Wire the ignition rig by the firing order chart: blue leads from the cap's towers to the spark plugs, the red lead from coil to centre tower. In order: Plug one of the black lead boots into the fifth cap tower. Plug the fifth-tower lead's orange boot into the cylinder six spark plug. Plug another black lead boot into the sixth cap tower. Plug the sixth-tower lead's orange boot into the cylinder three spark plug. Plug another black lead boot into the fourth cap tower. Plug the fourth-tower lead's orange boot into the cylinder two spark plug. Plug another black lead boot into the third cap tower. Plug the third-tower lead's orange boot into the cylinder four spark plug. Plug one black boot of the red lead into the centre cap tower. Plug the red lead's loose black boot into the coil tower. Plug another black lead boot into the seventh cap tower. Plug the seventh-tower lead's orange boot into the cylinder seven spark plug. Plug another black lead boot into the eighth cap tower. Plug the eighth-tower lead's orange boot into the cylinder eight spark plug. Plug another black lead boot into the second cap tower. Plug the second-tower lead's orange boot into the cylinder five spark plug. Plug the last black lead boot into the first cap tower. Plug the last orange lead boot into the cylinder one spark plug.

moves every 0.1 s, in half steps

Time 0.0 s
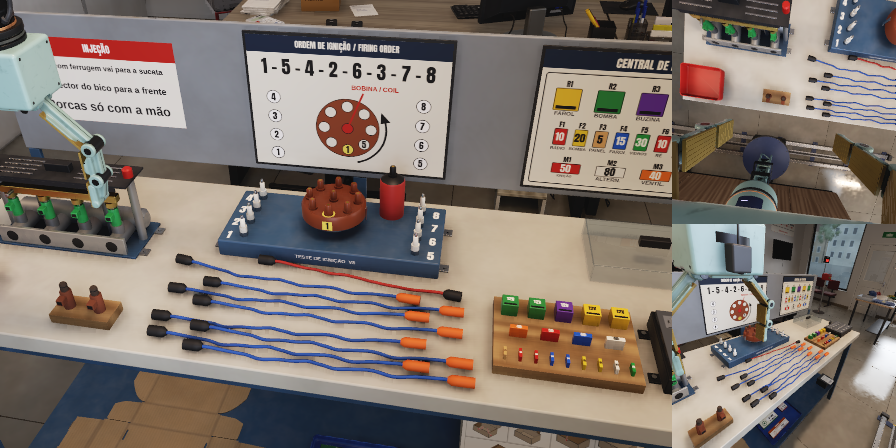C536 R385632459500600500598500480176e355461384

hold
B500497500
B500489500
B500478500
B500466500
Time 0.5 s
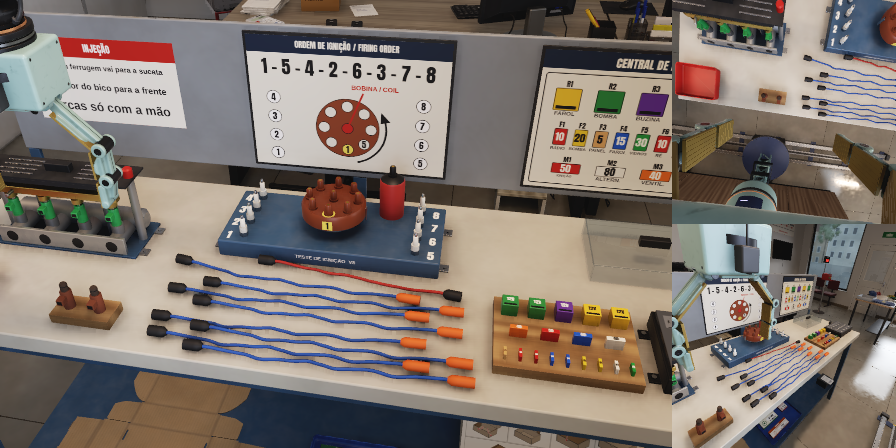C536 R390632458500600500598499480176e359461383

B499457500
B499449500
B500442500
B500437500
B499435500
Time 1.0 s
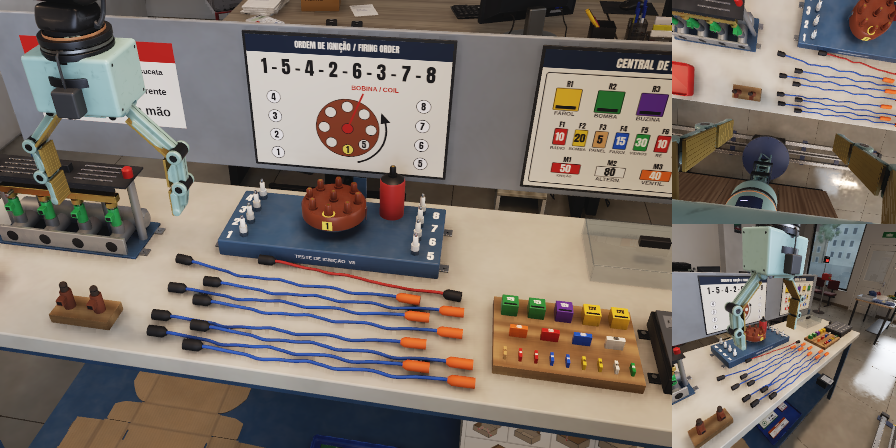C536 R419632452500600500598500480176e386461378

B499435499
B499436500
B499440500
B500446500
B500453499
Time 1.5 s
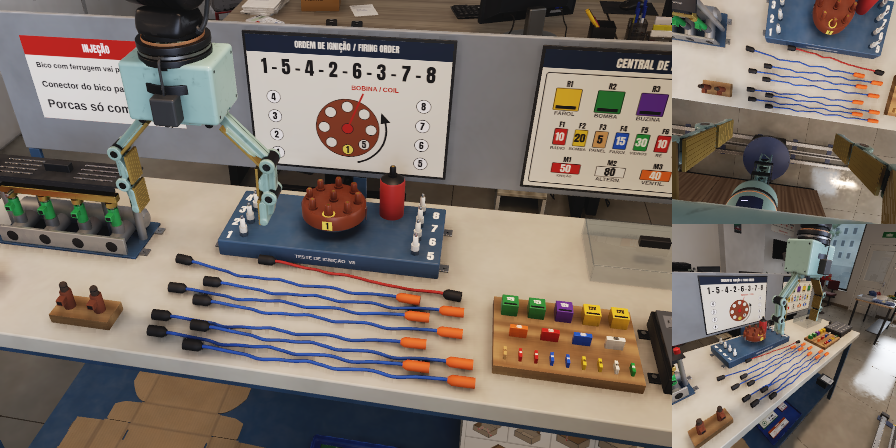C536 R447632445500600500598500480176e417461371

B499462500
B499472500
B500484500
hold
hold
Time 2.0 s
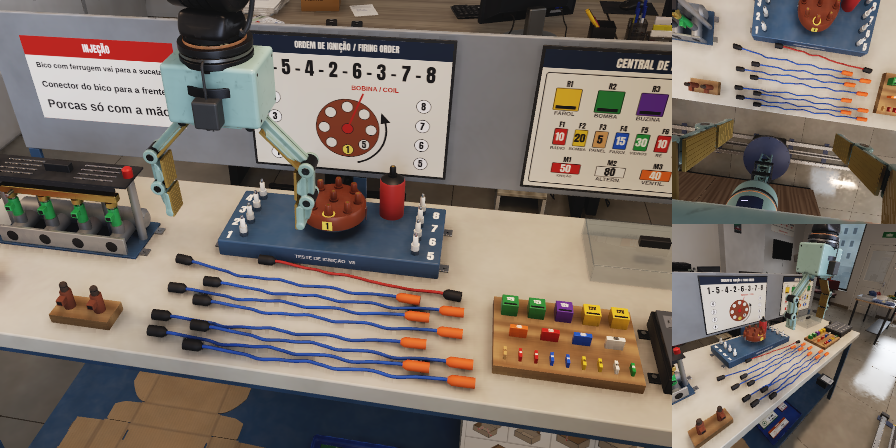C536 R460632443499600500598501480176e430461368

hold
hold
hold
hold
R483520530503522511460
R464540560507542522460
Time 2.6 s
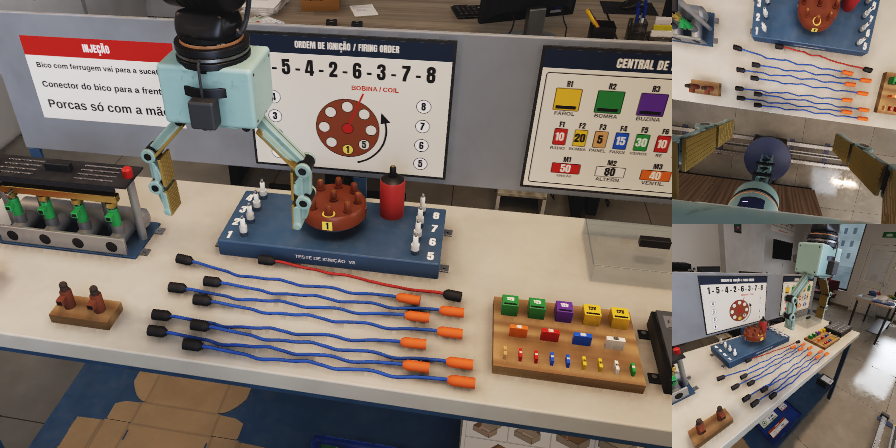C536 R458633445498600501597503475174e430461370

R459552577505552529460
R458548575504552531460
R458546575504552534460
R456550577503550535460
R456550574500550535460
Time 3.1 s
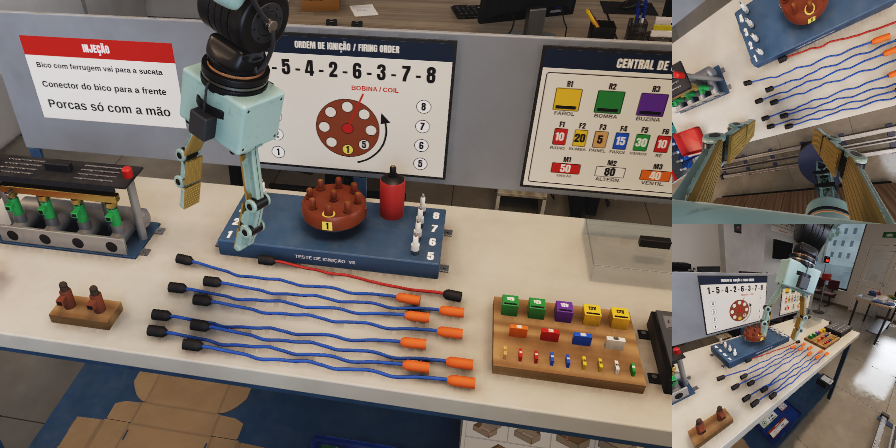C536 R447646464474596508572524435104e439473389

R458548575499550537460
R458548575496550537460
R458548575495548538460
R458548575492548539500
R459550577490546540500
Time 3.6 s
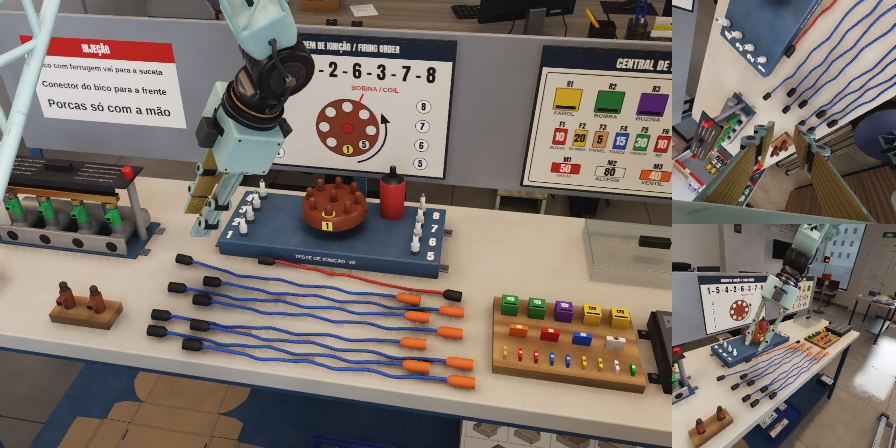C536 R435658483452586516528532410035e449489408

R458548575486544542500
R458548575485544543500
R458550575483542542500
R460552570482540543500
R463560564479540543500
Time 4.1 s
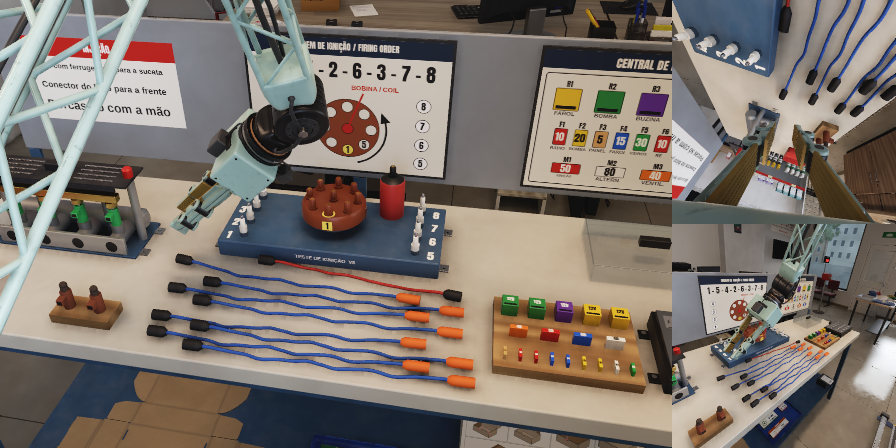C536 R424671502432570523484516403035e457511427

R471570555479536540500
R480572536487524529500
R491566519496514516500
R497540506
R500516500
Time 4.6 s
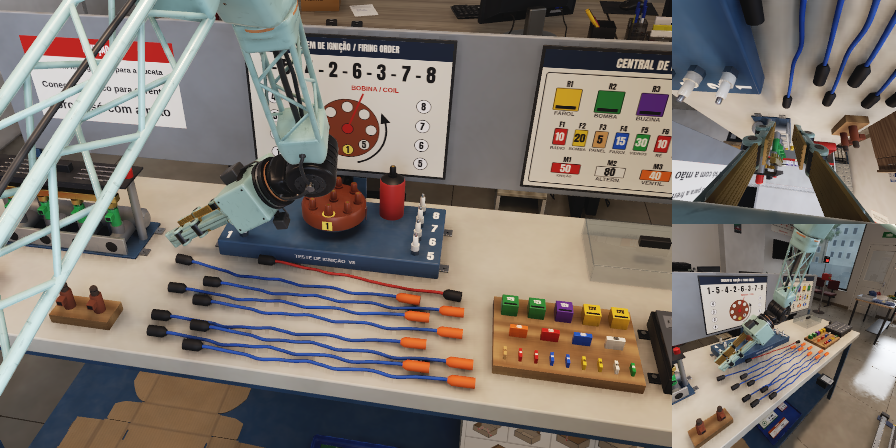C536 R420687511423558527466499406035e463532439

hold
R499500499
hold
R500500500500500500500
R501514501500500500495
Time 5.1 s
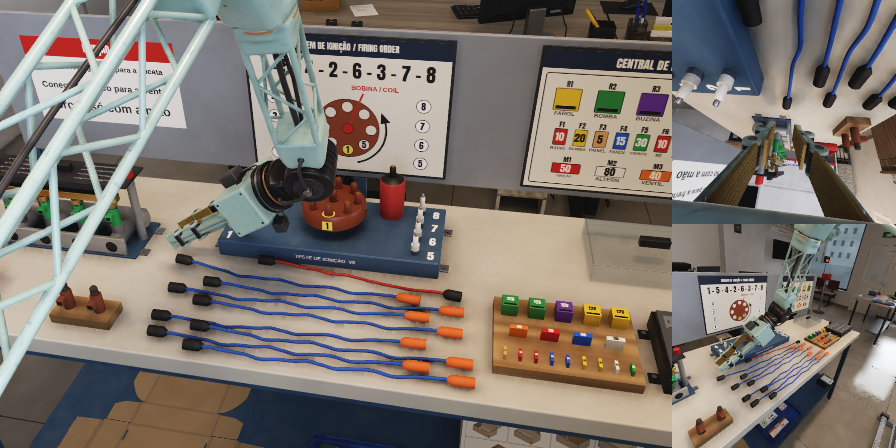C536 R420687510423557529465500406035e464532439

R503538500
R503552500
R503550500
R503540500500502500500
R501532499
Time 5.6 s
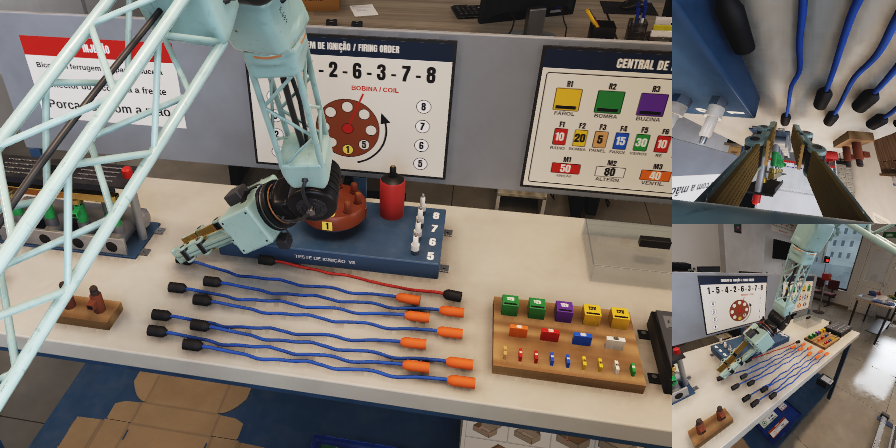C536 R420698510423557529465500406030e466541443

R501524499
R501516499
R501512499
hold
hold
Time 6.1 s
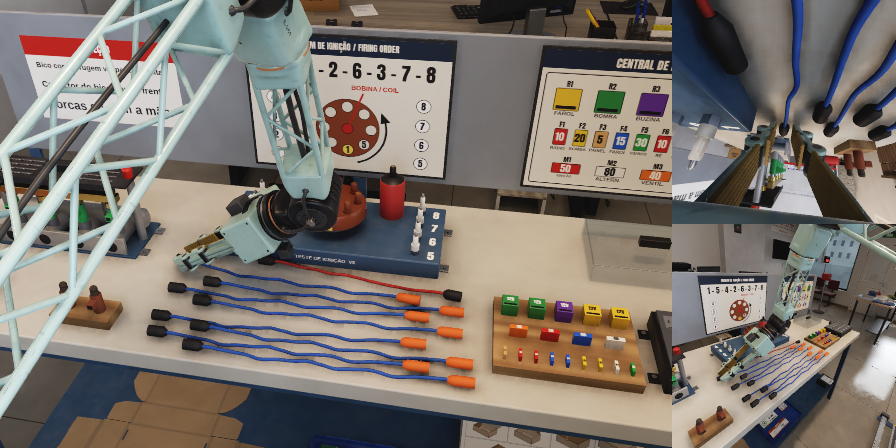C536 R421702510423557529464500407030e467545444

R500500500500500500470
hold
hold
hold
hold
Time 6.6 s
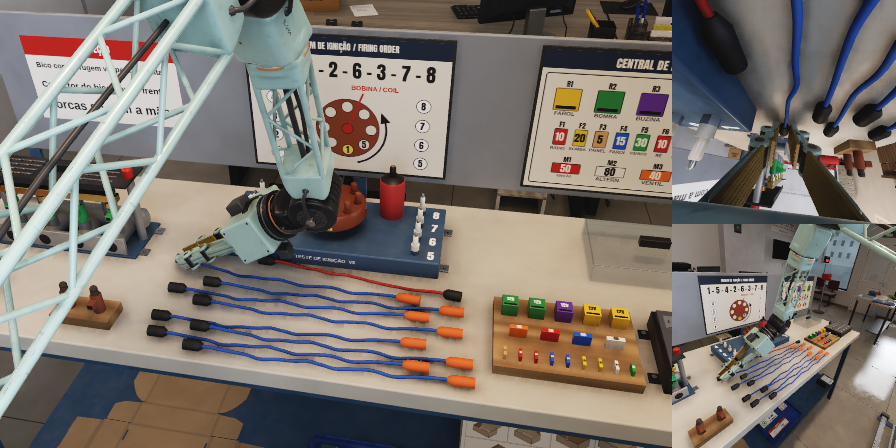C536 R421702510423557529464500407018e467545444

hold
hold
hold
R500482500
R501464501500500497500
R507444507497500486500
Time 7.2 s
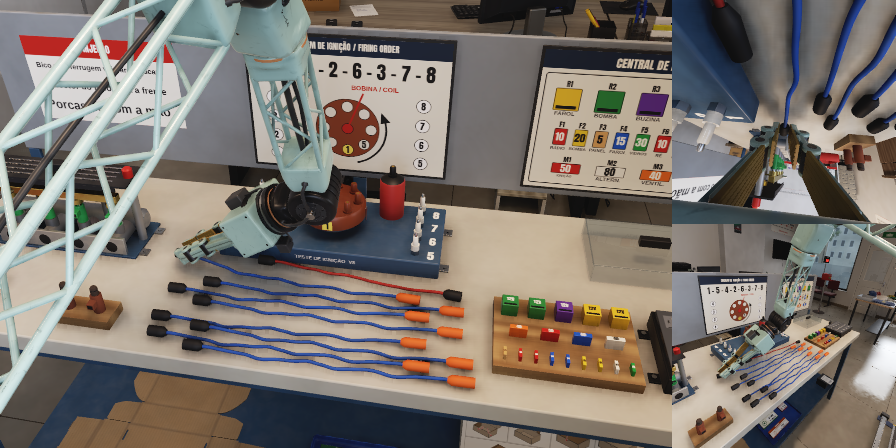C536 R421697510424558530464501407018e466541443

R515434514493500472500
R531428523488498457500
R548430536486496447500
R560442547486496444500
R564454551486498447500
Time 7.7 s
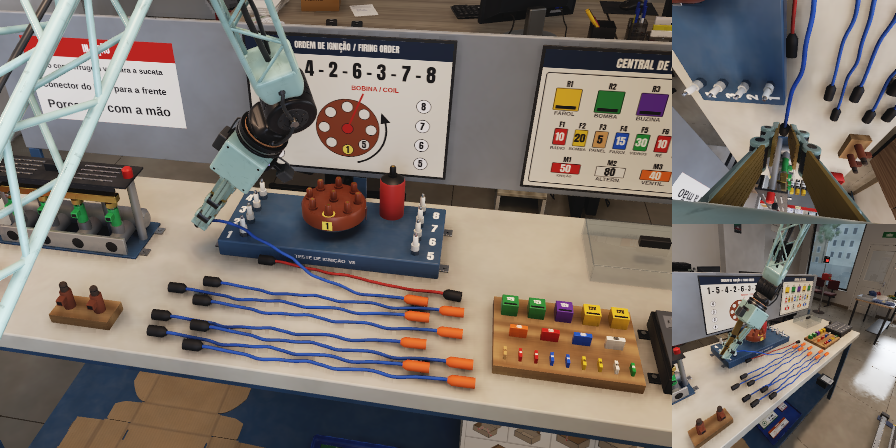C536 R432681518450584522467505406018e452517433

R562462551488500451500
R560468550490500452500
R559472549491498454500
R559472549491498454500
R559470549488498454500
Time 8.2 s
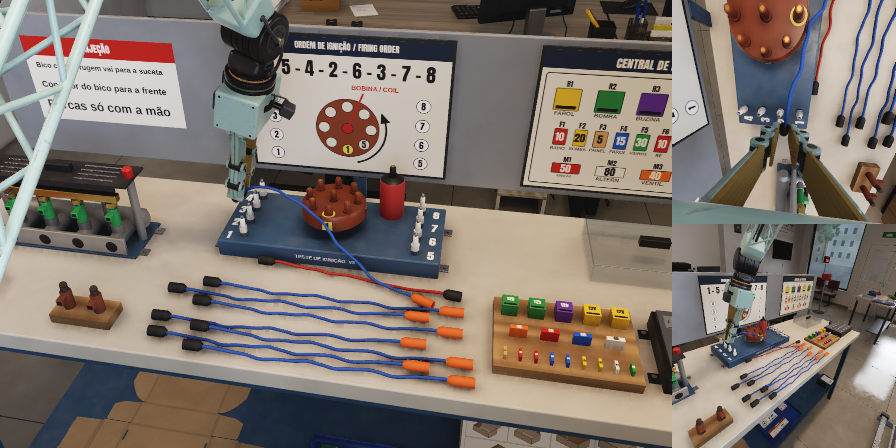C536 R447672530483598512471507404018e440512434

R560470550488498451500
R567470551485498448500
R576470551485498445500
R588472549483498441500
R598484538483496438500
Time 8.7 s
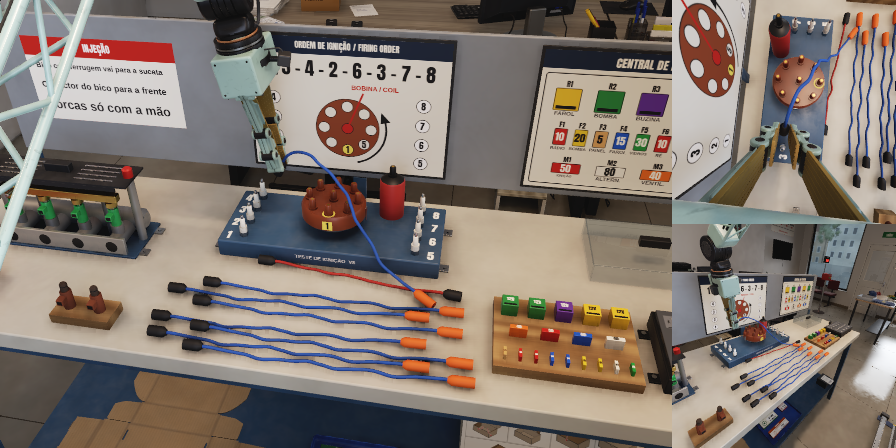C536 R466664543524597498476504403018e430521442

R604496525482496437500
R599504510484496444500
R585510499487498455500
R568514492492498471500
R552514491
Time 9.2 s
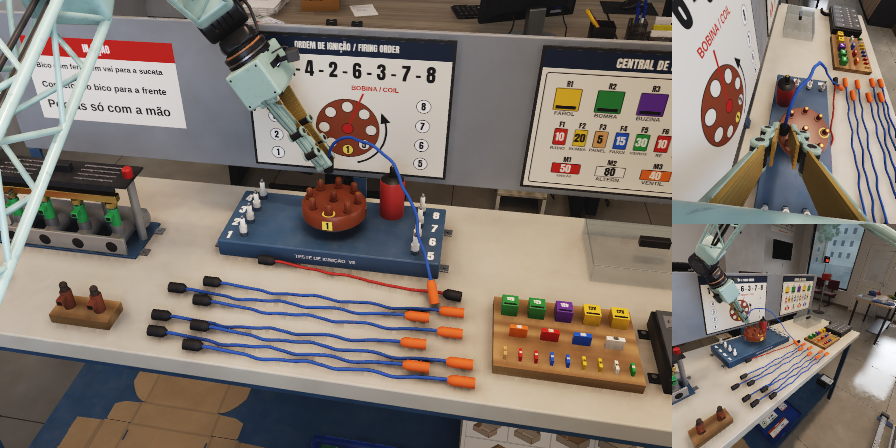C536 R488666544554583488479500402018e427537452

R535510491
R517504496
hold
hold
R501500499
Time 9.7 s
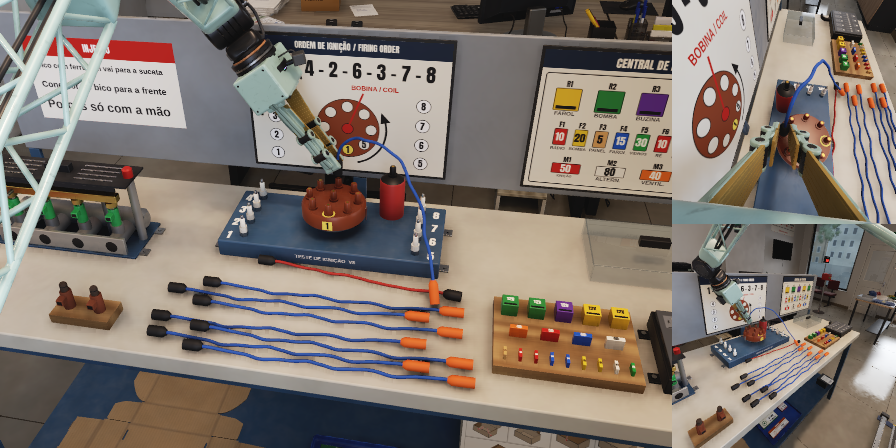C536 R491667543556582489480500402018e428538452

hold
R501504499501500499500
R501510499
R501514499
R501514499
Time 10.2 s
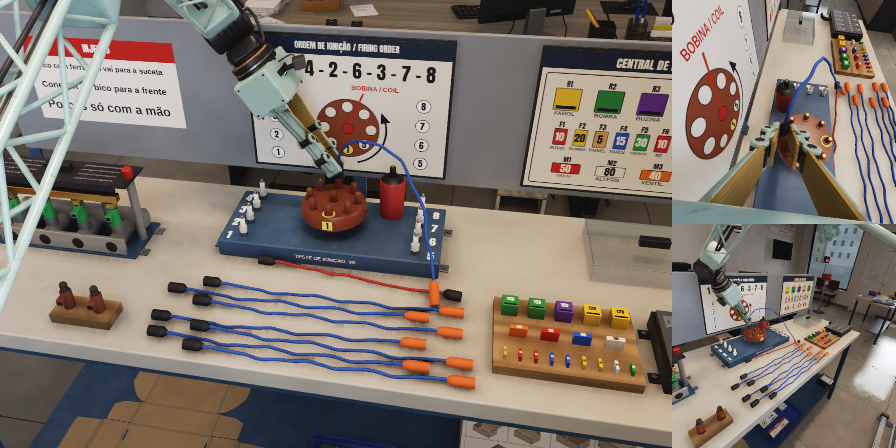C536 R492669543556582489479501402018e428538452

R501514499
R501516499
R500516500
R500520500
R503518500
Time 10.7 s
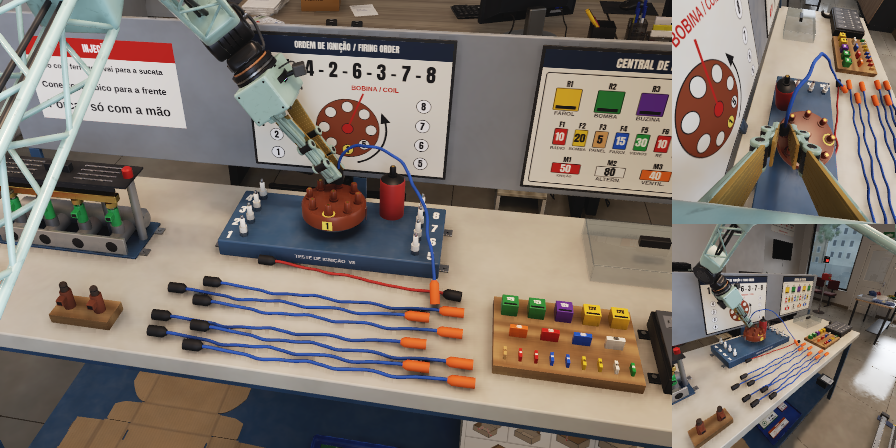C536 R491673543556582489479501402018e428540453

R503518500
R503520500
R503524500
R503524500
hold
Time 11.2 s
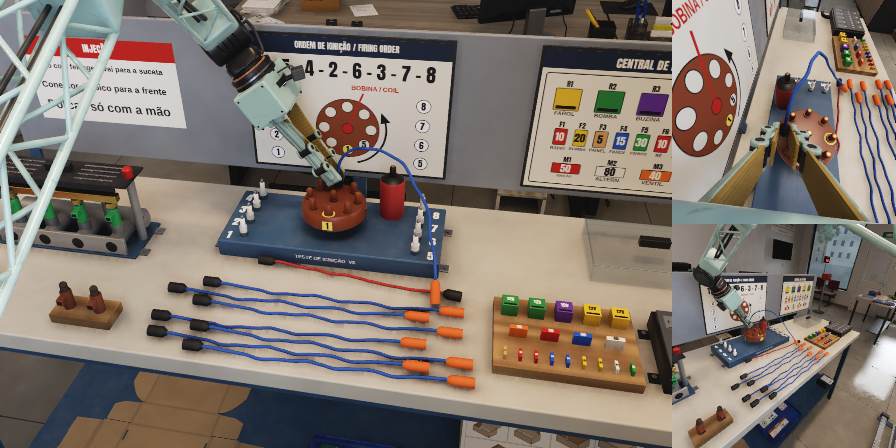C536 R491674543557581489479501402018e428542454

R503518500
R503518500500500503500
hold
R503512500
R501502499500500500500
R501498499500500500510
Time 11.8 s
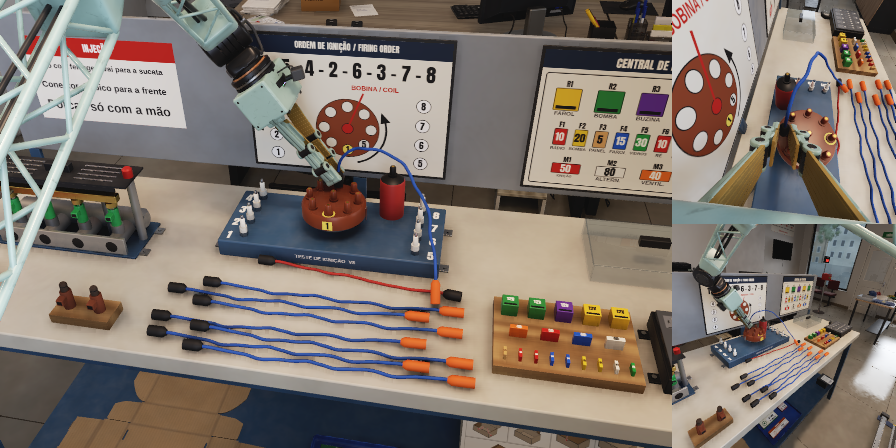C536 R491674543558581489479501402018e428542454

R501496499500500500507
hold
hold
hold
hold
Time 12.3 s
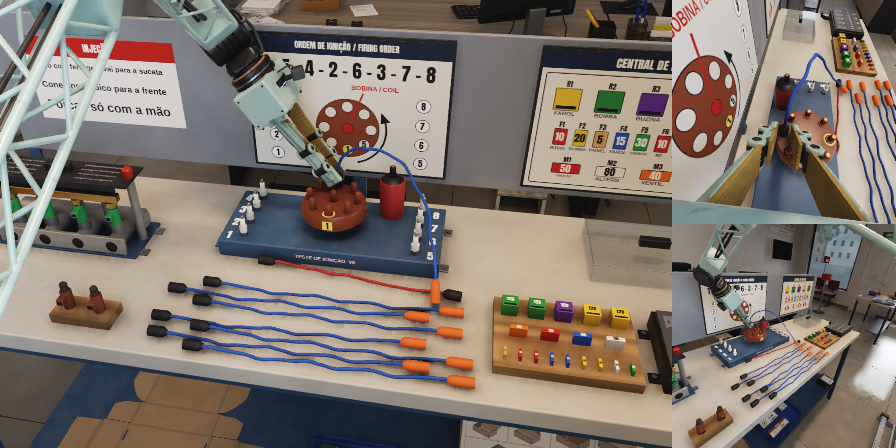C536 R492674542558581489479501402025e428541454

hold
hold
hold
R489484500
R481468497499498501500
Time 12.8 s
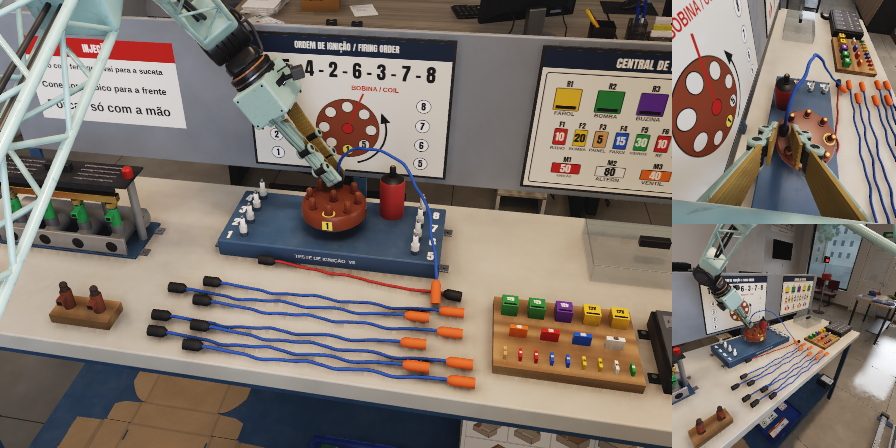C536 R491673543558581489479501402025e427541454

R490460469493492505500
R513468439483482509500
R536486414475472515500
R552496399467464518500
R563504387464462521500
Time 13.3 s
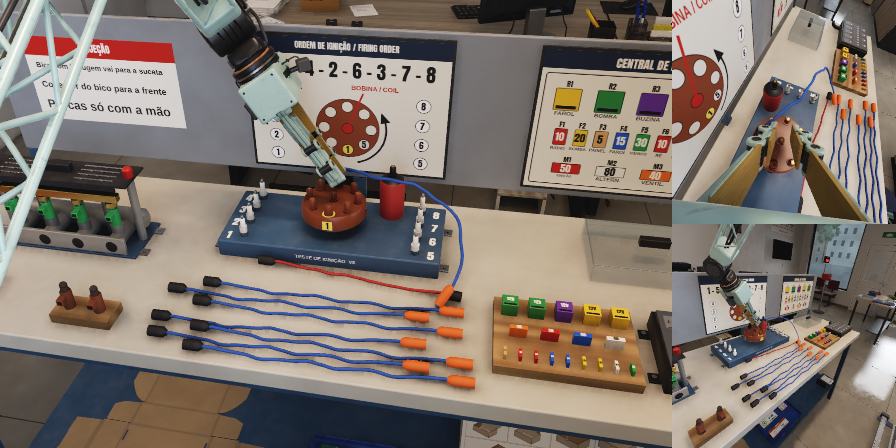C536 R494666527553584488501485401025e432525445

R562512397466462523510
R558508398466460523500
R557506400466460523500
R560508403467458524500
R560510400468458525500
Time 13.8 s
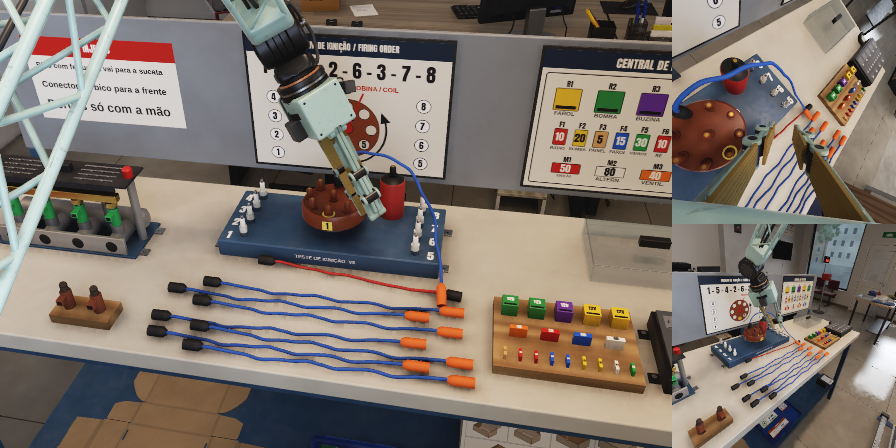C536 R510669501543589482542463417035e447515433

R558510399471458525500
R555512401473458527500
R554526409474458525500
R549538417478460524500
R532556445485472516500
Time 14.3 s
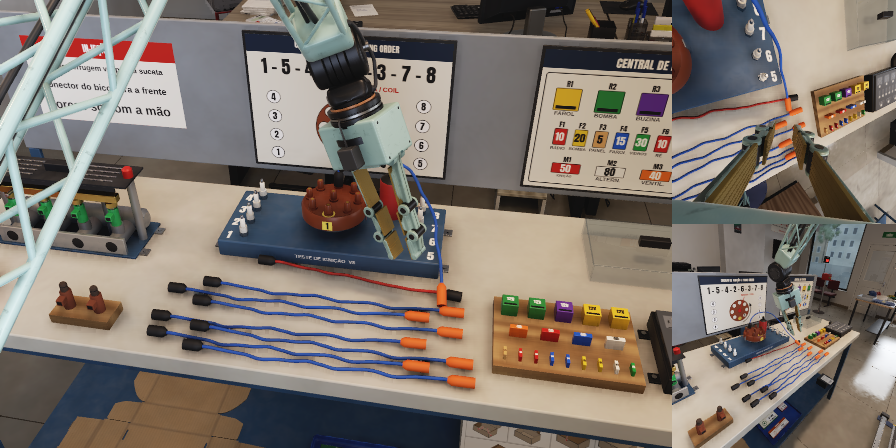C536 R524674477531592476577461450035e462511424

R516558474492486509500
R504540493
R500516497
hold
hold
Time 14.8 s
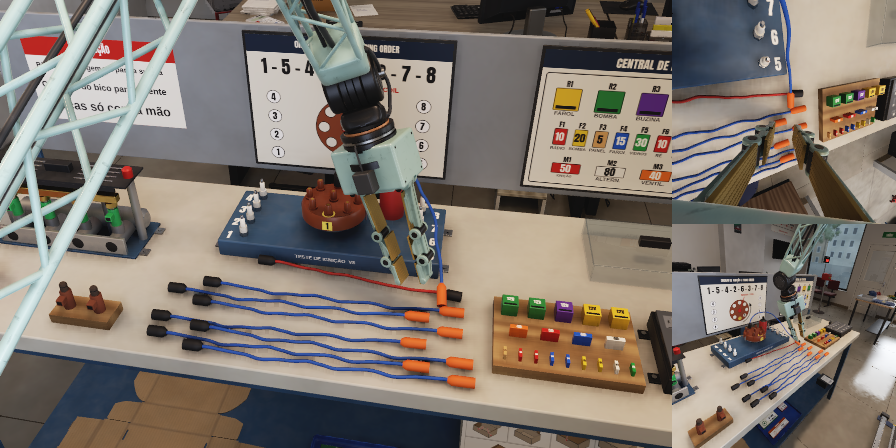C536 R526682473529592475582463457035e466515426

hold
hold
R512518508491500489494
R523536513484498479500
R526552519481496474500
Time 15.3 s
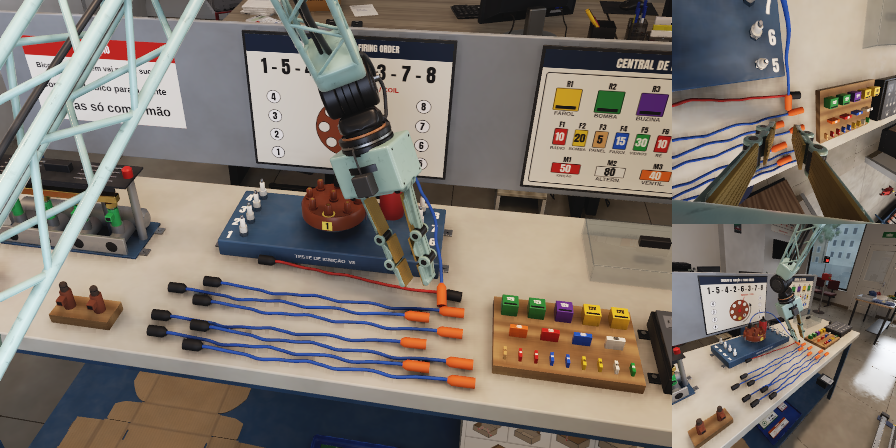C536 R528686475534589470580456459029e466521430

R528546517482496472500
R529538519488498481500
R533538520
R532528513
R523526513
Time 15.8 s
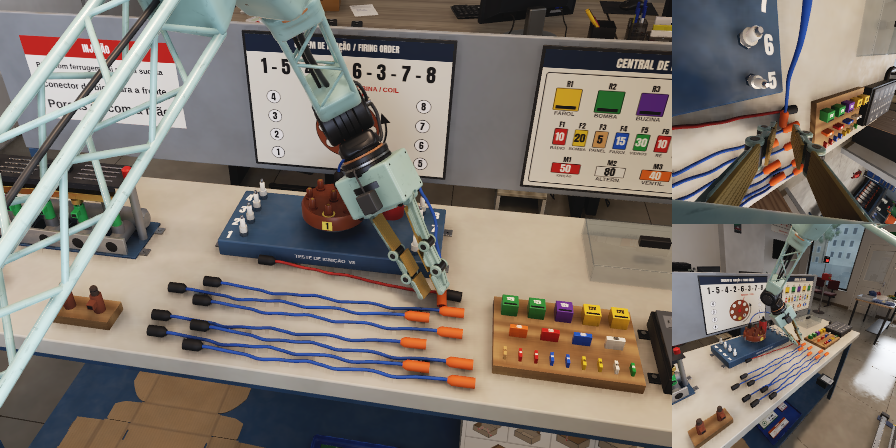C536 R536696479544581462574443464029e466538440

R517518511
R513514507
hold
hold
hold
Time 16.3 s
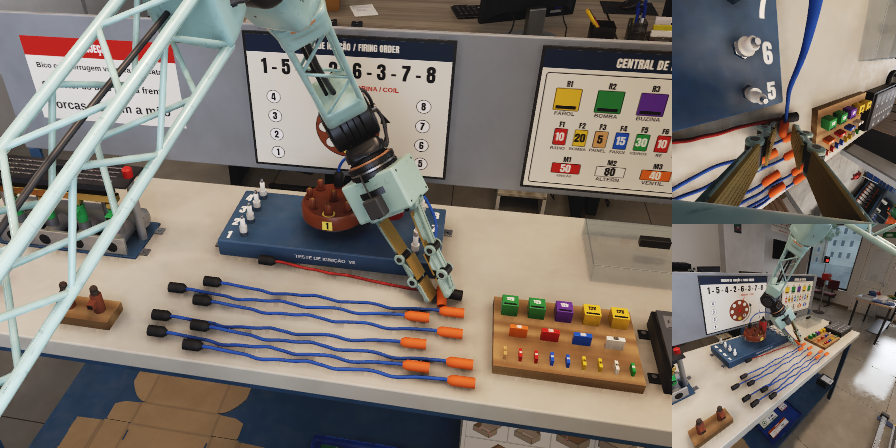C536 R539699480545581463574443465029e468541442

R500500500501498499471
hold
hold
hold
hold
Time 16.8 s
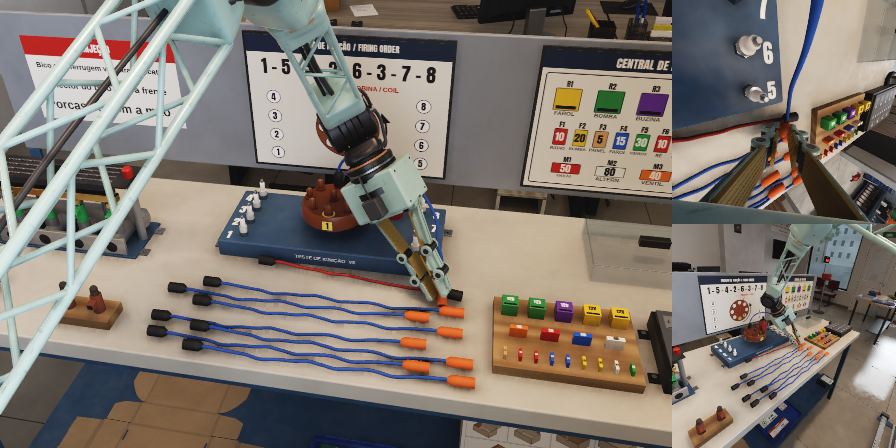C536 R539699480546581464574442465016e468541442

hold
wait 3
R500484500
R501466501501502499500
R497448506511508491500
R493442510522514482500
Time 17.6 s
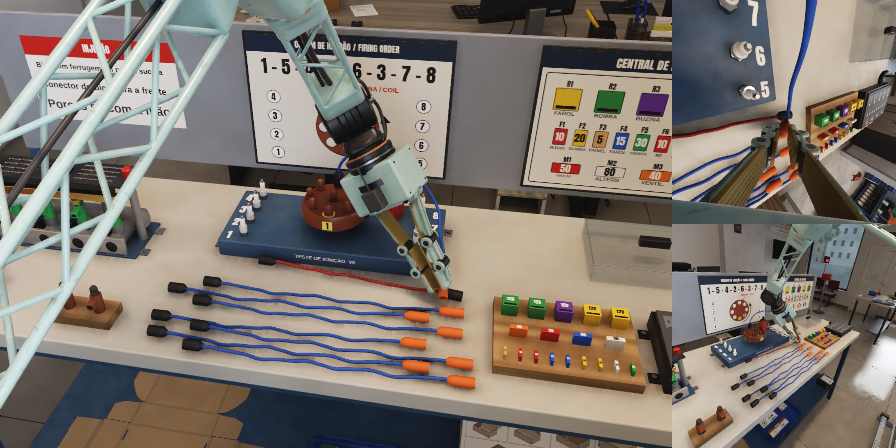C536 R539693481547581465572442461016e466536439

R487438520533520476500
R482440532539522473500
R475450542540522474500
R472456548541522476500
R471462552544522476500
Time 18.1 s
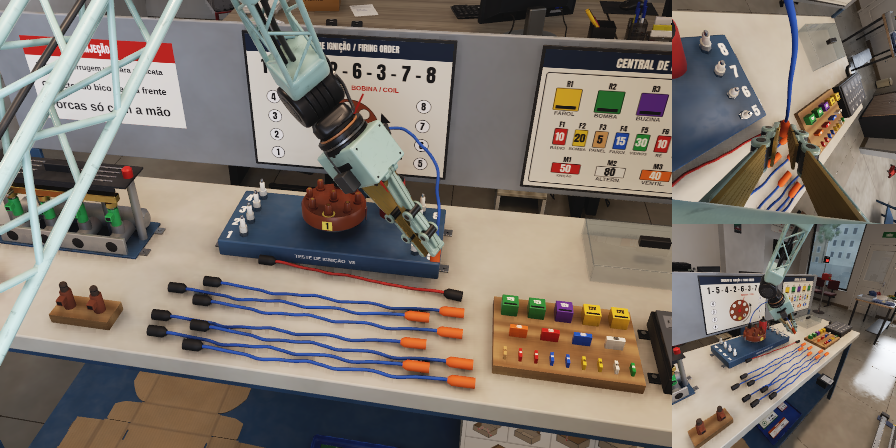C536 R534679489560578482548447430016e456521435

R470466554546520477500
R468470555549520480500
R468470558549518482500
R471476561549518485500
R478486562548516487500
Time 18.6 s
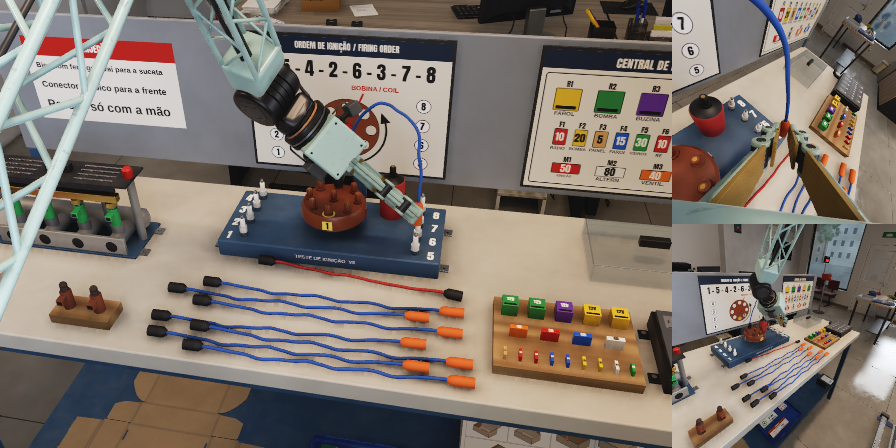C536 R526671504572570502525476406016e445517436

R495504555539512490500
R512520546529506492500
R525530529515502495500
R526528513
R517518502503498500500
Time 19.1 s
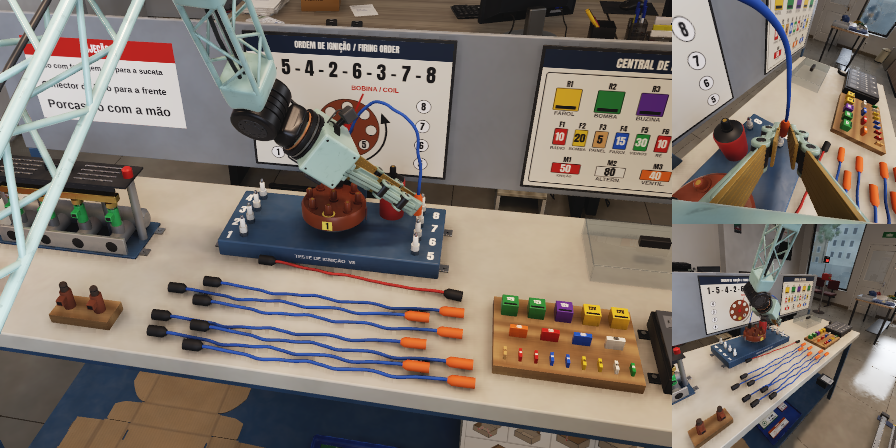C536 R528675514576564510517495402016e445524440

hold
hold
R500500500
hold
hold
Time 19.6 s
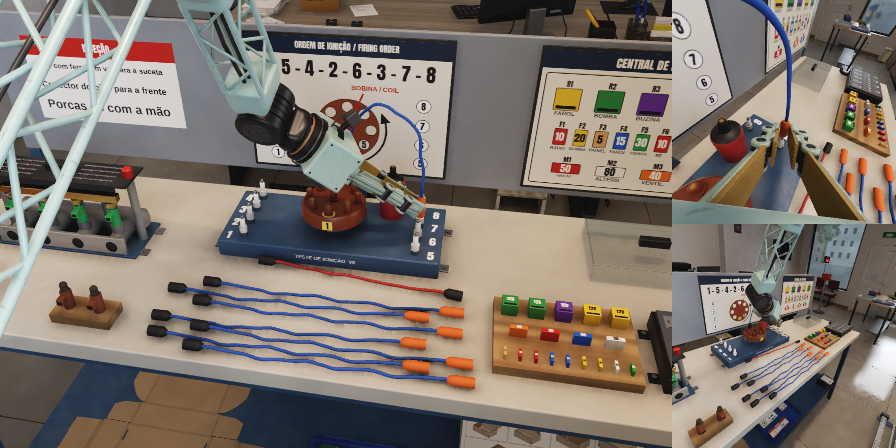C536 R529676514576564512518496402016e446524440

R500508500
R500514500
R500518500500500497500
R499516499
R500516500
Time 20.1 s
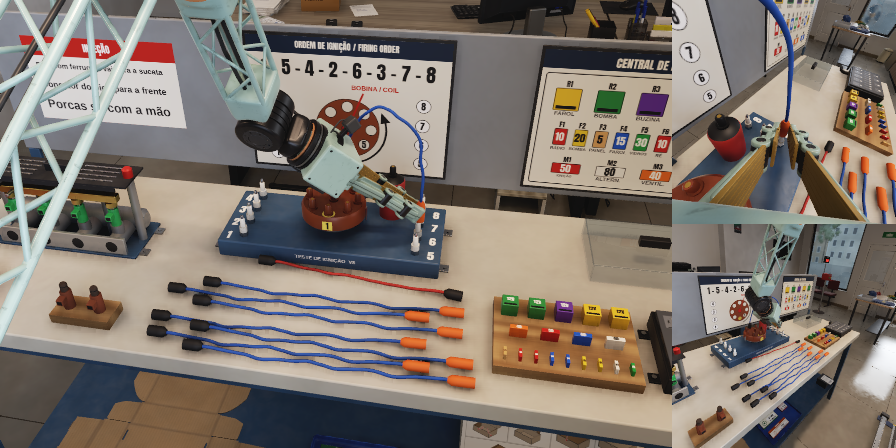C536 R529679514576564511518496402016e446527442

R500514500
R500514500
R501518499
R503520500
R503518500
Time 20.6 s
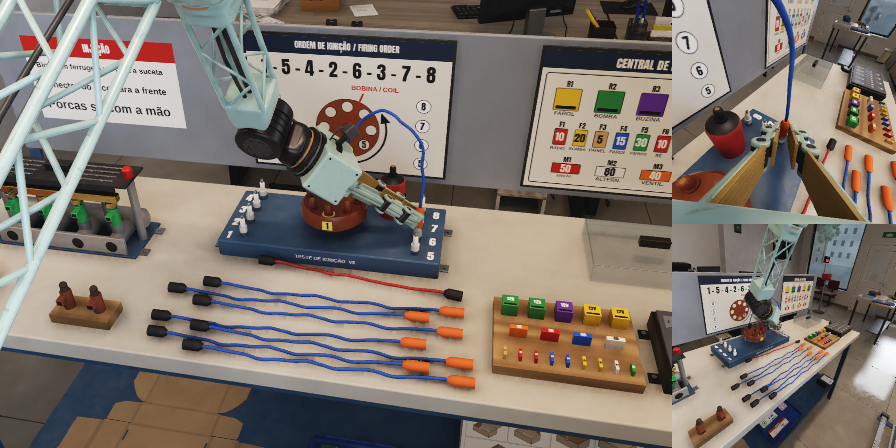C536 R529682514577563512518496402016e446529443

R503520500
R503520500
R503524500
R503526500
R503524500
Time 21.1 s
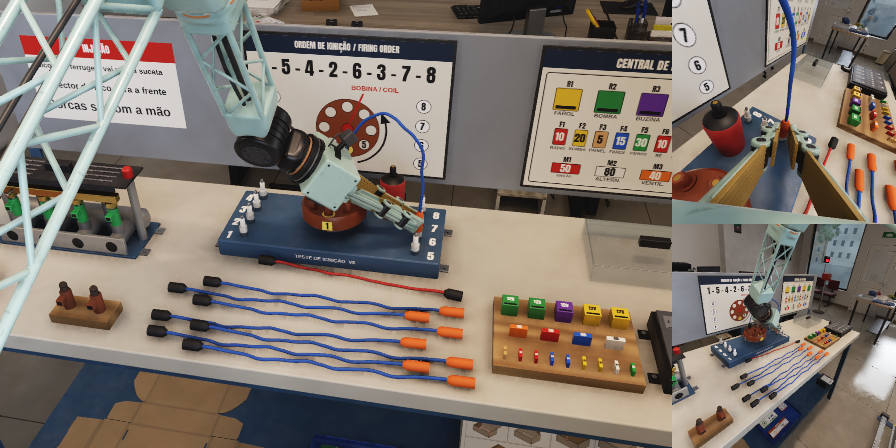C536 R529685514578562512518496402016e446532445

hold
hold
R503508500499500504500
R501498499500500500510
R500496500500500500508
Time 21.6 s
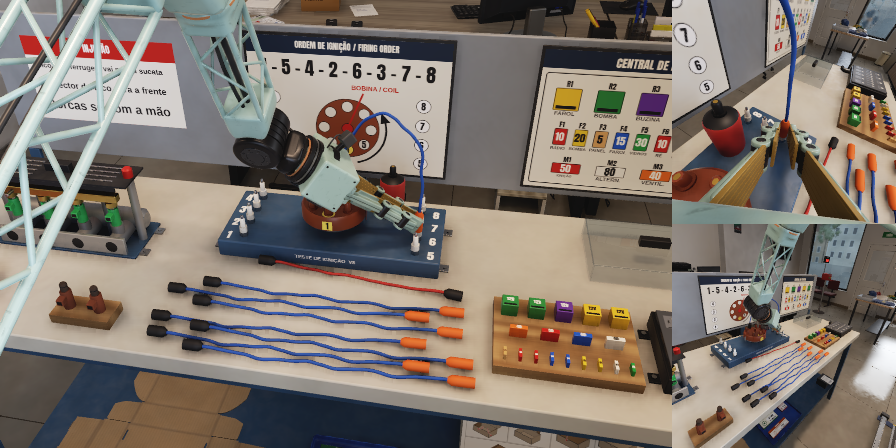C536 R529685514578561512518496402016e445532445

R501496501500500500500
hold
hold
hold
R486488495
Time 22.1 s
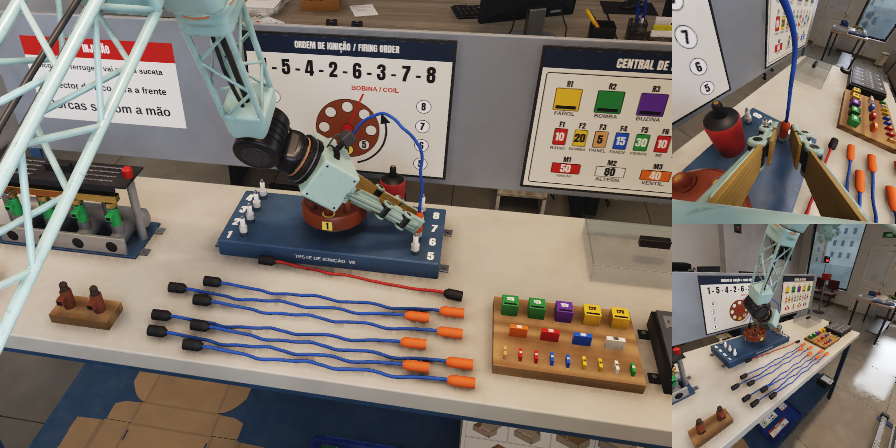C536 R529684514578561512518496402024e446532445

R467478491497498500500
R446468485494500503500
R433472479488504508500
R422476469484514515500
R415482460478520521500
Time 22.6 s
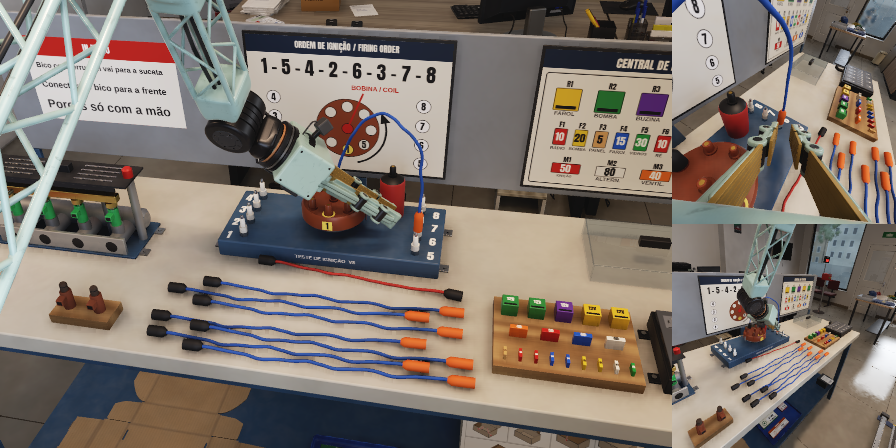C536 R515678509576565506516491402024e437523442

R412488457477522528500
R410490456477524536511
R410492456480524542500
R409492457484522547500
R409494457485520552500
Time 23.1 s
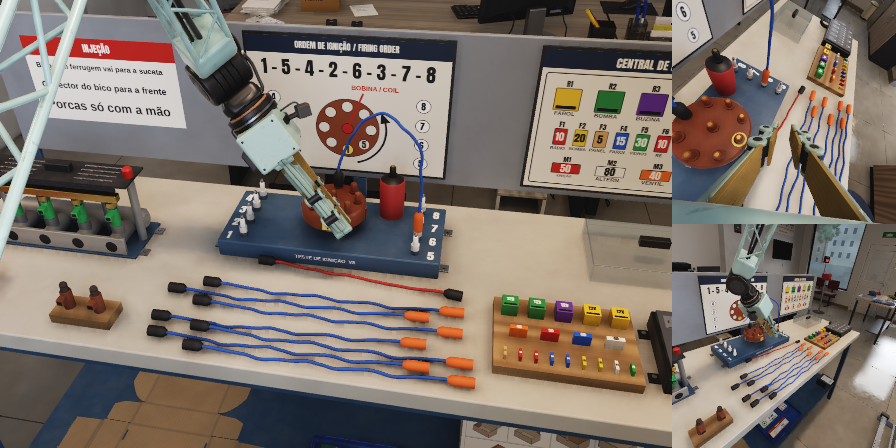C536 R492675498553583483504478403024e432515437

R409492457488518557500
R408494459491518563500
R408494464497518565500
R408496475501516566500
R407500483504516566500
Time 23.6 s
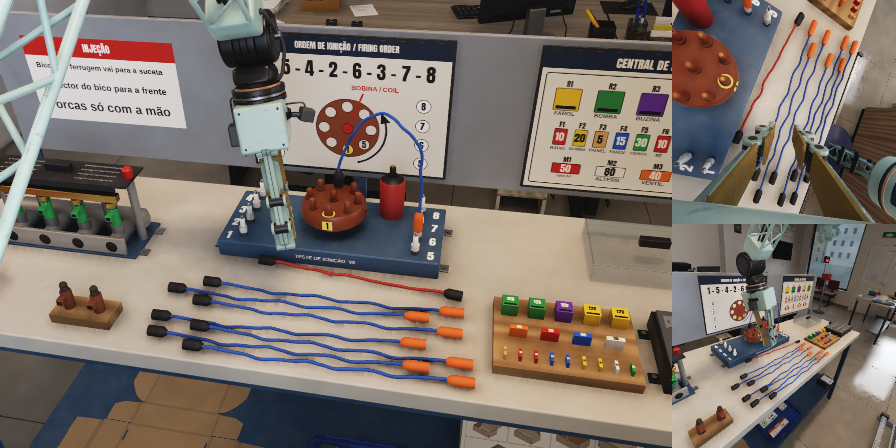C536 R471673489512596475503475403035e440507430

R408502491507516566500
R408502497510516566500
R409504501514516565500
R410506507518518563500
R410506507521520563500
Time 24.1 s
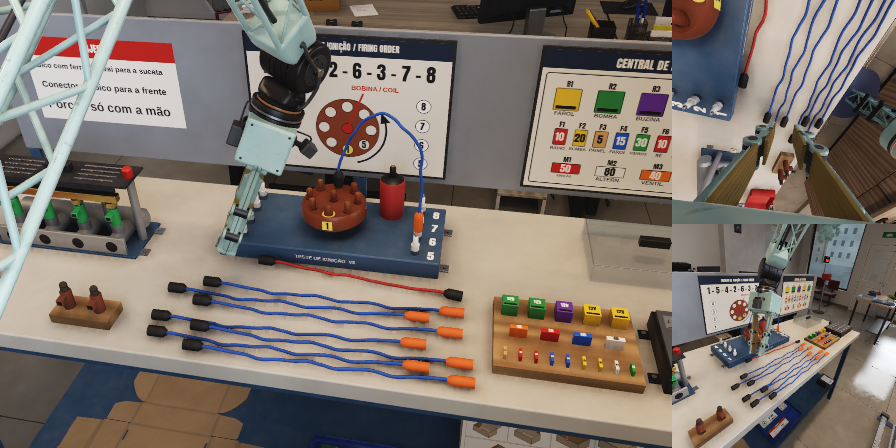C536 R444674487457589486502486401035e453509427

R408508508522522561500
R410516509524526557500
R413528509523532554500
R431544507519530545500
R463558504508520529500
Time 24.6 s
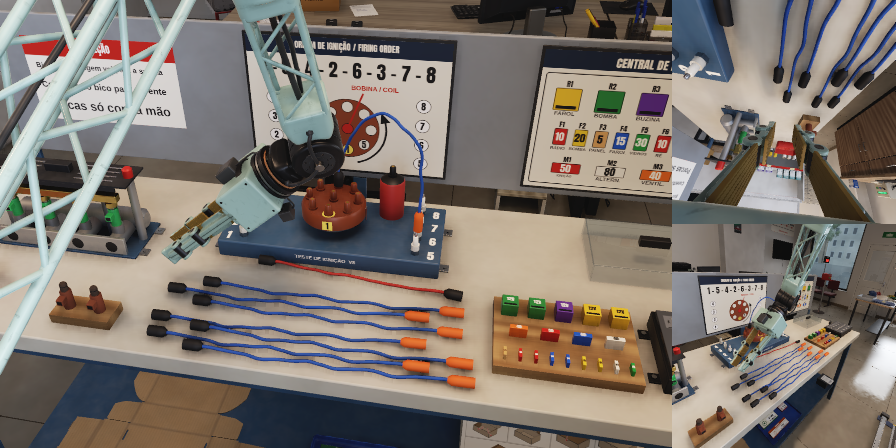C536 R423678489425565511485500401035e464521431

R485552502
R496530502
hold
hold
hold
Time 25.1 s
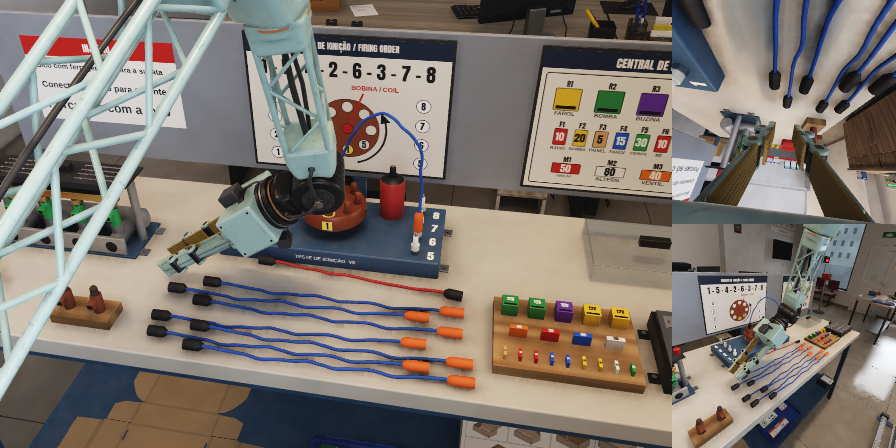C536 R420686490420558517480500402035e468529435

hold
hold
hold
R499500499
hold
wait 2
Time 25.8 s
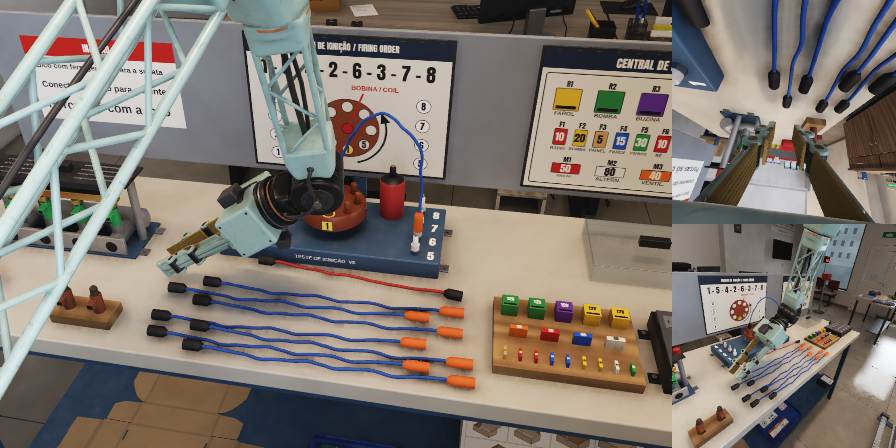C536 R420687489420558517480500402035e467529435

R499526501499500501495
R499550501
R501558501
R503544500
R504534498
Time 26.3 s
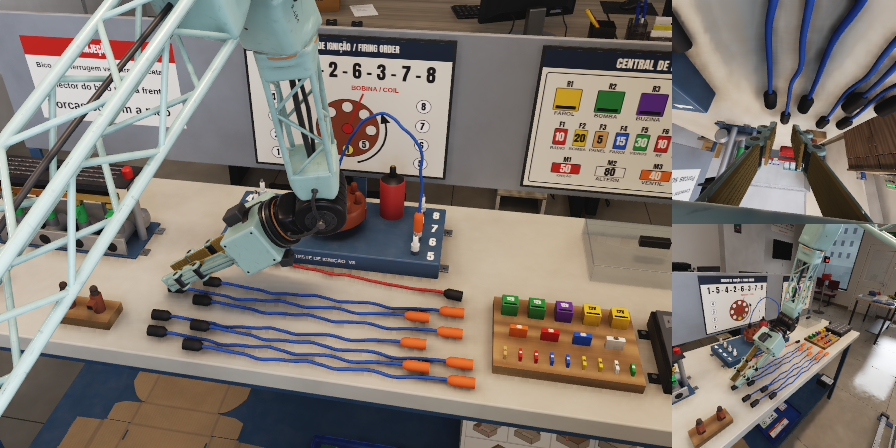C536 R420697490419557516480499402030e470538439

R501528499
R501520499
R501514501
hold
R500502500
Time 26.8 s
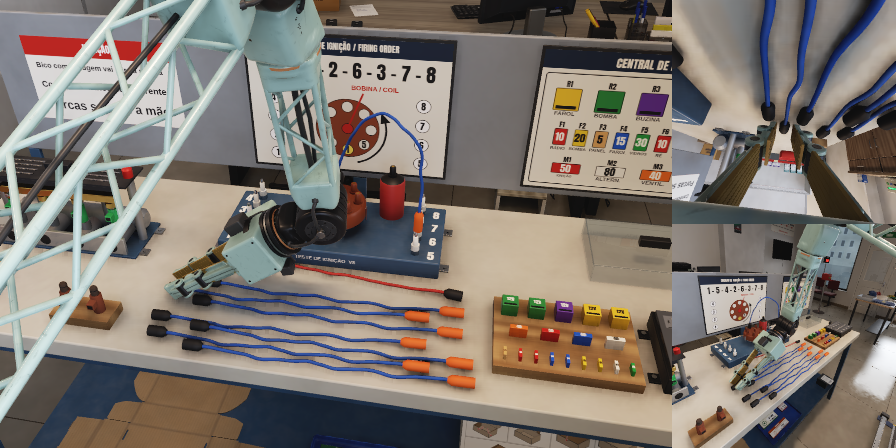C536 R420701490419557516480499402030e471542440

R500500500501500499470
hold
hold
hold
hold
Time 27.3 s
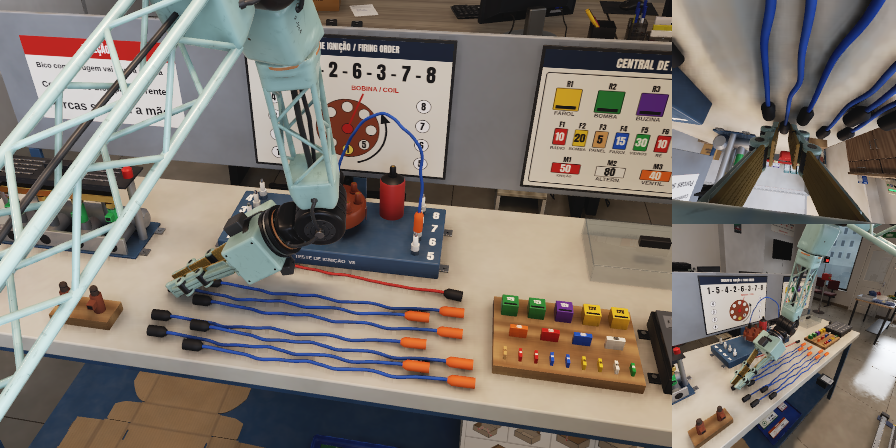C536 R420701490420557517480500402019e471541440

hold
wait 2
R500482500
R501462501501498496500
R506446503501484482500
R512442505499468466500
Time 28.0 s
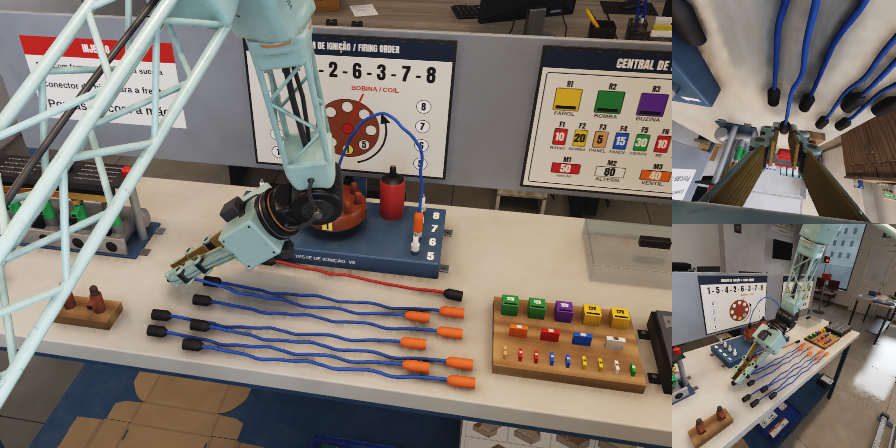C536 R421693490423563513486503401019e468534438

R520444513495460455500
R530448517496460448500
R539456525498464443500
R546460529500466441500
R552464535503468440500
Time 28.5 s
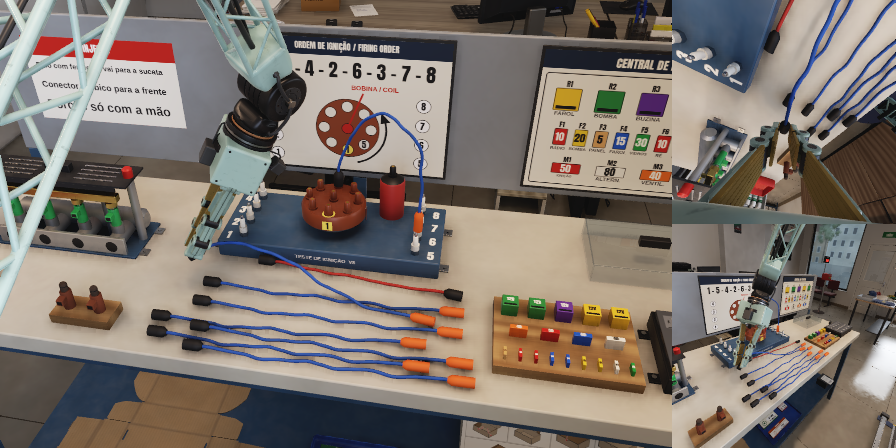C536 R431681495457590493519501402019e447514432

R555468537506470437500
R558468540509472437500
R558470540510474439500
R560470541513474441500
R558470540516476447500
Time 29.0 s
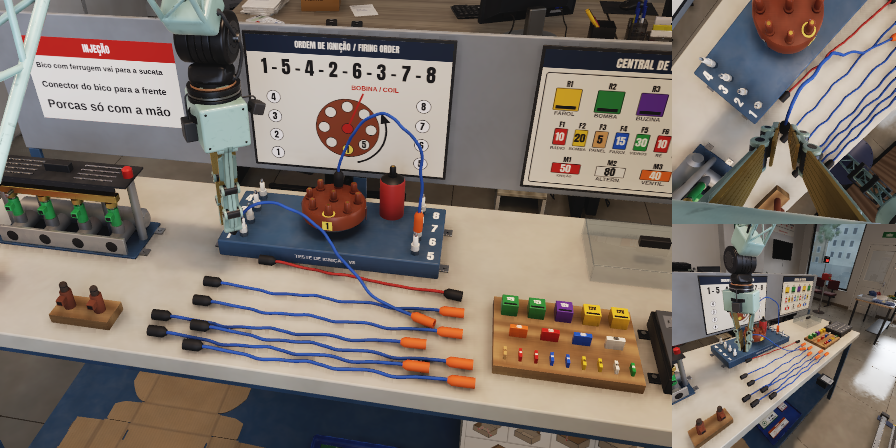C536 R446673505504600496540495409019e429503429

R557470539518476451500
R557470539518478457500
R555472540518478462500
R555476540518478468500
R553480543520478472500
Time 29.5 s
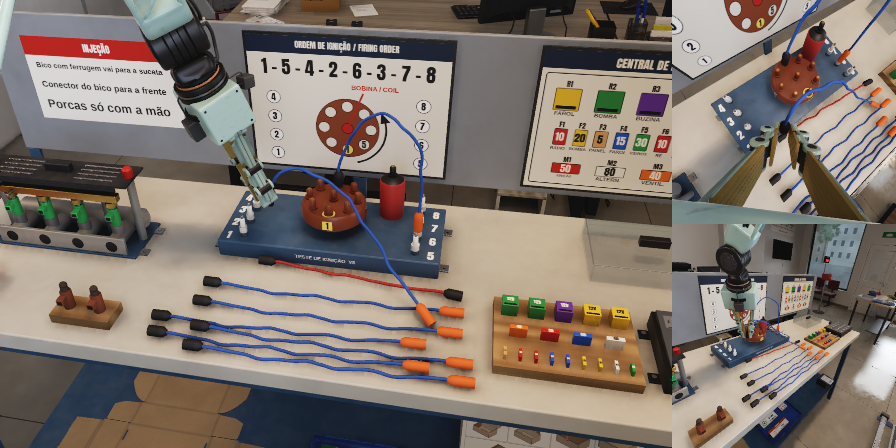C536 R460666515532594515556494417019e422499426

R553484543520478475500
R551490545519478479500
R550494546518478487500
R550500549518478489500
R553506552515480492500
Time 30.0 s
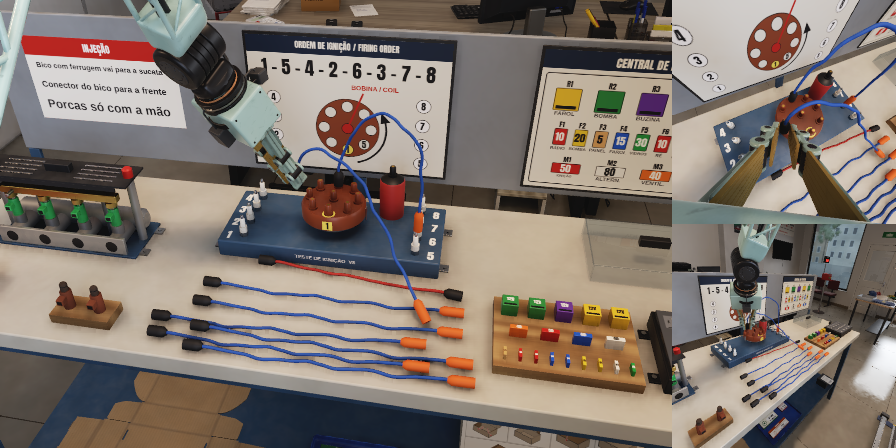C536 R473665526539585534570497429019e426499425

R553510557515482495500
R549514553511488497500
R539514544510496498500
R524506527
hold
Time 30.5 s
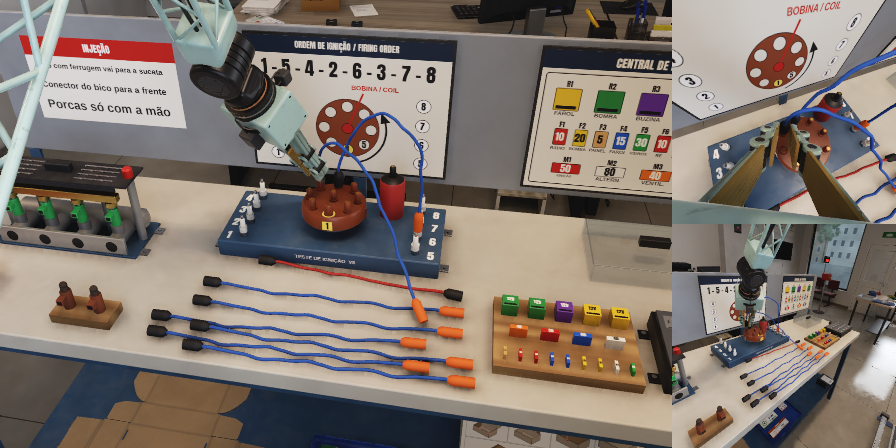C536 R483668537538582542574501433019e434505429

hold
hold
hold
hold
hold
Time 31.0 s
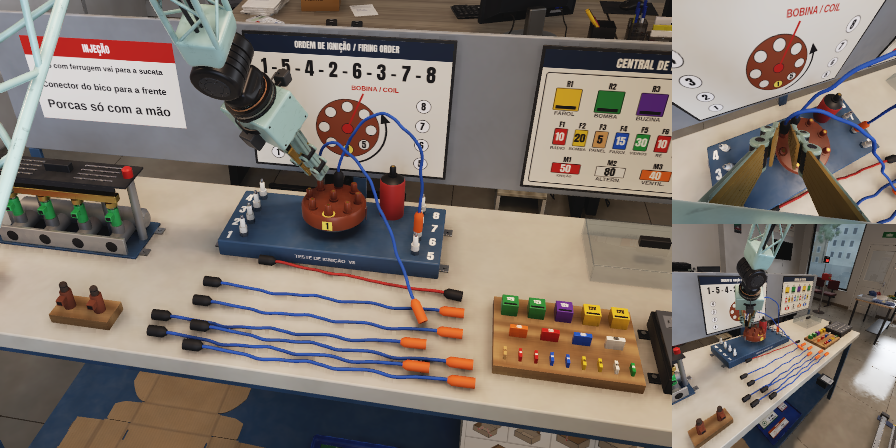C536 R483668537538582543574501433019e434505429

R500508503
R500516503
R501518501
R500514500
R499512499
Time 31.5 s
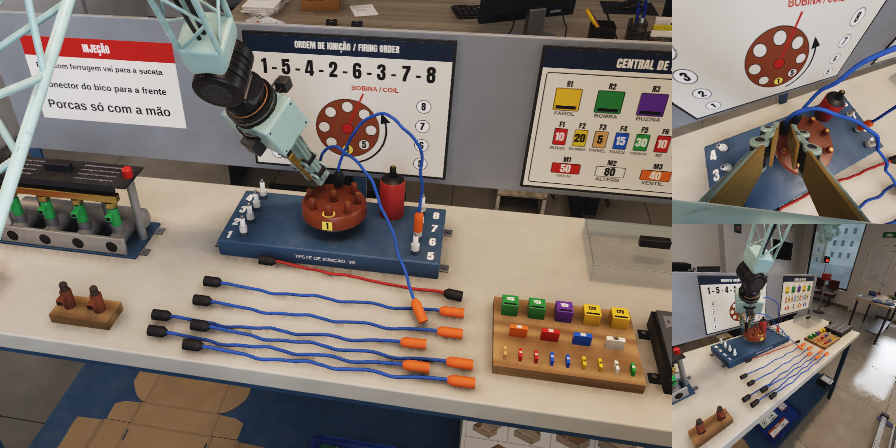C536 R483671537538582543574501433019e434508431

R500516500
R500516500
R501520501
R500518500500498500500
R501518501
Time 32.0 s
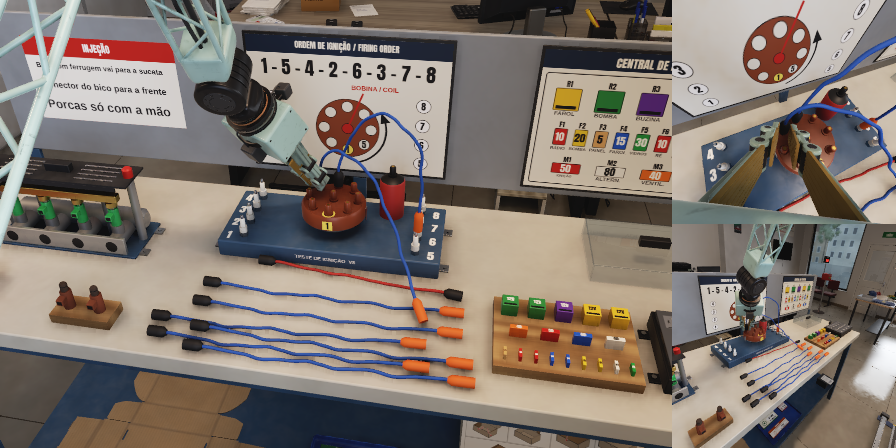C536 R483674537538581544574501433019e435509433

R500520503
R500524503
R500522503
hold
hold
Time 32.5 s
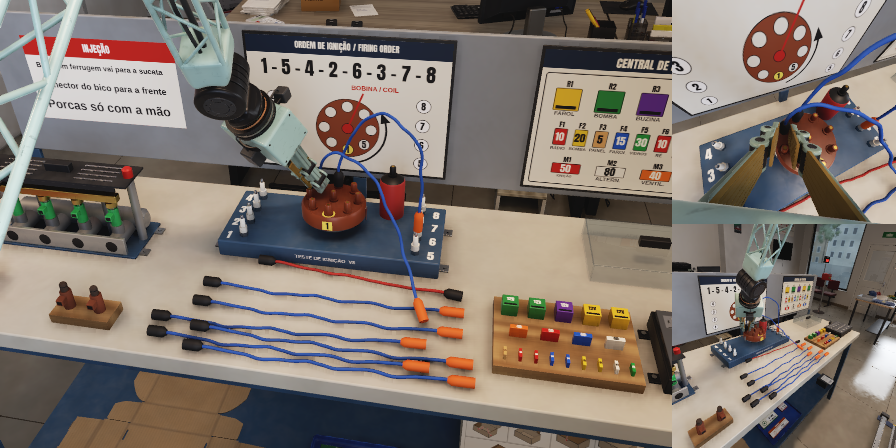C536 R483675537539581543574500433019e434510434

hold
hold
R501506501499500501500
R500498500501500499510
R499496501501500499507
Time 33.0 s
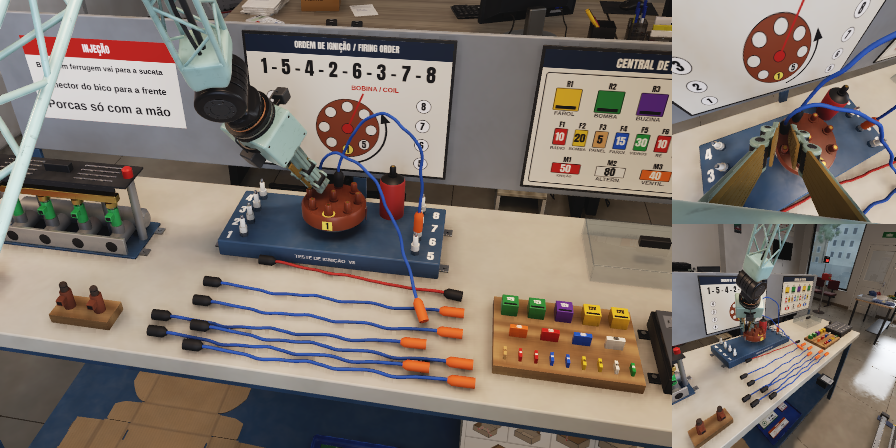C536 R483675536540580545574500433019e434510433

hold
hold
R501500499
hold
hold
hold
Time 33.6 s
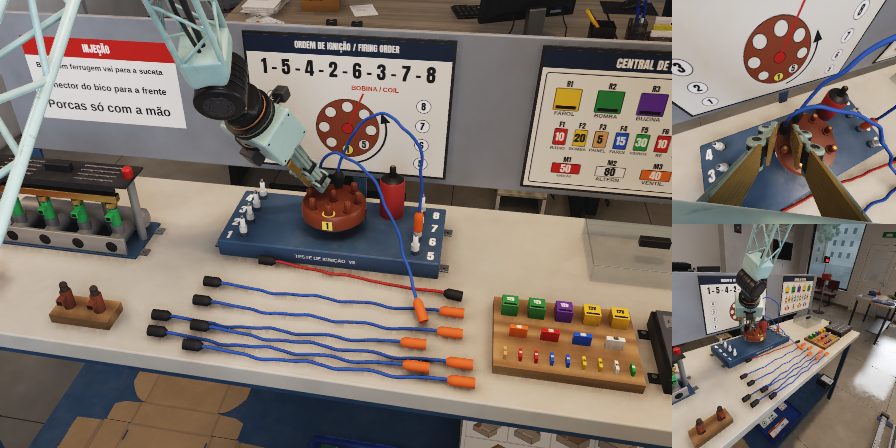C536 R483675537540580544574500433026e434510433

R495486490
R492470476499498499500
R498460455493496493500
R514468437484492488500
R531482431474488481500
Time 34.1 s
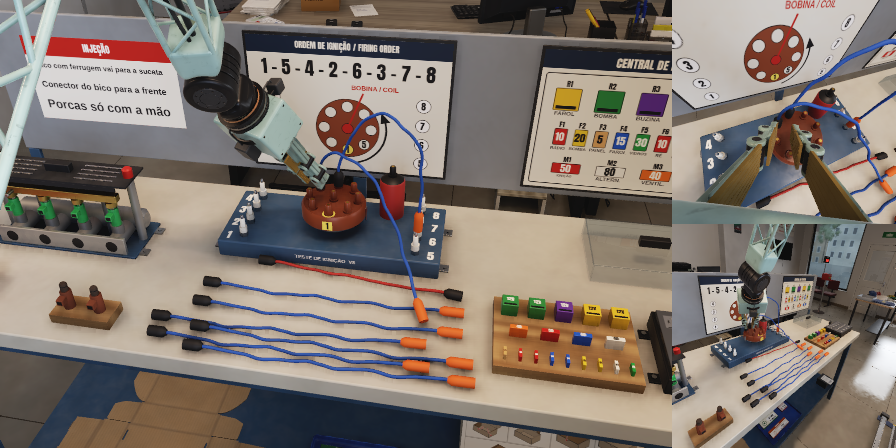C536 R483668529542581542576494436026e433503428

R544494432469486477500
R547504434465486479500
R550506434461486480500
R551504433460486482509
R551508433458486486500
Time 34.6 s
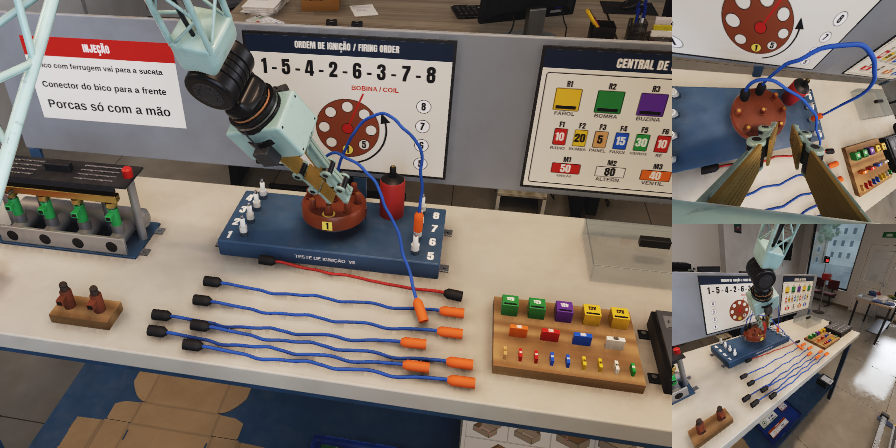C536 R495667511551582525581464454026e435501425

R554508430456486489500
R554506430456486495500
R552508431455486499500
R554506430456486503500
R552506431458488510500
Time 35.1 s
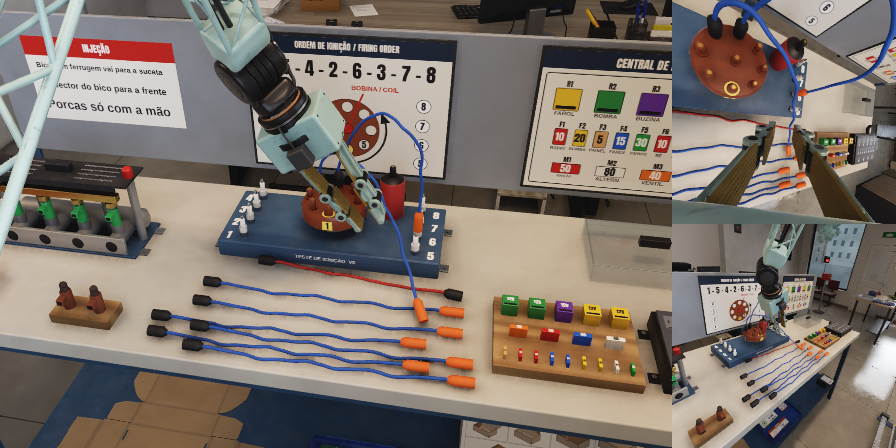C536 R508669494552586502585449483035e443502424

R554504430460488514500
R554506430463486520500
R555508428464486524500
R555506428469486531500
R554510430472484537500
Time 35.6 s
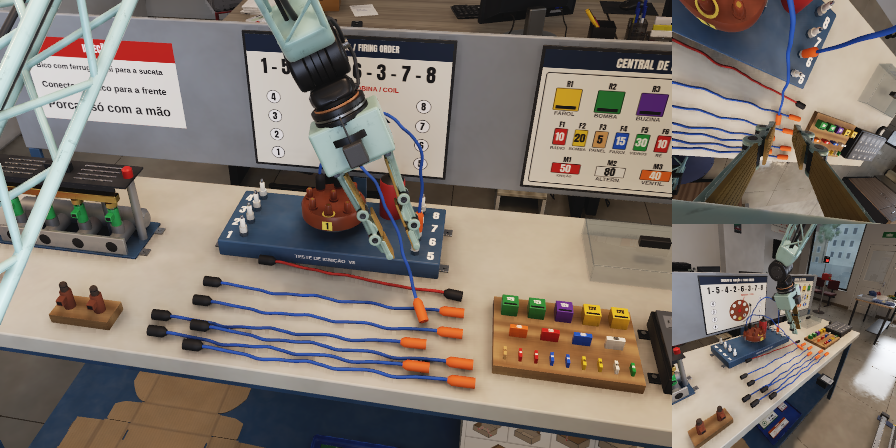C536 R522670475536591480593465509035e458505421

R552520431478484542500
R551534436482484546500
R539548452487488537500
R521560471491494522500
R507548490495498509500
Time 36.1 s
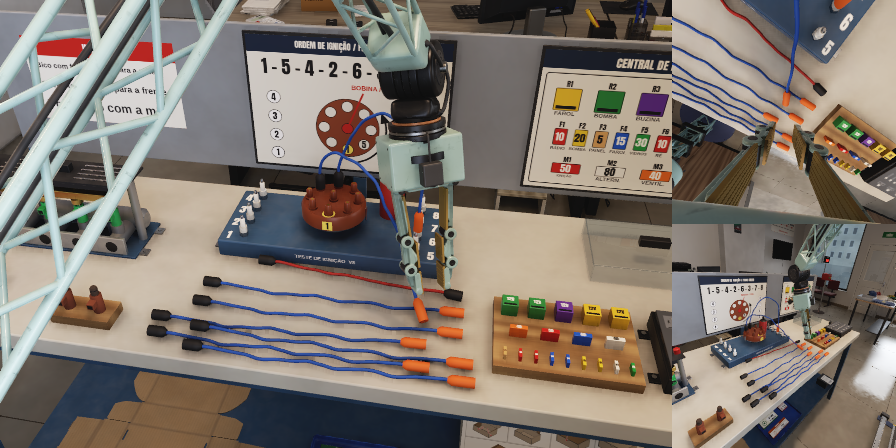C536 R533679462509595469597499523035e479515418

R501524499
R501502499
hold
R500502500500500500495
R498520511497496500500
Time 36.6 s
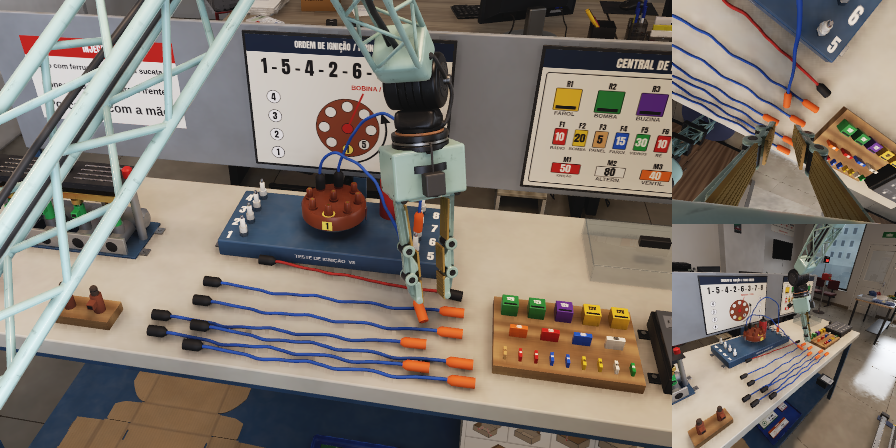C536 R533682461508595468597500524034e480518419

R497548527496494499500
R494560533494494497500
R493552526
R494538521
R497532519
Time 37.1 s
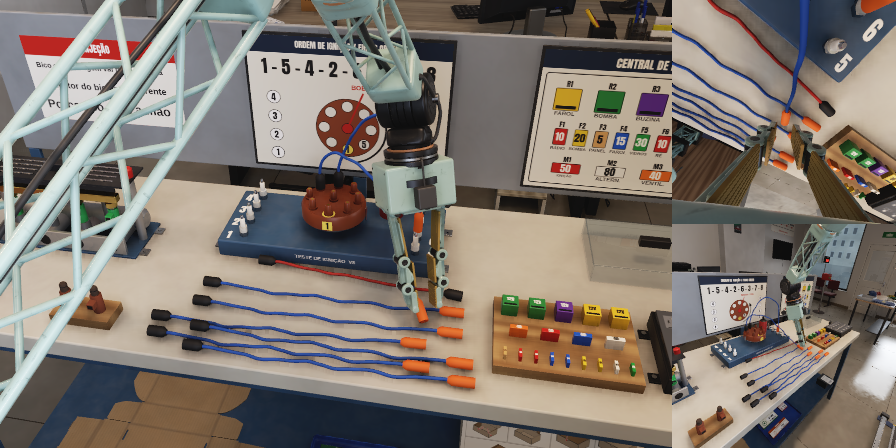C536 R532694468510593465596500527030e480530428

R496524513
R496518510
hold
R500504503
hold
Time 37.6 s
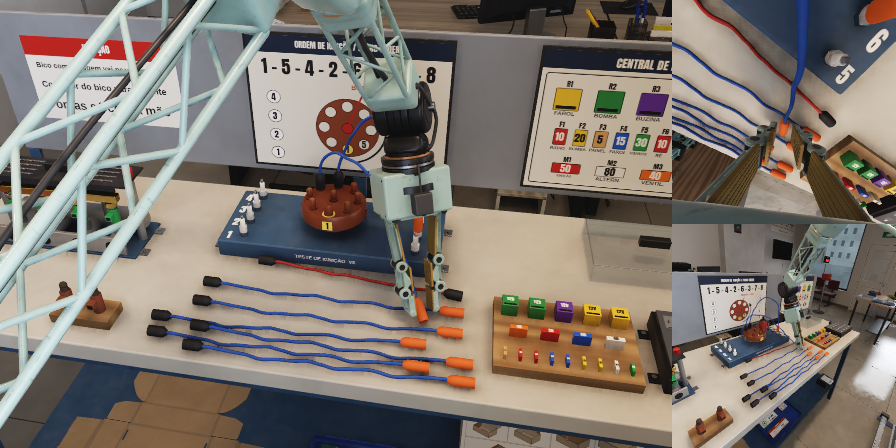C536 R531698470510593466596500527030e480533430

R500500500501500501470
hold
R500498500500500500500
R500500500
hold
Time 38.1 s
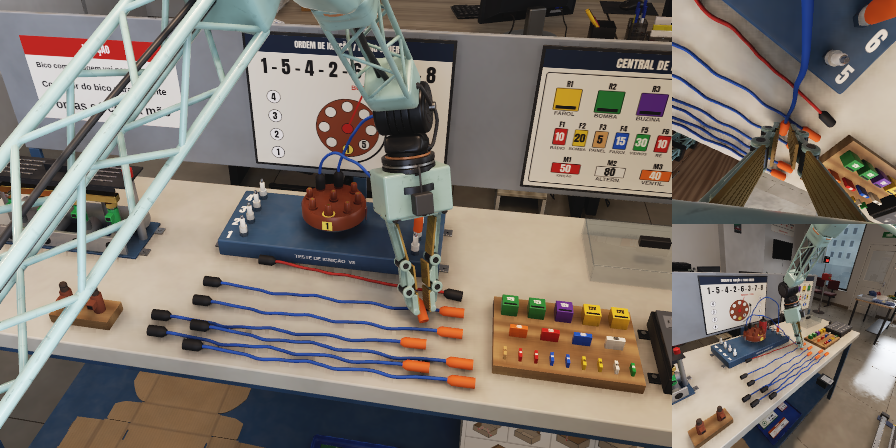C536 R531698470510594466596500527017e481533430

hold
hold
hold
R500482500501500499500
R499462501503500494500
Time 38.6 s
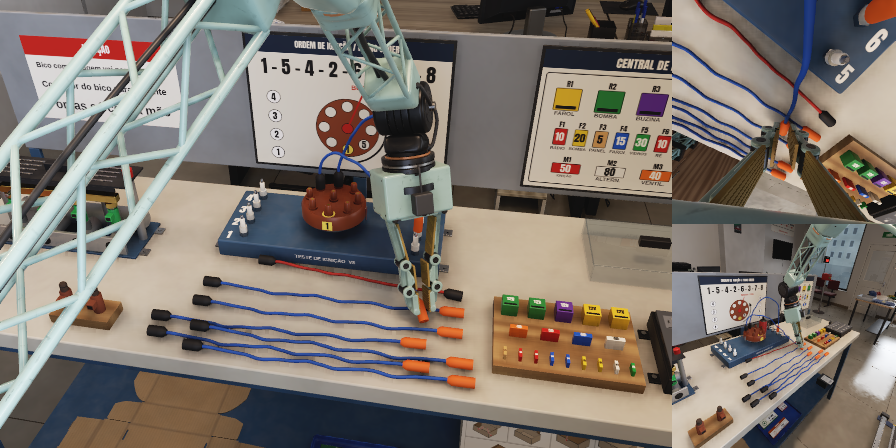C536 R531697470510594466596499527016e480532430

R489440506503504481500
R477434517504508469500
R457436531507508457500
R441444543511506453500
R428462551515502454500
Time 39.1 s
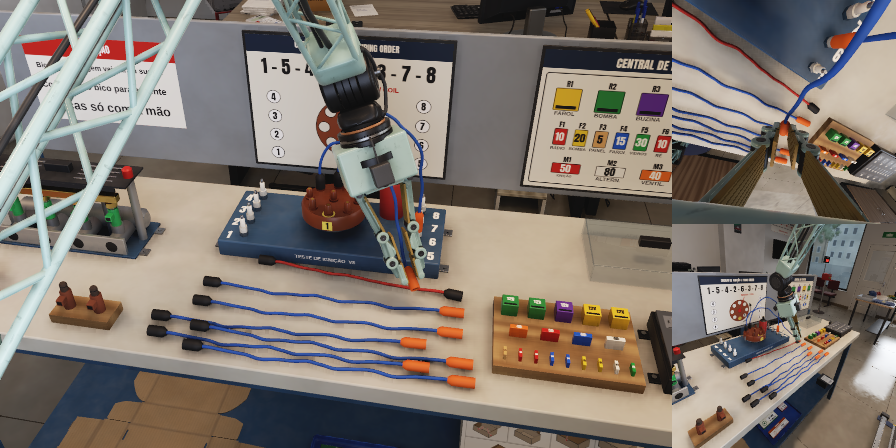C536 R524682476533590472594472520016e462517429

R423474557521502460500
R423482560526500466500
R420484560531500472500
R420486557534500477500
R420486557539498484500
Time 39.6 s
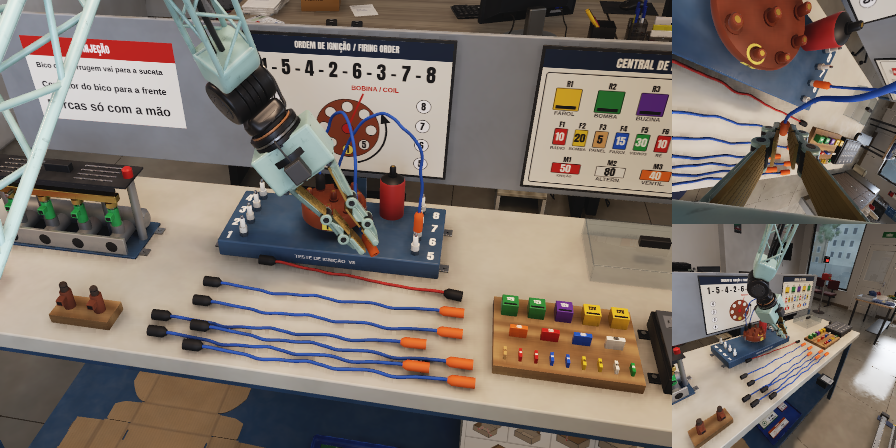C536 R504676490559581492581442508016e437510433

R420484557541498491500
R422484556541500497500
R422486556541500503500
R422486556541502508500
R423484554542502514500
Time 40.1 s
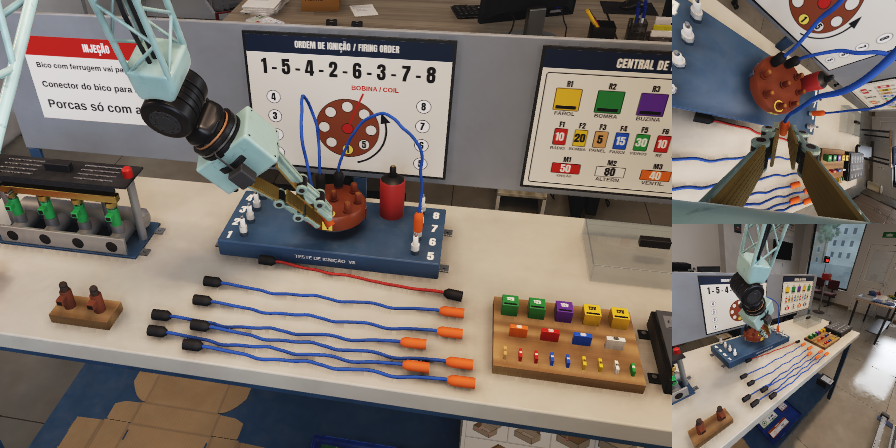C536 R485673504562576518578439488016e423505431

R426486554540502518500
R426488554539502522500
R424486555538502527500
R424484556535502530500
R429486554531504531500
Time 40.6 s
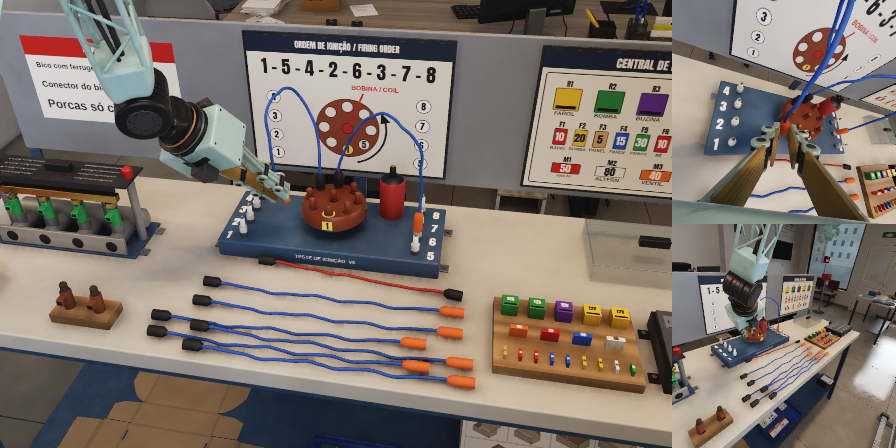C536 R463669519549575544586464465016e416500428

R432492559530504533500
R435498565528504534500
R450512566523504532500
R470526562517504526500
R494534554511502518500
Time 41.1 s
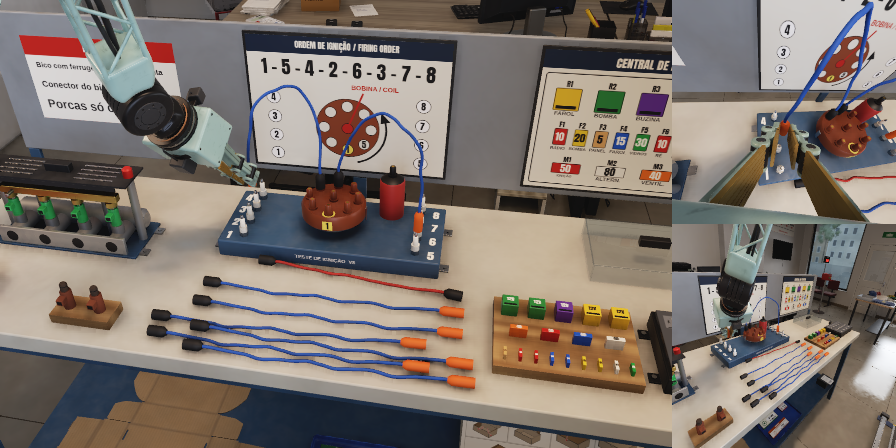C536 R448671535533576556589494455016e415503430

R507534539506500508500
R511520521
R507508510
hold
hold
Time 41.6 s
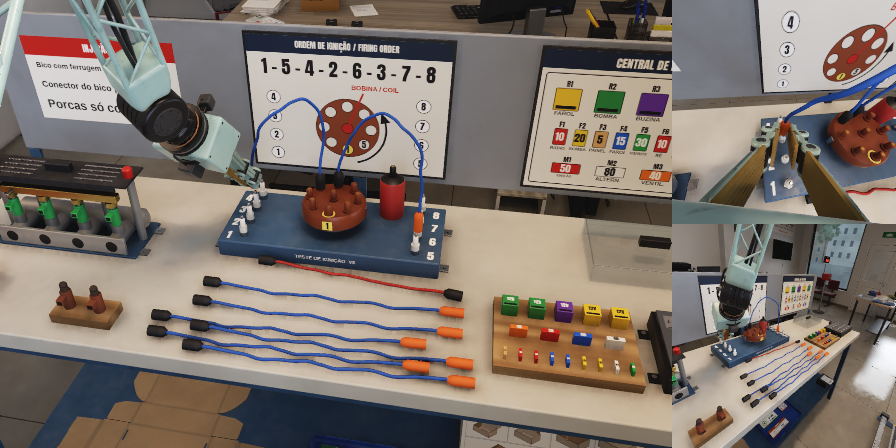C536 R449675540531575558589499455016e417508434

hold
hold
R503500500
R503500500
hold
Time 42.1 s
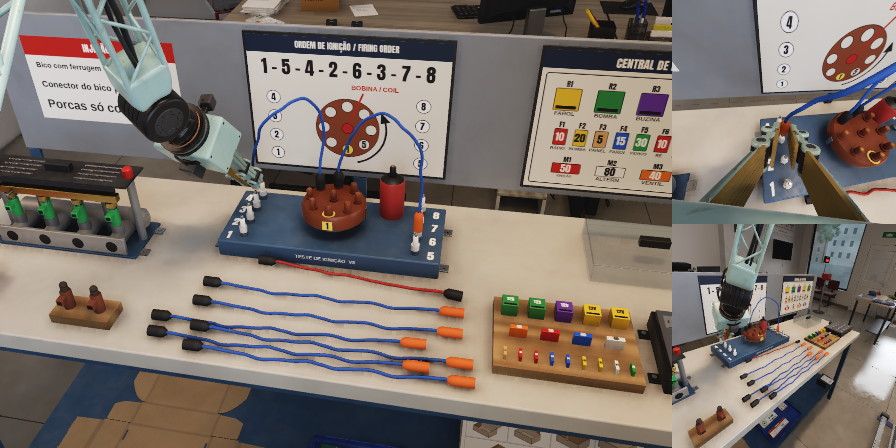C536 R449675540531575558589498455016e418508434

hold
R501508501
R501514499501500501500
R501518499
R500516500
R500516500
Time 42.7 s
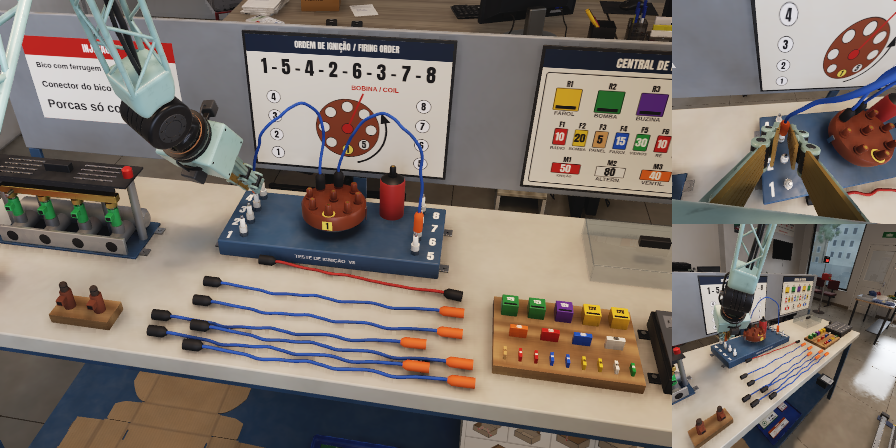C536 R449678540530575559589499455016e418510436

R500516500
R500514500
R500518500
R501518501
R500516500
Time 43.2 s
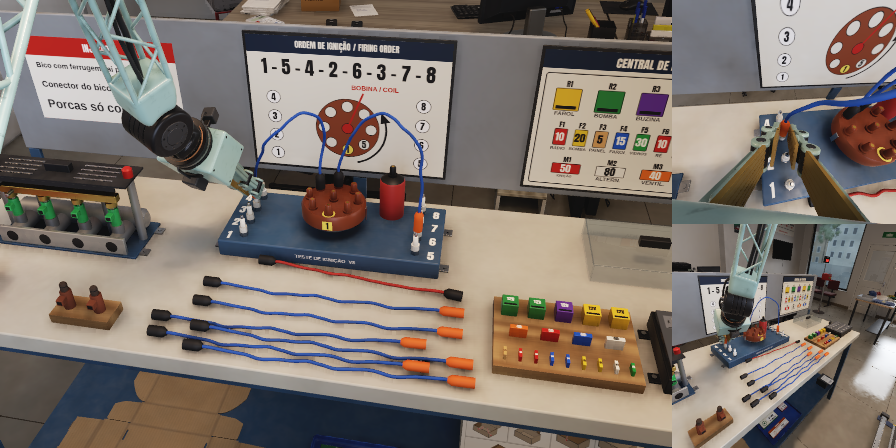C536 R449681540530574559589500455016e418513438

R500522500
R500524500
R500524500
R501528501
R503526500
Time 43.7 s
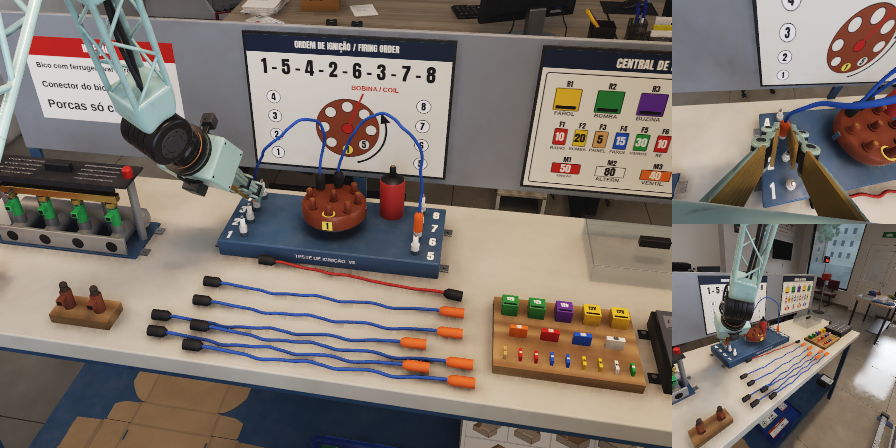C536 R449684540531574560589499455016e418515440

R503522500
hold
hold
hold
R501506501500500500500
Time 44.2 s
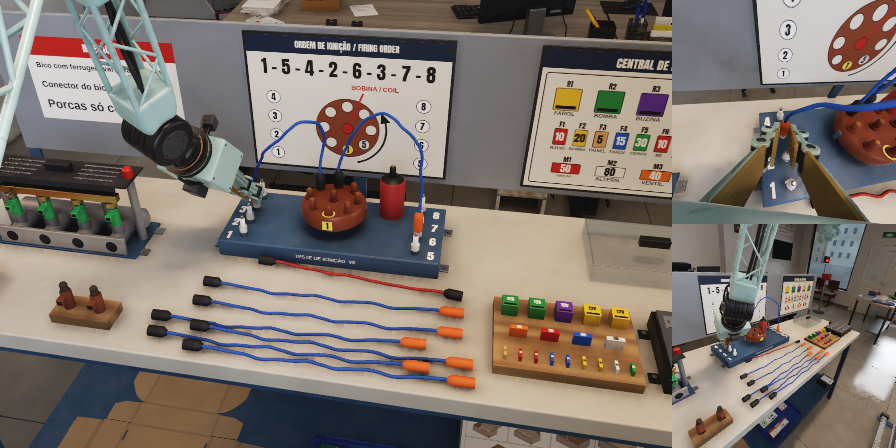C536 R449684540531573561589500455016e418515440

R501498501500500500510
R501494501500500500508
hold
R500498500
hold
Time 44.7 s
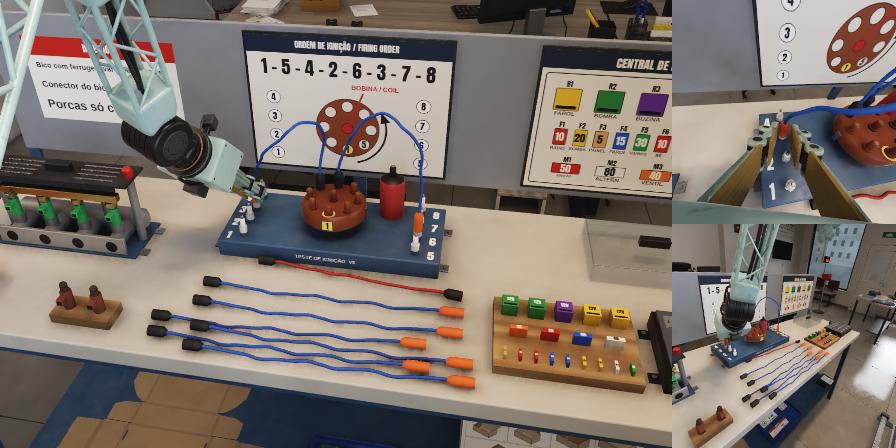C536 R449684540531573561589500455024e418515439

hold
hold
R495486487
R488472475499500499500
R482464464498504496500
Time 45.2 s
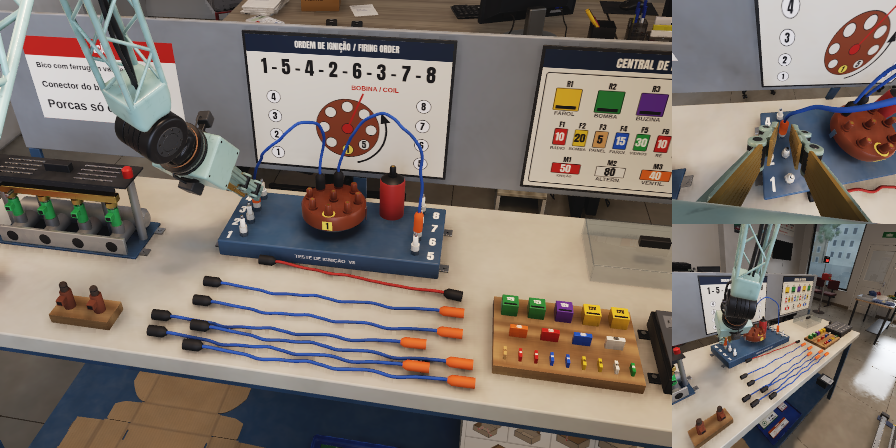C536 R448680537531573561589499455024e417512437

R481470461495512490500
R483478465492518488500
R485486469491522486500
R489492474491526486500
R488494472487528488500
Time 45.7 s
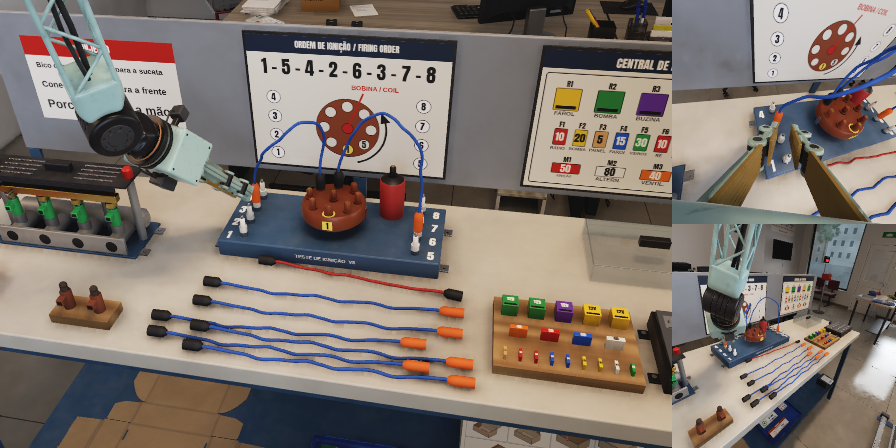C536 R444675528547572551580489442024e406507434

R486494471485528489511
R488496472484530494500
R489500471483532498500
R487498469480532501500
R490500469480532506500
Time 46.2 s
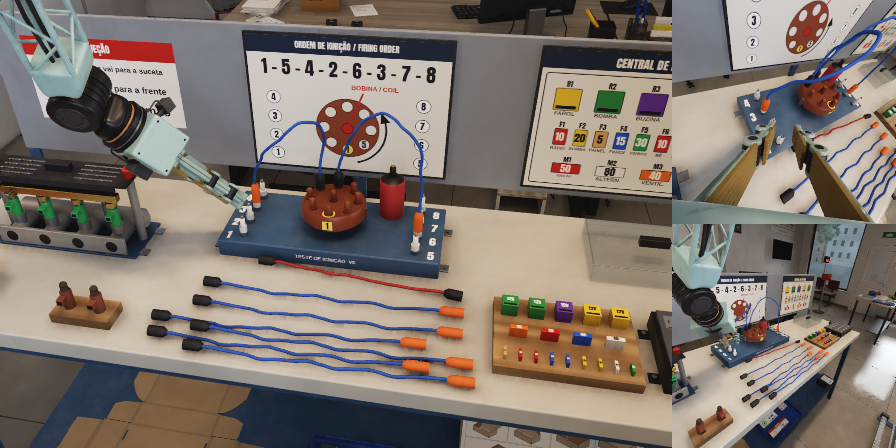C536 R441674521558577527563478426035e397509435

R490502469481532512500
R493502469481532518500
R492504471481532523500
R495504471481532529500
R496504469480532536500
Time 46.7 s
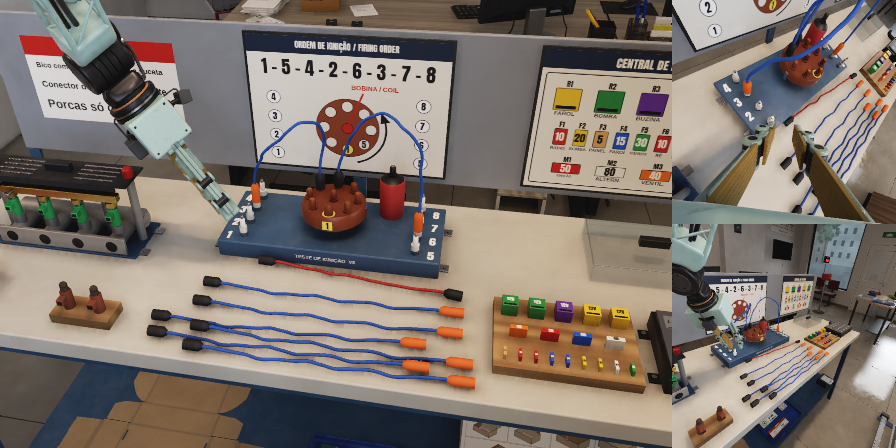C536 R439674513547589499545476414035e401510436

R495504471482532540500
R496504469484532547500
R494504468487532553500
R497506470490530558500
R496506472493530561500
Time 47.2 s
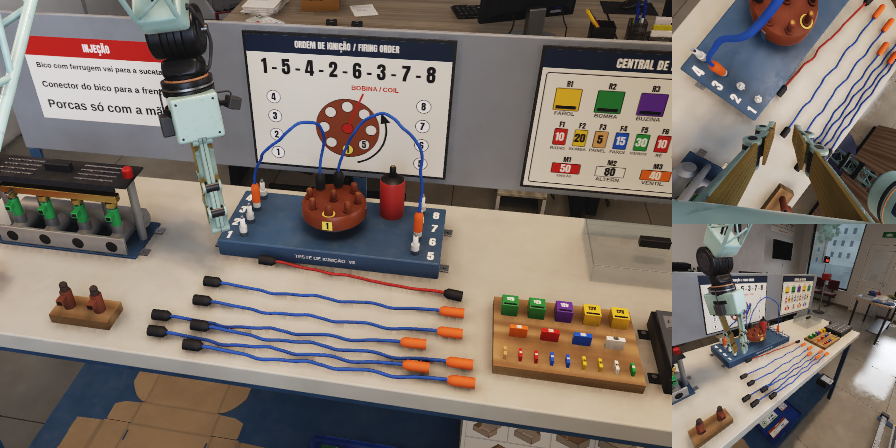C536 R438675505510598482531479407035e420510436

R496504475497530562500
R497504473500530562500
R499506475503530562500
R499510477505532562500
R498512479510534560500
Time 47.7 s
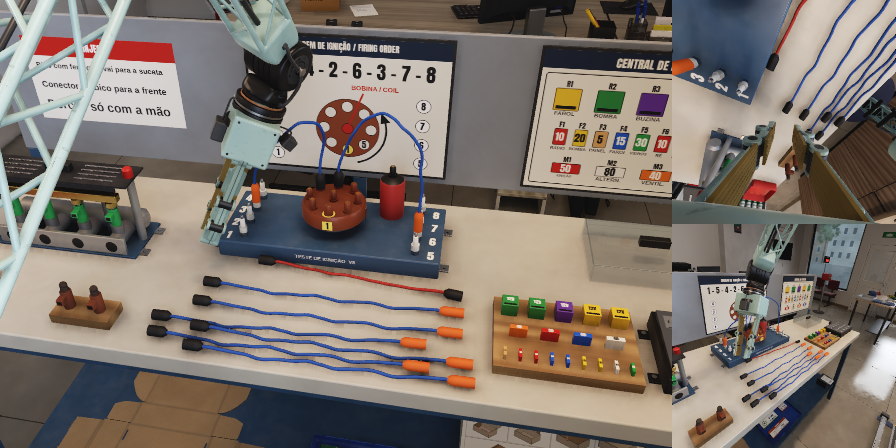C536 R437676498453588488511493401035e447515433

R499512480511534559500
R498514482514536556500
R499518486514540553500
R501530487509534544500
R504548490504524531500
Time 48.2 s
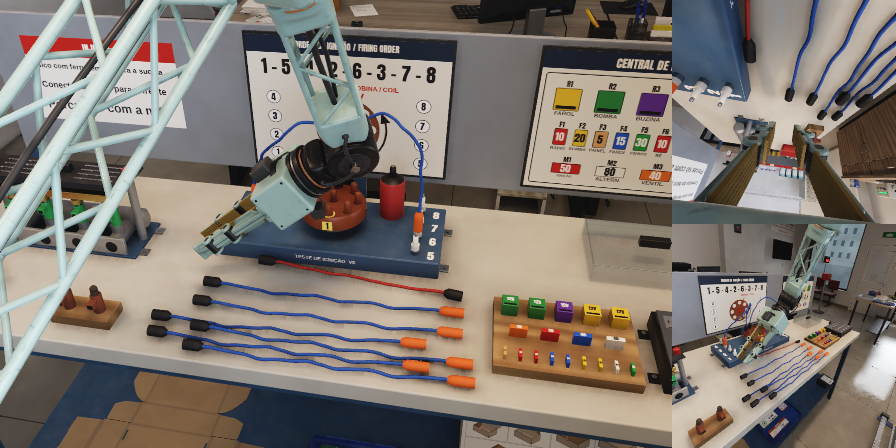C536 R436682494423562514483501401035e471525430

R500548494502512518500
R500524497
hold
hold
hold
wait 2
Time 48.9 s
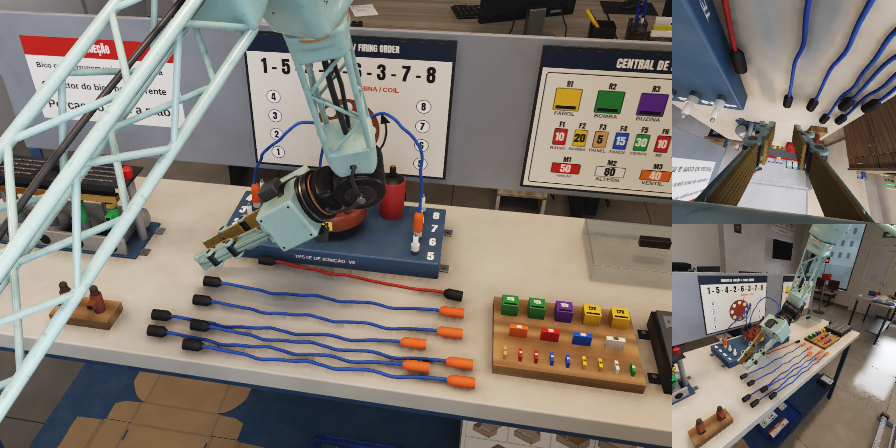C536 R436686494420557517479500402035e477533432

R499500499
hold
hold
R500506500500500500495
R500526500
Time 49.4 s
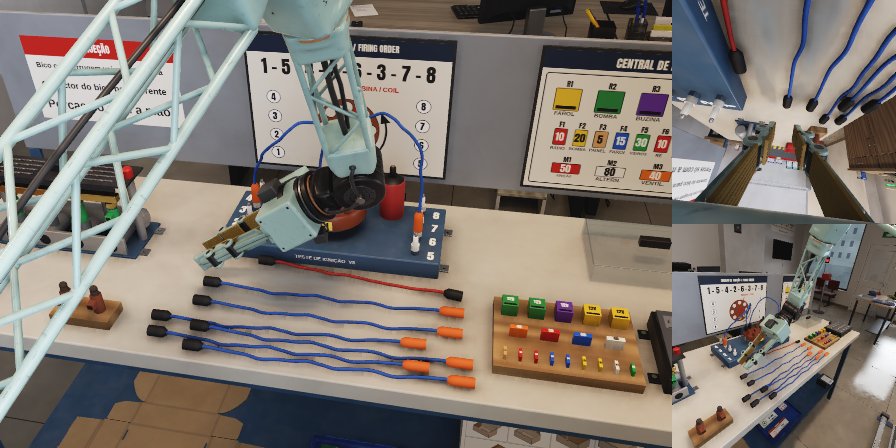C536 R436687494420557517479500402030e477533432

R501548501
R503556500
R503546500
R501534499
R503528500499502499500
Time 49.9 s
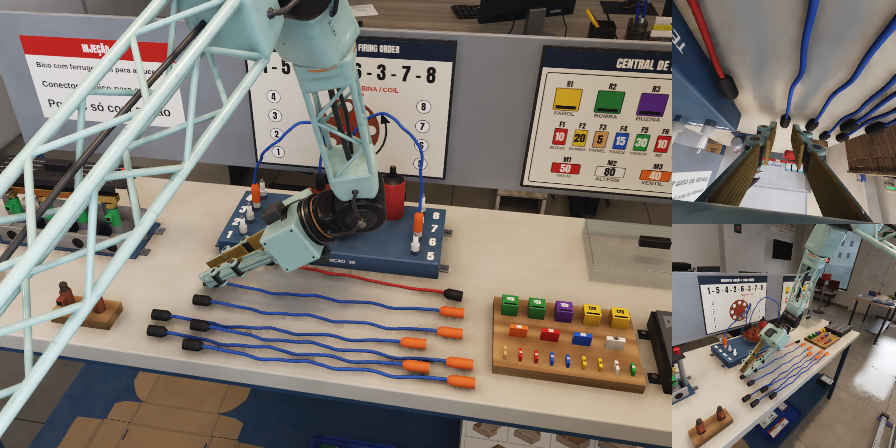C536 R436699494419557517480500402030e480543436

R501520499
R501514499
R500506500
hold
hold
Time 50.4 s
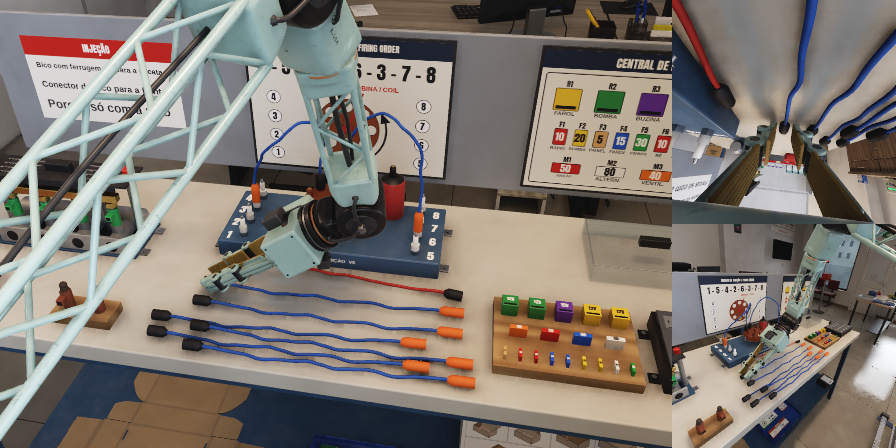C536 R437701493420557517479500402030e480545437

R500500500500500500470
hold
hold
hold
hold
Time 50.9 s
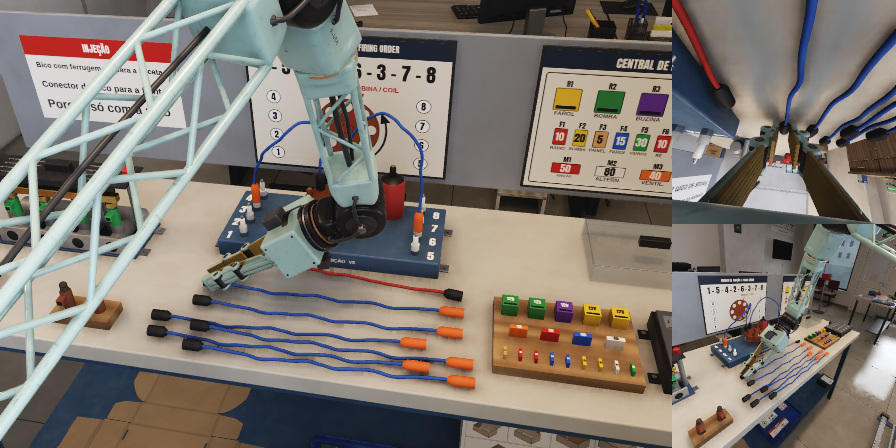C536 R437701493420557517479500402019e480545437

hold
hold
hold
R500482500501500499500
R501462501504498498500
R510442501516492488500
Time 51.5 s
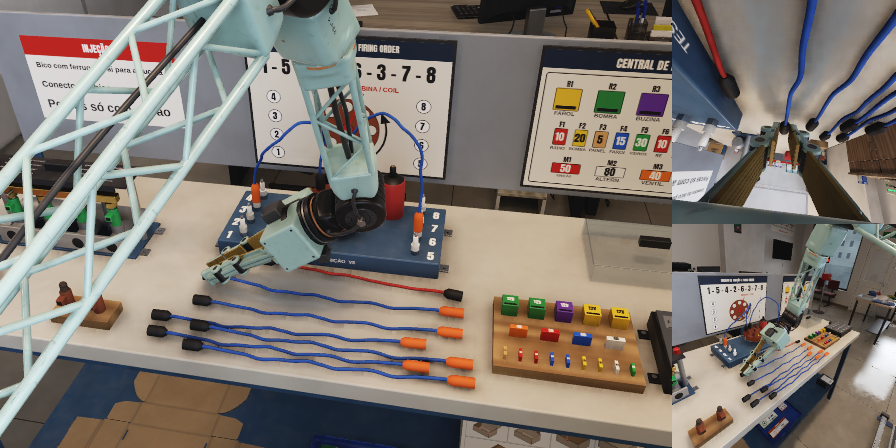C536 R437696494420558518480503402019e480542436

R520434505530486479500
R537434507540480471500
R553442511544478467500
R564454516544476467500
R570460518542476466500
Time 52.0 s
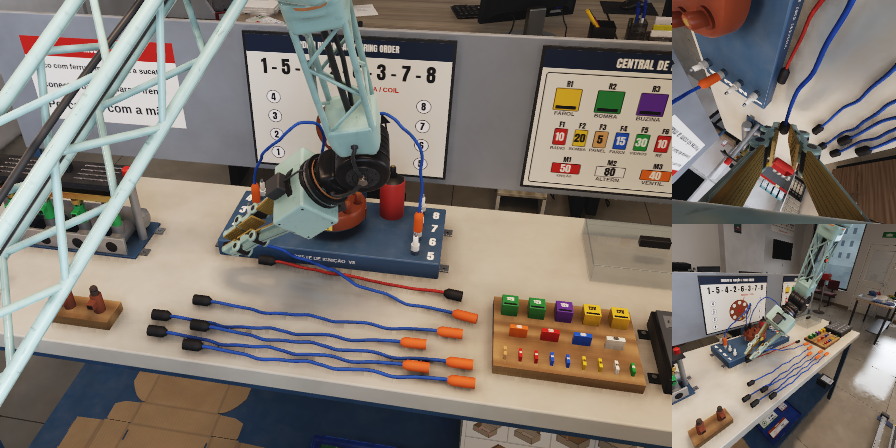C536 R449681496433568529504542409019e476521425

R574468520540474463500
R574472517539474460500
R576474518538474459500
R576474518536474457500
R576474518534472458500
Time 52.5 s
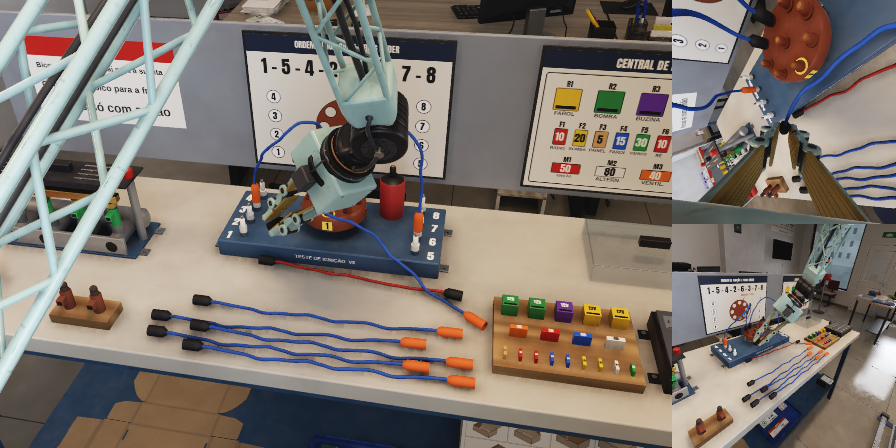C536 R469674501449577539543562434019e476511416

R576472518532472456500
R576472518529472453500
R576474518528472452500
R576474518526472451500
R575476522523472451500
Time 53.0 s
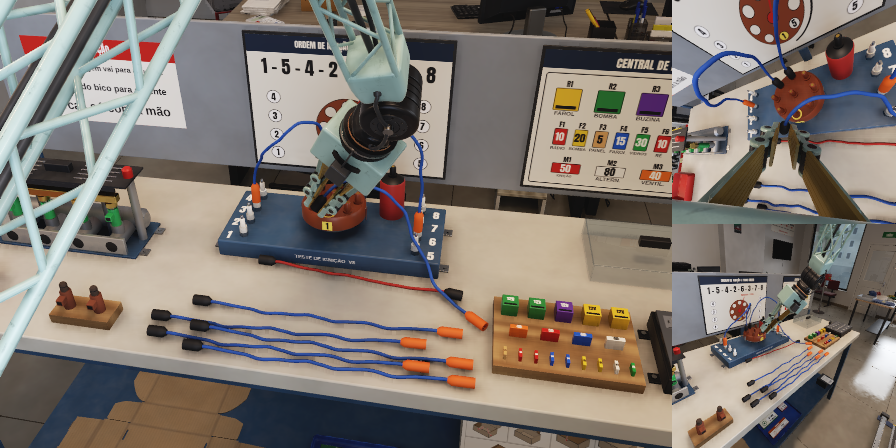C536 R489667506469582549580550467019e476503409

R571478532522470450500
R566484544518470448500
R552496559516470447500
R538502571515472448500
R523510575512476454500
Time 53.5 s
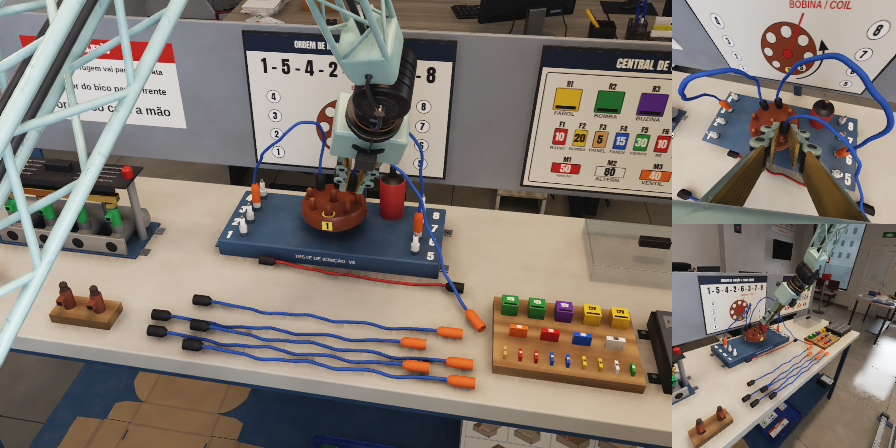C536 R503665520489583555599514499019e473502410

R510514575508482464500
R503512565506492479500
R498512552504498490500
R497506530
hold
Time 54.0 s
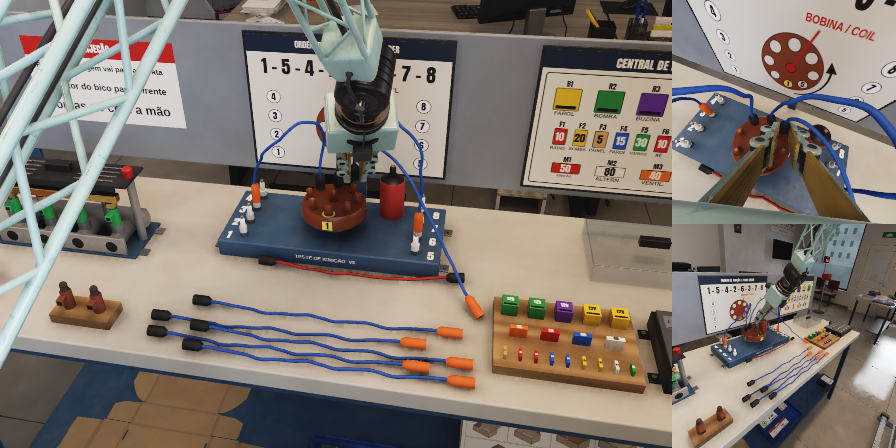C536 R504668532497582557600500506019e469508418

hold
hold
hold
hold
hold
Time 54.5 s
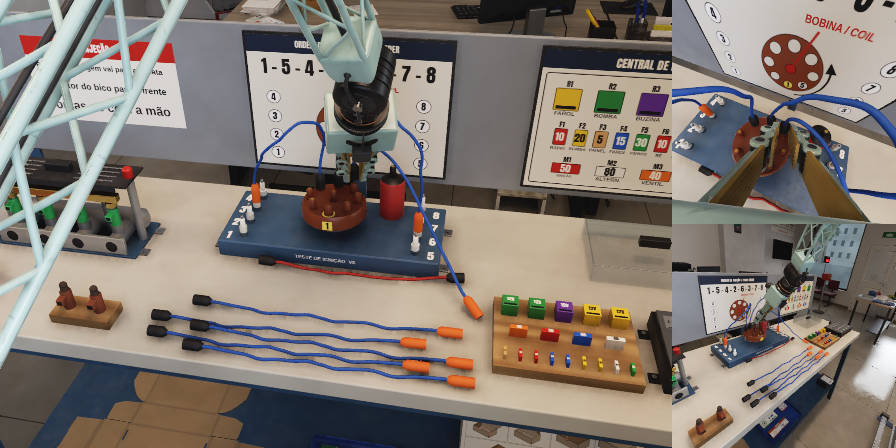C536 R504668532497582557600500505019e469508418

hold
R500508500
R499516501
R499518501
R500516500500502500500
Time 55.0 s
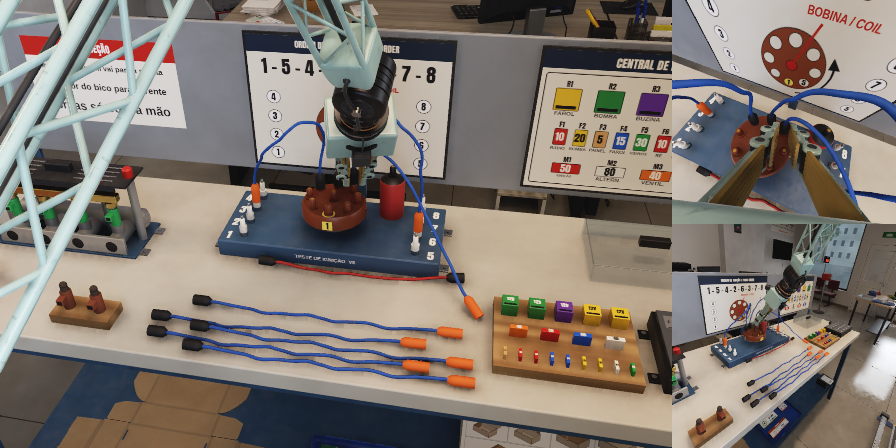C536 R503671532497582557600500505019e469509419

R500514500
R500514500
R500516500
R500518500
R499518501
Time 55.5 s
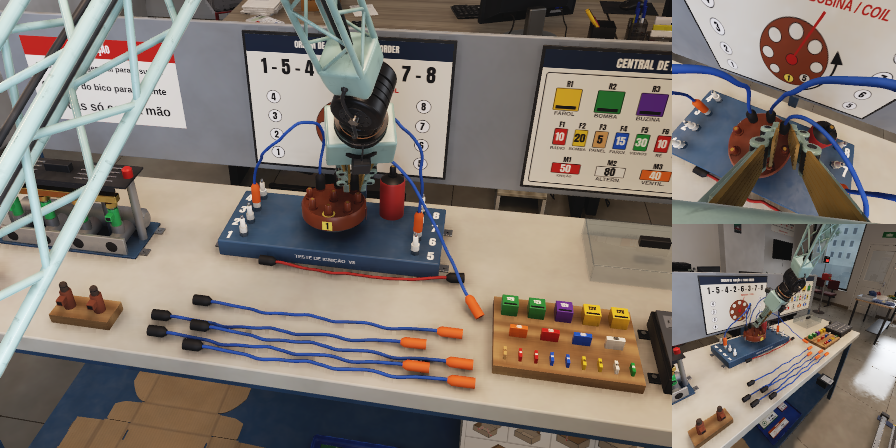C536 R504674532497582558600500505019e470511420

R499518501
R499522501
R499524501
R499522501
hold
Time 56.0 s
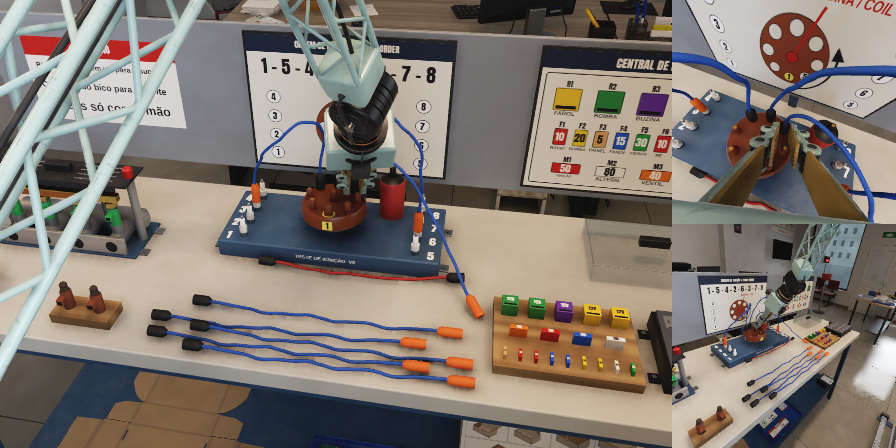C536 R503675532497581559600500505019e471513421

hold
hold
hold
R499506501499500501500
R499498501501500499510
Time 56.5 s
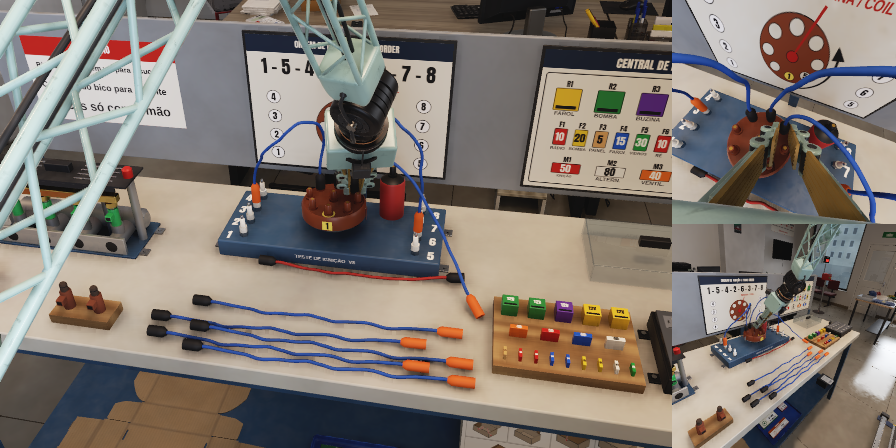C536 R503675532497581559600500505018e471512421

R500496500503502500507
hold
R500500500
hold
hold
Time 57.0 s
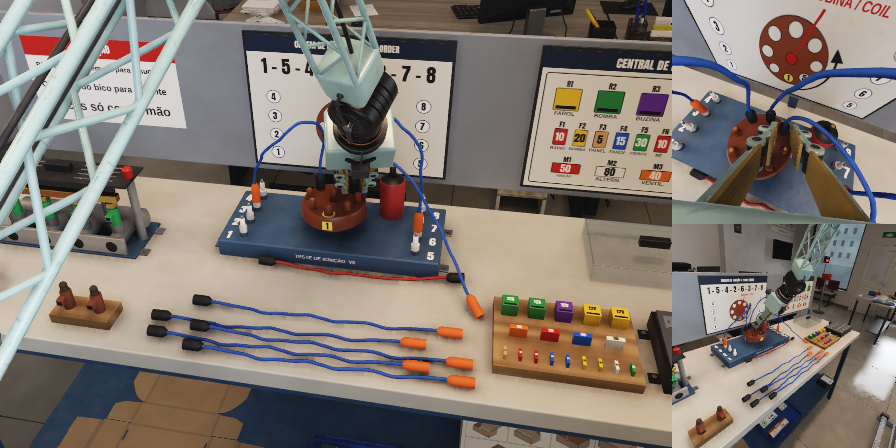C536 R503675532497580559600500504026e470512421

hold
hold
hold
R501484487
R502468472500502500500
R504454449499498501500
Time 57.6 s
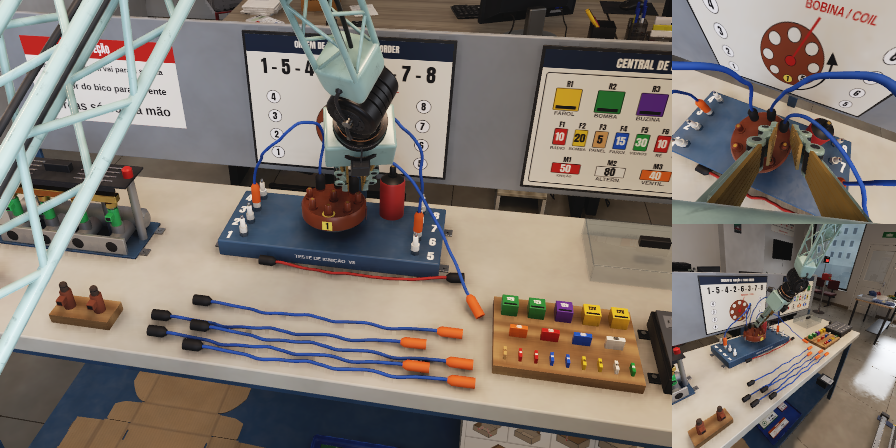C536 R504670528498580560600500503026e470509418

R503456432496490504500
R512468422492484509500
R518482413486480512500
R533496417482478511500
R548506422479478508500
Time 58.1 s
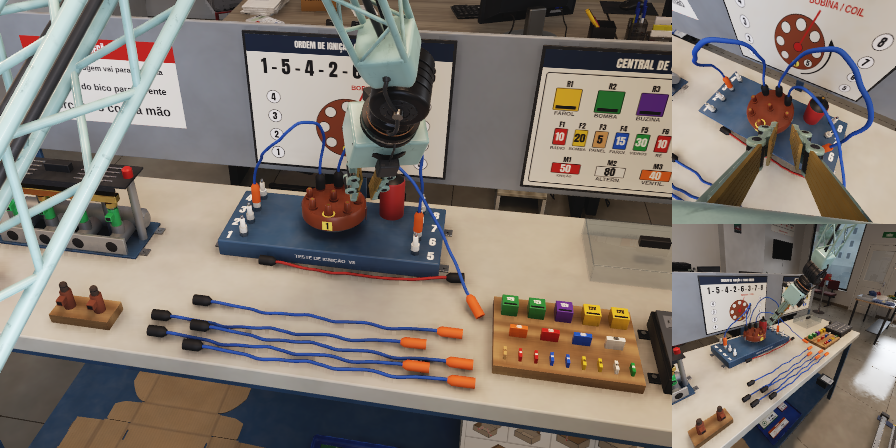C536 R509664508486584551598506517026e476501406

R561510428478480507509
R569514433473480503500
R574514438470480497500
R575514439467482491500
R577516437463482487500
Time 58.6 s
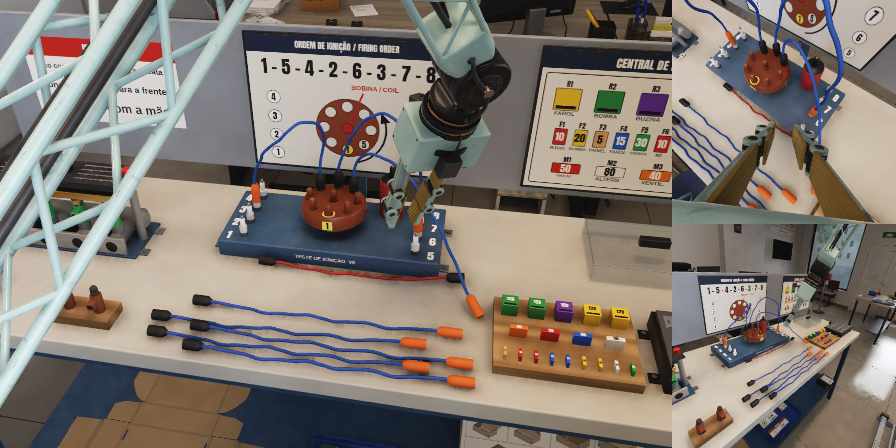C536 R525666493479593531595511531035e487506403

R578516436457484482500
R580516437454484476500
R580516437451486471500
R581518439448488465500
R580522440446488461500
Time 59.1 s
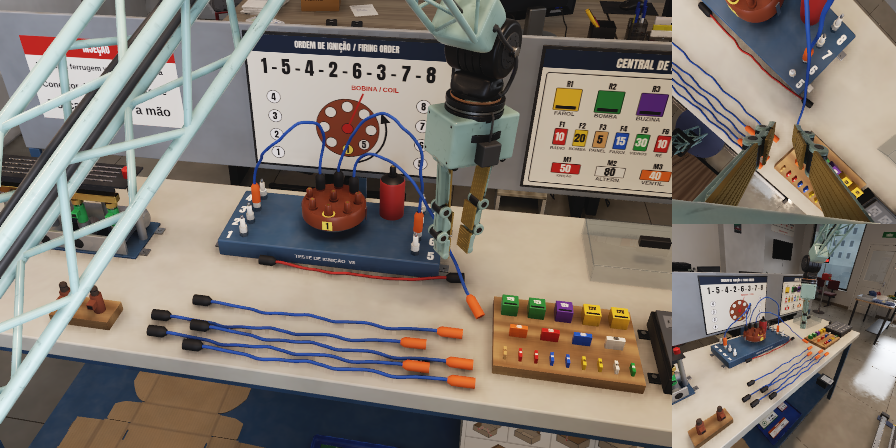C536 R547671475498599489591507540035e489515410

R574532443446488458500
R562544454452488461500
R539556473463492472500
R521556486478496483500
R508536494488498489500
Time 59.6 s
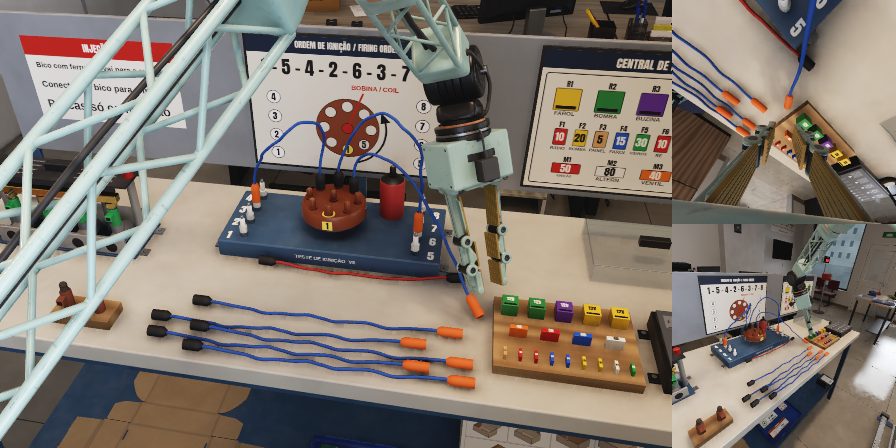C536 R558683466519590461589501545035e489531424

hold
hold
hold
R498528511493502496495
R494550521488504495500
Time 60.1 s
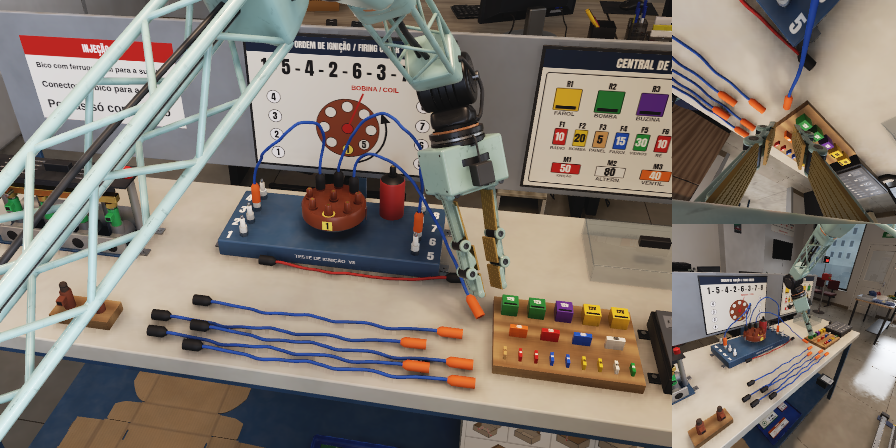C536 R558686468521588458590500544030e488535427

R491562527488504495500
R492546517
R493534513
R495532512
R496522510
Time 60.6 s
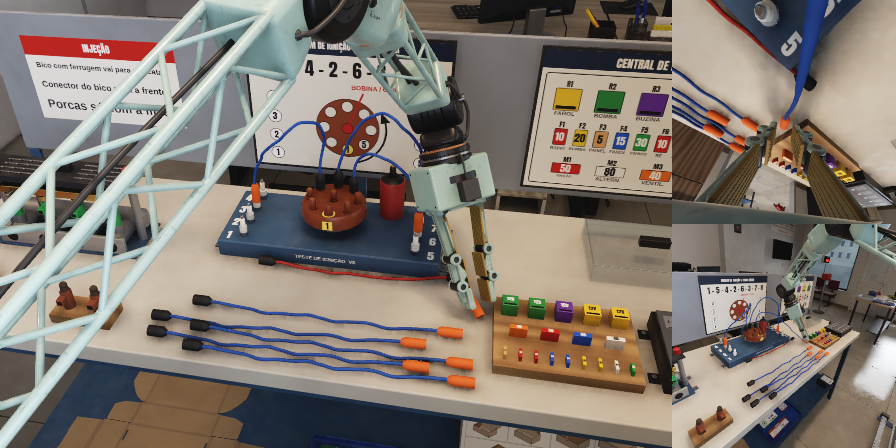C536 R556697472522586454590500543030e488548434

R496516507
hold
hold
hold
R500500500501500501470
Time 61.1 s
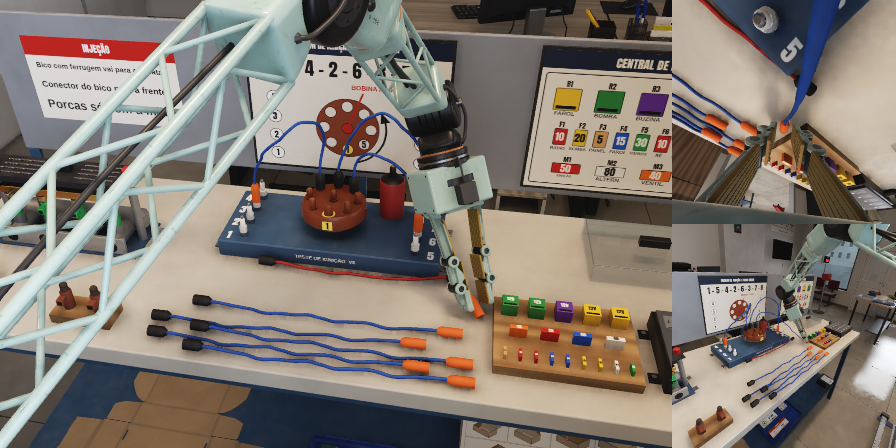C536 R555698473522586454590500543030e487550435

hold
hold
hold
hold
hold
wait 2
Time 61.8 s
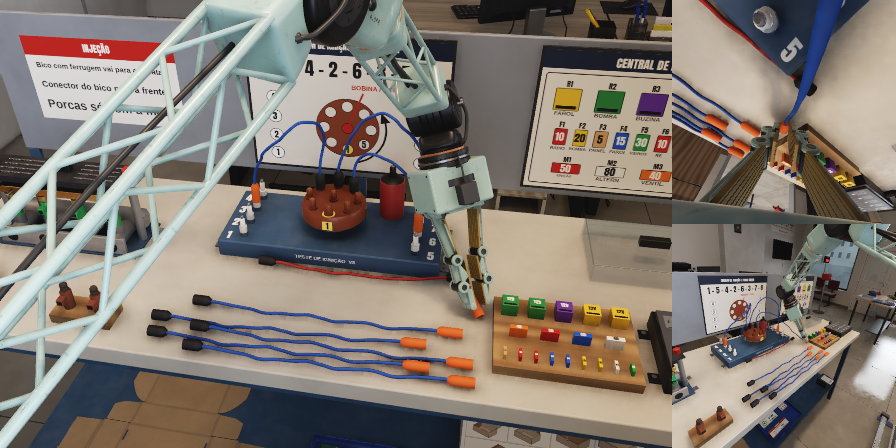C536 R555698473522586455590500543016e488549435

R500482500
R499462501501502499500
R489440506507510490500
R475432512513520482500
R449434523519528477500
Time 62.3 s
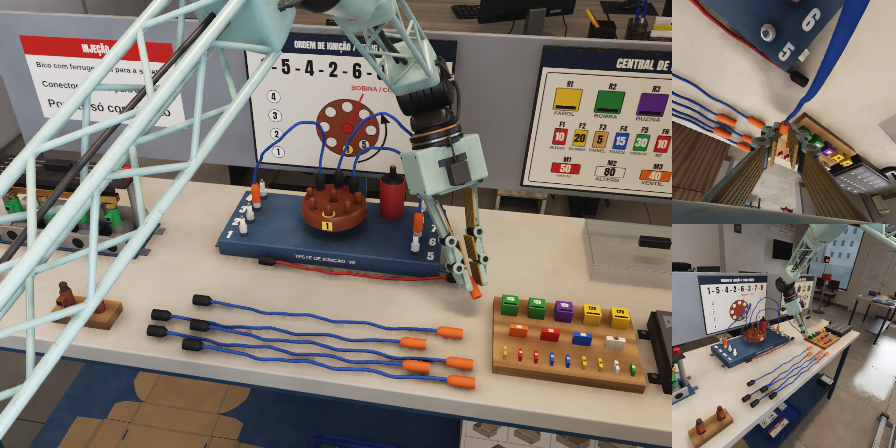C536 R552686474526587459593489534016e483539432

R426446536523534475500
R411464543524536474500
R406476546526538475500
R404484548527538476500
R404486548529538478500
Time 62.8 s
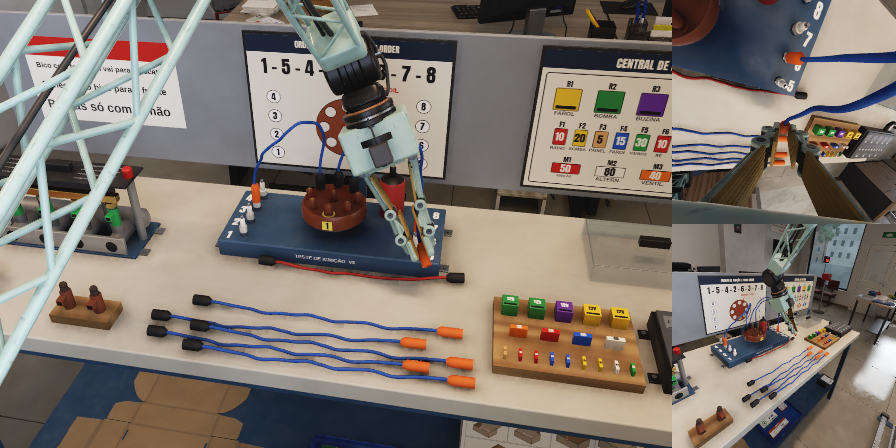C536 R528678486536588470592462497016e464523433

R404486548530538479500
R403486546532538480500
R403486546532536483500
R403486546533536484500
R403486546535536486500
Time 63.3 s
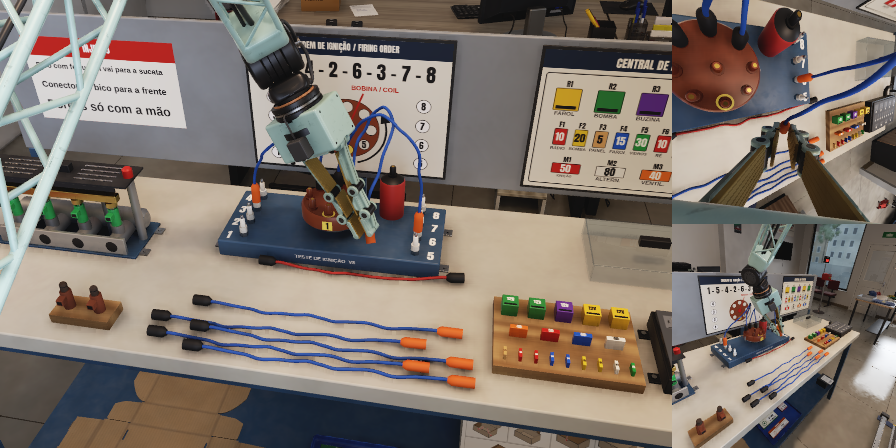C536 R503675498544588482576453455016e445515434

R403488546535536486500
R403486546536536487500
R404488548536536487500
R404486545536536490500
R406486546538534491500
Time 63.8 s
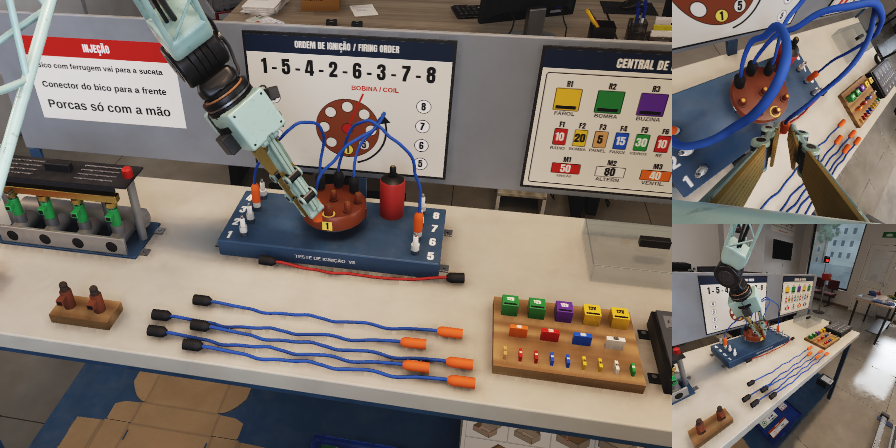C536 R478671510551586495549466420016e425511436

R404486548539534493500
R403486546539534493500
R403488546539534493500
R403488546538530494500
R404490548527520497500
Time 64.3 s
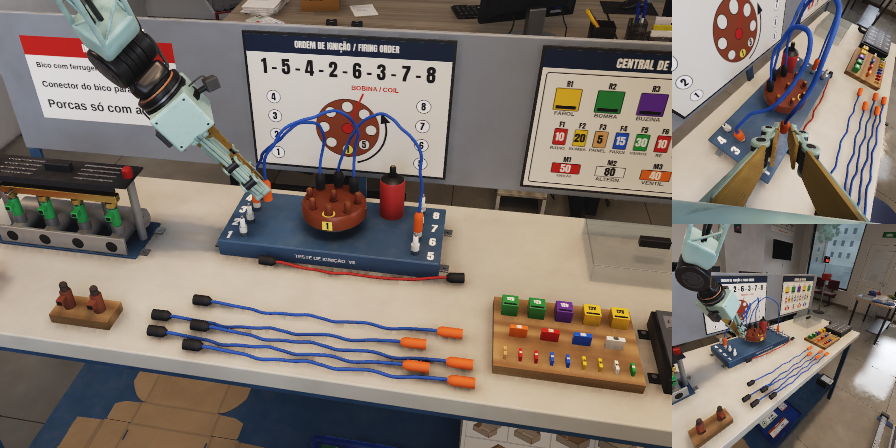C536 R455668521557582507523492403016e406510437

R410496548514510499500
R435514547507504501500
R468534541
R500542527
R518536513
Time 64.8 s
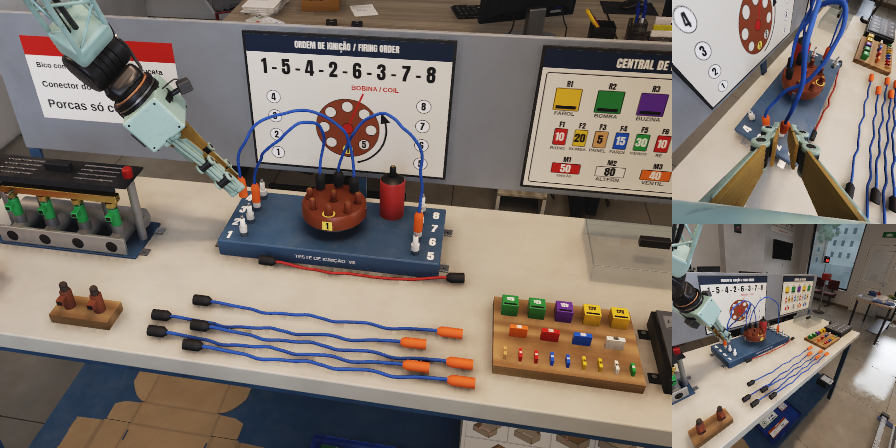C536 R442673532558581509517498402016e397519443

R519520503
hold
hold
R500500500
hold
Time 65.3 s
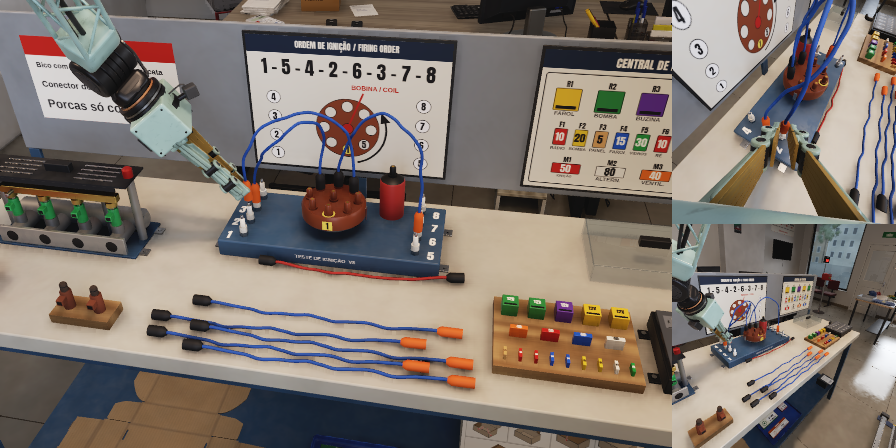C536 R444675532558581510518499402016e399520443

hold
hold
R500506500
R500514500501500499500
R500518500
R500516500
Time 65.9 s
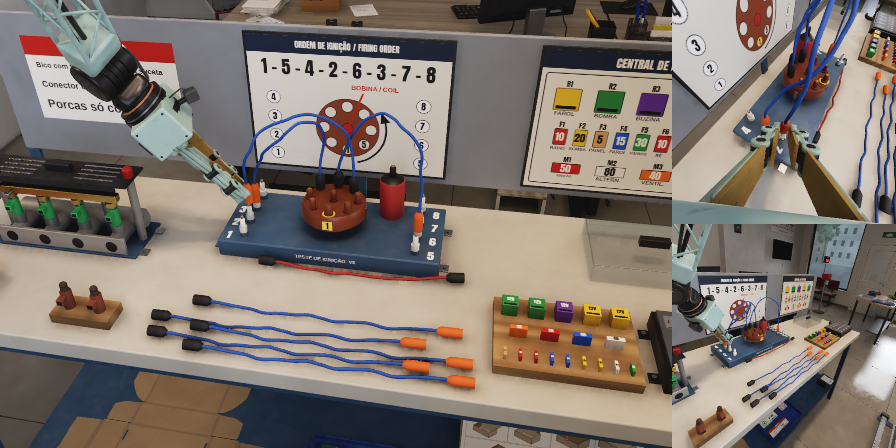C536 R444677532558581510518500402016e399521444

R499514499
R500516500
R500516500
R500516500
R500516500
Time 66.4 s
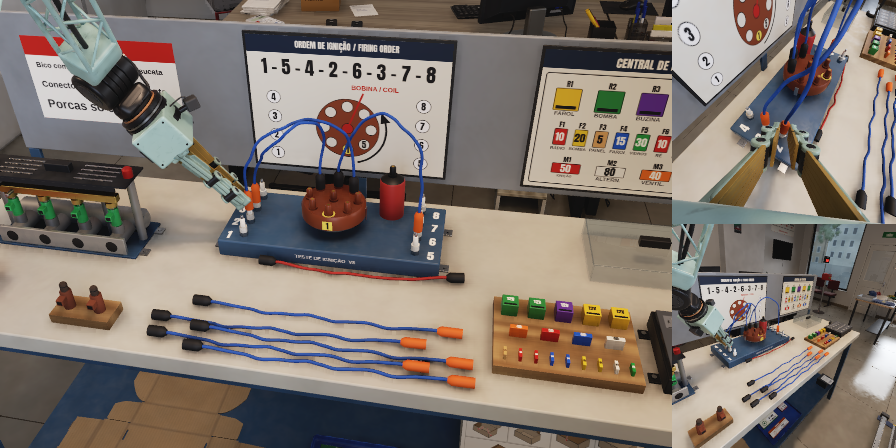C536 R444681532558581510518500402016e398524446

R501516501
R501518501
R500518500
R500522500
R500526500
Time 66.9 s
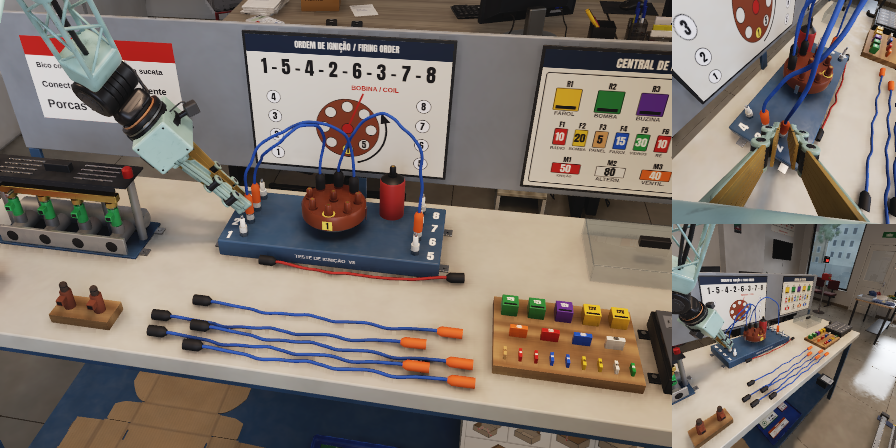C536 R444684532559580511518500402016e398526447

hold
R500518500
hold
hold
R500508500500500503500
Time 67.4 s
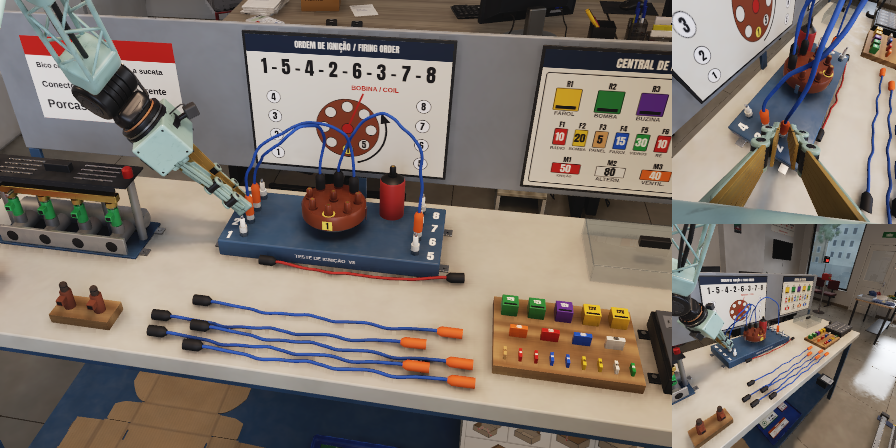C536 R444684532560580511518500402016e398526448

R500500500500500500510
R500498500500500500507
hold
R503498500
hold
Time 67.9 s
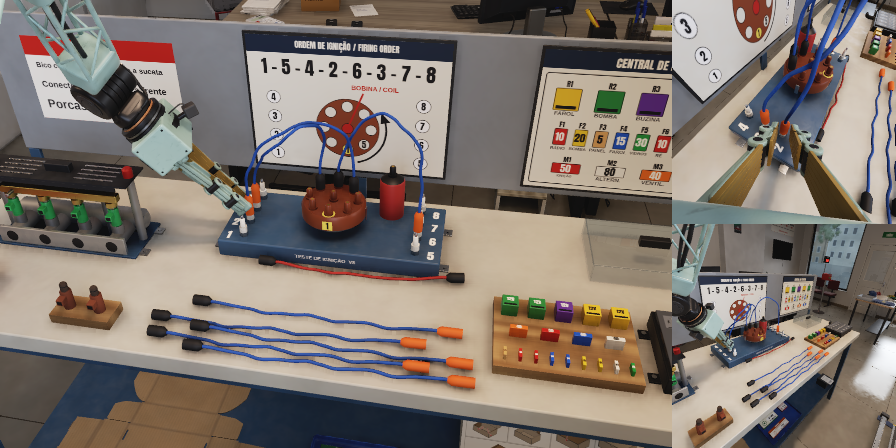C536 R444684532560579511518500402023e397526447

R500500500
hold
hold
R489484498
R477466495
R467442494502502507500
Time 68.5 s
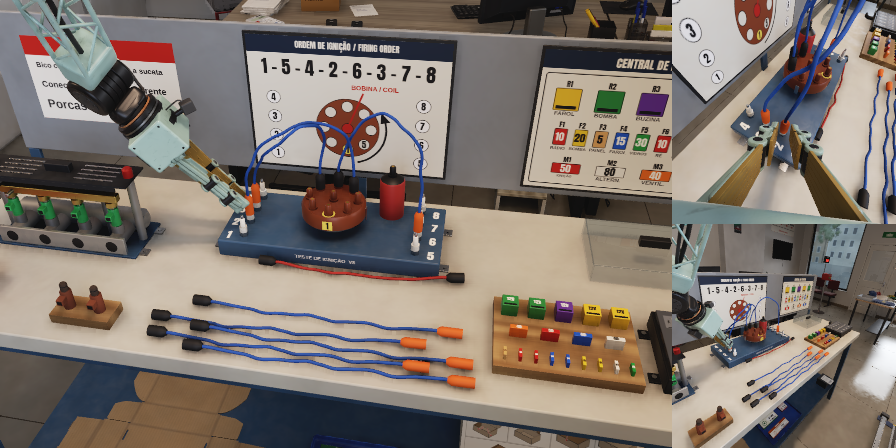C536 R442681532560579511518500402023e396524446

R466426496504502517500
R469410496507504531500
R470398494509506541500
R474394495508506545500
R476392494506506546512
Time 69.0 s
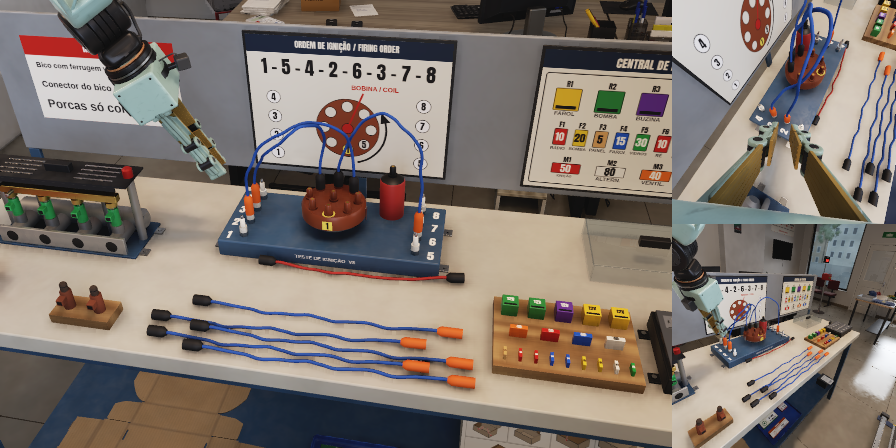C536 R433658530539591515514511402023e402502430

R478396483505506548500
R482406467506506549500
R490434440505506548500
R501464414502506548500
R507492403501506547500
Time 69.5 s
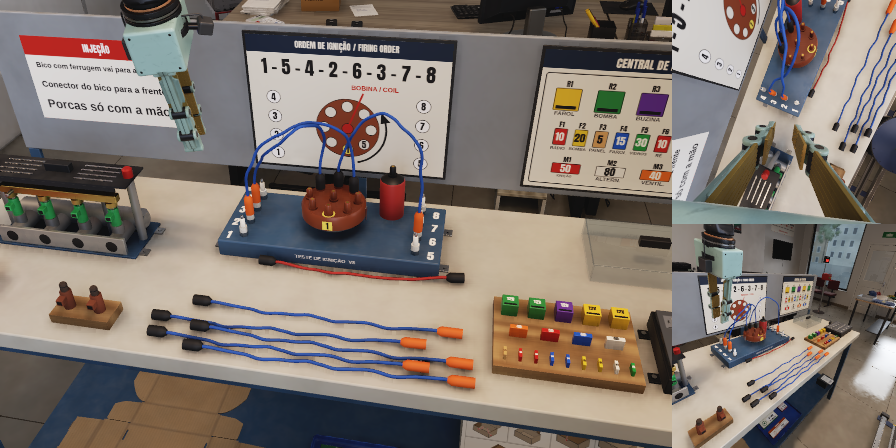C536 R429638518504598520503520402035e416483409

R510504401501506547500
R511514399498506547500
R514518396498506547500
R514530399496506548500
R512544405495504550500
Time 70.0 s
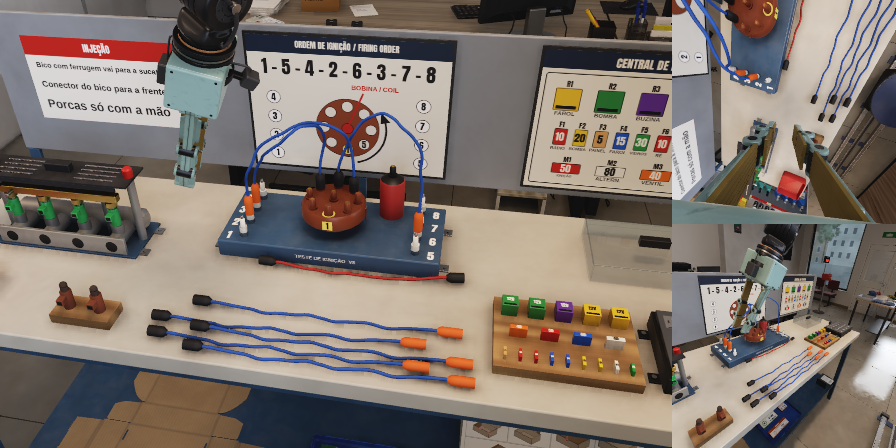C536 R432641494473594522491520403035e434477397

R508568429494504548500
R507586454494504548500
R502594477493502546500
R502594491493500540500
R500590497493502537500
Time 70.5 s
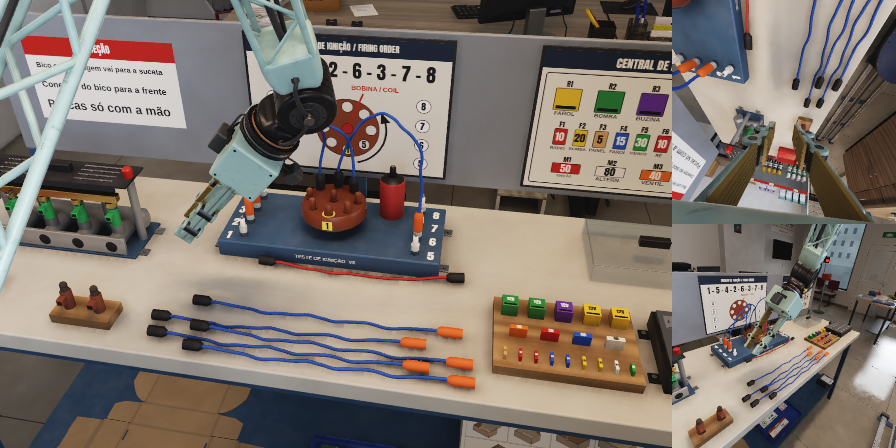C536 R433660481440577520481511402035e459496411

R500588500494502536500
R500586500496502534500
R499580499497502527500
R500576500498502517500
R500554500
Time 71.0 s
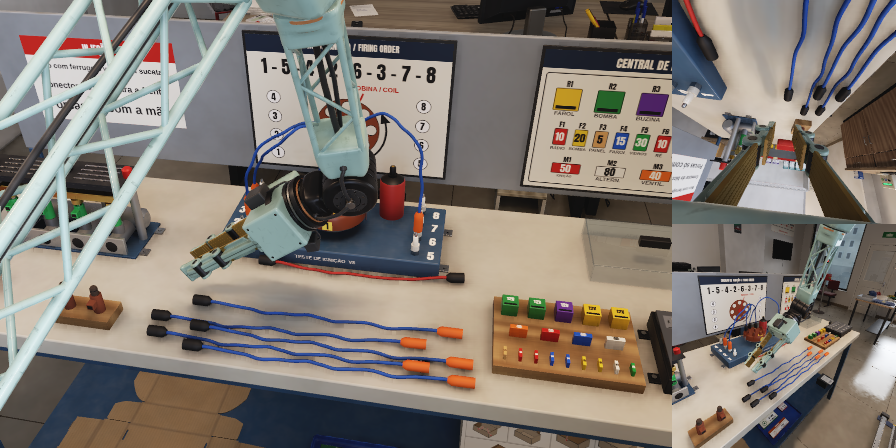C536 R433684481420558517479499402035e477526427

R501524499
hold
hold
R500506500500500497494
R500526500
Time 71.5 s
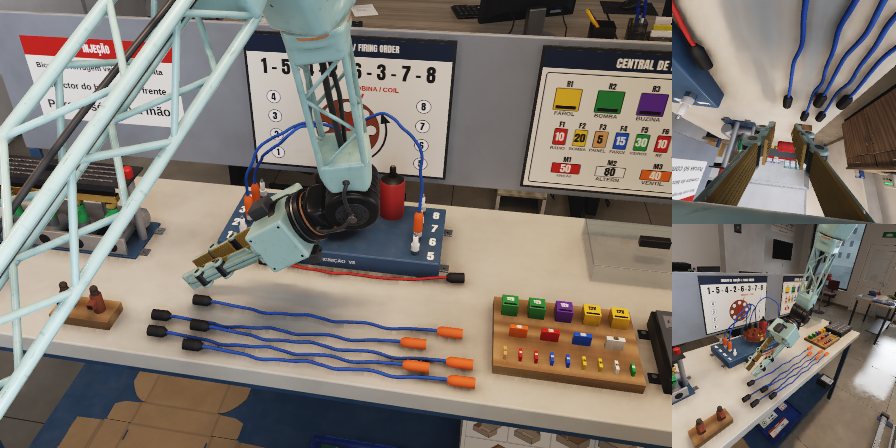C536 R433687480420557518478500402035e478528429

R503550500
R504556501
R506544500
R504532498
R501528499
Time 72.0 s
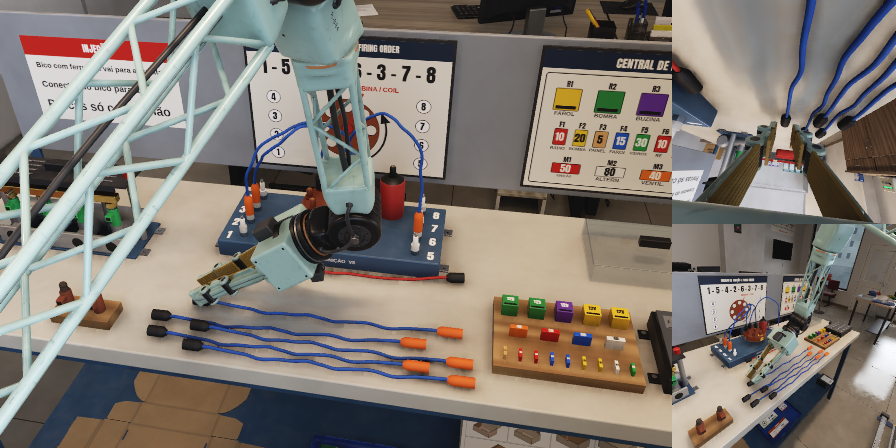C536 R434698480420557517479500402029e482538433

R500522500
R500516500
hold
hold
hold
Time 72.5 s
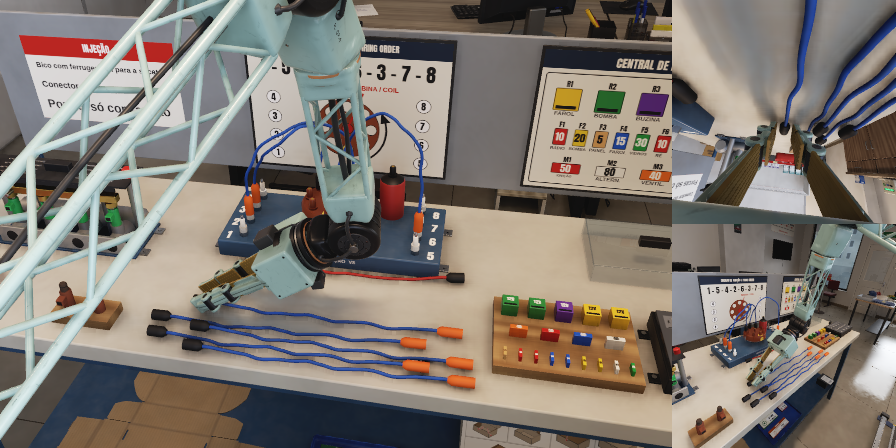C536 R434702480420558517479500402029e482541434

R500500500500500500471
hold
hold
hold
hold
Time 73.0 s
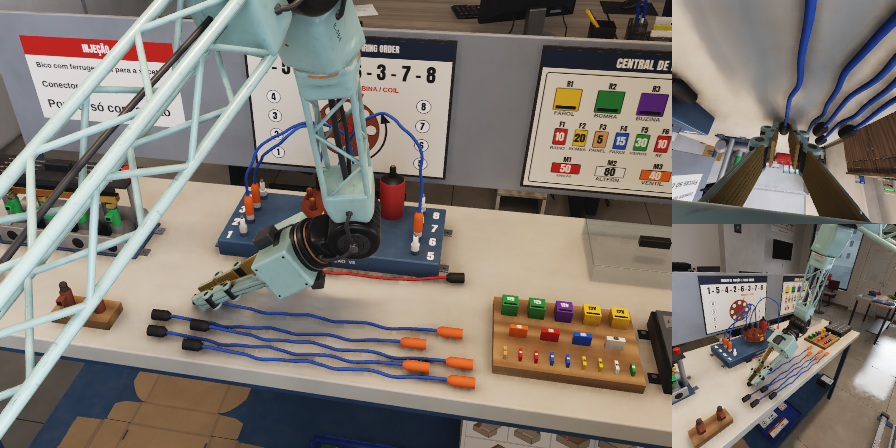C536 R434702480420558517479500402019e482541434

hold
hold
hold
R500482500501500499500
R501462501501498496500
R506448500499484483500
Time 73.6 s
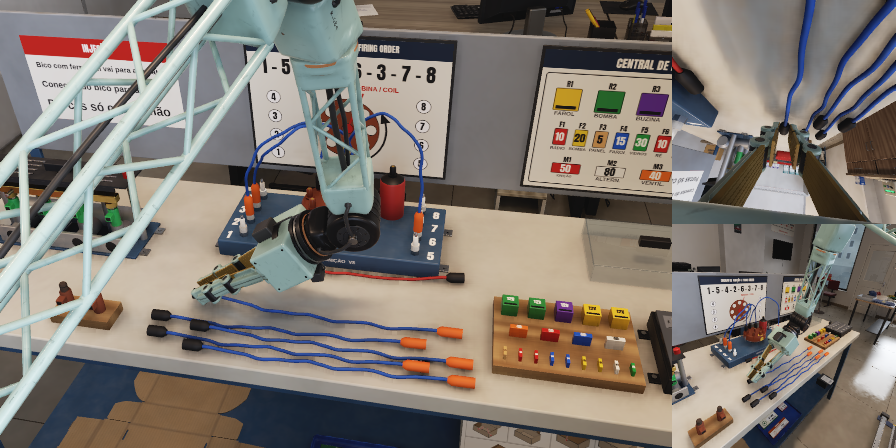C536 R435697480421559517479501402018e481537432

R510448504496470469500
R517450508493462458500
R526452513492460449500
R536458517493462445500
R542462522495466444500
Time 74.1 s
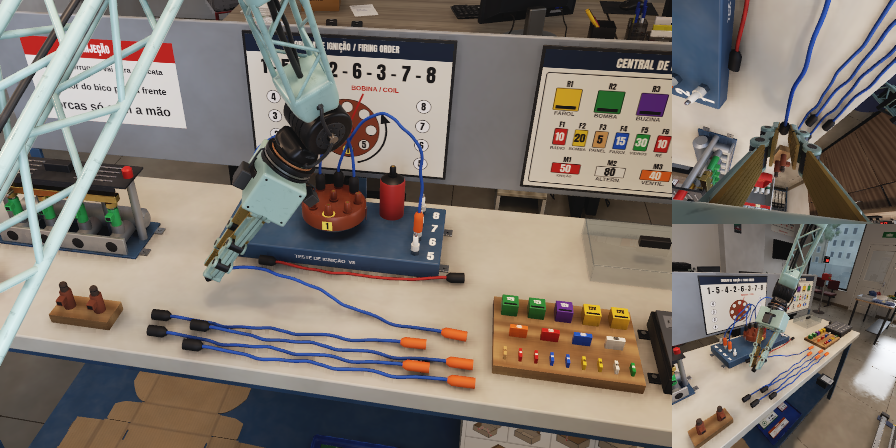C536 R441685483447585494511499401018e461516429

R549466526498468441500
R554468528500470441500
R556470530503472440500
R559472530506472440500
R558472532507474442500
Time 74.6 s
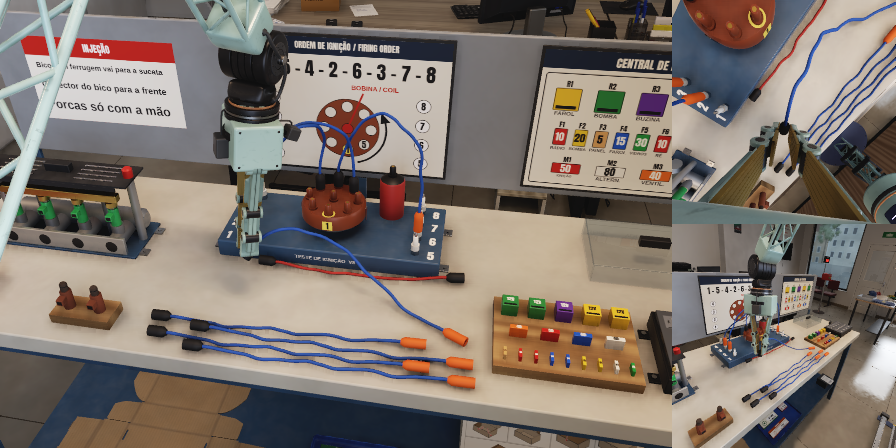C536 R455677490493599489533492406018e441504426

R558472532509474446500
R557472533512476451500
R558474532515476457500
R556474530517478461500
R555472532518478465500
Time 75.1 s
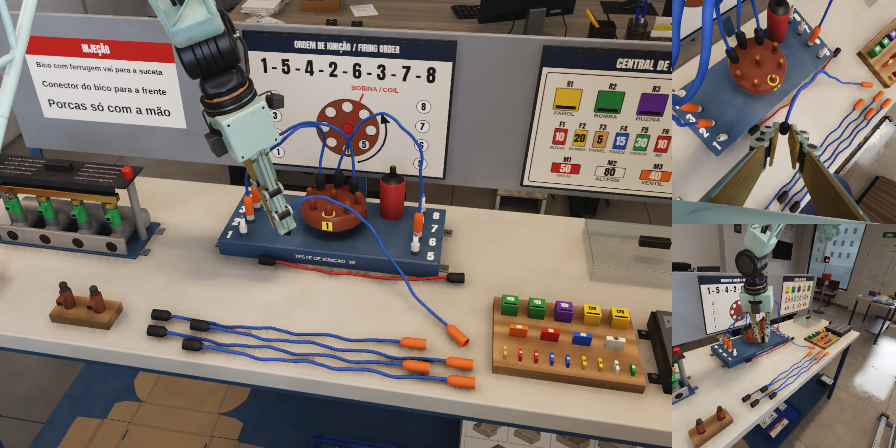C536 R470670498529596503548488413018e430498423

R554476533519478471500
R554478533517478475500
R552480535519480479500
R552484535519480485500
R553488537518480489500
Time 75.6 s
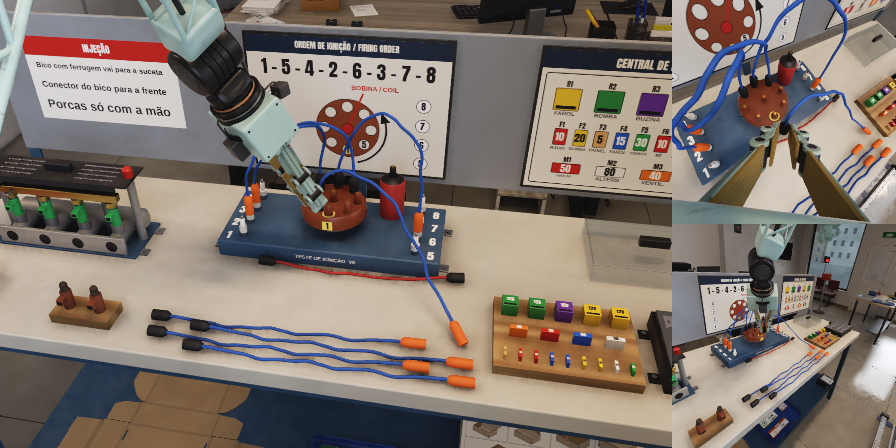C536 R484665506542588523561492421018e432495420

R553496540517480494500
R549500545515480495500
R549502545515480498500
R550506549514482499500
R552510553513486501500
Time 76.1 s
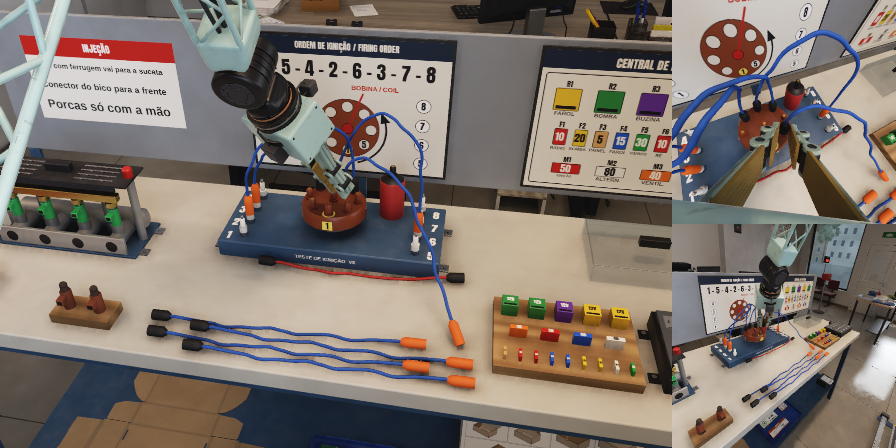C536 R496666517538584539573499432018e441497420

R544514549510492498500
R534510540507498498500
R518502522
hold
hold
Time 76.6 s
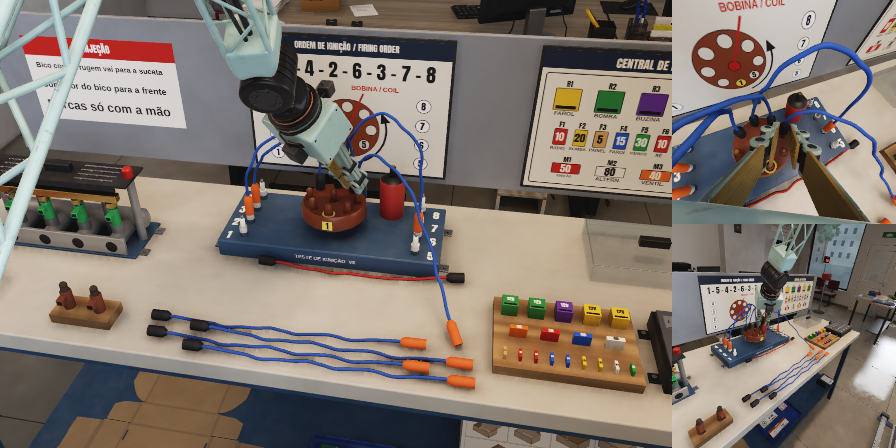C536 R502668524538582543574501433018e447502423

R501498501501500499500
hold
hold
hold
R501506499501500501500
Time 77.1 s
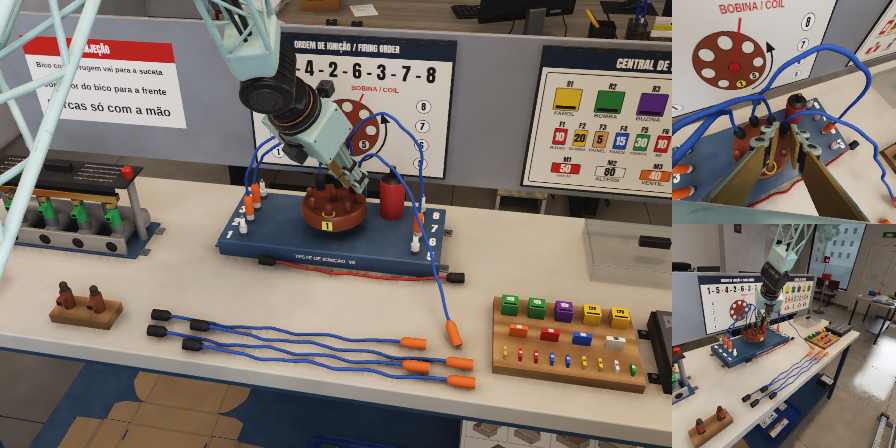C536 R502668524538582543574501433018e447502423

R501514499
R501518501503500503500
R500516500
R500514500
R500514500
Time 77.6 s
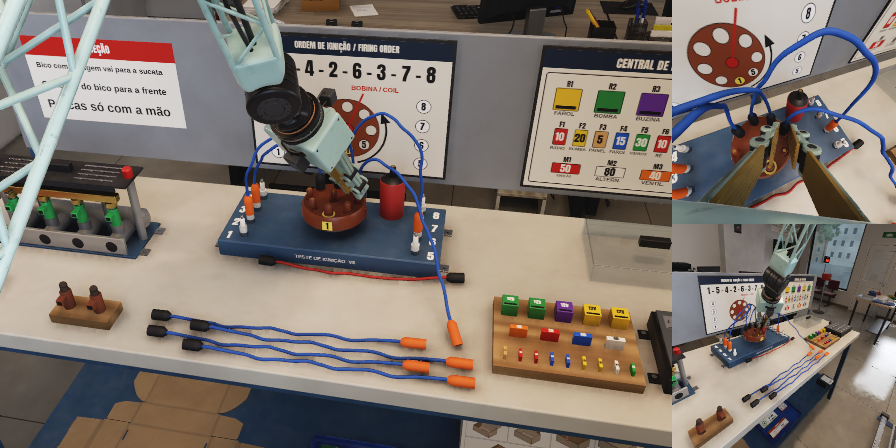C536 R502671524537581545574503433018e448504424

R500518500
R500522500
R501522501
R500520500
R501524501
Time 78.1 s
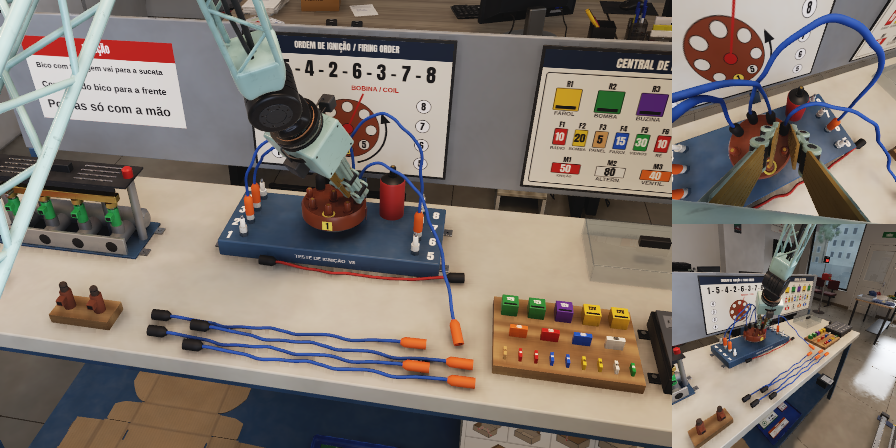C536 R502674524538581545574503433018e448506426

R501528501
hold
R501524501
hold
hold
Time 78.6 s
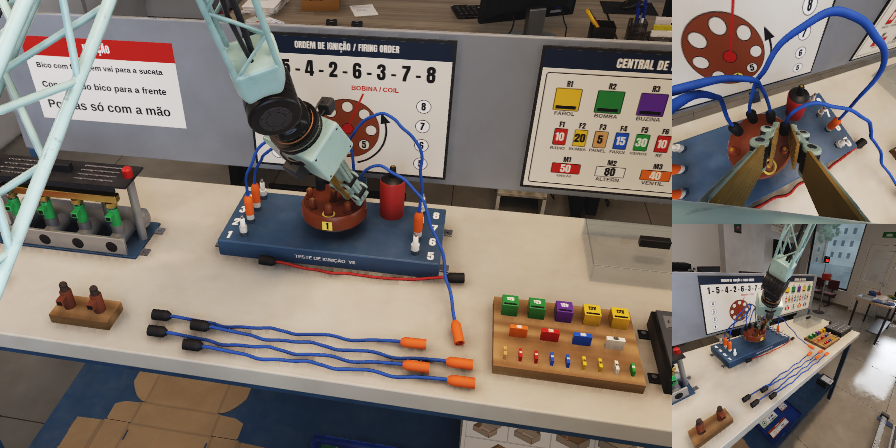C536 R502675524538581545574503433018e448507426

hold
hold
R501508501499500501500
R500500500500500500510
R500498500500500500507
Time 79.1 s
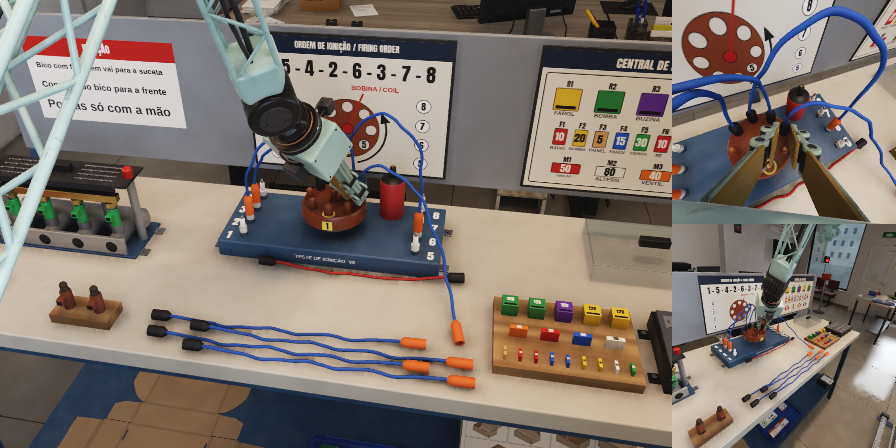C536 R502675524539580546574503433018e448507426

hold
hold
hold
hold
R500498500
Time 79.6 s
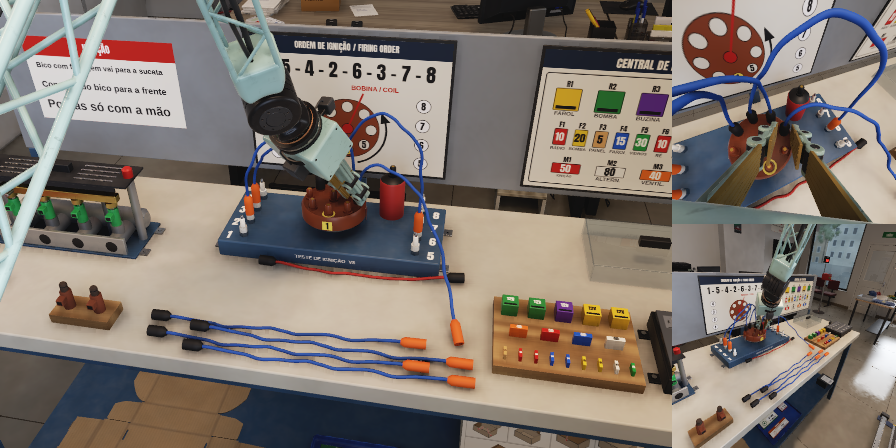C536 R502674524538580545574503433026e448507426

hold
R497492494
R491480486
R492468468498498496500
R499466448492496488500
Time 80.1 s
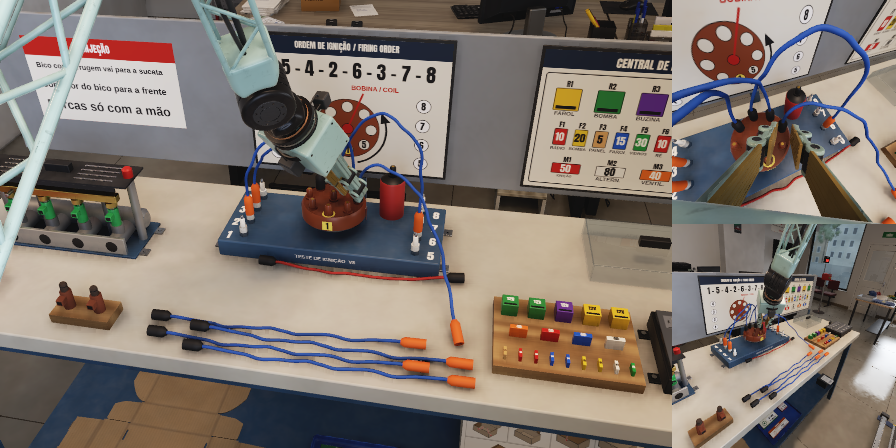C536 R501669519540580545575501434026e447503423

R510474436484494482500
R521486433476492475500
R528496434471492473500
R531504431465492473500
R533506432461494475509
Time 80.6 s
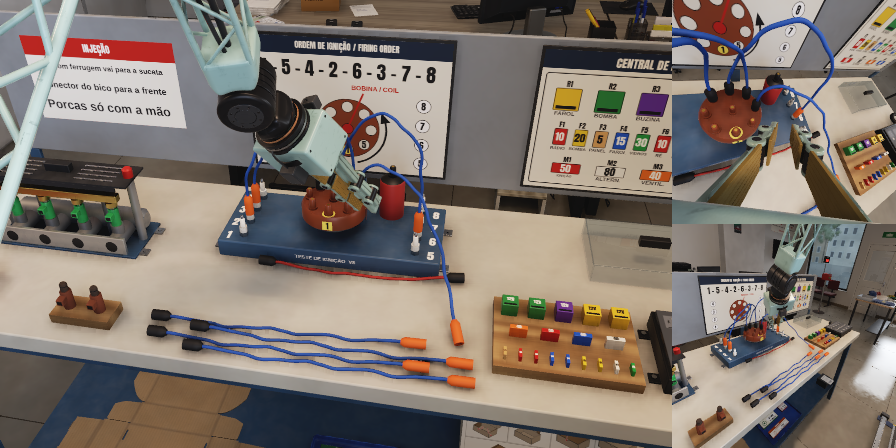C536 R507666502553579532578471444026e444497419

R533508432458494478500
R533508432455496481500
R537506431454498485500
R537506433453498489500
R538508432452500494500
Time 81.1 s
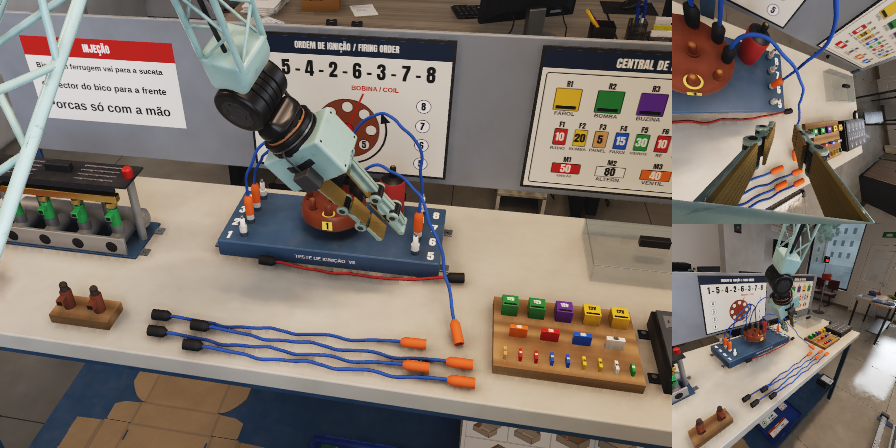C536 R517668485562579506575444465035e444500421

R538506432450500501500
R543508433451502506500
R547508434454504515500
R550508437458504522500
R551508438462504530500
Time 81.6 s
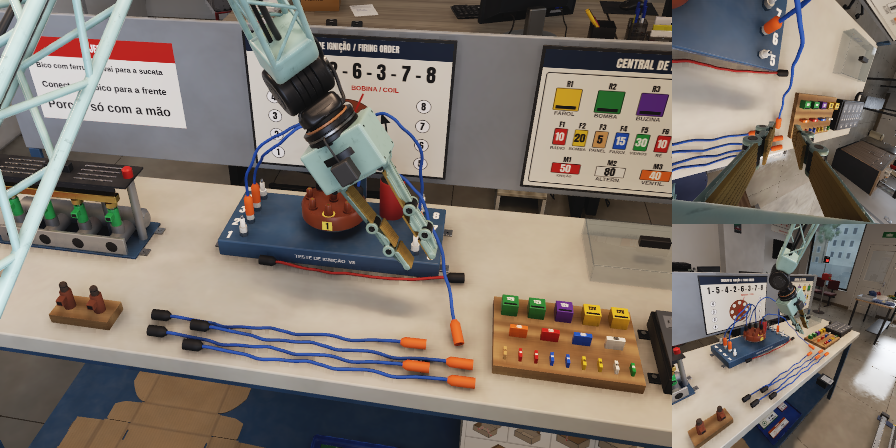C536 R528669468552582474582444487035e454506423

R553508440467506535500
R553510443472506542500
R553512443478504548500
R552520447487502553500
R548532451494500557500
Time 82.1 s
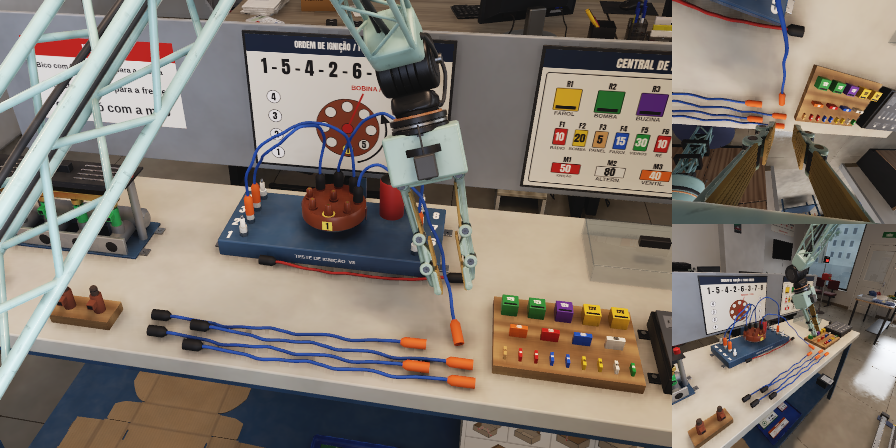C536 R541672453516589457598479494035e477515419

R538546462498500550500
R524558476500500533500
R509552490499500516500
R501528496
hold
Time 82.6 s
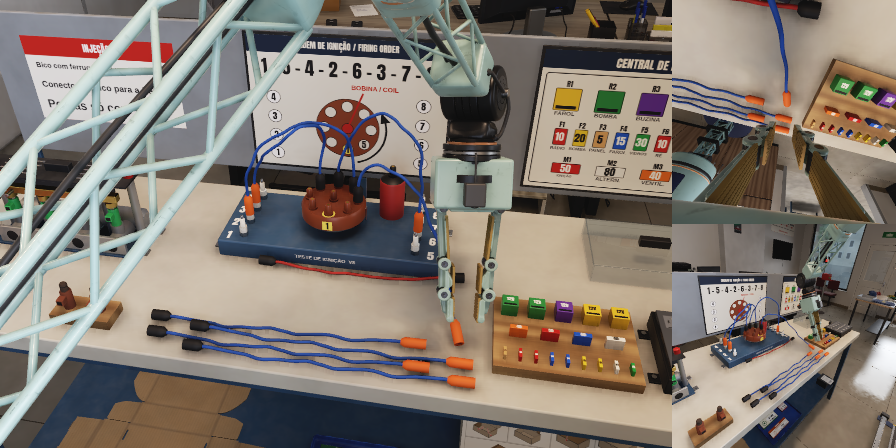C536 R546683449497590456600501494035e493528418

hold
hold
R500516508501492499495
R501530514503482500500
R499538518503478500500
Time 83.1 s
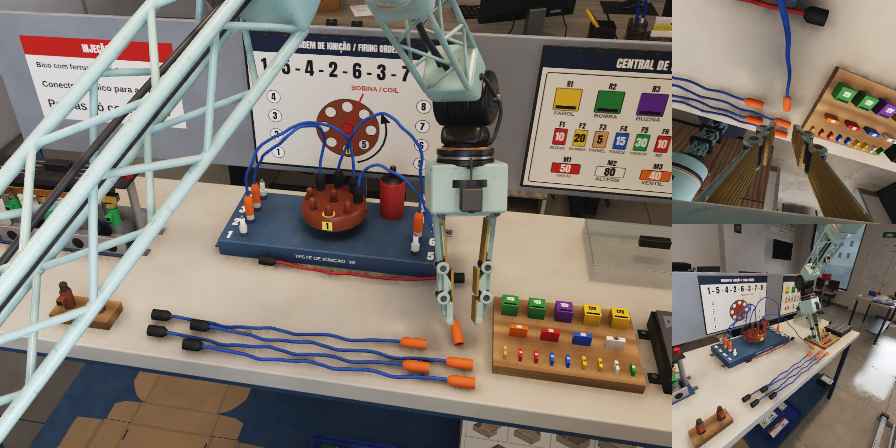C536 R546686451500590457600501502030e493529419

R501536517503478500500
R499538518
R498542520
R499536518501498499500
R499526516
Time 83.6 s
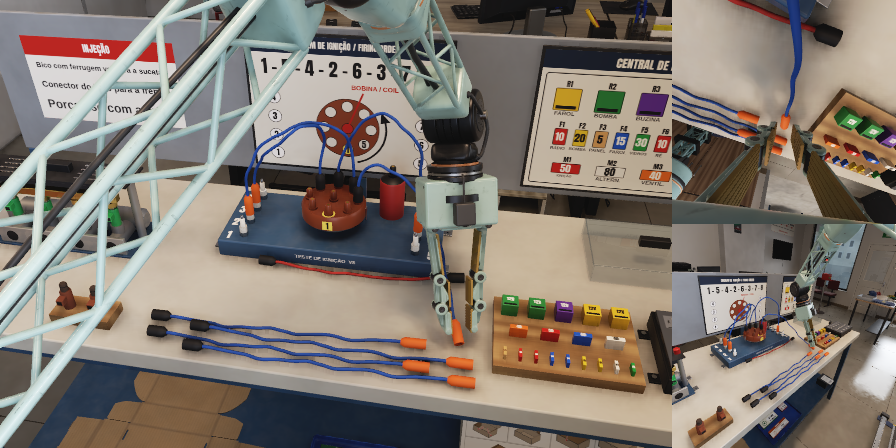C536 R545696455504590457599500510030e492536424

R498520511
R499516507
R500508503
hold
hold
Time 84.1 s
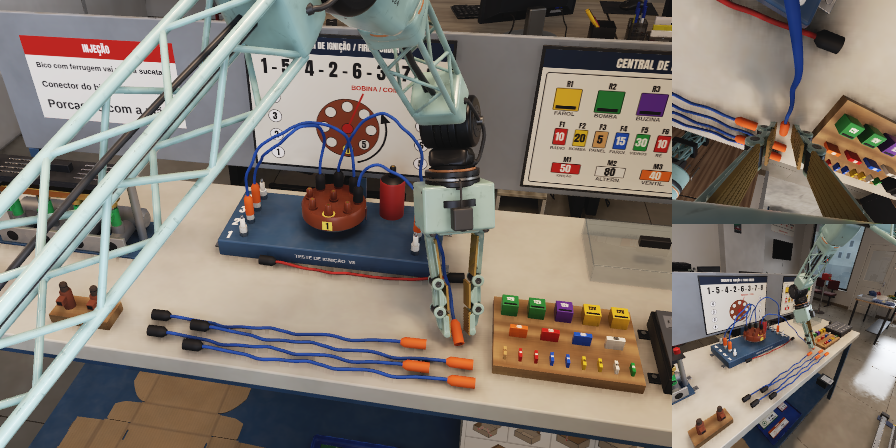C536 R545699457504590458599500510030e492538426

R500500500501500499470
hold
hold
hold
hold
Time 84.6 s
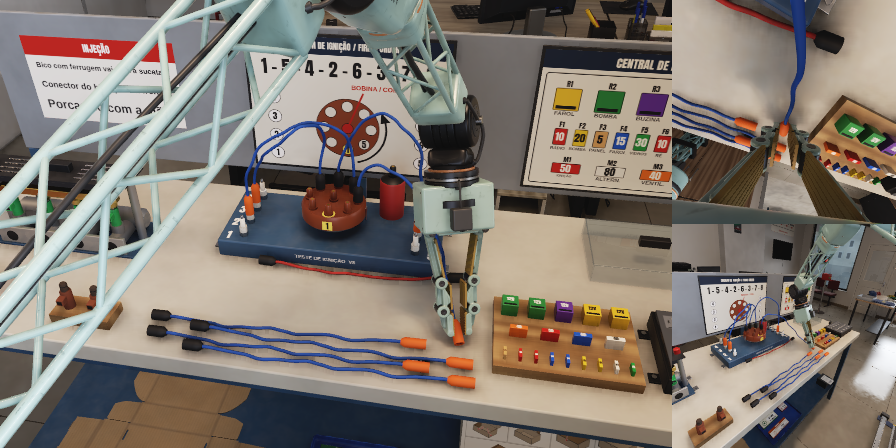C536 R545699457505591458599499510016e492538425

hold
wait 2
R499480501
R496458502500502500500
R486436506503508494500
R474430511504514487500
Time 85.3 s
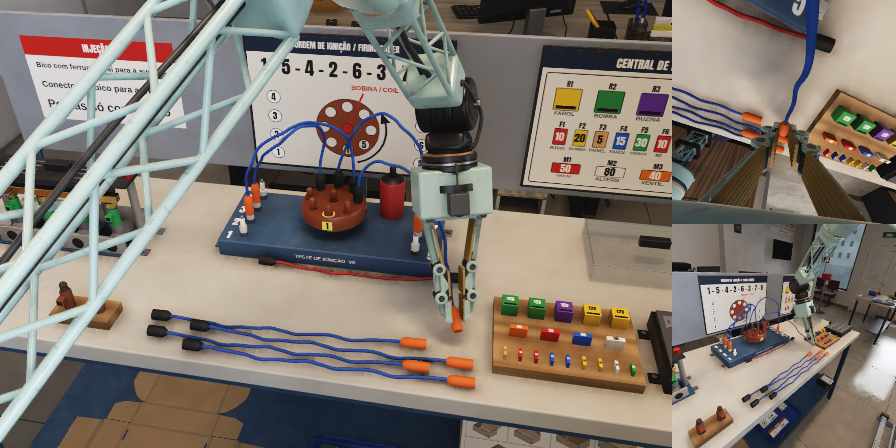C536 R543689457506591460600496506016e490532423

R448430521506518481500
R425436529508520480500
R409450536508522480500
R404462539508522480500
R402472538509524481500
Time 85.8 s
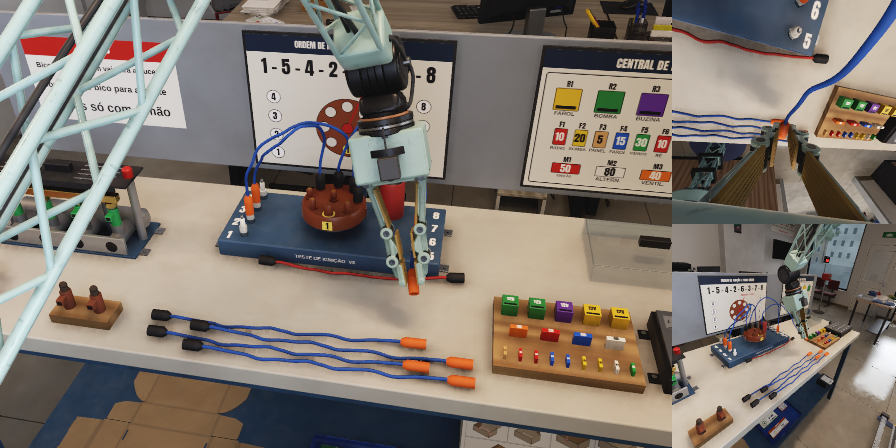C536 R523676466517592465596477487016e470514423

R400472538511524483500
R400472538512522484500
R401470539512522484500
R401470539513522482500
R401472539513522482500
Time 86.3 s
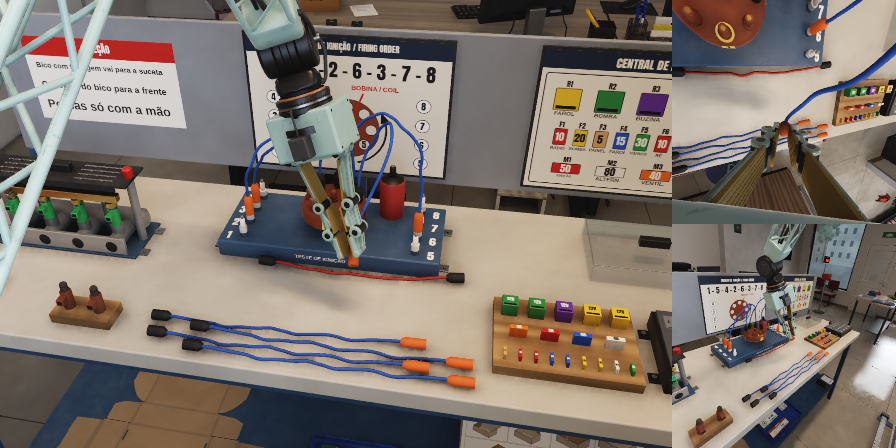C536 R499669475527592471587464467016e449504424

R400472538515522484500
R401472539515522484500
R401470539516522485500
R401472539516522485500
R401472537516522485500
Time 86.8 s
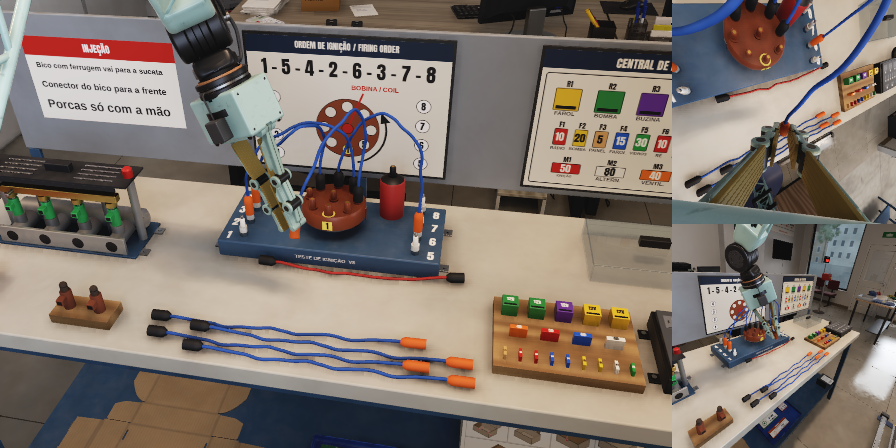C536 R471661486537590479570457443016e427498424

R401472539518522487500
R401474539518522487500
R401472539518522487500
R401472539519520485500
R404472542519520485500
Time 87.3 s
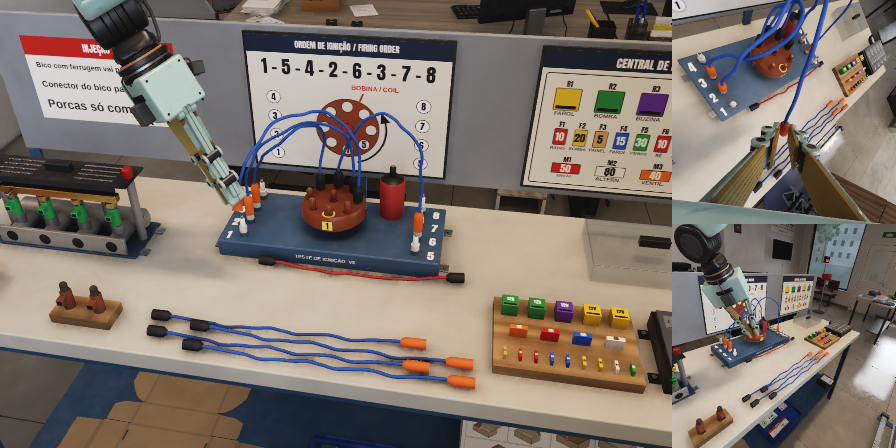C536 R447654495545588485553460425016e407496424

R410476553521520486500
R422478570521520486500
R448488586522520488500
R473496600522520488500
R499502608525518488500
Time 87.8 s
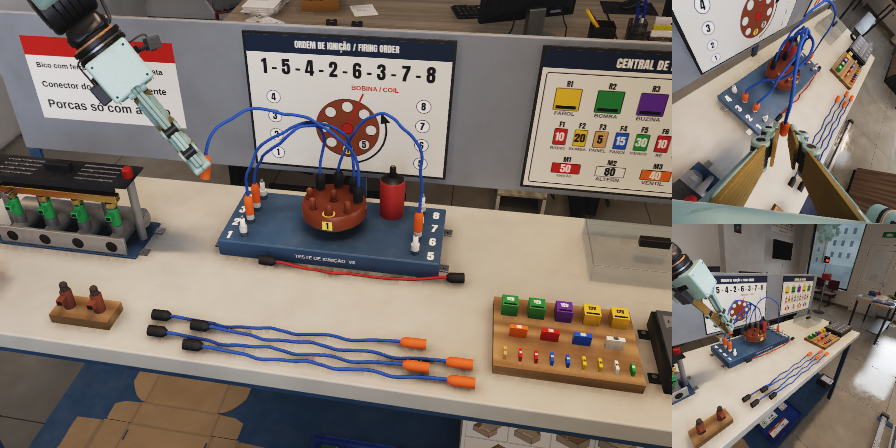C536 R430649517554584491530471409016e394504431

R516506610526516486500
R524510609528516485500
R529512611529516486500
R533522606529514486500
R539536596529512486500
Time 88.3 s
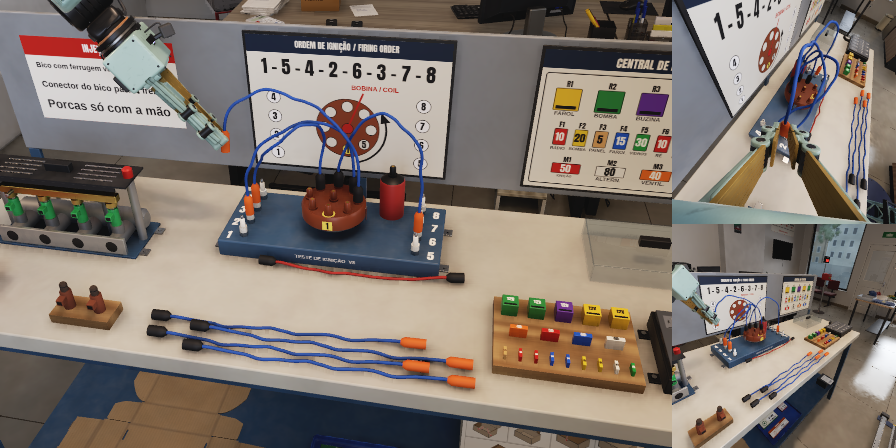C536 R436652544561579498511489401016e393522445

R547560579526510486500
R550576557524508489500
R547580535
R540574515
R533560506504496498500
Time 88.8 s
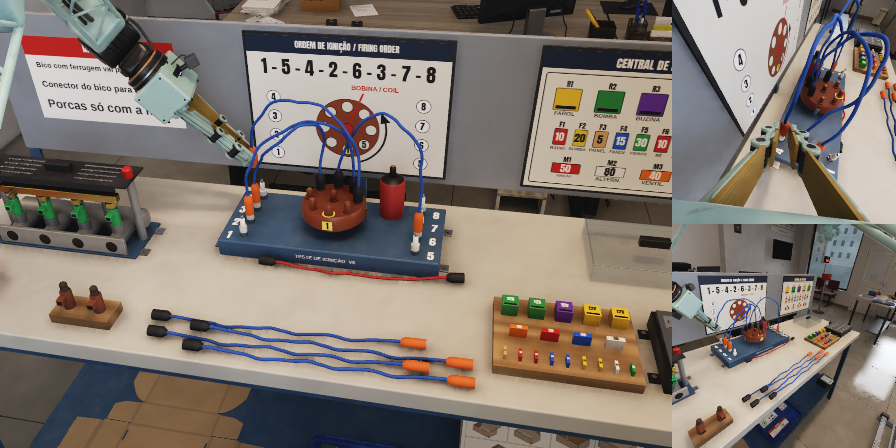C536 R446670555566575503504500400016e396540455

R527548500
R517528499
hold
hold
hold
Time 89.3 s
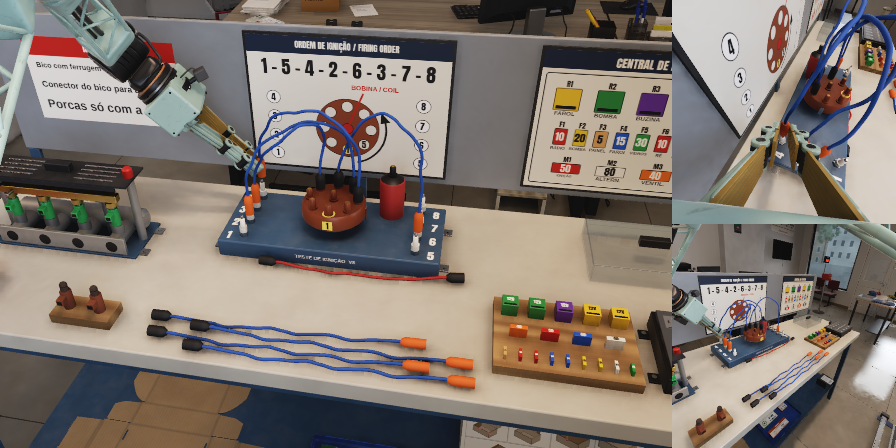C536 R449675555566575504505501400016e398543456

R500510500
R501516501
R501518501
R501516499
R500514500
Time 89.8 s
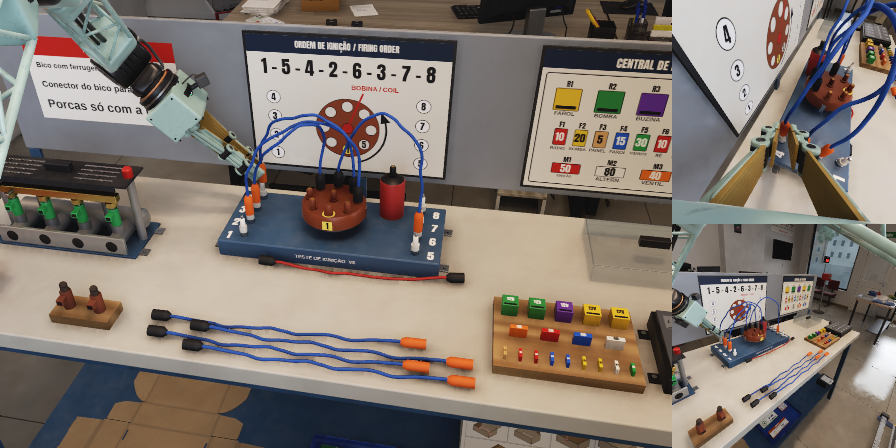C536 R449679555566575504505501400016e398545457

R500514500
R500514500
R500518500
R503522500
R503520500
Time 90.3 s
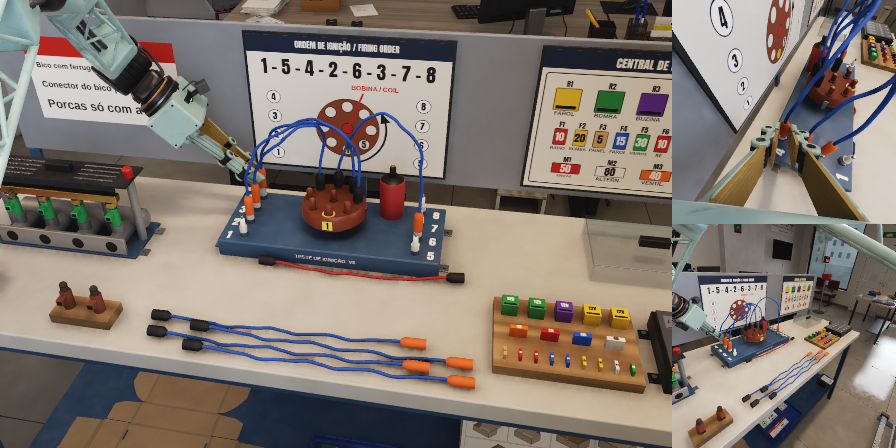C536 R449682555566575504505501400016e398547458

R503518500
R503520500
R503524500
R503526500500498503500
R503520500
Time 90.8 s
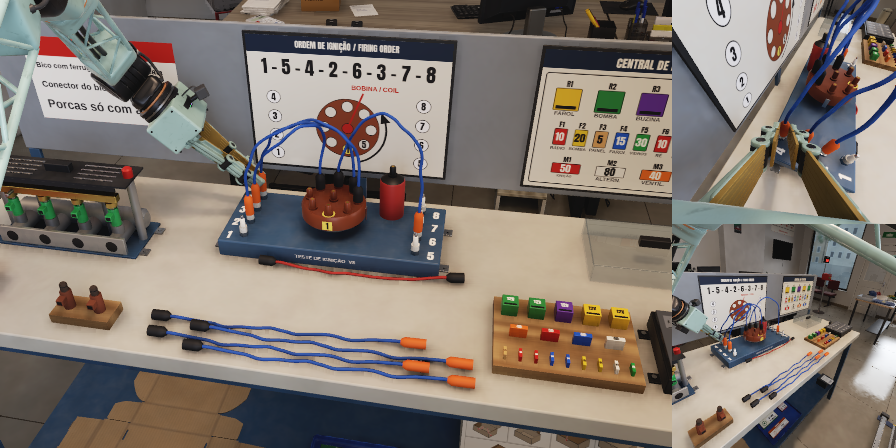C536 R449684555567574505506502400016e397549459

hold
hold
R503508500500500503500
R500500500500500500510
R500498500500500500507
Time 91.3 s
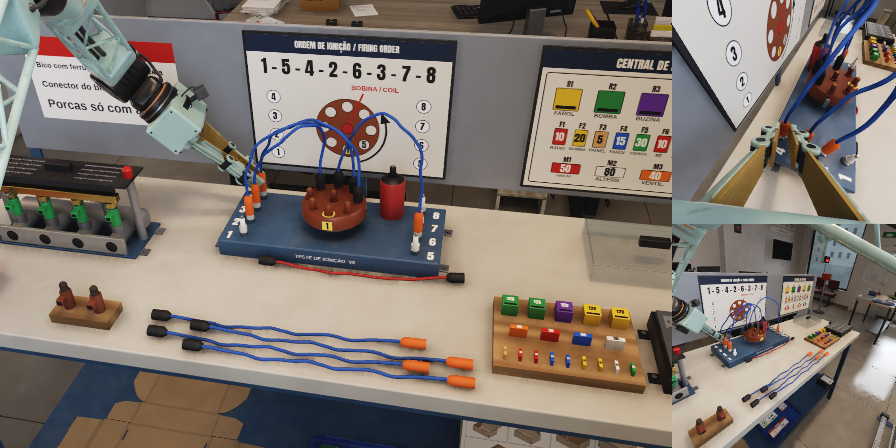C536 R449684555568574505506501400016e397549459

hold
hold
hold
hold
R486484495
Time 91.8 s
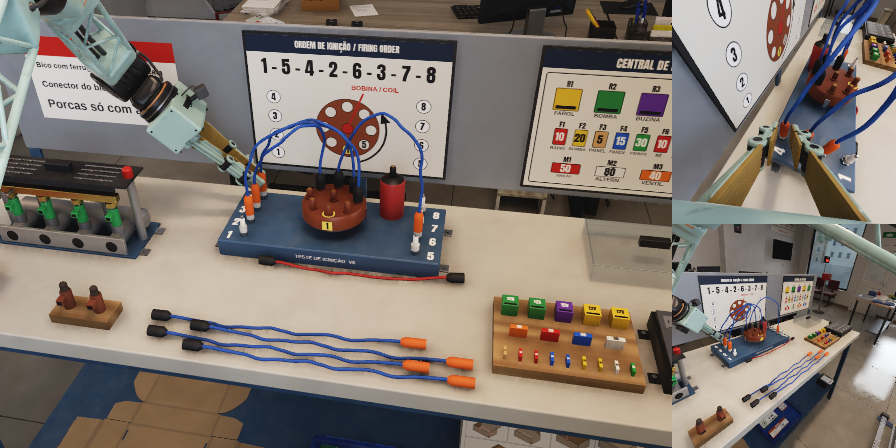C536 R449684555567574505506501400024e397548458

R470468489
R459454465492492500500
R459458438483482501500
R464466412475472501500
R466474398469468501500
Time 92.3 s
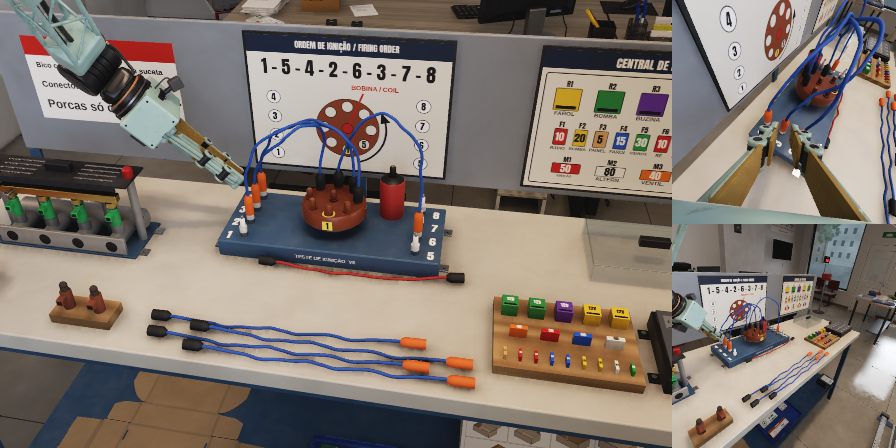C536 R440675543567574507518493402024e392533451

R473480391466466501500
R477482386463466502511
R477482386463466502500
R480484389463466502500
R487484387463468502500
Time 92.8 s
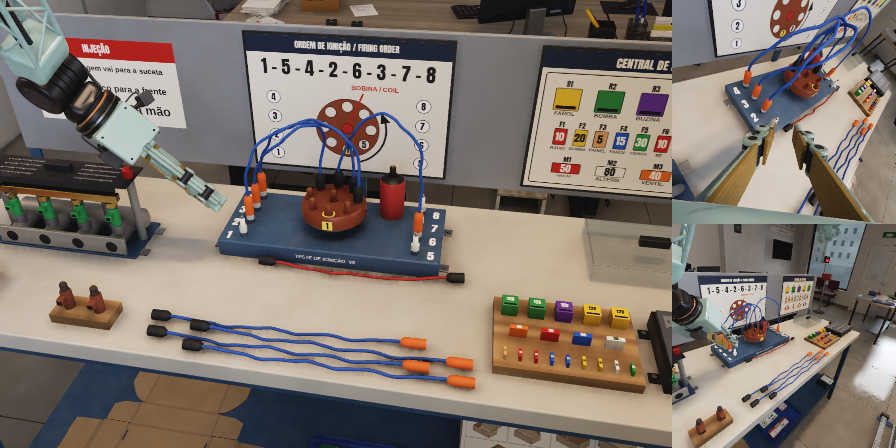C536 R433670512564576509552465422035e388512437

R501484390463468502500
R533490402465466500500
R567496421465466500500
R595502444463466502500
R607504463465466500500
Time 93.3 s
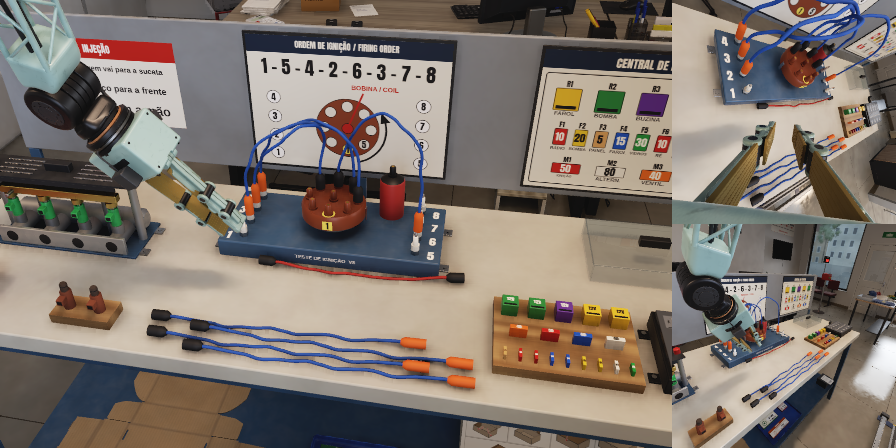C536 R447668491562578508573447457035e396499427

R612506473467464500500
R614506477467462500500
R614506474469462498500
R612506476472462498500
R612506476472462498500
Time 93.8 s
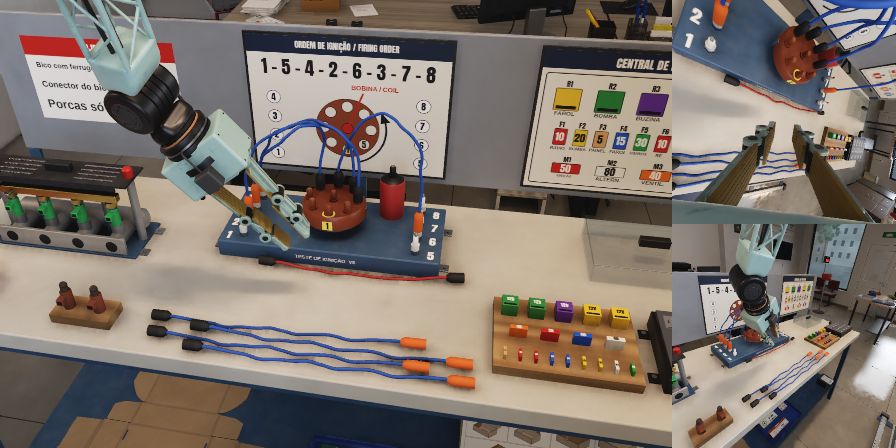C536 R476670485559580507580441500035e417497425

R612504476472462498500
R611506477472462498500
R609506476474460498500
R611506477474460498500
R612506476474460498500
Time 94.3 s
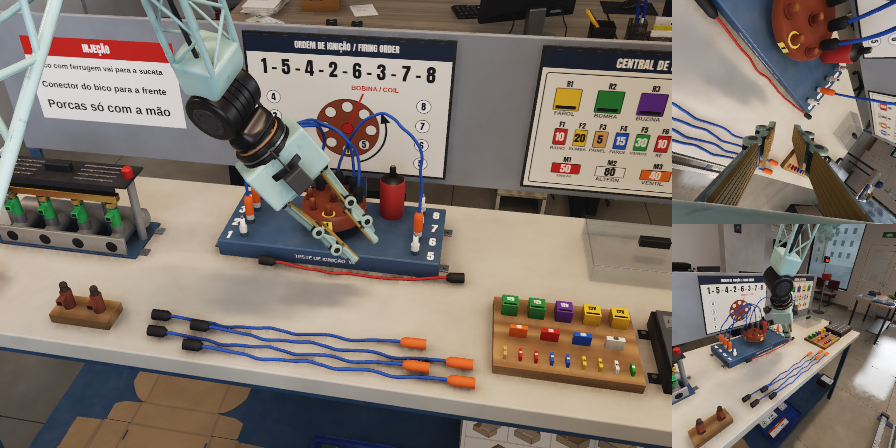C536 R505671479557582507573446543035e439497421

R612506476473460497500
R612506476474460498500
R611504477474460498500
R611504477476460497500
R612504481476460497500
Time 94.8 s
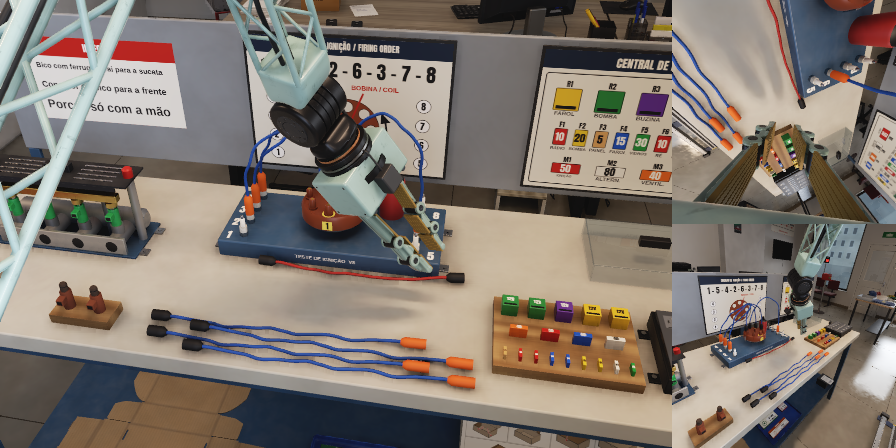C536 R534673473554584507550461577035e459500415

R609504491476458497500
R597504516477460498500
R578504545479464497500
R557512571479464497500
R536528585479462497500
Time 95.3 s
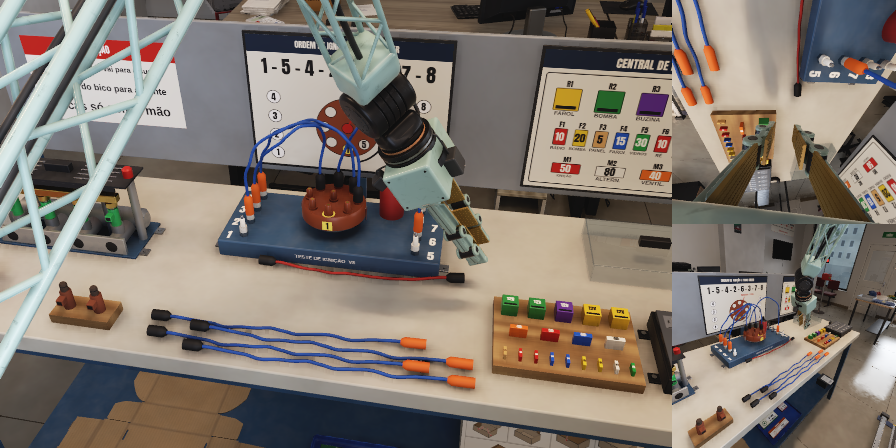C536 R555676481551586507519481596035e473507415

R520546570484470496500
R506558544493482496500
R502544518
R500520508
R497502503
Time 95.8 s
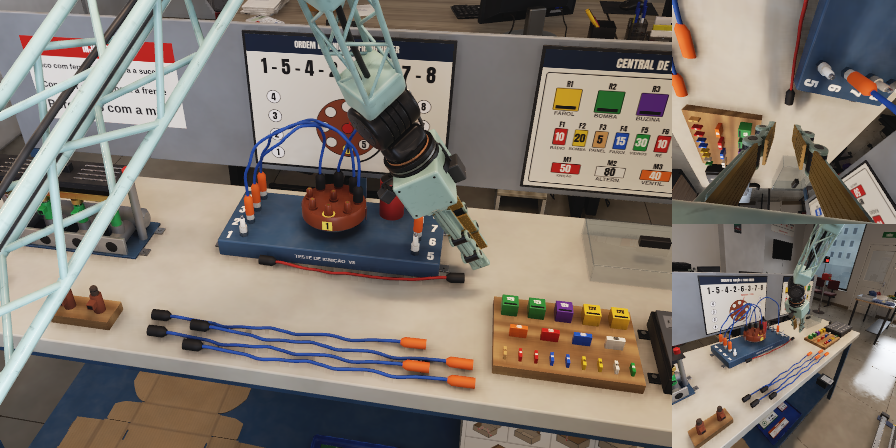C536 R557685489552585507508487599035e476519423

hold
hold
hold
R488526508500498500490
R474552514
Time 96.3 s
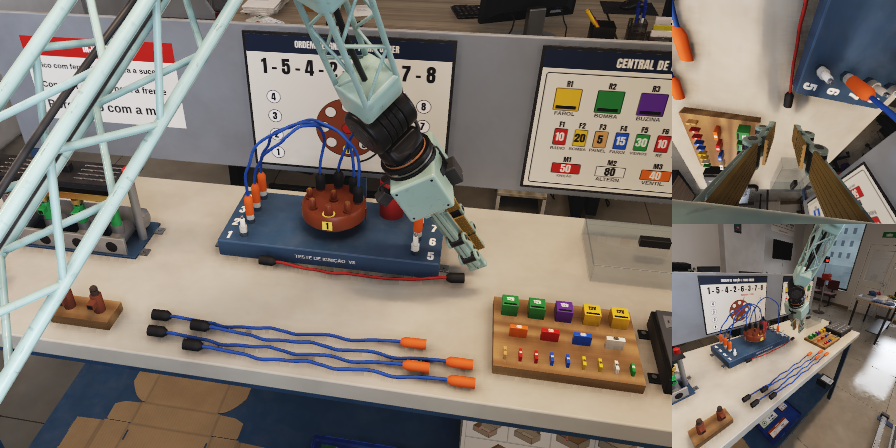C536 R556688490552585508507486599034e476519423

R471560514
R478546509
R485532505501498499500
R487530505
R490522502
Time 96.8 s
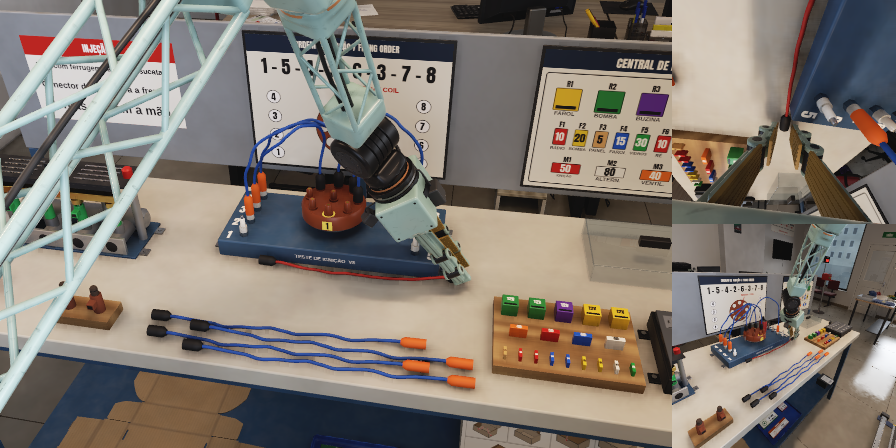C536 R551699492553585509507486599025e475527430

R493514502
R496506496
R497502489
R499500483
R501500484
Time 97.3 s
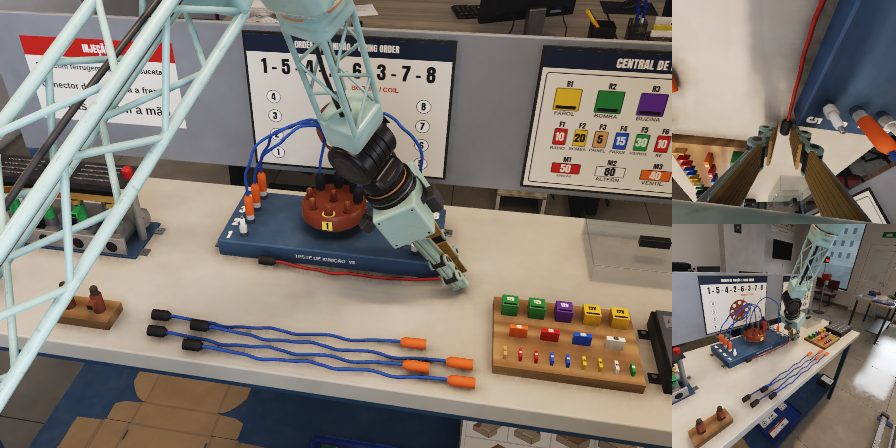C536 R550700490553585509506486599025e475528430

R499500486
R499500486
R498500485
R499500486
R499500486
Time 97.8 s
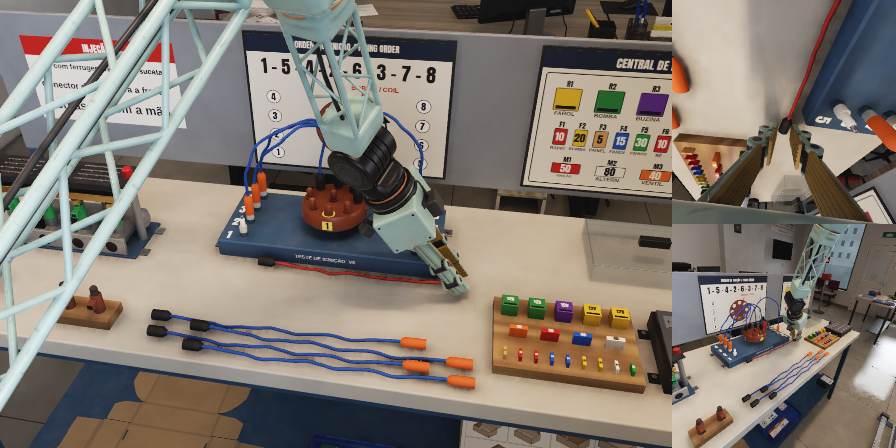C536 R550700487552585509506486599025e476526428

R498502485
R499502483
R499500483
R499500486
R498500487499502499503
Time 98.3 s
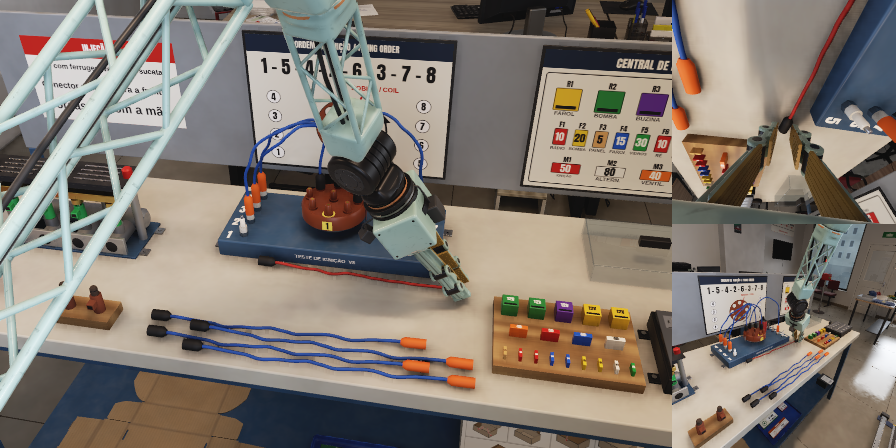C536 R549700483552585509506486599025e476525427

R495502493494502489500
R494504500489502479500
R493504507488504472500
R493502507487504469500
R492502506487504469500
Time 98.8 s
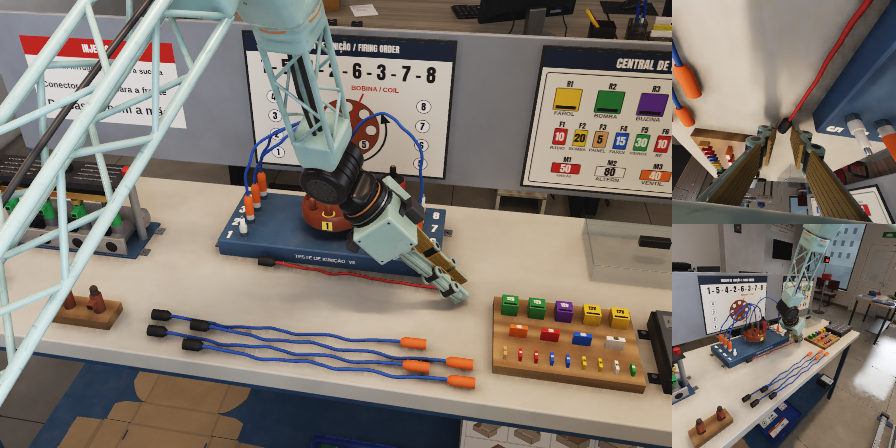C536 R548701483567574501506493600028e470531435

R490504505487502467500
R493504505487502467500
R493504505487502469500
R494500503492502479500
hold
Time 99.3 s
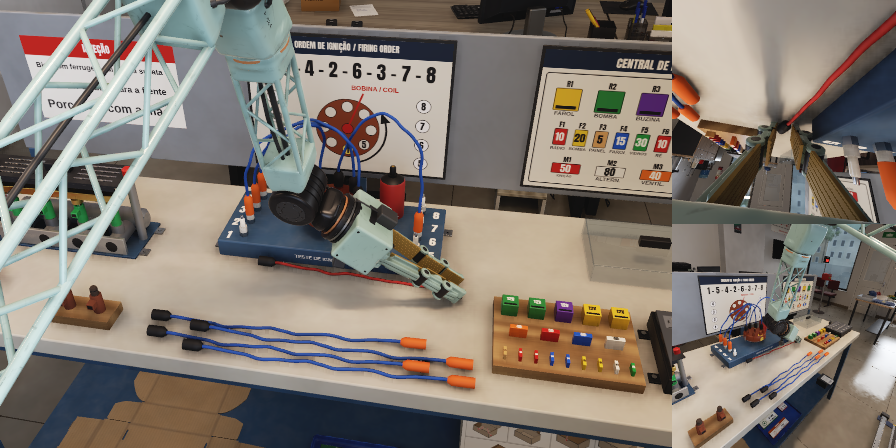C536 R546701484581558495507500600028e461543445

R500500500
R501502499499500499472
hold
hold
hold
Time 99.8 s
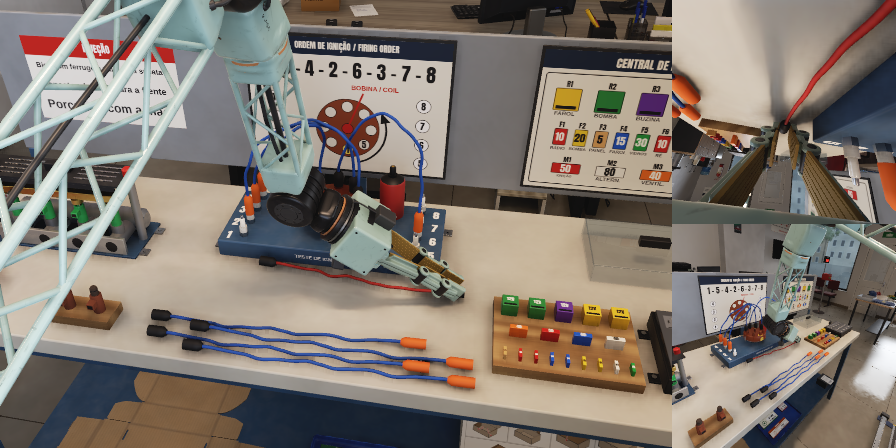C536 R546701483582557494507500600018e460544446

hold
hold
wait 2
R500482500503500500500
R499462501506502500500
R492442503519508503500
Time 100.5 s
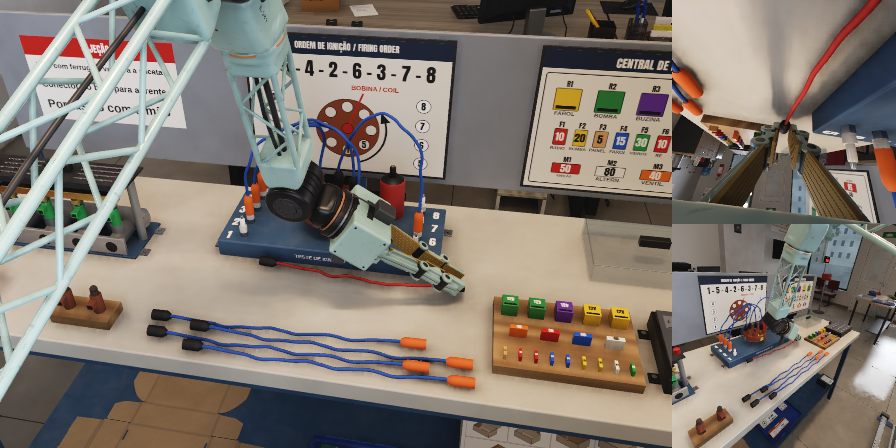C536 R546698483582557495507498600018e460541445

R482436508534518507500
R468438511547524511500
R454446517551526512500
R443456521550528513500
R437464524550530516500
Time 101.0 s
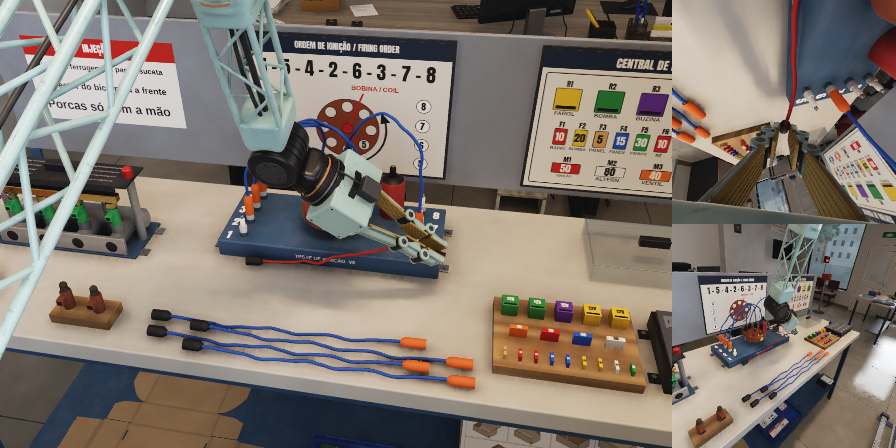C536 R535682488576564505531457585018e454523437

R433472525550530516500
R432476527549530518500
R430478526548530519500
R430478526549532521500
R430478526548532522500
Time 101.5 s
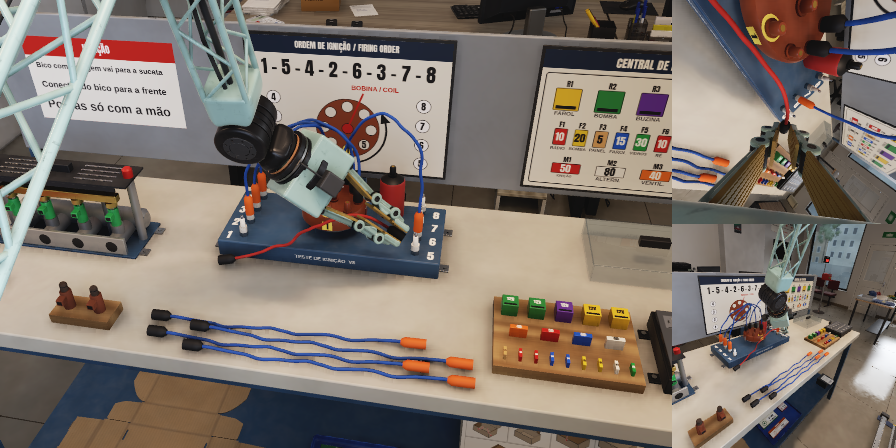C536 R517676494569571515558433546018e444511431

R430480526546532524500
R430478526545532525500
R430478526544534527500
R430478526542534528500
R430478526542534528500
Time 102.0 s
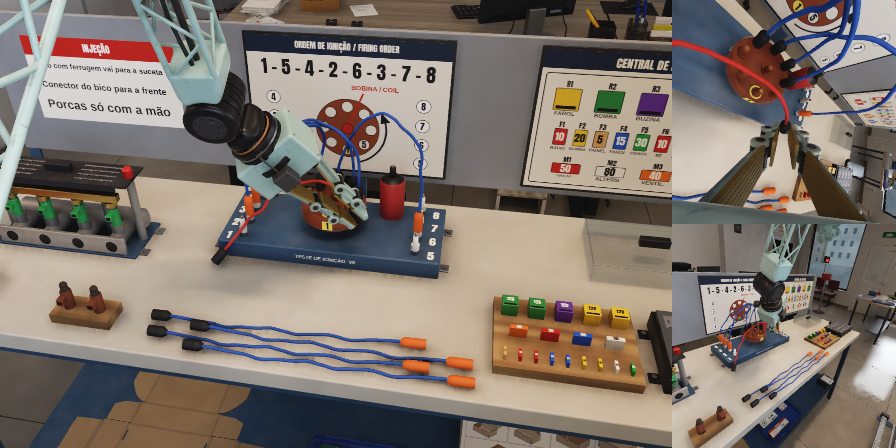C536 R499670501560576525579439498018e436502426

R432478527541534529500
R433480528539534531500
R435480535538536532500
R441484543537536534500
R464492557535536533500
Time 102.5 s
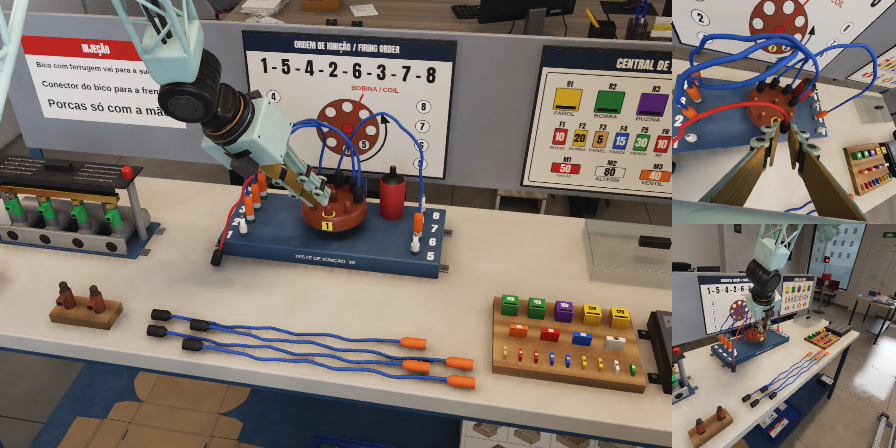C536 R483665509549580534583469453018e429496422

R490502567534534534500
R516510569531530531500
R532514562524522524500
R538514554516512515500
R533510541
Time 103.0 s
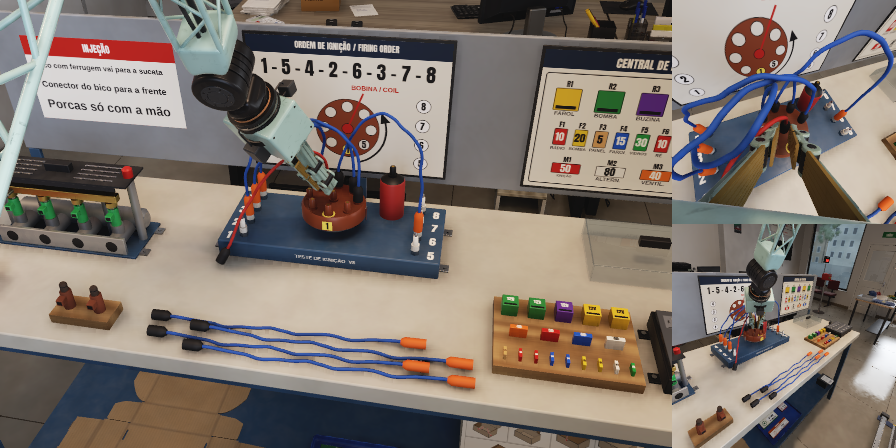C536 R488668524540582540574496432018e436501425

R522504523
hold
hold
R499500501
hold
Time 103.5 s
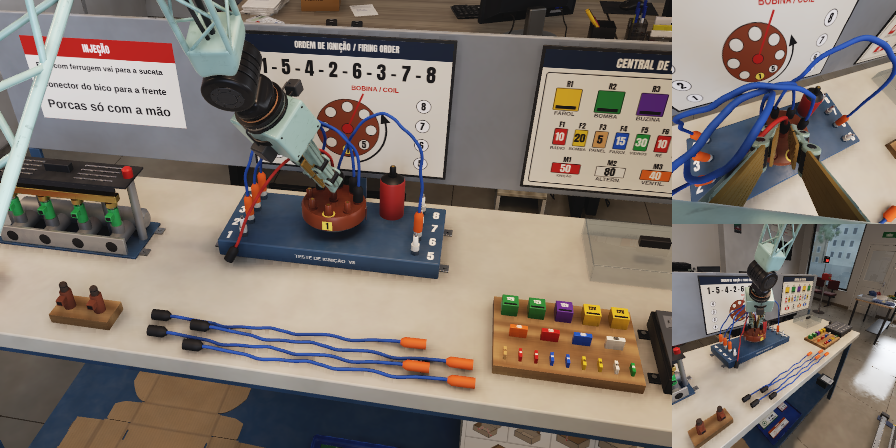C536 R490668526540582541574497433018e438503426

hold
hold
R500508500
R500516500
R501518501
R500514500
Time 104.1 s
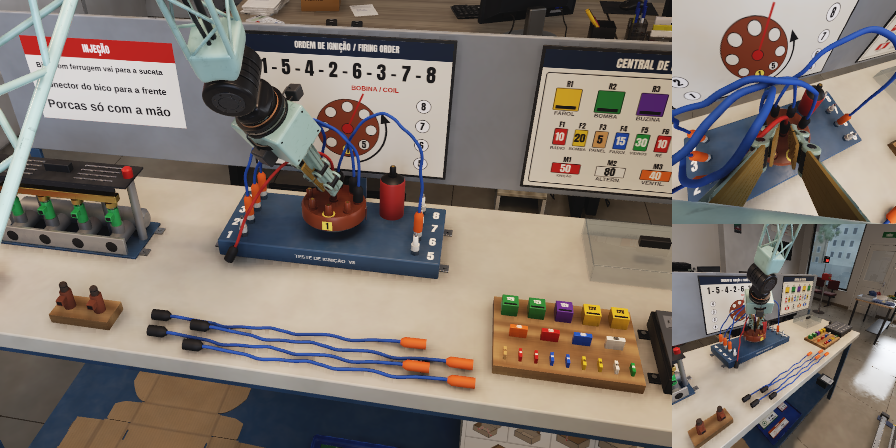C536 R490671526540582541574497433018e438504427

R500514500
R500516500
R500518500
R500522500
R500520503
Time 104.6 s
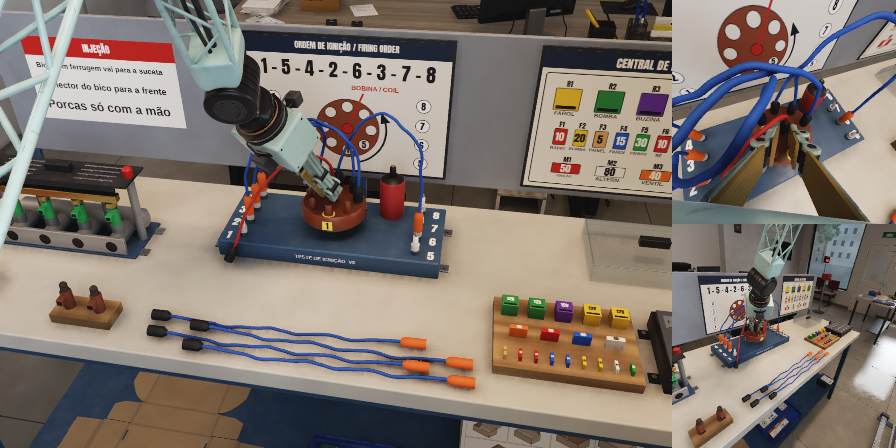C536 R489674526541582541574497433018e438506429

R500518503
R500522503
R501524501
R501520501
hold
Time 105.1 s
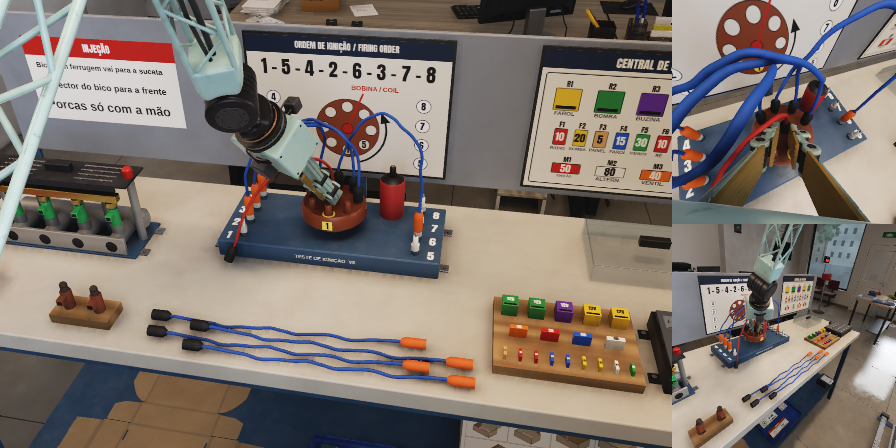C536 R489676526542581542574497433018e438508430

hold
R501508501500498500500
R500498500500500500510
R500496500500500500508
hold
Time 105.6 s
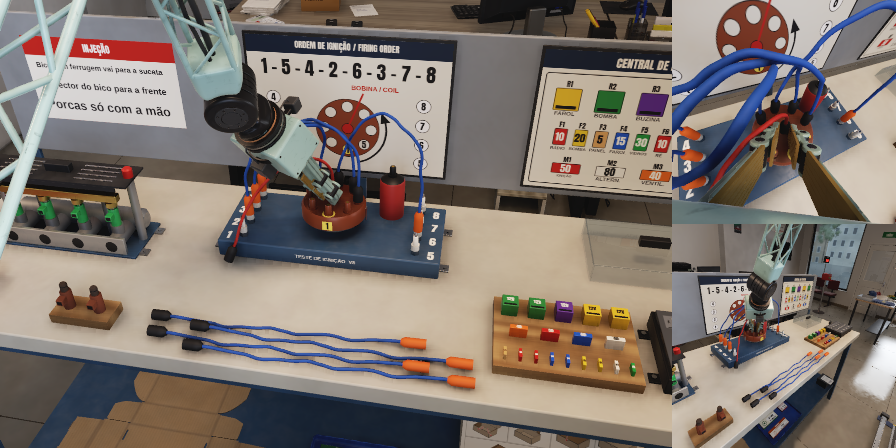C536 R489676526542580542574497433023e438507430

hold
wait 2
R500500500
hold
hold
R493486493
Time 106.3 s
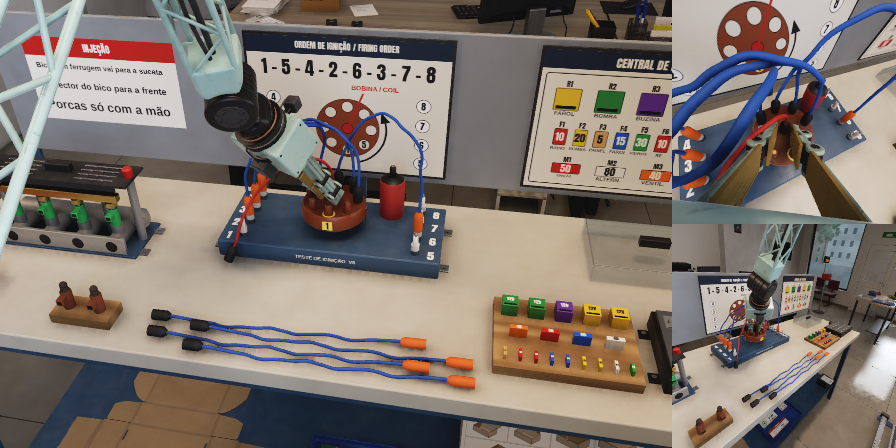C536 R489675526542581542574497433026e438507430

R485468484499498499500
R475452474497498497500
R473450473491498495500
R475454474486496495500
R476456476483496495500
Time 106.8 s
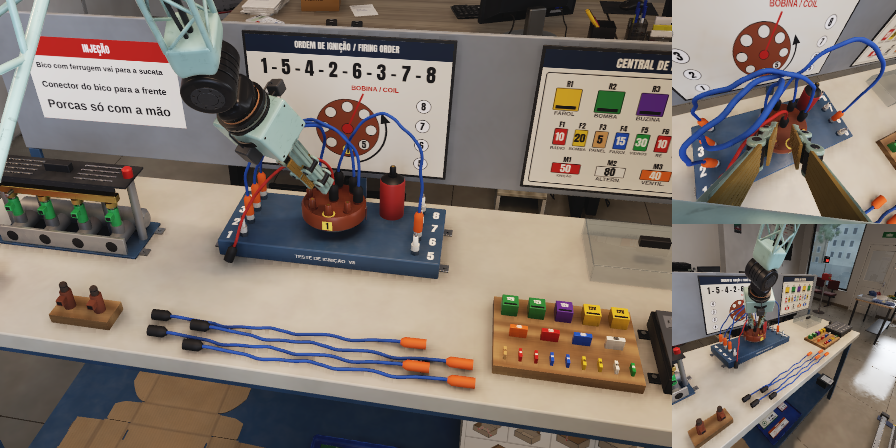C536 R484666521543581541575493435026e432498423

R478462477482498499500
R475466477480498501500
R474468476480496504509
R466472474481494509500
R462476476482494513500
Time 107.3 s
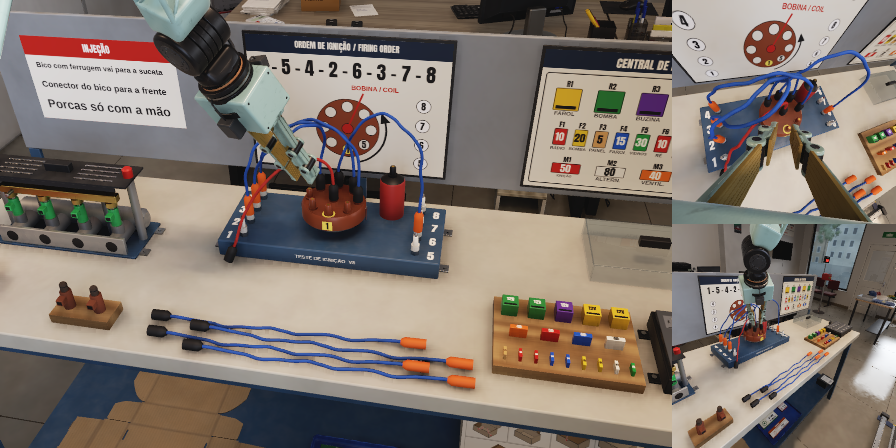C536 R478656515542586530578483440026e428490416

R459482476482492516500
R458490475482490519500
R458500475485488525500
R456508473487488529500
R461520475487488532500
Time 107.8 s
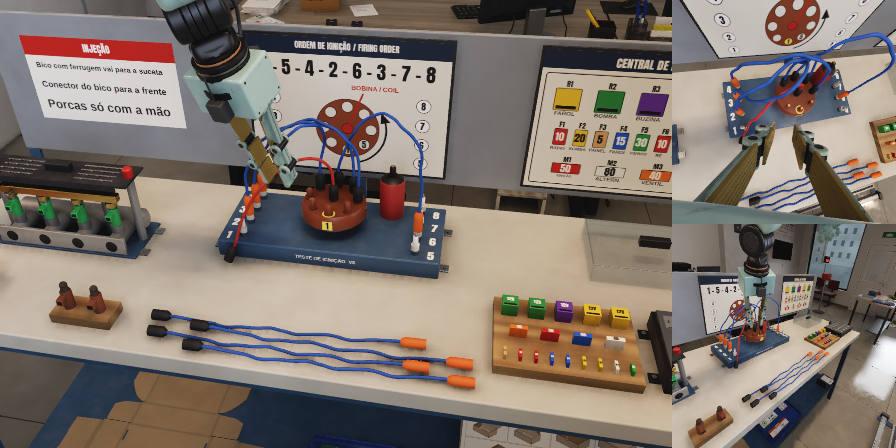C536 R466653507523595520586489450035e429486411

R462528476489488533500
R465532479494488536500
R467536480499488537500
R469536480500490538500
R471538481504490539500
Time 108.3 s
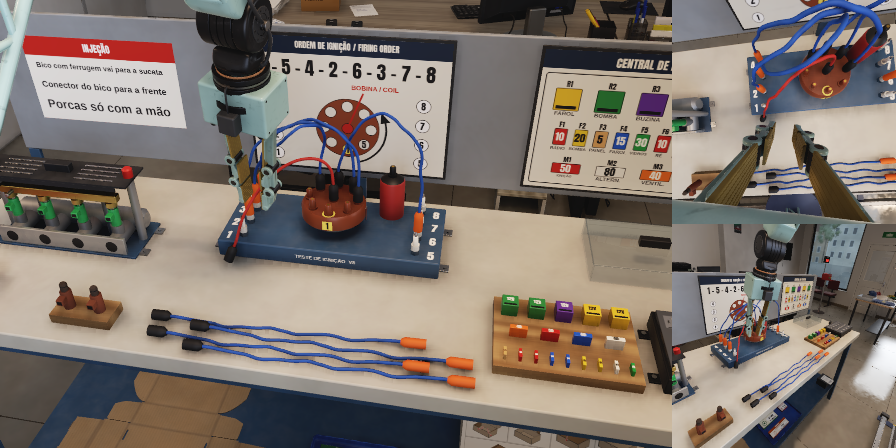C536 R457661502495599516590511459035e438489413

R471538481509492538500
R472540483513494536500
R472540483516496536500
R474540484518496533500
R478542485522498529500
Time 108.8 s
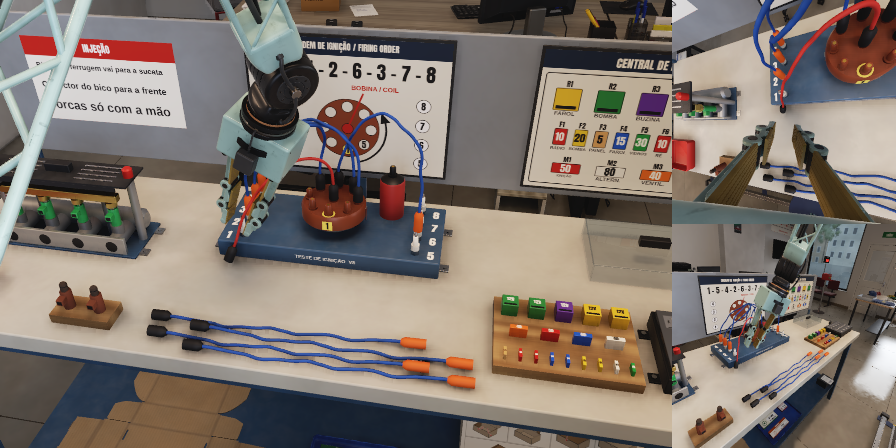C536 R450671497467591525585540466035e451496415

R478542488524502525500
R482544487525504520500
R485548489525506515500
R491558492517506511500
R494562495507504507500
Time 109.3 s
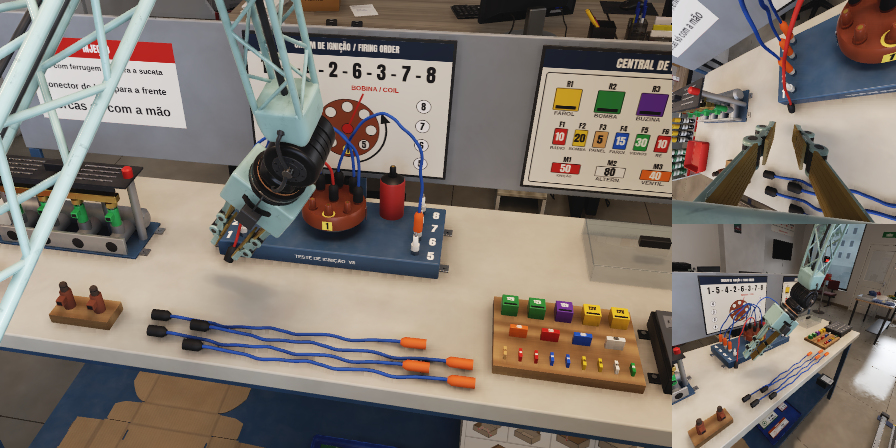C536 R445683494456579542577557473035e462506420

R498548496
hold
hold
hold
R498506511497494492497
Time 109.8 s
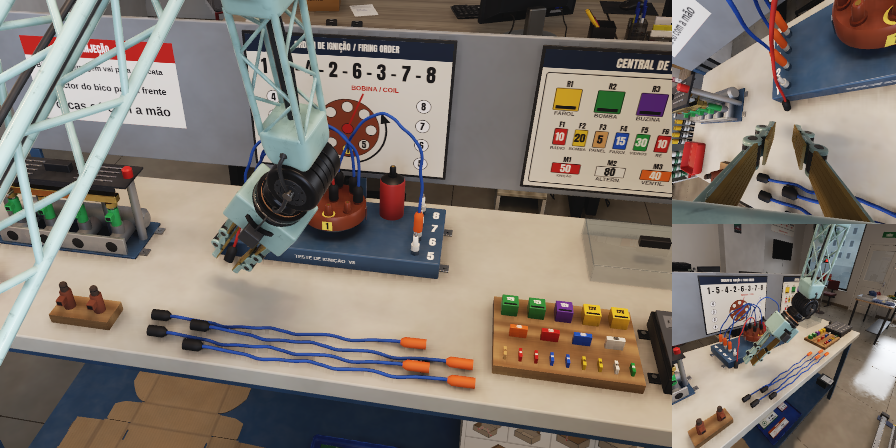C536 R445689493455578543576559473035e465511423

R497510521496486483500
R496512528495482476500
R497510527495482476500
R495510526495484476500
R497512527496484478500
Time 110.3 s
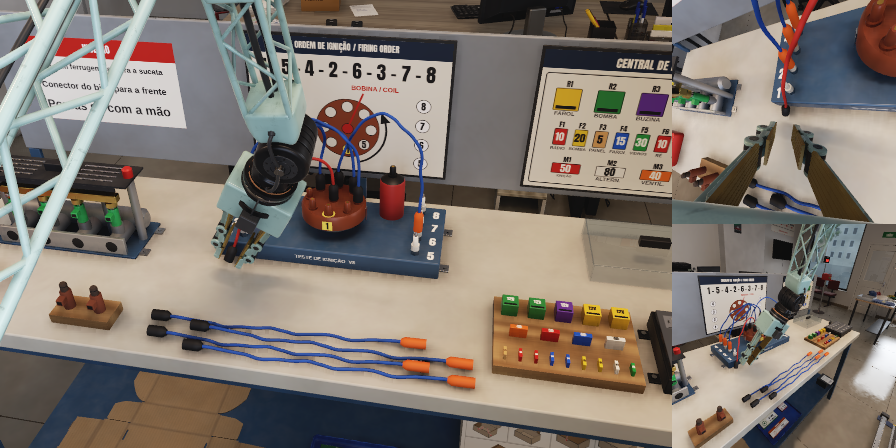C536 R444691500463586534588544483032e456511427

R496520531498490485500
R494526536
R494528536
R494522527
R495514520
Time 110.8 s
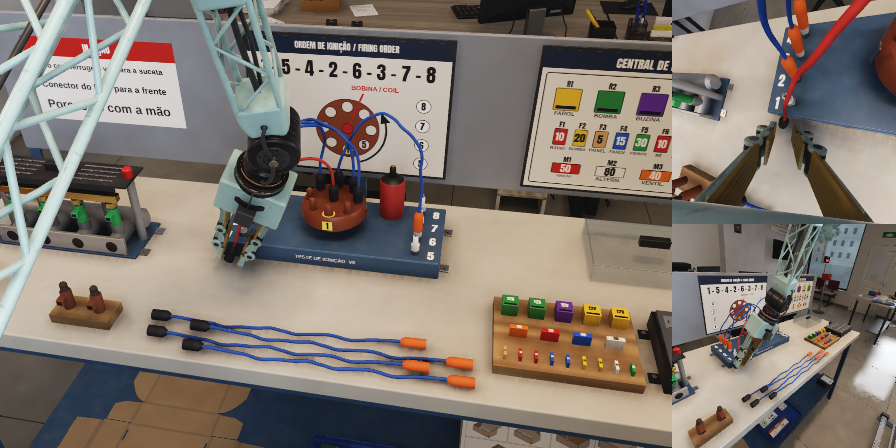C536 R443697508467589531592538487032e452516433

R495512514
R498506509
hold
hold
R503500500500500500468
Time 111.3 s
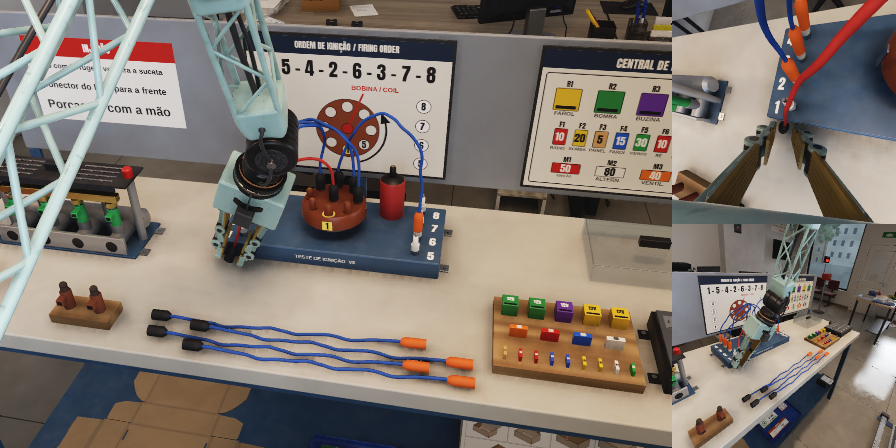C536 R442699510467589531592538487032e452518434

hold
R500500500
hold
hold
hold
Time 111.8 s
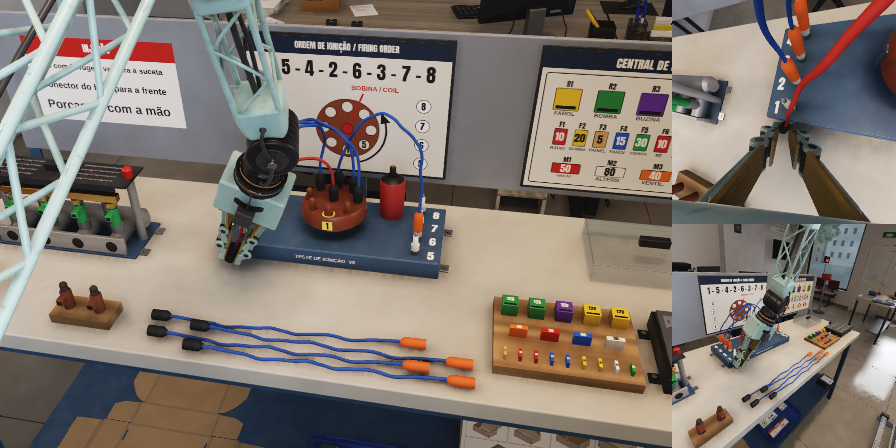C536 R442699510467589531592538487019e452518434

hold
hold
R500482500
R503460500501500499500
R513434495503492497500
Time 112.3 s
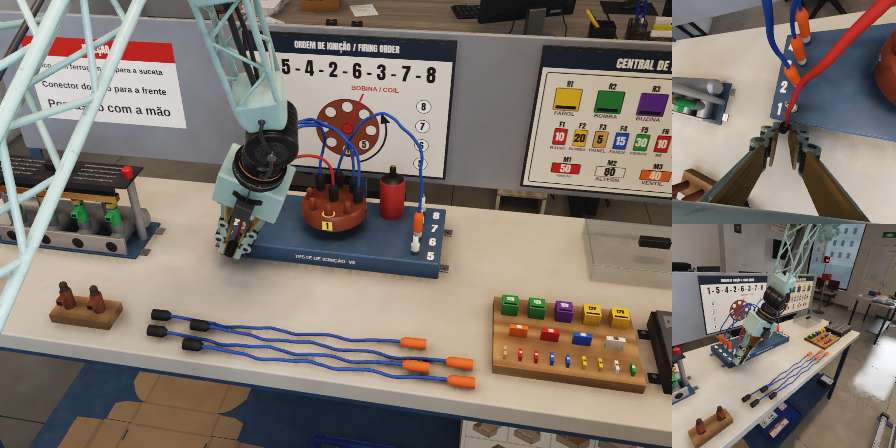C536 R443693510468589532592538488018e451515432

R524422492504484496500
R545416484506476497500
R564420478507474495500
R582428473508472497500
R589438471508472497500
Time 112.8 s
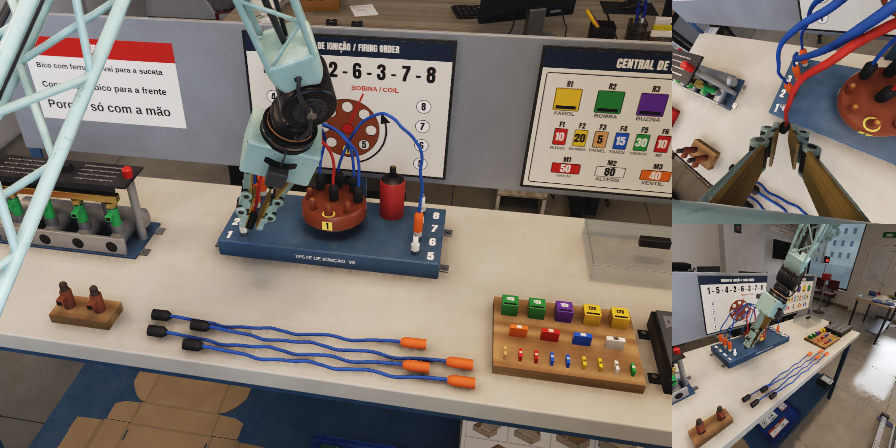C536 R458673505465588532594533510018e456502419

R592442471507472495500
R594444469507472495500
R596444469507472495500
R596446469510472495500
R594446469510472495500
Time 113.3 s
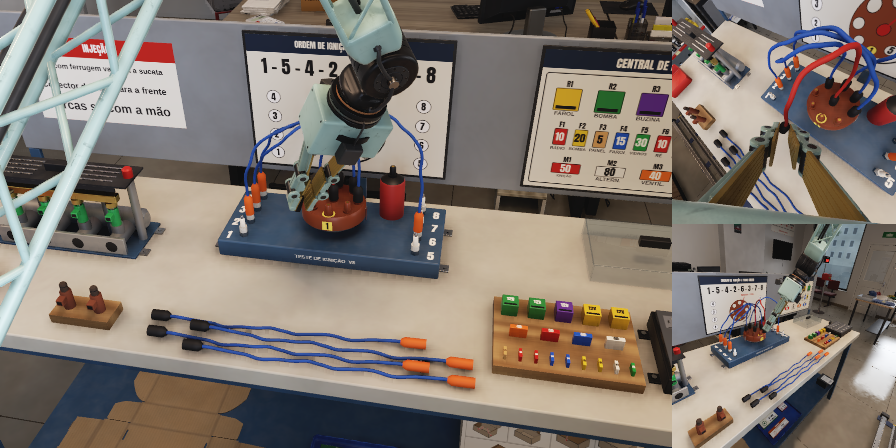C536 R482659497462587530589527536018e469497407

R594444469510474495500
R595444468508474494500
R595446468508472494500
R595446471510472495500
R594446472510474495500
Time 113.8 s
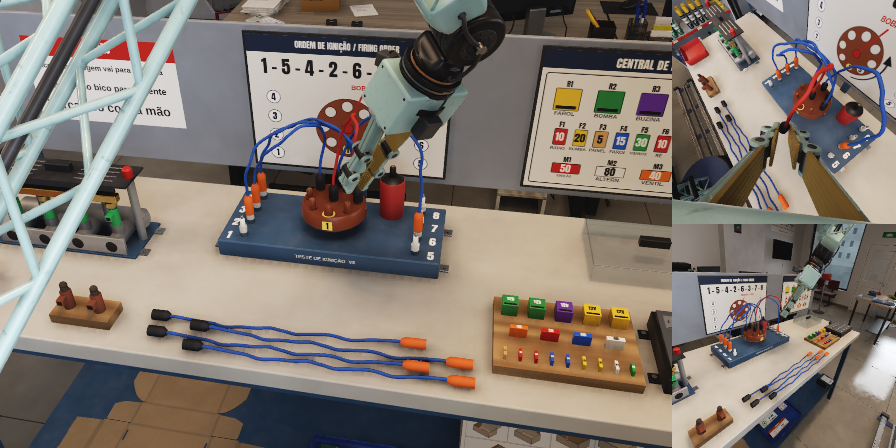C536 R504645489459587528580520556018e480496397

R595444476511474497500
R597446489511474497500
R590458523511474497500
R577472558511474497500
R557490588513474495500
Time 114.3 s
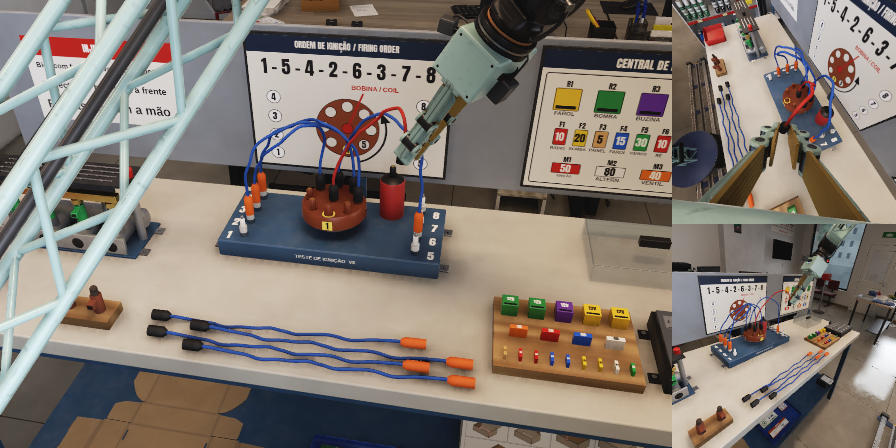C536 R529632494455586525563511577018e492504396

R540502605515474495500
R527510612518476495500
R522514615518476495500
R516522613520476496500
R509536609518478498500
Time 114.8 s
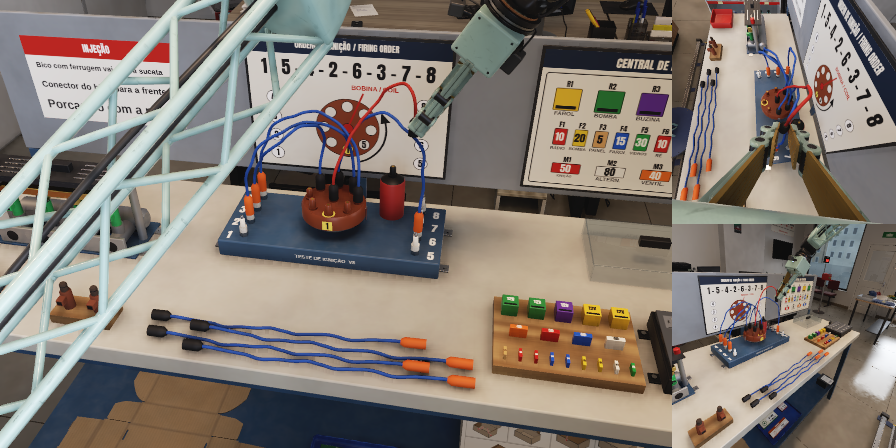C536 R535635521453585522542499591018e499530414

R495560594517480499500
R480578574515484498500
R470586551
R467580530
R472566515
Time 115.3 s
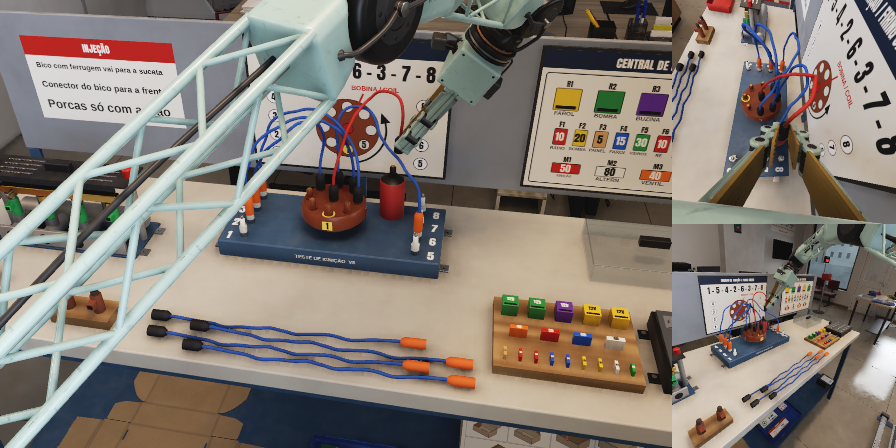C536 R530654535450584524533493594018e500551426

R478548509
R487526505501500499500
hold
hold
hold
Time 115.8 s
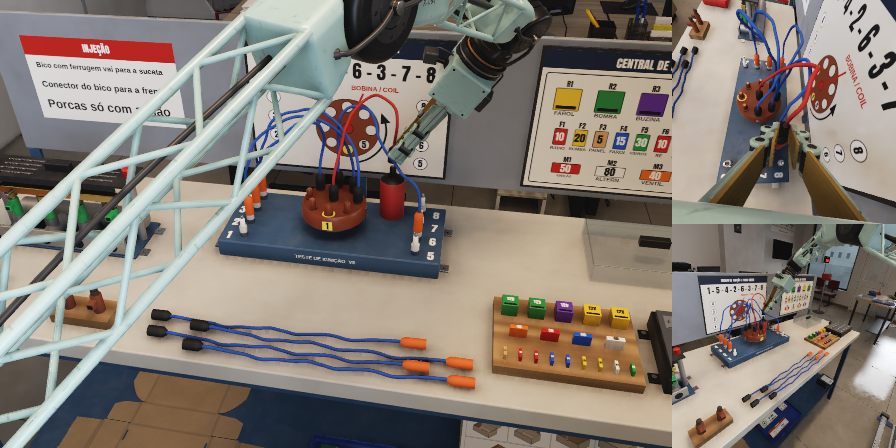C536 R527658536451584525533492594018e499551427

hold
hold
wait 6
R500510500
R499516499
R499520499
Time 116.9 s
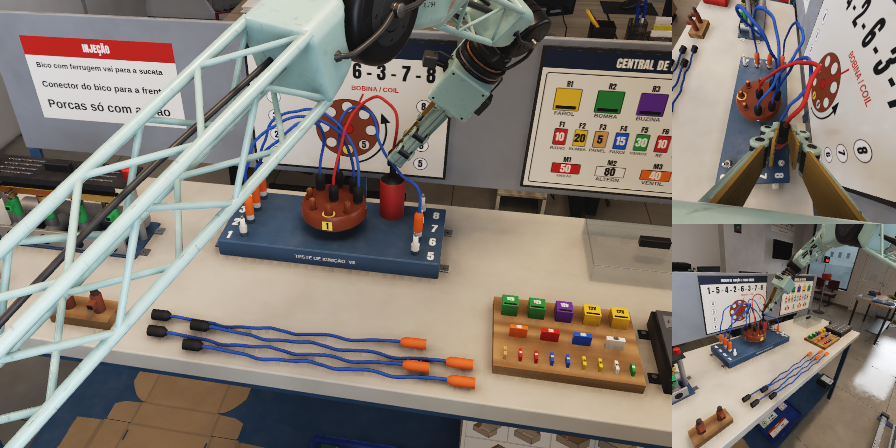C536 R527661536451584525533492594018e499552428

R500516500
R500516500501500499500
R500518500
R497520500
R499520501
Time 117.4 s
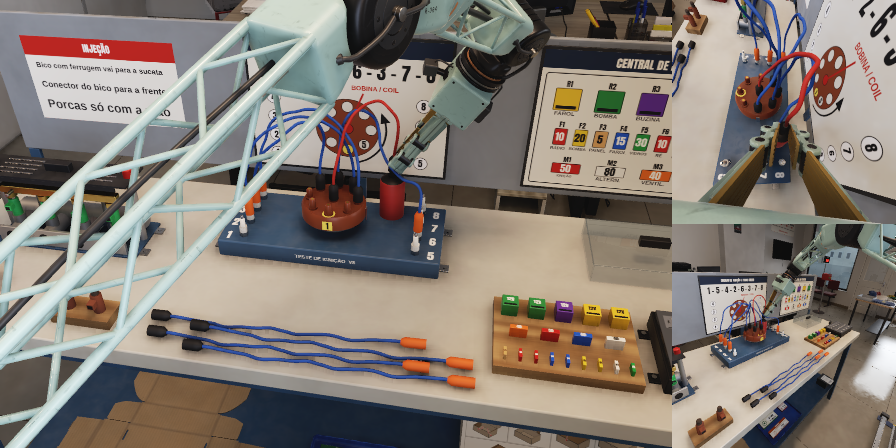C536 R528664536451584525533491594018e500553428

R499518501
R499520501
R496524502
R496526502
R496524502
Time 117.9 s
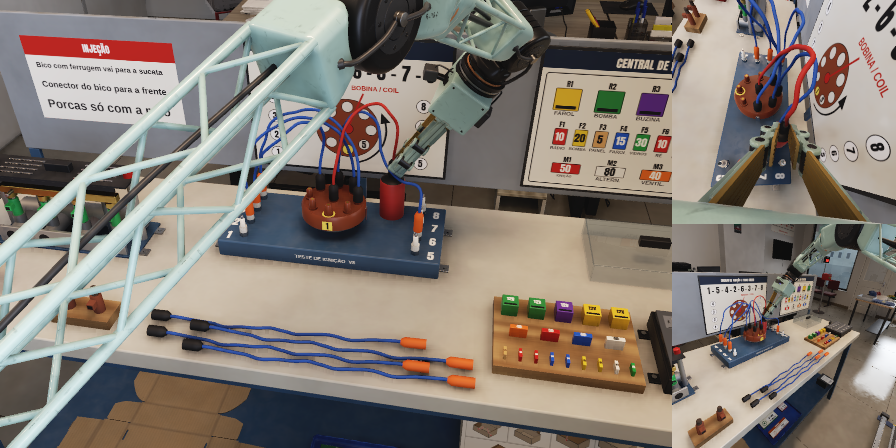C536 R528666536451583526533491594018e500554428

hold
hold
hold
R499510501
R499500501500500500510
R499498501500500500507
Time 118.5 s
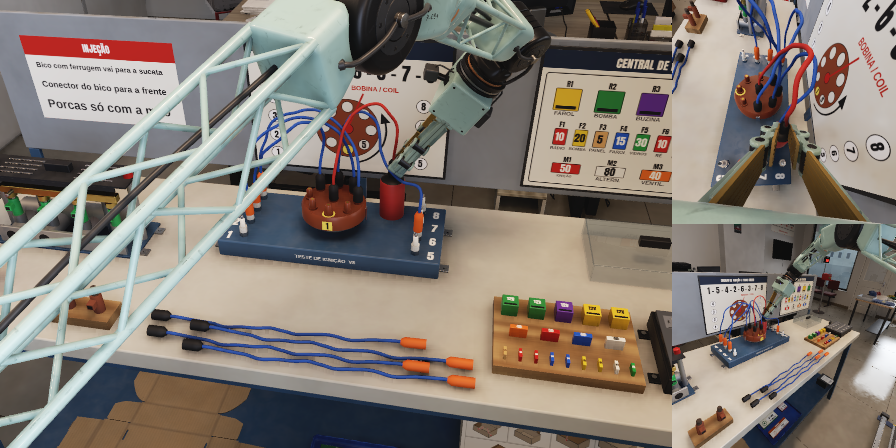C536 R528666536450583525533491594018e501555428

hold
hold
hold
hold
hold
hold
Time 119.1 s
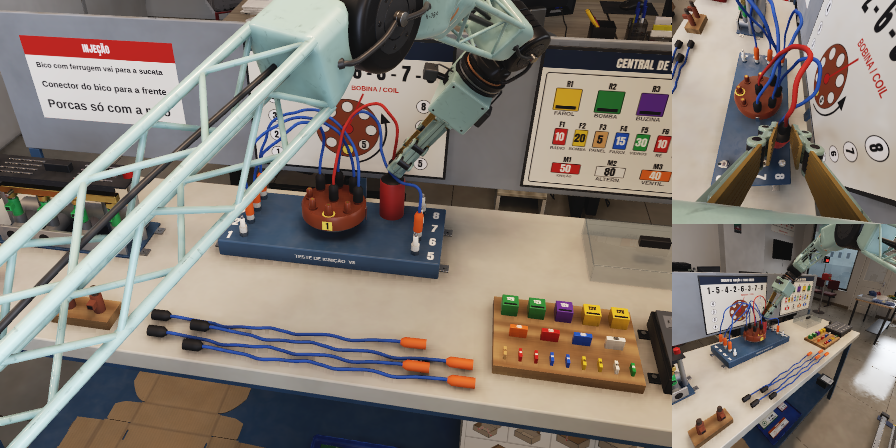C536 R527665536451583526533491594026e500554428

R511484494
R525466488500502500500
R544454476494508503500
R557456465489516509500
R566468449481528515500
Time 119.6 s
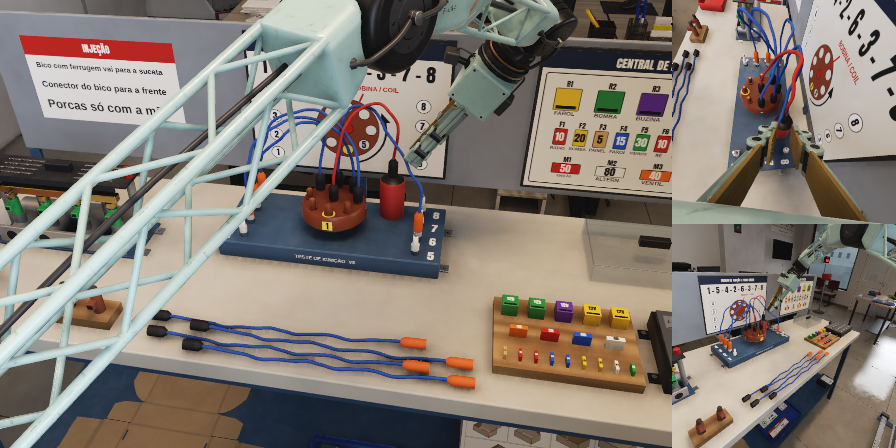C536 R535657532450583526539495592026e504553424

R565476429477536519500
R542488411473540521500
R513494398473538521509
R490494393471538520500
R481496390468536520500
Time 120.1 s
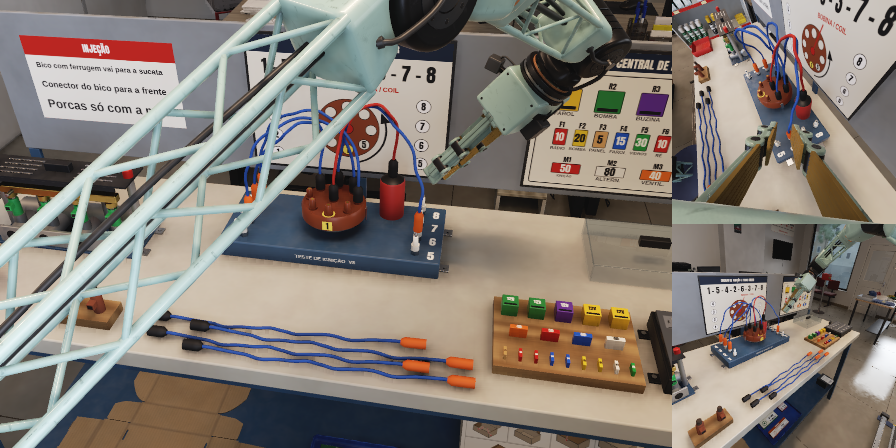C536 R543654506445579526569526568034e511542411

R479500390465536520500
R476498391465534520500
R473498394465534520500
R466500398465532520500
R448506409464532518500
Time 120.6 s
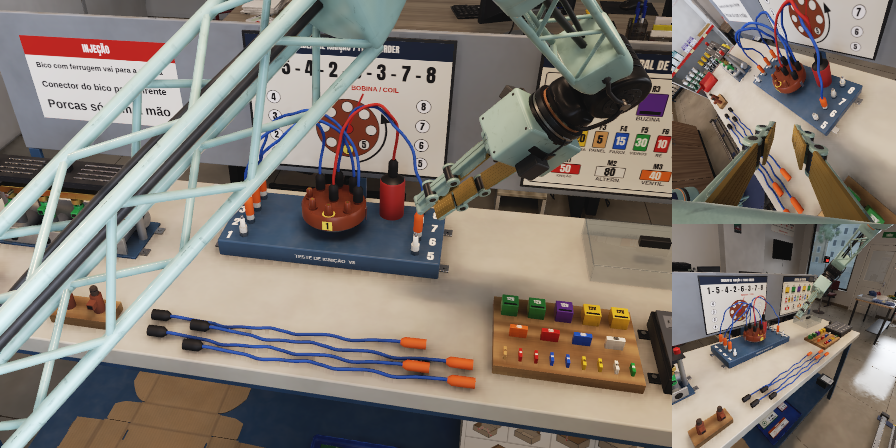C536 R536654479440576525579553531035e512524397

R428510425464532518500
R409514451463532520500
R400516476463530520500
R394520494463530520500
R388518500463530520500
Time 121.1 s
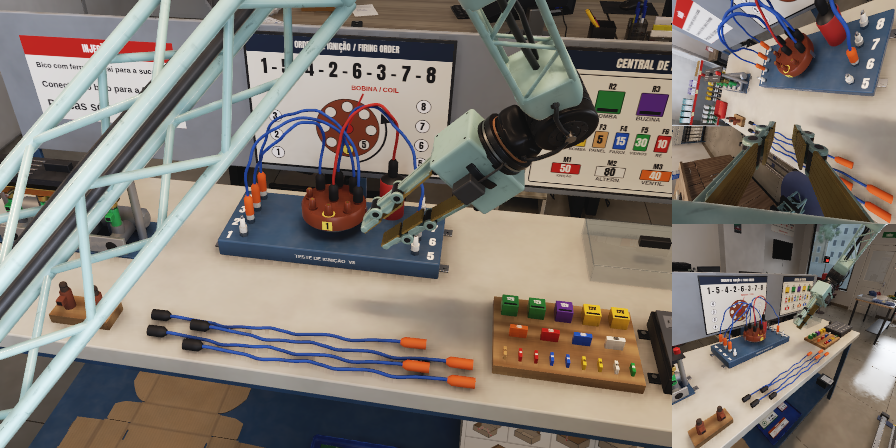C536 R514658470435573523573568492035e505514395

R390520502462532517500
R391520503462530517500
R391520503464530518500
R393520504464532518500
R391520503464532518500
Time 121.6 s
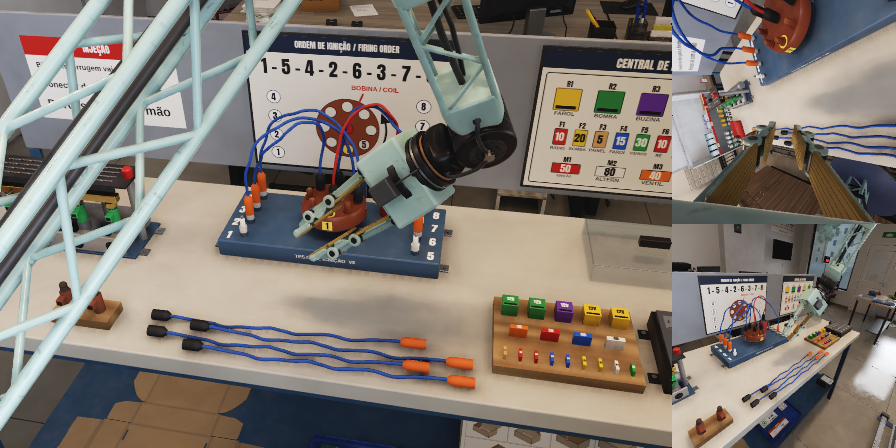C536 R483663470430569520551567446035e495511401

R390518502462530517500
R391520503462530517500
R391518503462530517500
R391520503462530517500
R391520503462530517500
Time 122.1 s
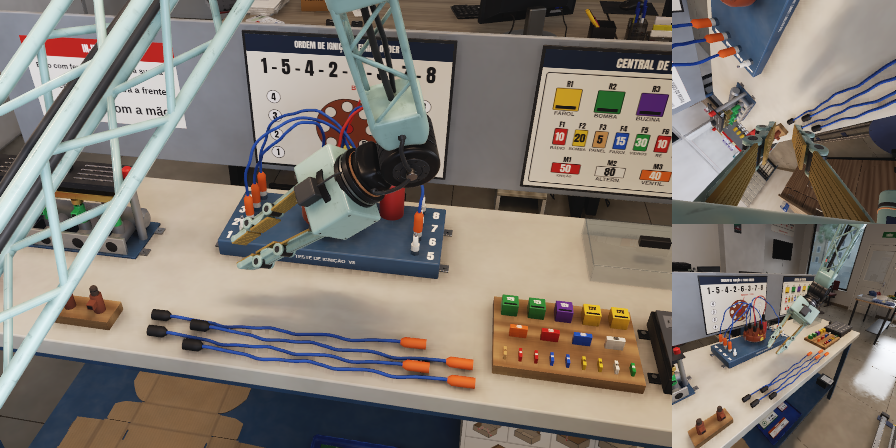C536 R455669471426564517522549416035e484510410

R390520502462530517500
R392520502461530516500
R392520502460528517500
R394524503460528517500
R400536503461528516500
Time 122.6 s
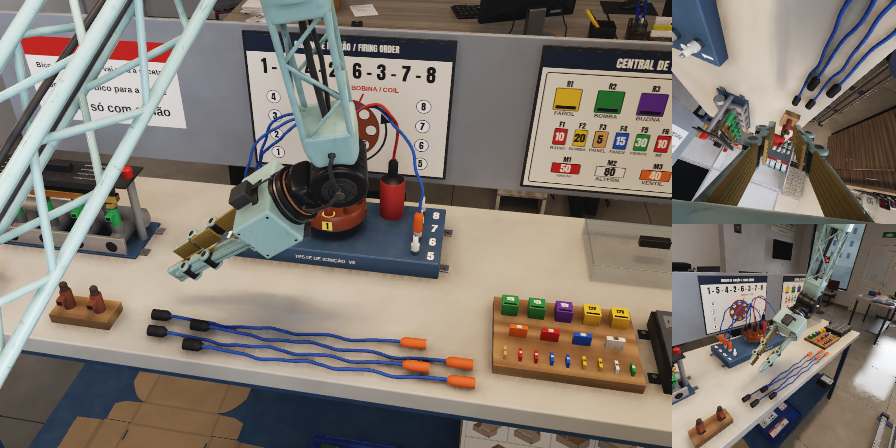C536 R427674471421560515493516402035e473513420

R412550501465524514500
R442560501476516511500
R469562501489510506500
R489540500496504502500
R496516499
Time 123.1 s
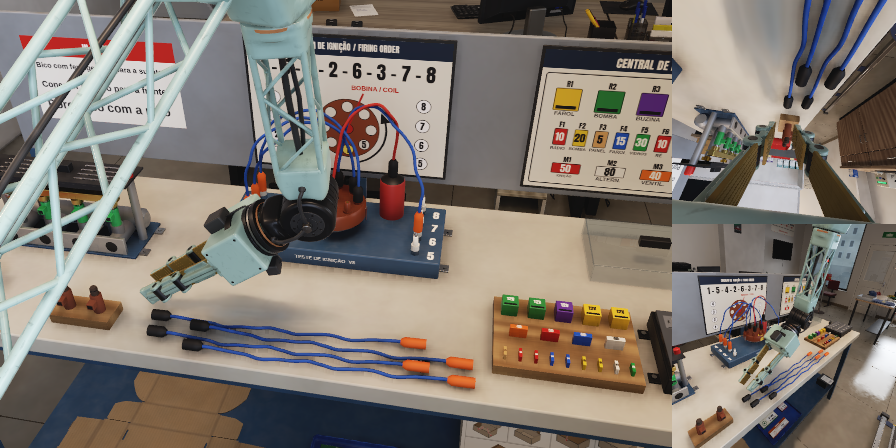C536 R416687472419557515482500402035e470525431

hold
hold
R501528499500500500495
R504550496500498500500
R506558497
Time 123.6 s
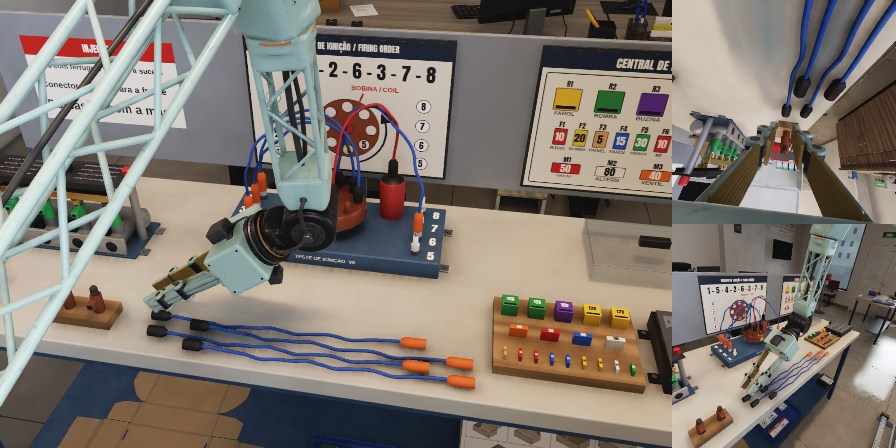C536 R417693471419557514483499401030e471529433

R504544498
R503534500
R503528500
R501520499
R501514499
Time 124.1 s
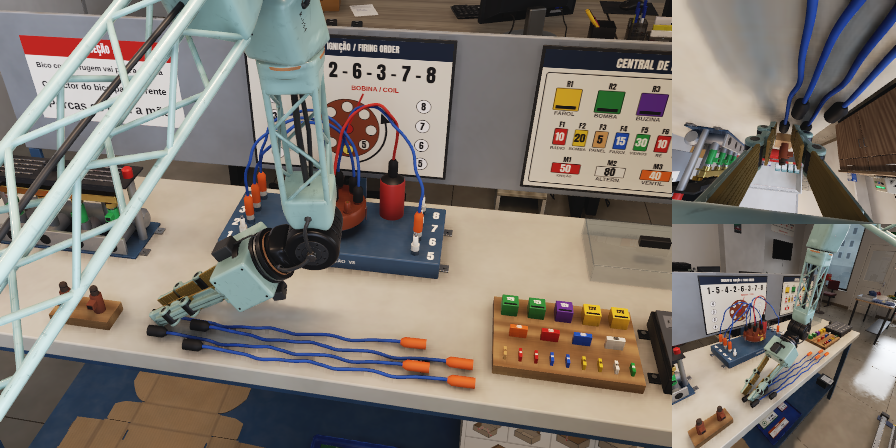C536 R418701471419557514483500402030e474537437

R500508500
hold
hold
R500500500500500500470
hold
hold
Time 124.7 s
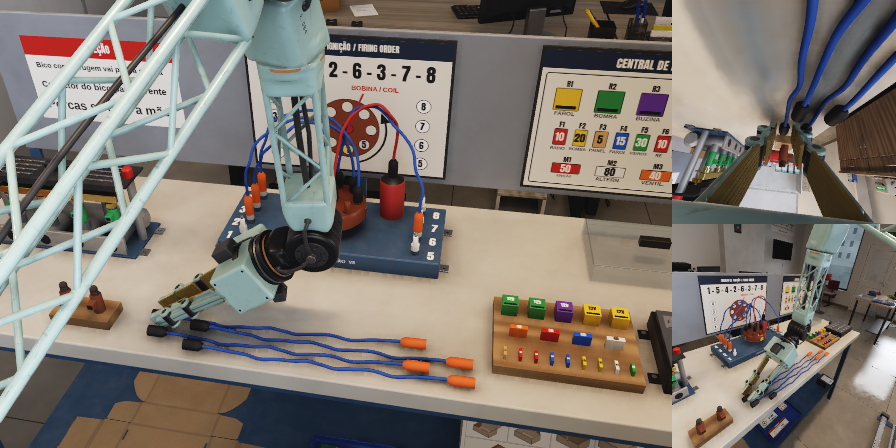C536 R418702471419557514483500402027e474538437

hold
hold
hold
hold
hold
R500482500501500499500
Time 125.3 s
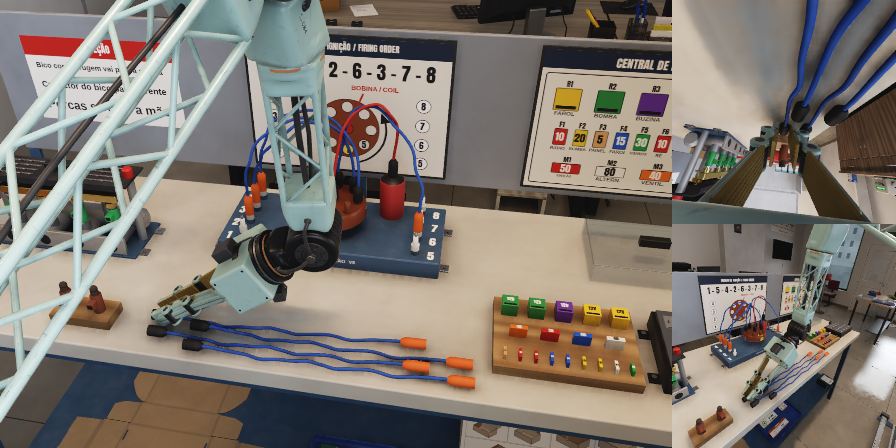C536 R417702471419557514483500402018e474538437

R501462501504498498500
R507442504517494491500
R515436511528488485500
R528434520537482480500
R541438529541478476500
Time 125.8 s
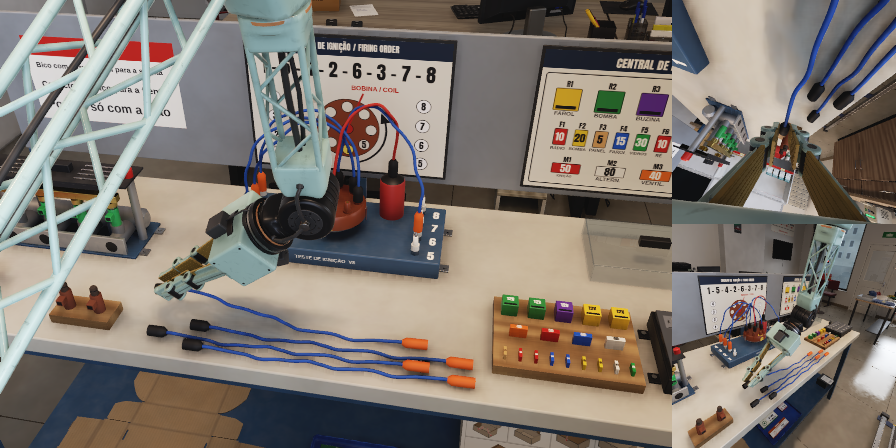C536 R422686474425563521493524403018e470522429

R551446536543476471500
R557454539544476470500
R563460544543476469500
R564464545541476467500
R564466545540474466500
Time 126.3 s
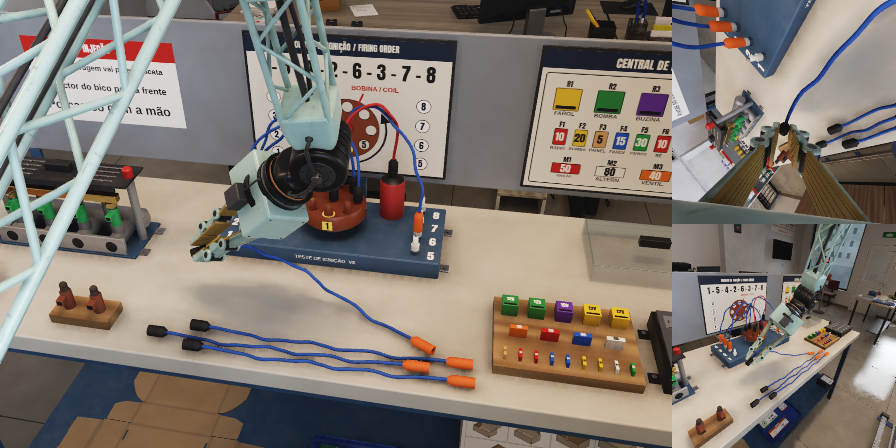C536 R437675485437572530526556421018e467507418

R564468545538474464500
R564466545537474463500
R563466544535474462500
R563466544534474460500
R564466545532472459500
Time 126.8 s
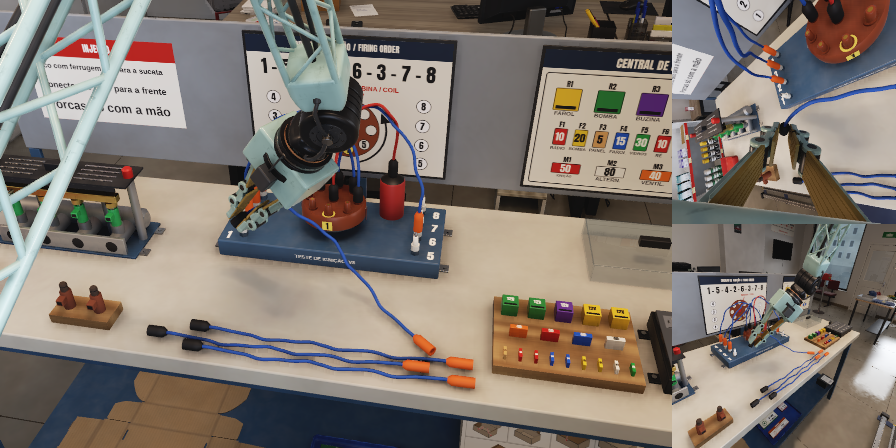C536 R454666496453578540562562452018e465499411

R564466548529472459500
R564466545528472458500
R564468545527472456500
R564466545527470456500
R561472548524470454500
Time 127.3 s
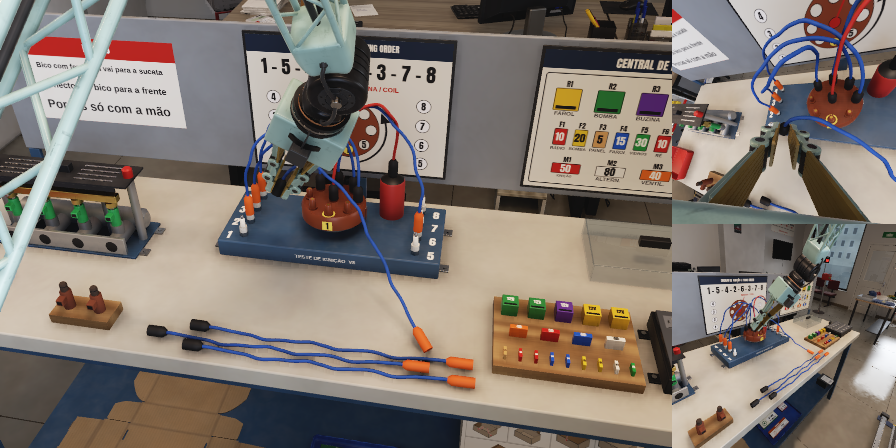C536 R471658508469582548590541488018e462494407

R559480554521470454500
R552496559519470452500
R542516563518472454500
R527536560514478461500
R511546553511486470500
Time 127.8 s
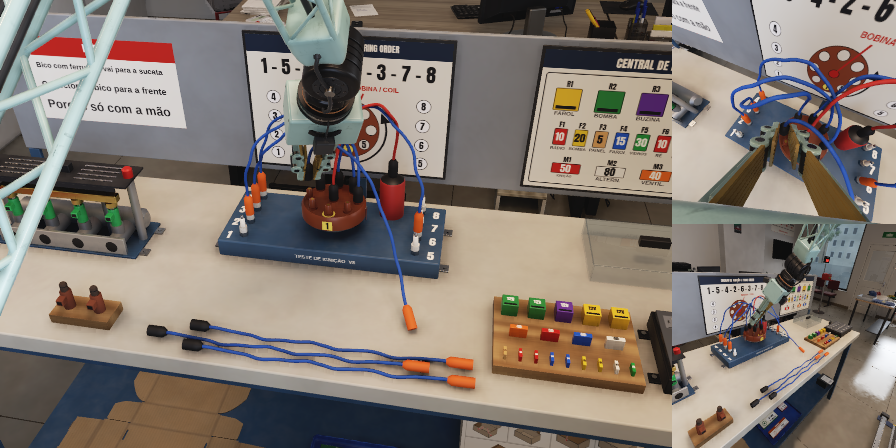C536 R482661523486583554598506517018e460497411

R499546540508494483500
R496538528
R498522514
hold
R497500500500500500500
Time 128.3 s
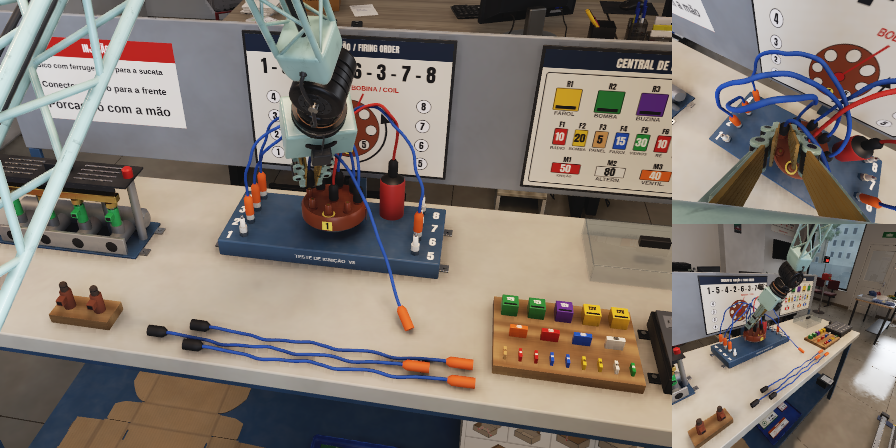C536 R482667528489582556598500518018e460503418

hold
hold
R500502500
hold
R500502500
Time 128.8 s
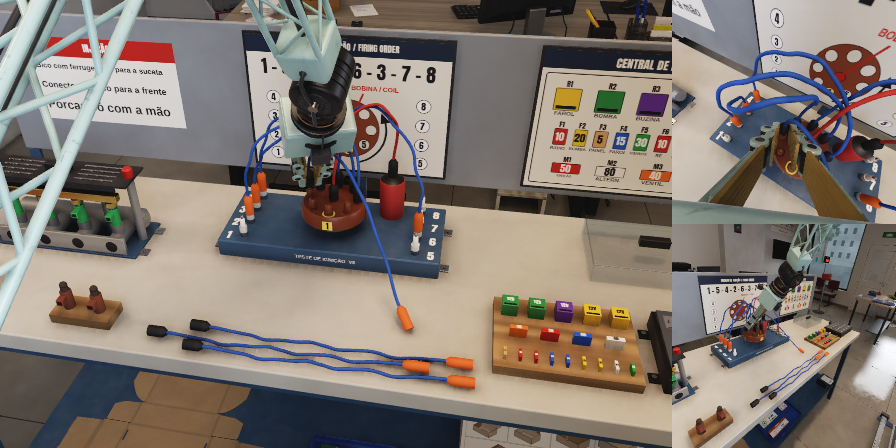C536 R481667528489582556598500518018e459503418

R500508500501500499500
R500514500501500496500
R499518501
R497514500
R499514499
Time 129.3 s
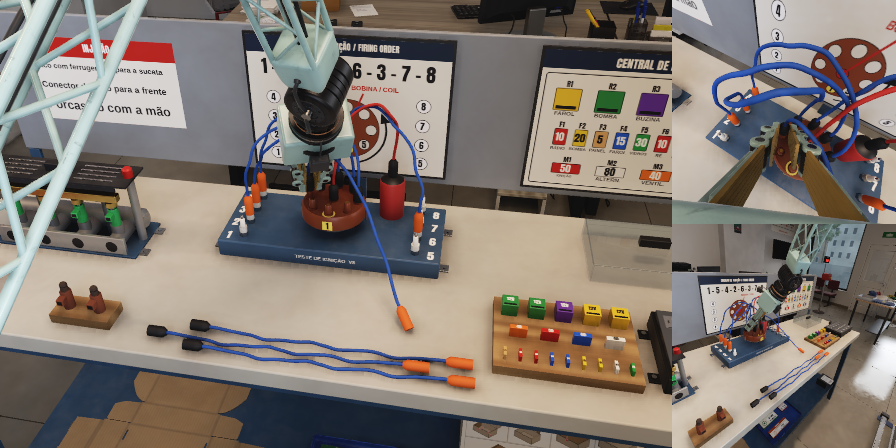C536 R481670528491582556598499518018e459504419

R500514500
R500516500
R500518500
R500520500
R500518500
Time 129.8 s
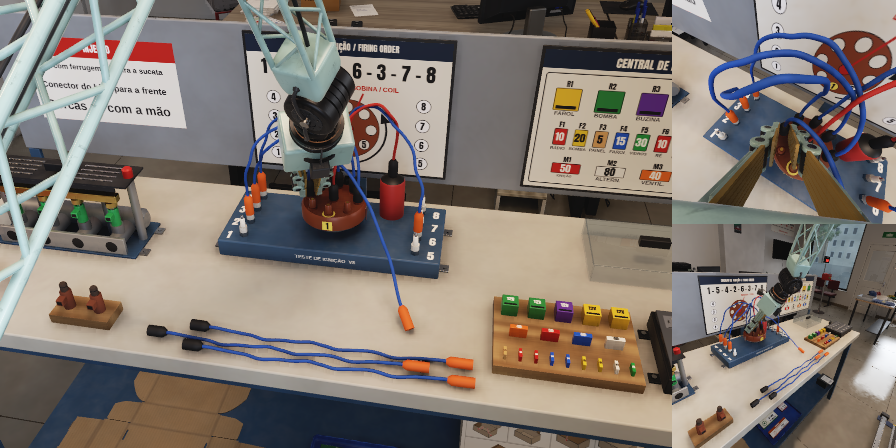C536 R481673528491582557598498518018e460506421

R500522500
R499526501
hold
hold
hold
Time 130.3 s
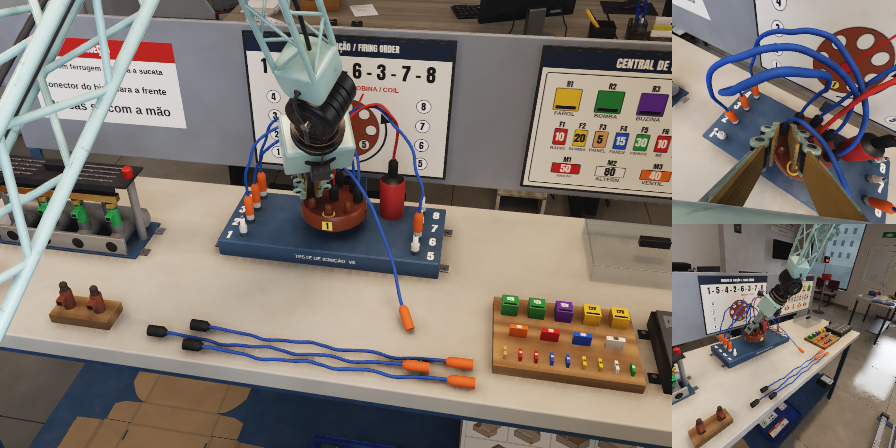C536 R481674528490582557598499519018e461507421

R500518500
hold
R499516501497500500500
R500508500
R500500500500500500510
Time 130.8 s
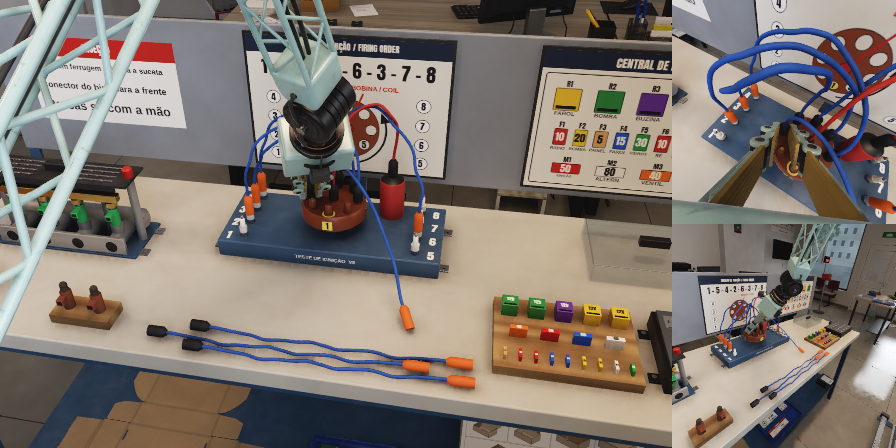C536 R481674528490581558598499518018e461507421

R500498500499500499507
hold
hold
hold
hold
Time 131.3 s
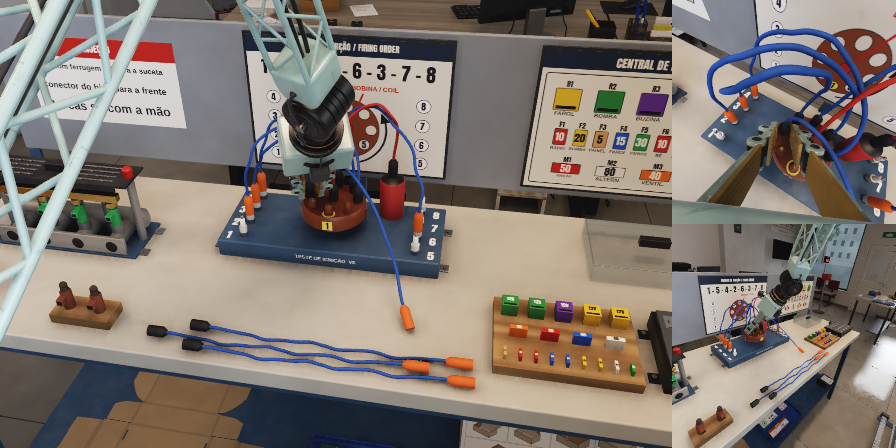C536 R481674528491581558598498518026e461507421

R501496499
R501484487
R502470472499500501500
R499464448494500500500
R496468431487498496500
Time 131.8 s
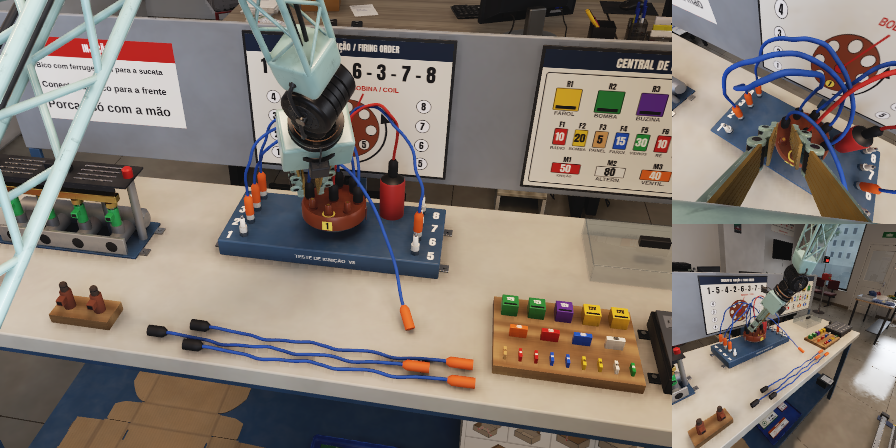C536 R482668520491582556598498518026e460501416

R490478425481498497500
R487488428479498497500
R487500431477498495500
R487502431477498495500
R486504430477498495509
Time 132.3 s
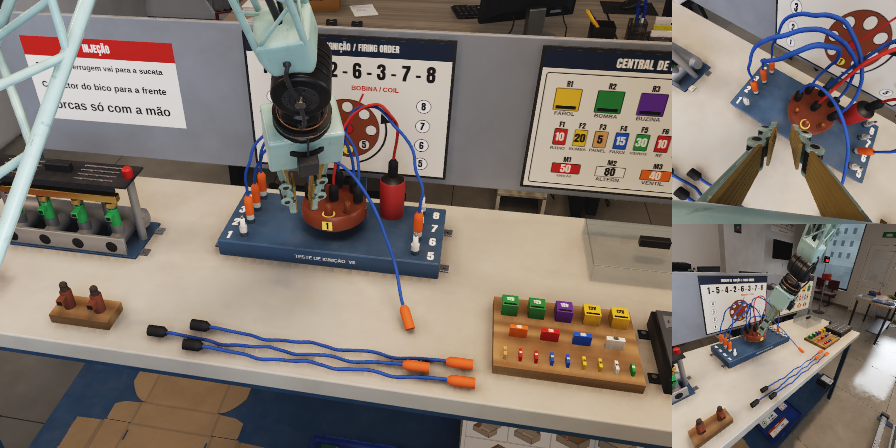C536 R478665502494590543598497520026e455491408

R492506432477498495500
R497506432477498495500
R509506432477498495500
R523508434474498495500
R540508436473498494500
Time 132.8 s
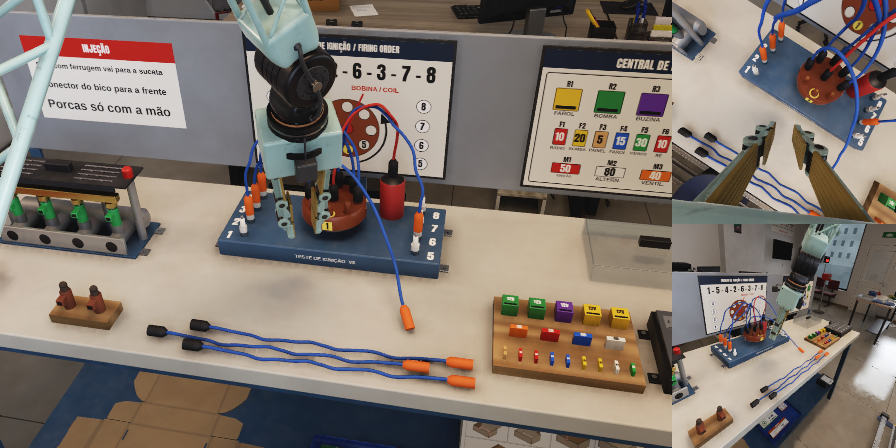C536 R480666487497596528597497522035e453487404

R556510440471498493500
R574512440469498493500
R592512441466498493500
R602514442461498492500
R604512443463498490500
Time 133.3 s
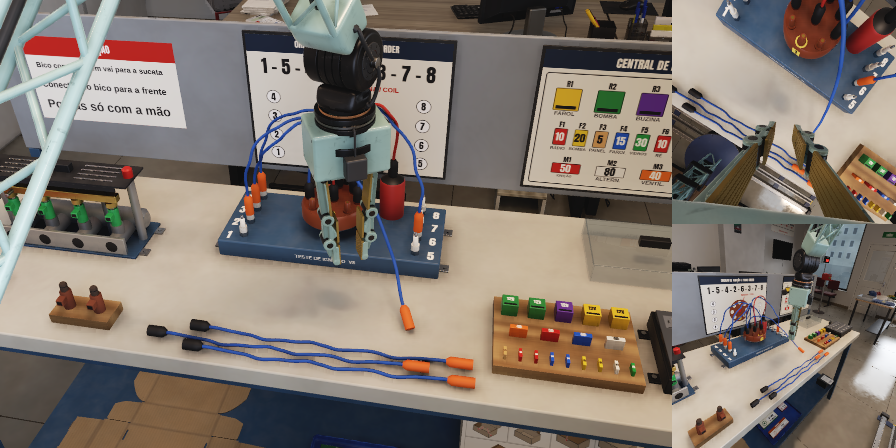C536 R502668470501600500597499526035e461492405

R602512445464498489500
R601518443464498489500
R594532448463496490500
R580548457466496490500
R553562472477498490500
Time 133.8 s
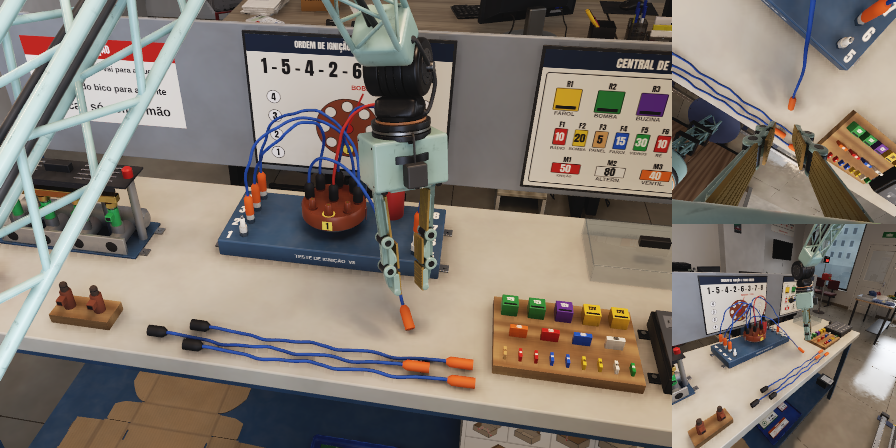C536 R525676458506596472596502528035e474506413

R525558485488500492500
R508536494
hold
hold
hold
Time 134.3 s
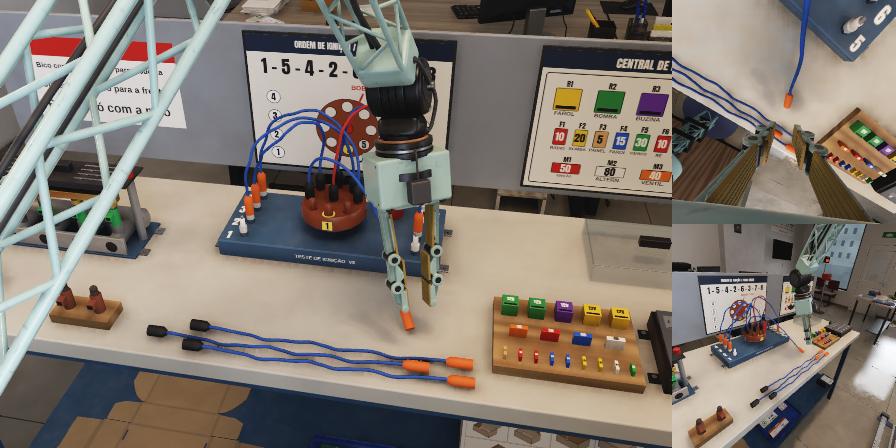C536 R526682457509595470596500528035e477513417

R499528513501500499495
R498552523503500500500
R497562530503500500500
R495548526
R494534521
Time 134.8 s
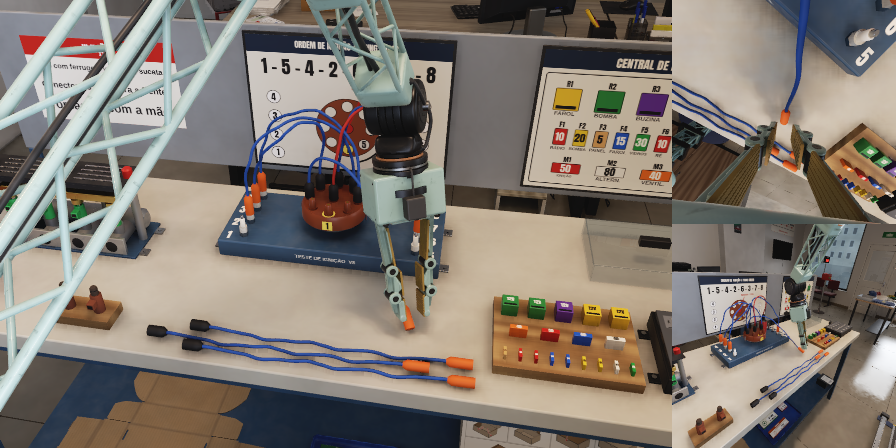C536 R526694462508595470596500528030e478522424

R495530517
R498522511
R498514509
R499508504
R499502501
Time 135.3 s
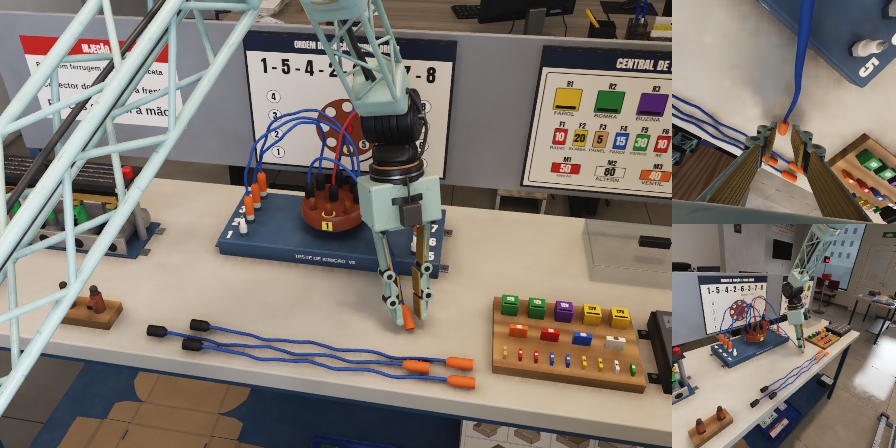C536 R525698465509595471596500528030e479525426

hold
R500500500500500500470
hold
hold
hold
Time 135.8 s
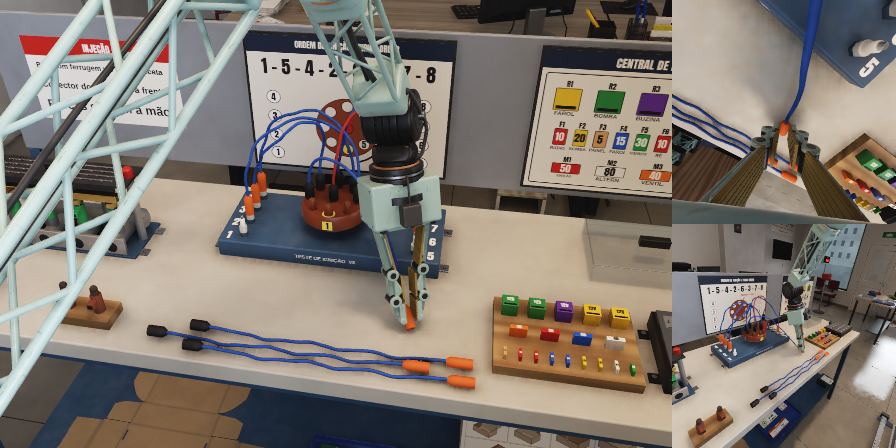C536 R525698465509595471596500528016e479526426

hold
hold
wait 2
R500482500
R501460501501498501500
R505438510506492511500
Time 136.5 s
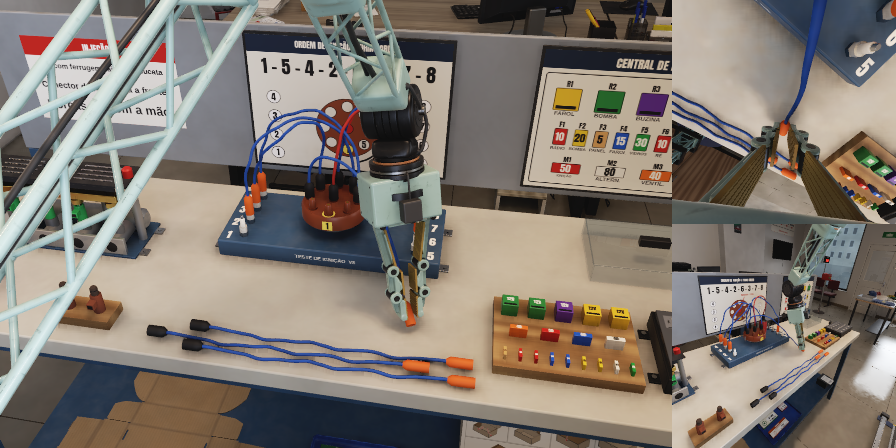C536 R525694465509595471596500529016e478523425

R512428522511484524500
R527426541514476535500
R542430561519470539500
R551444577523468540500
R556456584527468539500
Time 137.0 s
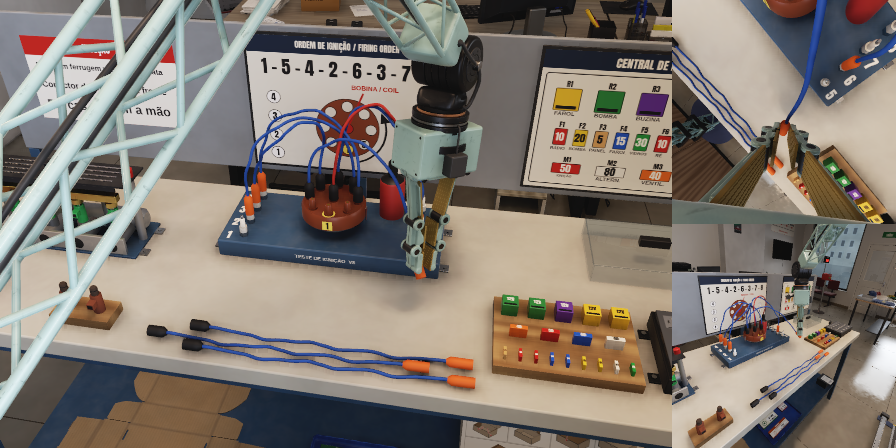C536 R531678475492598482586516548016e487520417

R559462590531468537500
R559466590534470534500
R557466588537472531500
R556468584538472530500
R547472579538476527500
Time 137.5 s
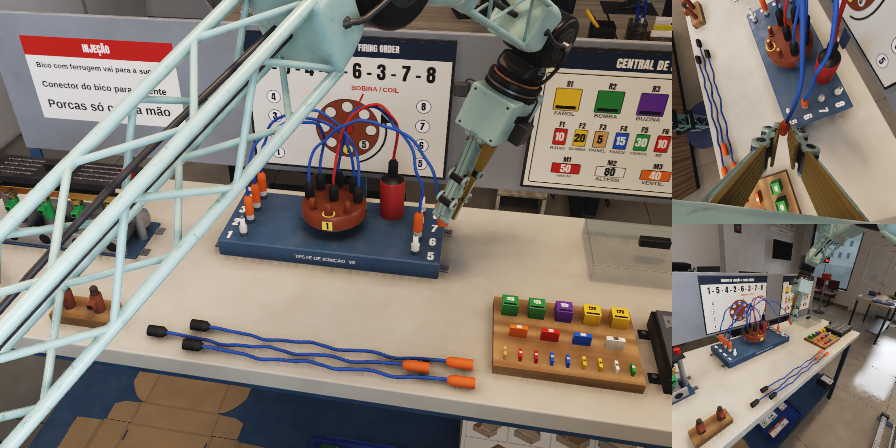C536 R545667497466594499563523574016e504542418

R540482572535480524500
R531488569532482521500
R509508573536480523500
R482534576541478524500
R460552561538482521500
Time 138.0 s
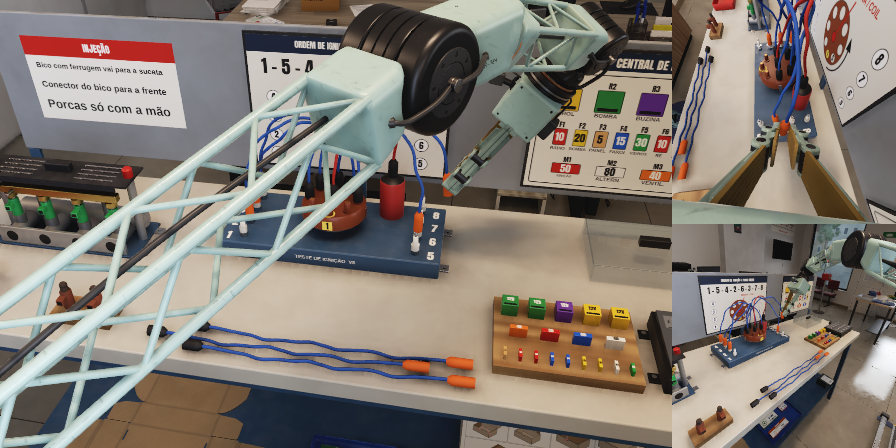C536 R551665518446583516539508592016e516572422

R454554542530488517500
R457544523520494510500
R465536514
R479520508
R492508503
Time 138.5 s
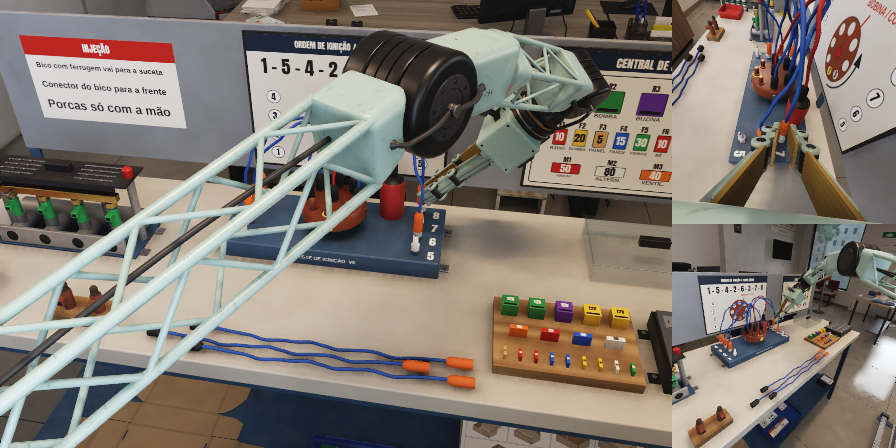C536 R541676524438575524533498594016e516577423

hold
hold
R500506500
R500514500
R499518501
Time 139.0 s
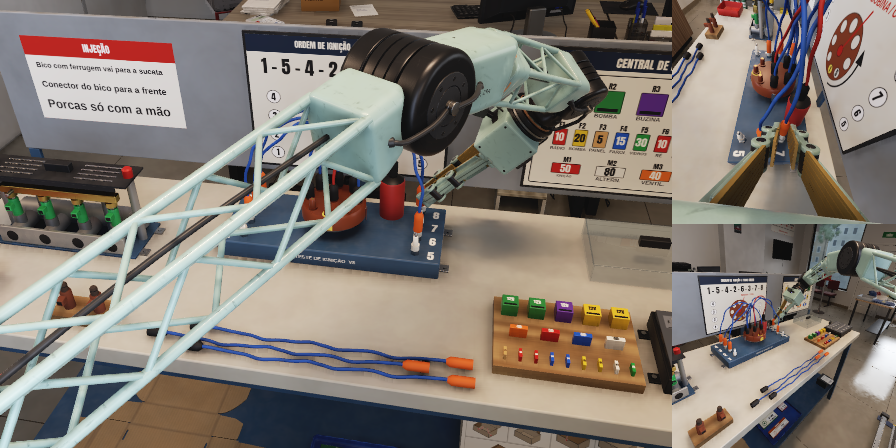C536 R541677524439575524533498594016e515577423

R500516500
R500514500
R500516500
R500516500
R500516500
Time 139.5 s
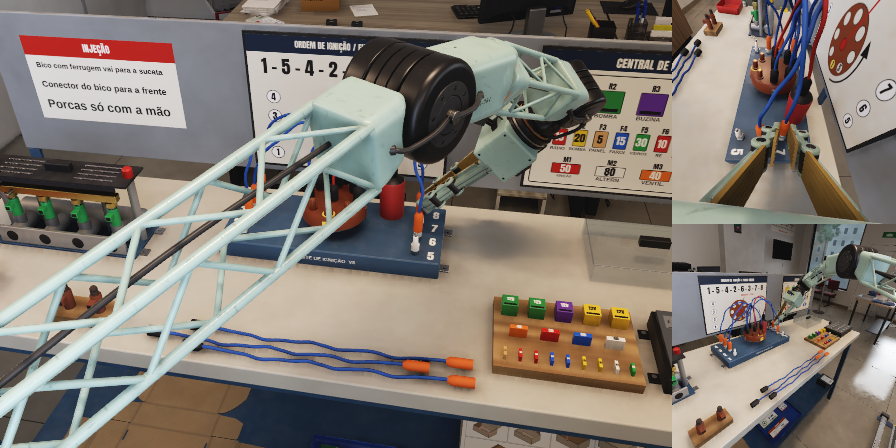C536 R541681524439575524533497594016e516580424

R499518501
R499518501
R499520501
R499520501
R499524501
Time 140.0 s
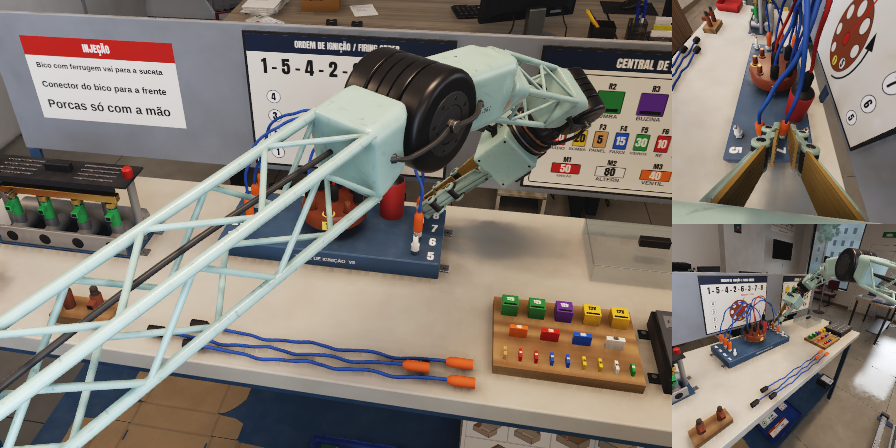C536 R542683525438575524533497594016e516583424

R497526500
R497522500
hold
hold
R499508501499500499500
R500500500500500500510
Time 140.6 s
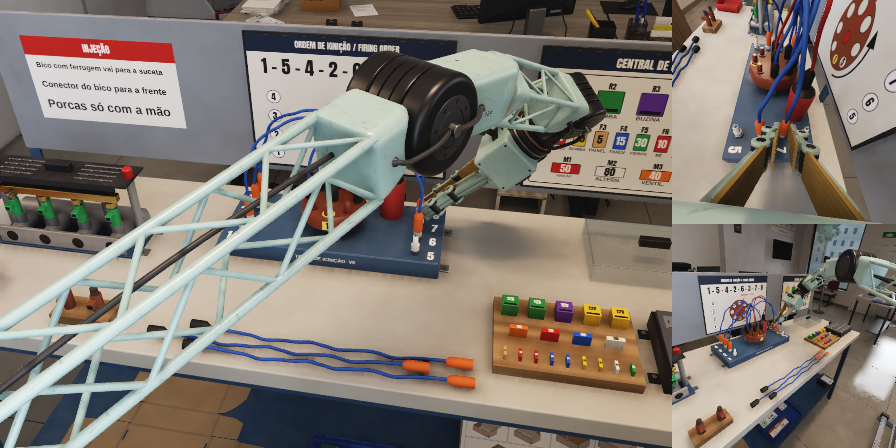C536 R542685524438574524533497594016e517583424

R500496500500500500508
hold
hold
hold
hold
hold
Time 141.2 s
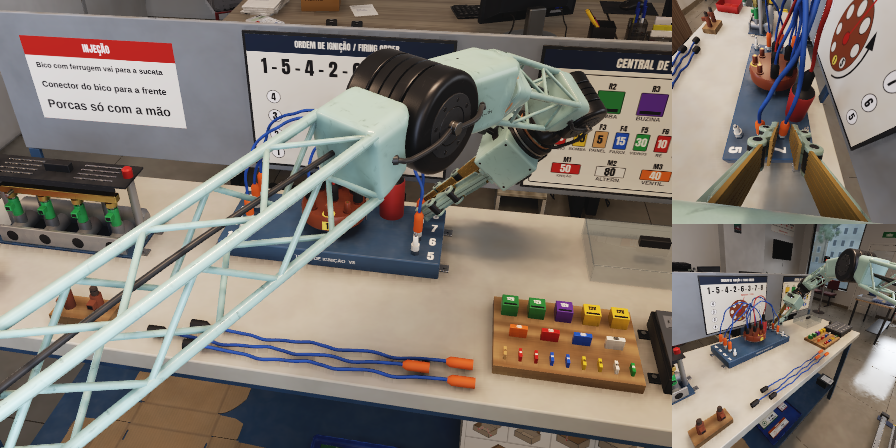C536 R542684524438574524533497594024e517583424

R511486494
R522470482500502500500
R525456455492510503500
R516454430483520509500
R500460408474530514500
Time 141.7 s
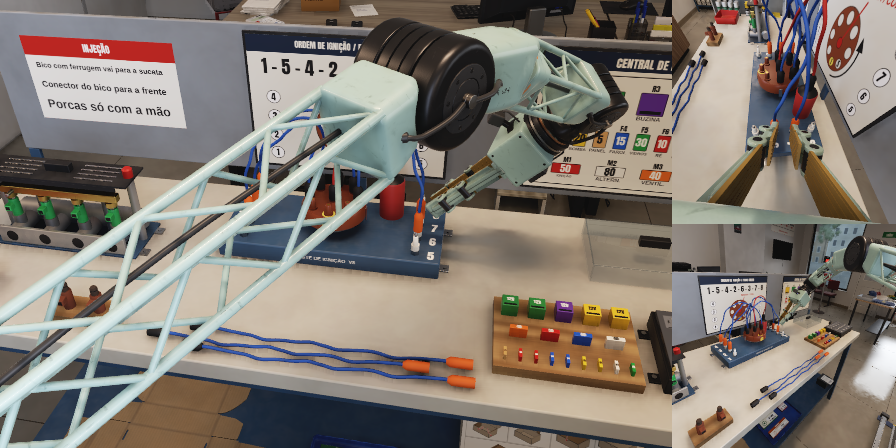C536 R546676514437573526543505590024e519572418

R489468394465536517500
R480474389460536517500
R477476389458536519511
R474478392458536519500
R467480394457536520500
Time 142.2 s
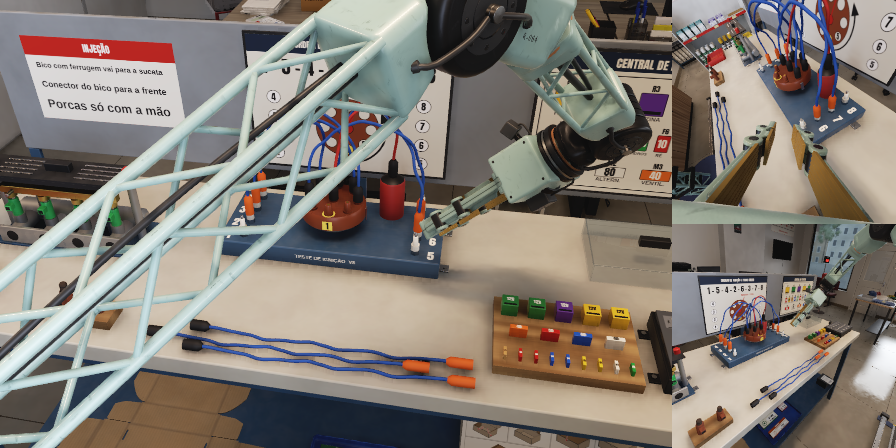C536 R540670486435571526568540562035e520545403

R449484404455534519500
R429488421455534519500
R407496447455532519500
R394502468455532519500
R387506483455532519500
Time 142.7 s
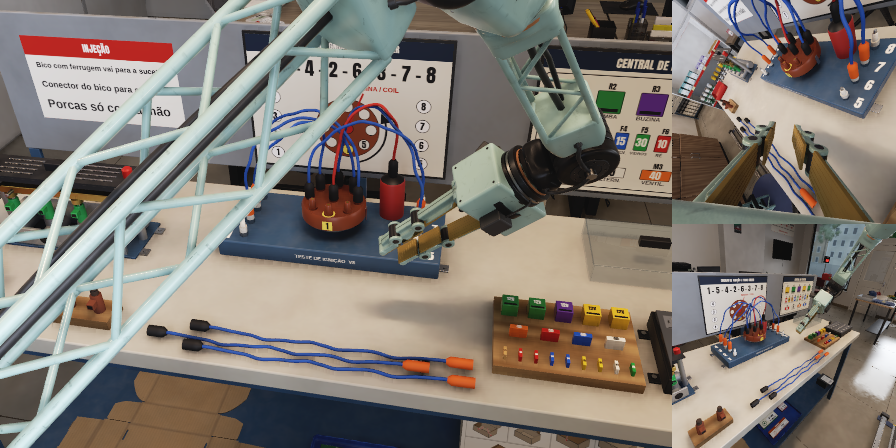C536 R518669470431569524573567518035e514527397

R386504488455532519500
R386506490455534519500
R385506492455534519500
R385506489455534519500
R386506491457534517500
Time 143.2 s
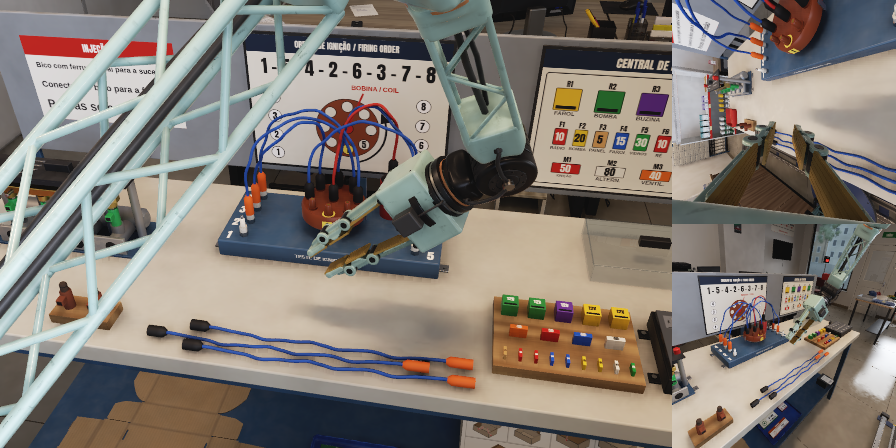C536 R489670467428566521559574468035e502518401

R386506491457534517500
R386506491457532517500
R388508492457532517500
R385506492455534519500
R384506491455534519500
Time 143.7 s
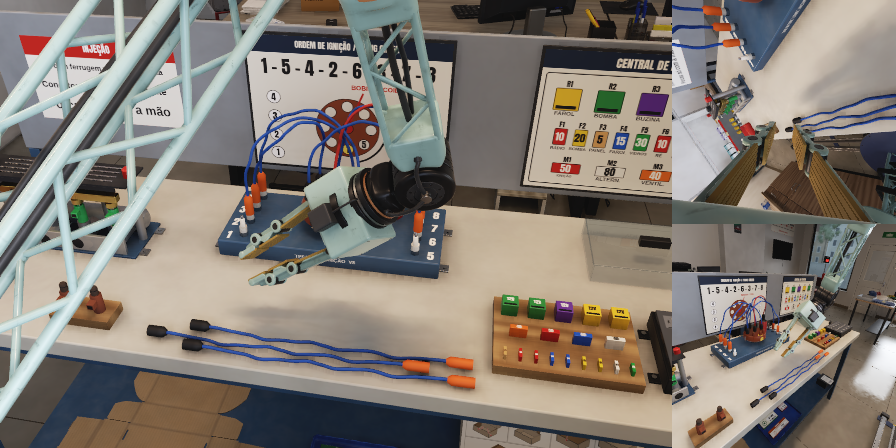C536 R459672465425563519531560426035e490513407

R386508491457532517500
R386508491455532516500
R386506491454532517500
R386506491454532517500
R389510490455532516500
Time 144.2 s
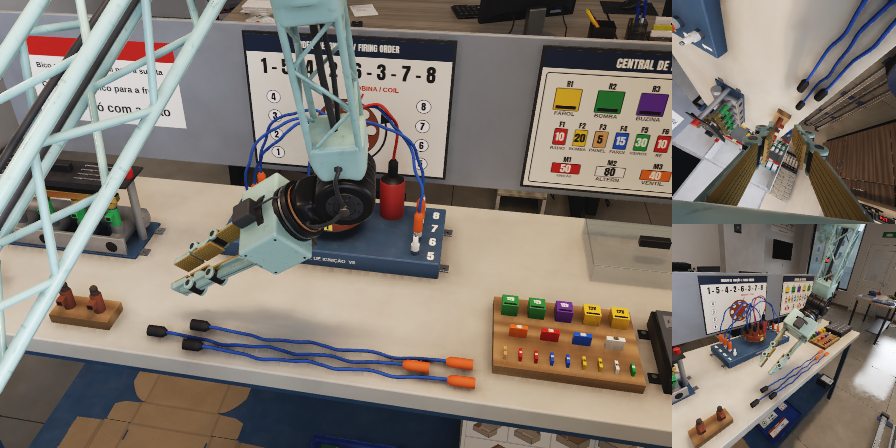C536 R430674462422560518499527404035e477511415

R402524491455530516500
R422540493458528516500
R456558498471520511500
R483564501486510506500
R499546501494504503500
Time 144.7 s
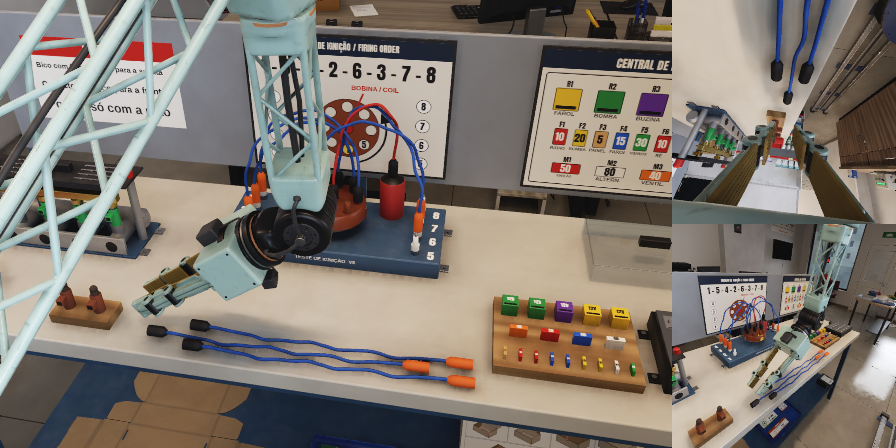C536 R416686461420557516480500402035e472520426

hold
hold
hold
R501526501501500499495
R504550498
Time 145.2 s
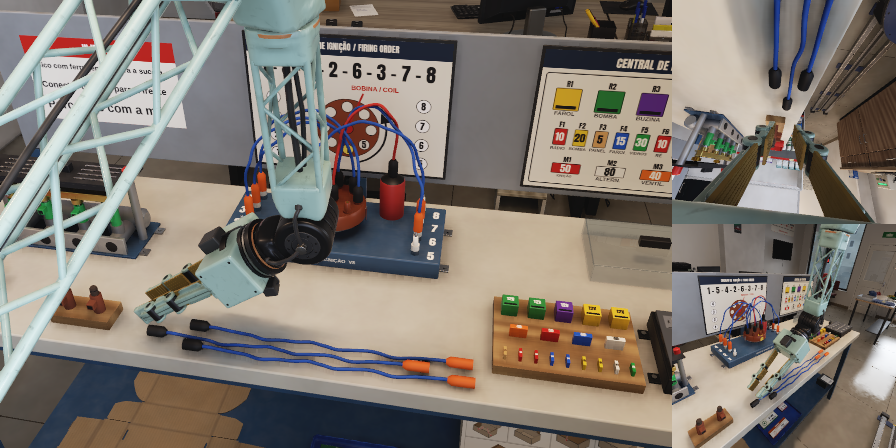C536 R416690461420557517480500402035e473524428

R504558498
R503546497
R503534500
R503528503
R503520500
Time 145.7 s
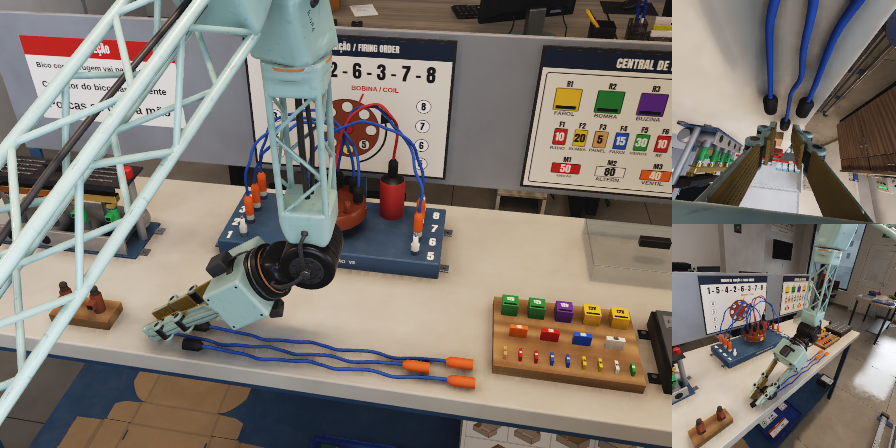C536 R417700461419557517480500402030e477535433

R501514499
R500508500
hold
hold
R500500500499500499470
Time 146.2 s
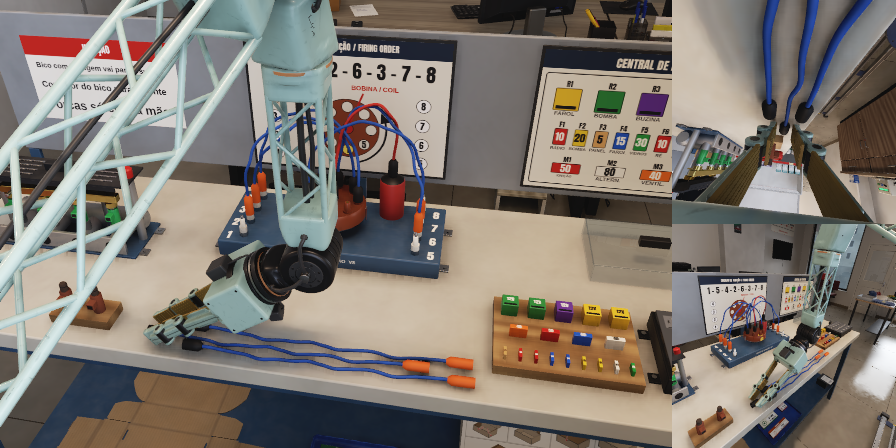C536 R417702461420557517480500402030e478536434

hold
hold
hold
hold
hold
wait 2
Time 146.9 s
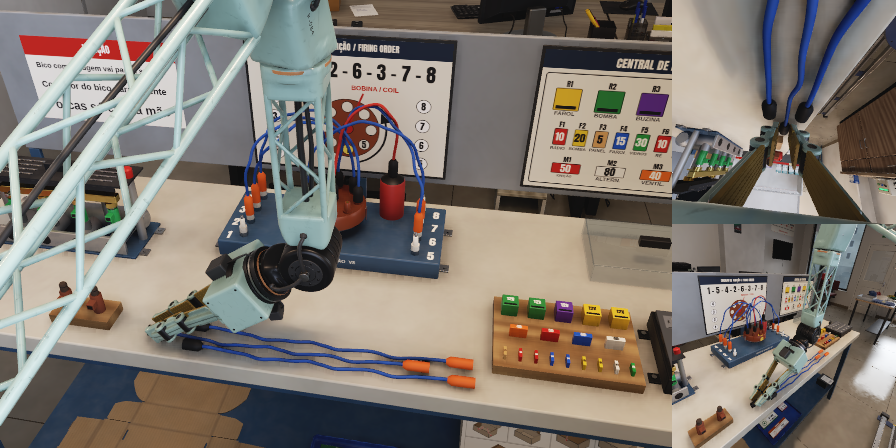C536 R417702461420558516480500402019e477536434

R500482500501500499500
R500464500501496496500
R504448501501482487500
R509446508499468477500
R516448515494460468500
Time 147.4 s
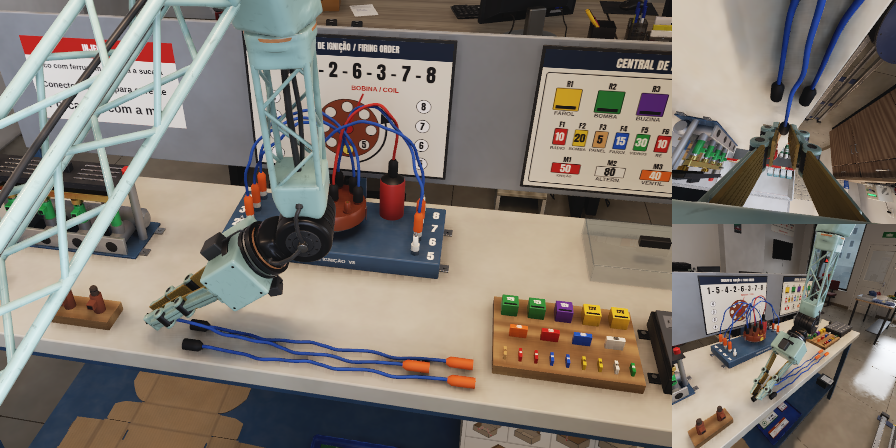C536 R418692461423564509490503401019e470523430

R522452520494458459500
R531458526495458455500
R537464531497460451500
R541468535498464449500
R543472539501466446500
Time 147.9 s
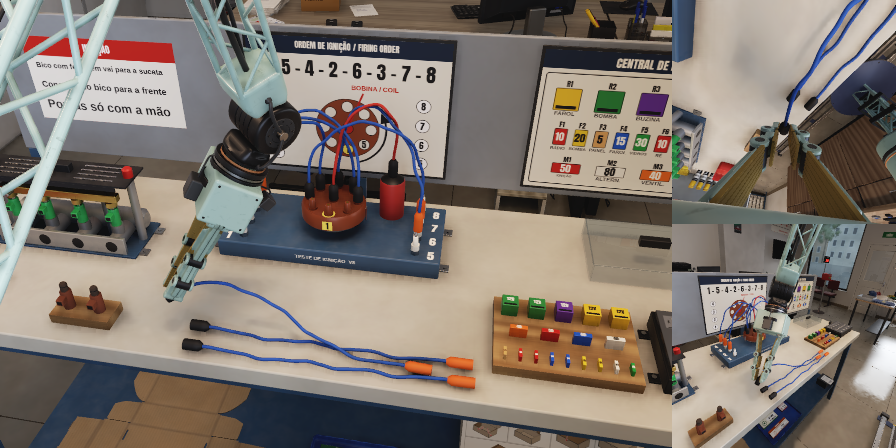C536 R425683467449585487522498402019e447505426

R546474542503468443500
R549476545506470443500
R550476546509472443500
R549476548512474446500
R549474548515474448500
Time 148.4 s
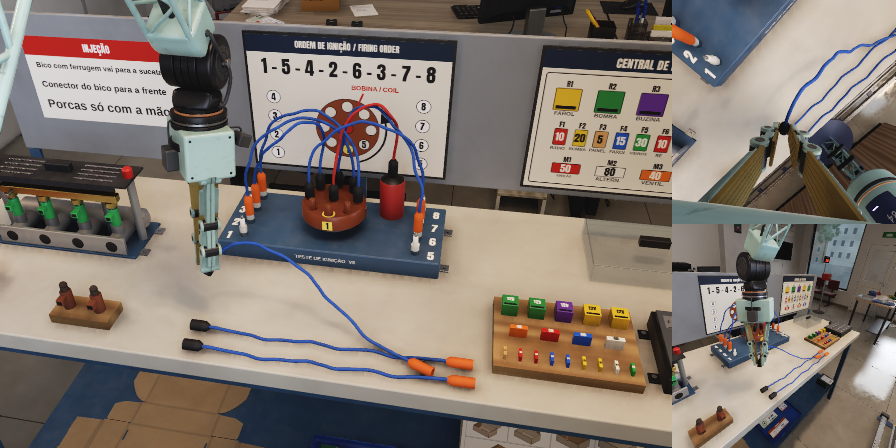C536 R438675478498599484544486411019e427497423

R549474548516476453500
R549474548518478457500
R547474546521478462500
R546474545521478465500
R546476545523480472500
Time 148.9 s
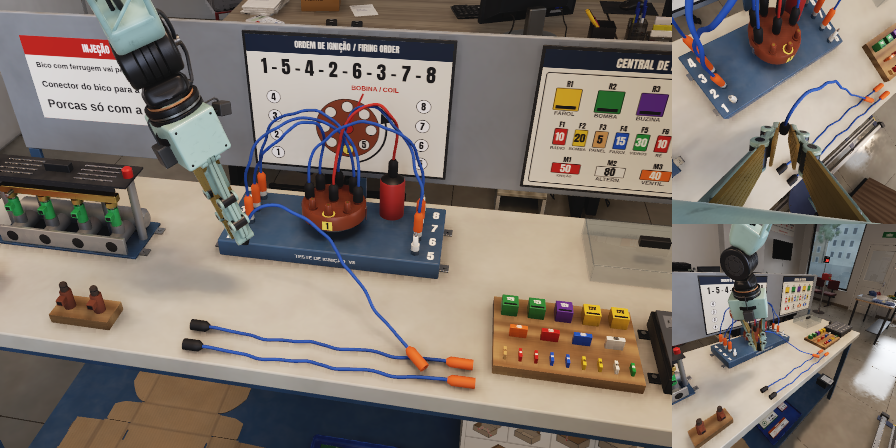C536 R450670488529596500555483418019e417492420

R546478548523482475500
R547480549523482481500
R546484548523482486500
R547490549522484491500
R546494550521484495500
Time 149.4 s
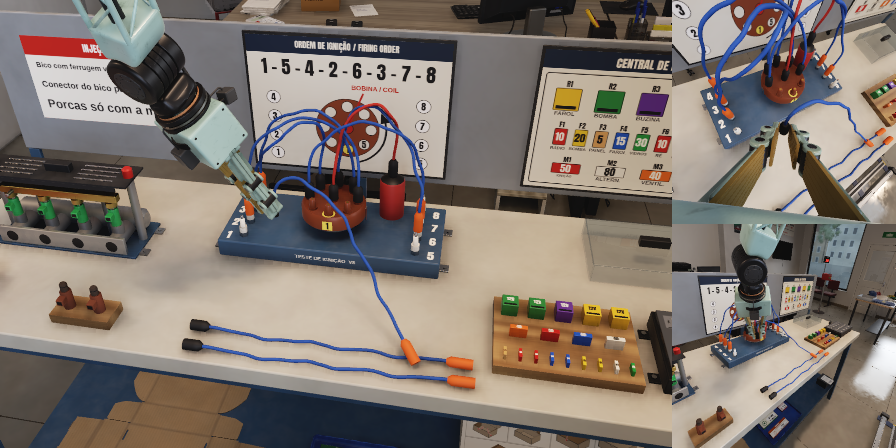C536 R463665502542587525566489426019e419491418

R546498550520484496500
R546502550520484499500
R547508552516486501500
R546512553514490502500
R542512546510494501500
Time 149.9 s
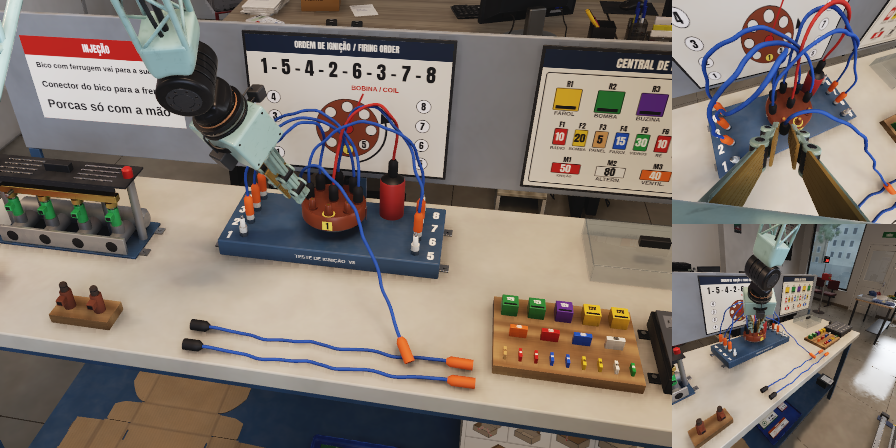C536 R474666513539583539574497432019e430495421

R533510538508498500500
R519504523
hold
R501500501
hold
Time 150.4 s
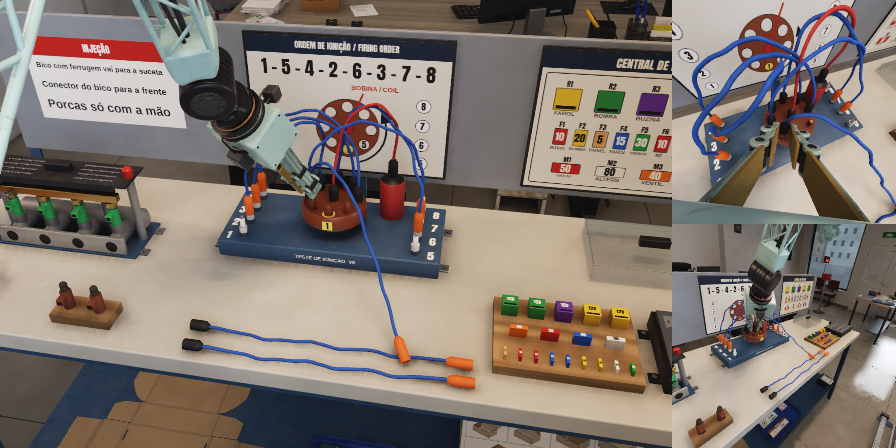C536 R479667520538582543575501433019e433498423

hold
hold
hold
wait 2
R500508500
R500516500
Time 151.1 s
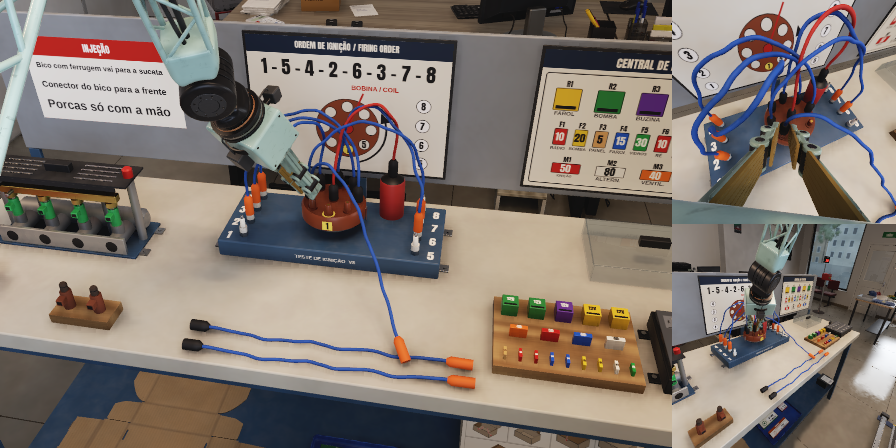C536 R479668520538582543575501433019e433498423

R500518503
R500514500
R500512500
R500514500
R500516500
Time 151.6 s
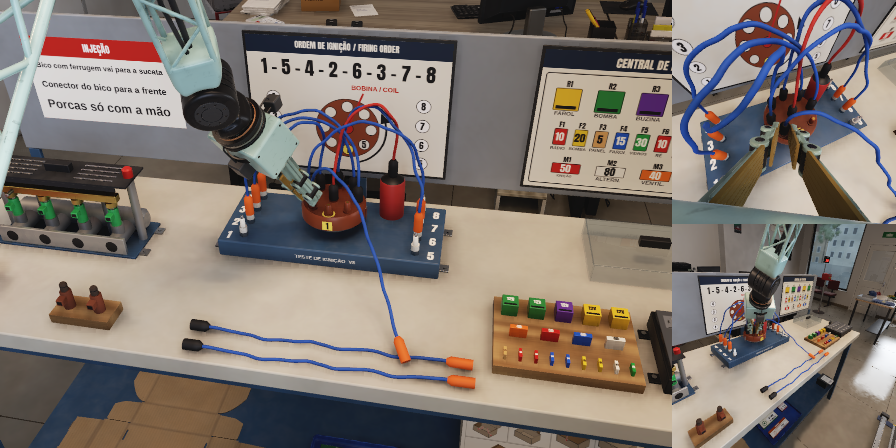C536 R479672520538582543574501433019e433501425

R500518500
R500520500
R500518500
R501522501
R500524503
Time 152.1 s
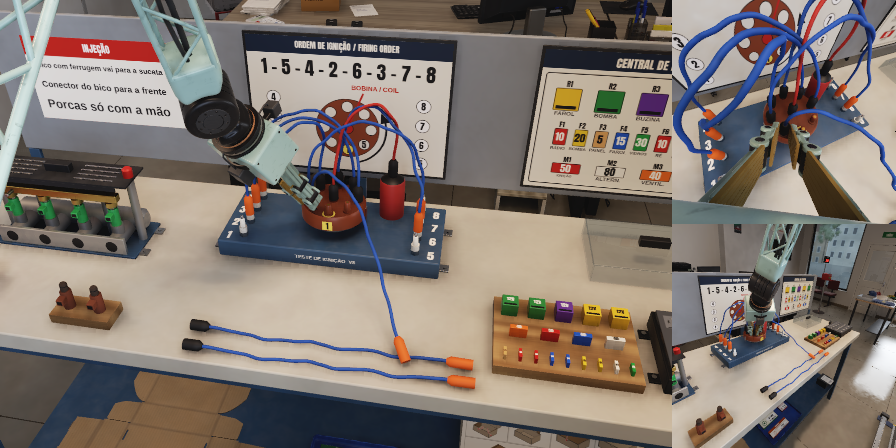C536 R479674519539581544574501433019e434503427

R500522503
hold
hold
R501516501
hold
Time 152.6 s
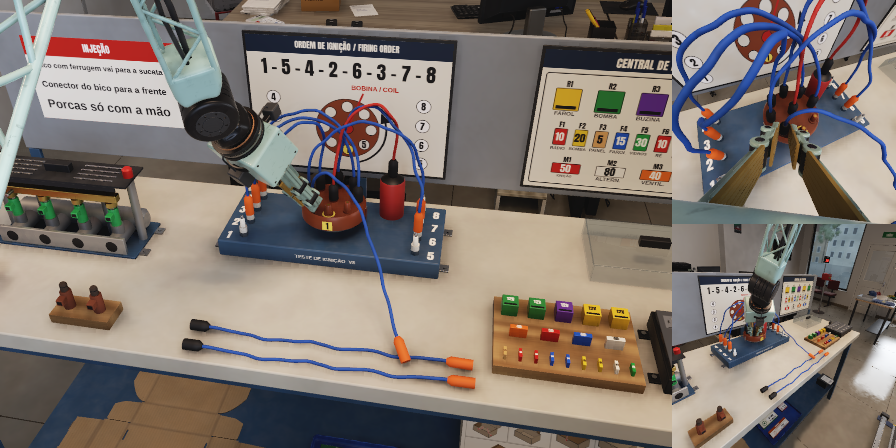C536 R479675519539581544574501433019e433503428

R501506501499500501500
R501498501500500500510
R499496501501500499507
hold
hold
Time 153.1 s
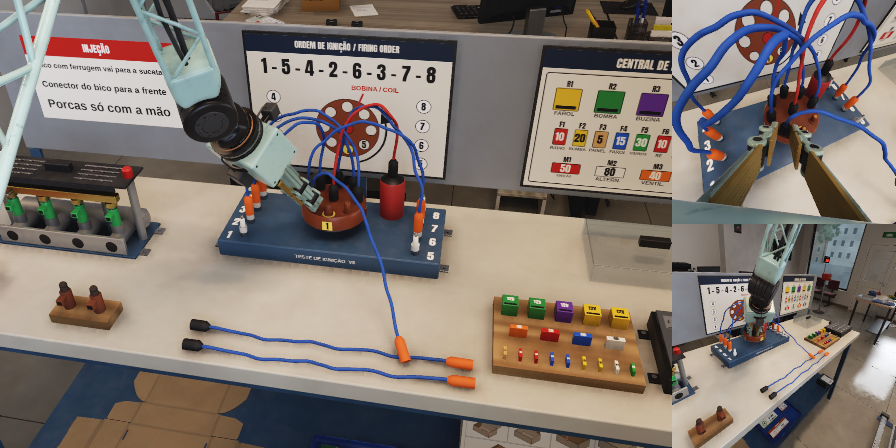C536 R479675520540580545574500433029e433503428

hold
hold
hold
hold
hold
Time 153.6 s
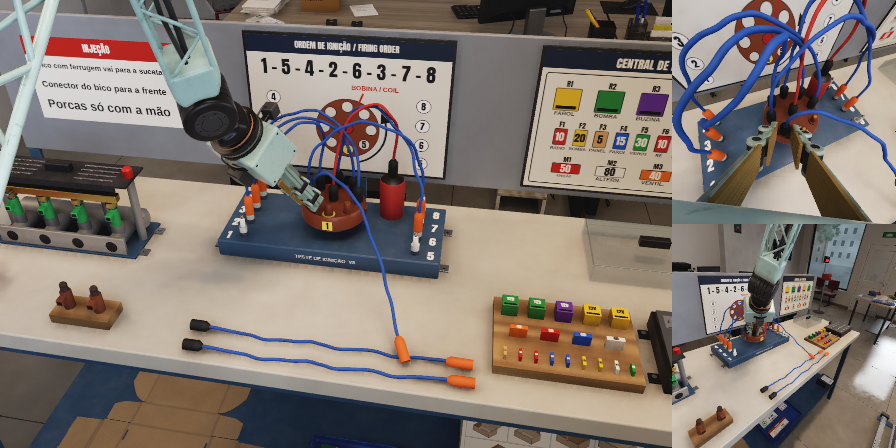C536 R479675520540580545574500433026e433503427

R494486489
R486472477499498499500
R477462457493492493500
R475468442485486486500
R477478427477482481500
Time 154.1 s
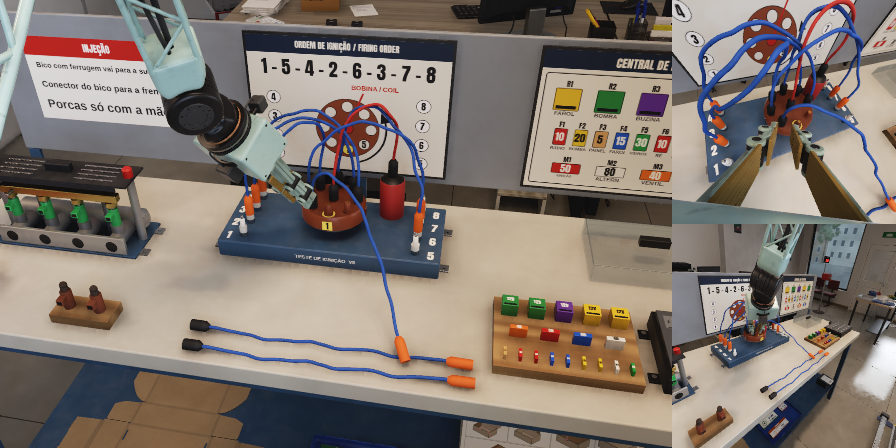C536 R475668512541580543578494438026e429496421

R478488417468478476500
R485498416464476475500
R495502414459478476500
R508504415458480478509
R522508417455484481500
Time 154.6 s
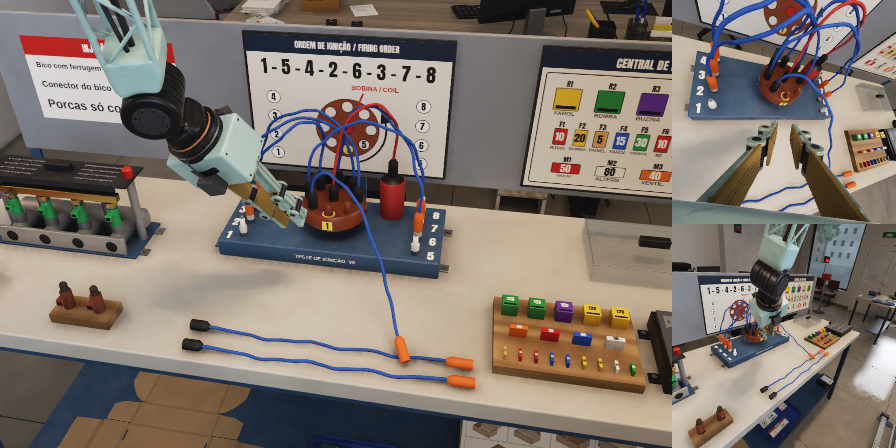C536 R473666491550582530584462462026e423490417

R536508422454486482500
R551508427453488486500
R559510432454490491500
R567510436455492496500
R570508439455494499500
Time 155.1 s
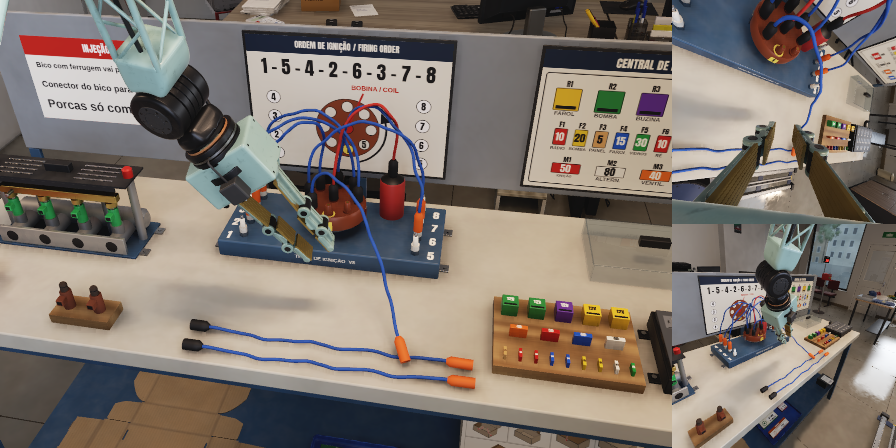C536 R486668472556583505583445491035e428491417

R568508441455494505500
R565508441458494510500
R565508441461496516500
R568508441463496520500
R568508441466496525500
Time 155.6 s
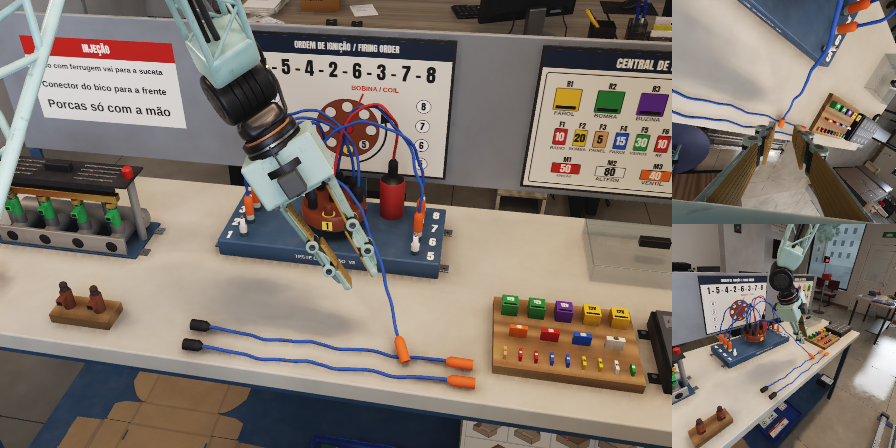C536 R503669457547586478588456515035e444496418

R570510439470496532500
R567514439476496538500
R564528442479494543500
R556540451485494543500
R537554469489496530500
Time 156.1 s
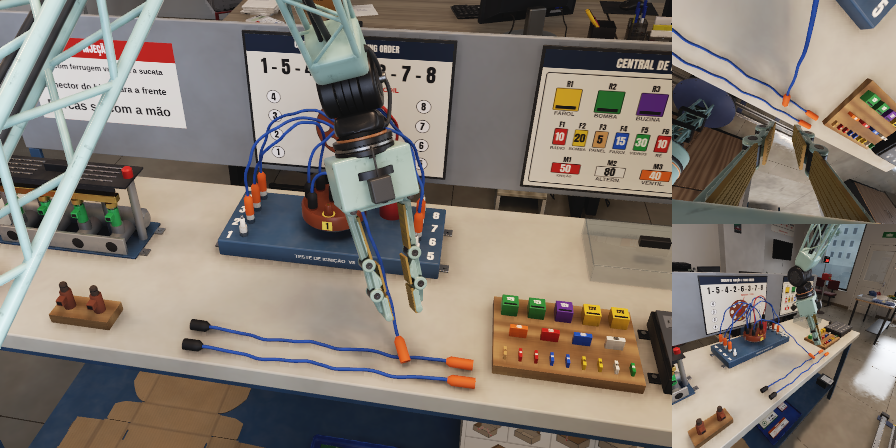C536 R520675442517590461596493526035e469504414

R519556485492498514500
R504538496
hold
hold
R499498501501500499500
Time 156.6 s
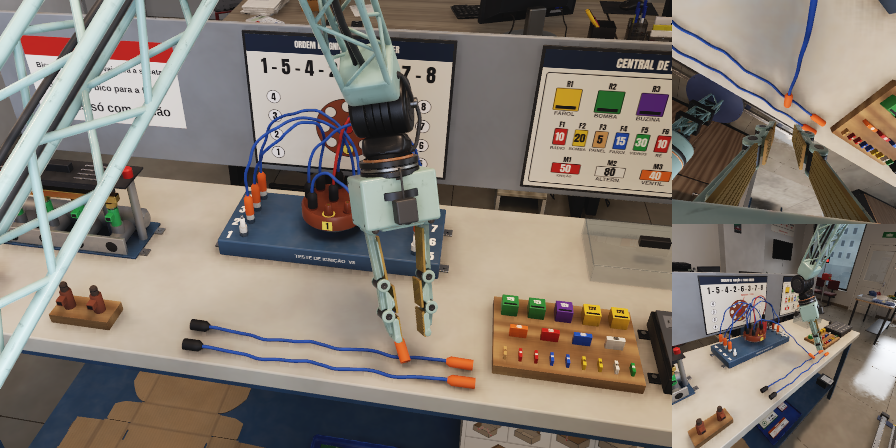C536 R522682440512590458596500527035e475511417

R500506503500500500495
R499530513499498499500
R498552523496498499500
R495558526496498499500
R494546521
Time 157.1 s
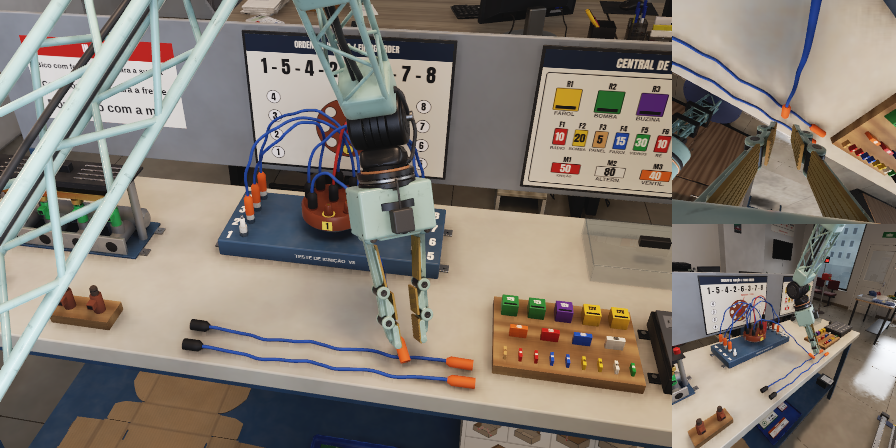C536 R522691444512589456596501528030e476519423

R494534516
R495526514
R498520509
R499514507
hold
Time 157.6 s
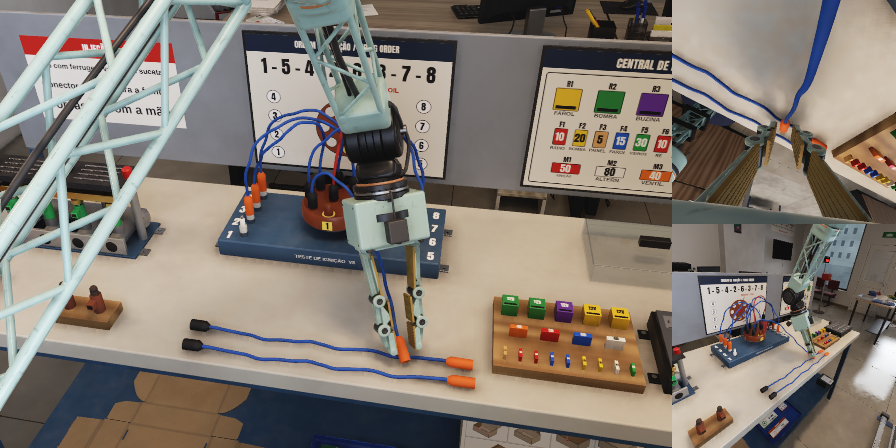C536 R521697446513589456596500528030e476525427

hold
R500500500503500500470
R500500500
R499500499500500500500
hold
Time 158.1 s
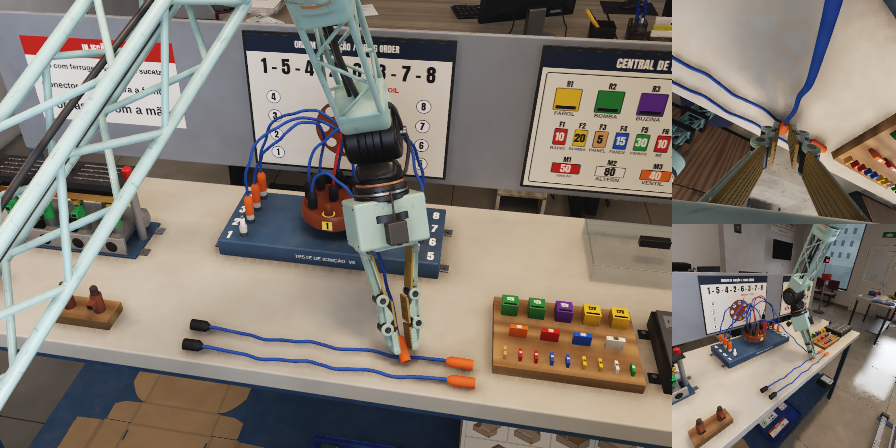C536 R521698447513589457596500528017e476524427

R500500500
hold
hold
hold
R500480500
R500460503501498501500
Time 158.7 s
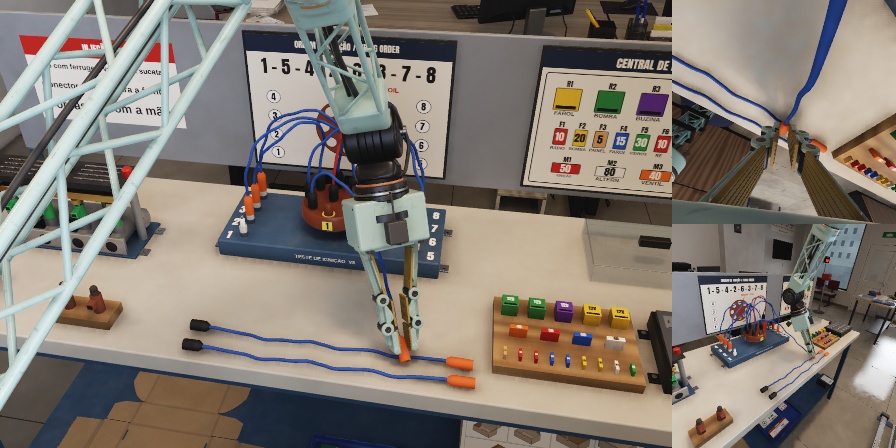C536 R521697447513589456596500528016e476524427

R505436513507494510500
R514428526511490518500
R528428550514486526500
R536438574517484529500
R545454590520482532500
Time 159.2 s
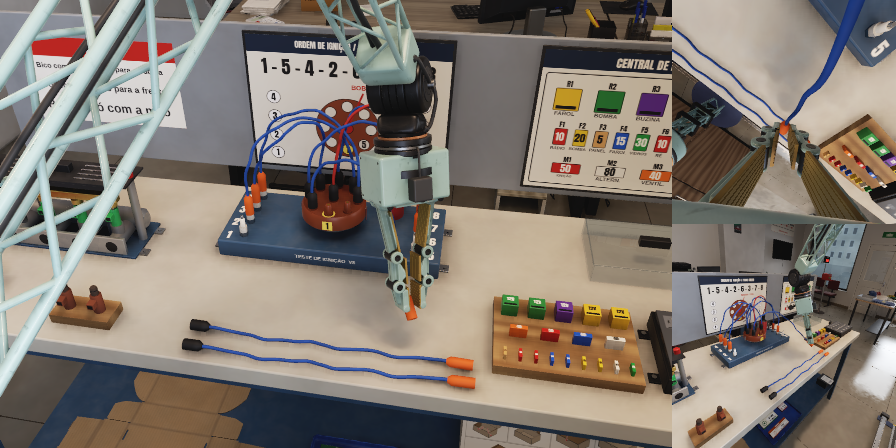C536 R525679457503594466592511539016e478514418

R549466597522480529500
R552472600527480527500
R549472600528480526500
R551472601531480526500
R551474601532480524500
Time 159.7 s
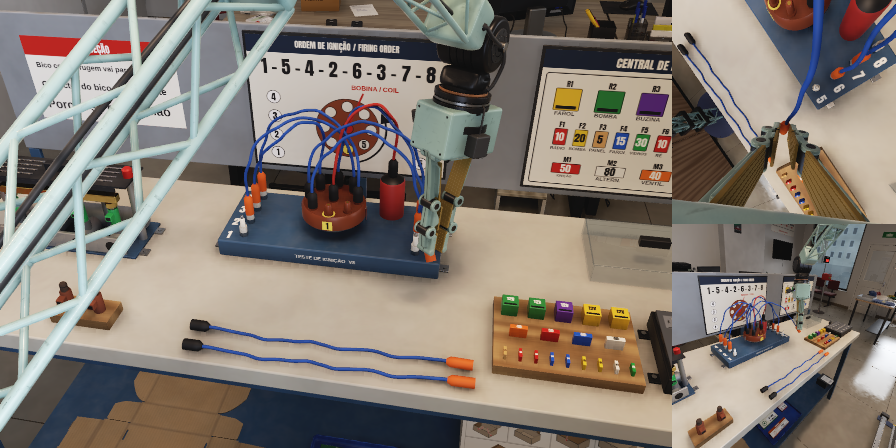C536 R538671482484597483578523558016e490524417

R551474598533480523500
R549474600533480523500
R551474601533482520500
R549476600533482520500
R541480595535484518500
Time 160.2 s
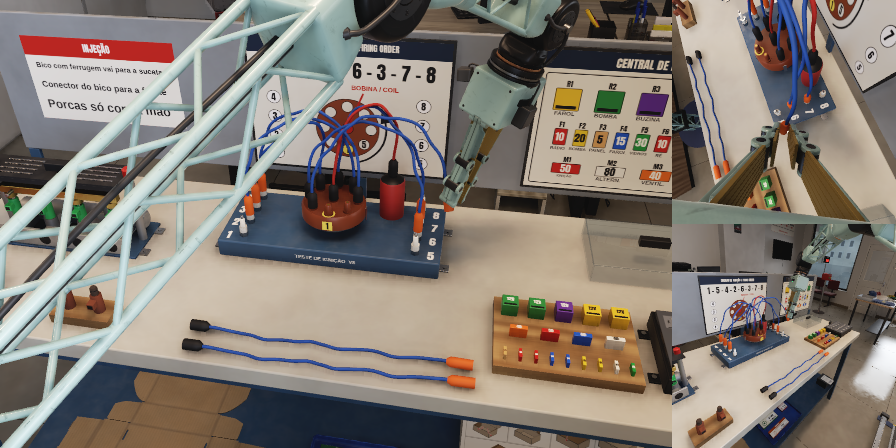C536 R550663507468595502562519576016e504546421

R533488591533486517500
R516504588535486516500
R492528591537486515500
R468548582535486516500
R454556561529490513500
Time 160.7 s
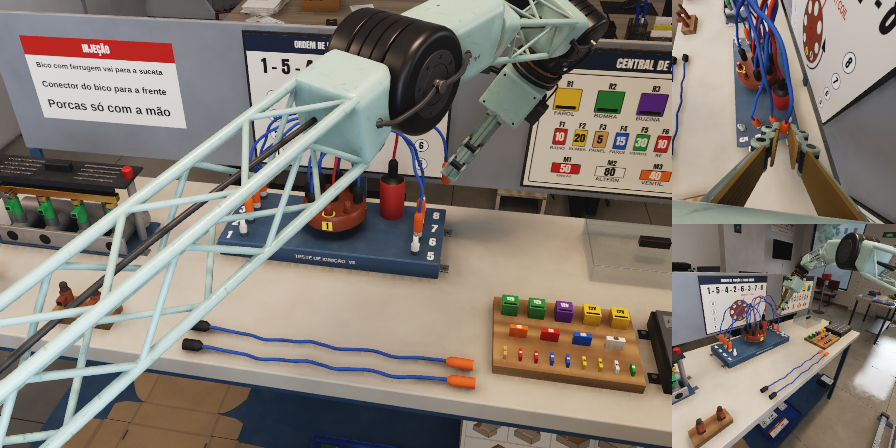C536 R553664527456588519549506587016e512573426

R455552540520494508500
R463540523
R475528515506502500500
hold
hold
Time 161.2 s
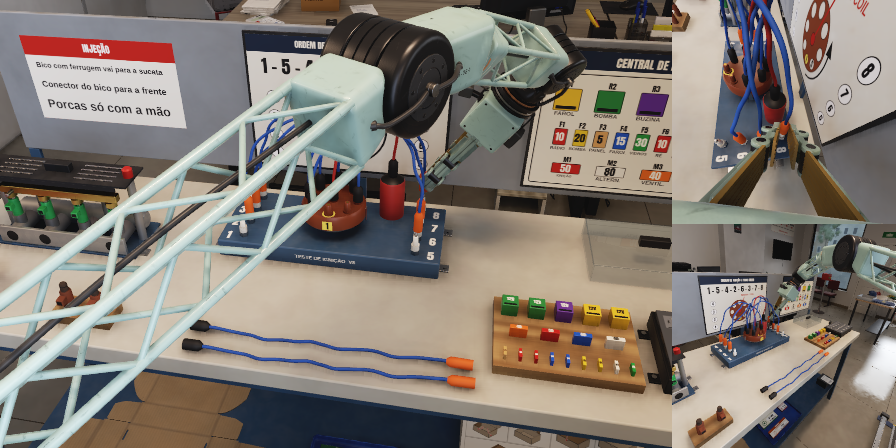C536 R543675536451583527546498589016e510573427

hold
hold
R497510500
R497516500
R497520500
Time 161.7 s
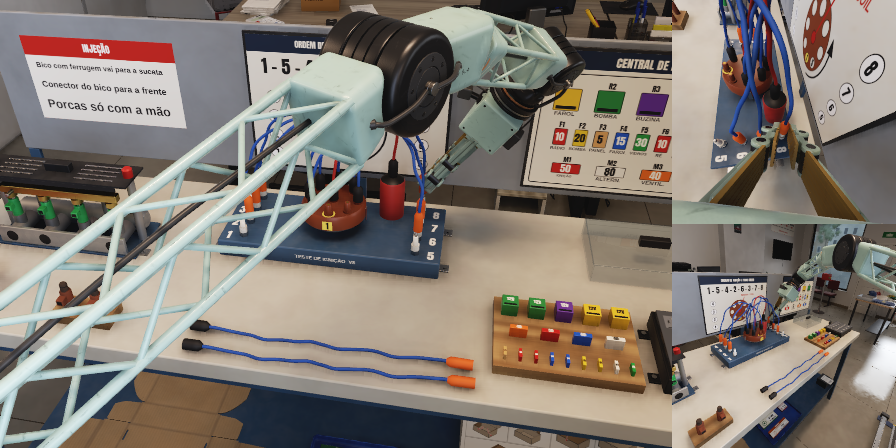C536 R543676535451583527546498589016e510573427

R500516500
R500514500
R501514501
R500514500
R500516500
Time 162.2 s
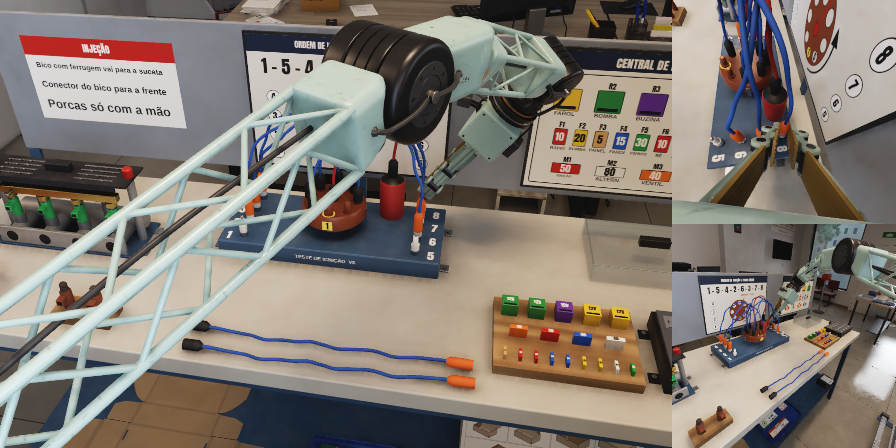C536 R543680535451583527546498589016e510576428

R499518501
R500518503
R500520503
R500520503
R499524501
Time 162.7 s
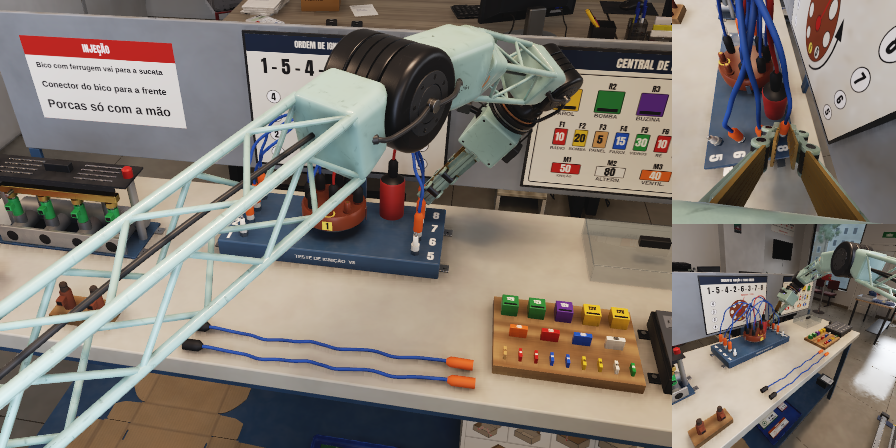C536 R543683535450582527546498589016e511578428

R499526501
R499522501
hold
hold
R499508501499500499500
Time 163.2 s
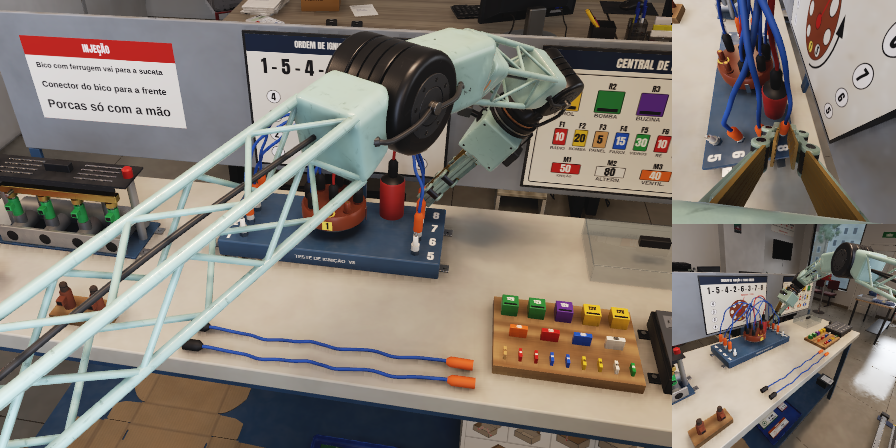C536 R543684535450582528546498589016e511579428

R499500501500500500510
R499498501500500500508
hold
hold
hold
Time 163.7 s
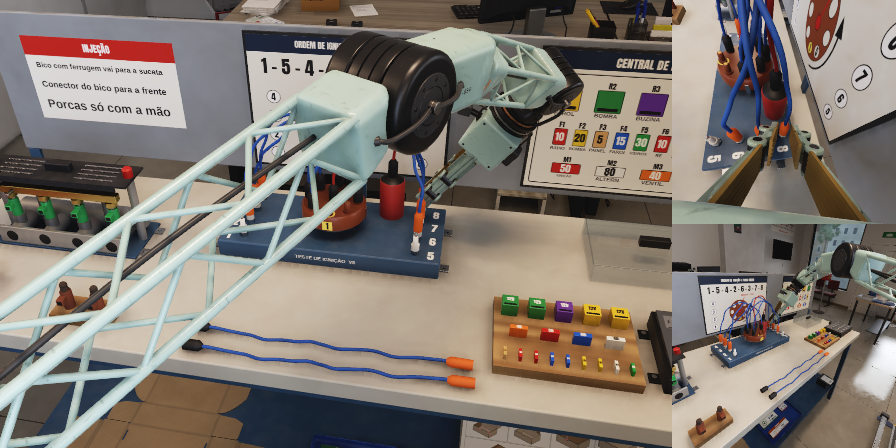C536 R543684536450582527546498589024e511579428

R501500499
hold
hold
hold
R511482494
R526466486500502500500
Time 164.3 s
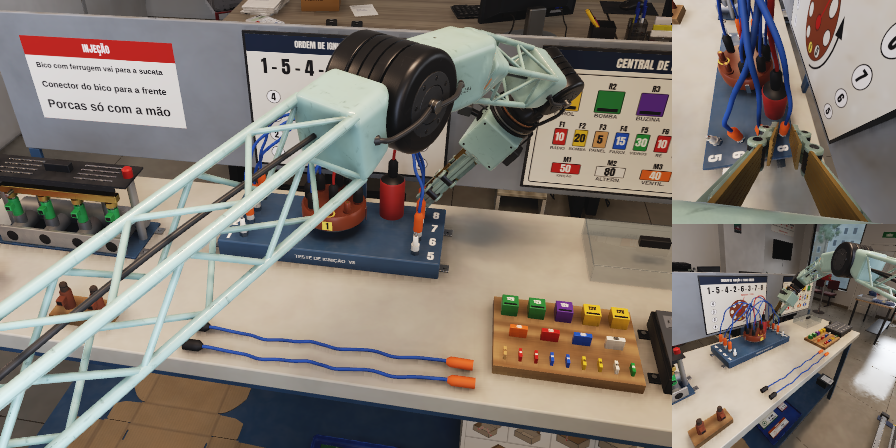C536 R544683535450582527546498589024e511578427

R547452473496510504500
R559456462488518510500
R566464443479528516500
R562476424475536521500
R534484409474538522500
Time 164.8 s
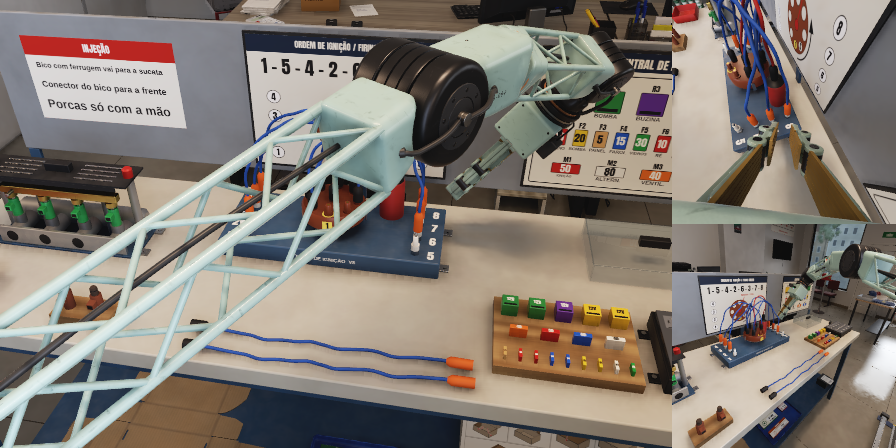C536 R558672523448581527562514577024e520578419

R509492405475534521511
R487494399474534519500
R481494390468534520500
R477492386465536520500
R474492389465534520500
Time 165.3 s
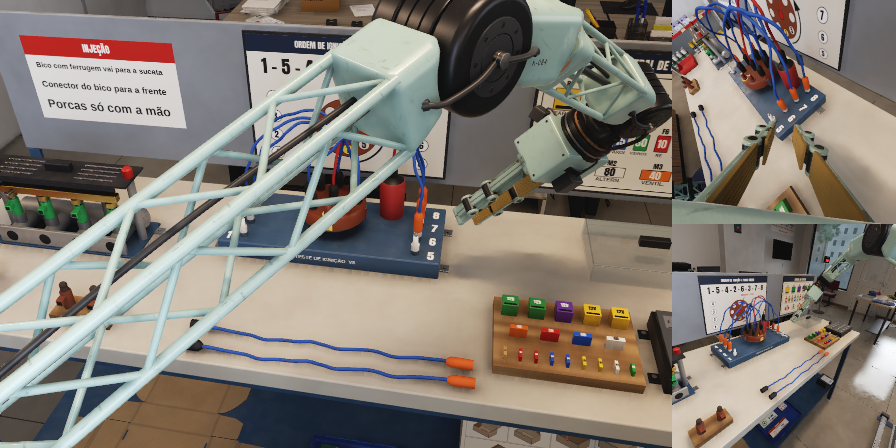C536 R557671496442577528578542546035e523554405

R471494389465534520500
R467496391464532521500
R451498403464532521500
R429498418461532521500
R406500446461530521500
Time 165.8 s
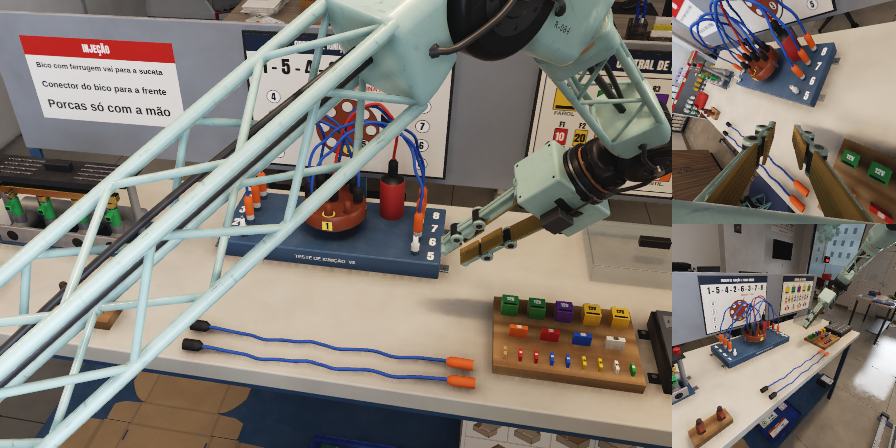C536 R545670470438573528577564504035e523535392

R393502472461530521500
R386506491461530521500
R385506495463530520500
R385506498463530520500
R384504499463530520500
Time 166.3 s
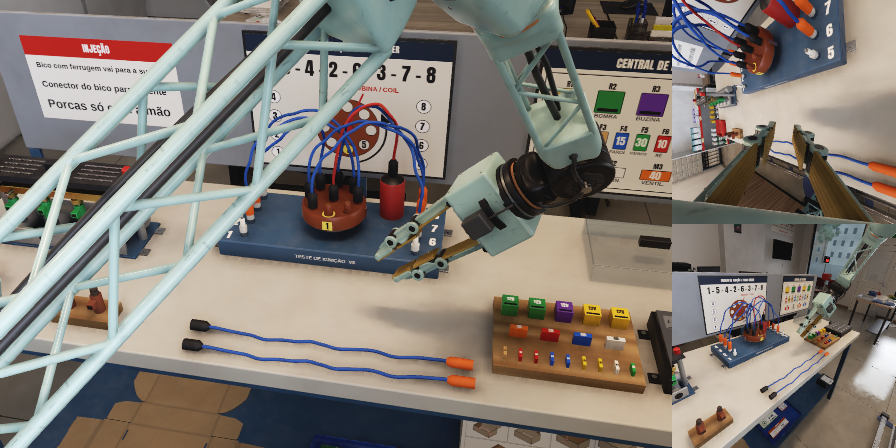C536 R517672465433570525559570461035e513524395

R385504500461530521500
R384504499461530521500
R384506499463530520500
R384506499463530520500
R385504498463530520500
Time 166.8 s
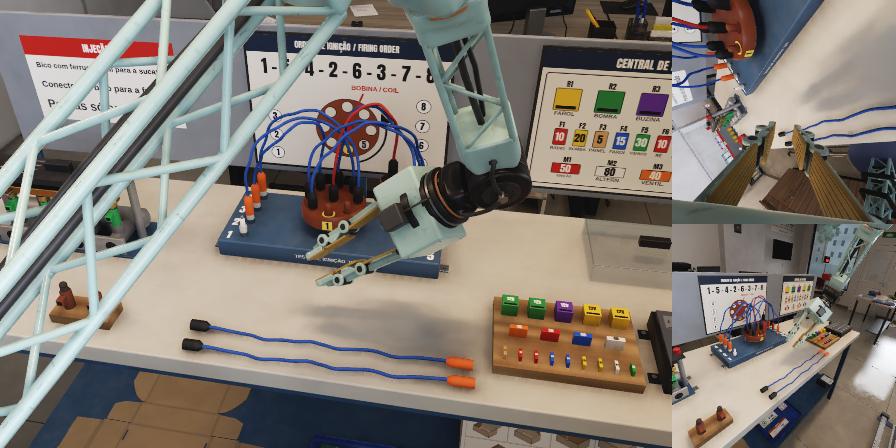C536 R487673465428566522531559425035e502518402

R385506498460530520500
R384506499460528520500
R384506499461528519500
R384506499461528519500
R385506498461528519500
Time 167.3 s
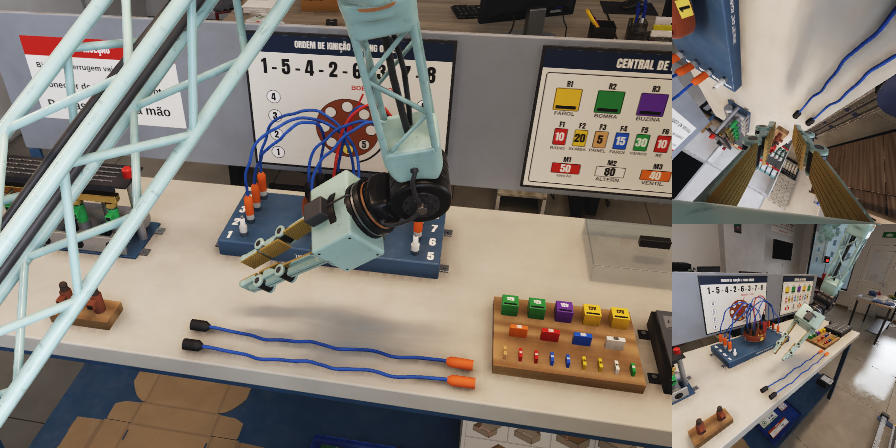C536 R457674464424562520499530405035e490515409

R390518499461528519500
R398532499461526519500
R424548500469520515500
R455562502483512509500
R480548498493504505500
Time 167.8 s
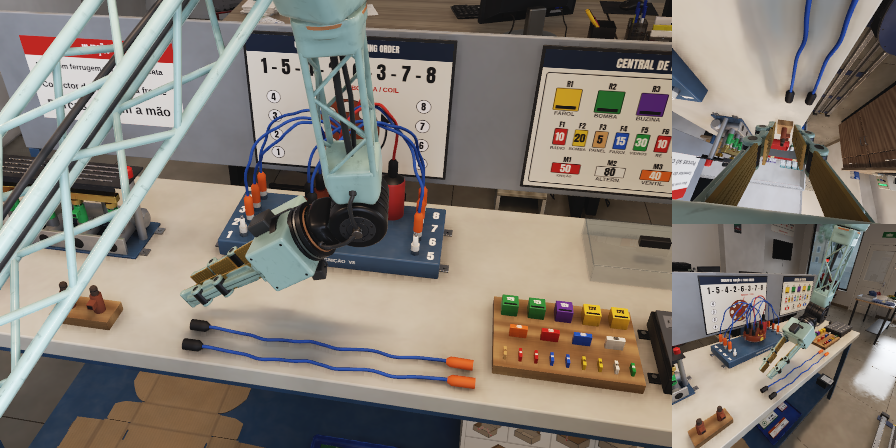C536 R436682464421558519478502402035e483522420

R493524499
hold
hold
R500526500501498499495
R501550499
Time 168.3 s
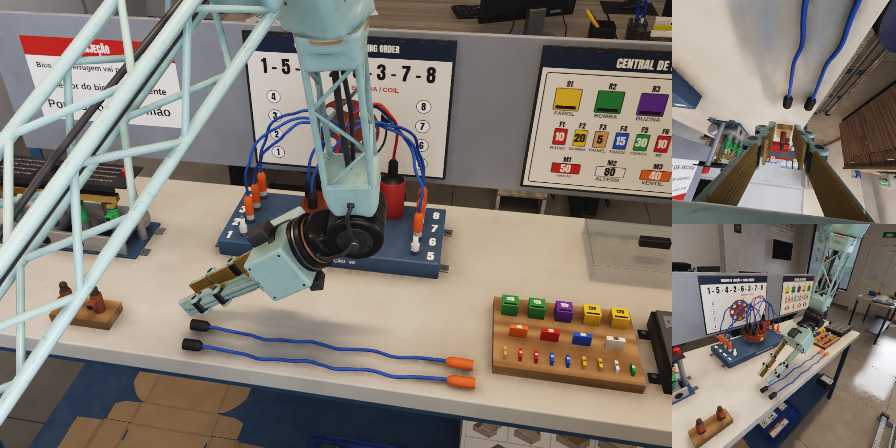C536 R435688464420557518478500402035e485526423

R503558500
R503544500
R503534500
R501528501
R501522499
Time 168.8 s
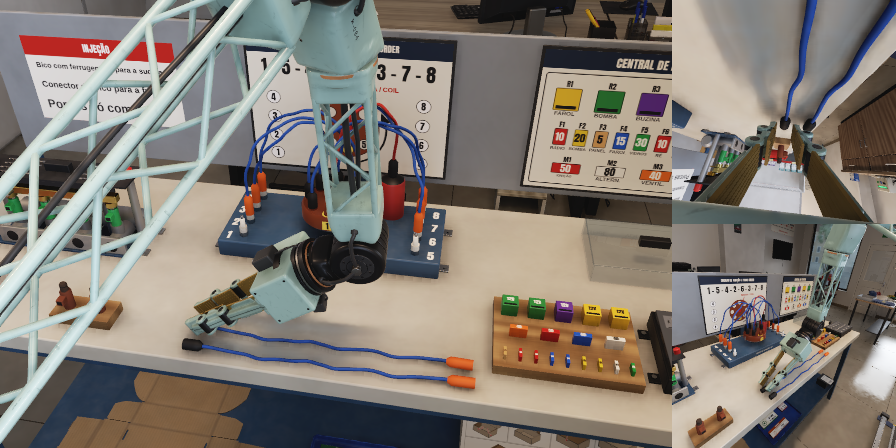C536 R435699464420557518479500402030e488537427

R501514499
hold
hold
R500500500
R500500500499500499470
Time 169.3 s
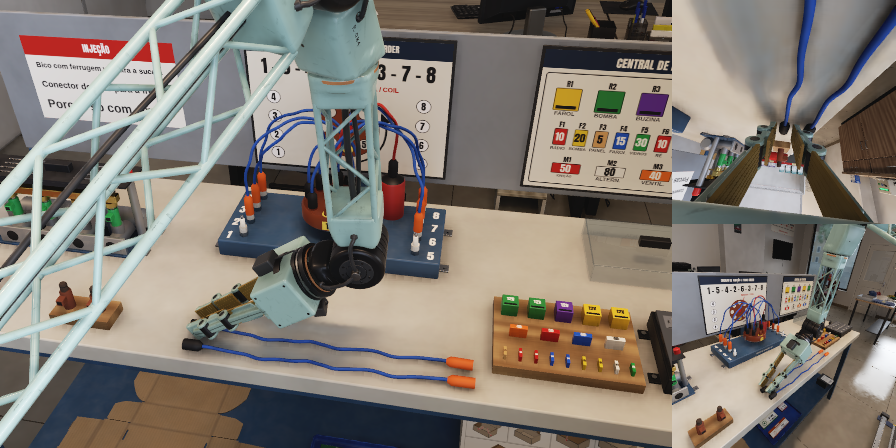C536 R436702464420557518478500402030e489538428

hold
hold
hold
hold
hold
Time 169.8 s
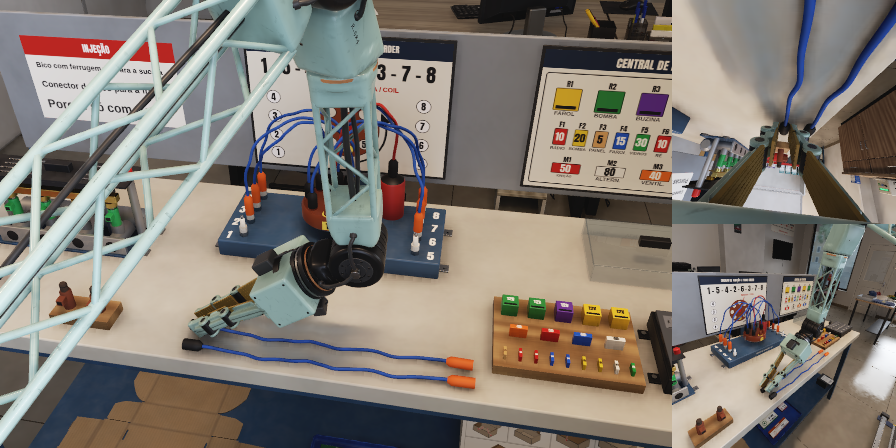C536 R436702463420558518478500402019e488537428

hold
hold
R500482500
R501464501504498498500
R507444504517492491500
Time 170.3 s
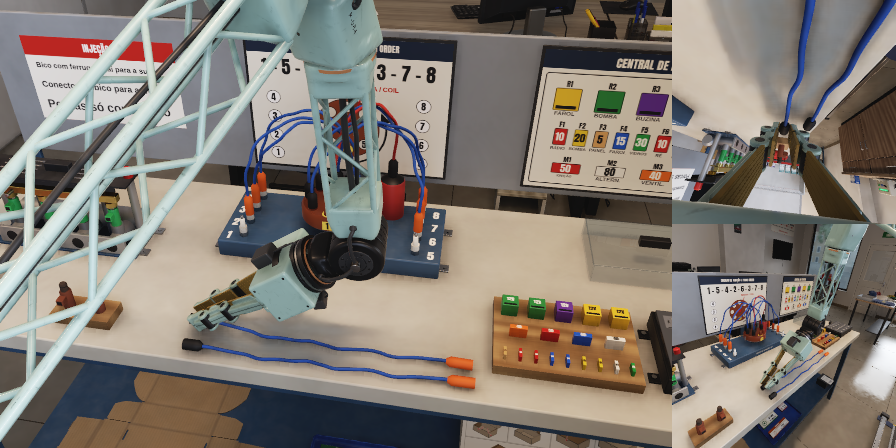C536 R436697464421558518479503402018e488534426

R513436509529486483500
R528432517537480477500
R541438524543478474500
R554448533543476471500
R560456536544476470500
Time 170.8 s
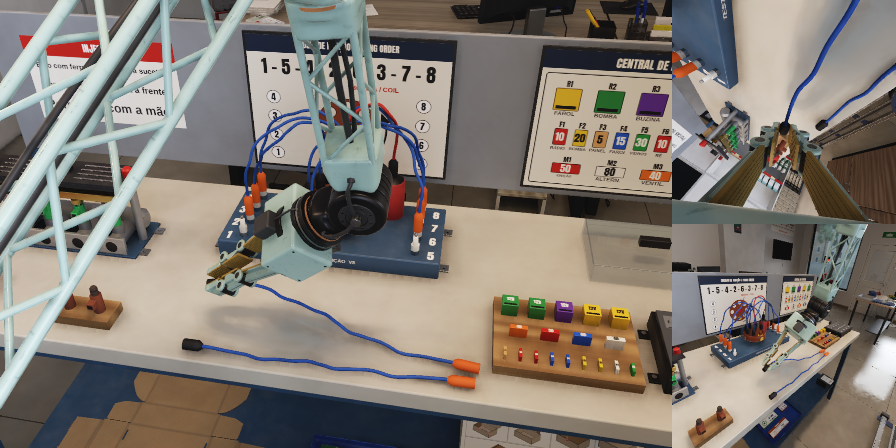C536 R445681470431567527502540408018e482515416

R562462538541476467500
R564464540540476466500
R564466540538474464500
R564468537538474464500
R565468538537474463500
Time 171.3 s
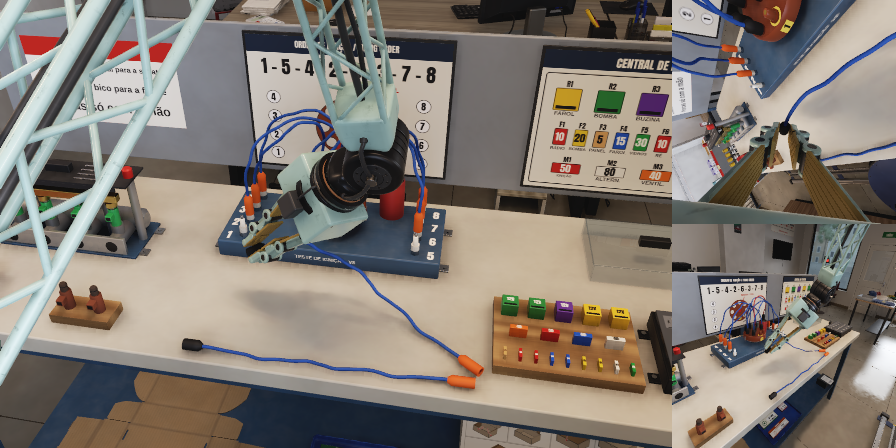C536 R462672480444574537538563432018e479504408

R565468538535474462500
R565466541532472459500
R565466538531472458500
R564466540529472456500
R564468540528472458500
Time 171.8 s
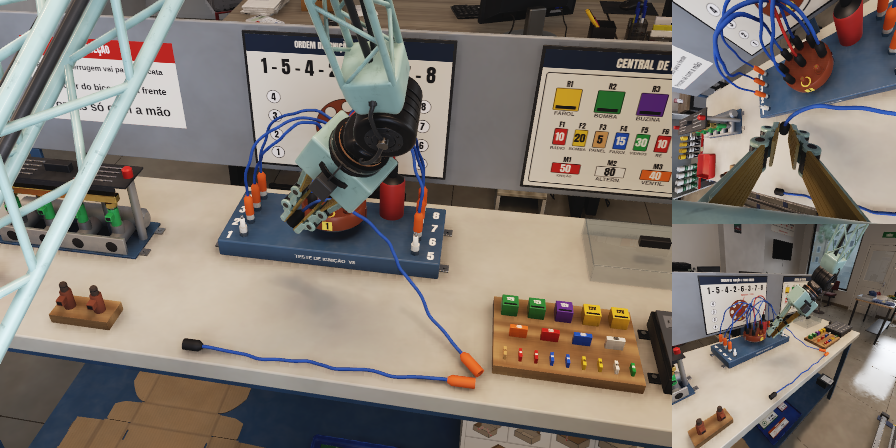C536 R479663490460579546574557466018e476497401

R564468540527470456500
R565468541525470455500
R564472543524470454500
R563482547521470454500
R555498556519470452500
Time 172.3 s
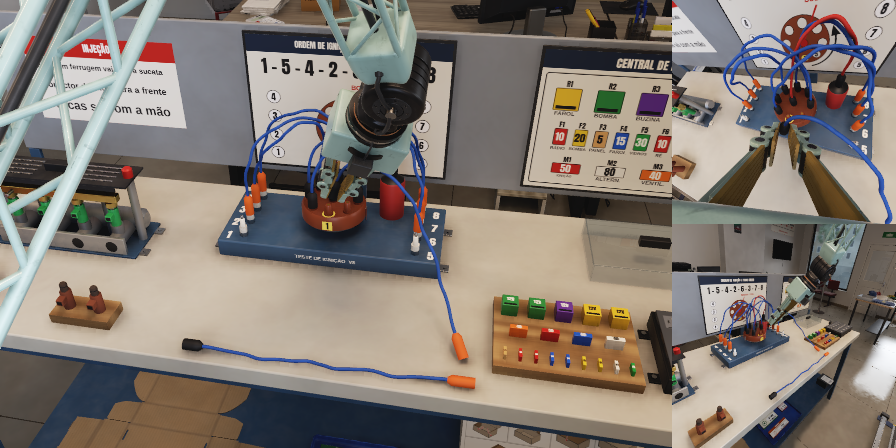C536 R496657501476582553596527501018e473493399

R543516559516472453500
R526536557514478458500
R512546549510484468500
R500544538506492481500
R496538528
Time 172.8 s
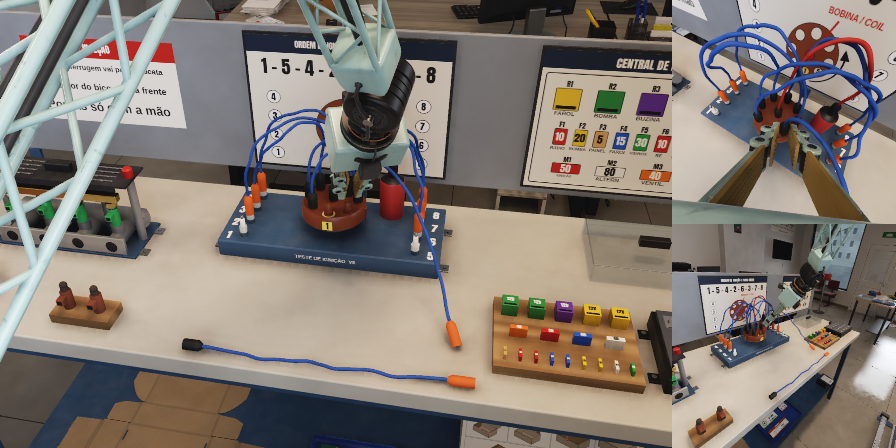C536 R501666514488582556598500519018e472500408

R496522516
R499510504
hold
hold
hold
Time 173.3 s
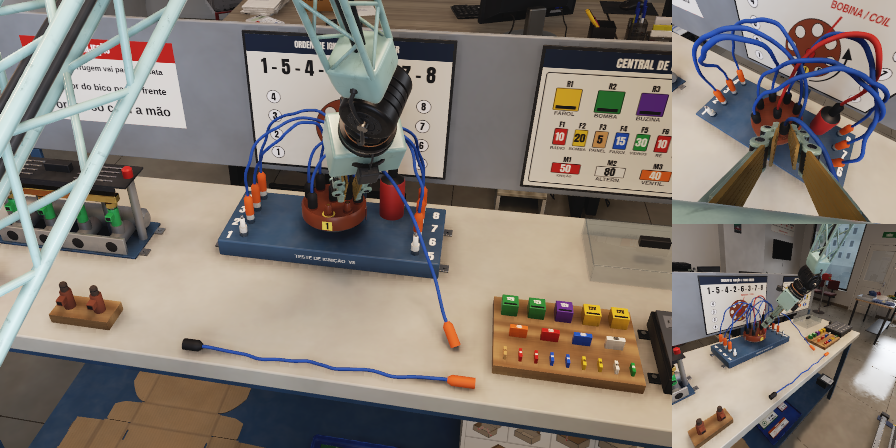C536 R500668515489582557598500519018e472502410

hold
hold
hold
hold
hold
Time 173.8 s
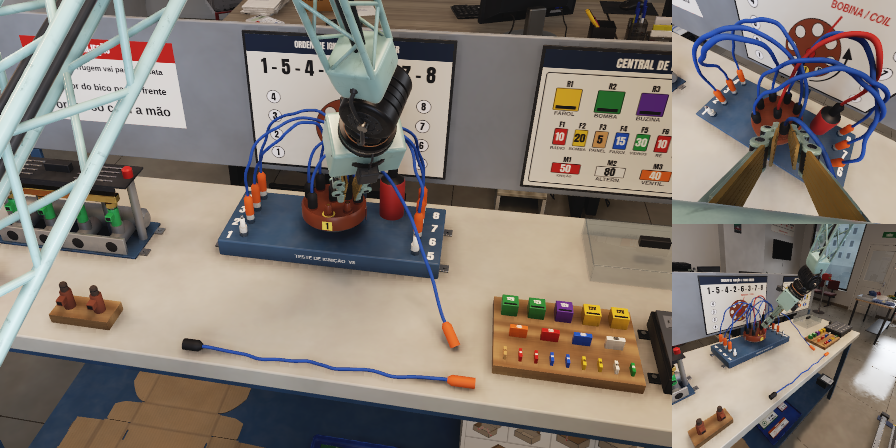C536 R500668515489582557598500519018e472502410

hold
hold
R500508500
R500514500
R499518501
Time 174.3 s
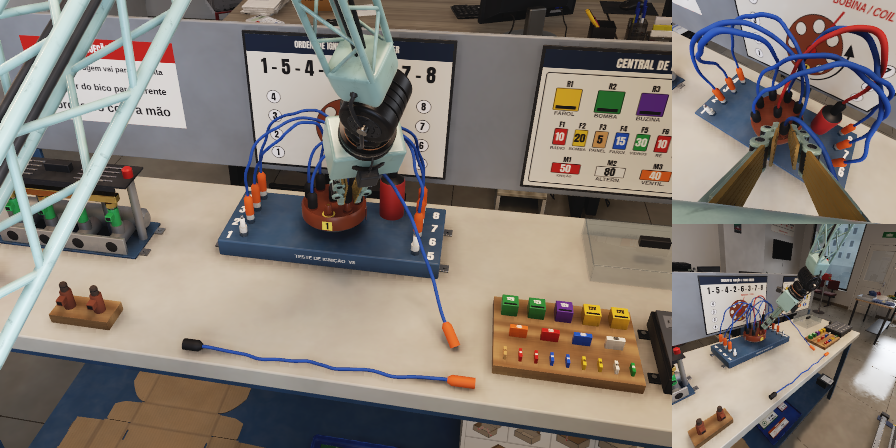C536 R500669515489582557598500519018e473503411

R500514500
R500514500
R500516500
R500516500
R499516499
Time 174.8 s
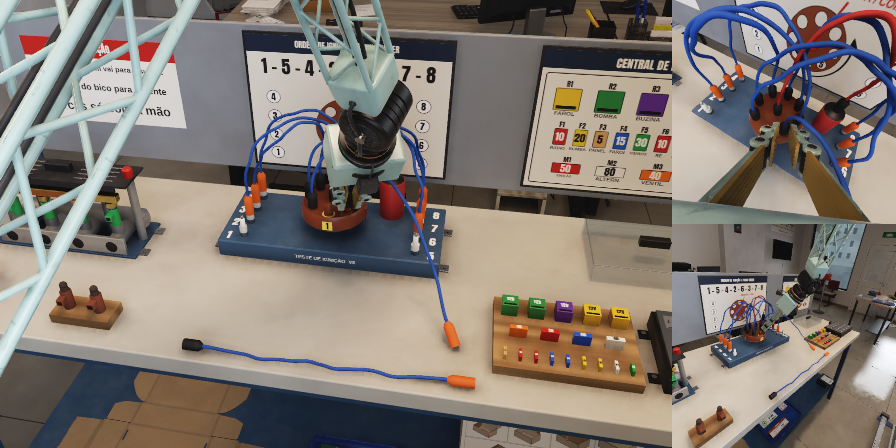C536 R500673515489581557598500519018e474505412

R500518500
R500518500
R500522500
R499524501
R499520501
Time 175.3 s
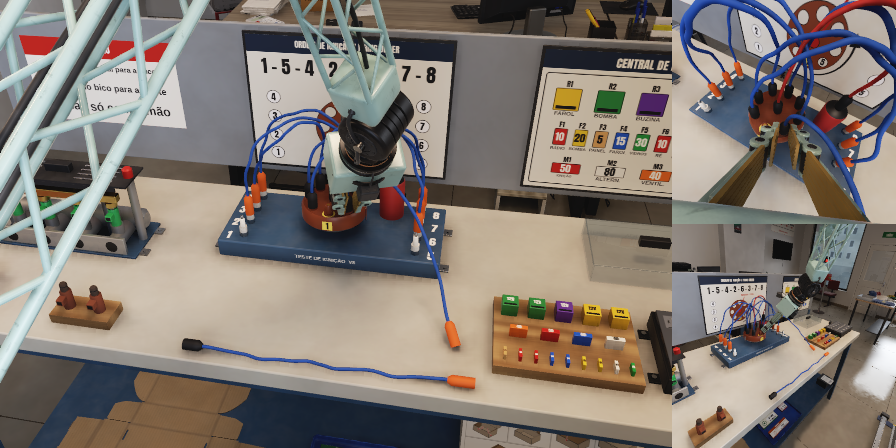C536 R500675515489580559598500519018e475507413

hold
hold
hold
hold
hold
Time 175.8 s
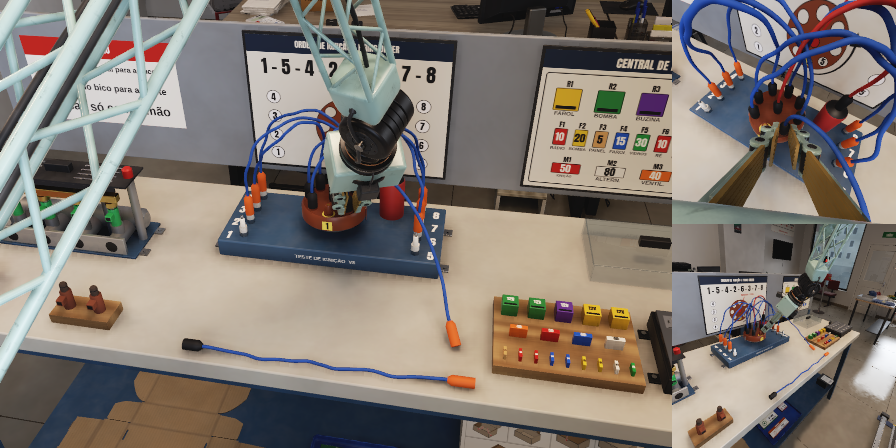C536 R500675515489581558598500519018e475507413

R500506500500500500500
R500498500503500500510
R500496500500500500507
hold
hold
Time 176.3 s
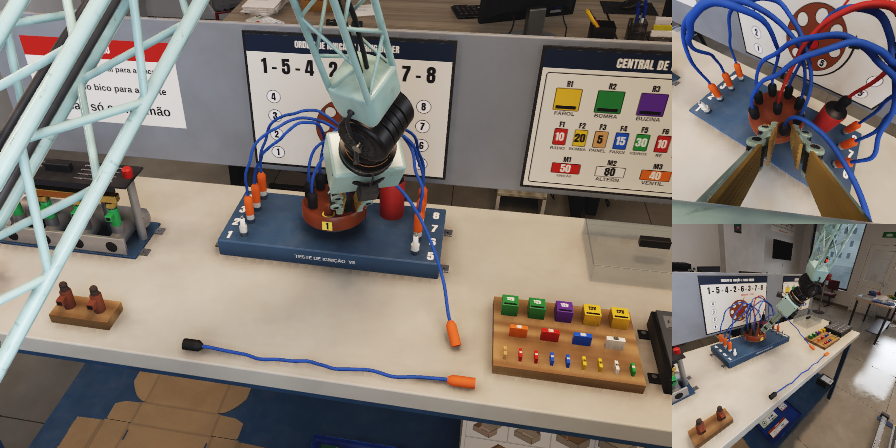C536 R500675515489580559598500519026e475507413

hold
hold
R501484487
R503468473
R508456453493500499500
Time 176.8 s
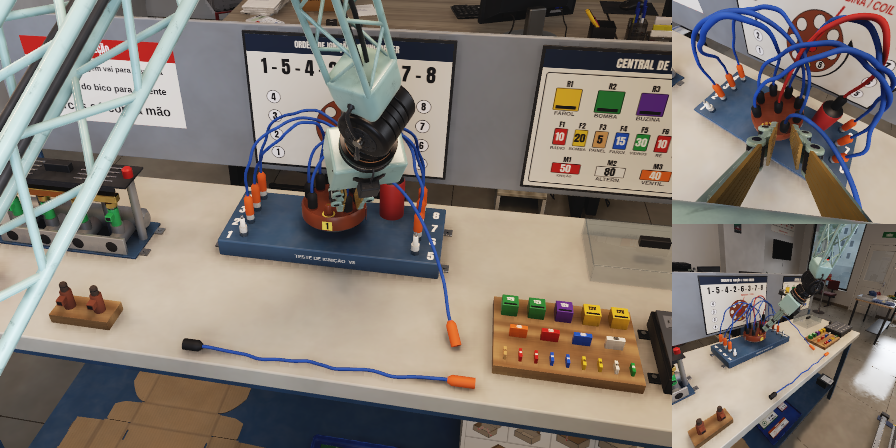C536 R501670511490580559598499518026e474504410

R512460443484500496500
R512472440480498495500
R512482443477498495500
R515494448474498495500
R519498452476498494500
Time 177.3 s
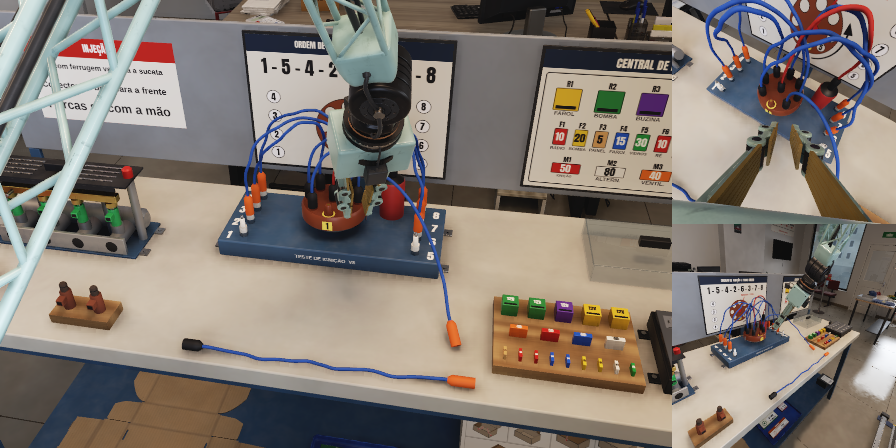C536 R504664497492589544598499520026e471494402

R522500450476498494509
R528504449473498494500
R533506449471498493500
R540506447471498493500
R547512443467498491500
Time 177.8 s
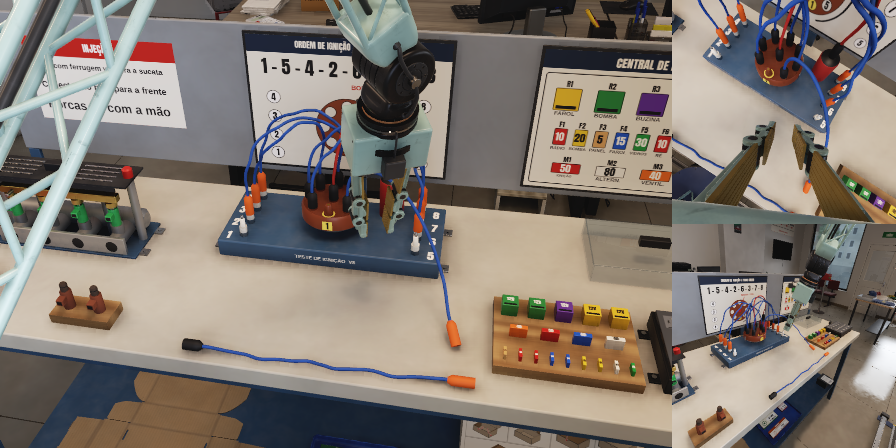C536 R512665483496597525598498522035e471493400

R555512437464498489500
R564516431460498488500
R572516422454498488500
R580516416451498488500
R583518413450498487500
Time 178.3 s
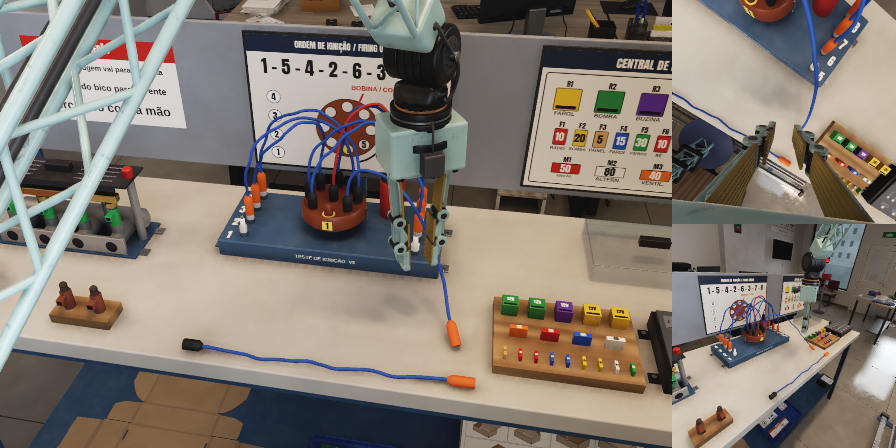C536 R530668464503599490597499525035e476500404

R579524415448498485500
R573538421448498485500
R558552437454498488500
R537564460470498491500
R515558484
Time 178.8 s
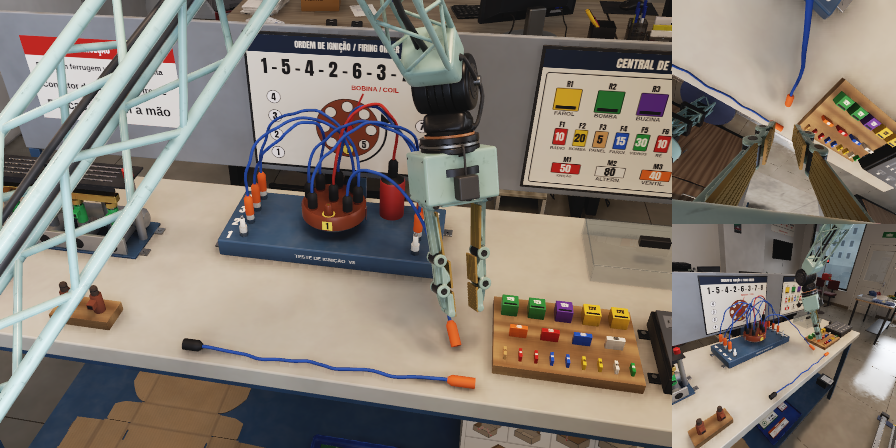C536 R544680448509591459597502526035e486518415

R503532494493498493500
R500508500
hold
R501502499
hold
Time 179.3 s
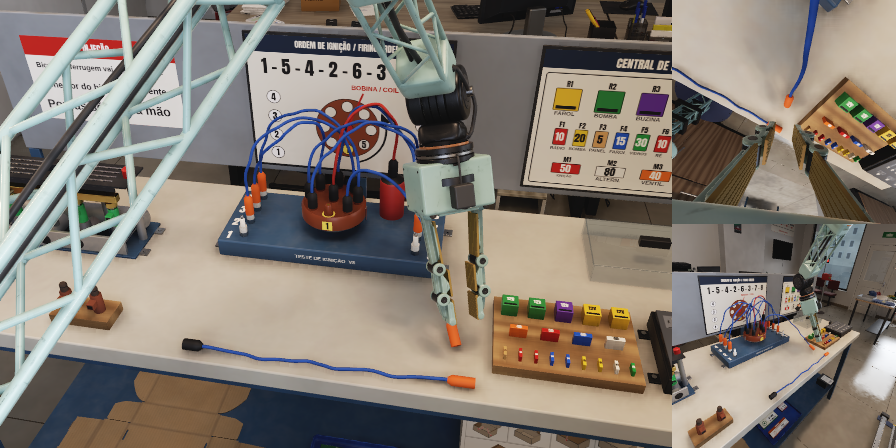C536 R544682448512590458596500527035e486521418

hold
hold
R501502499
hold
hold
hold
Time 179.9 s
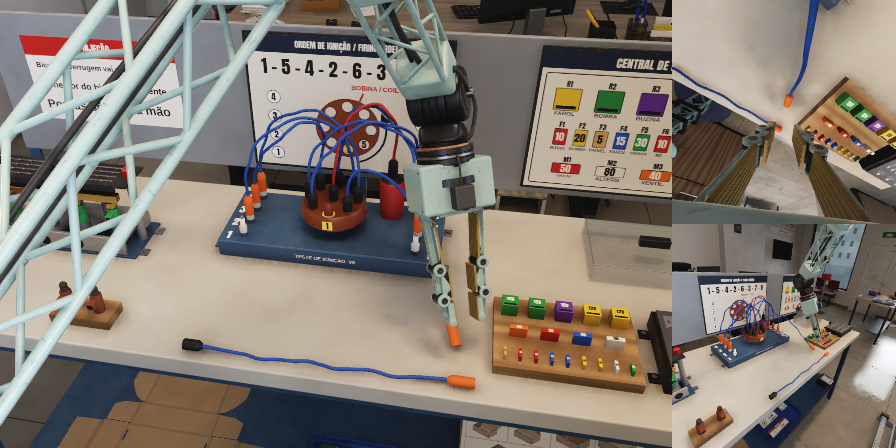C536 R545683448512590458596500527035e486521418

R499524507509508502495
R499548516513514504500
R498556520510512504500
R495546523
R494534521503500500500
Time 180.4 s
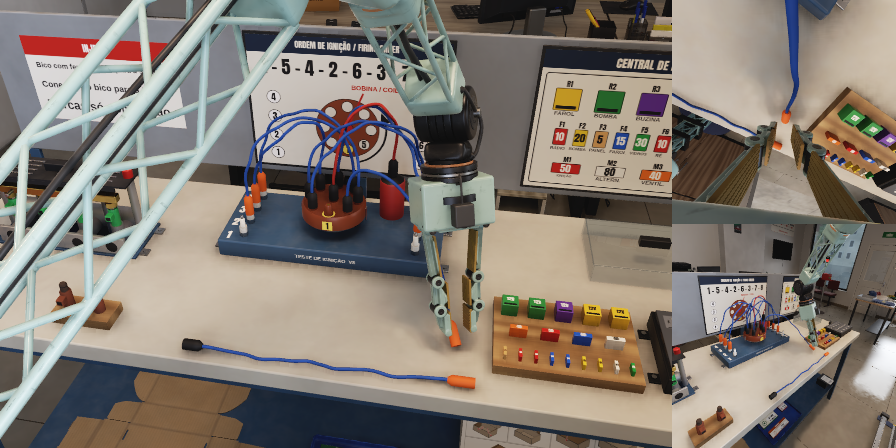C536 R544693452507592462598501520030e490528420

R498528517
R498522511
R498516509
hold
hold
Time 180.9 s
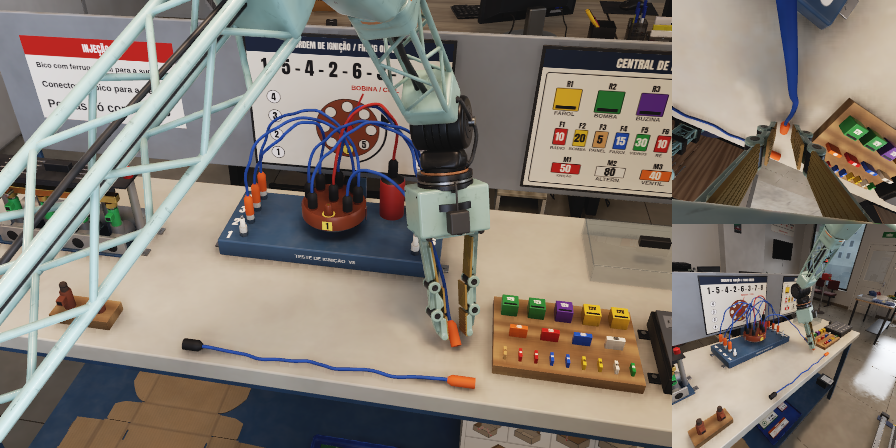C536 R543697455507592462598500520030e490532423

R501498499501500499470
hold
R500500500
hold
hold
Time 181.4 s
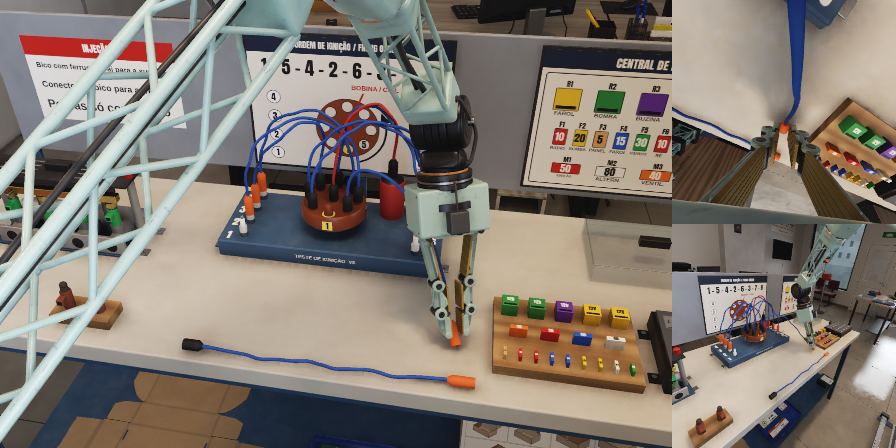C536 R543697455508592463598500520016e490531423

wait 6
R500500503
hold
R500500500
hold
R500496500
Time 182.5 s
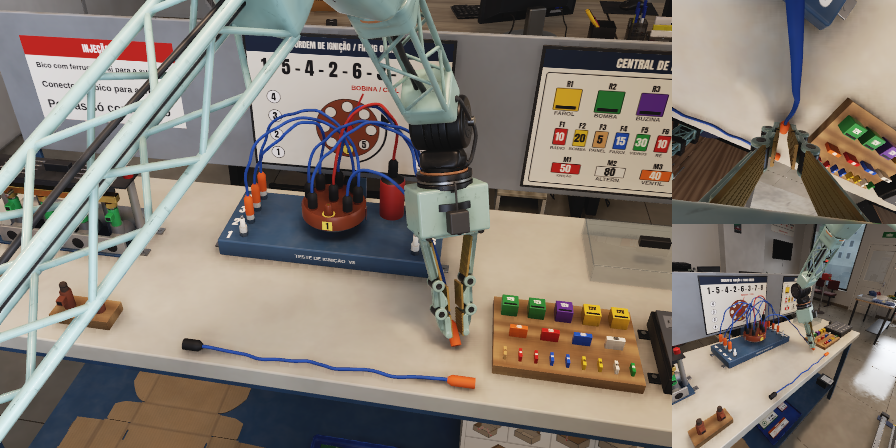C536 R543697455508592463598500520016e490531423

R500484500
R499466501503500503500
R499446507513496507500
R498434517526494513500
R493428537540492521500
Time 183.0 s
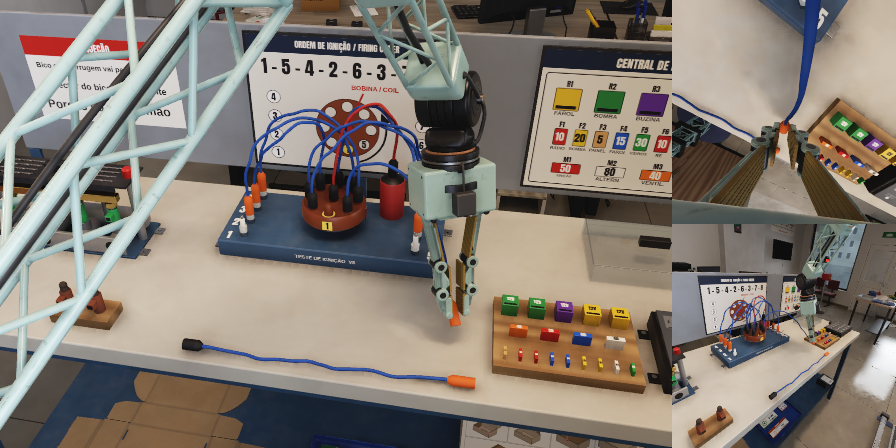C536 R543686457505596474597502524016e489521416

R491430557549490523500
R490438573553490525500
R489448580555490523500
R489458583553490522500
R491464581553490519500
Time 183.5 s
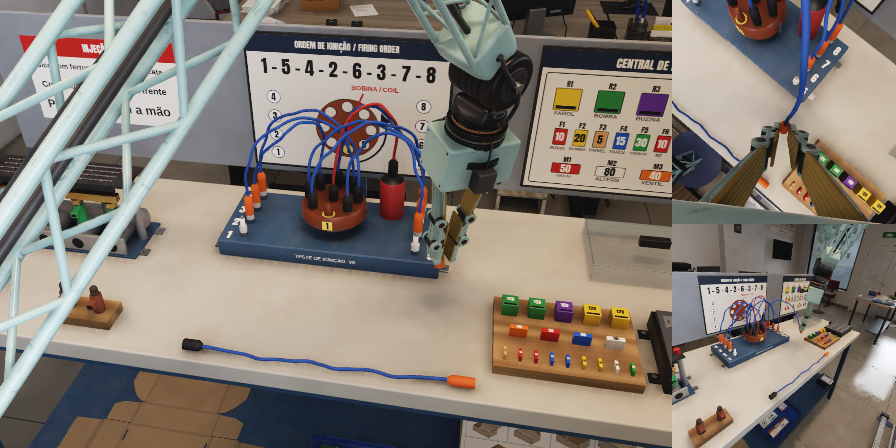C536 R540672476488598515593506535016e491508402

R489474580552490518500
R489484577552492515500
R486496574546494512500
R484512567537494510500
R485524557527496506500
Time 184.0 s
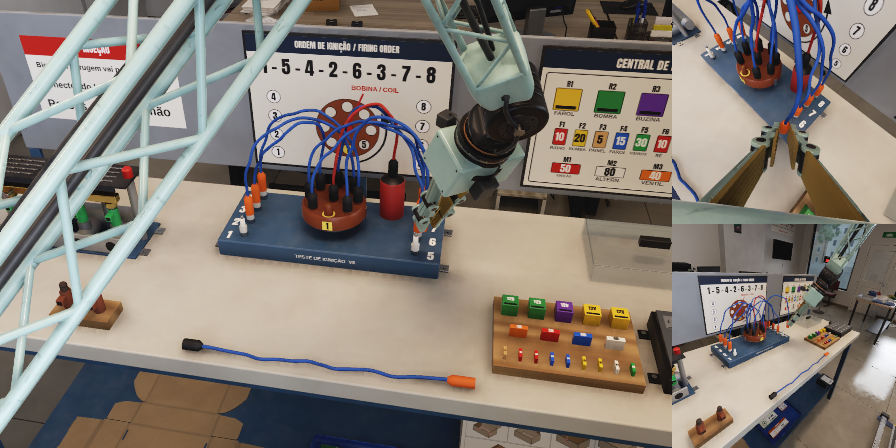C536 R536670493478587544590502543016e497511399

R488530543
R490524526
hold
hold
hold
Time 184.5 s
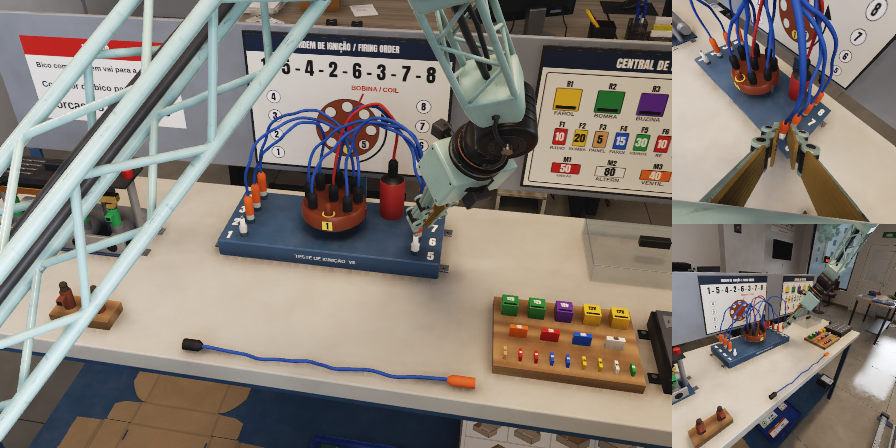C536 R534674499476584550590500543016e499515402

R500502500
hold
R500502500501500501500
hold
R500502500
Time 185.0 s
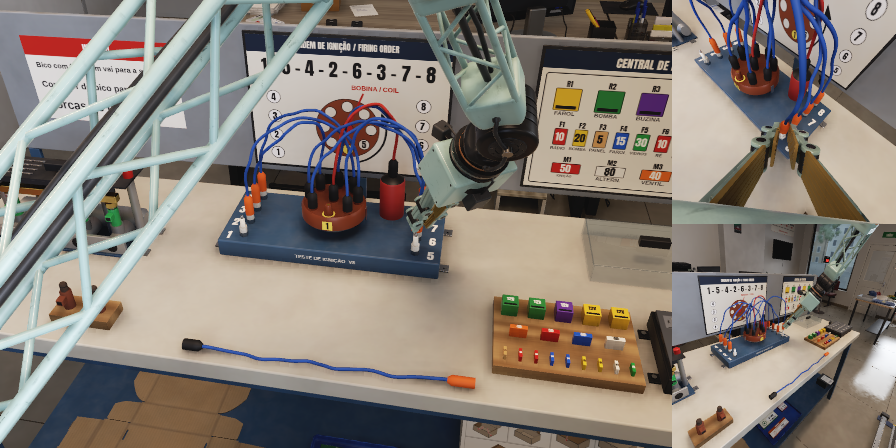C536 R534675500476583550590500543016e499516402

hold
hold
R500508500
R500514500499500499500
R500518500
R500516500
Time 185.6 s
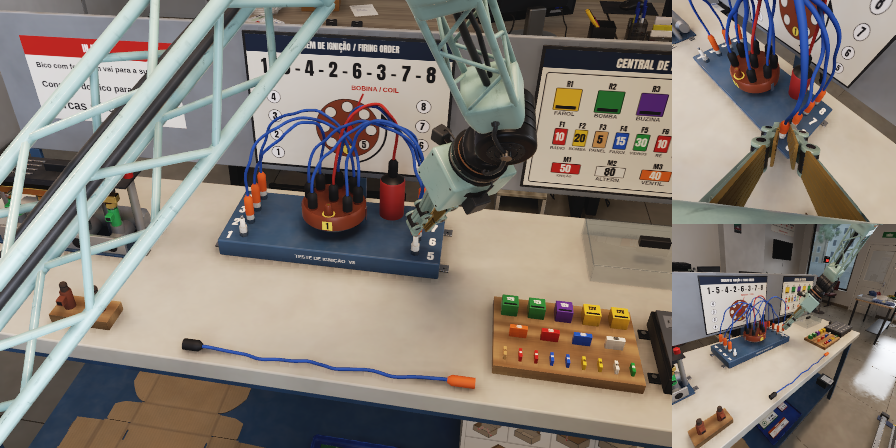C536 R534677500476584549590500543016e500517403

R500514500
R500516500
R500514500
R500516500
R499516501
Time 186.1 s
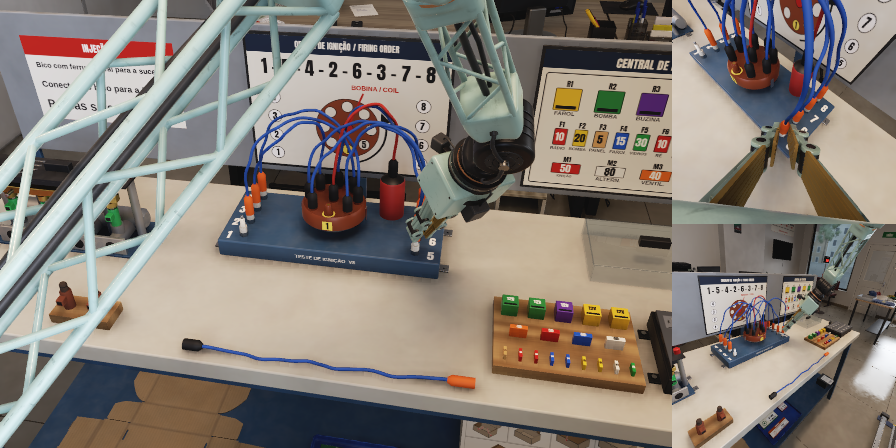C536 R534681499476584550590500543016e501519404

R497518500
R499520501
R497520500
R499524501
R499526501
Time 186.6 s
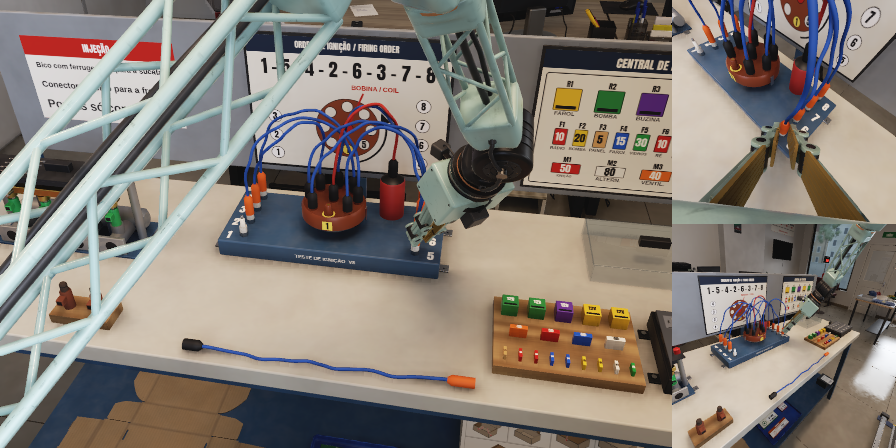C536 R534684499476583550590500543016e502521405

R499520501
hold
hold
R499510501499500499500
R499500501500500500510
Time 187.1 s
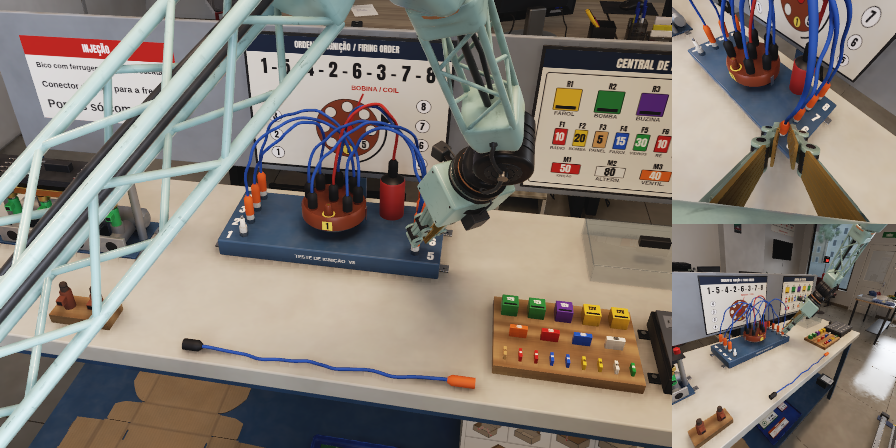C536 R534684499476582551590499544016e503522404

R499498501500500500507
hold
hold
hold
hold
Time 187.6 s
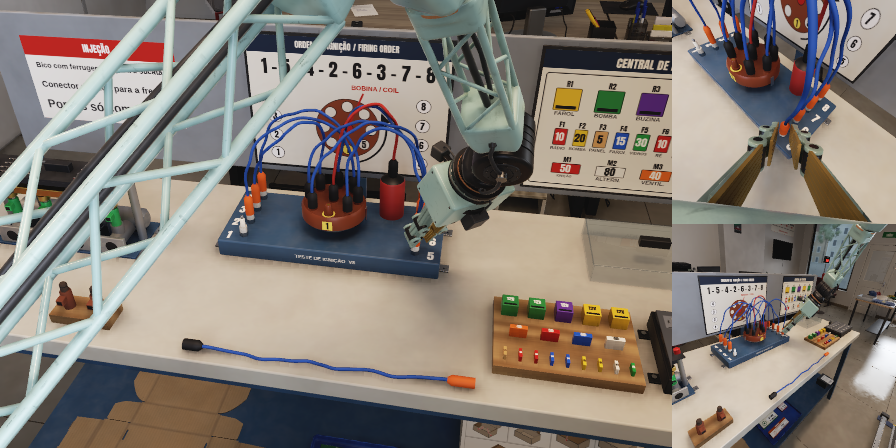C536 R534683500476582551590499544023e502521404

hold
hold
R500498500
hold
R501498499
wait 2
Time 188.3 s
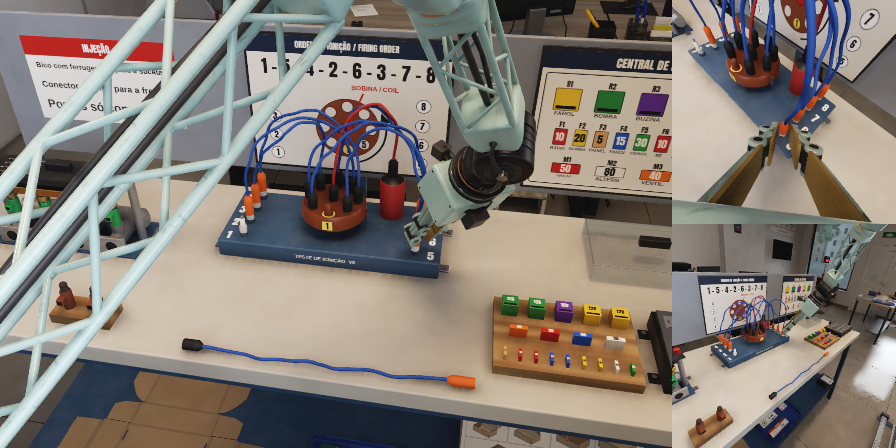C536 R534683499476582551590499544023e502521404

hold
R501484490
R499468477499502501500
R483458462496508510500
R460464458492518520500
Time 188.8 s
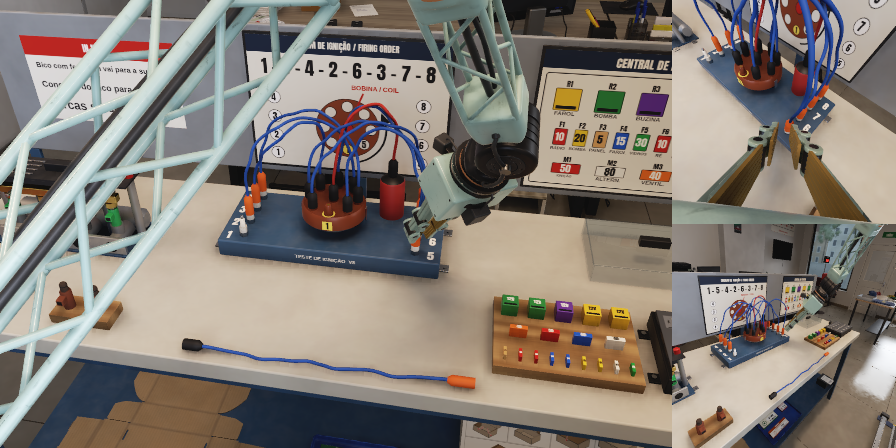C536 R533678495475582551591502541023e501516400

R437478456484526532500
R425488461478532539500
R418500465475534542500
R414502467473536544512
R412500465473536544500
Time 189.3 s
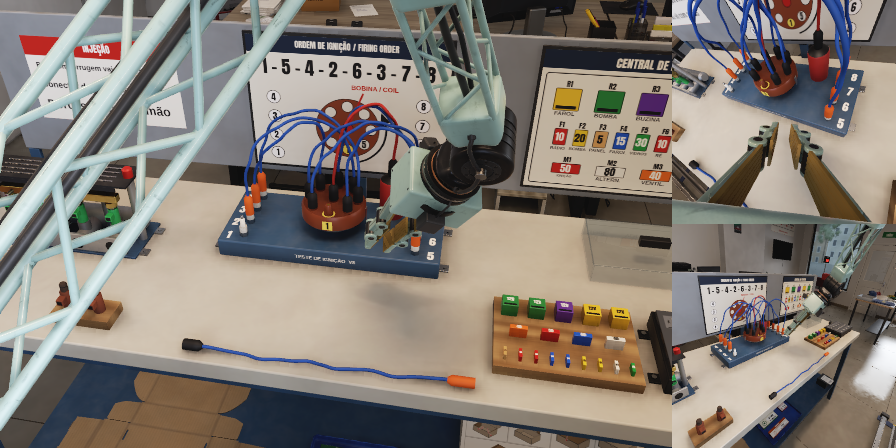C536 R512674484463581546592539505024e496509398

R415502468472534542500
R415502468469532542500
R415502465468532541500
R415502465466532540500
R415502465465532541500
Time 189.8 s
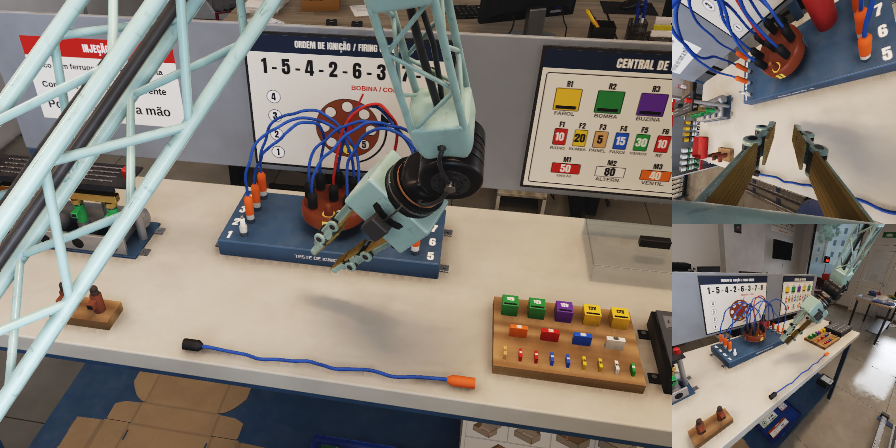C536 R490675475450577539569563464035e493507399

R414500467463532540500
R417502467462532538500
R414500467460530537500
R415502468459530536500
R414502467458530534500
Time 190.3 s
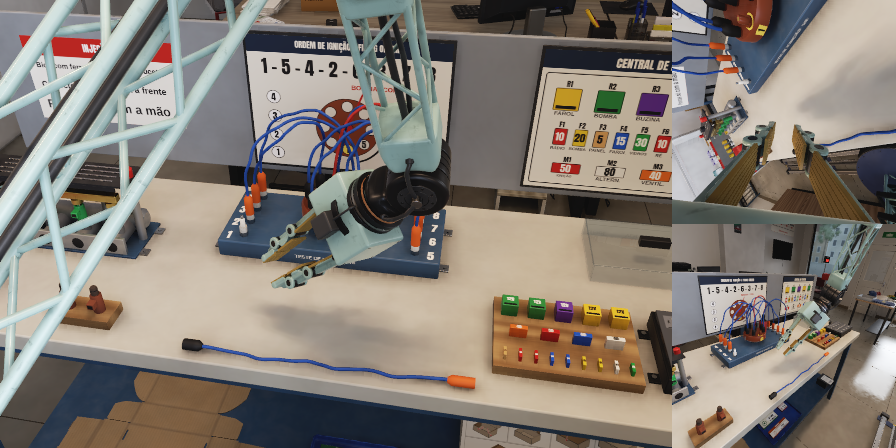C536 R468675466437571531532560427035e489507403

R415500465459528533500
R415502465456528533500
R415502465455526532500
R417502467455526532500
R417506467453526530500
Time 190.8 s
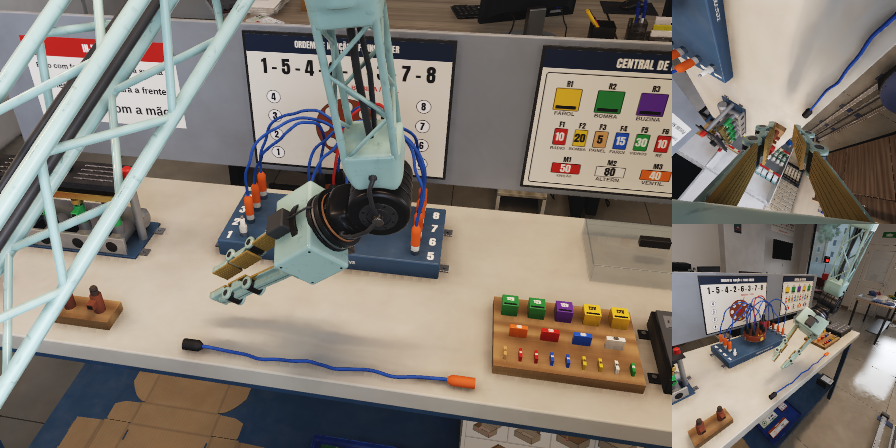C536 R447675457427564523496530405035e485509408

R419518467452524529500
R427534470452522526500
R452550481467514518500
R474558490485506511500
R490542496
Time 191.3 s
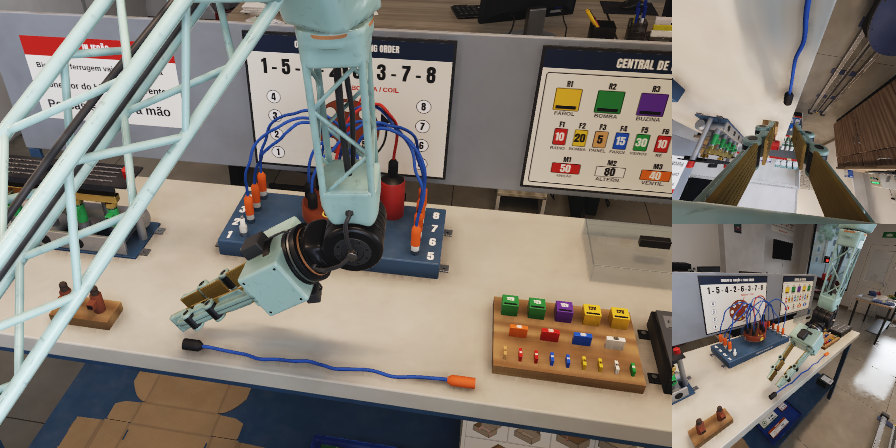C536 R433686452420557517480500402035e486520417

hold
hold
hold
R503526500499500499495
R503550500
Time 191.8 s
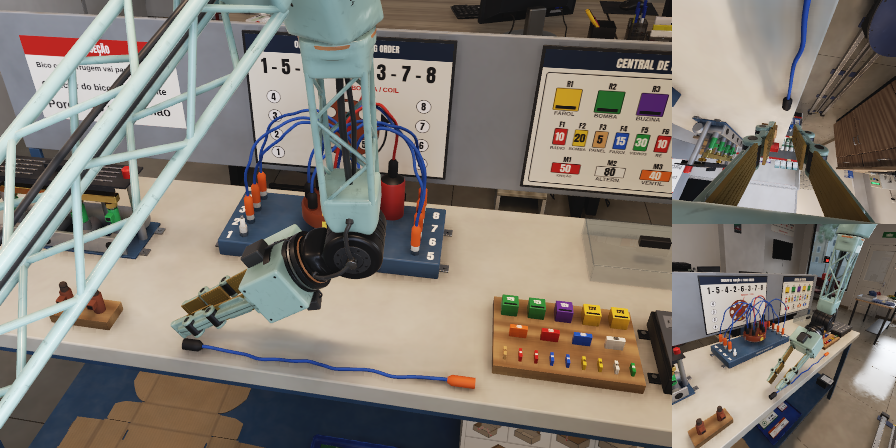C536 R434690452420558516480500402033e487524419

R503558500
R501546499
R503532497
R503528500
R501520499
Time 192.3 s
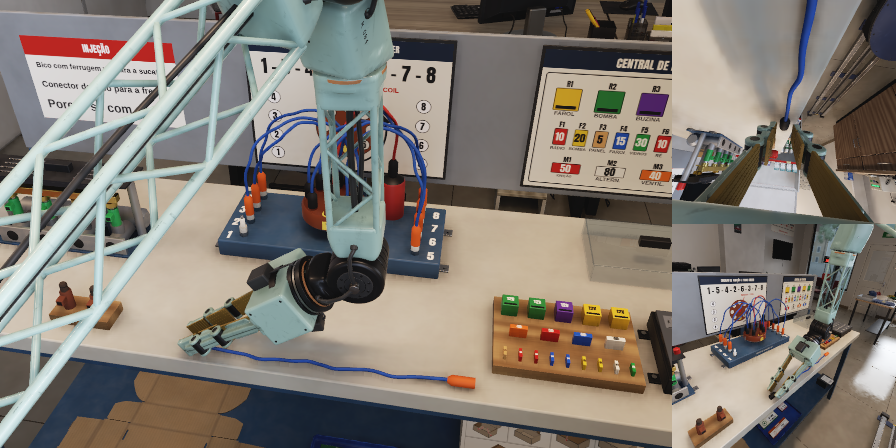C536 R434700452419557516480500402030e492535424

R500516500
hold
hold
R501500501500500500470
hold
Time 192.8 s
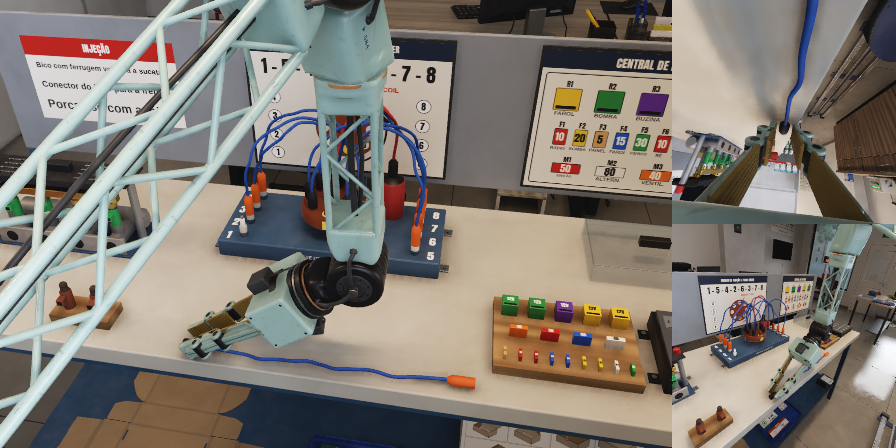C536 R434702452419557516480500402030e492536424

hold
hold
hold
hold
hold
hold
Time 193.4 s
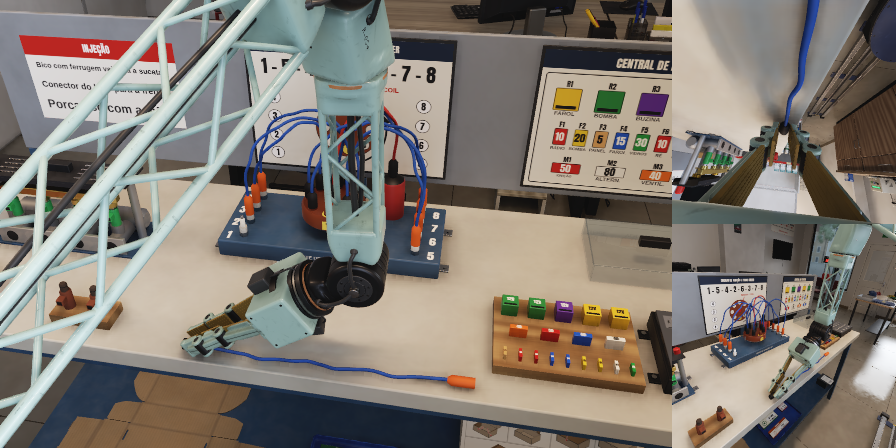C536 R434702452420557516480500402019e492536424

R500480500501500499500
R501460501504498496500
R506442505516492488500
R515434514532486480500
R526434524540480474500
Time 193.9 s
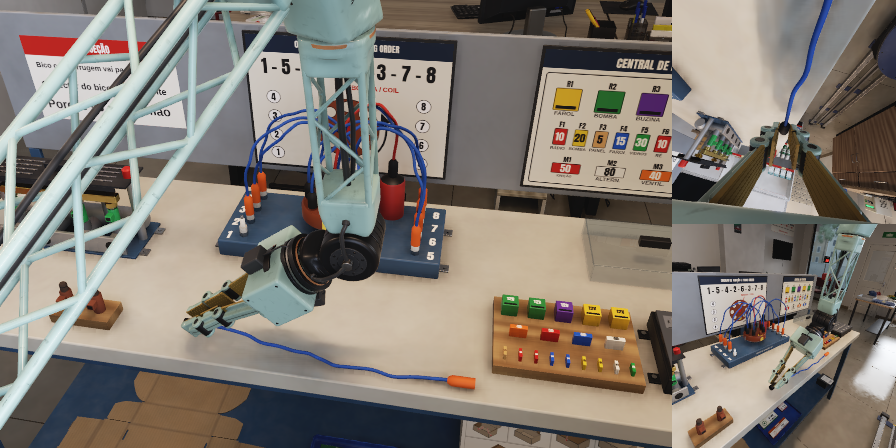C536 R437689454425562521488518402019e487523419

R540440534544478470500
R547452546544476467500
R553460549545476466500
R556468554542476463500
R559472554541476462500
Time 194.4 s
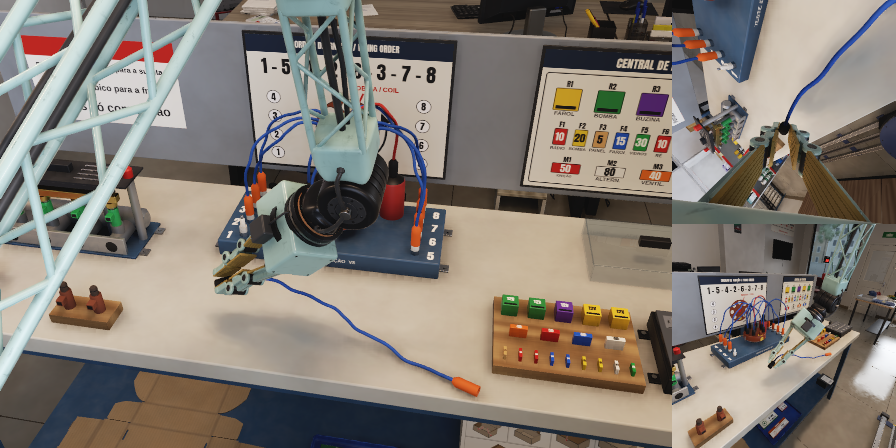C536 R450678466439573532520553417019e479506409

R559470554539474460500
R557472553538474459500
R557472553535474456500
R559472554534472455500
R559470554531472455500
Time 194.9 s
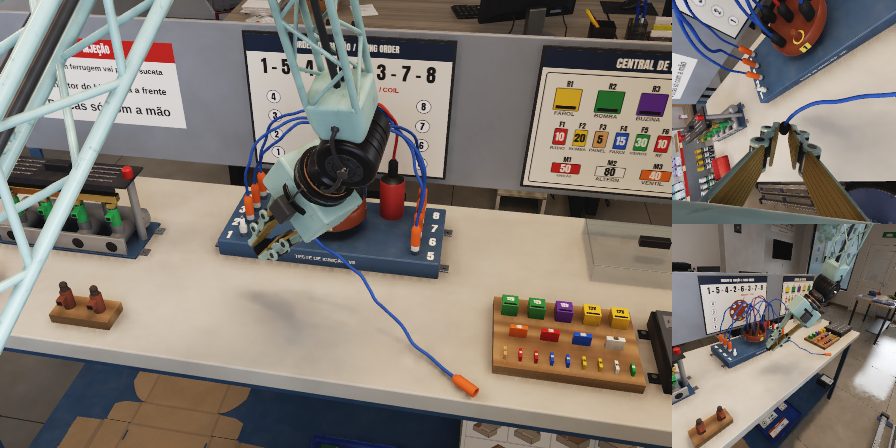C536 R465670480457580543560560447019e473497403

R556472554529472454500
R556472554526470451500
R559470554525470449500
R560472556522470450500
R558476556519470450500
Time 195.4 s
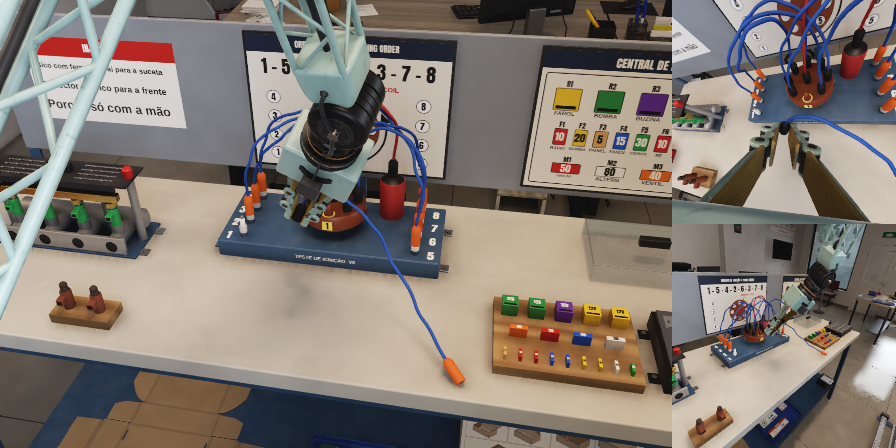C536 R480663494478583551591536481019e467491401

R553482557516472450500
R549490559515474451500
R539504561512478457500
R529518560510482466500
R515528552506490479500
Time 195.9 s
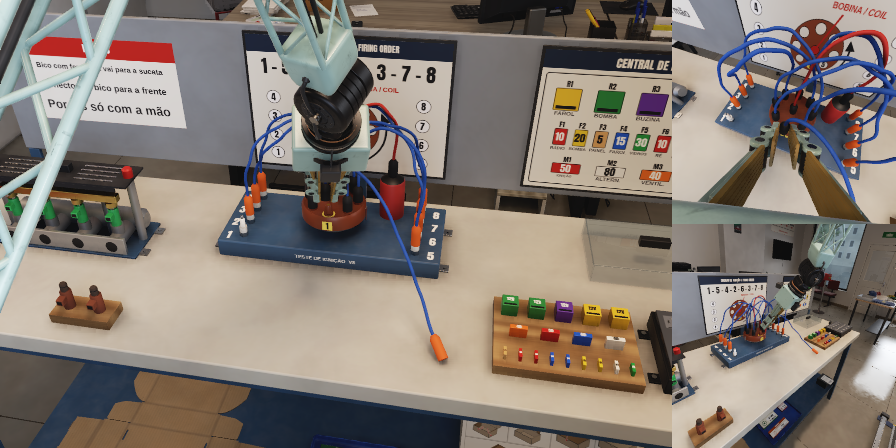C536 R490664509495583556600503505019e463493406

R507530539504498490500
R502522524
hold
R499502501501500499500
hold
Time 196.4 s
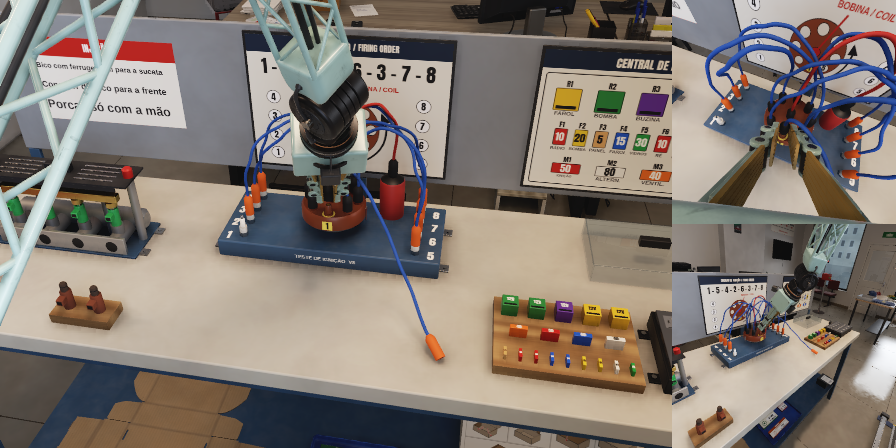C536 R490667513497582557600500505019e463497411

hold
hold
hold
R501510499
R501516499
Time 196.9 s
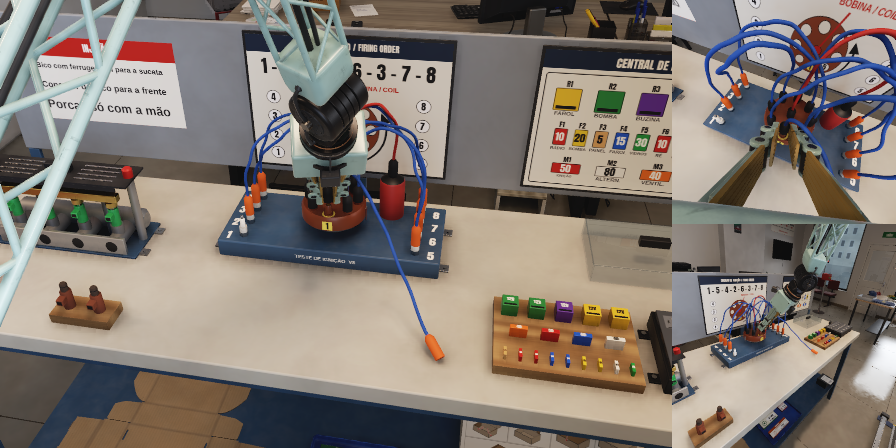C536 R490669513497582557600500506019e463498411

R500518500
R500516500
R500514500
R500514500
R499514499
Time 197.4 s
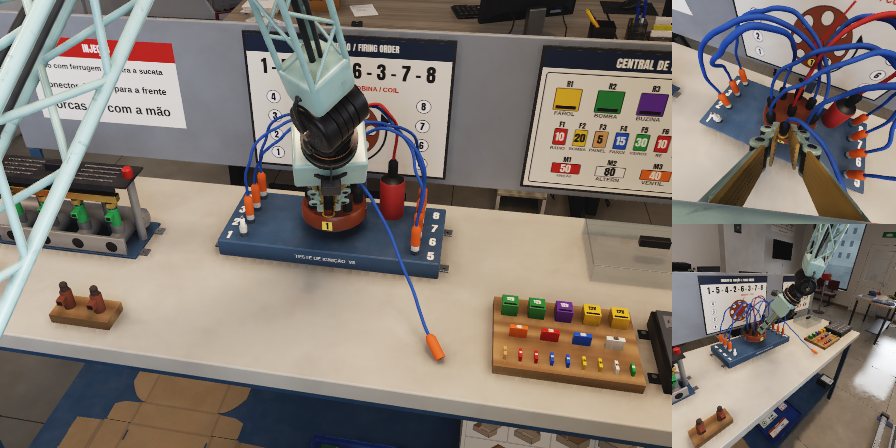C536 R490672513497582557600500506019e464500413

R500516500
R500520500
R500518500
R500520500499502499500
R500524500
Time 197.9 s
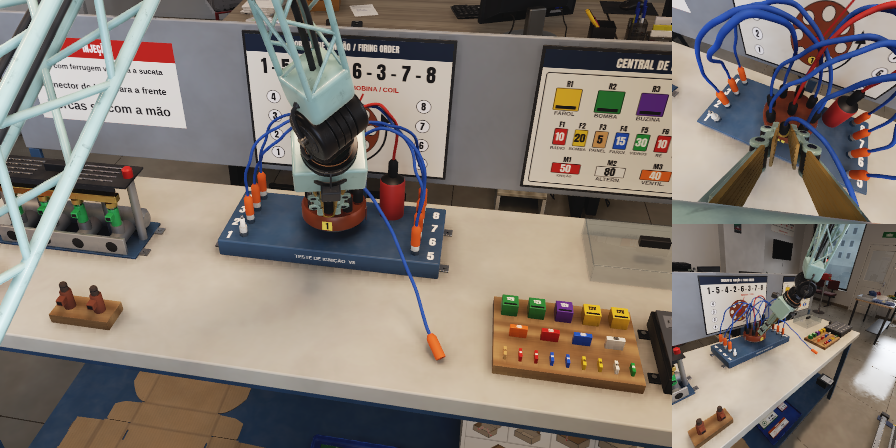C536 R490675513498581558600499505019e465502414

R500522500
hold
hold
R500516500
hold
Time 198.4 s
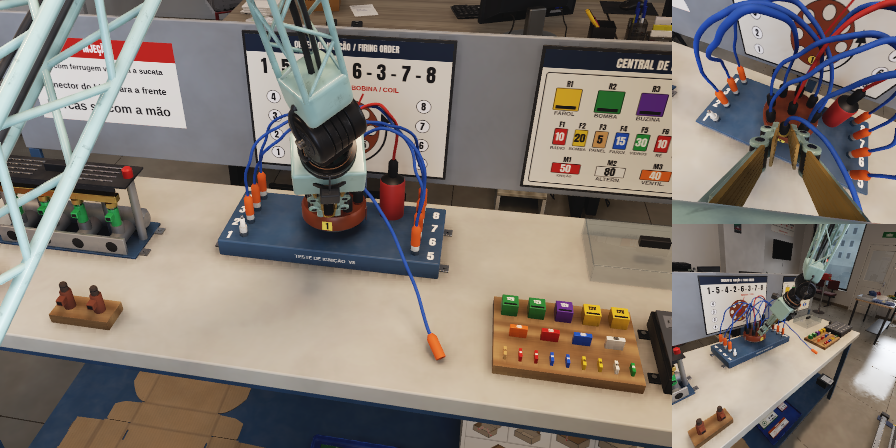C536 R490675513498581559600499505019e465503415

R500510500497500500500
R500502500500500500500
R500498500501502499510
R500496500500500500507
hold
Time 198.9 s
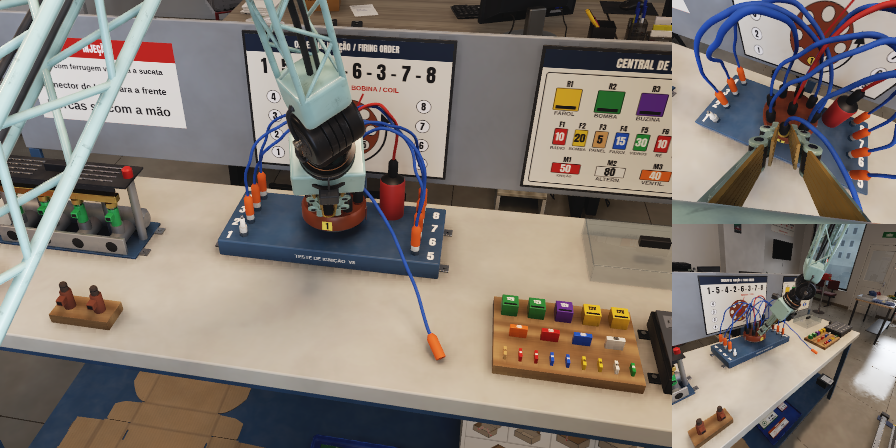C536 R490675513498580559600499505027e465502415

hold
hold
hold
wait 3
R500486489500502500500
R499472475
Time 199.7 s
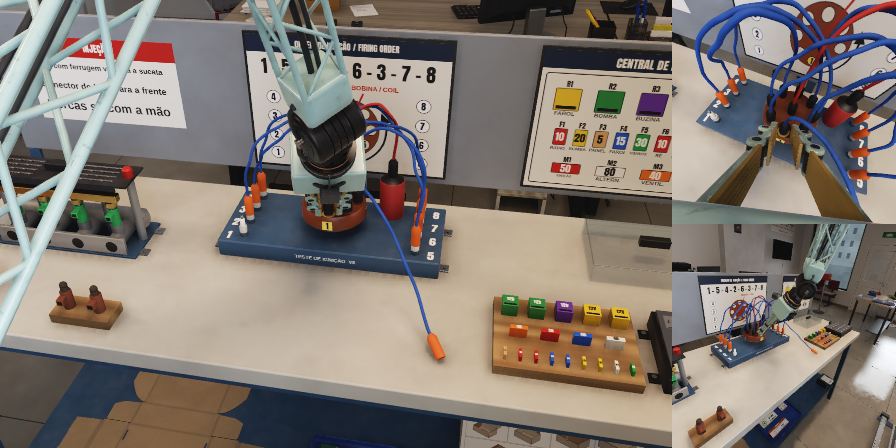C536 R490674512498581559600499504026e465501414

R495462452500498503500
R493466437498494509500
R491476427493490513500
R487486423491488516500
R491500421488486519500
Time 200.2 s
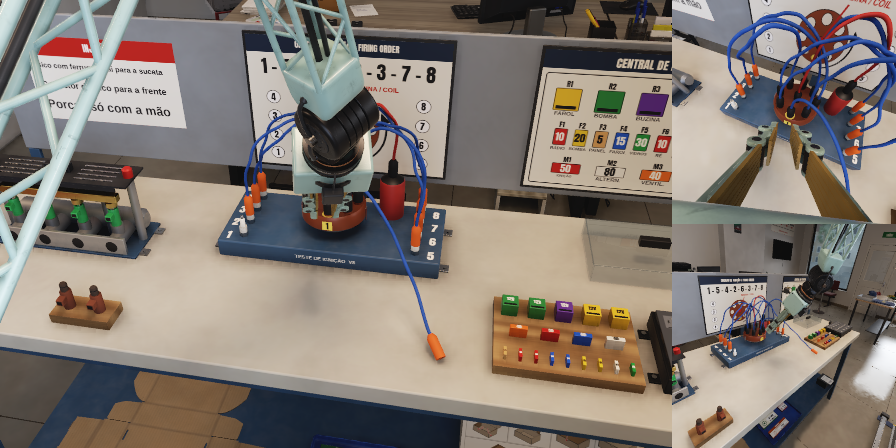C536 R489666496490582557599505509026e467492402

R502504421485486519500
R517504420484486518509
R530506427481486515500
R545508433478486509500
R556510440475486507500
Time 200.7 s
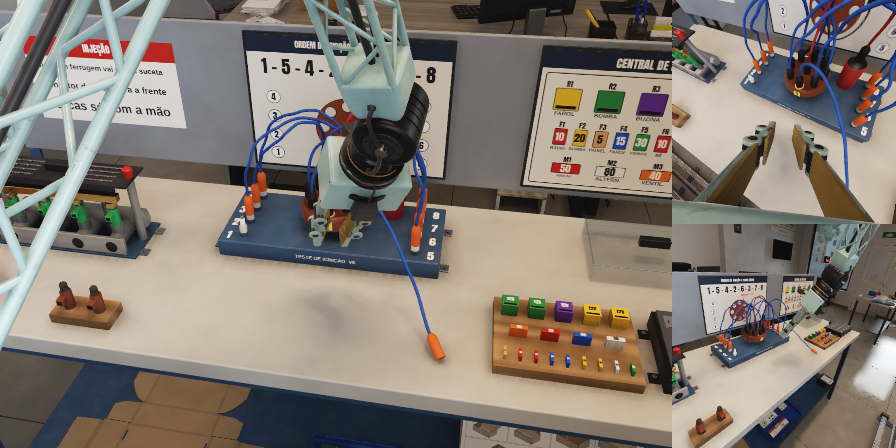C536 R494667477475586544597519518035e477492394

R560508444473486503500
R564510445470486497500
R567510445467486491500
R567510445466486487500
R567508445461486483500
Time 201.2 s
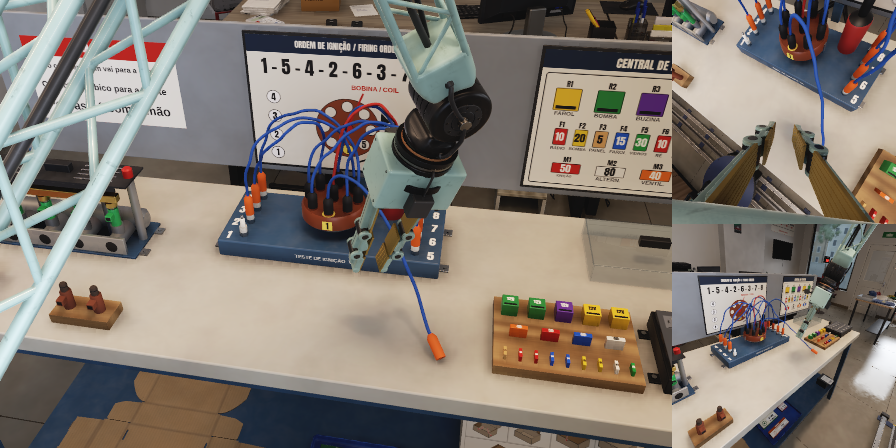C536 R510669463473594519594522525035e484495393

R567508445459486476500
R567508448458486472500
R567510448456486468500
R570514445453486462500
R566524449452486458500
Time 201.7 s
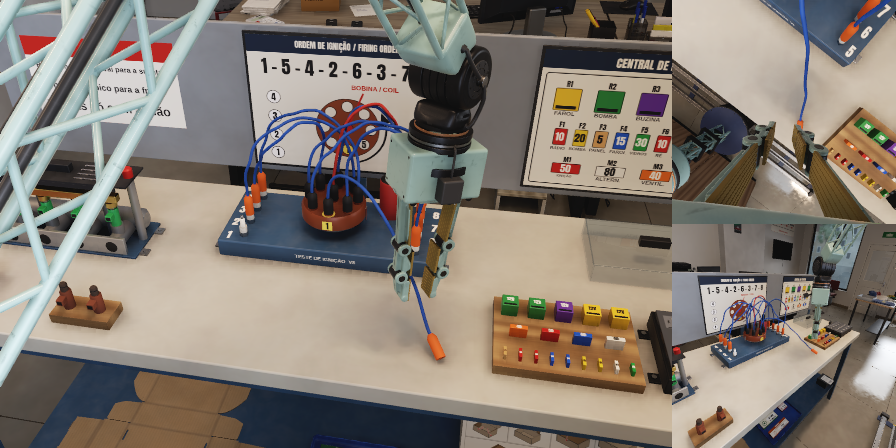C536 R528671448493599484595511530035e482500401

R560534455453484457500
R544548470462486468500
R526556483475492480500
R511544491485496489500
hold
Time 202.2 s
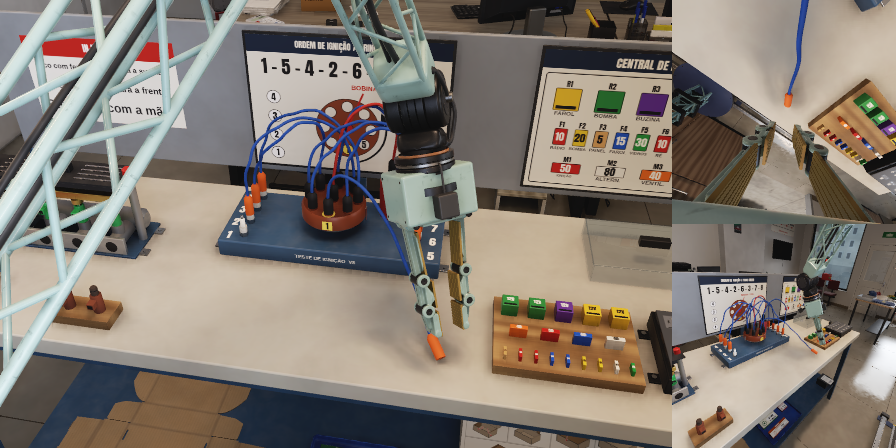C536 R537681441514591461593501536035e482513415

R500504500
hold
hold
hold
R496526513499498499495
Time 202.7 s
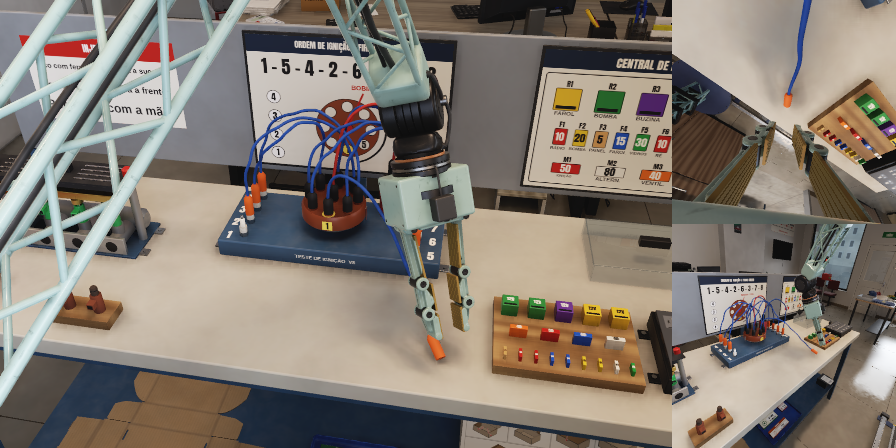C536 R537682441516590459593500537035e481514416

R493552526494494497500
R491560530
R490548523
R494534516
R495530514
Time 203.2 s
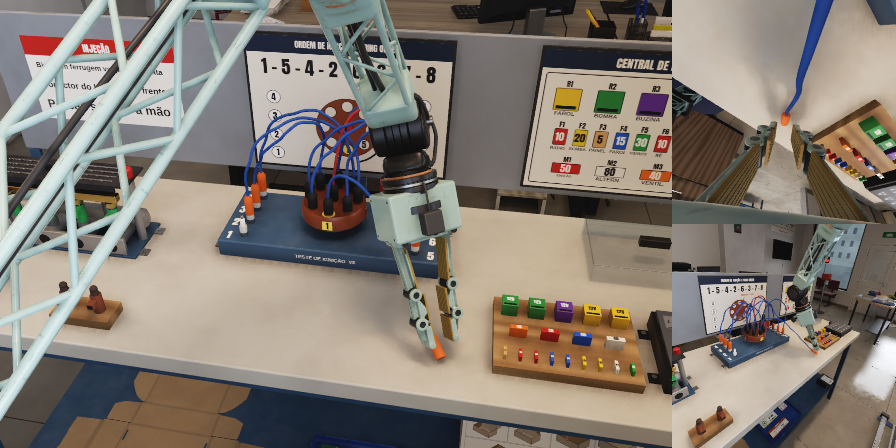C536 R535694447518588456592500539030e481525425

R496520507
R497514506
R499508504
hold
R500500500501500501470
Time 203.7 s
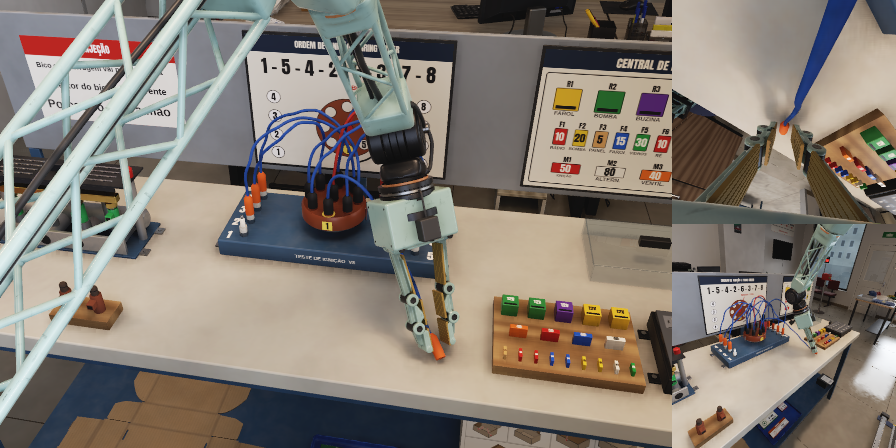C536 R535698449519588457592500539030e481528426

hold
hold
hold
hold
hold
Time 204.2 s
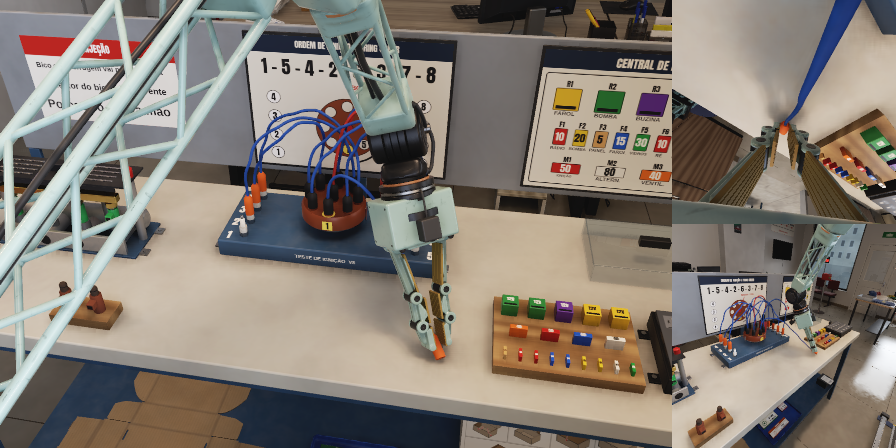C536 R535698449518589457592500539016e482528426

hold
hold
R500482500501500499500
R499462501503502497500
R489440506507506493500
R479434514512512490500
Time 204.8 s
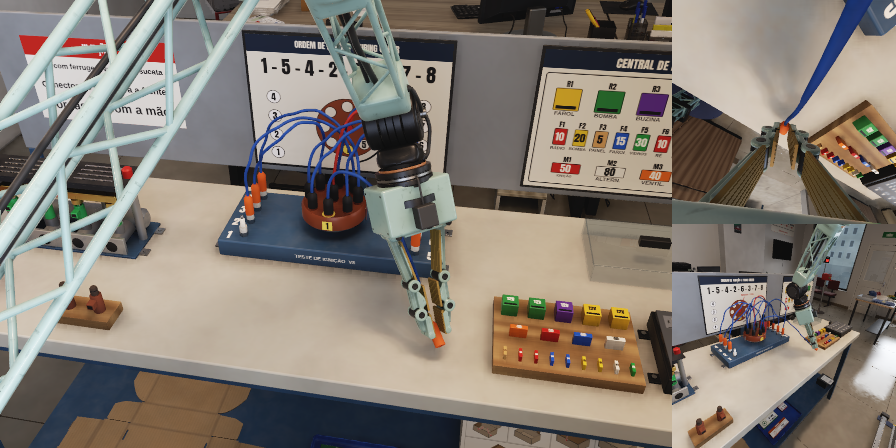C536 R533689450520590461593495537016e479521423

R454434529518520487500
R434444542522524485500
R419462553525526485500
R415476557526526486500
R413484559528526488500
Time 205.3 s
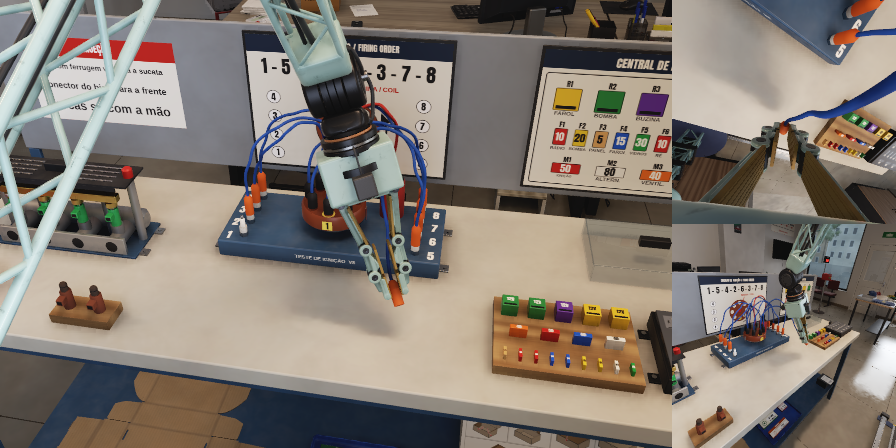C536 R515678462527593475596475513016e462506419

R410484559528526490500
R409484558528526490500
R412484557529524492500
R412484557531524493500
R412484557532526494500
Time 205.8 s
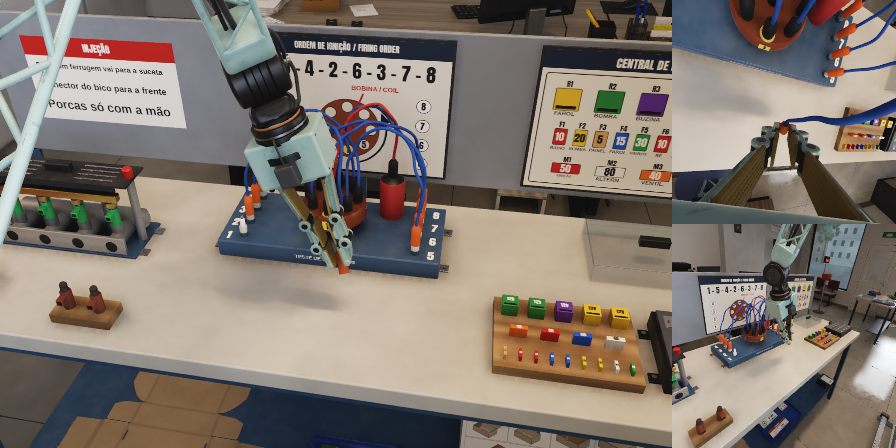C536 R494675475533594491593466486016e444498420

R410484559531526496500
R410486559531524496500
R412484557531524496500
R412484557532524497500
R415486557533524500500
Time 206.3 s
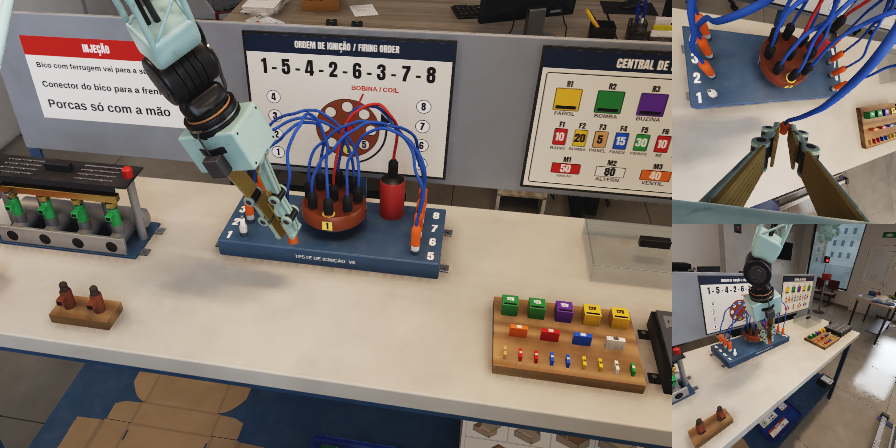C536 R468670492538592510583471453016e427493420

R416488556531524502500
R417484554531522502500
R416484556531522502500
R419490559533522503500
R423496563533520503500
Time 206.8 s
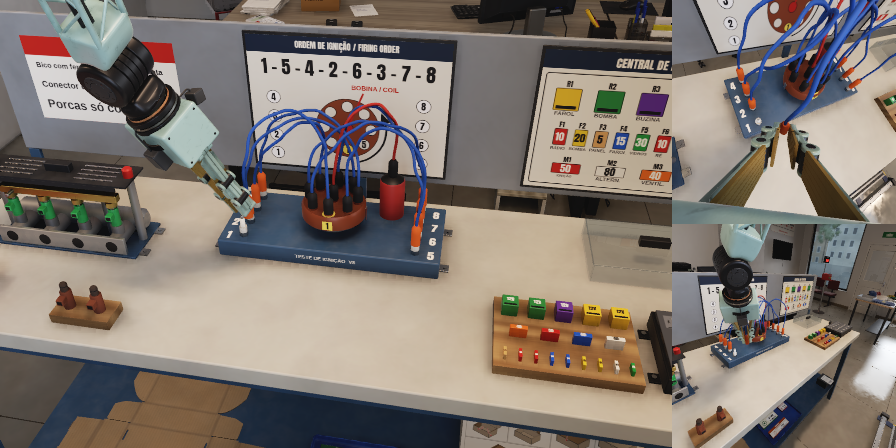C536 R447667507542587526570488430016e411493421

R443510562528516504500
R468526558521512503500
R496538548514506502500
R514536532
R516522518
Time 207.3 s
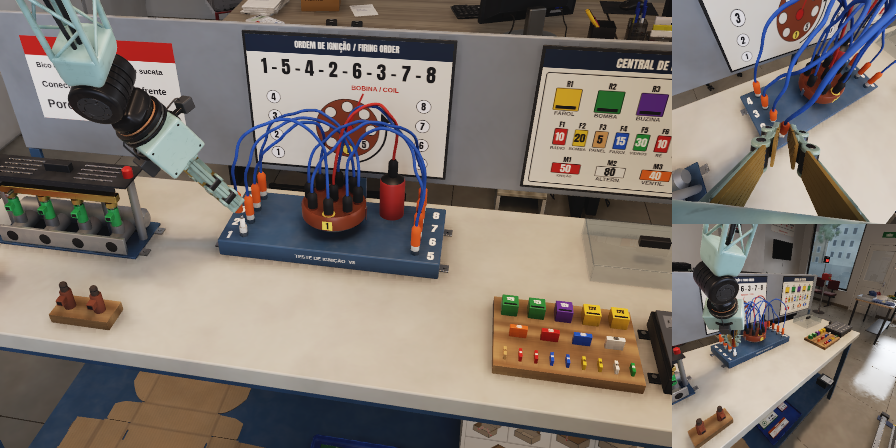C536 R442674519543584534564498423016e405501429

hold
hold
hold
R501500499500500500500
hold
R500506500
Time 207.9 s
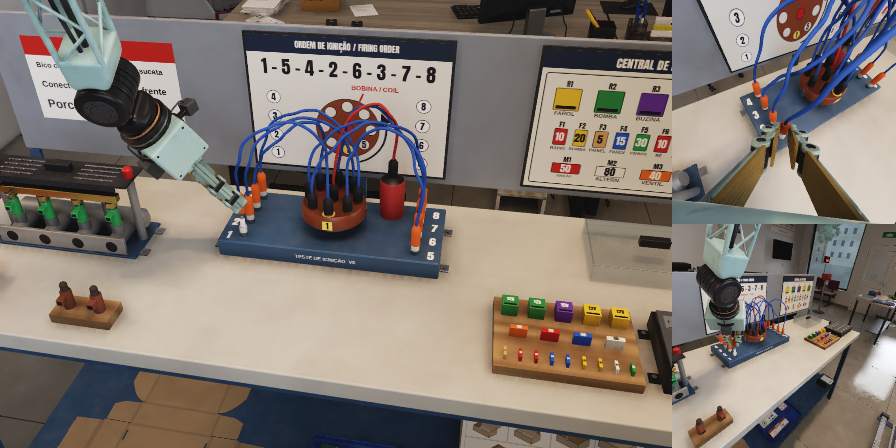C536 R443674519542584535565499424016e406502430

R501514501
R501518501
R500516500
R500512500
R500514500
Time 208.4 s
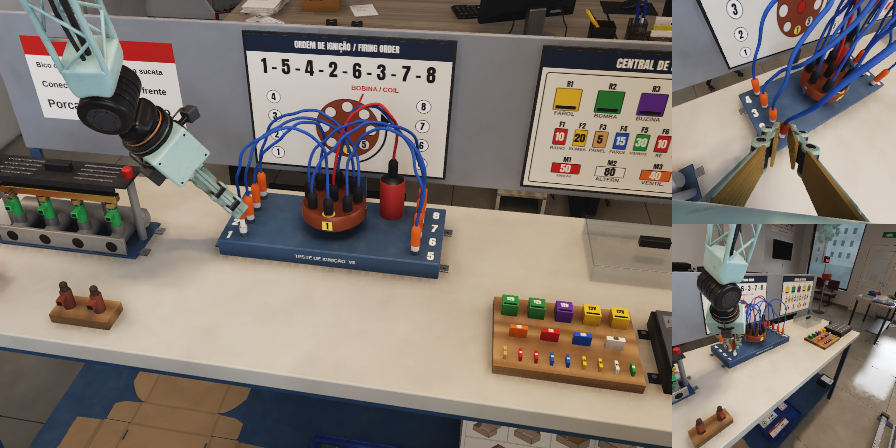C536 R443678519542584535565499424016e407504432

R501516499
R500516500
R500516500
R500516500
R503520500
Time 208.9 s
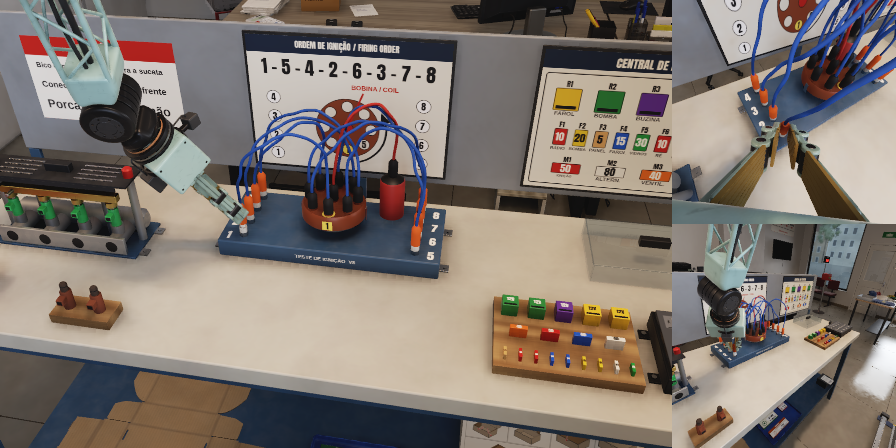C536 R443681519543583535565499424016e406507434

R503520500
R501520499
R501524499499500501500
R503522500
hold
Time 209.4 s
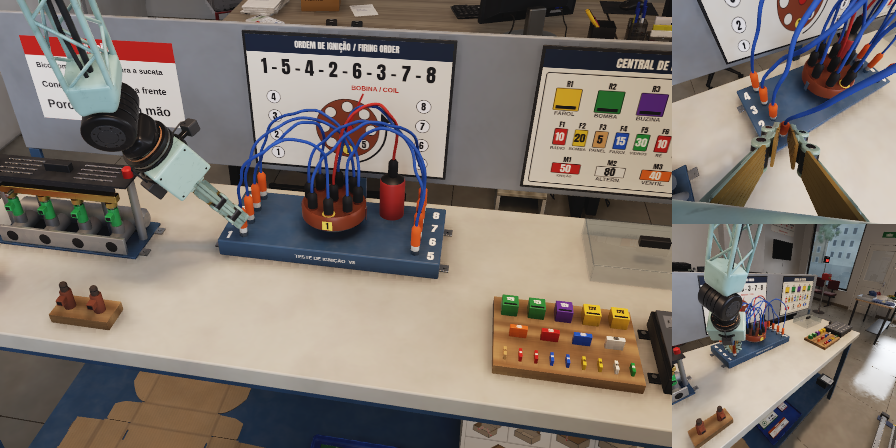C536 R443683519543582536565499424016e406508435

hold
R500508500500500500500
R500498500501500499510
R500496500500500500507
hold
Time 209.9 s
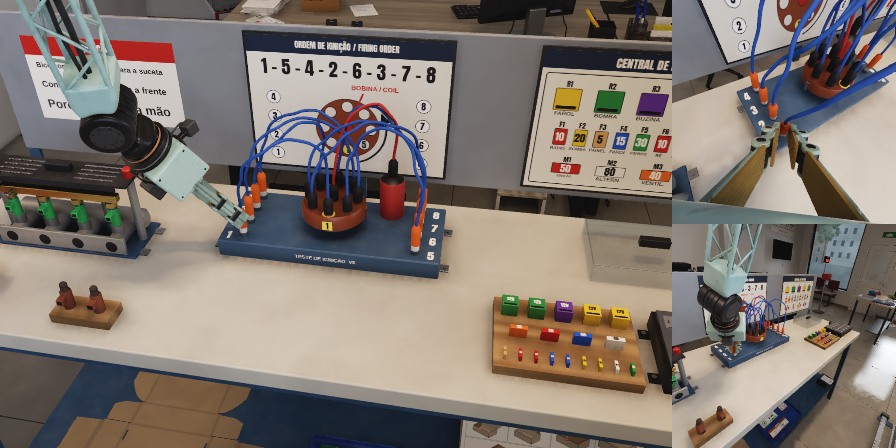C536 R443683519544582537565499424018e406508435

hold
hold
hold
hold
R491484492
R485466481
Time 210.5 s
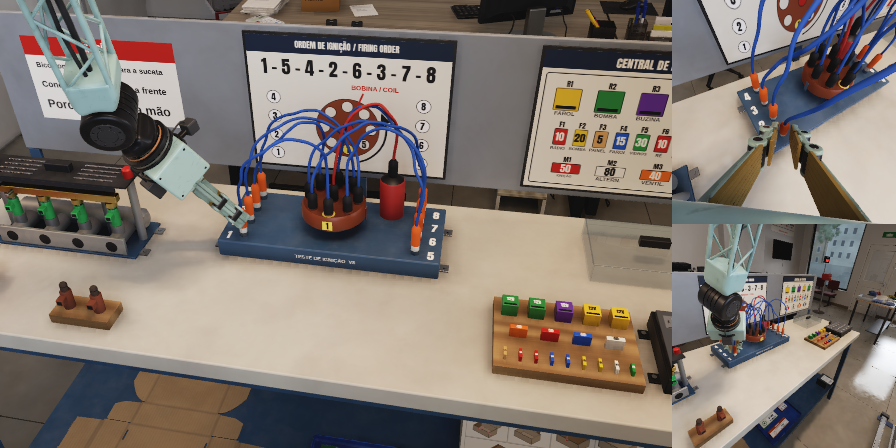C536 R442682518543582537565500424023e405507434

R482446464
R484440450
R489434430
R495430417
R501434411
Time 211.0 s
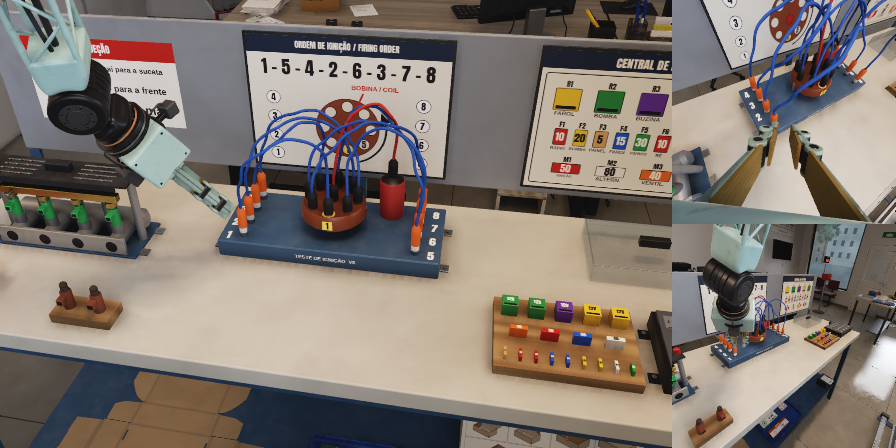C536 R439666504543582538565501424023e403491419

R505436409497502500540
R506436408496502499540
R506440413496502499540
R503464443496502499540
R502488477496502499540
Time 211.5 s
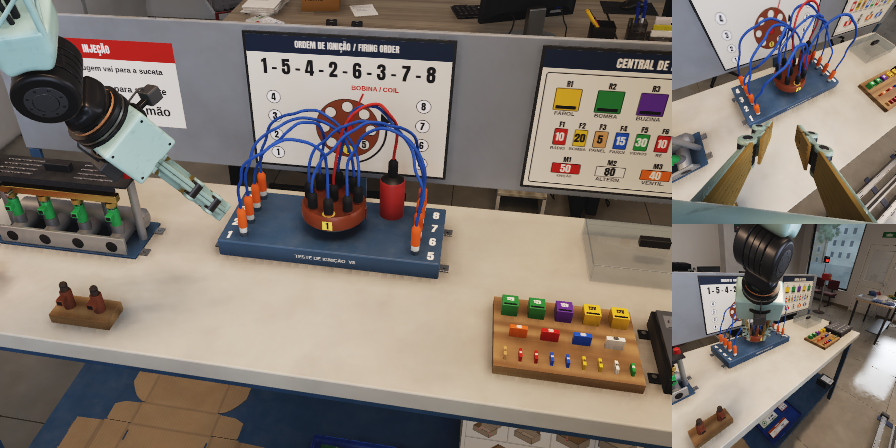C536 R440650483543582539566501425053e404475399

R503504500496502499540
R500504500497502500532
hold
hold
hold
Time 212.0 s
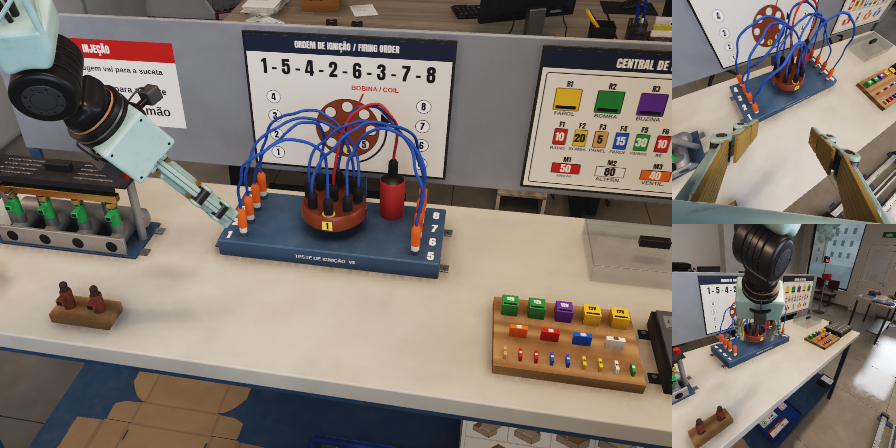C536 R440651483543582537565500424099e404475399

hold
R501500501
hold
hold
hold
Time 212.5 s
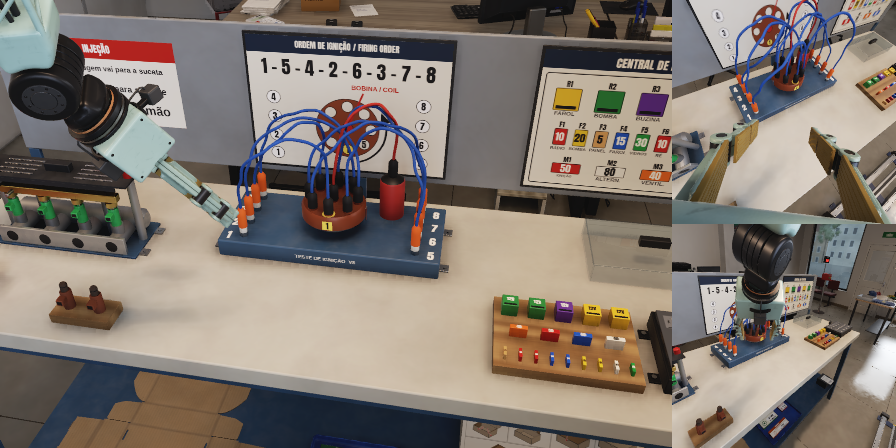C536 R440651483543582537565500424099e404475400

hold
hold
hold
hold
hold
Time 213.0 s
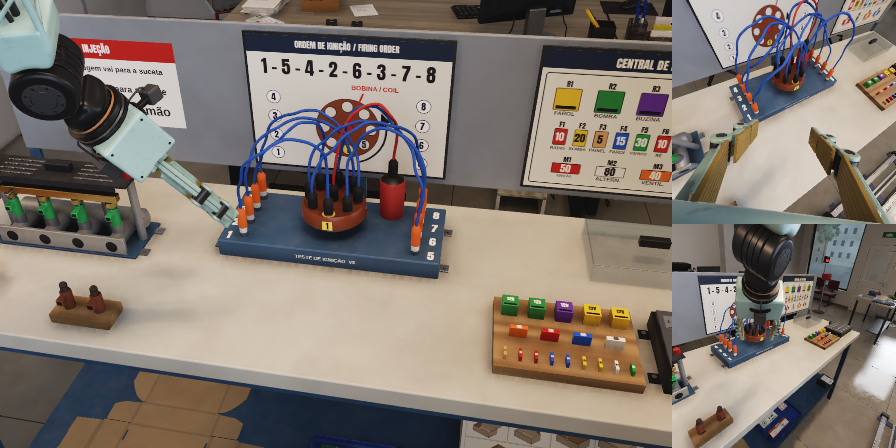C536 R440651483543582537565500424099e404475400

done
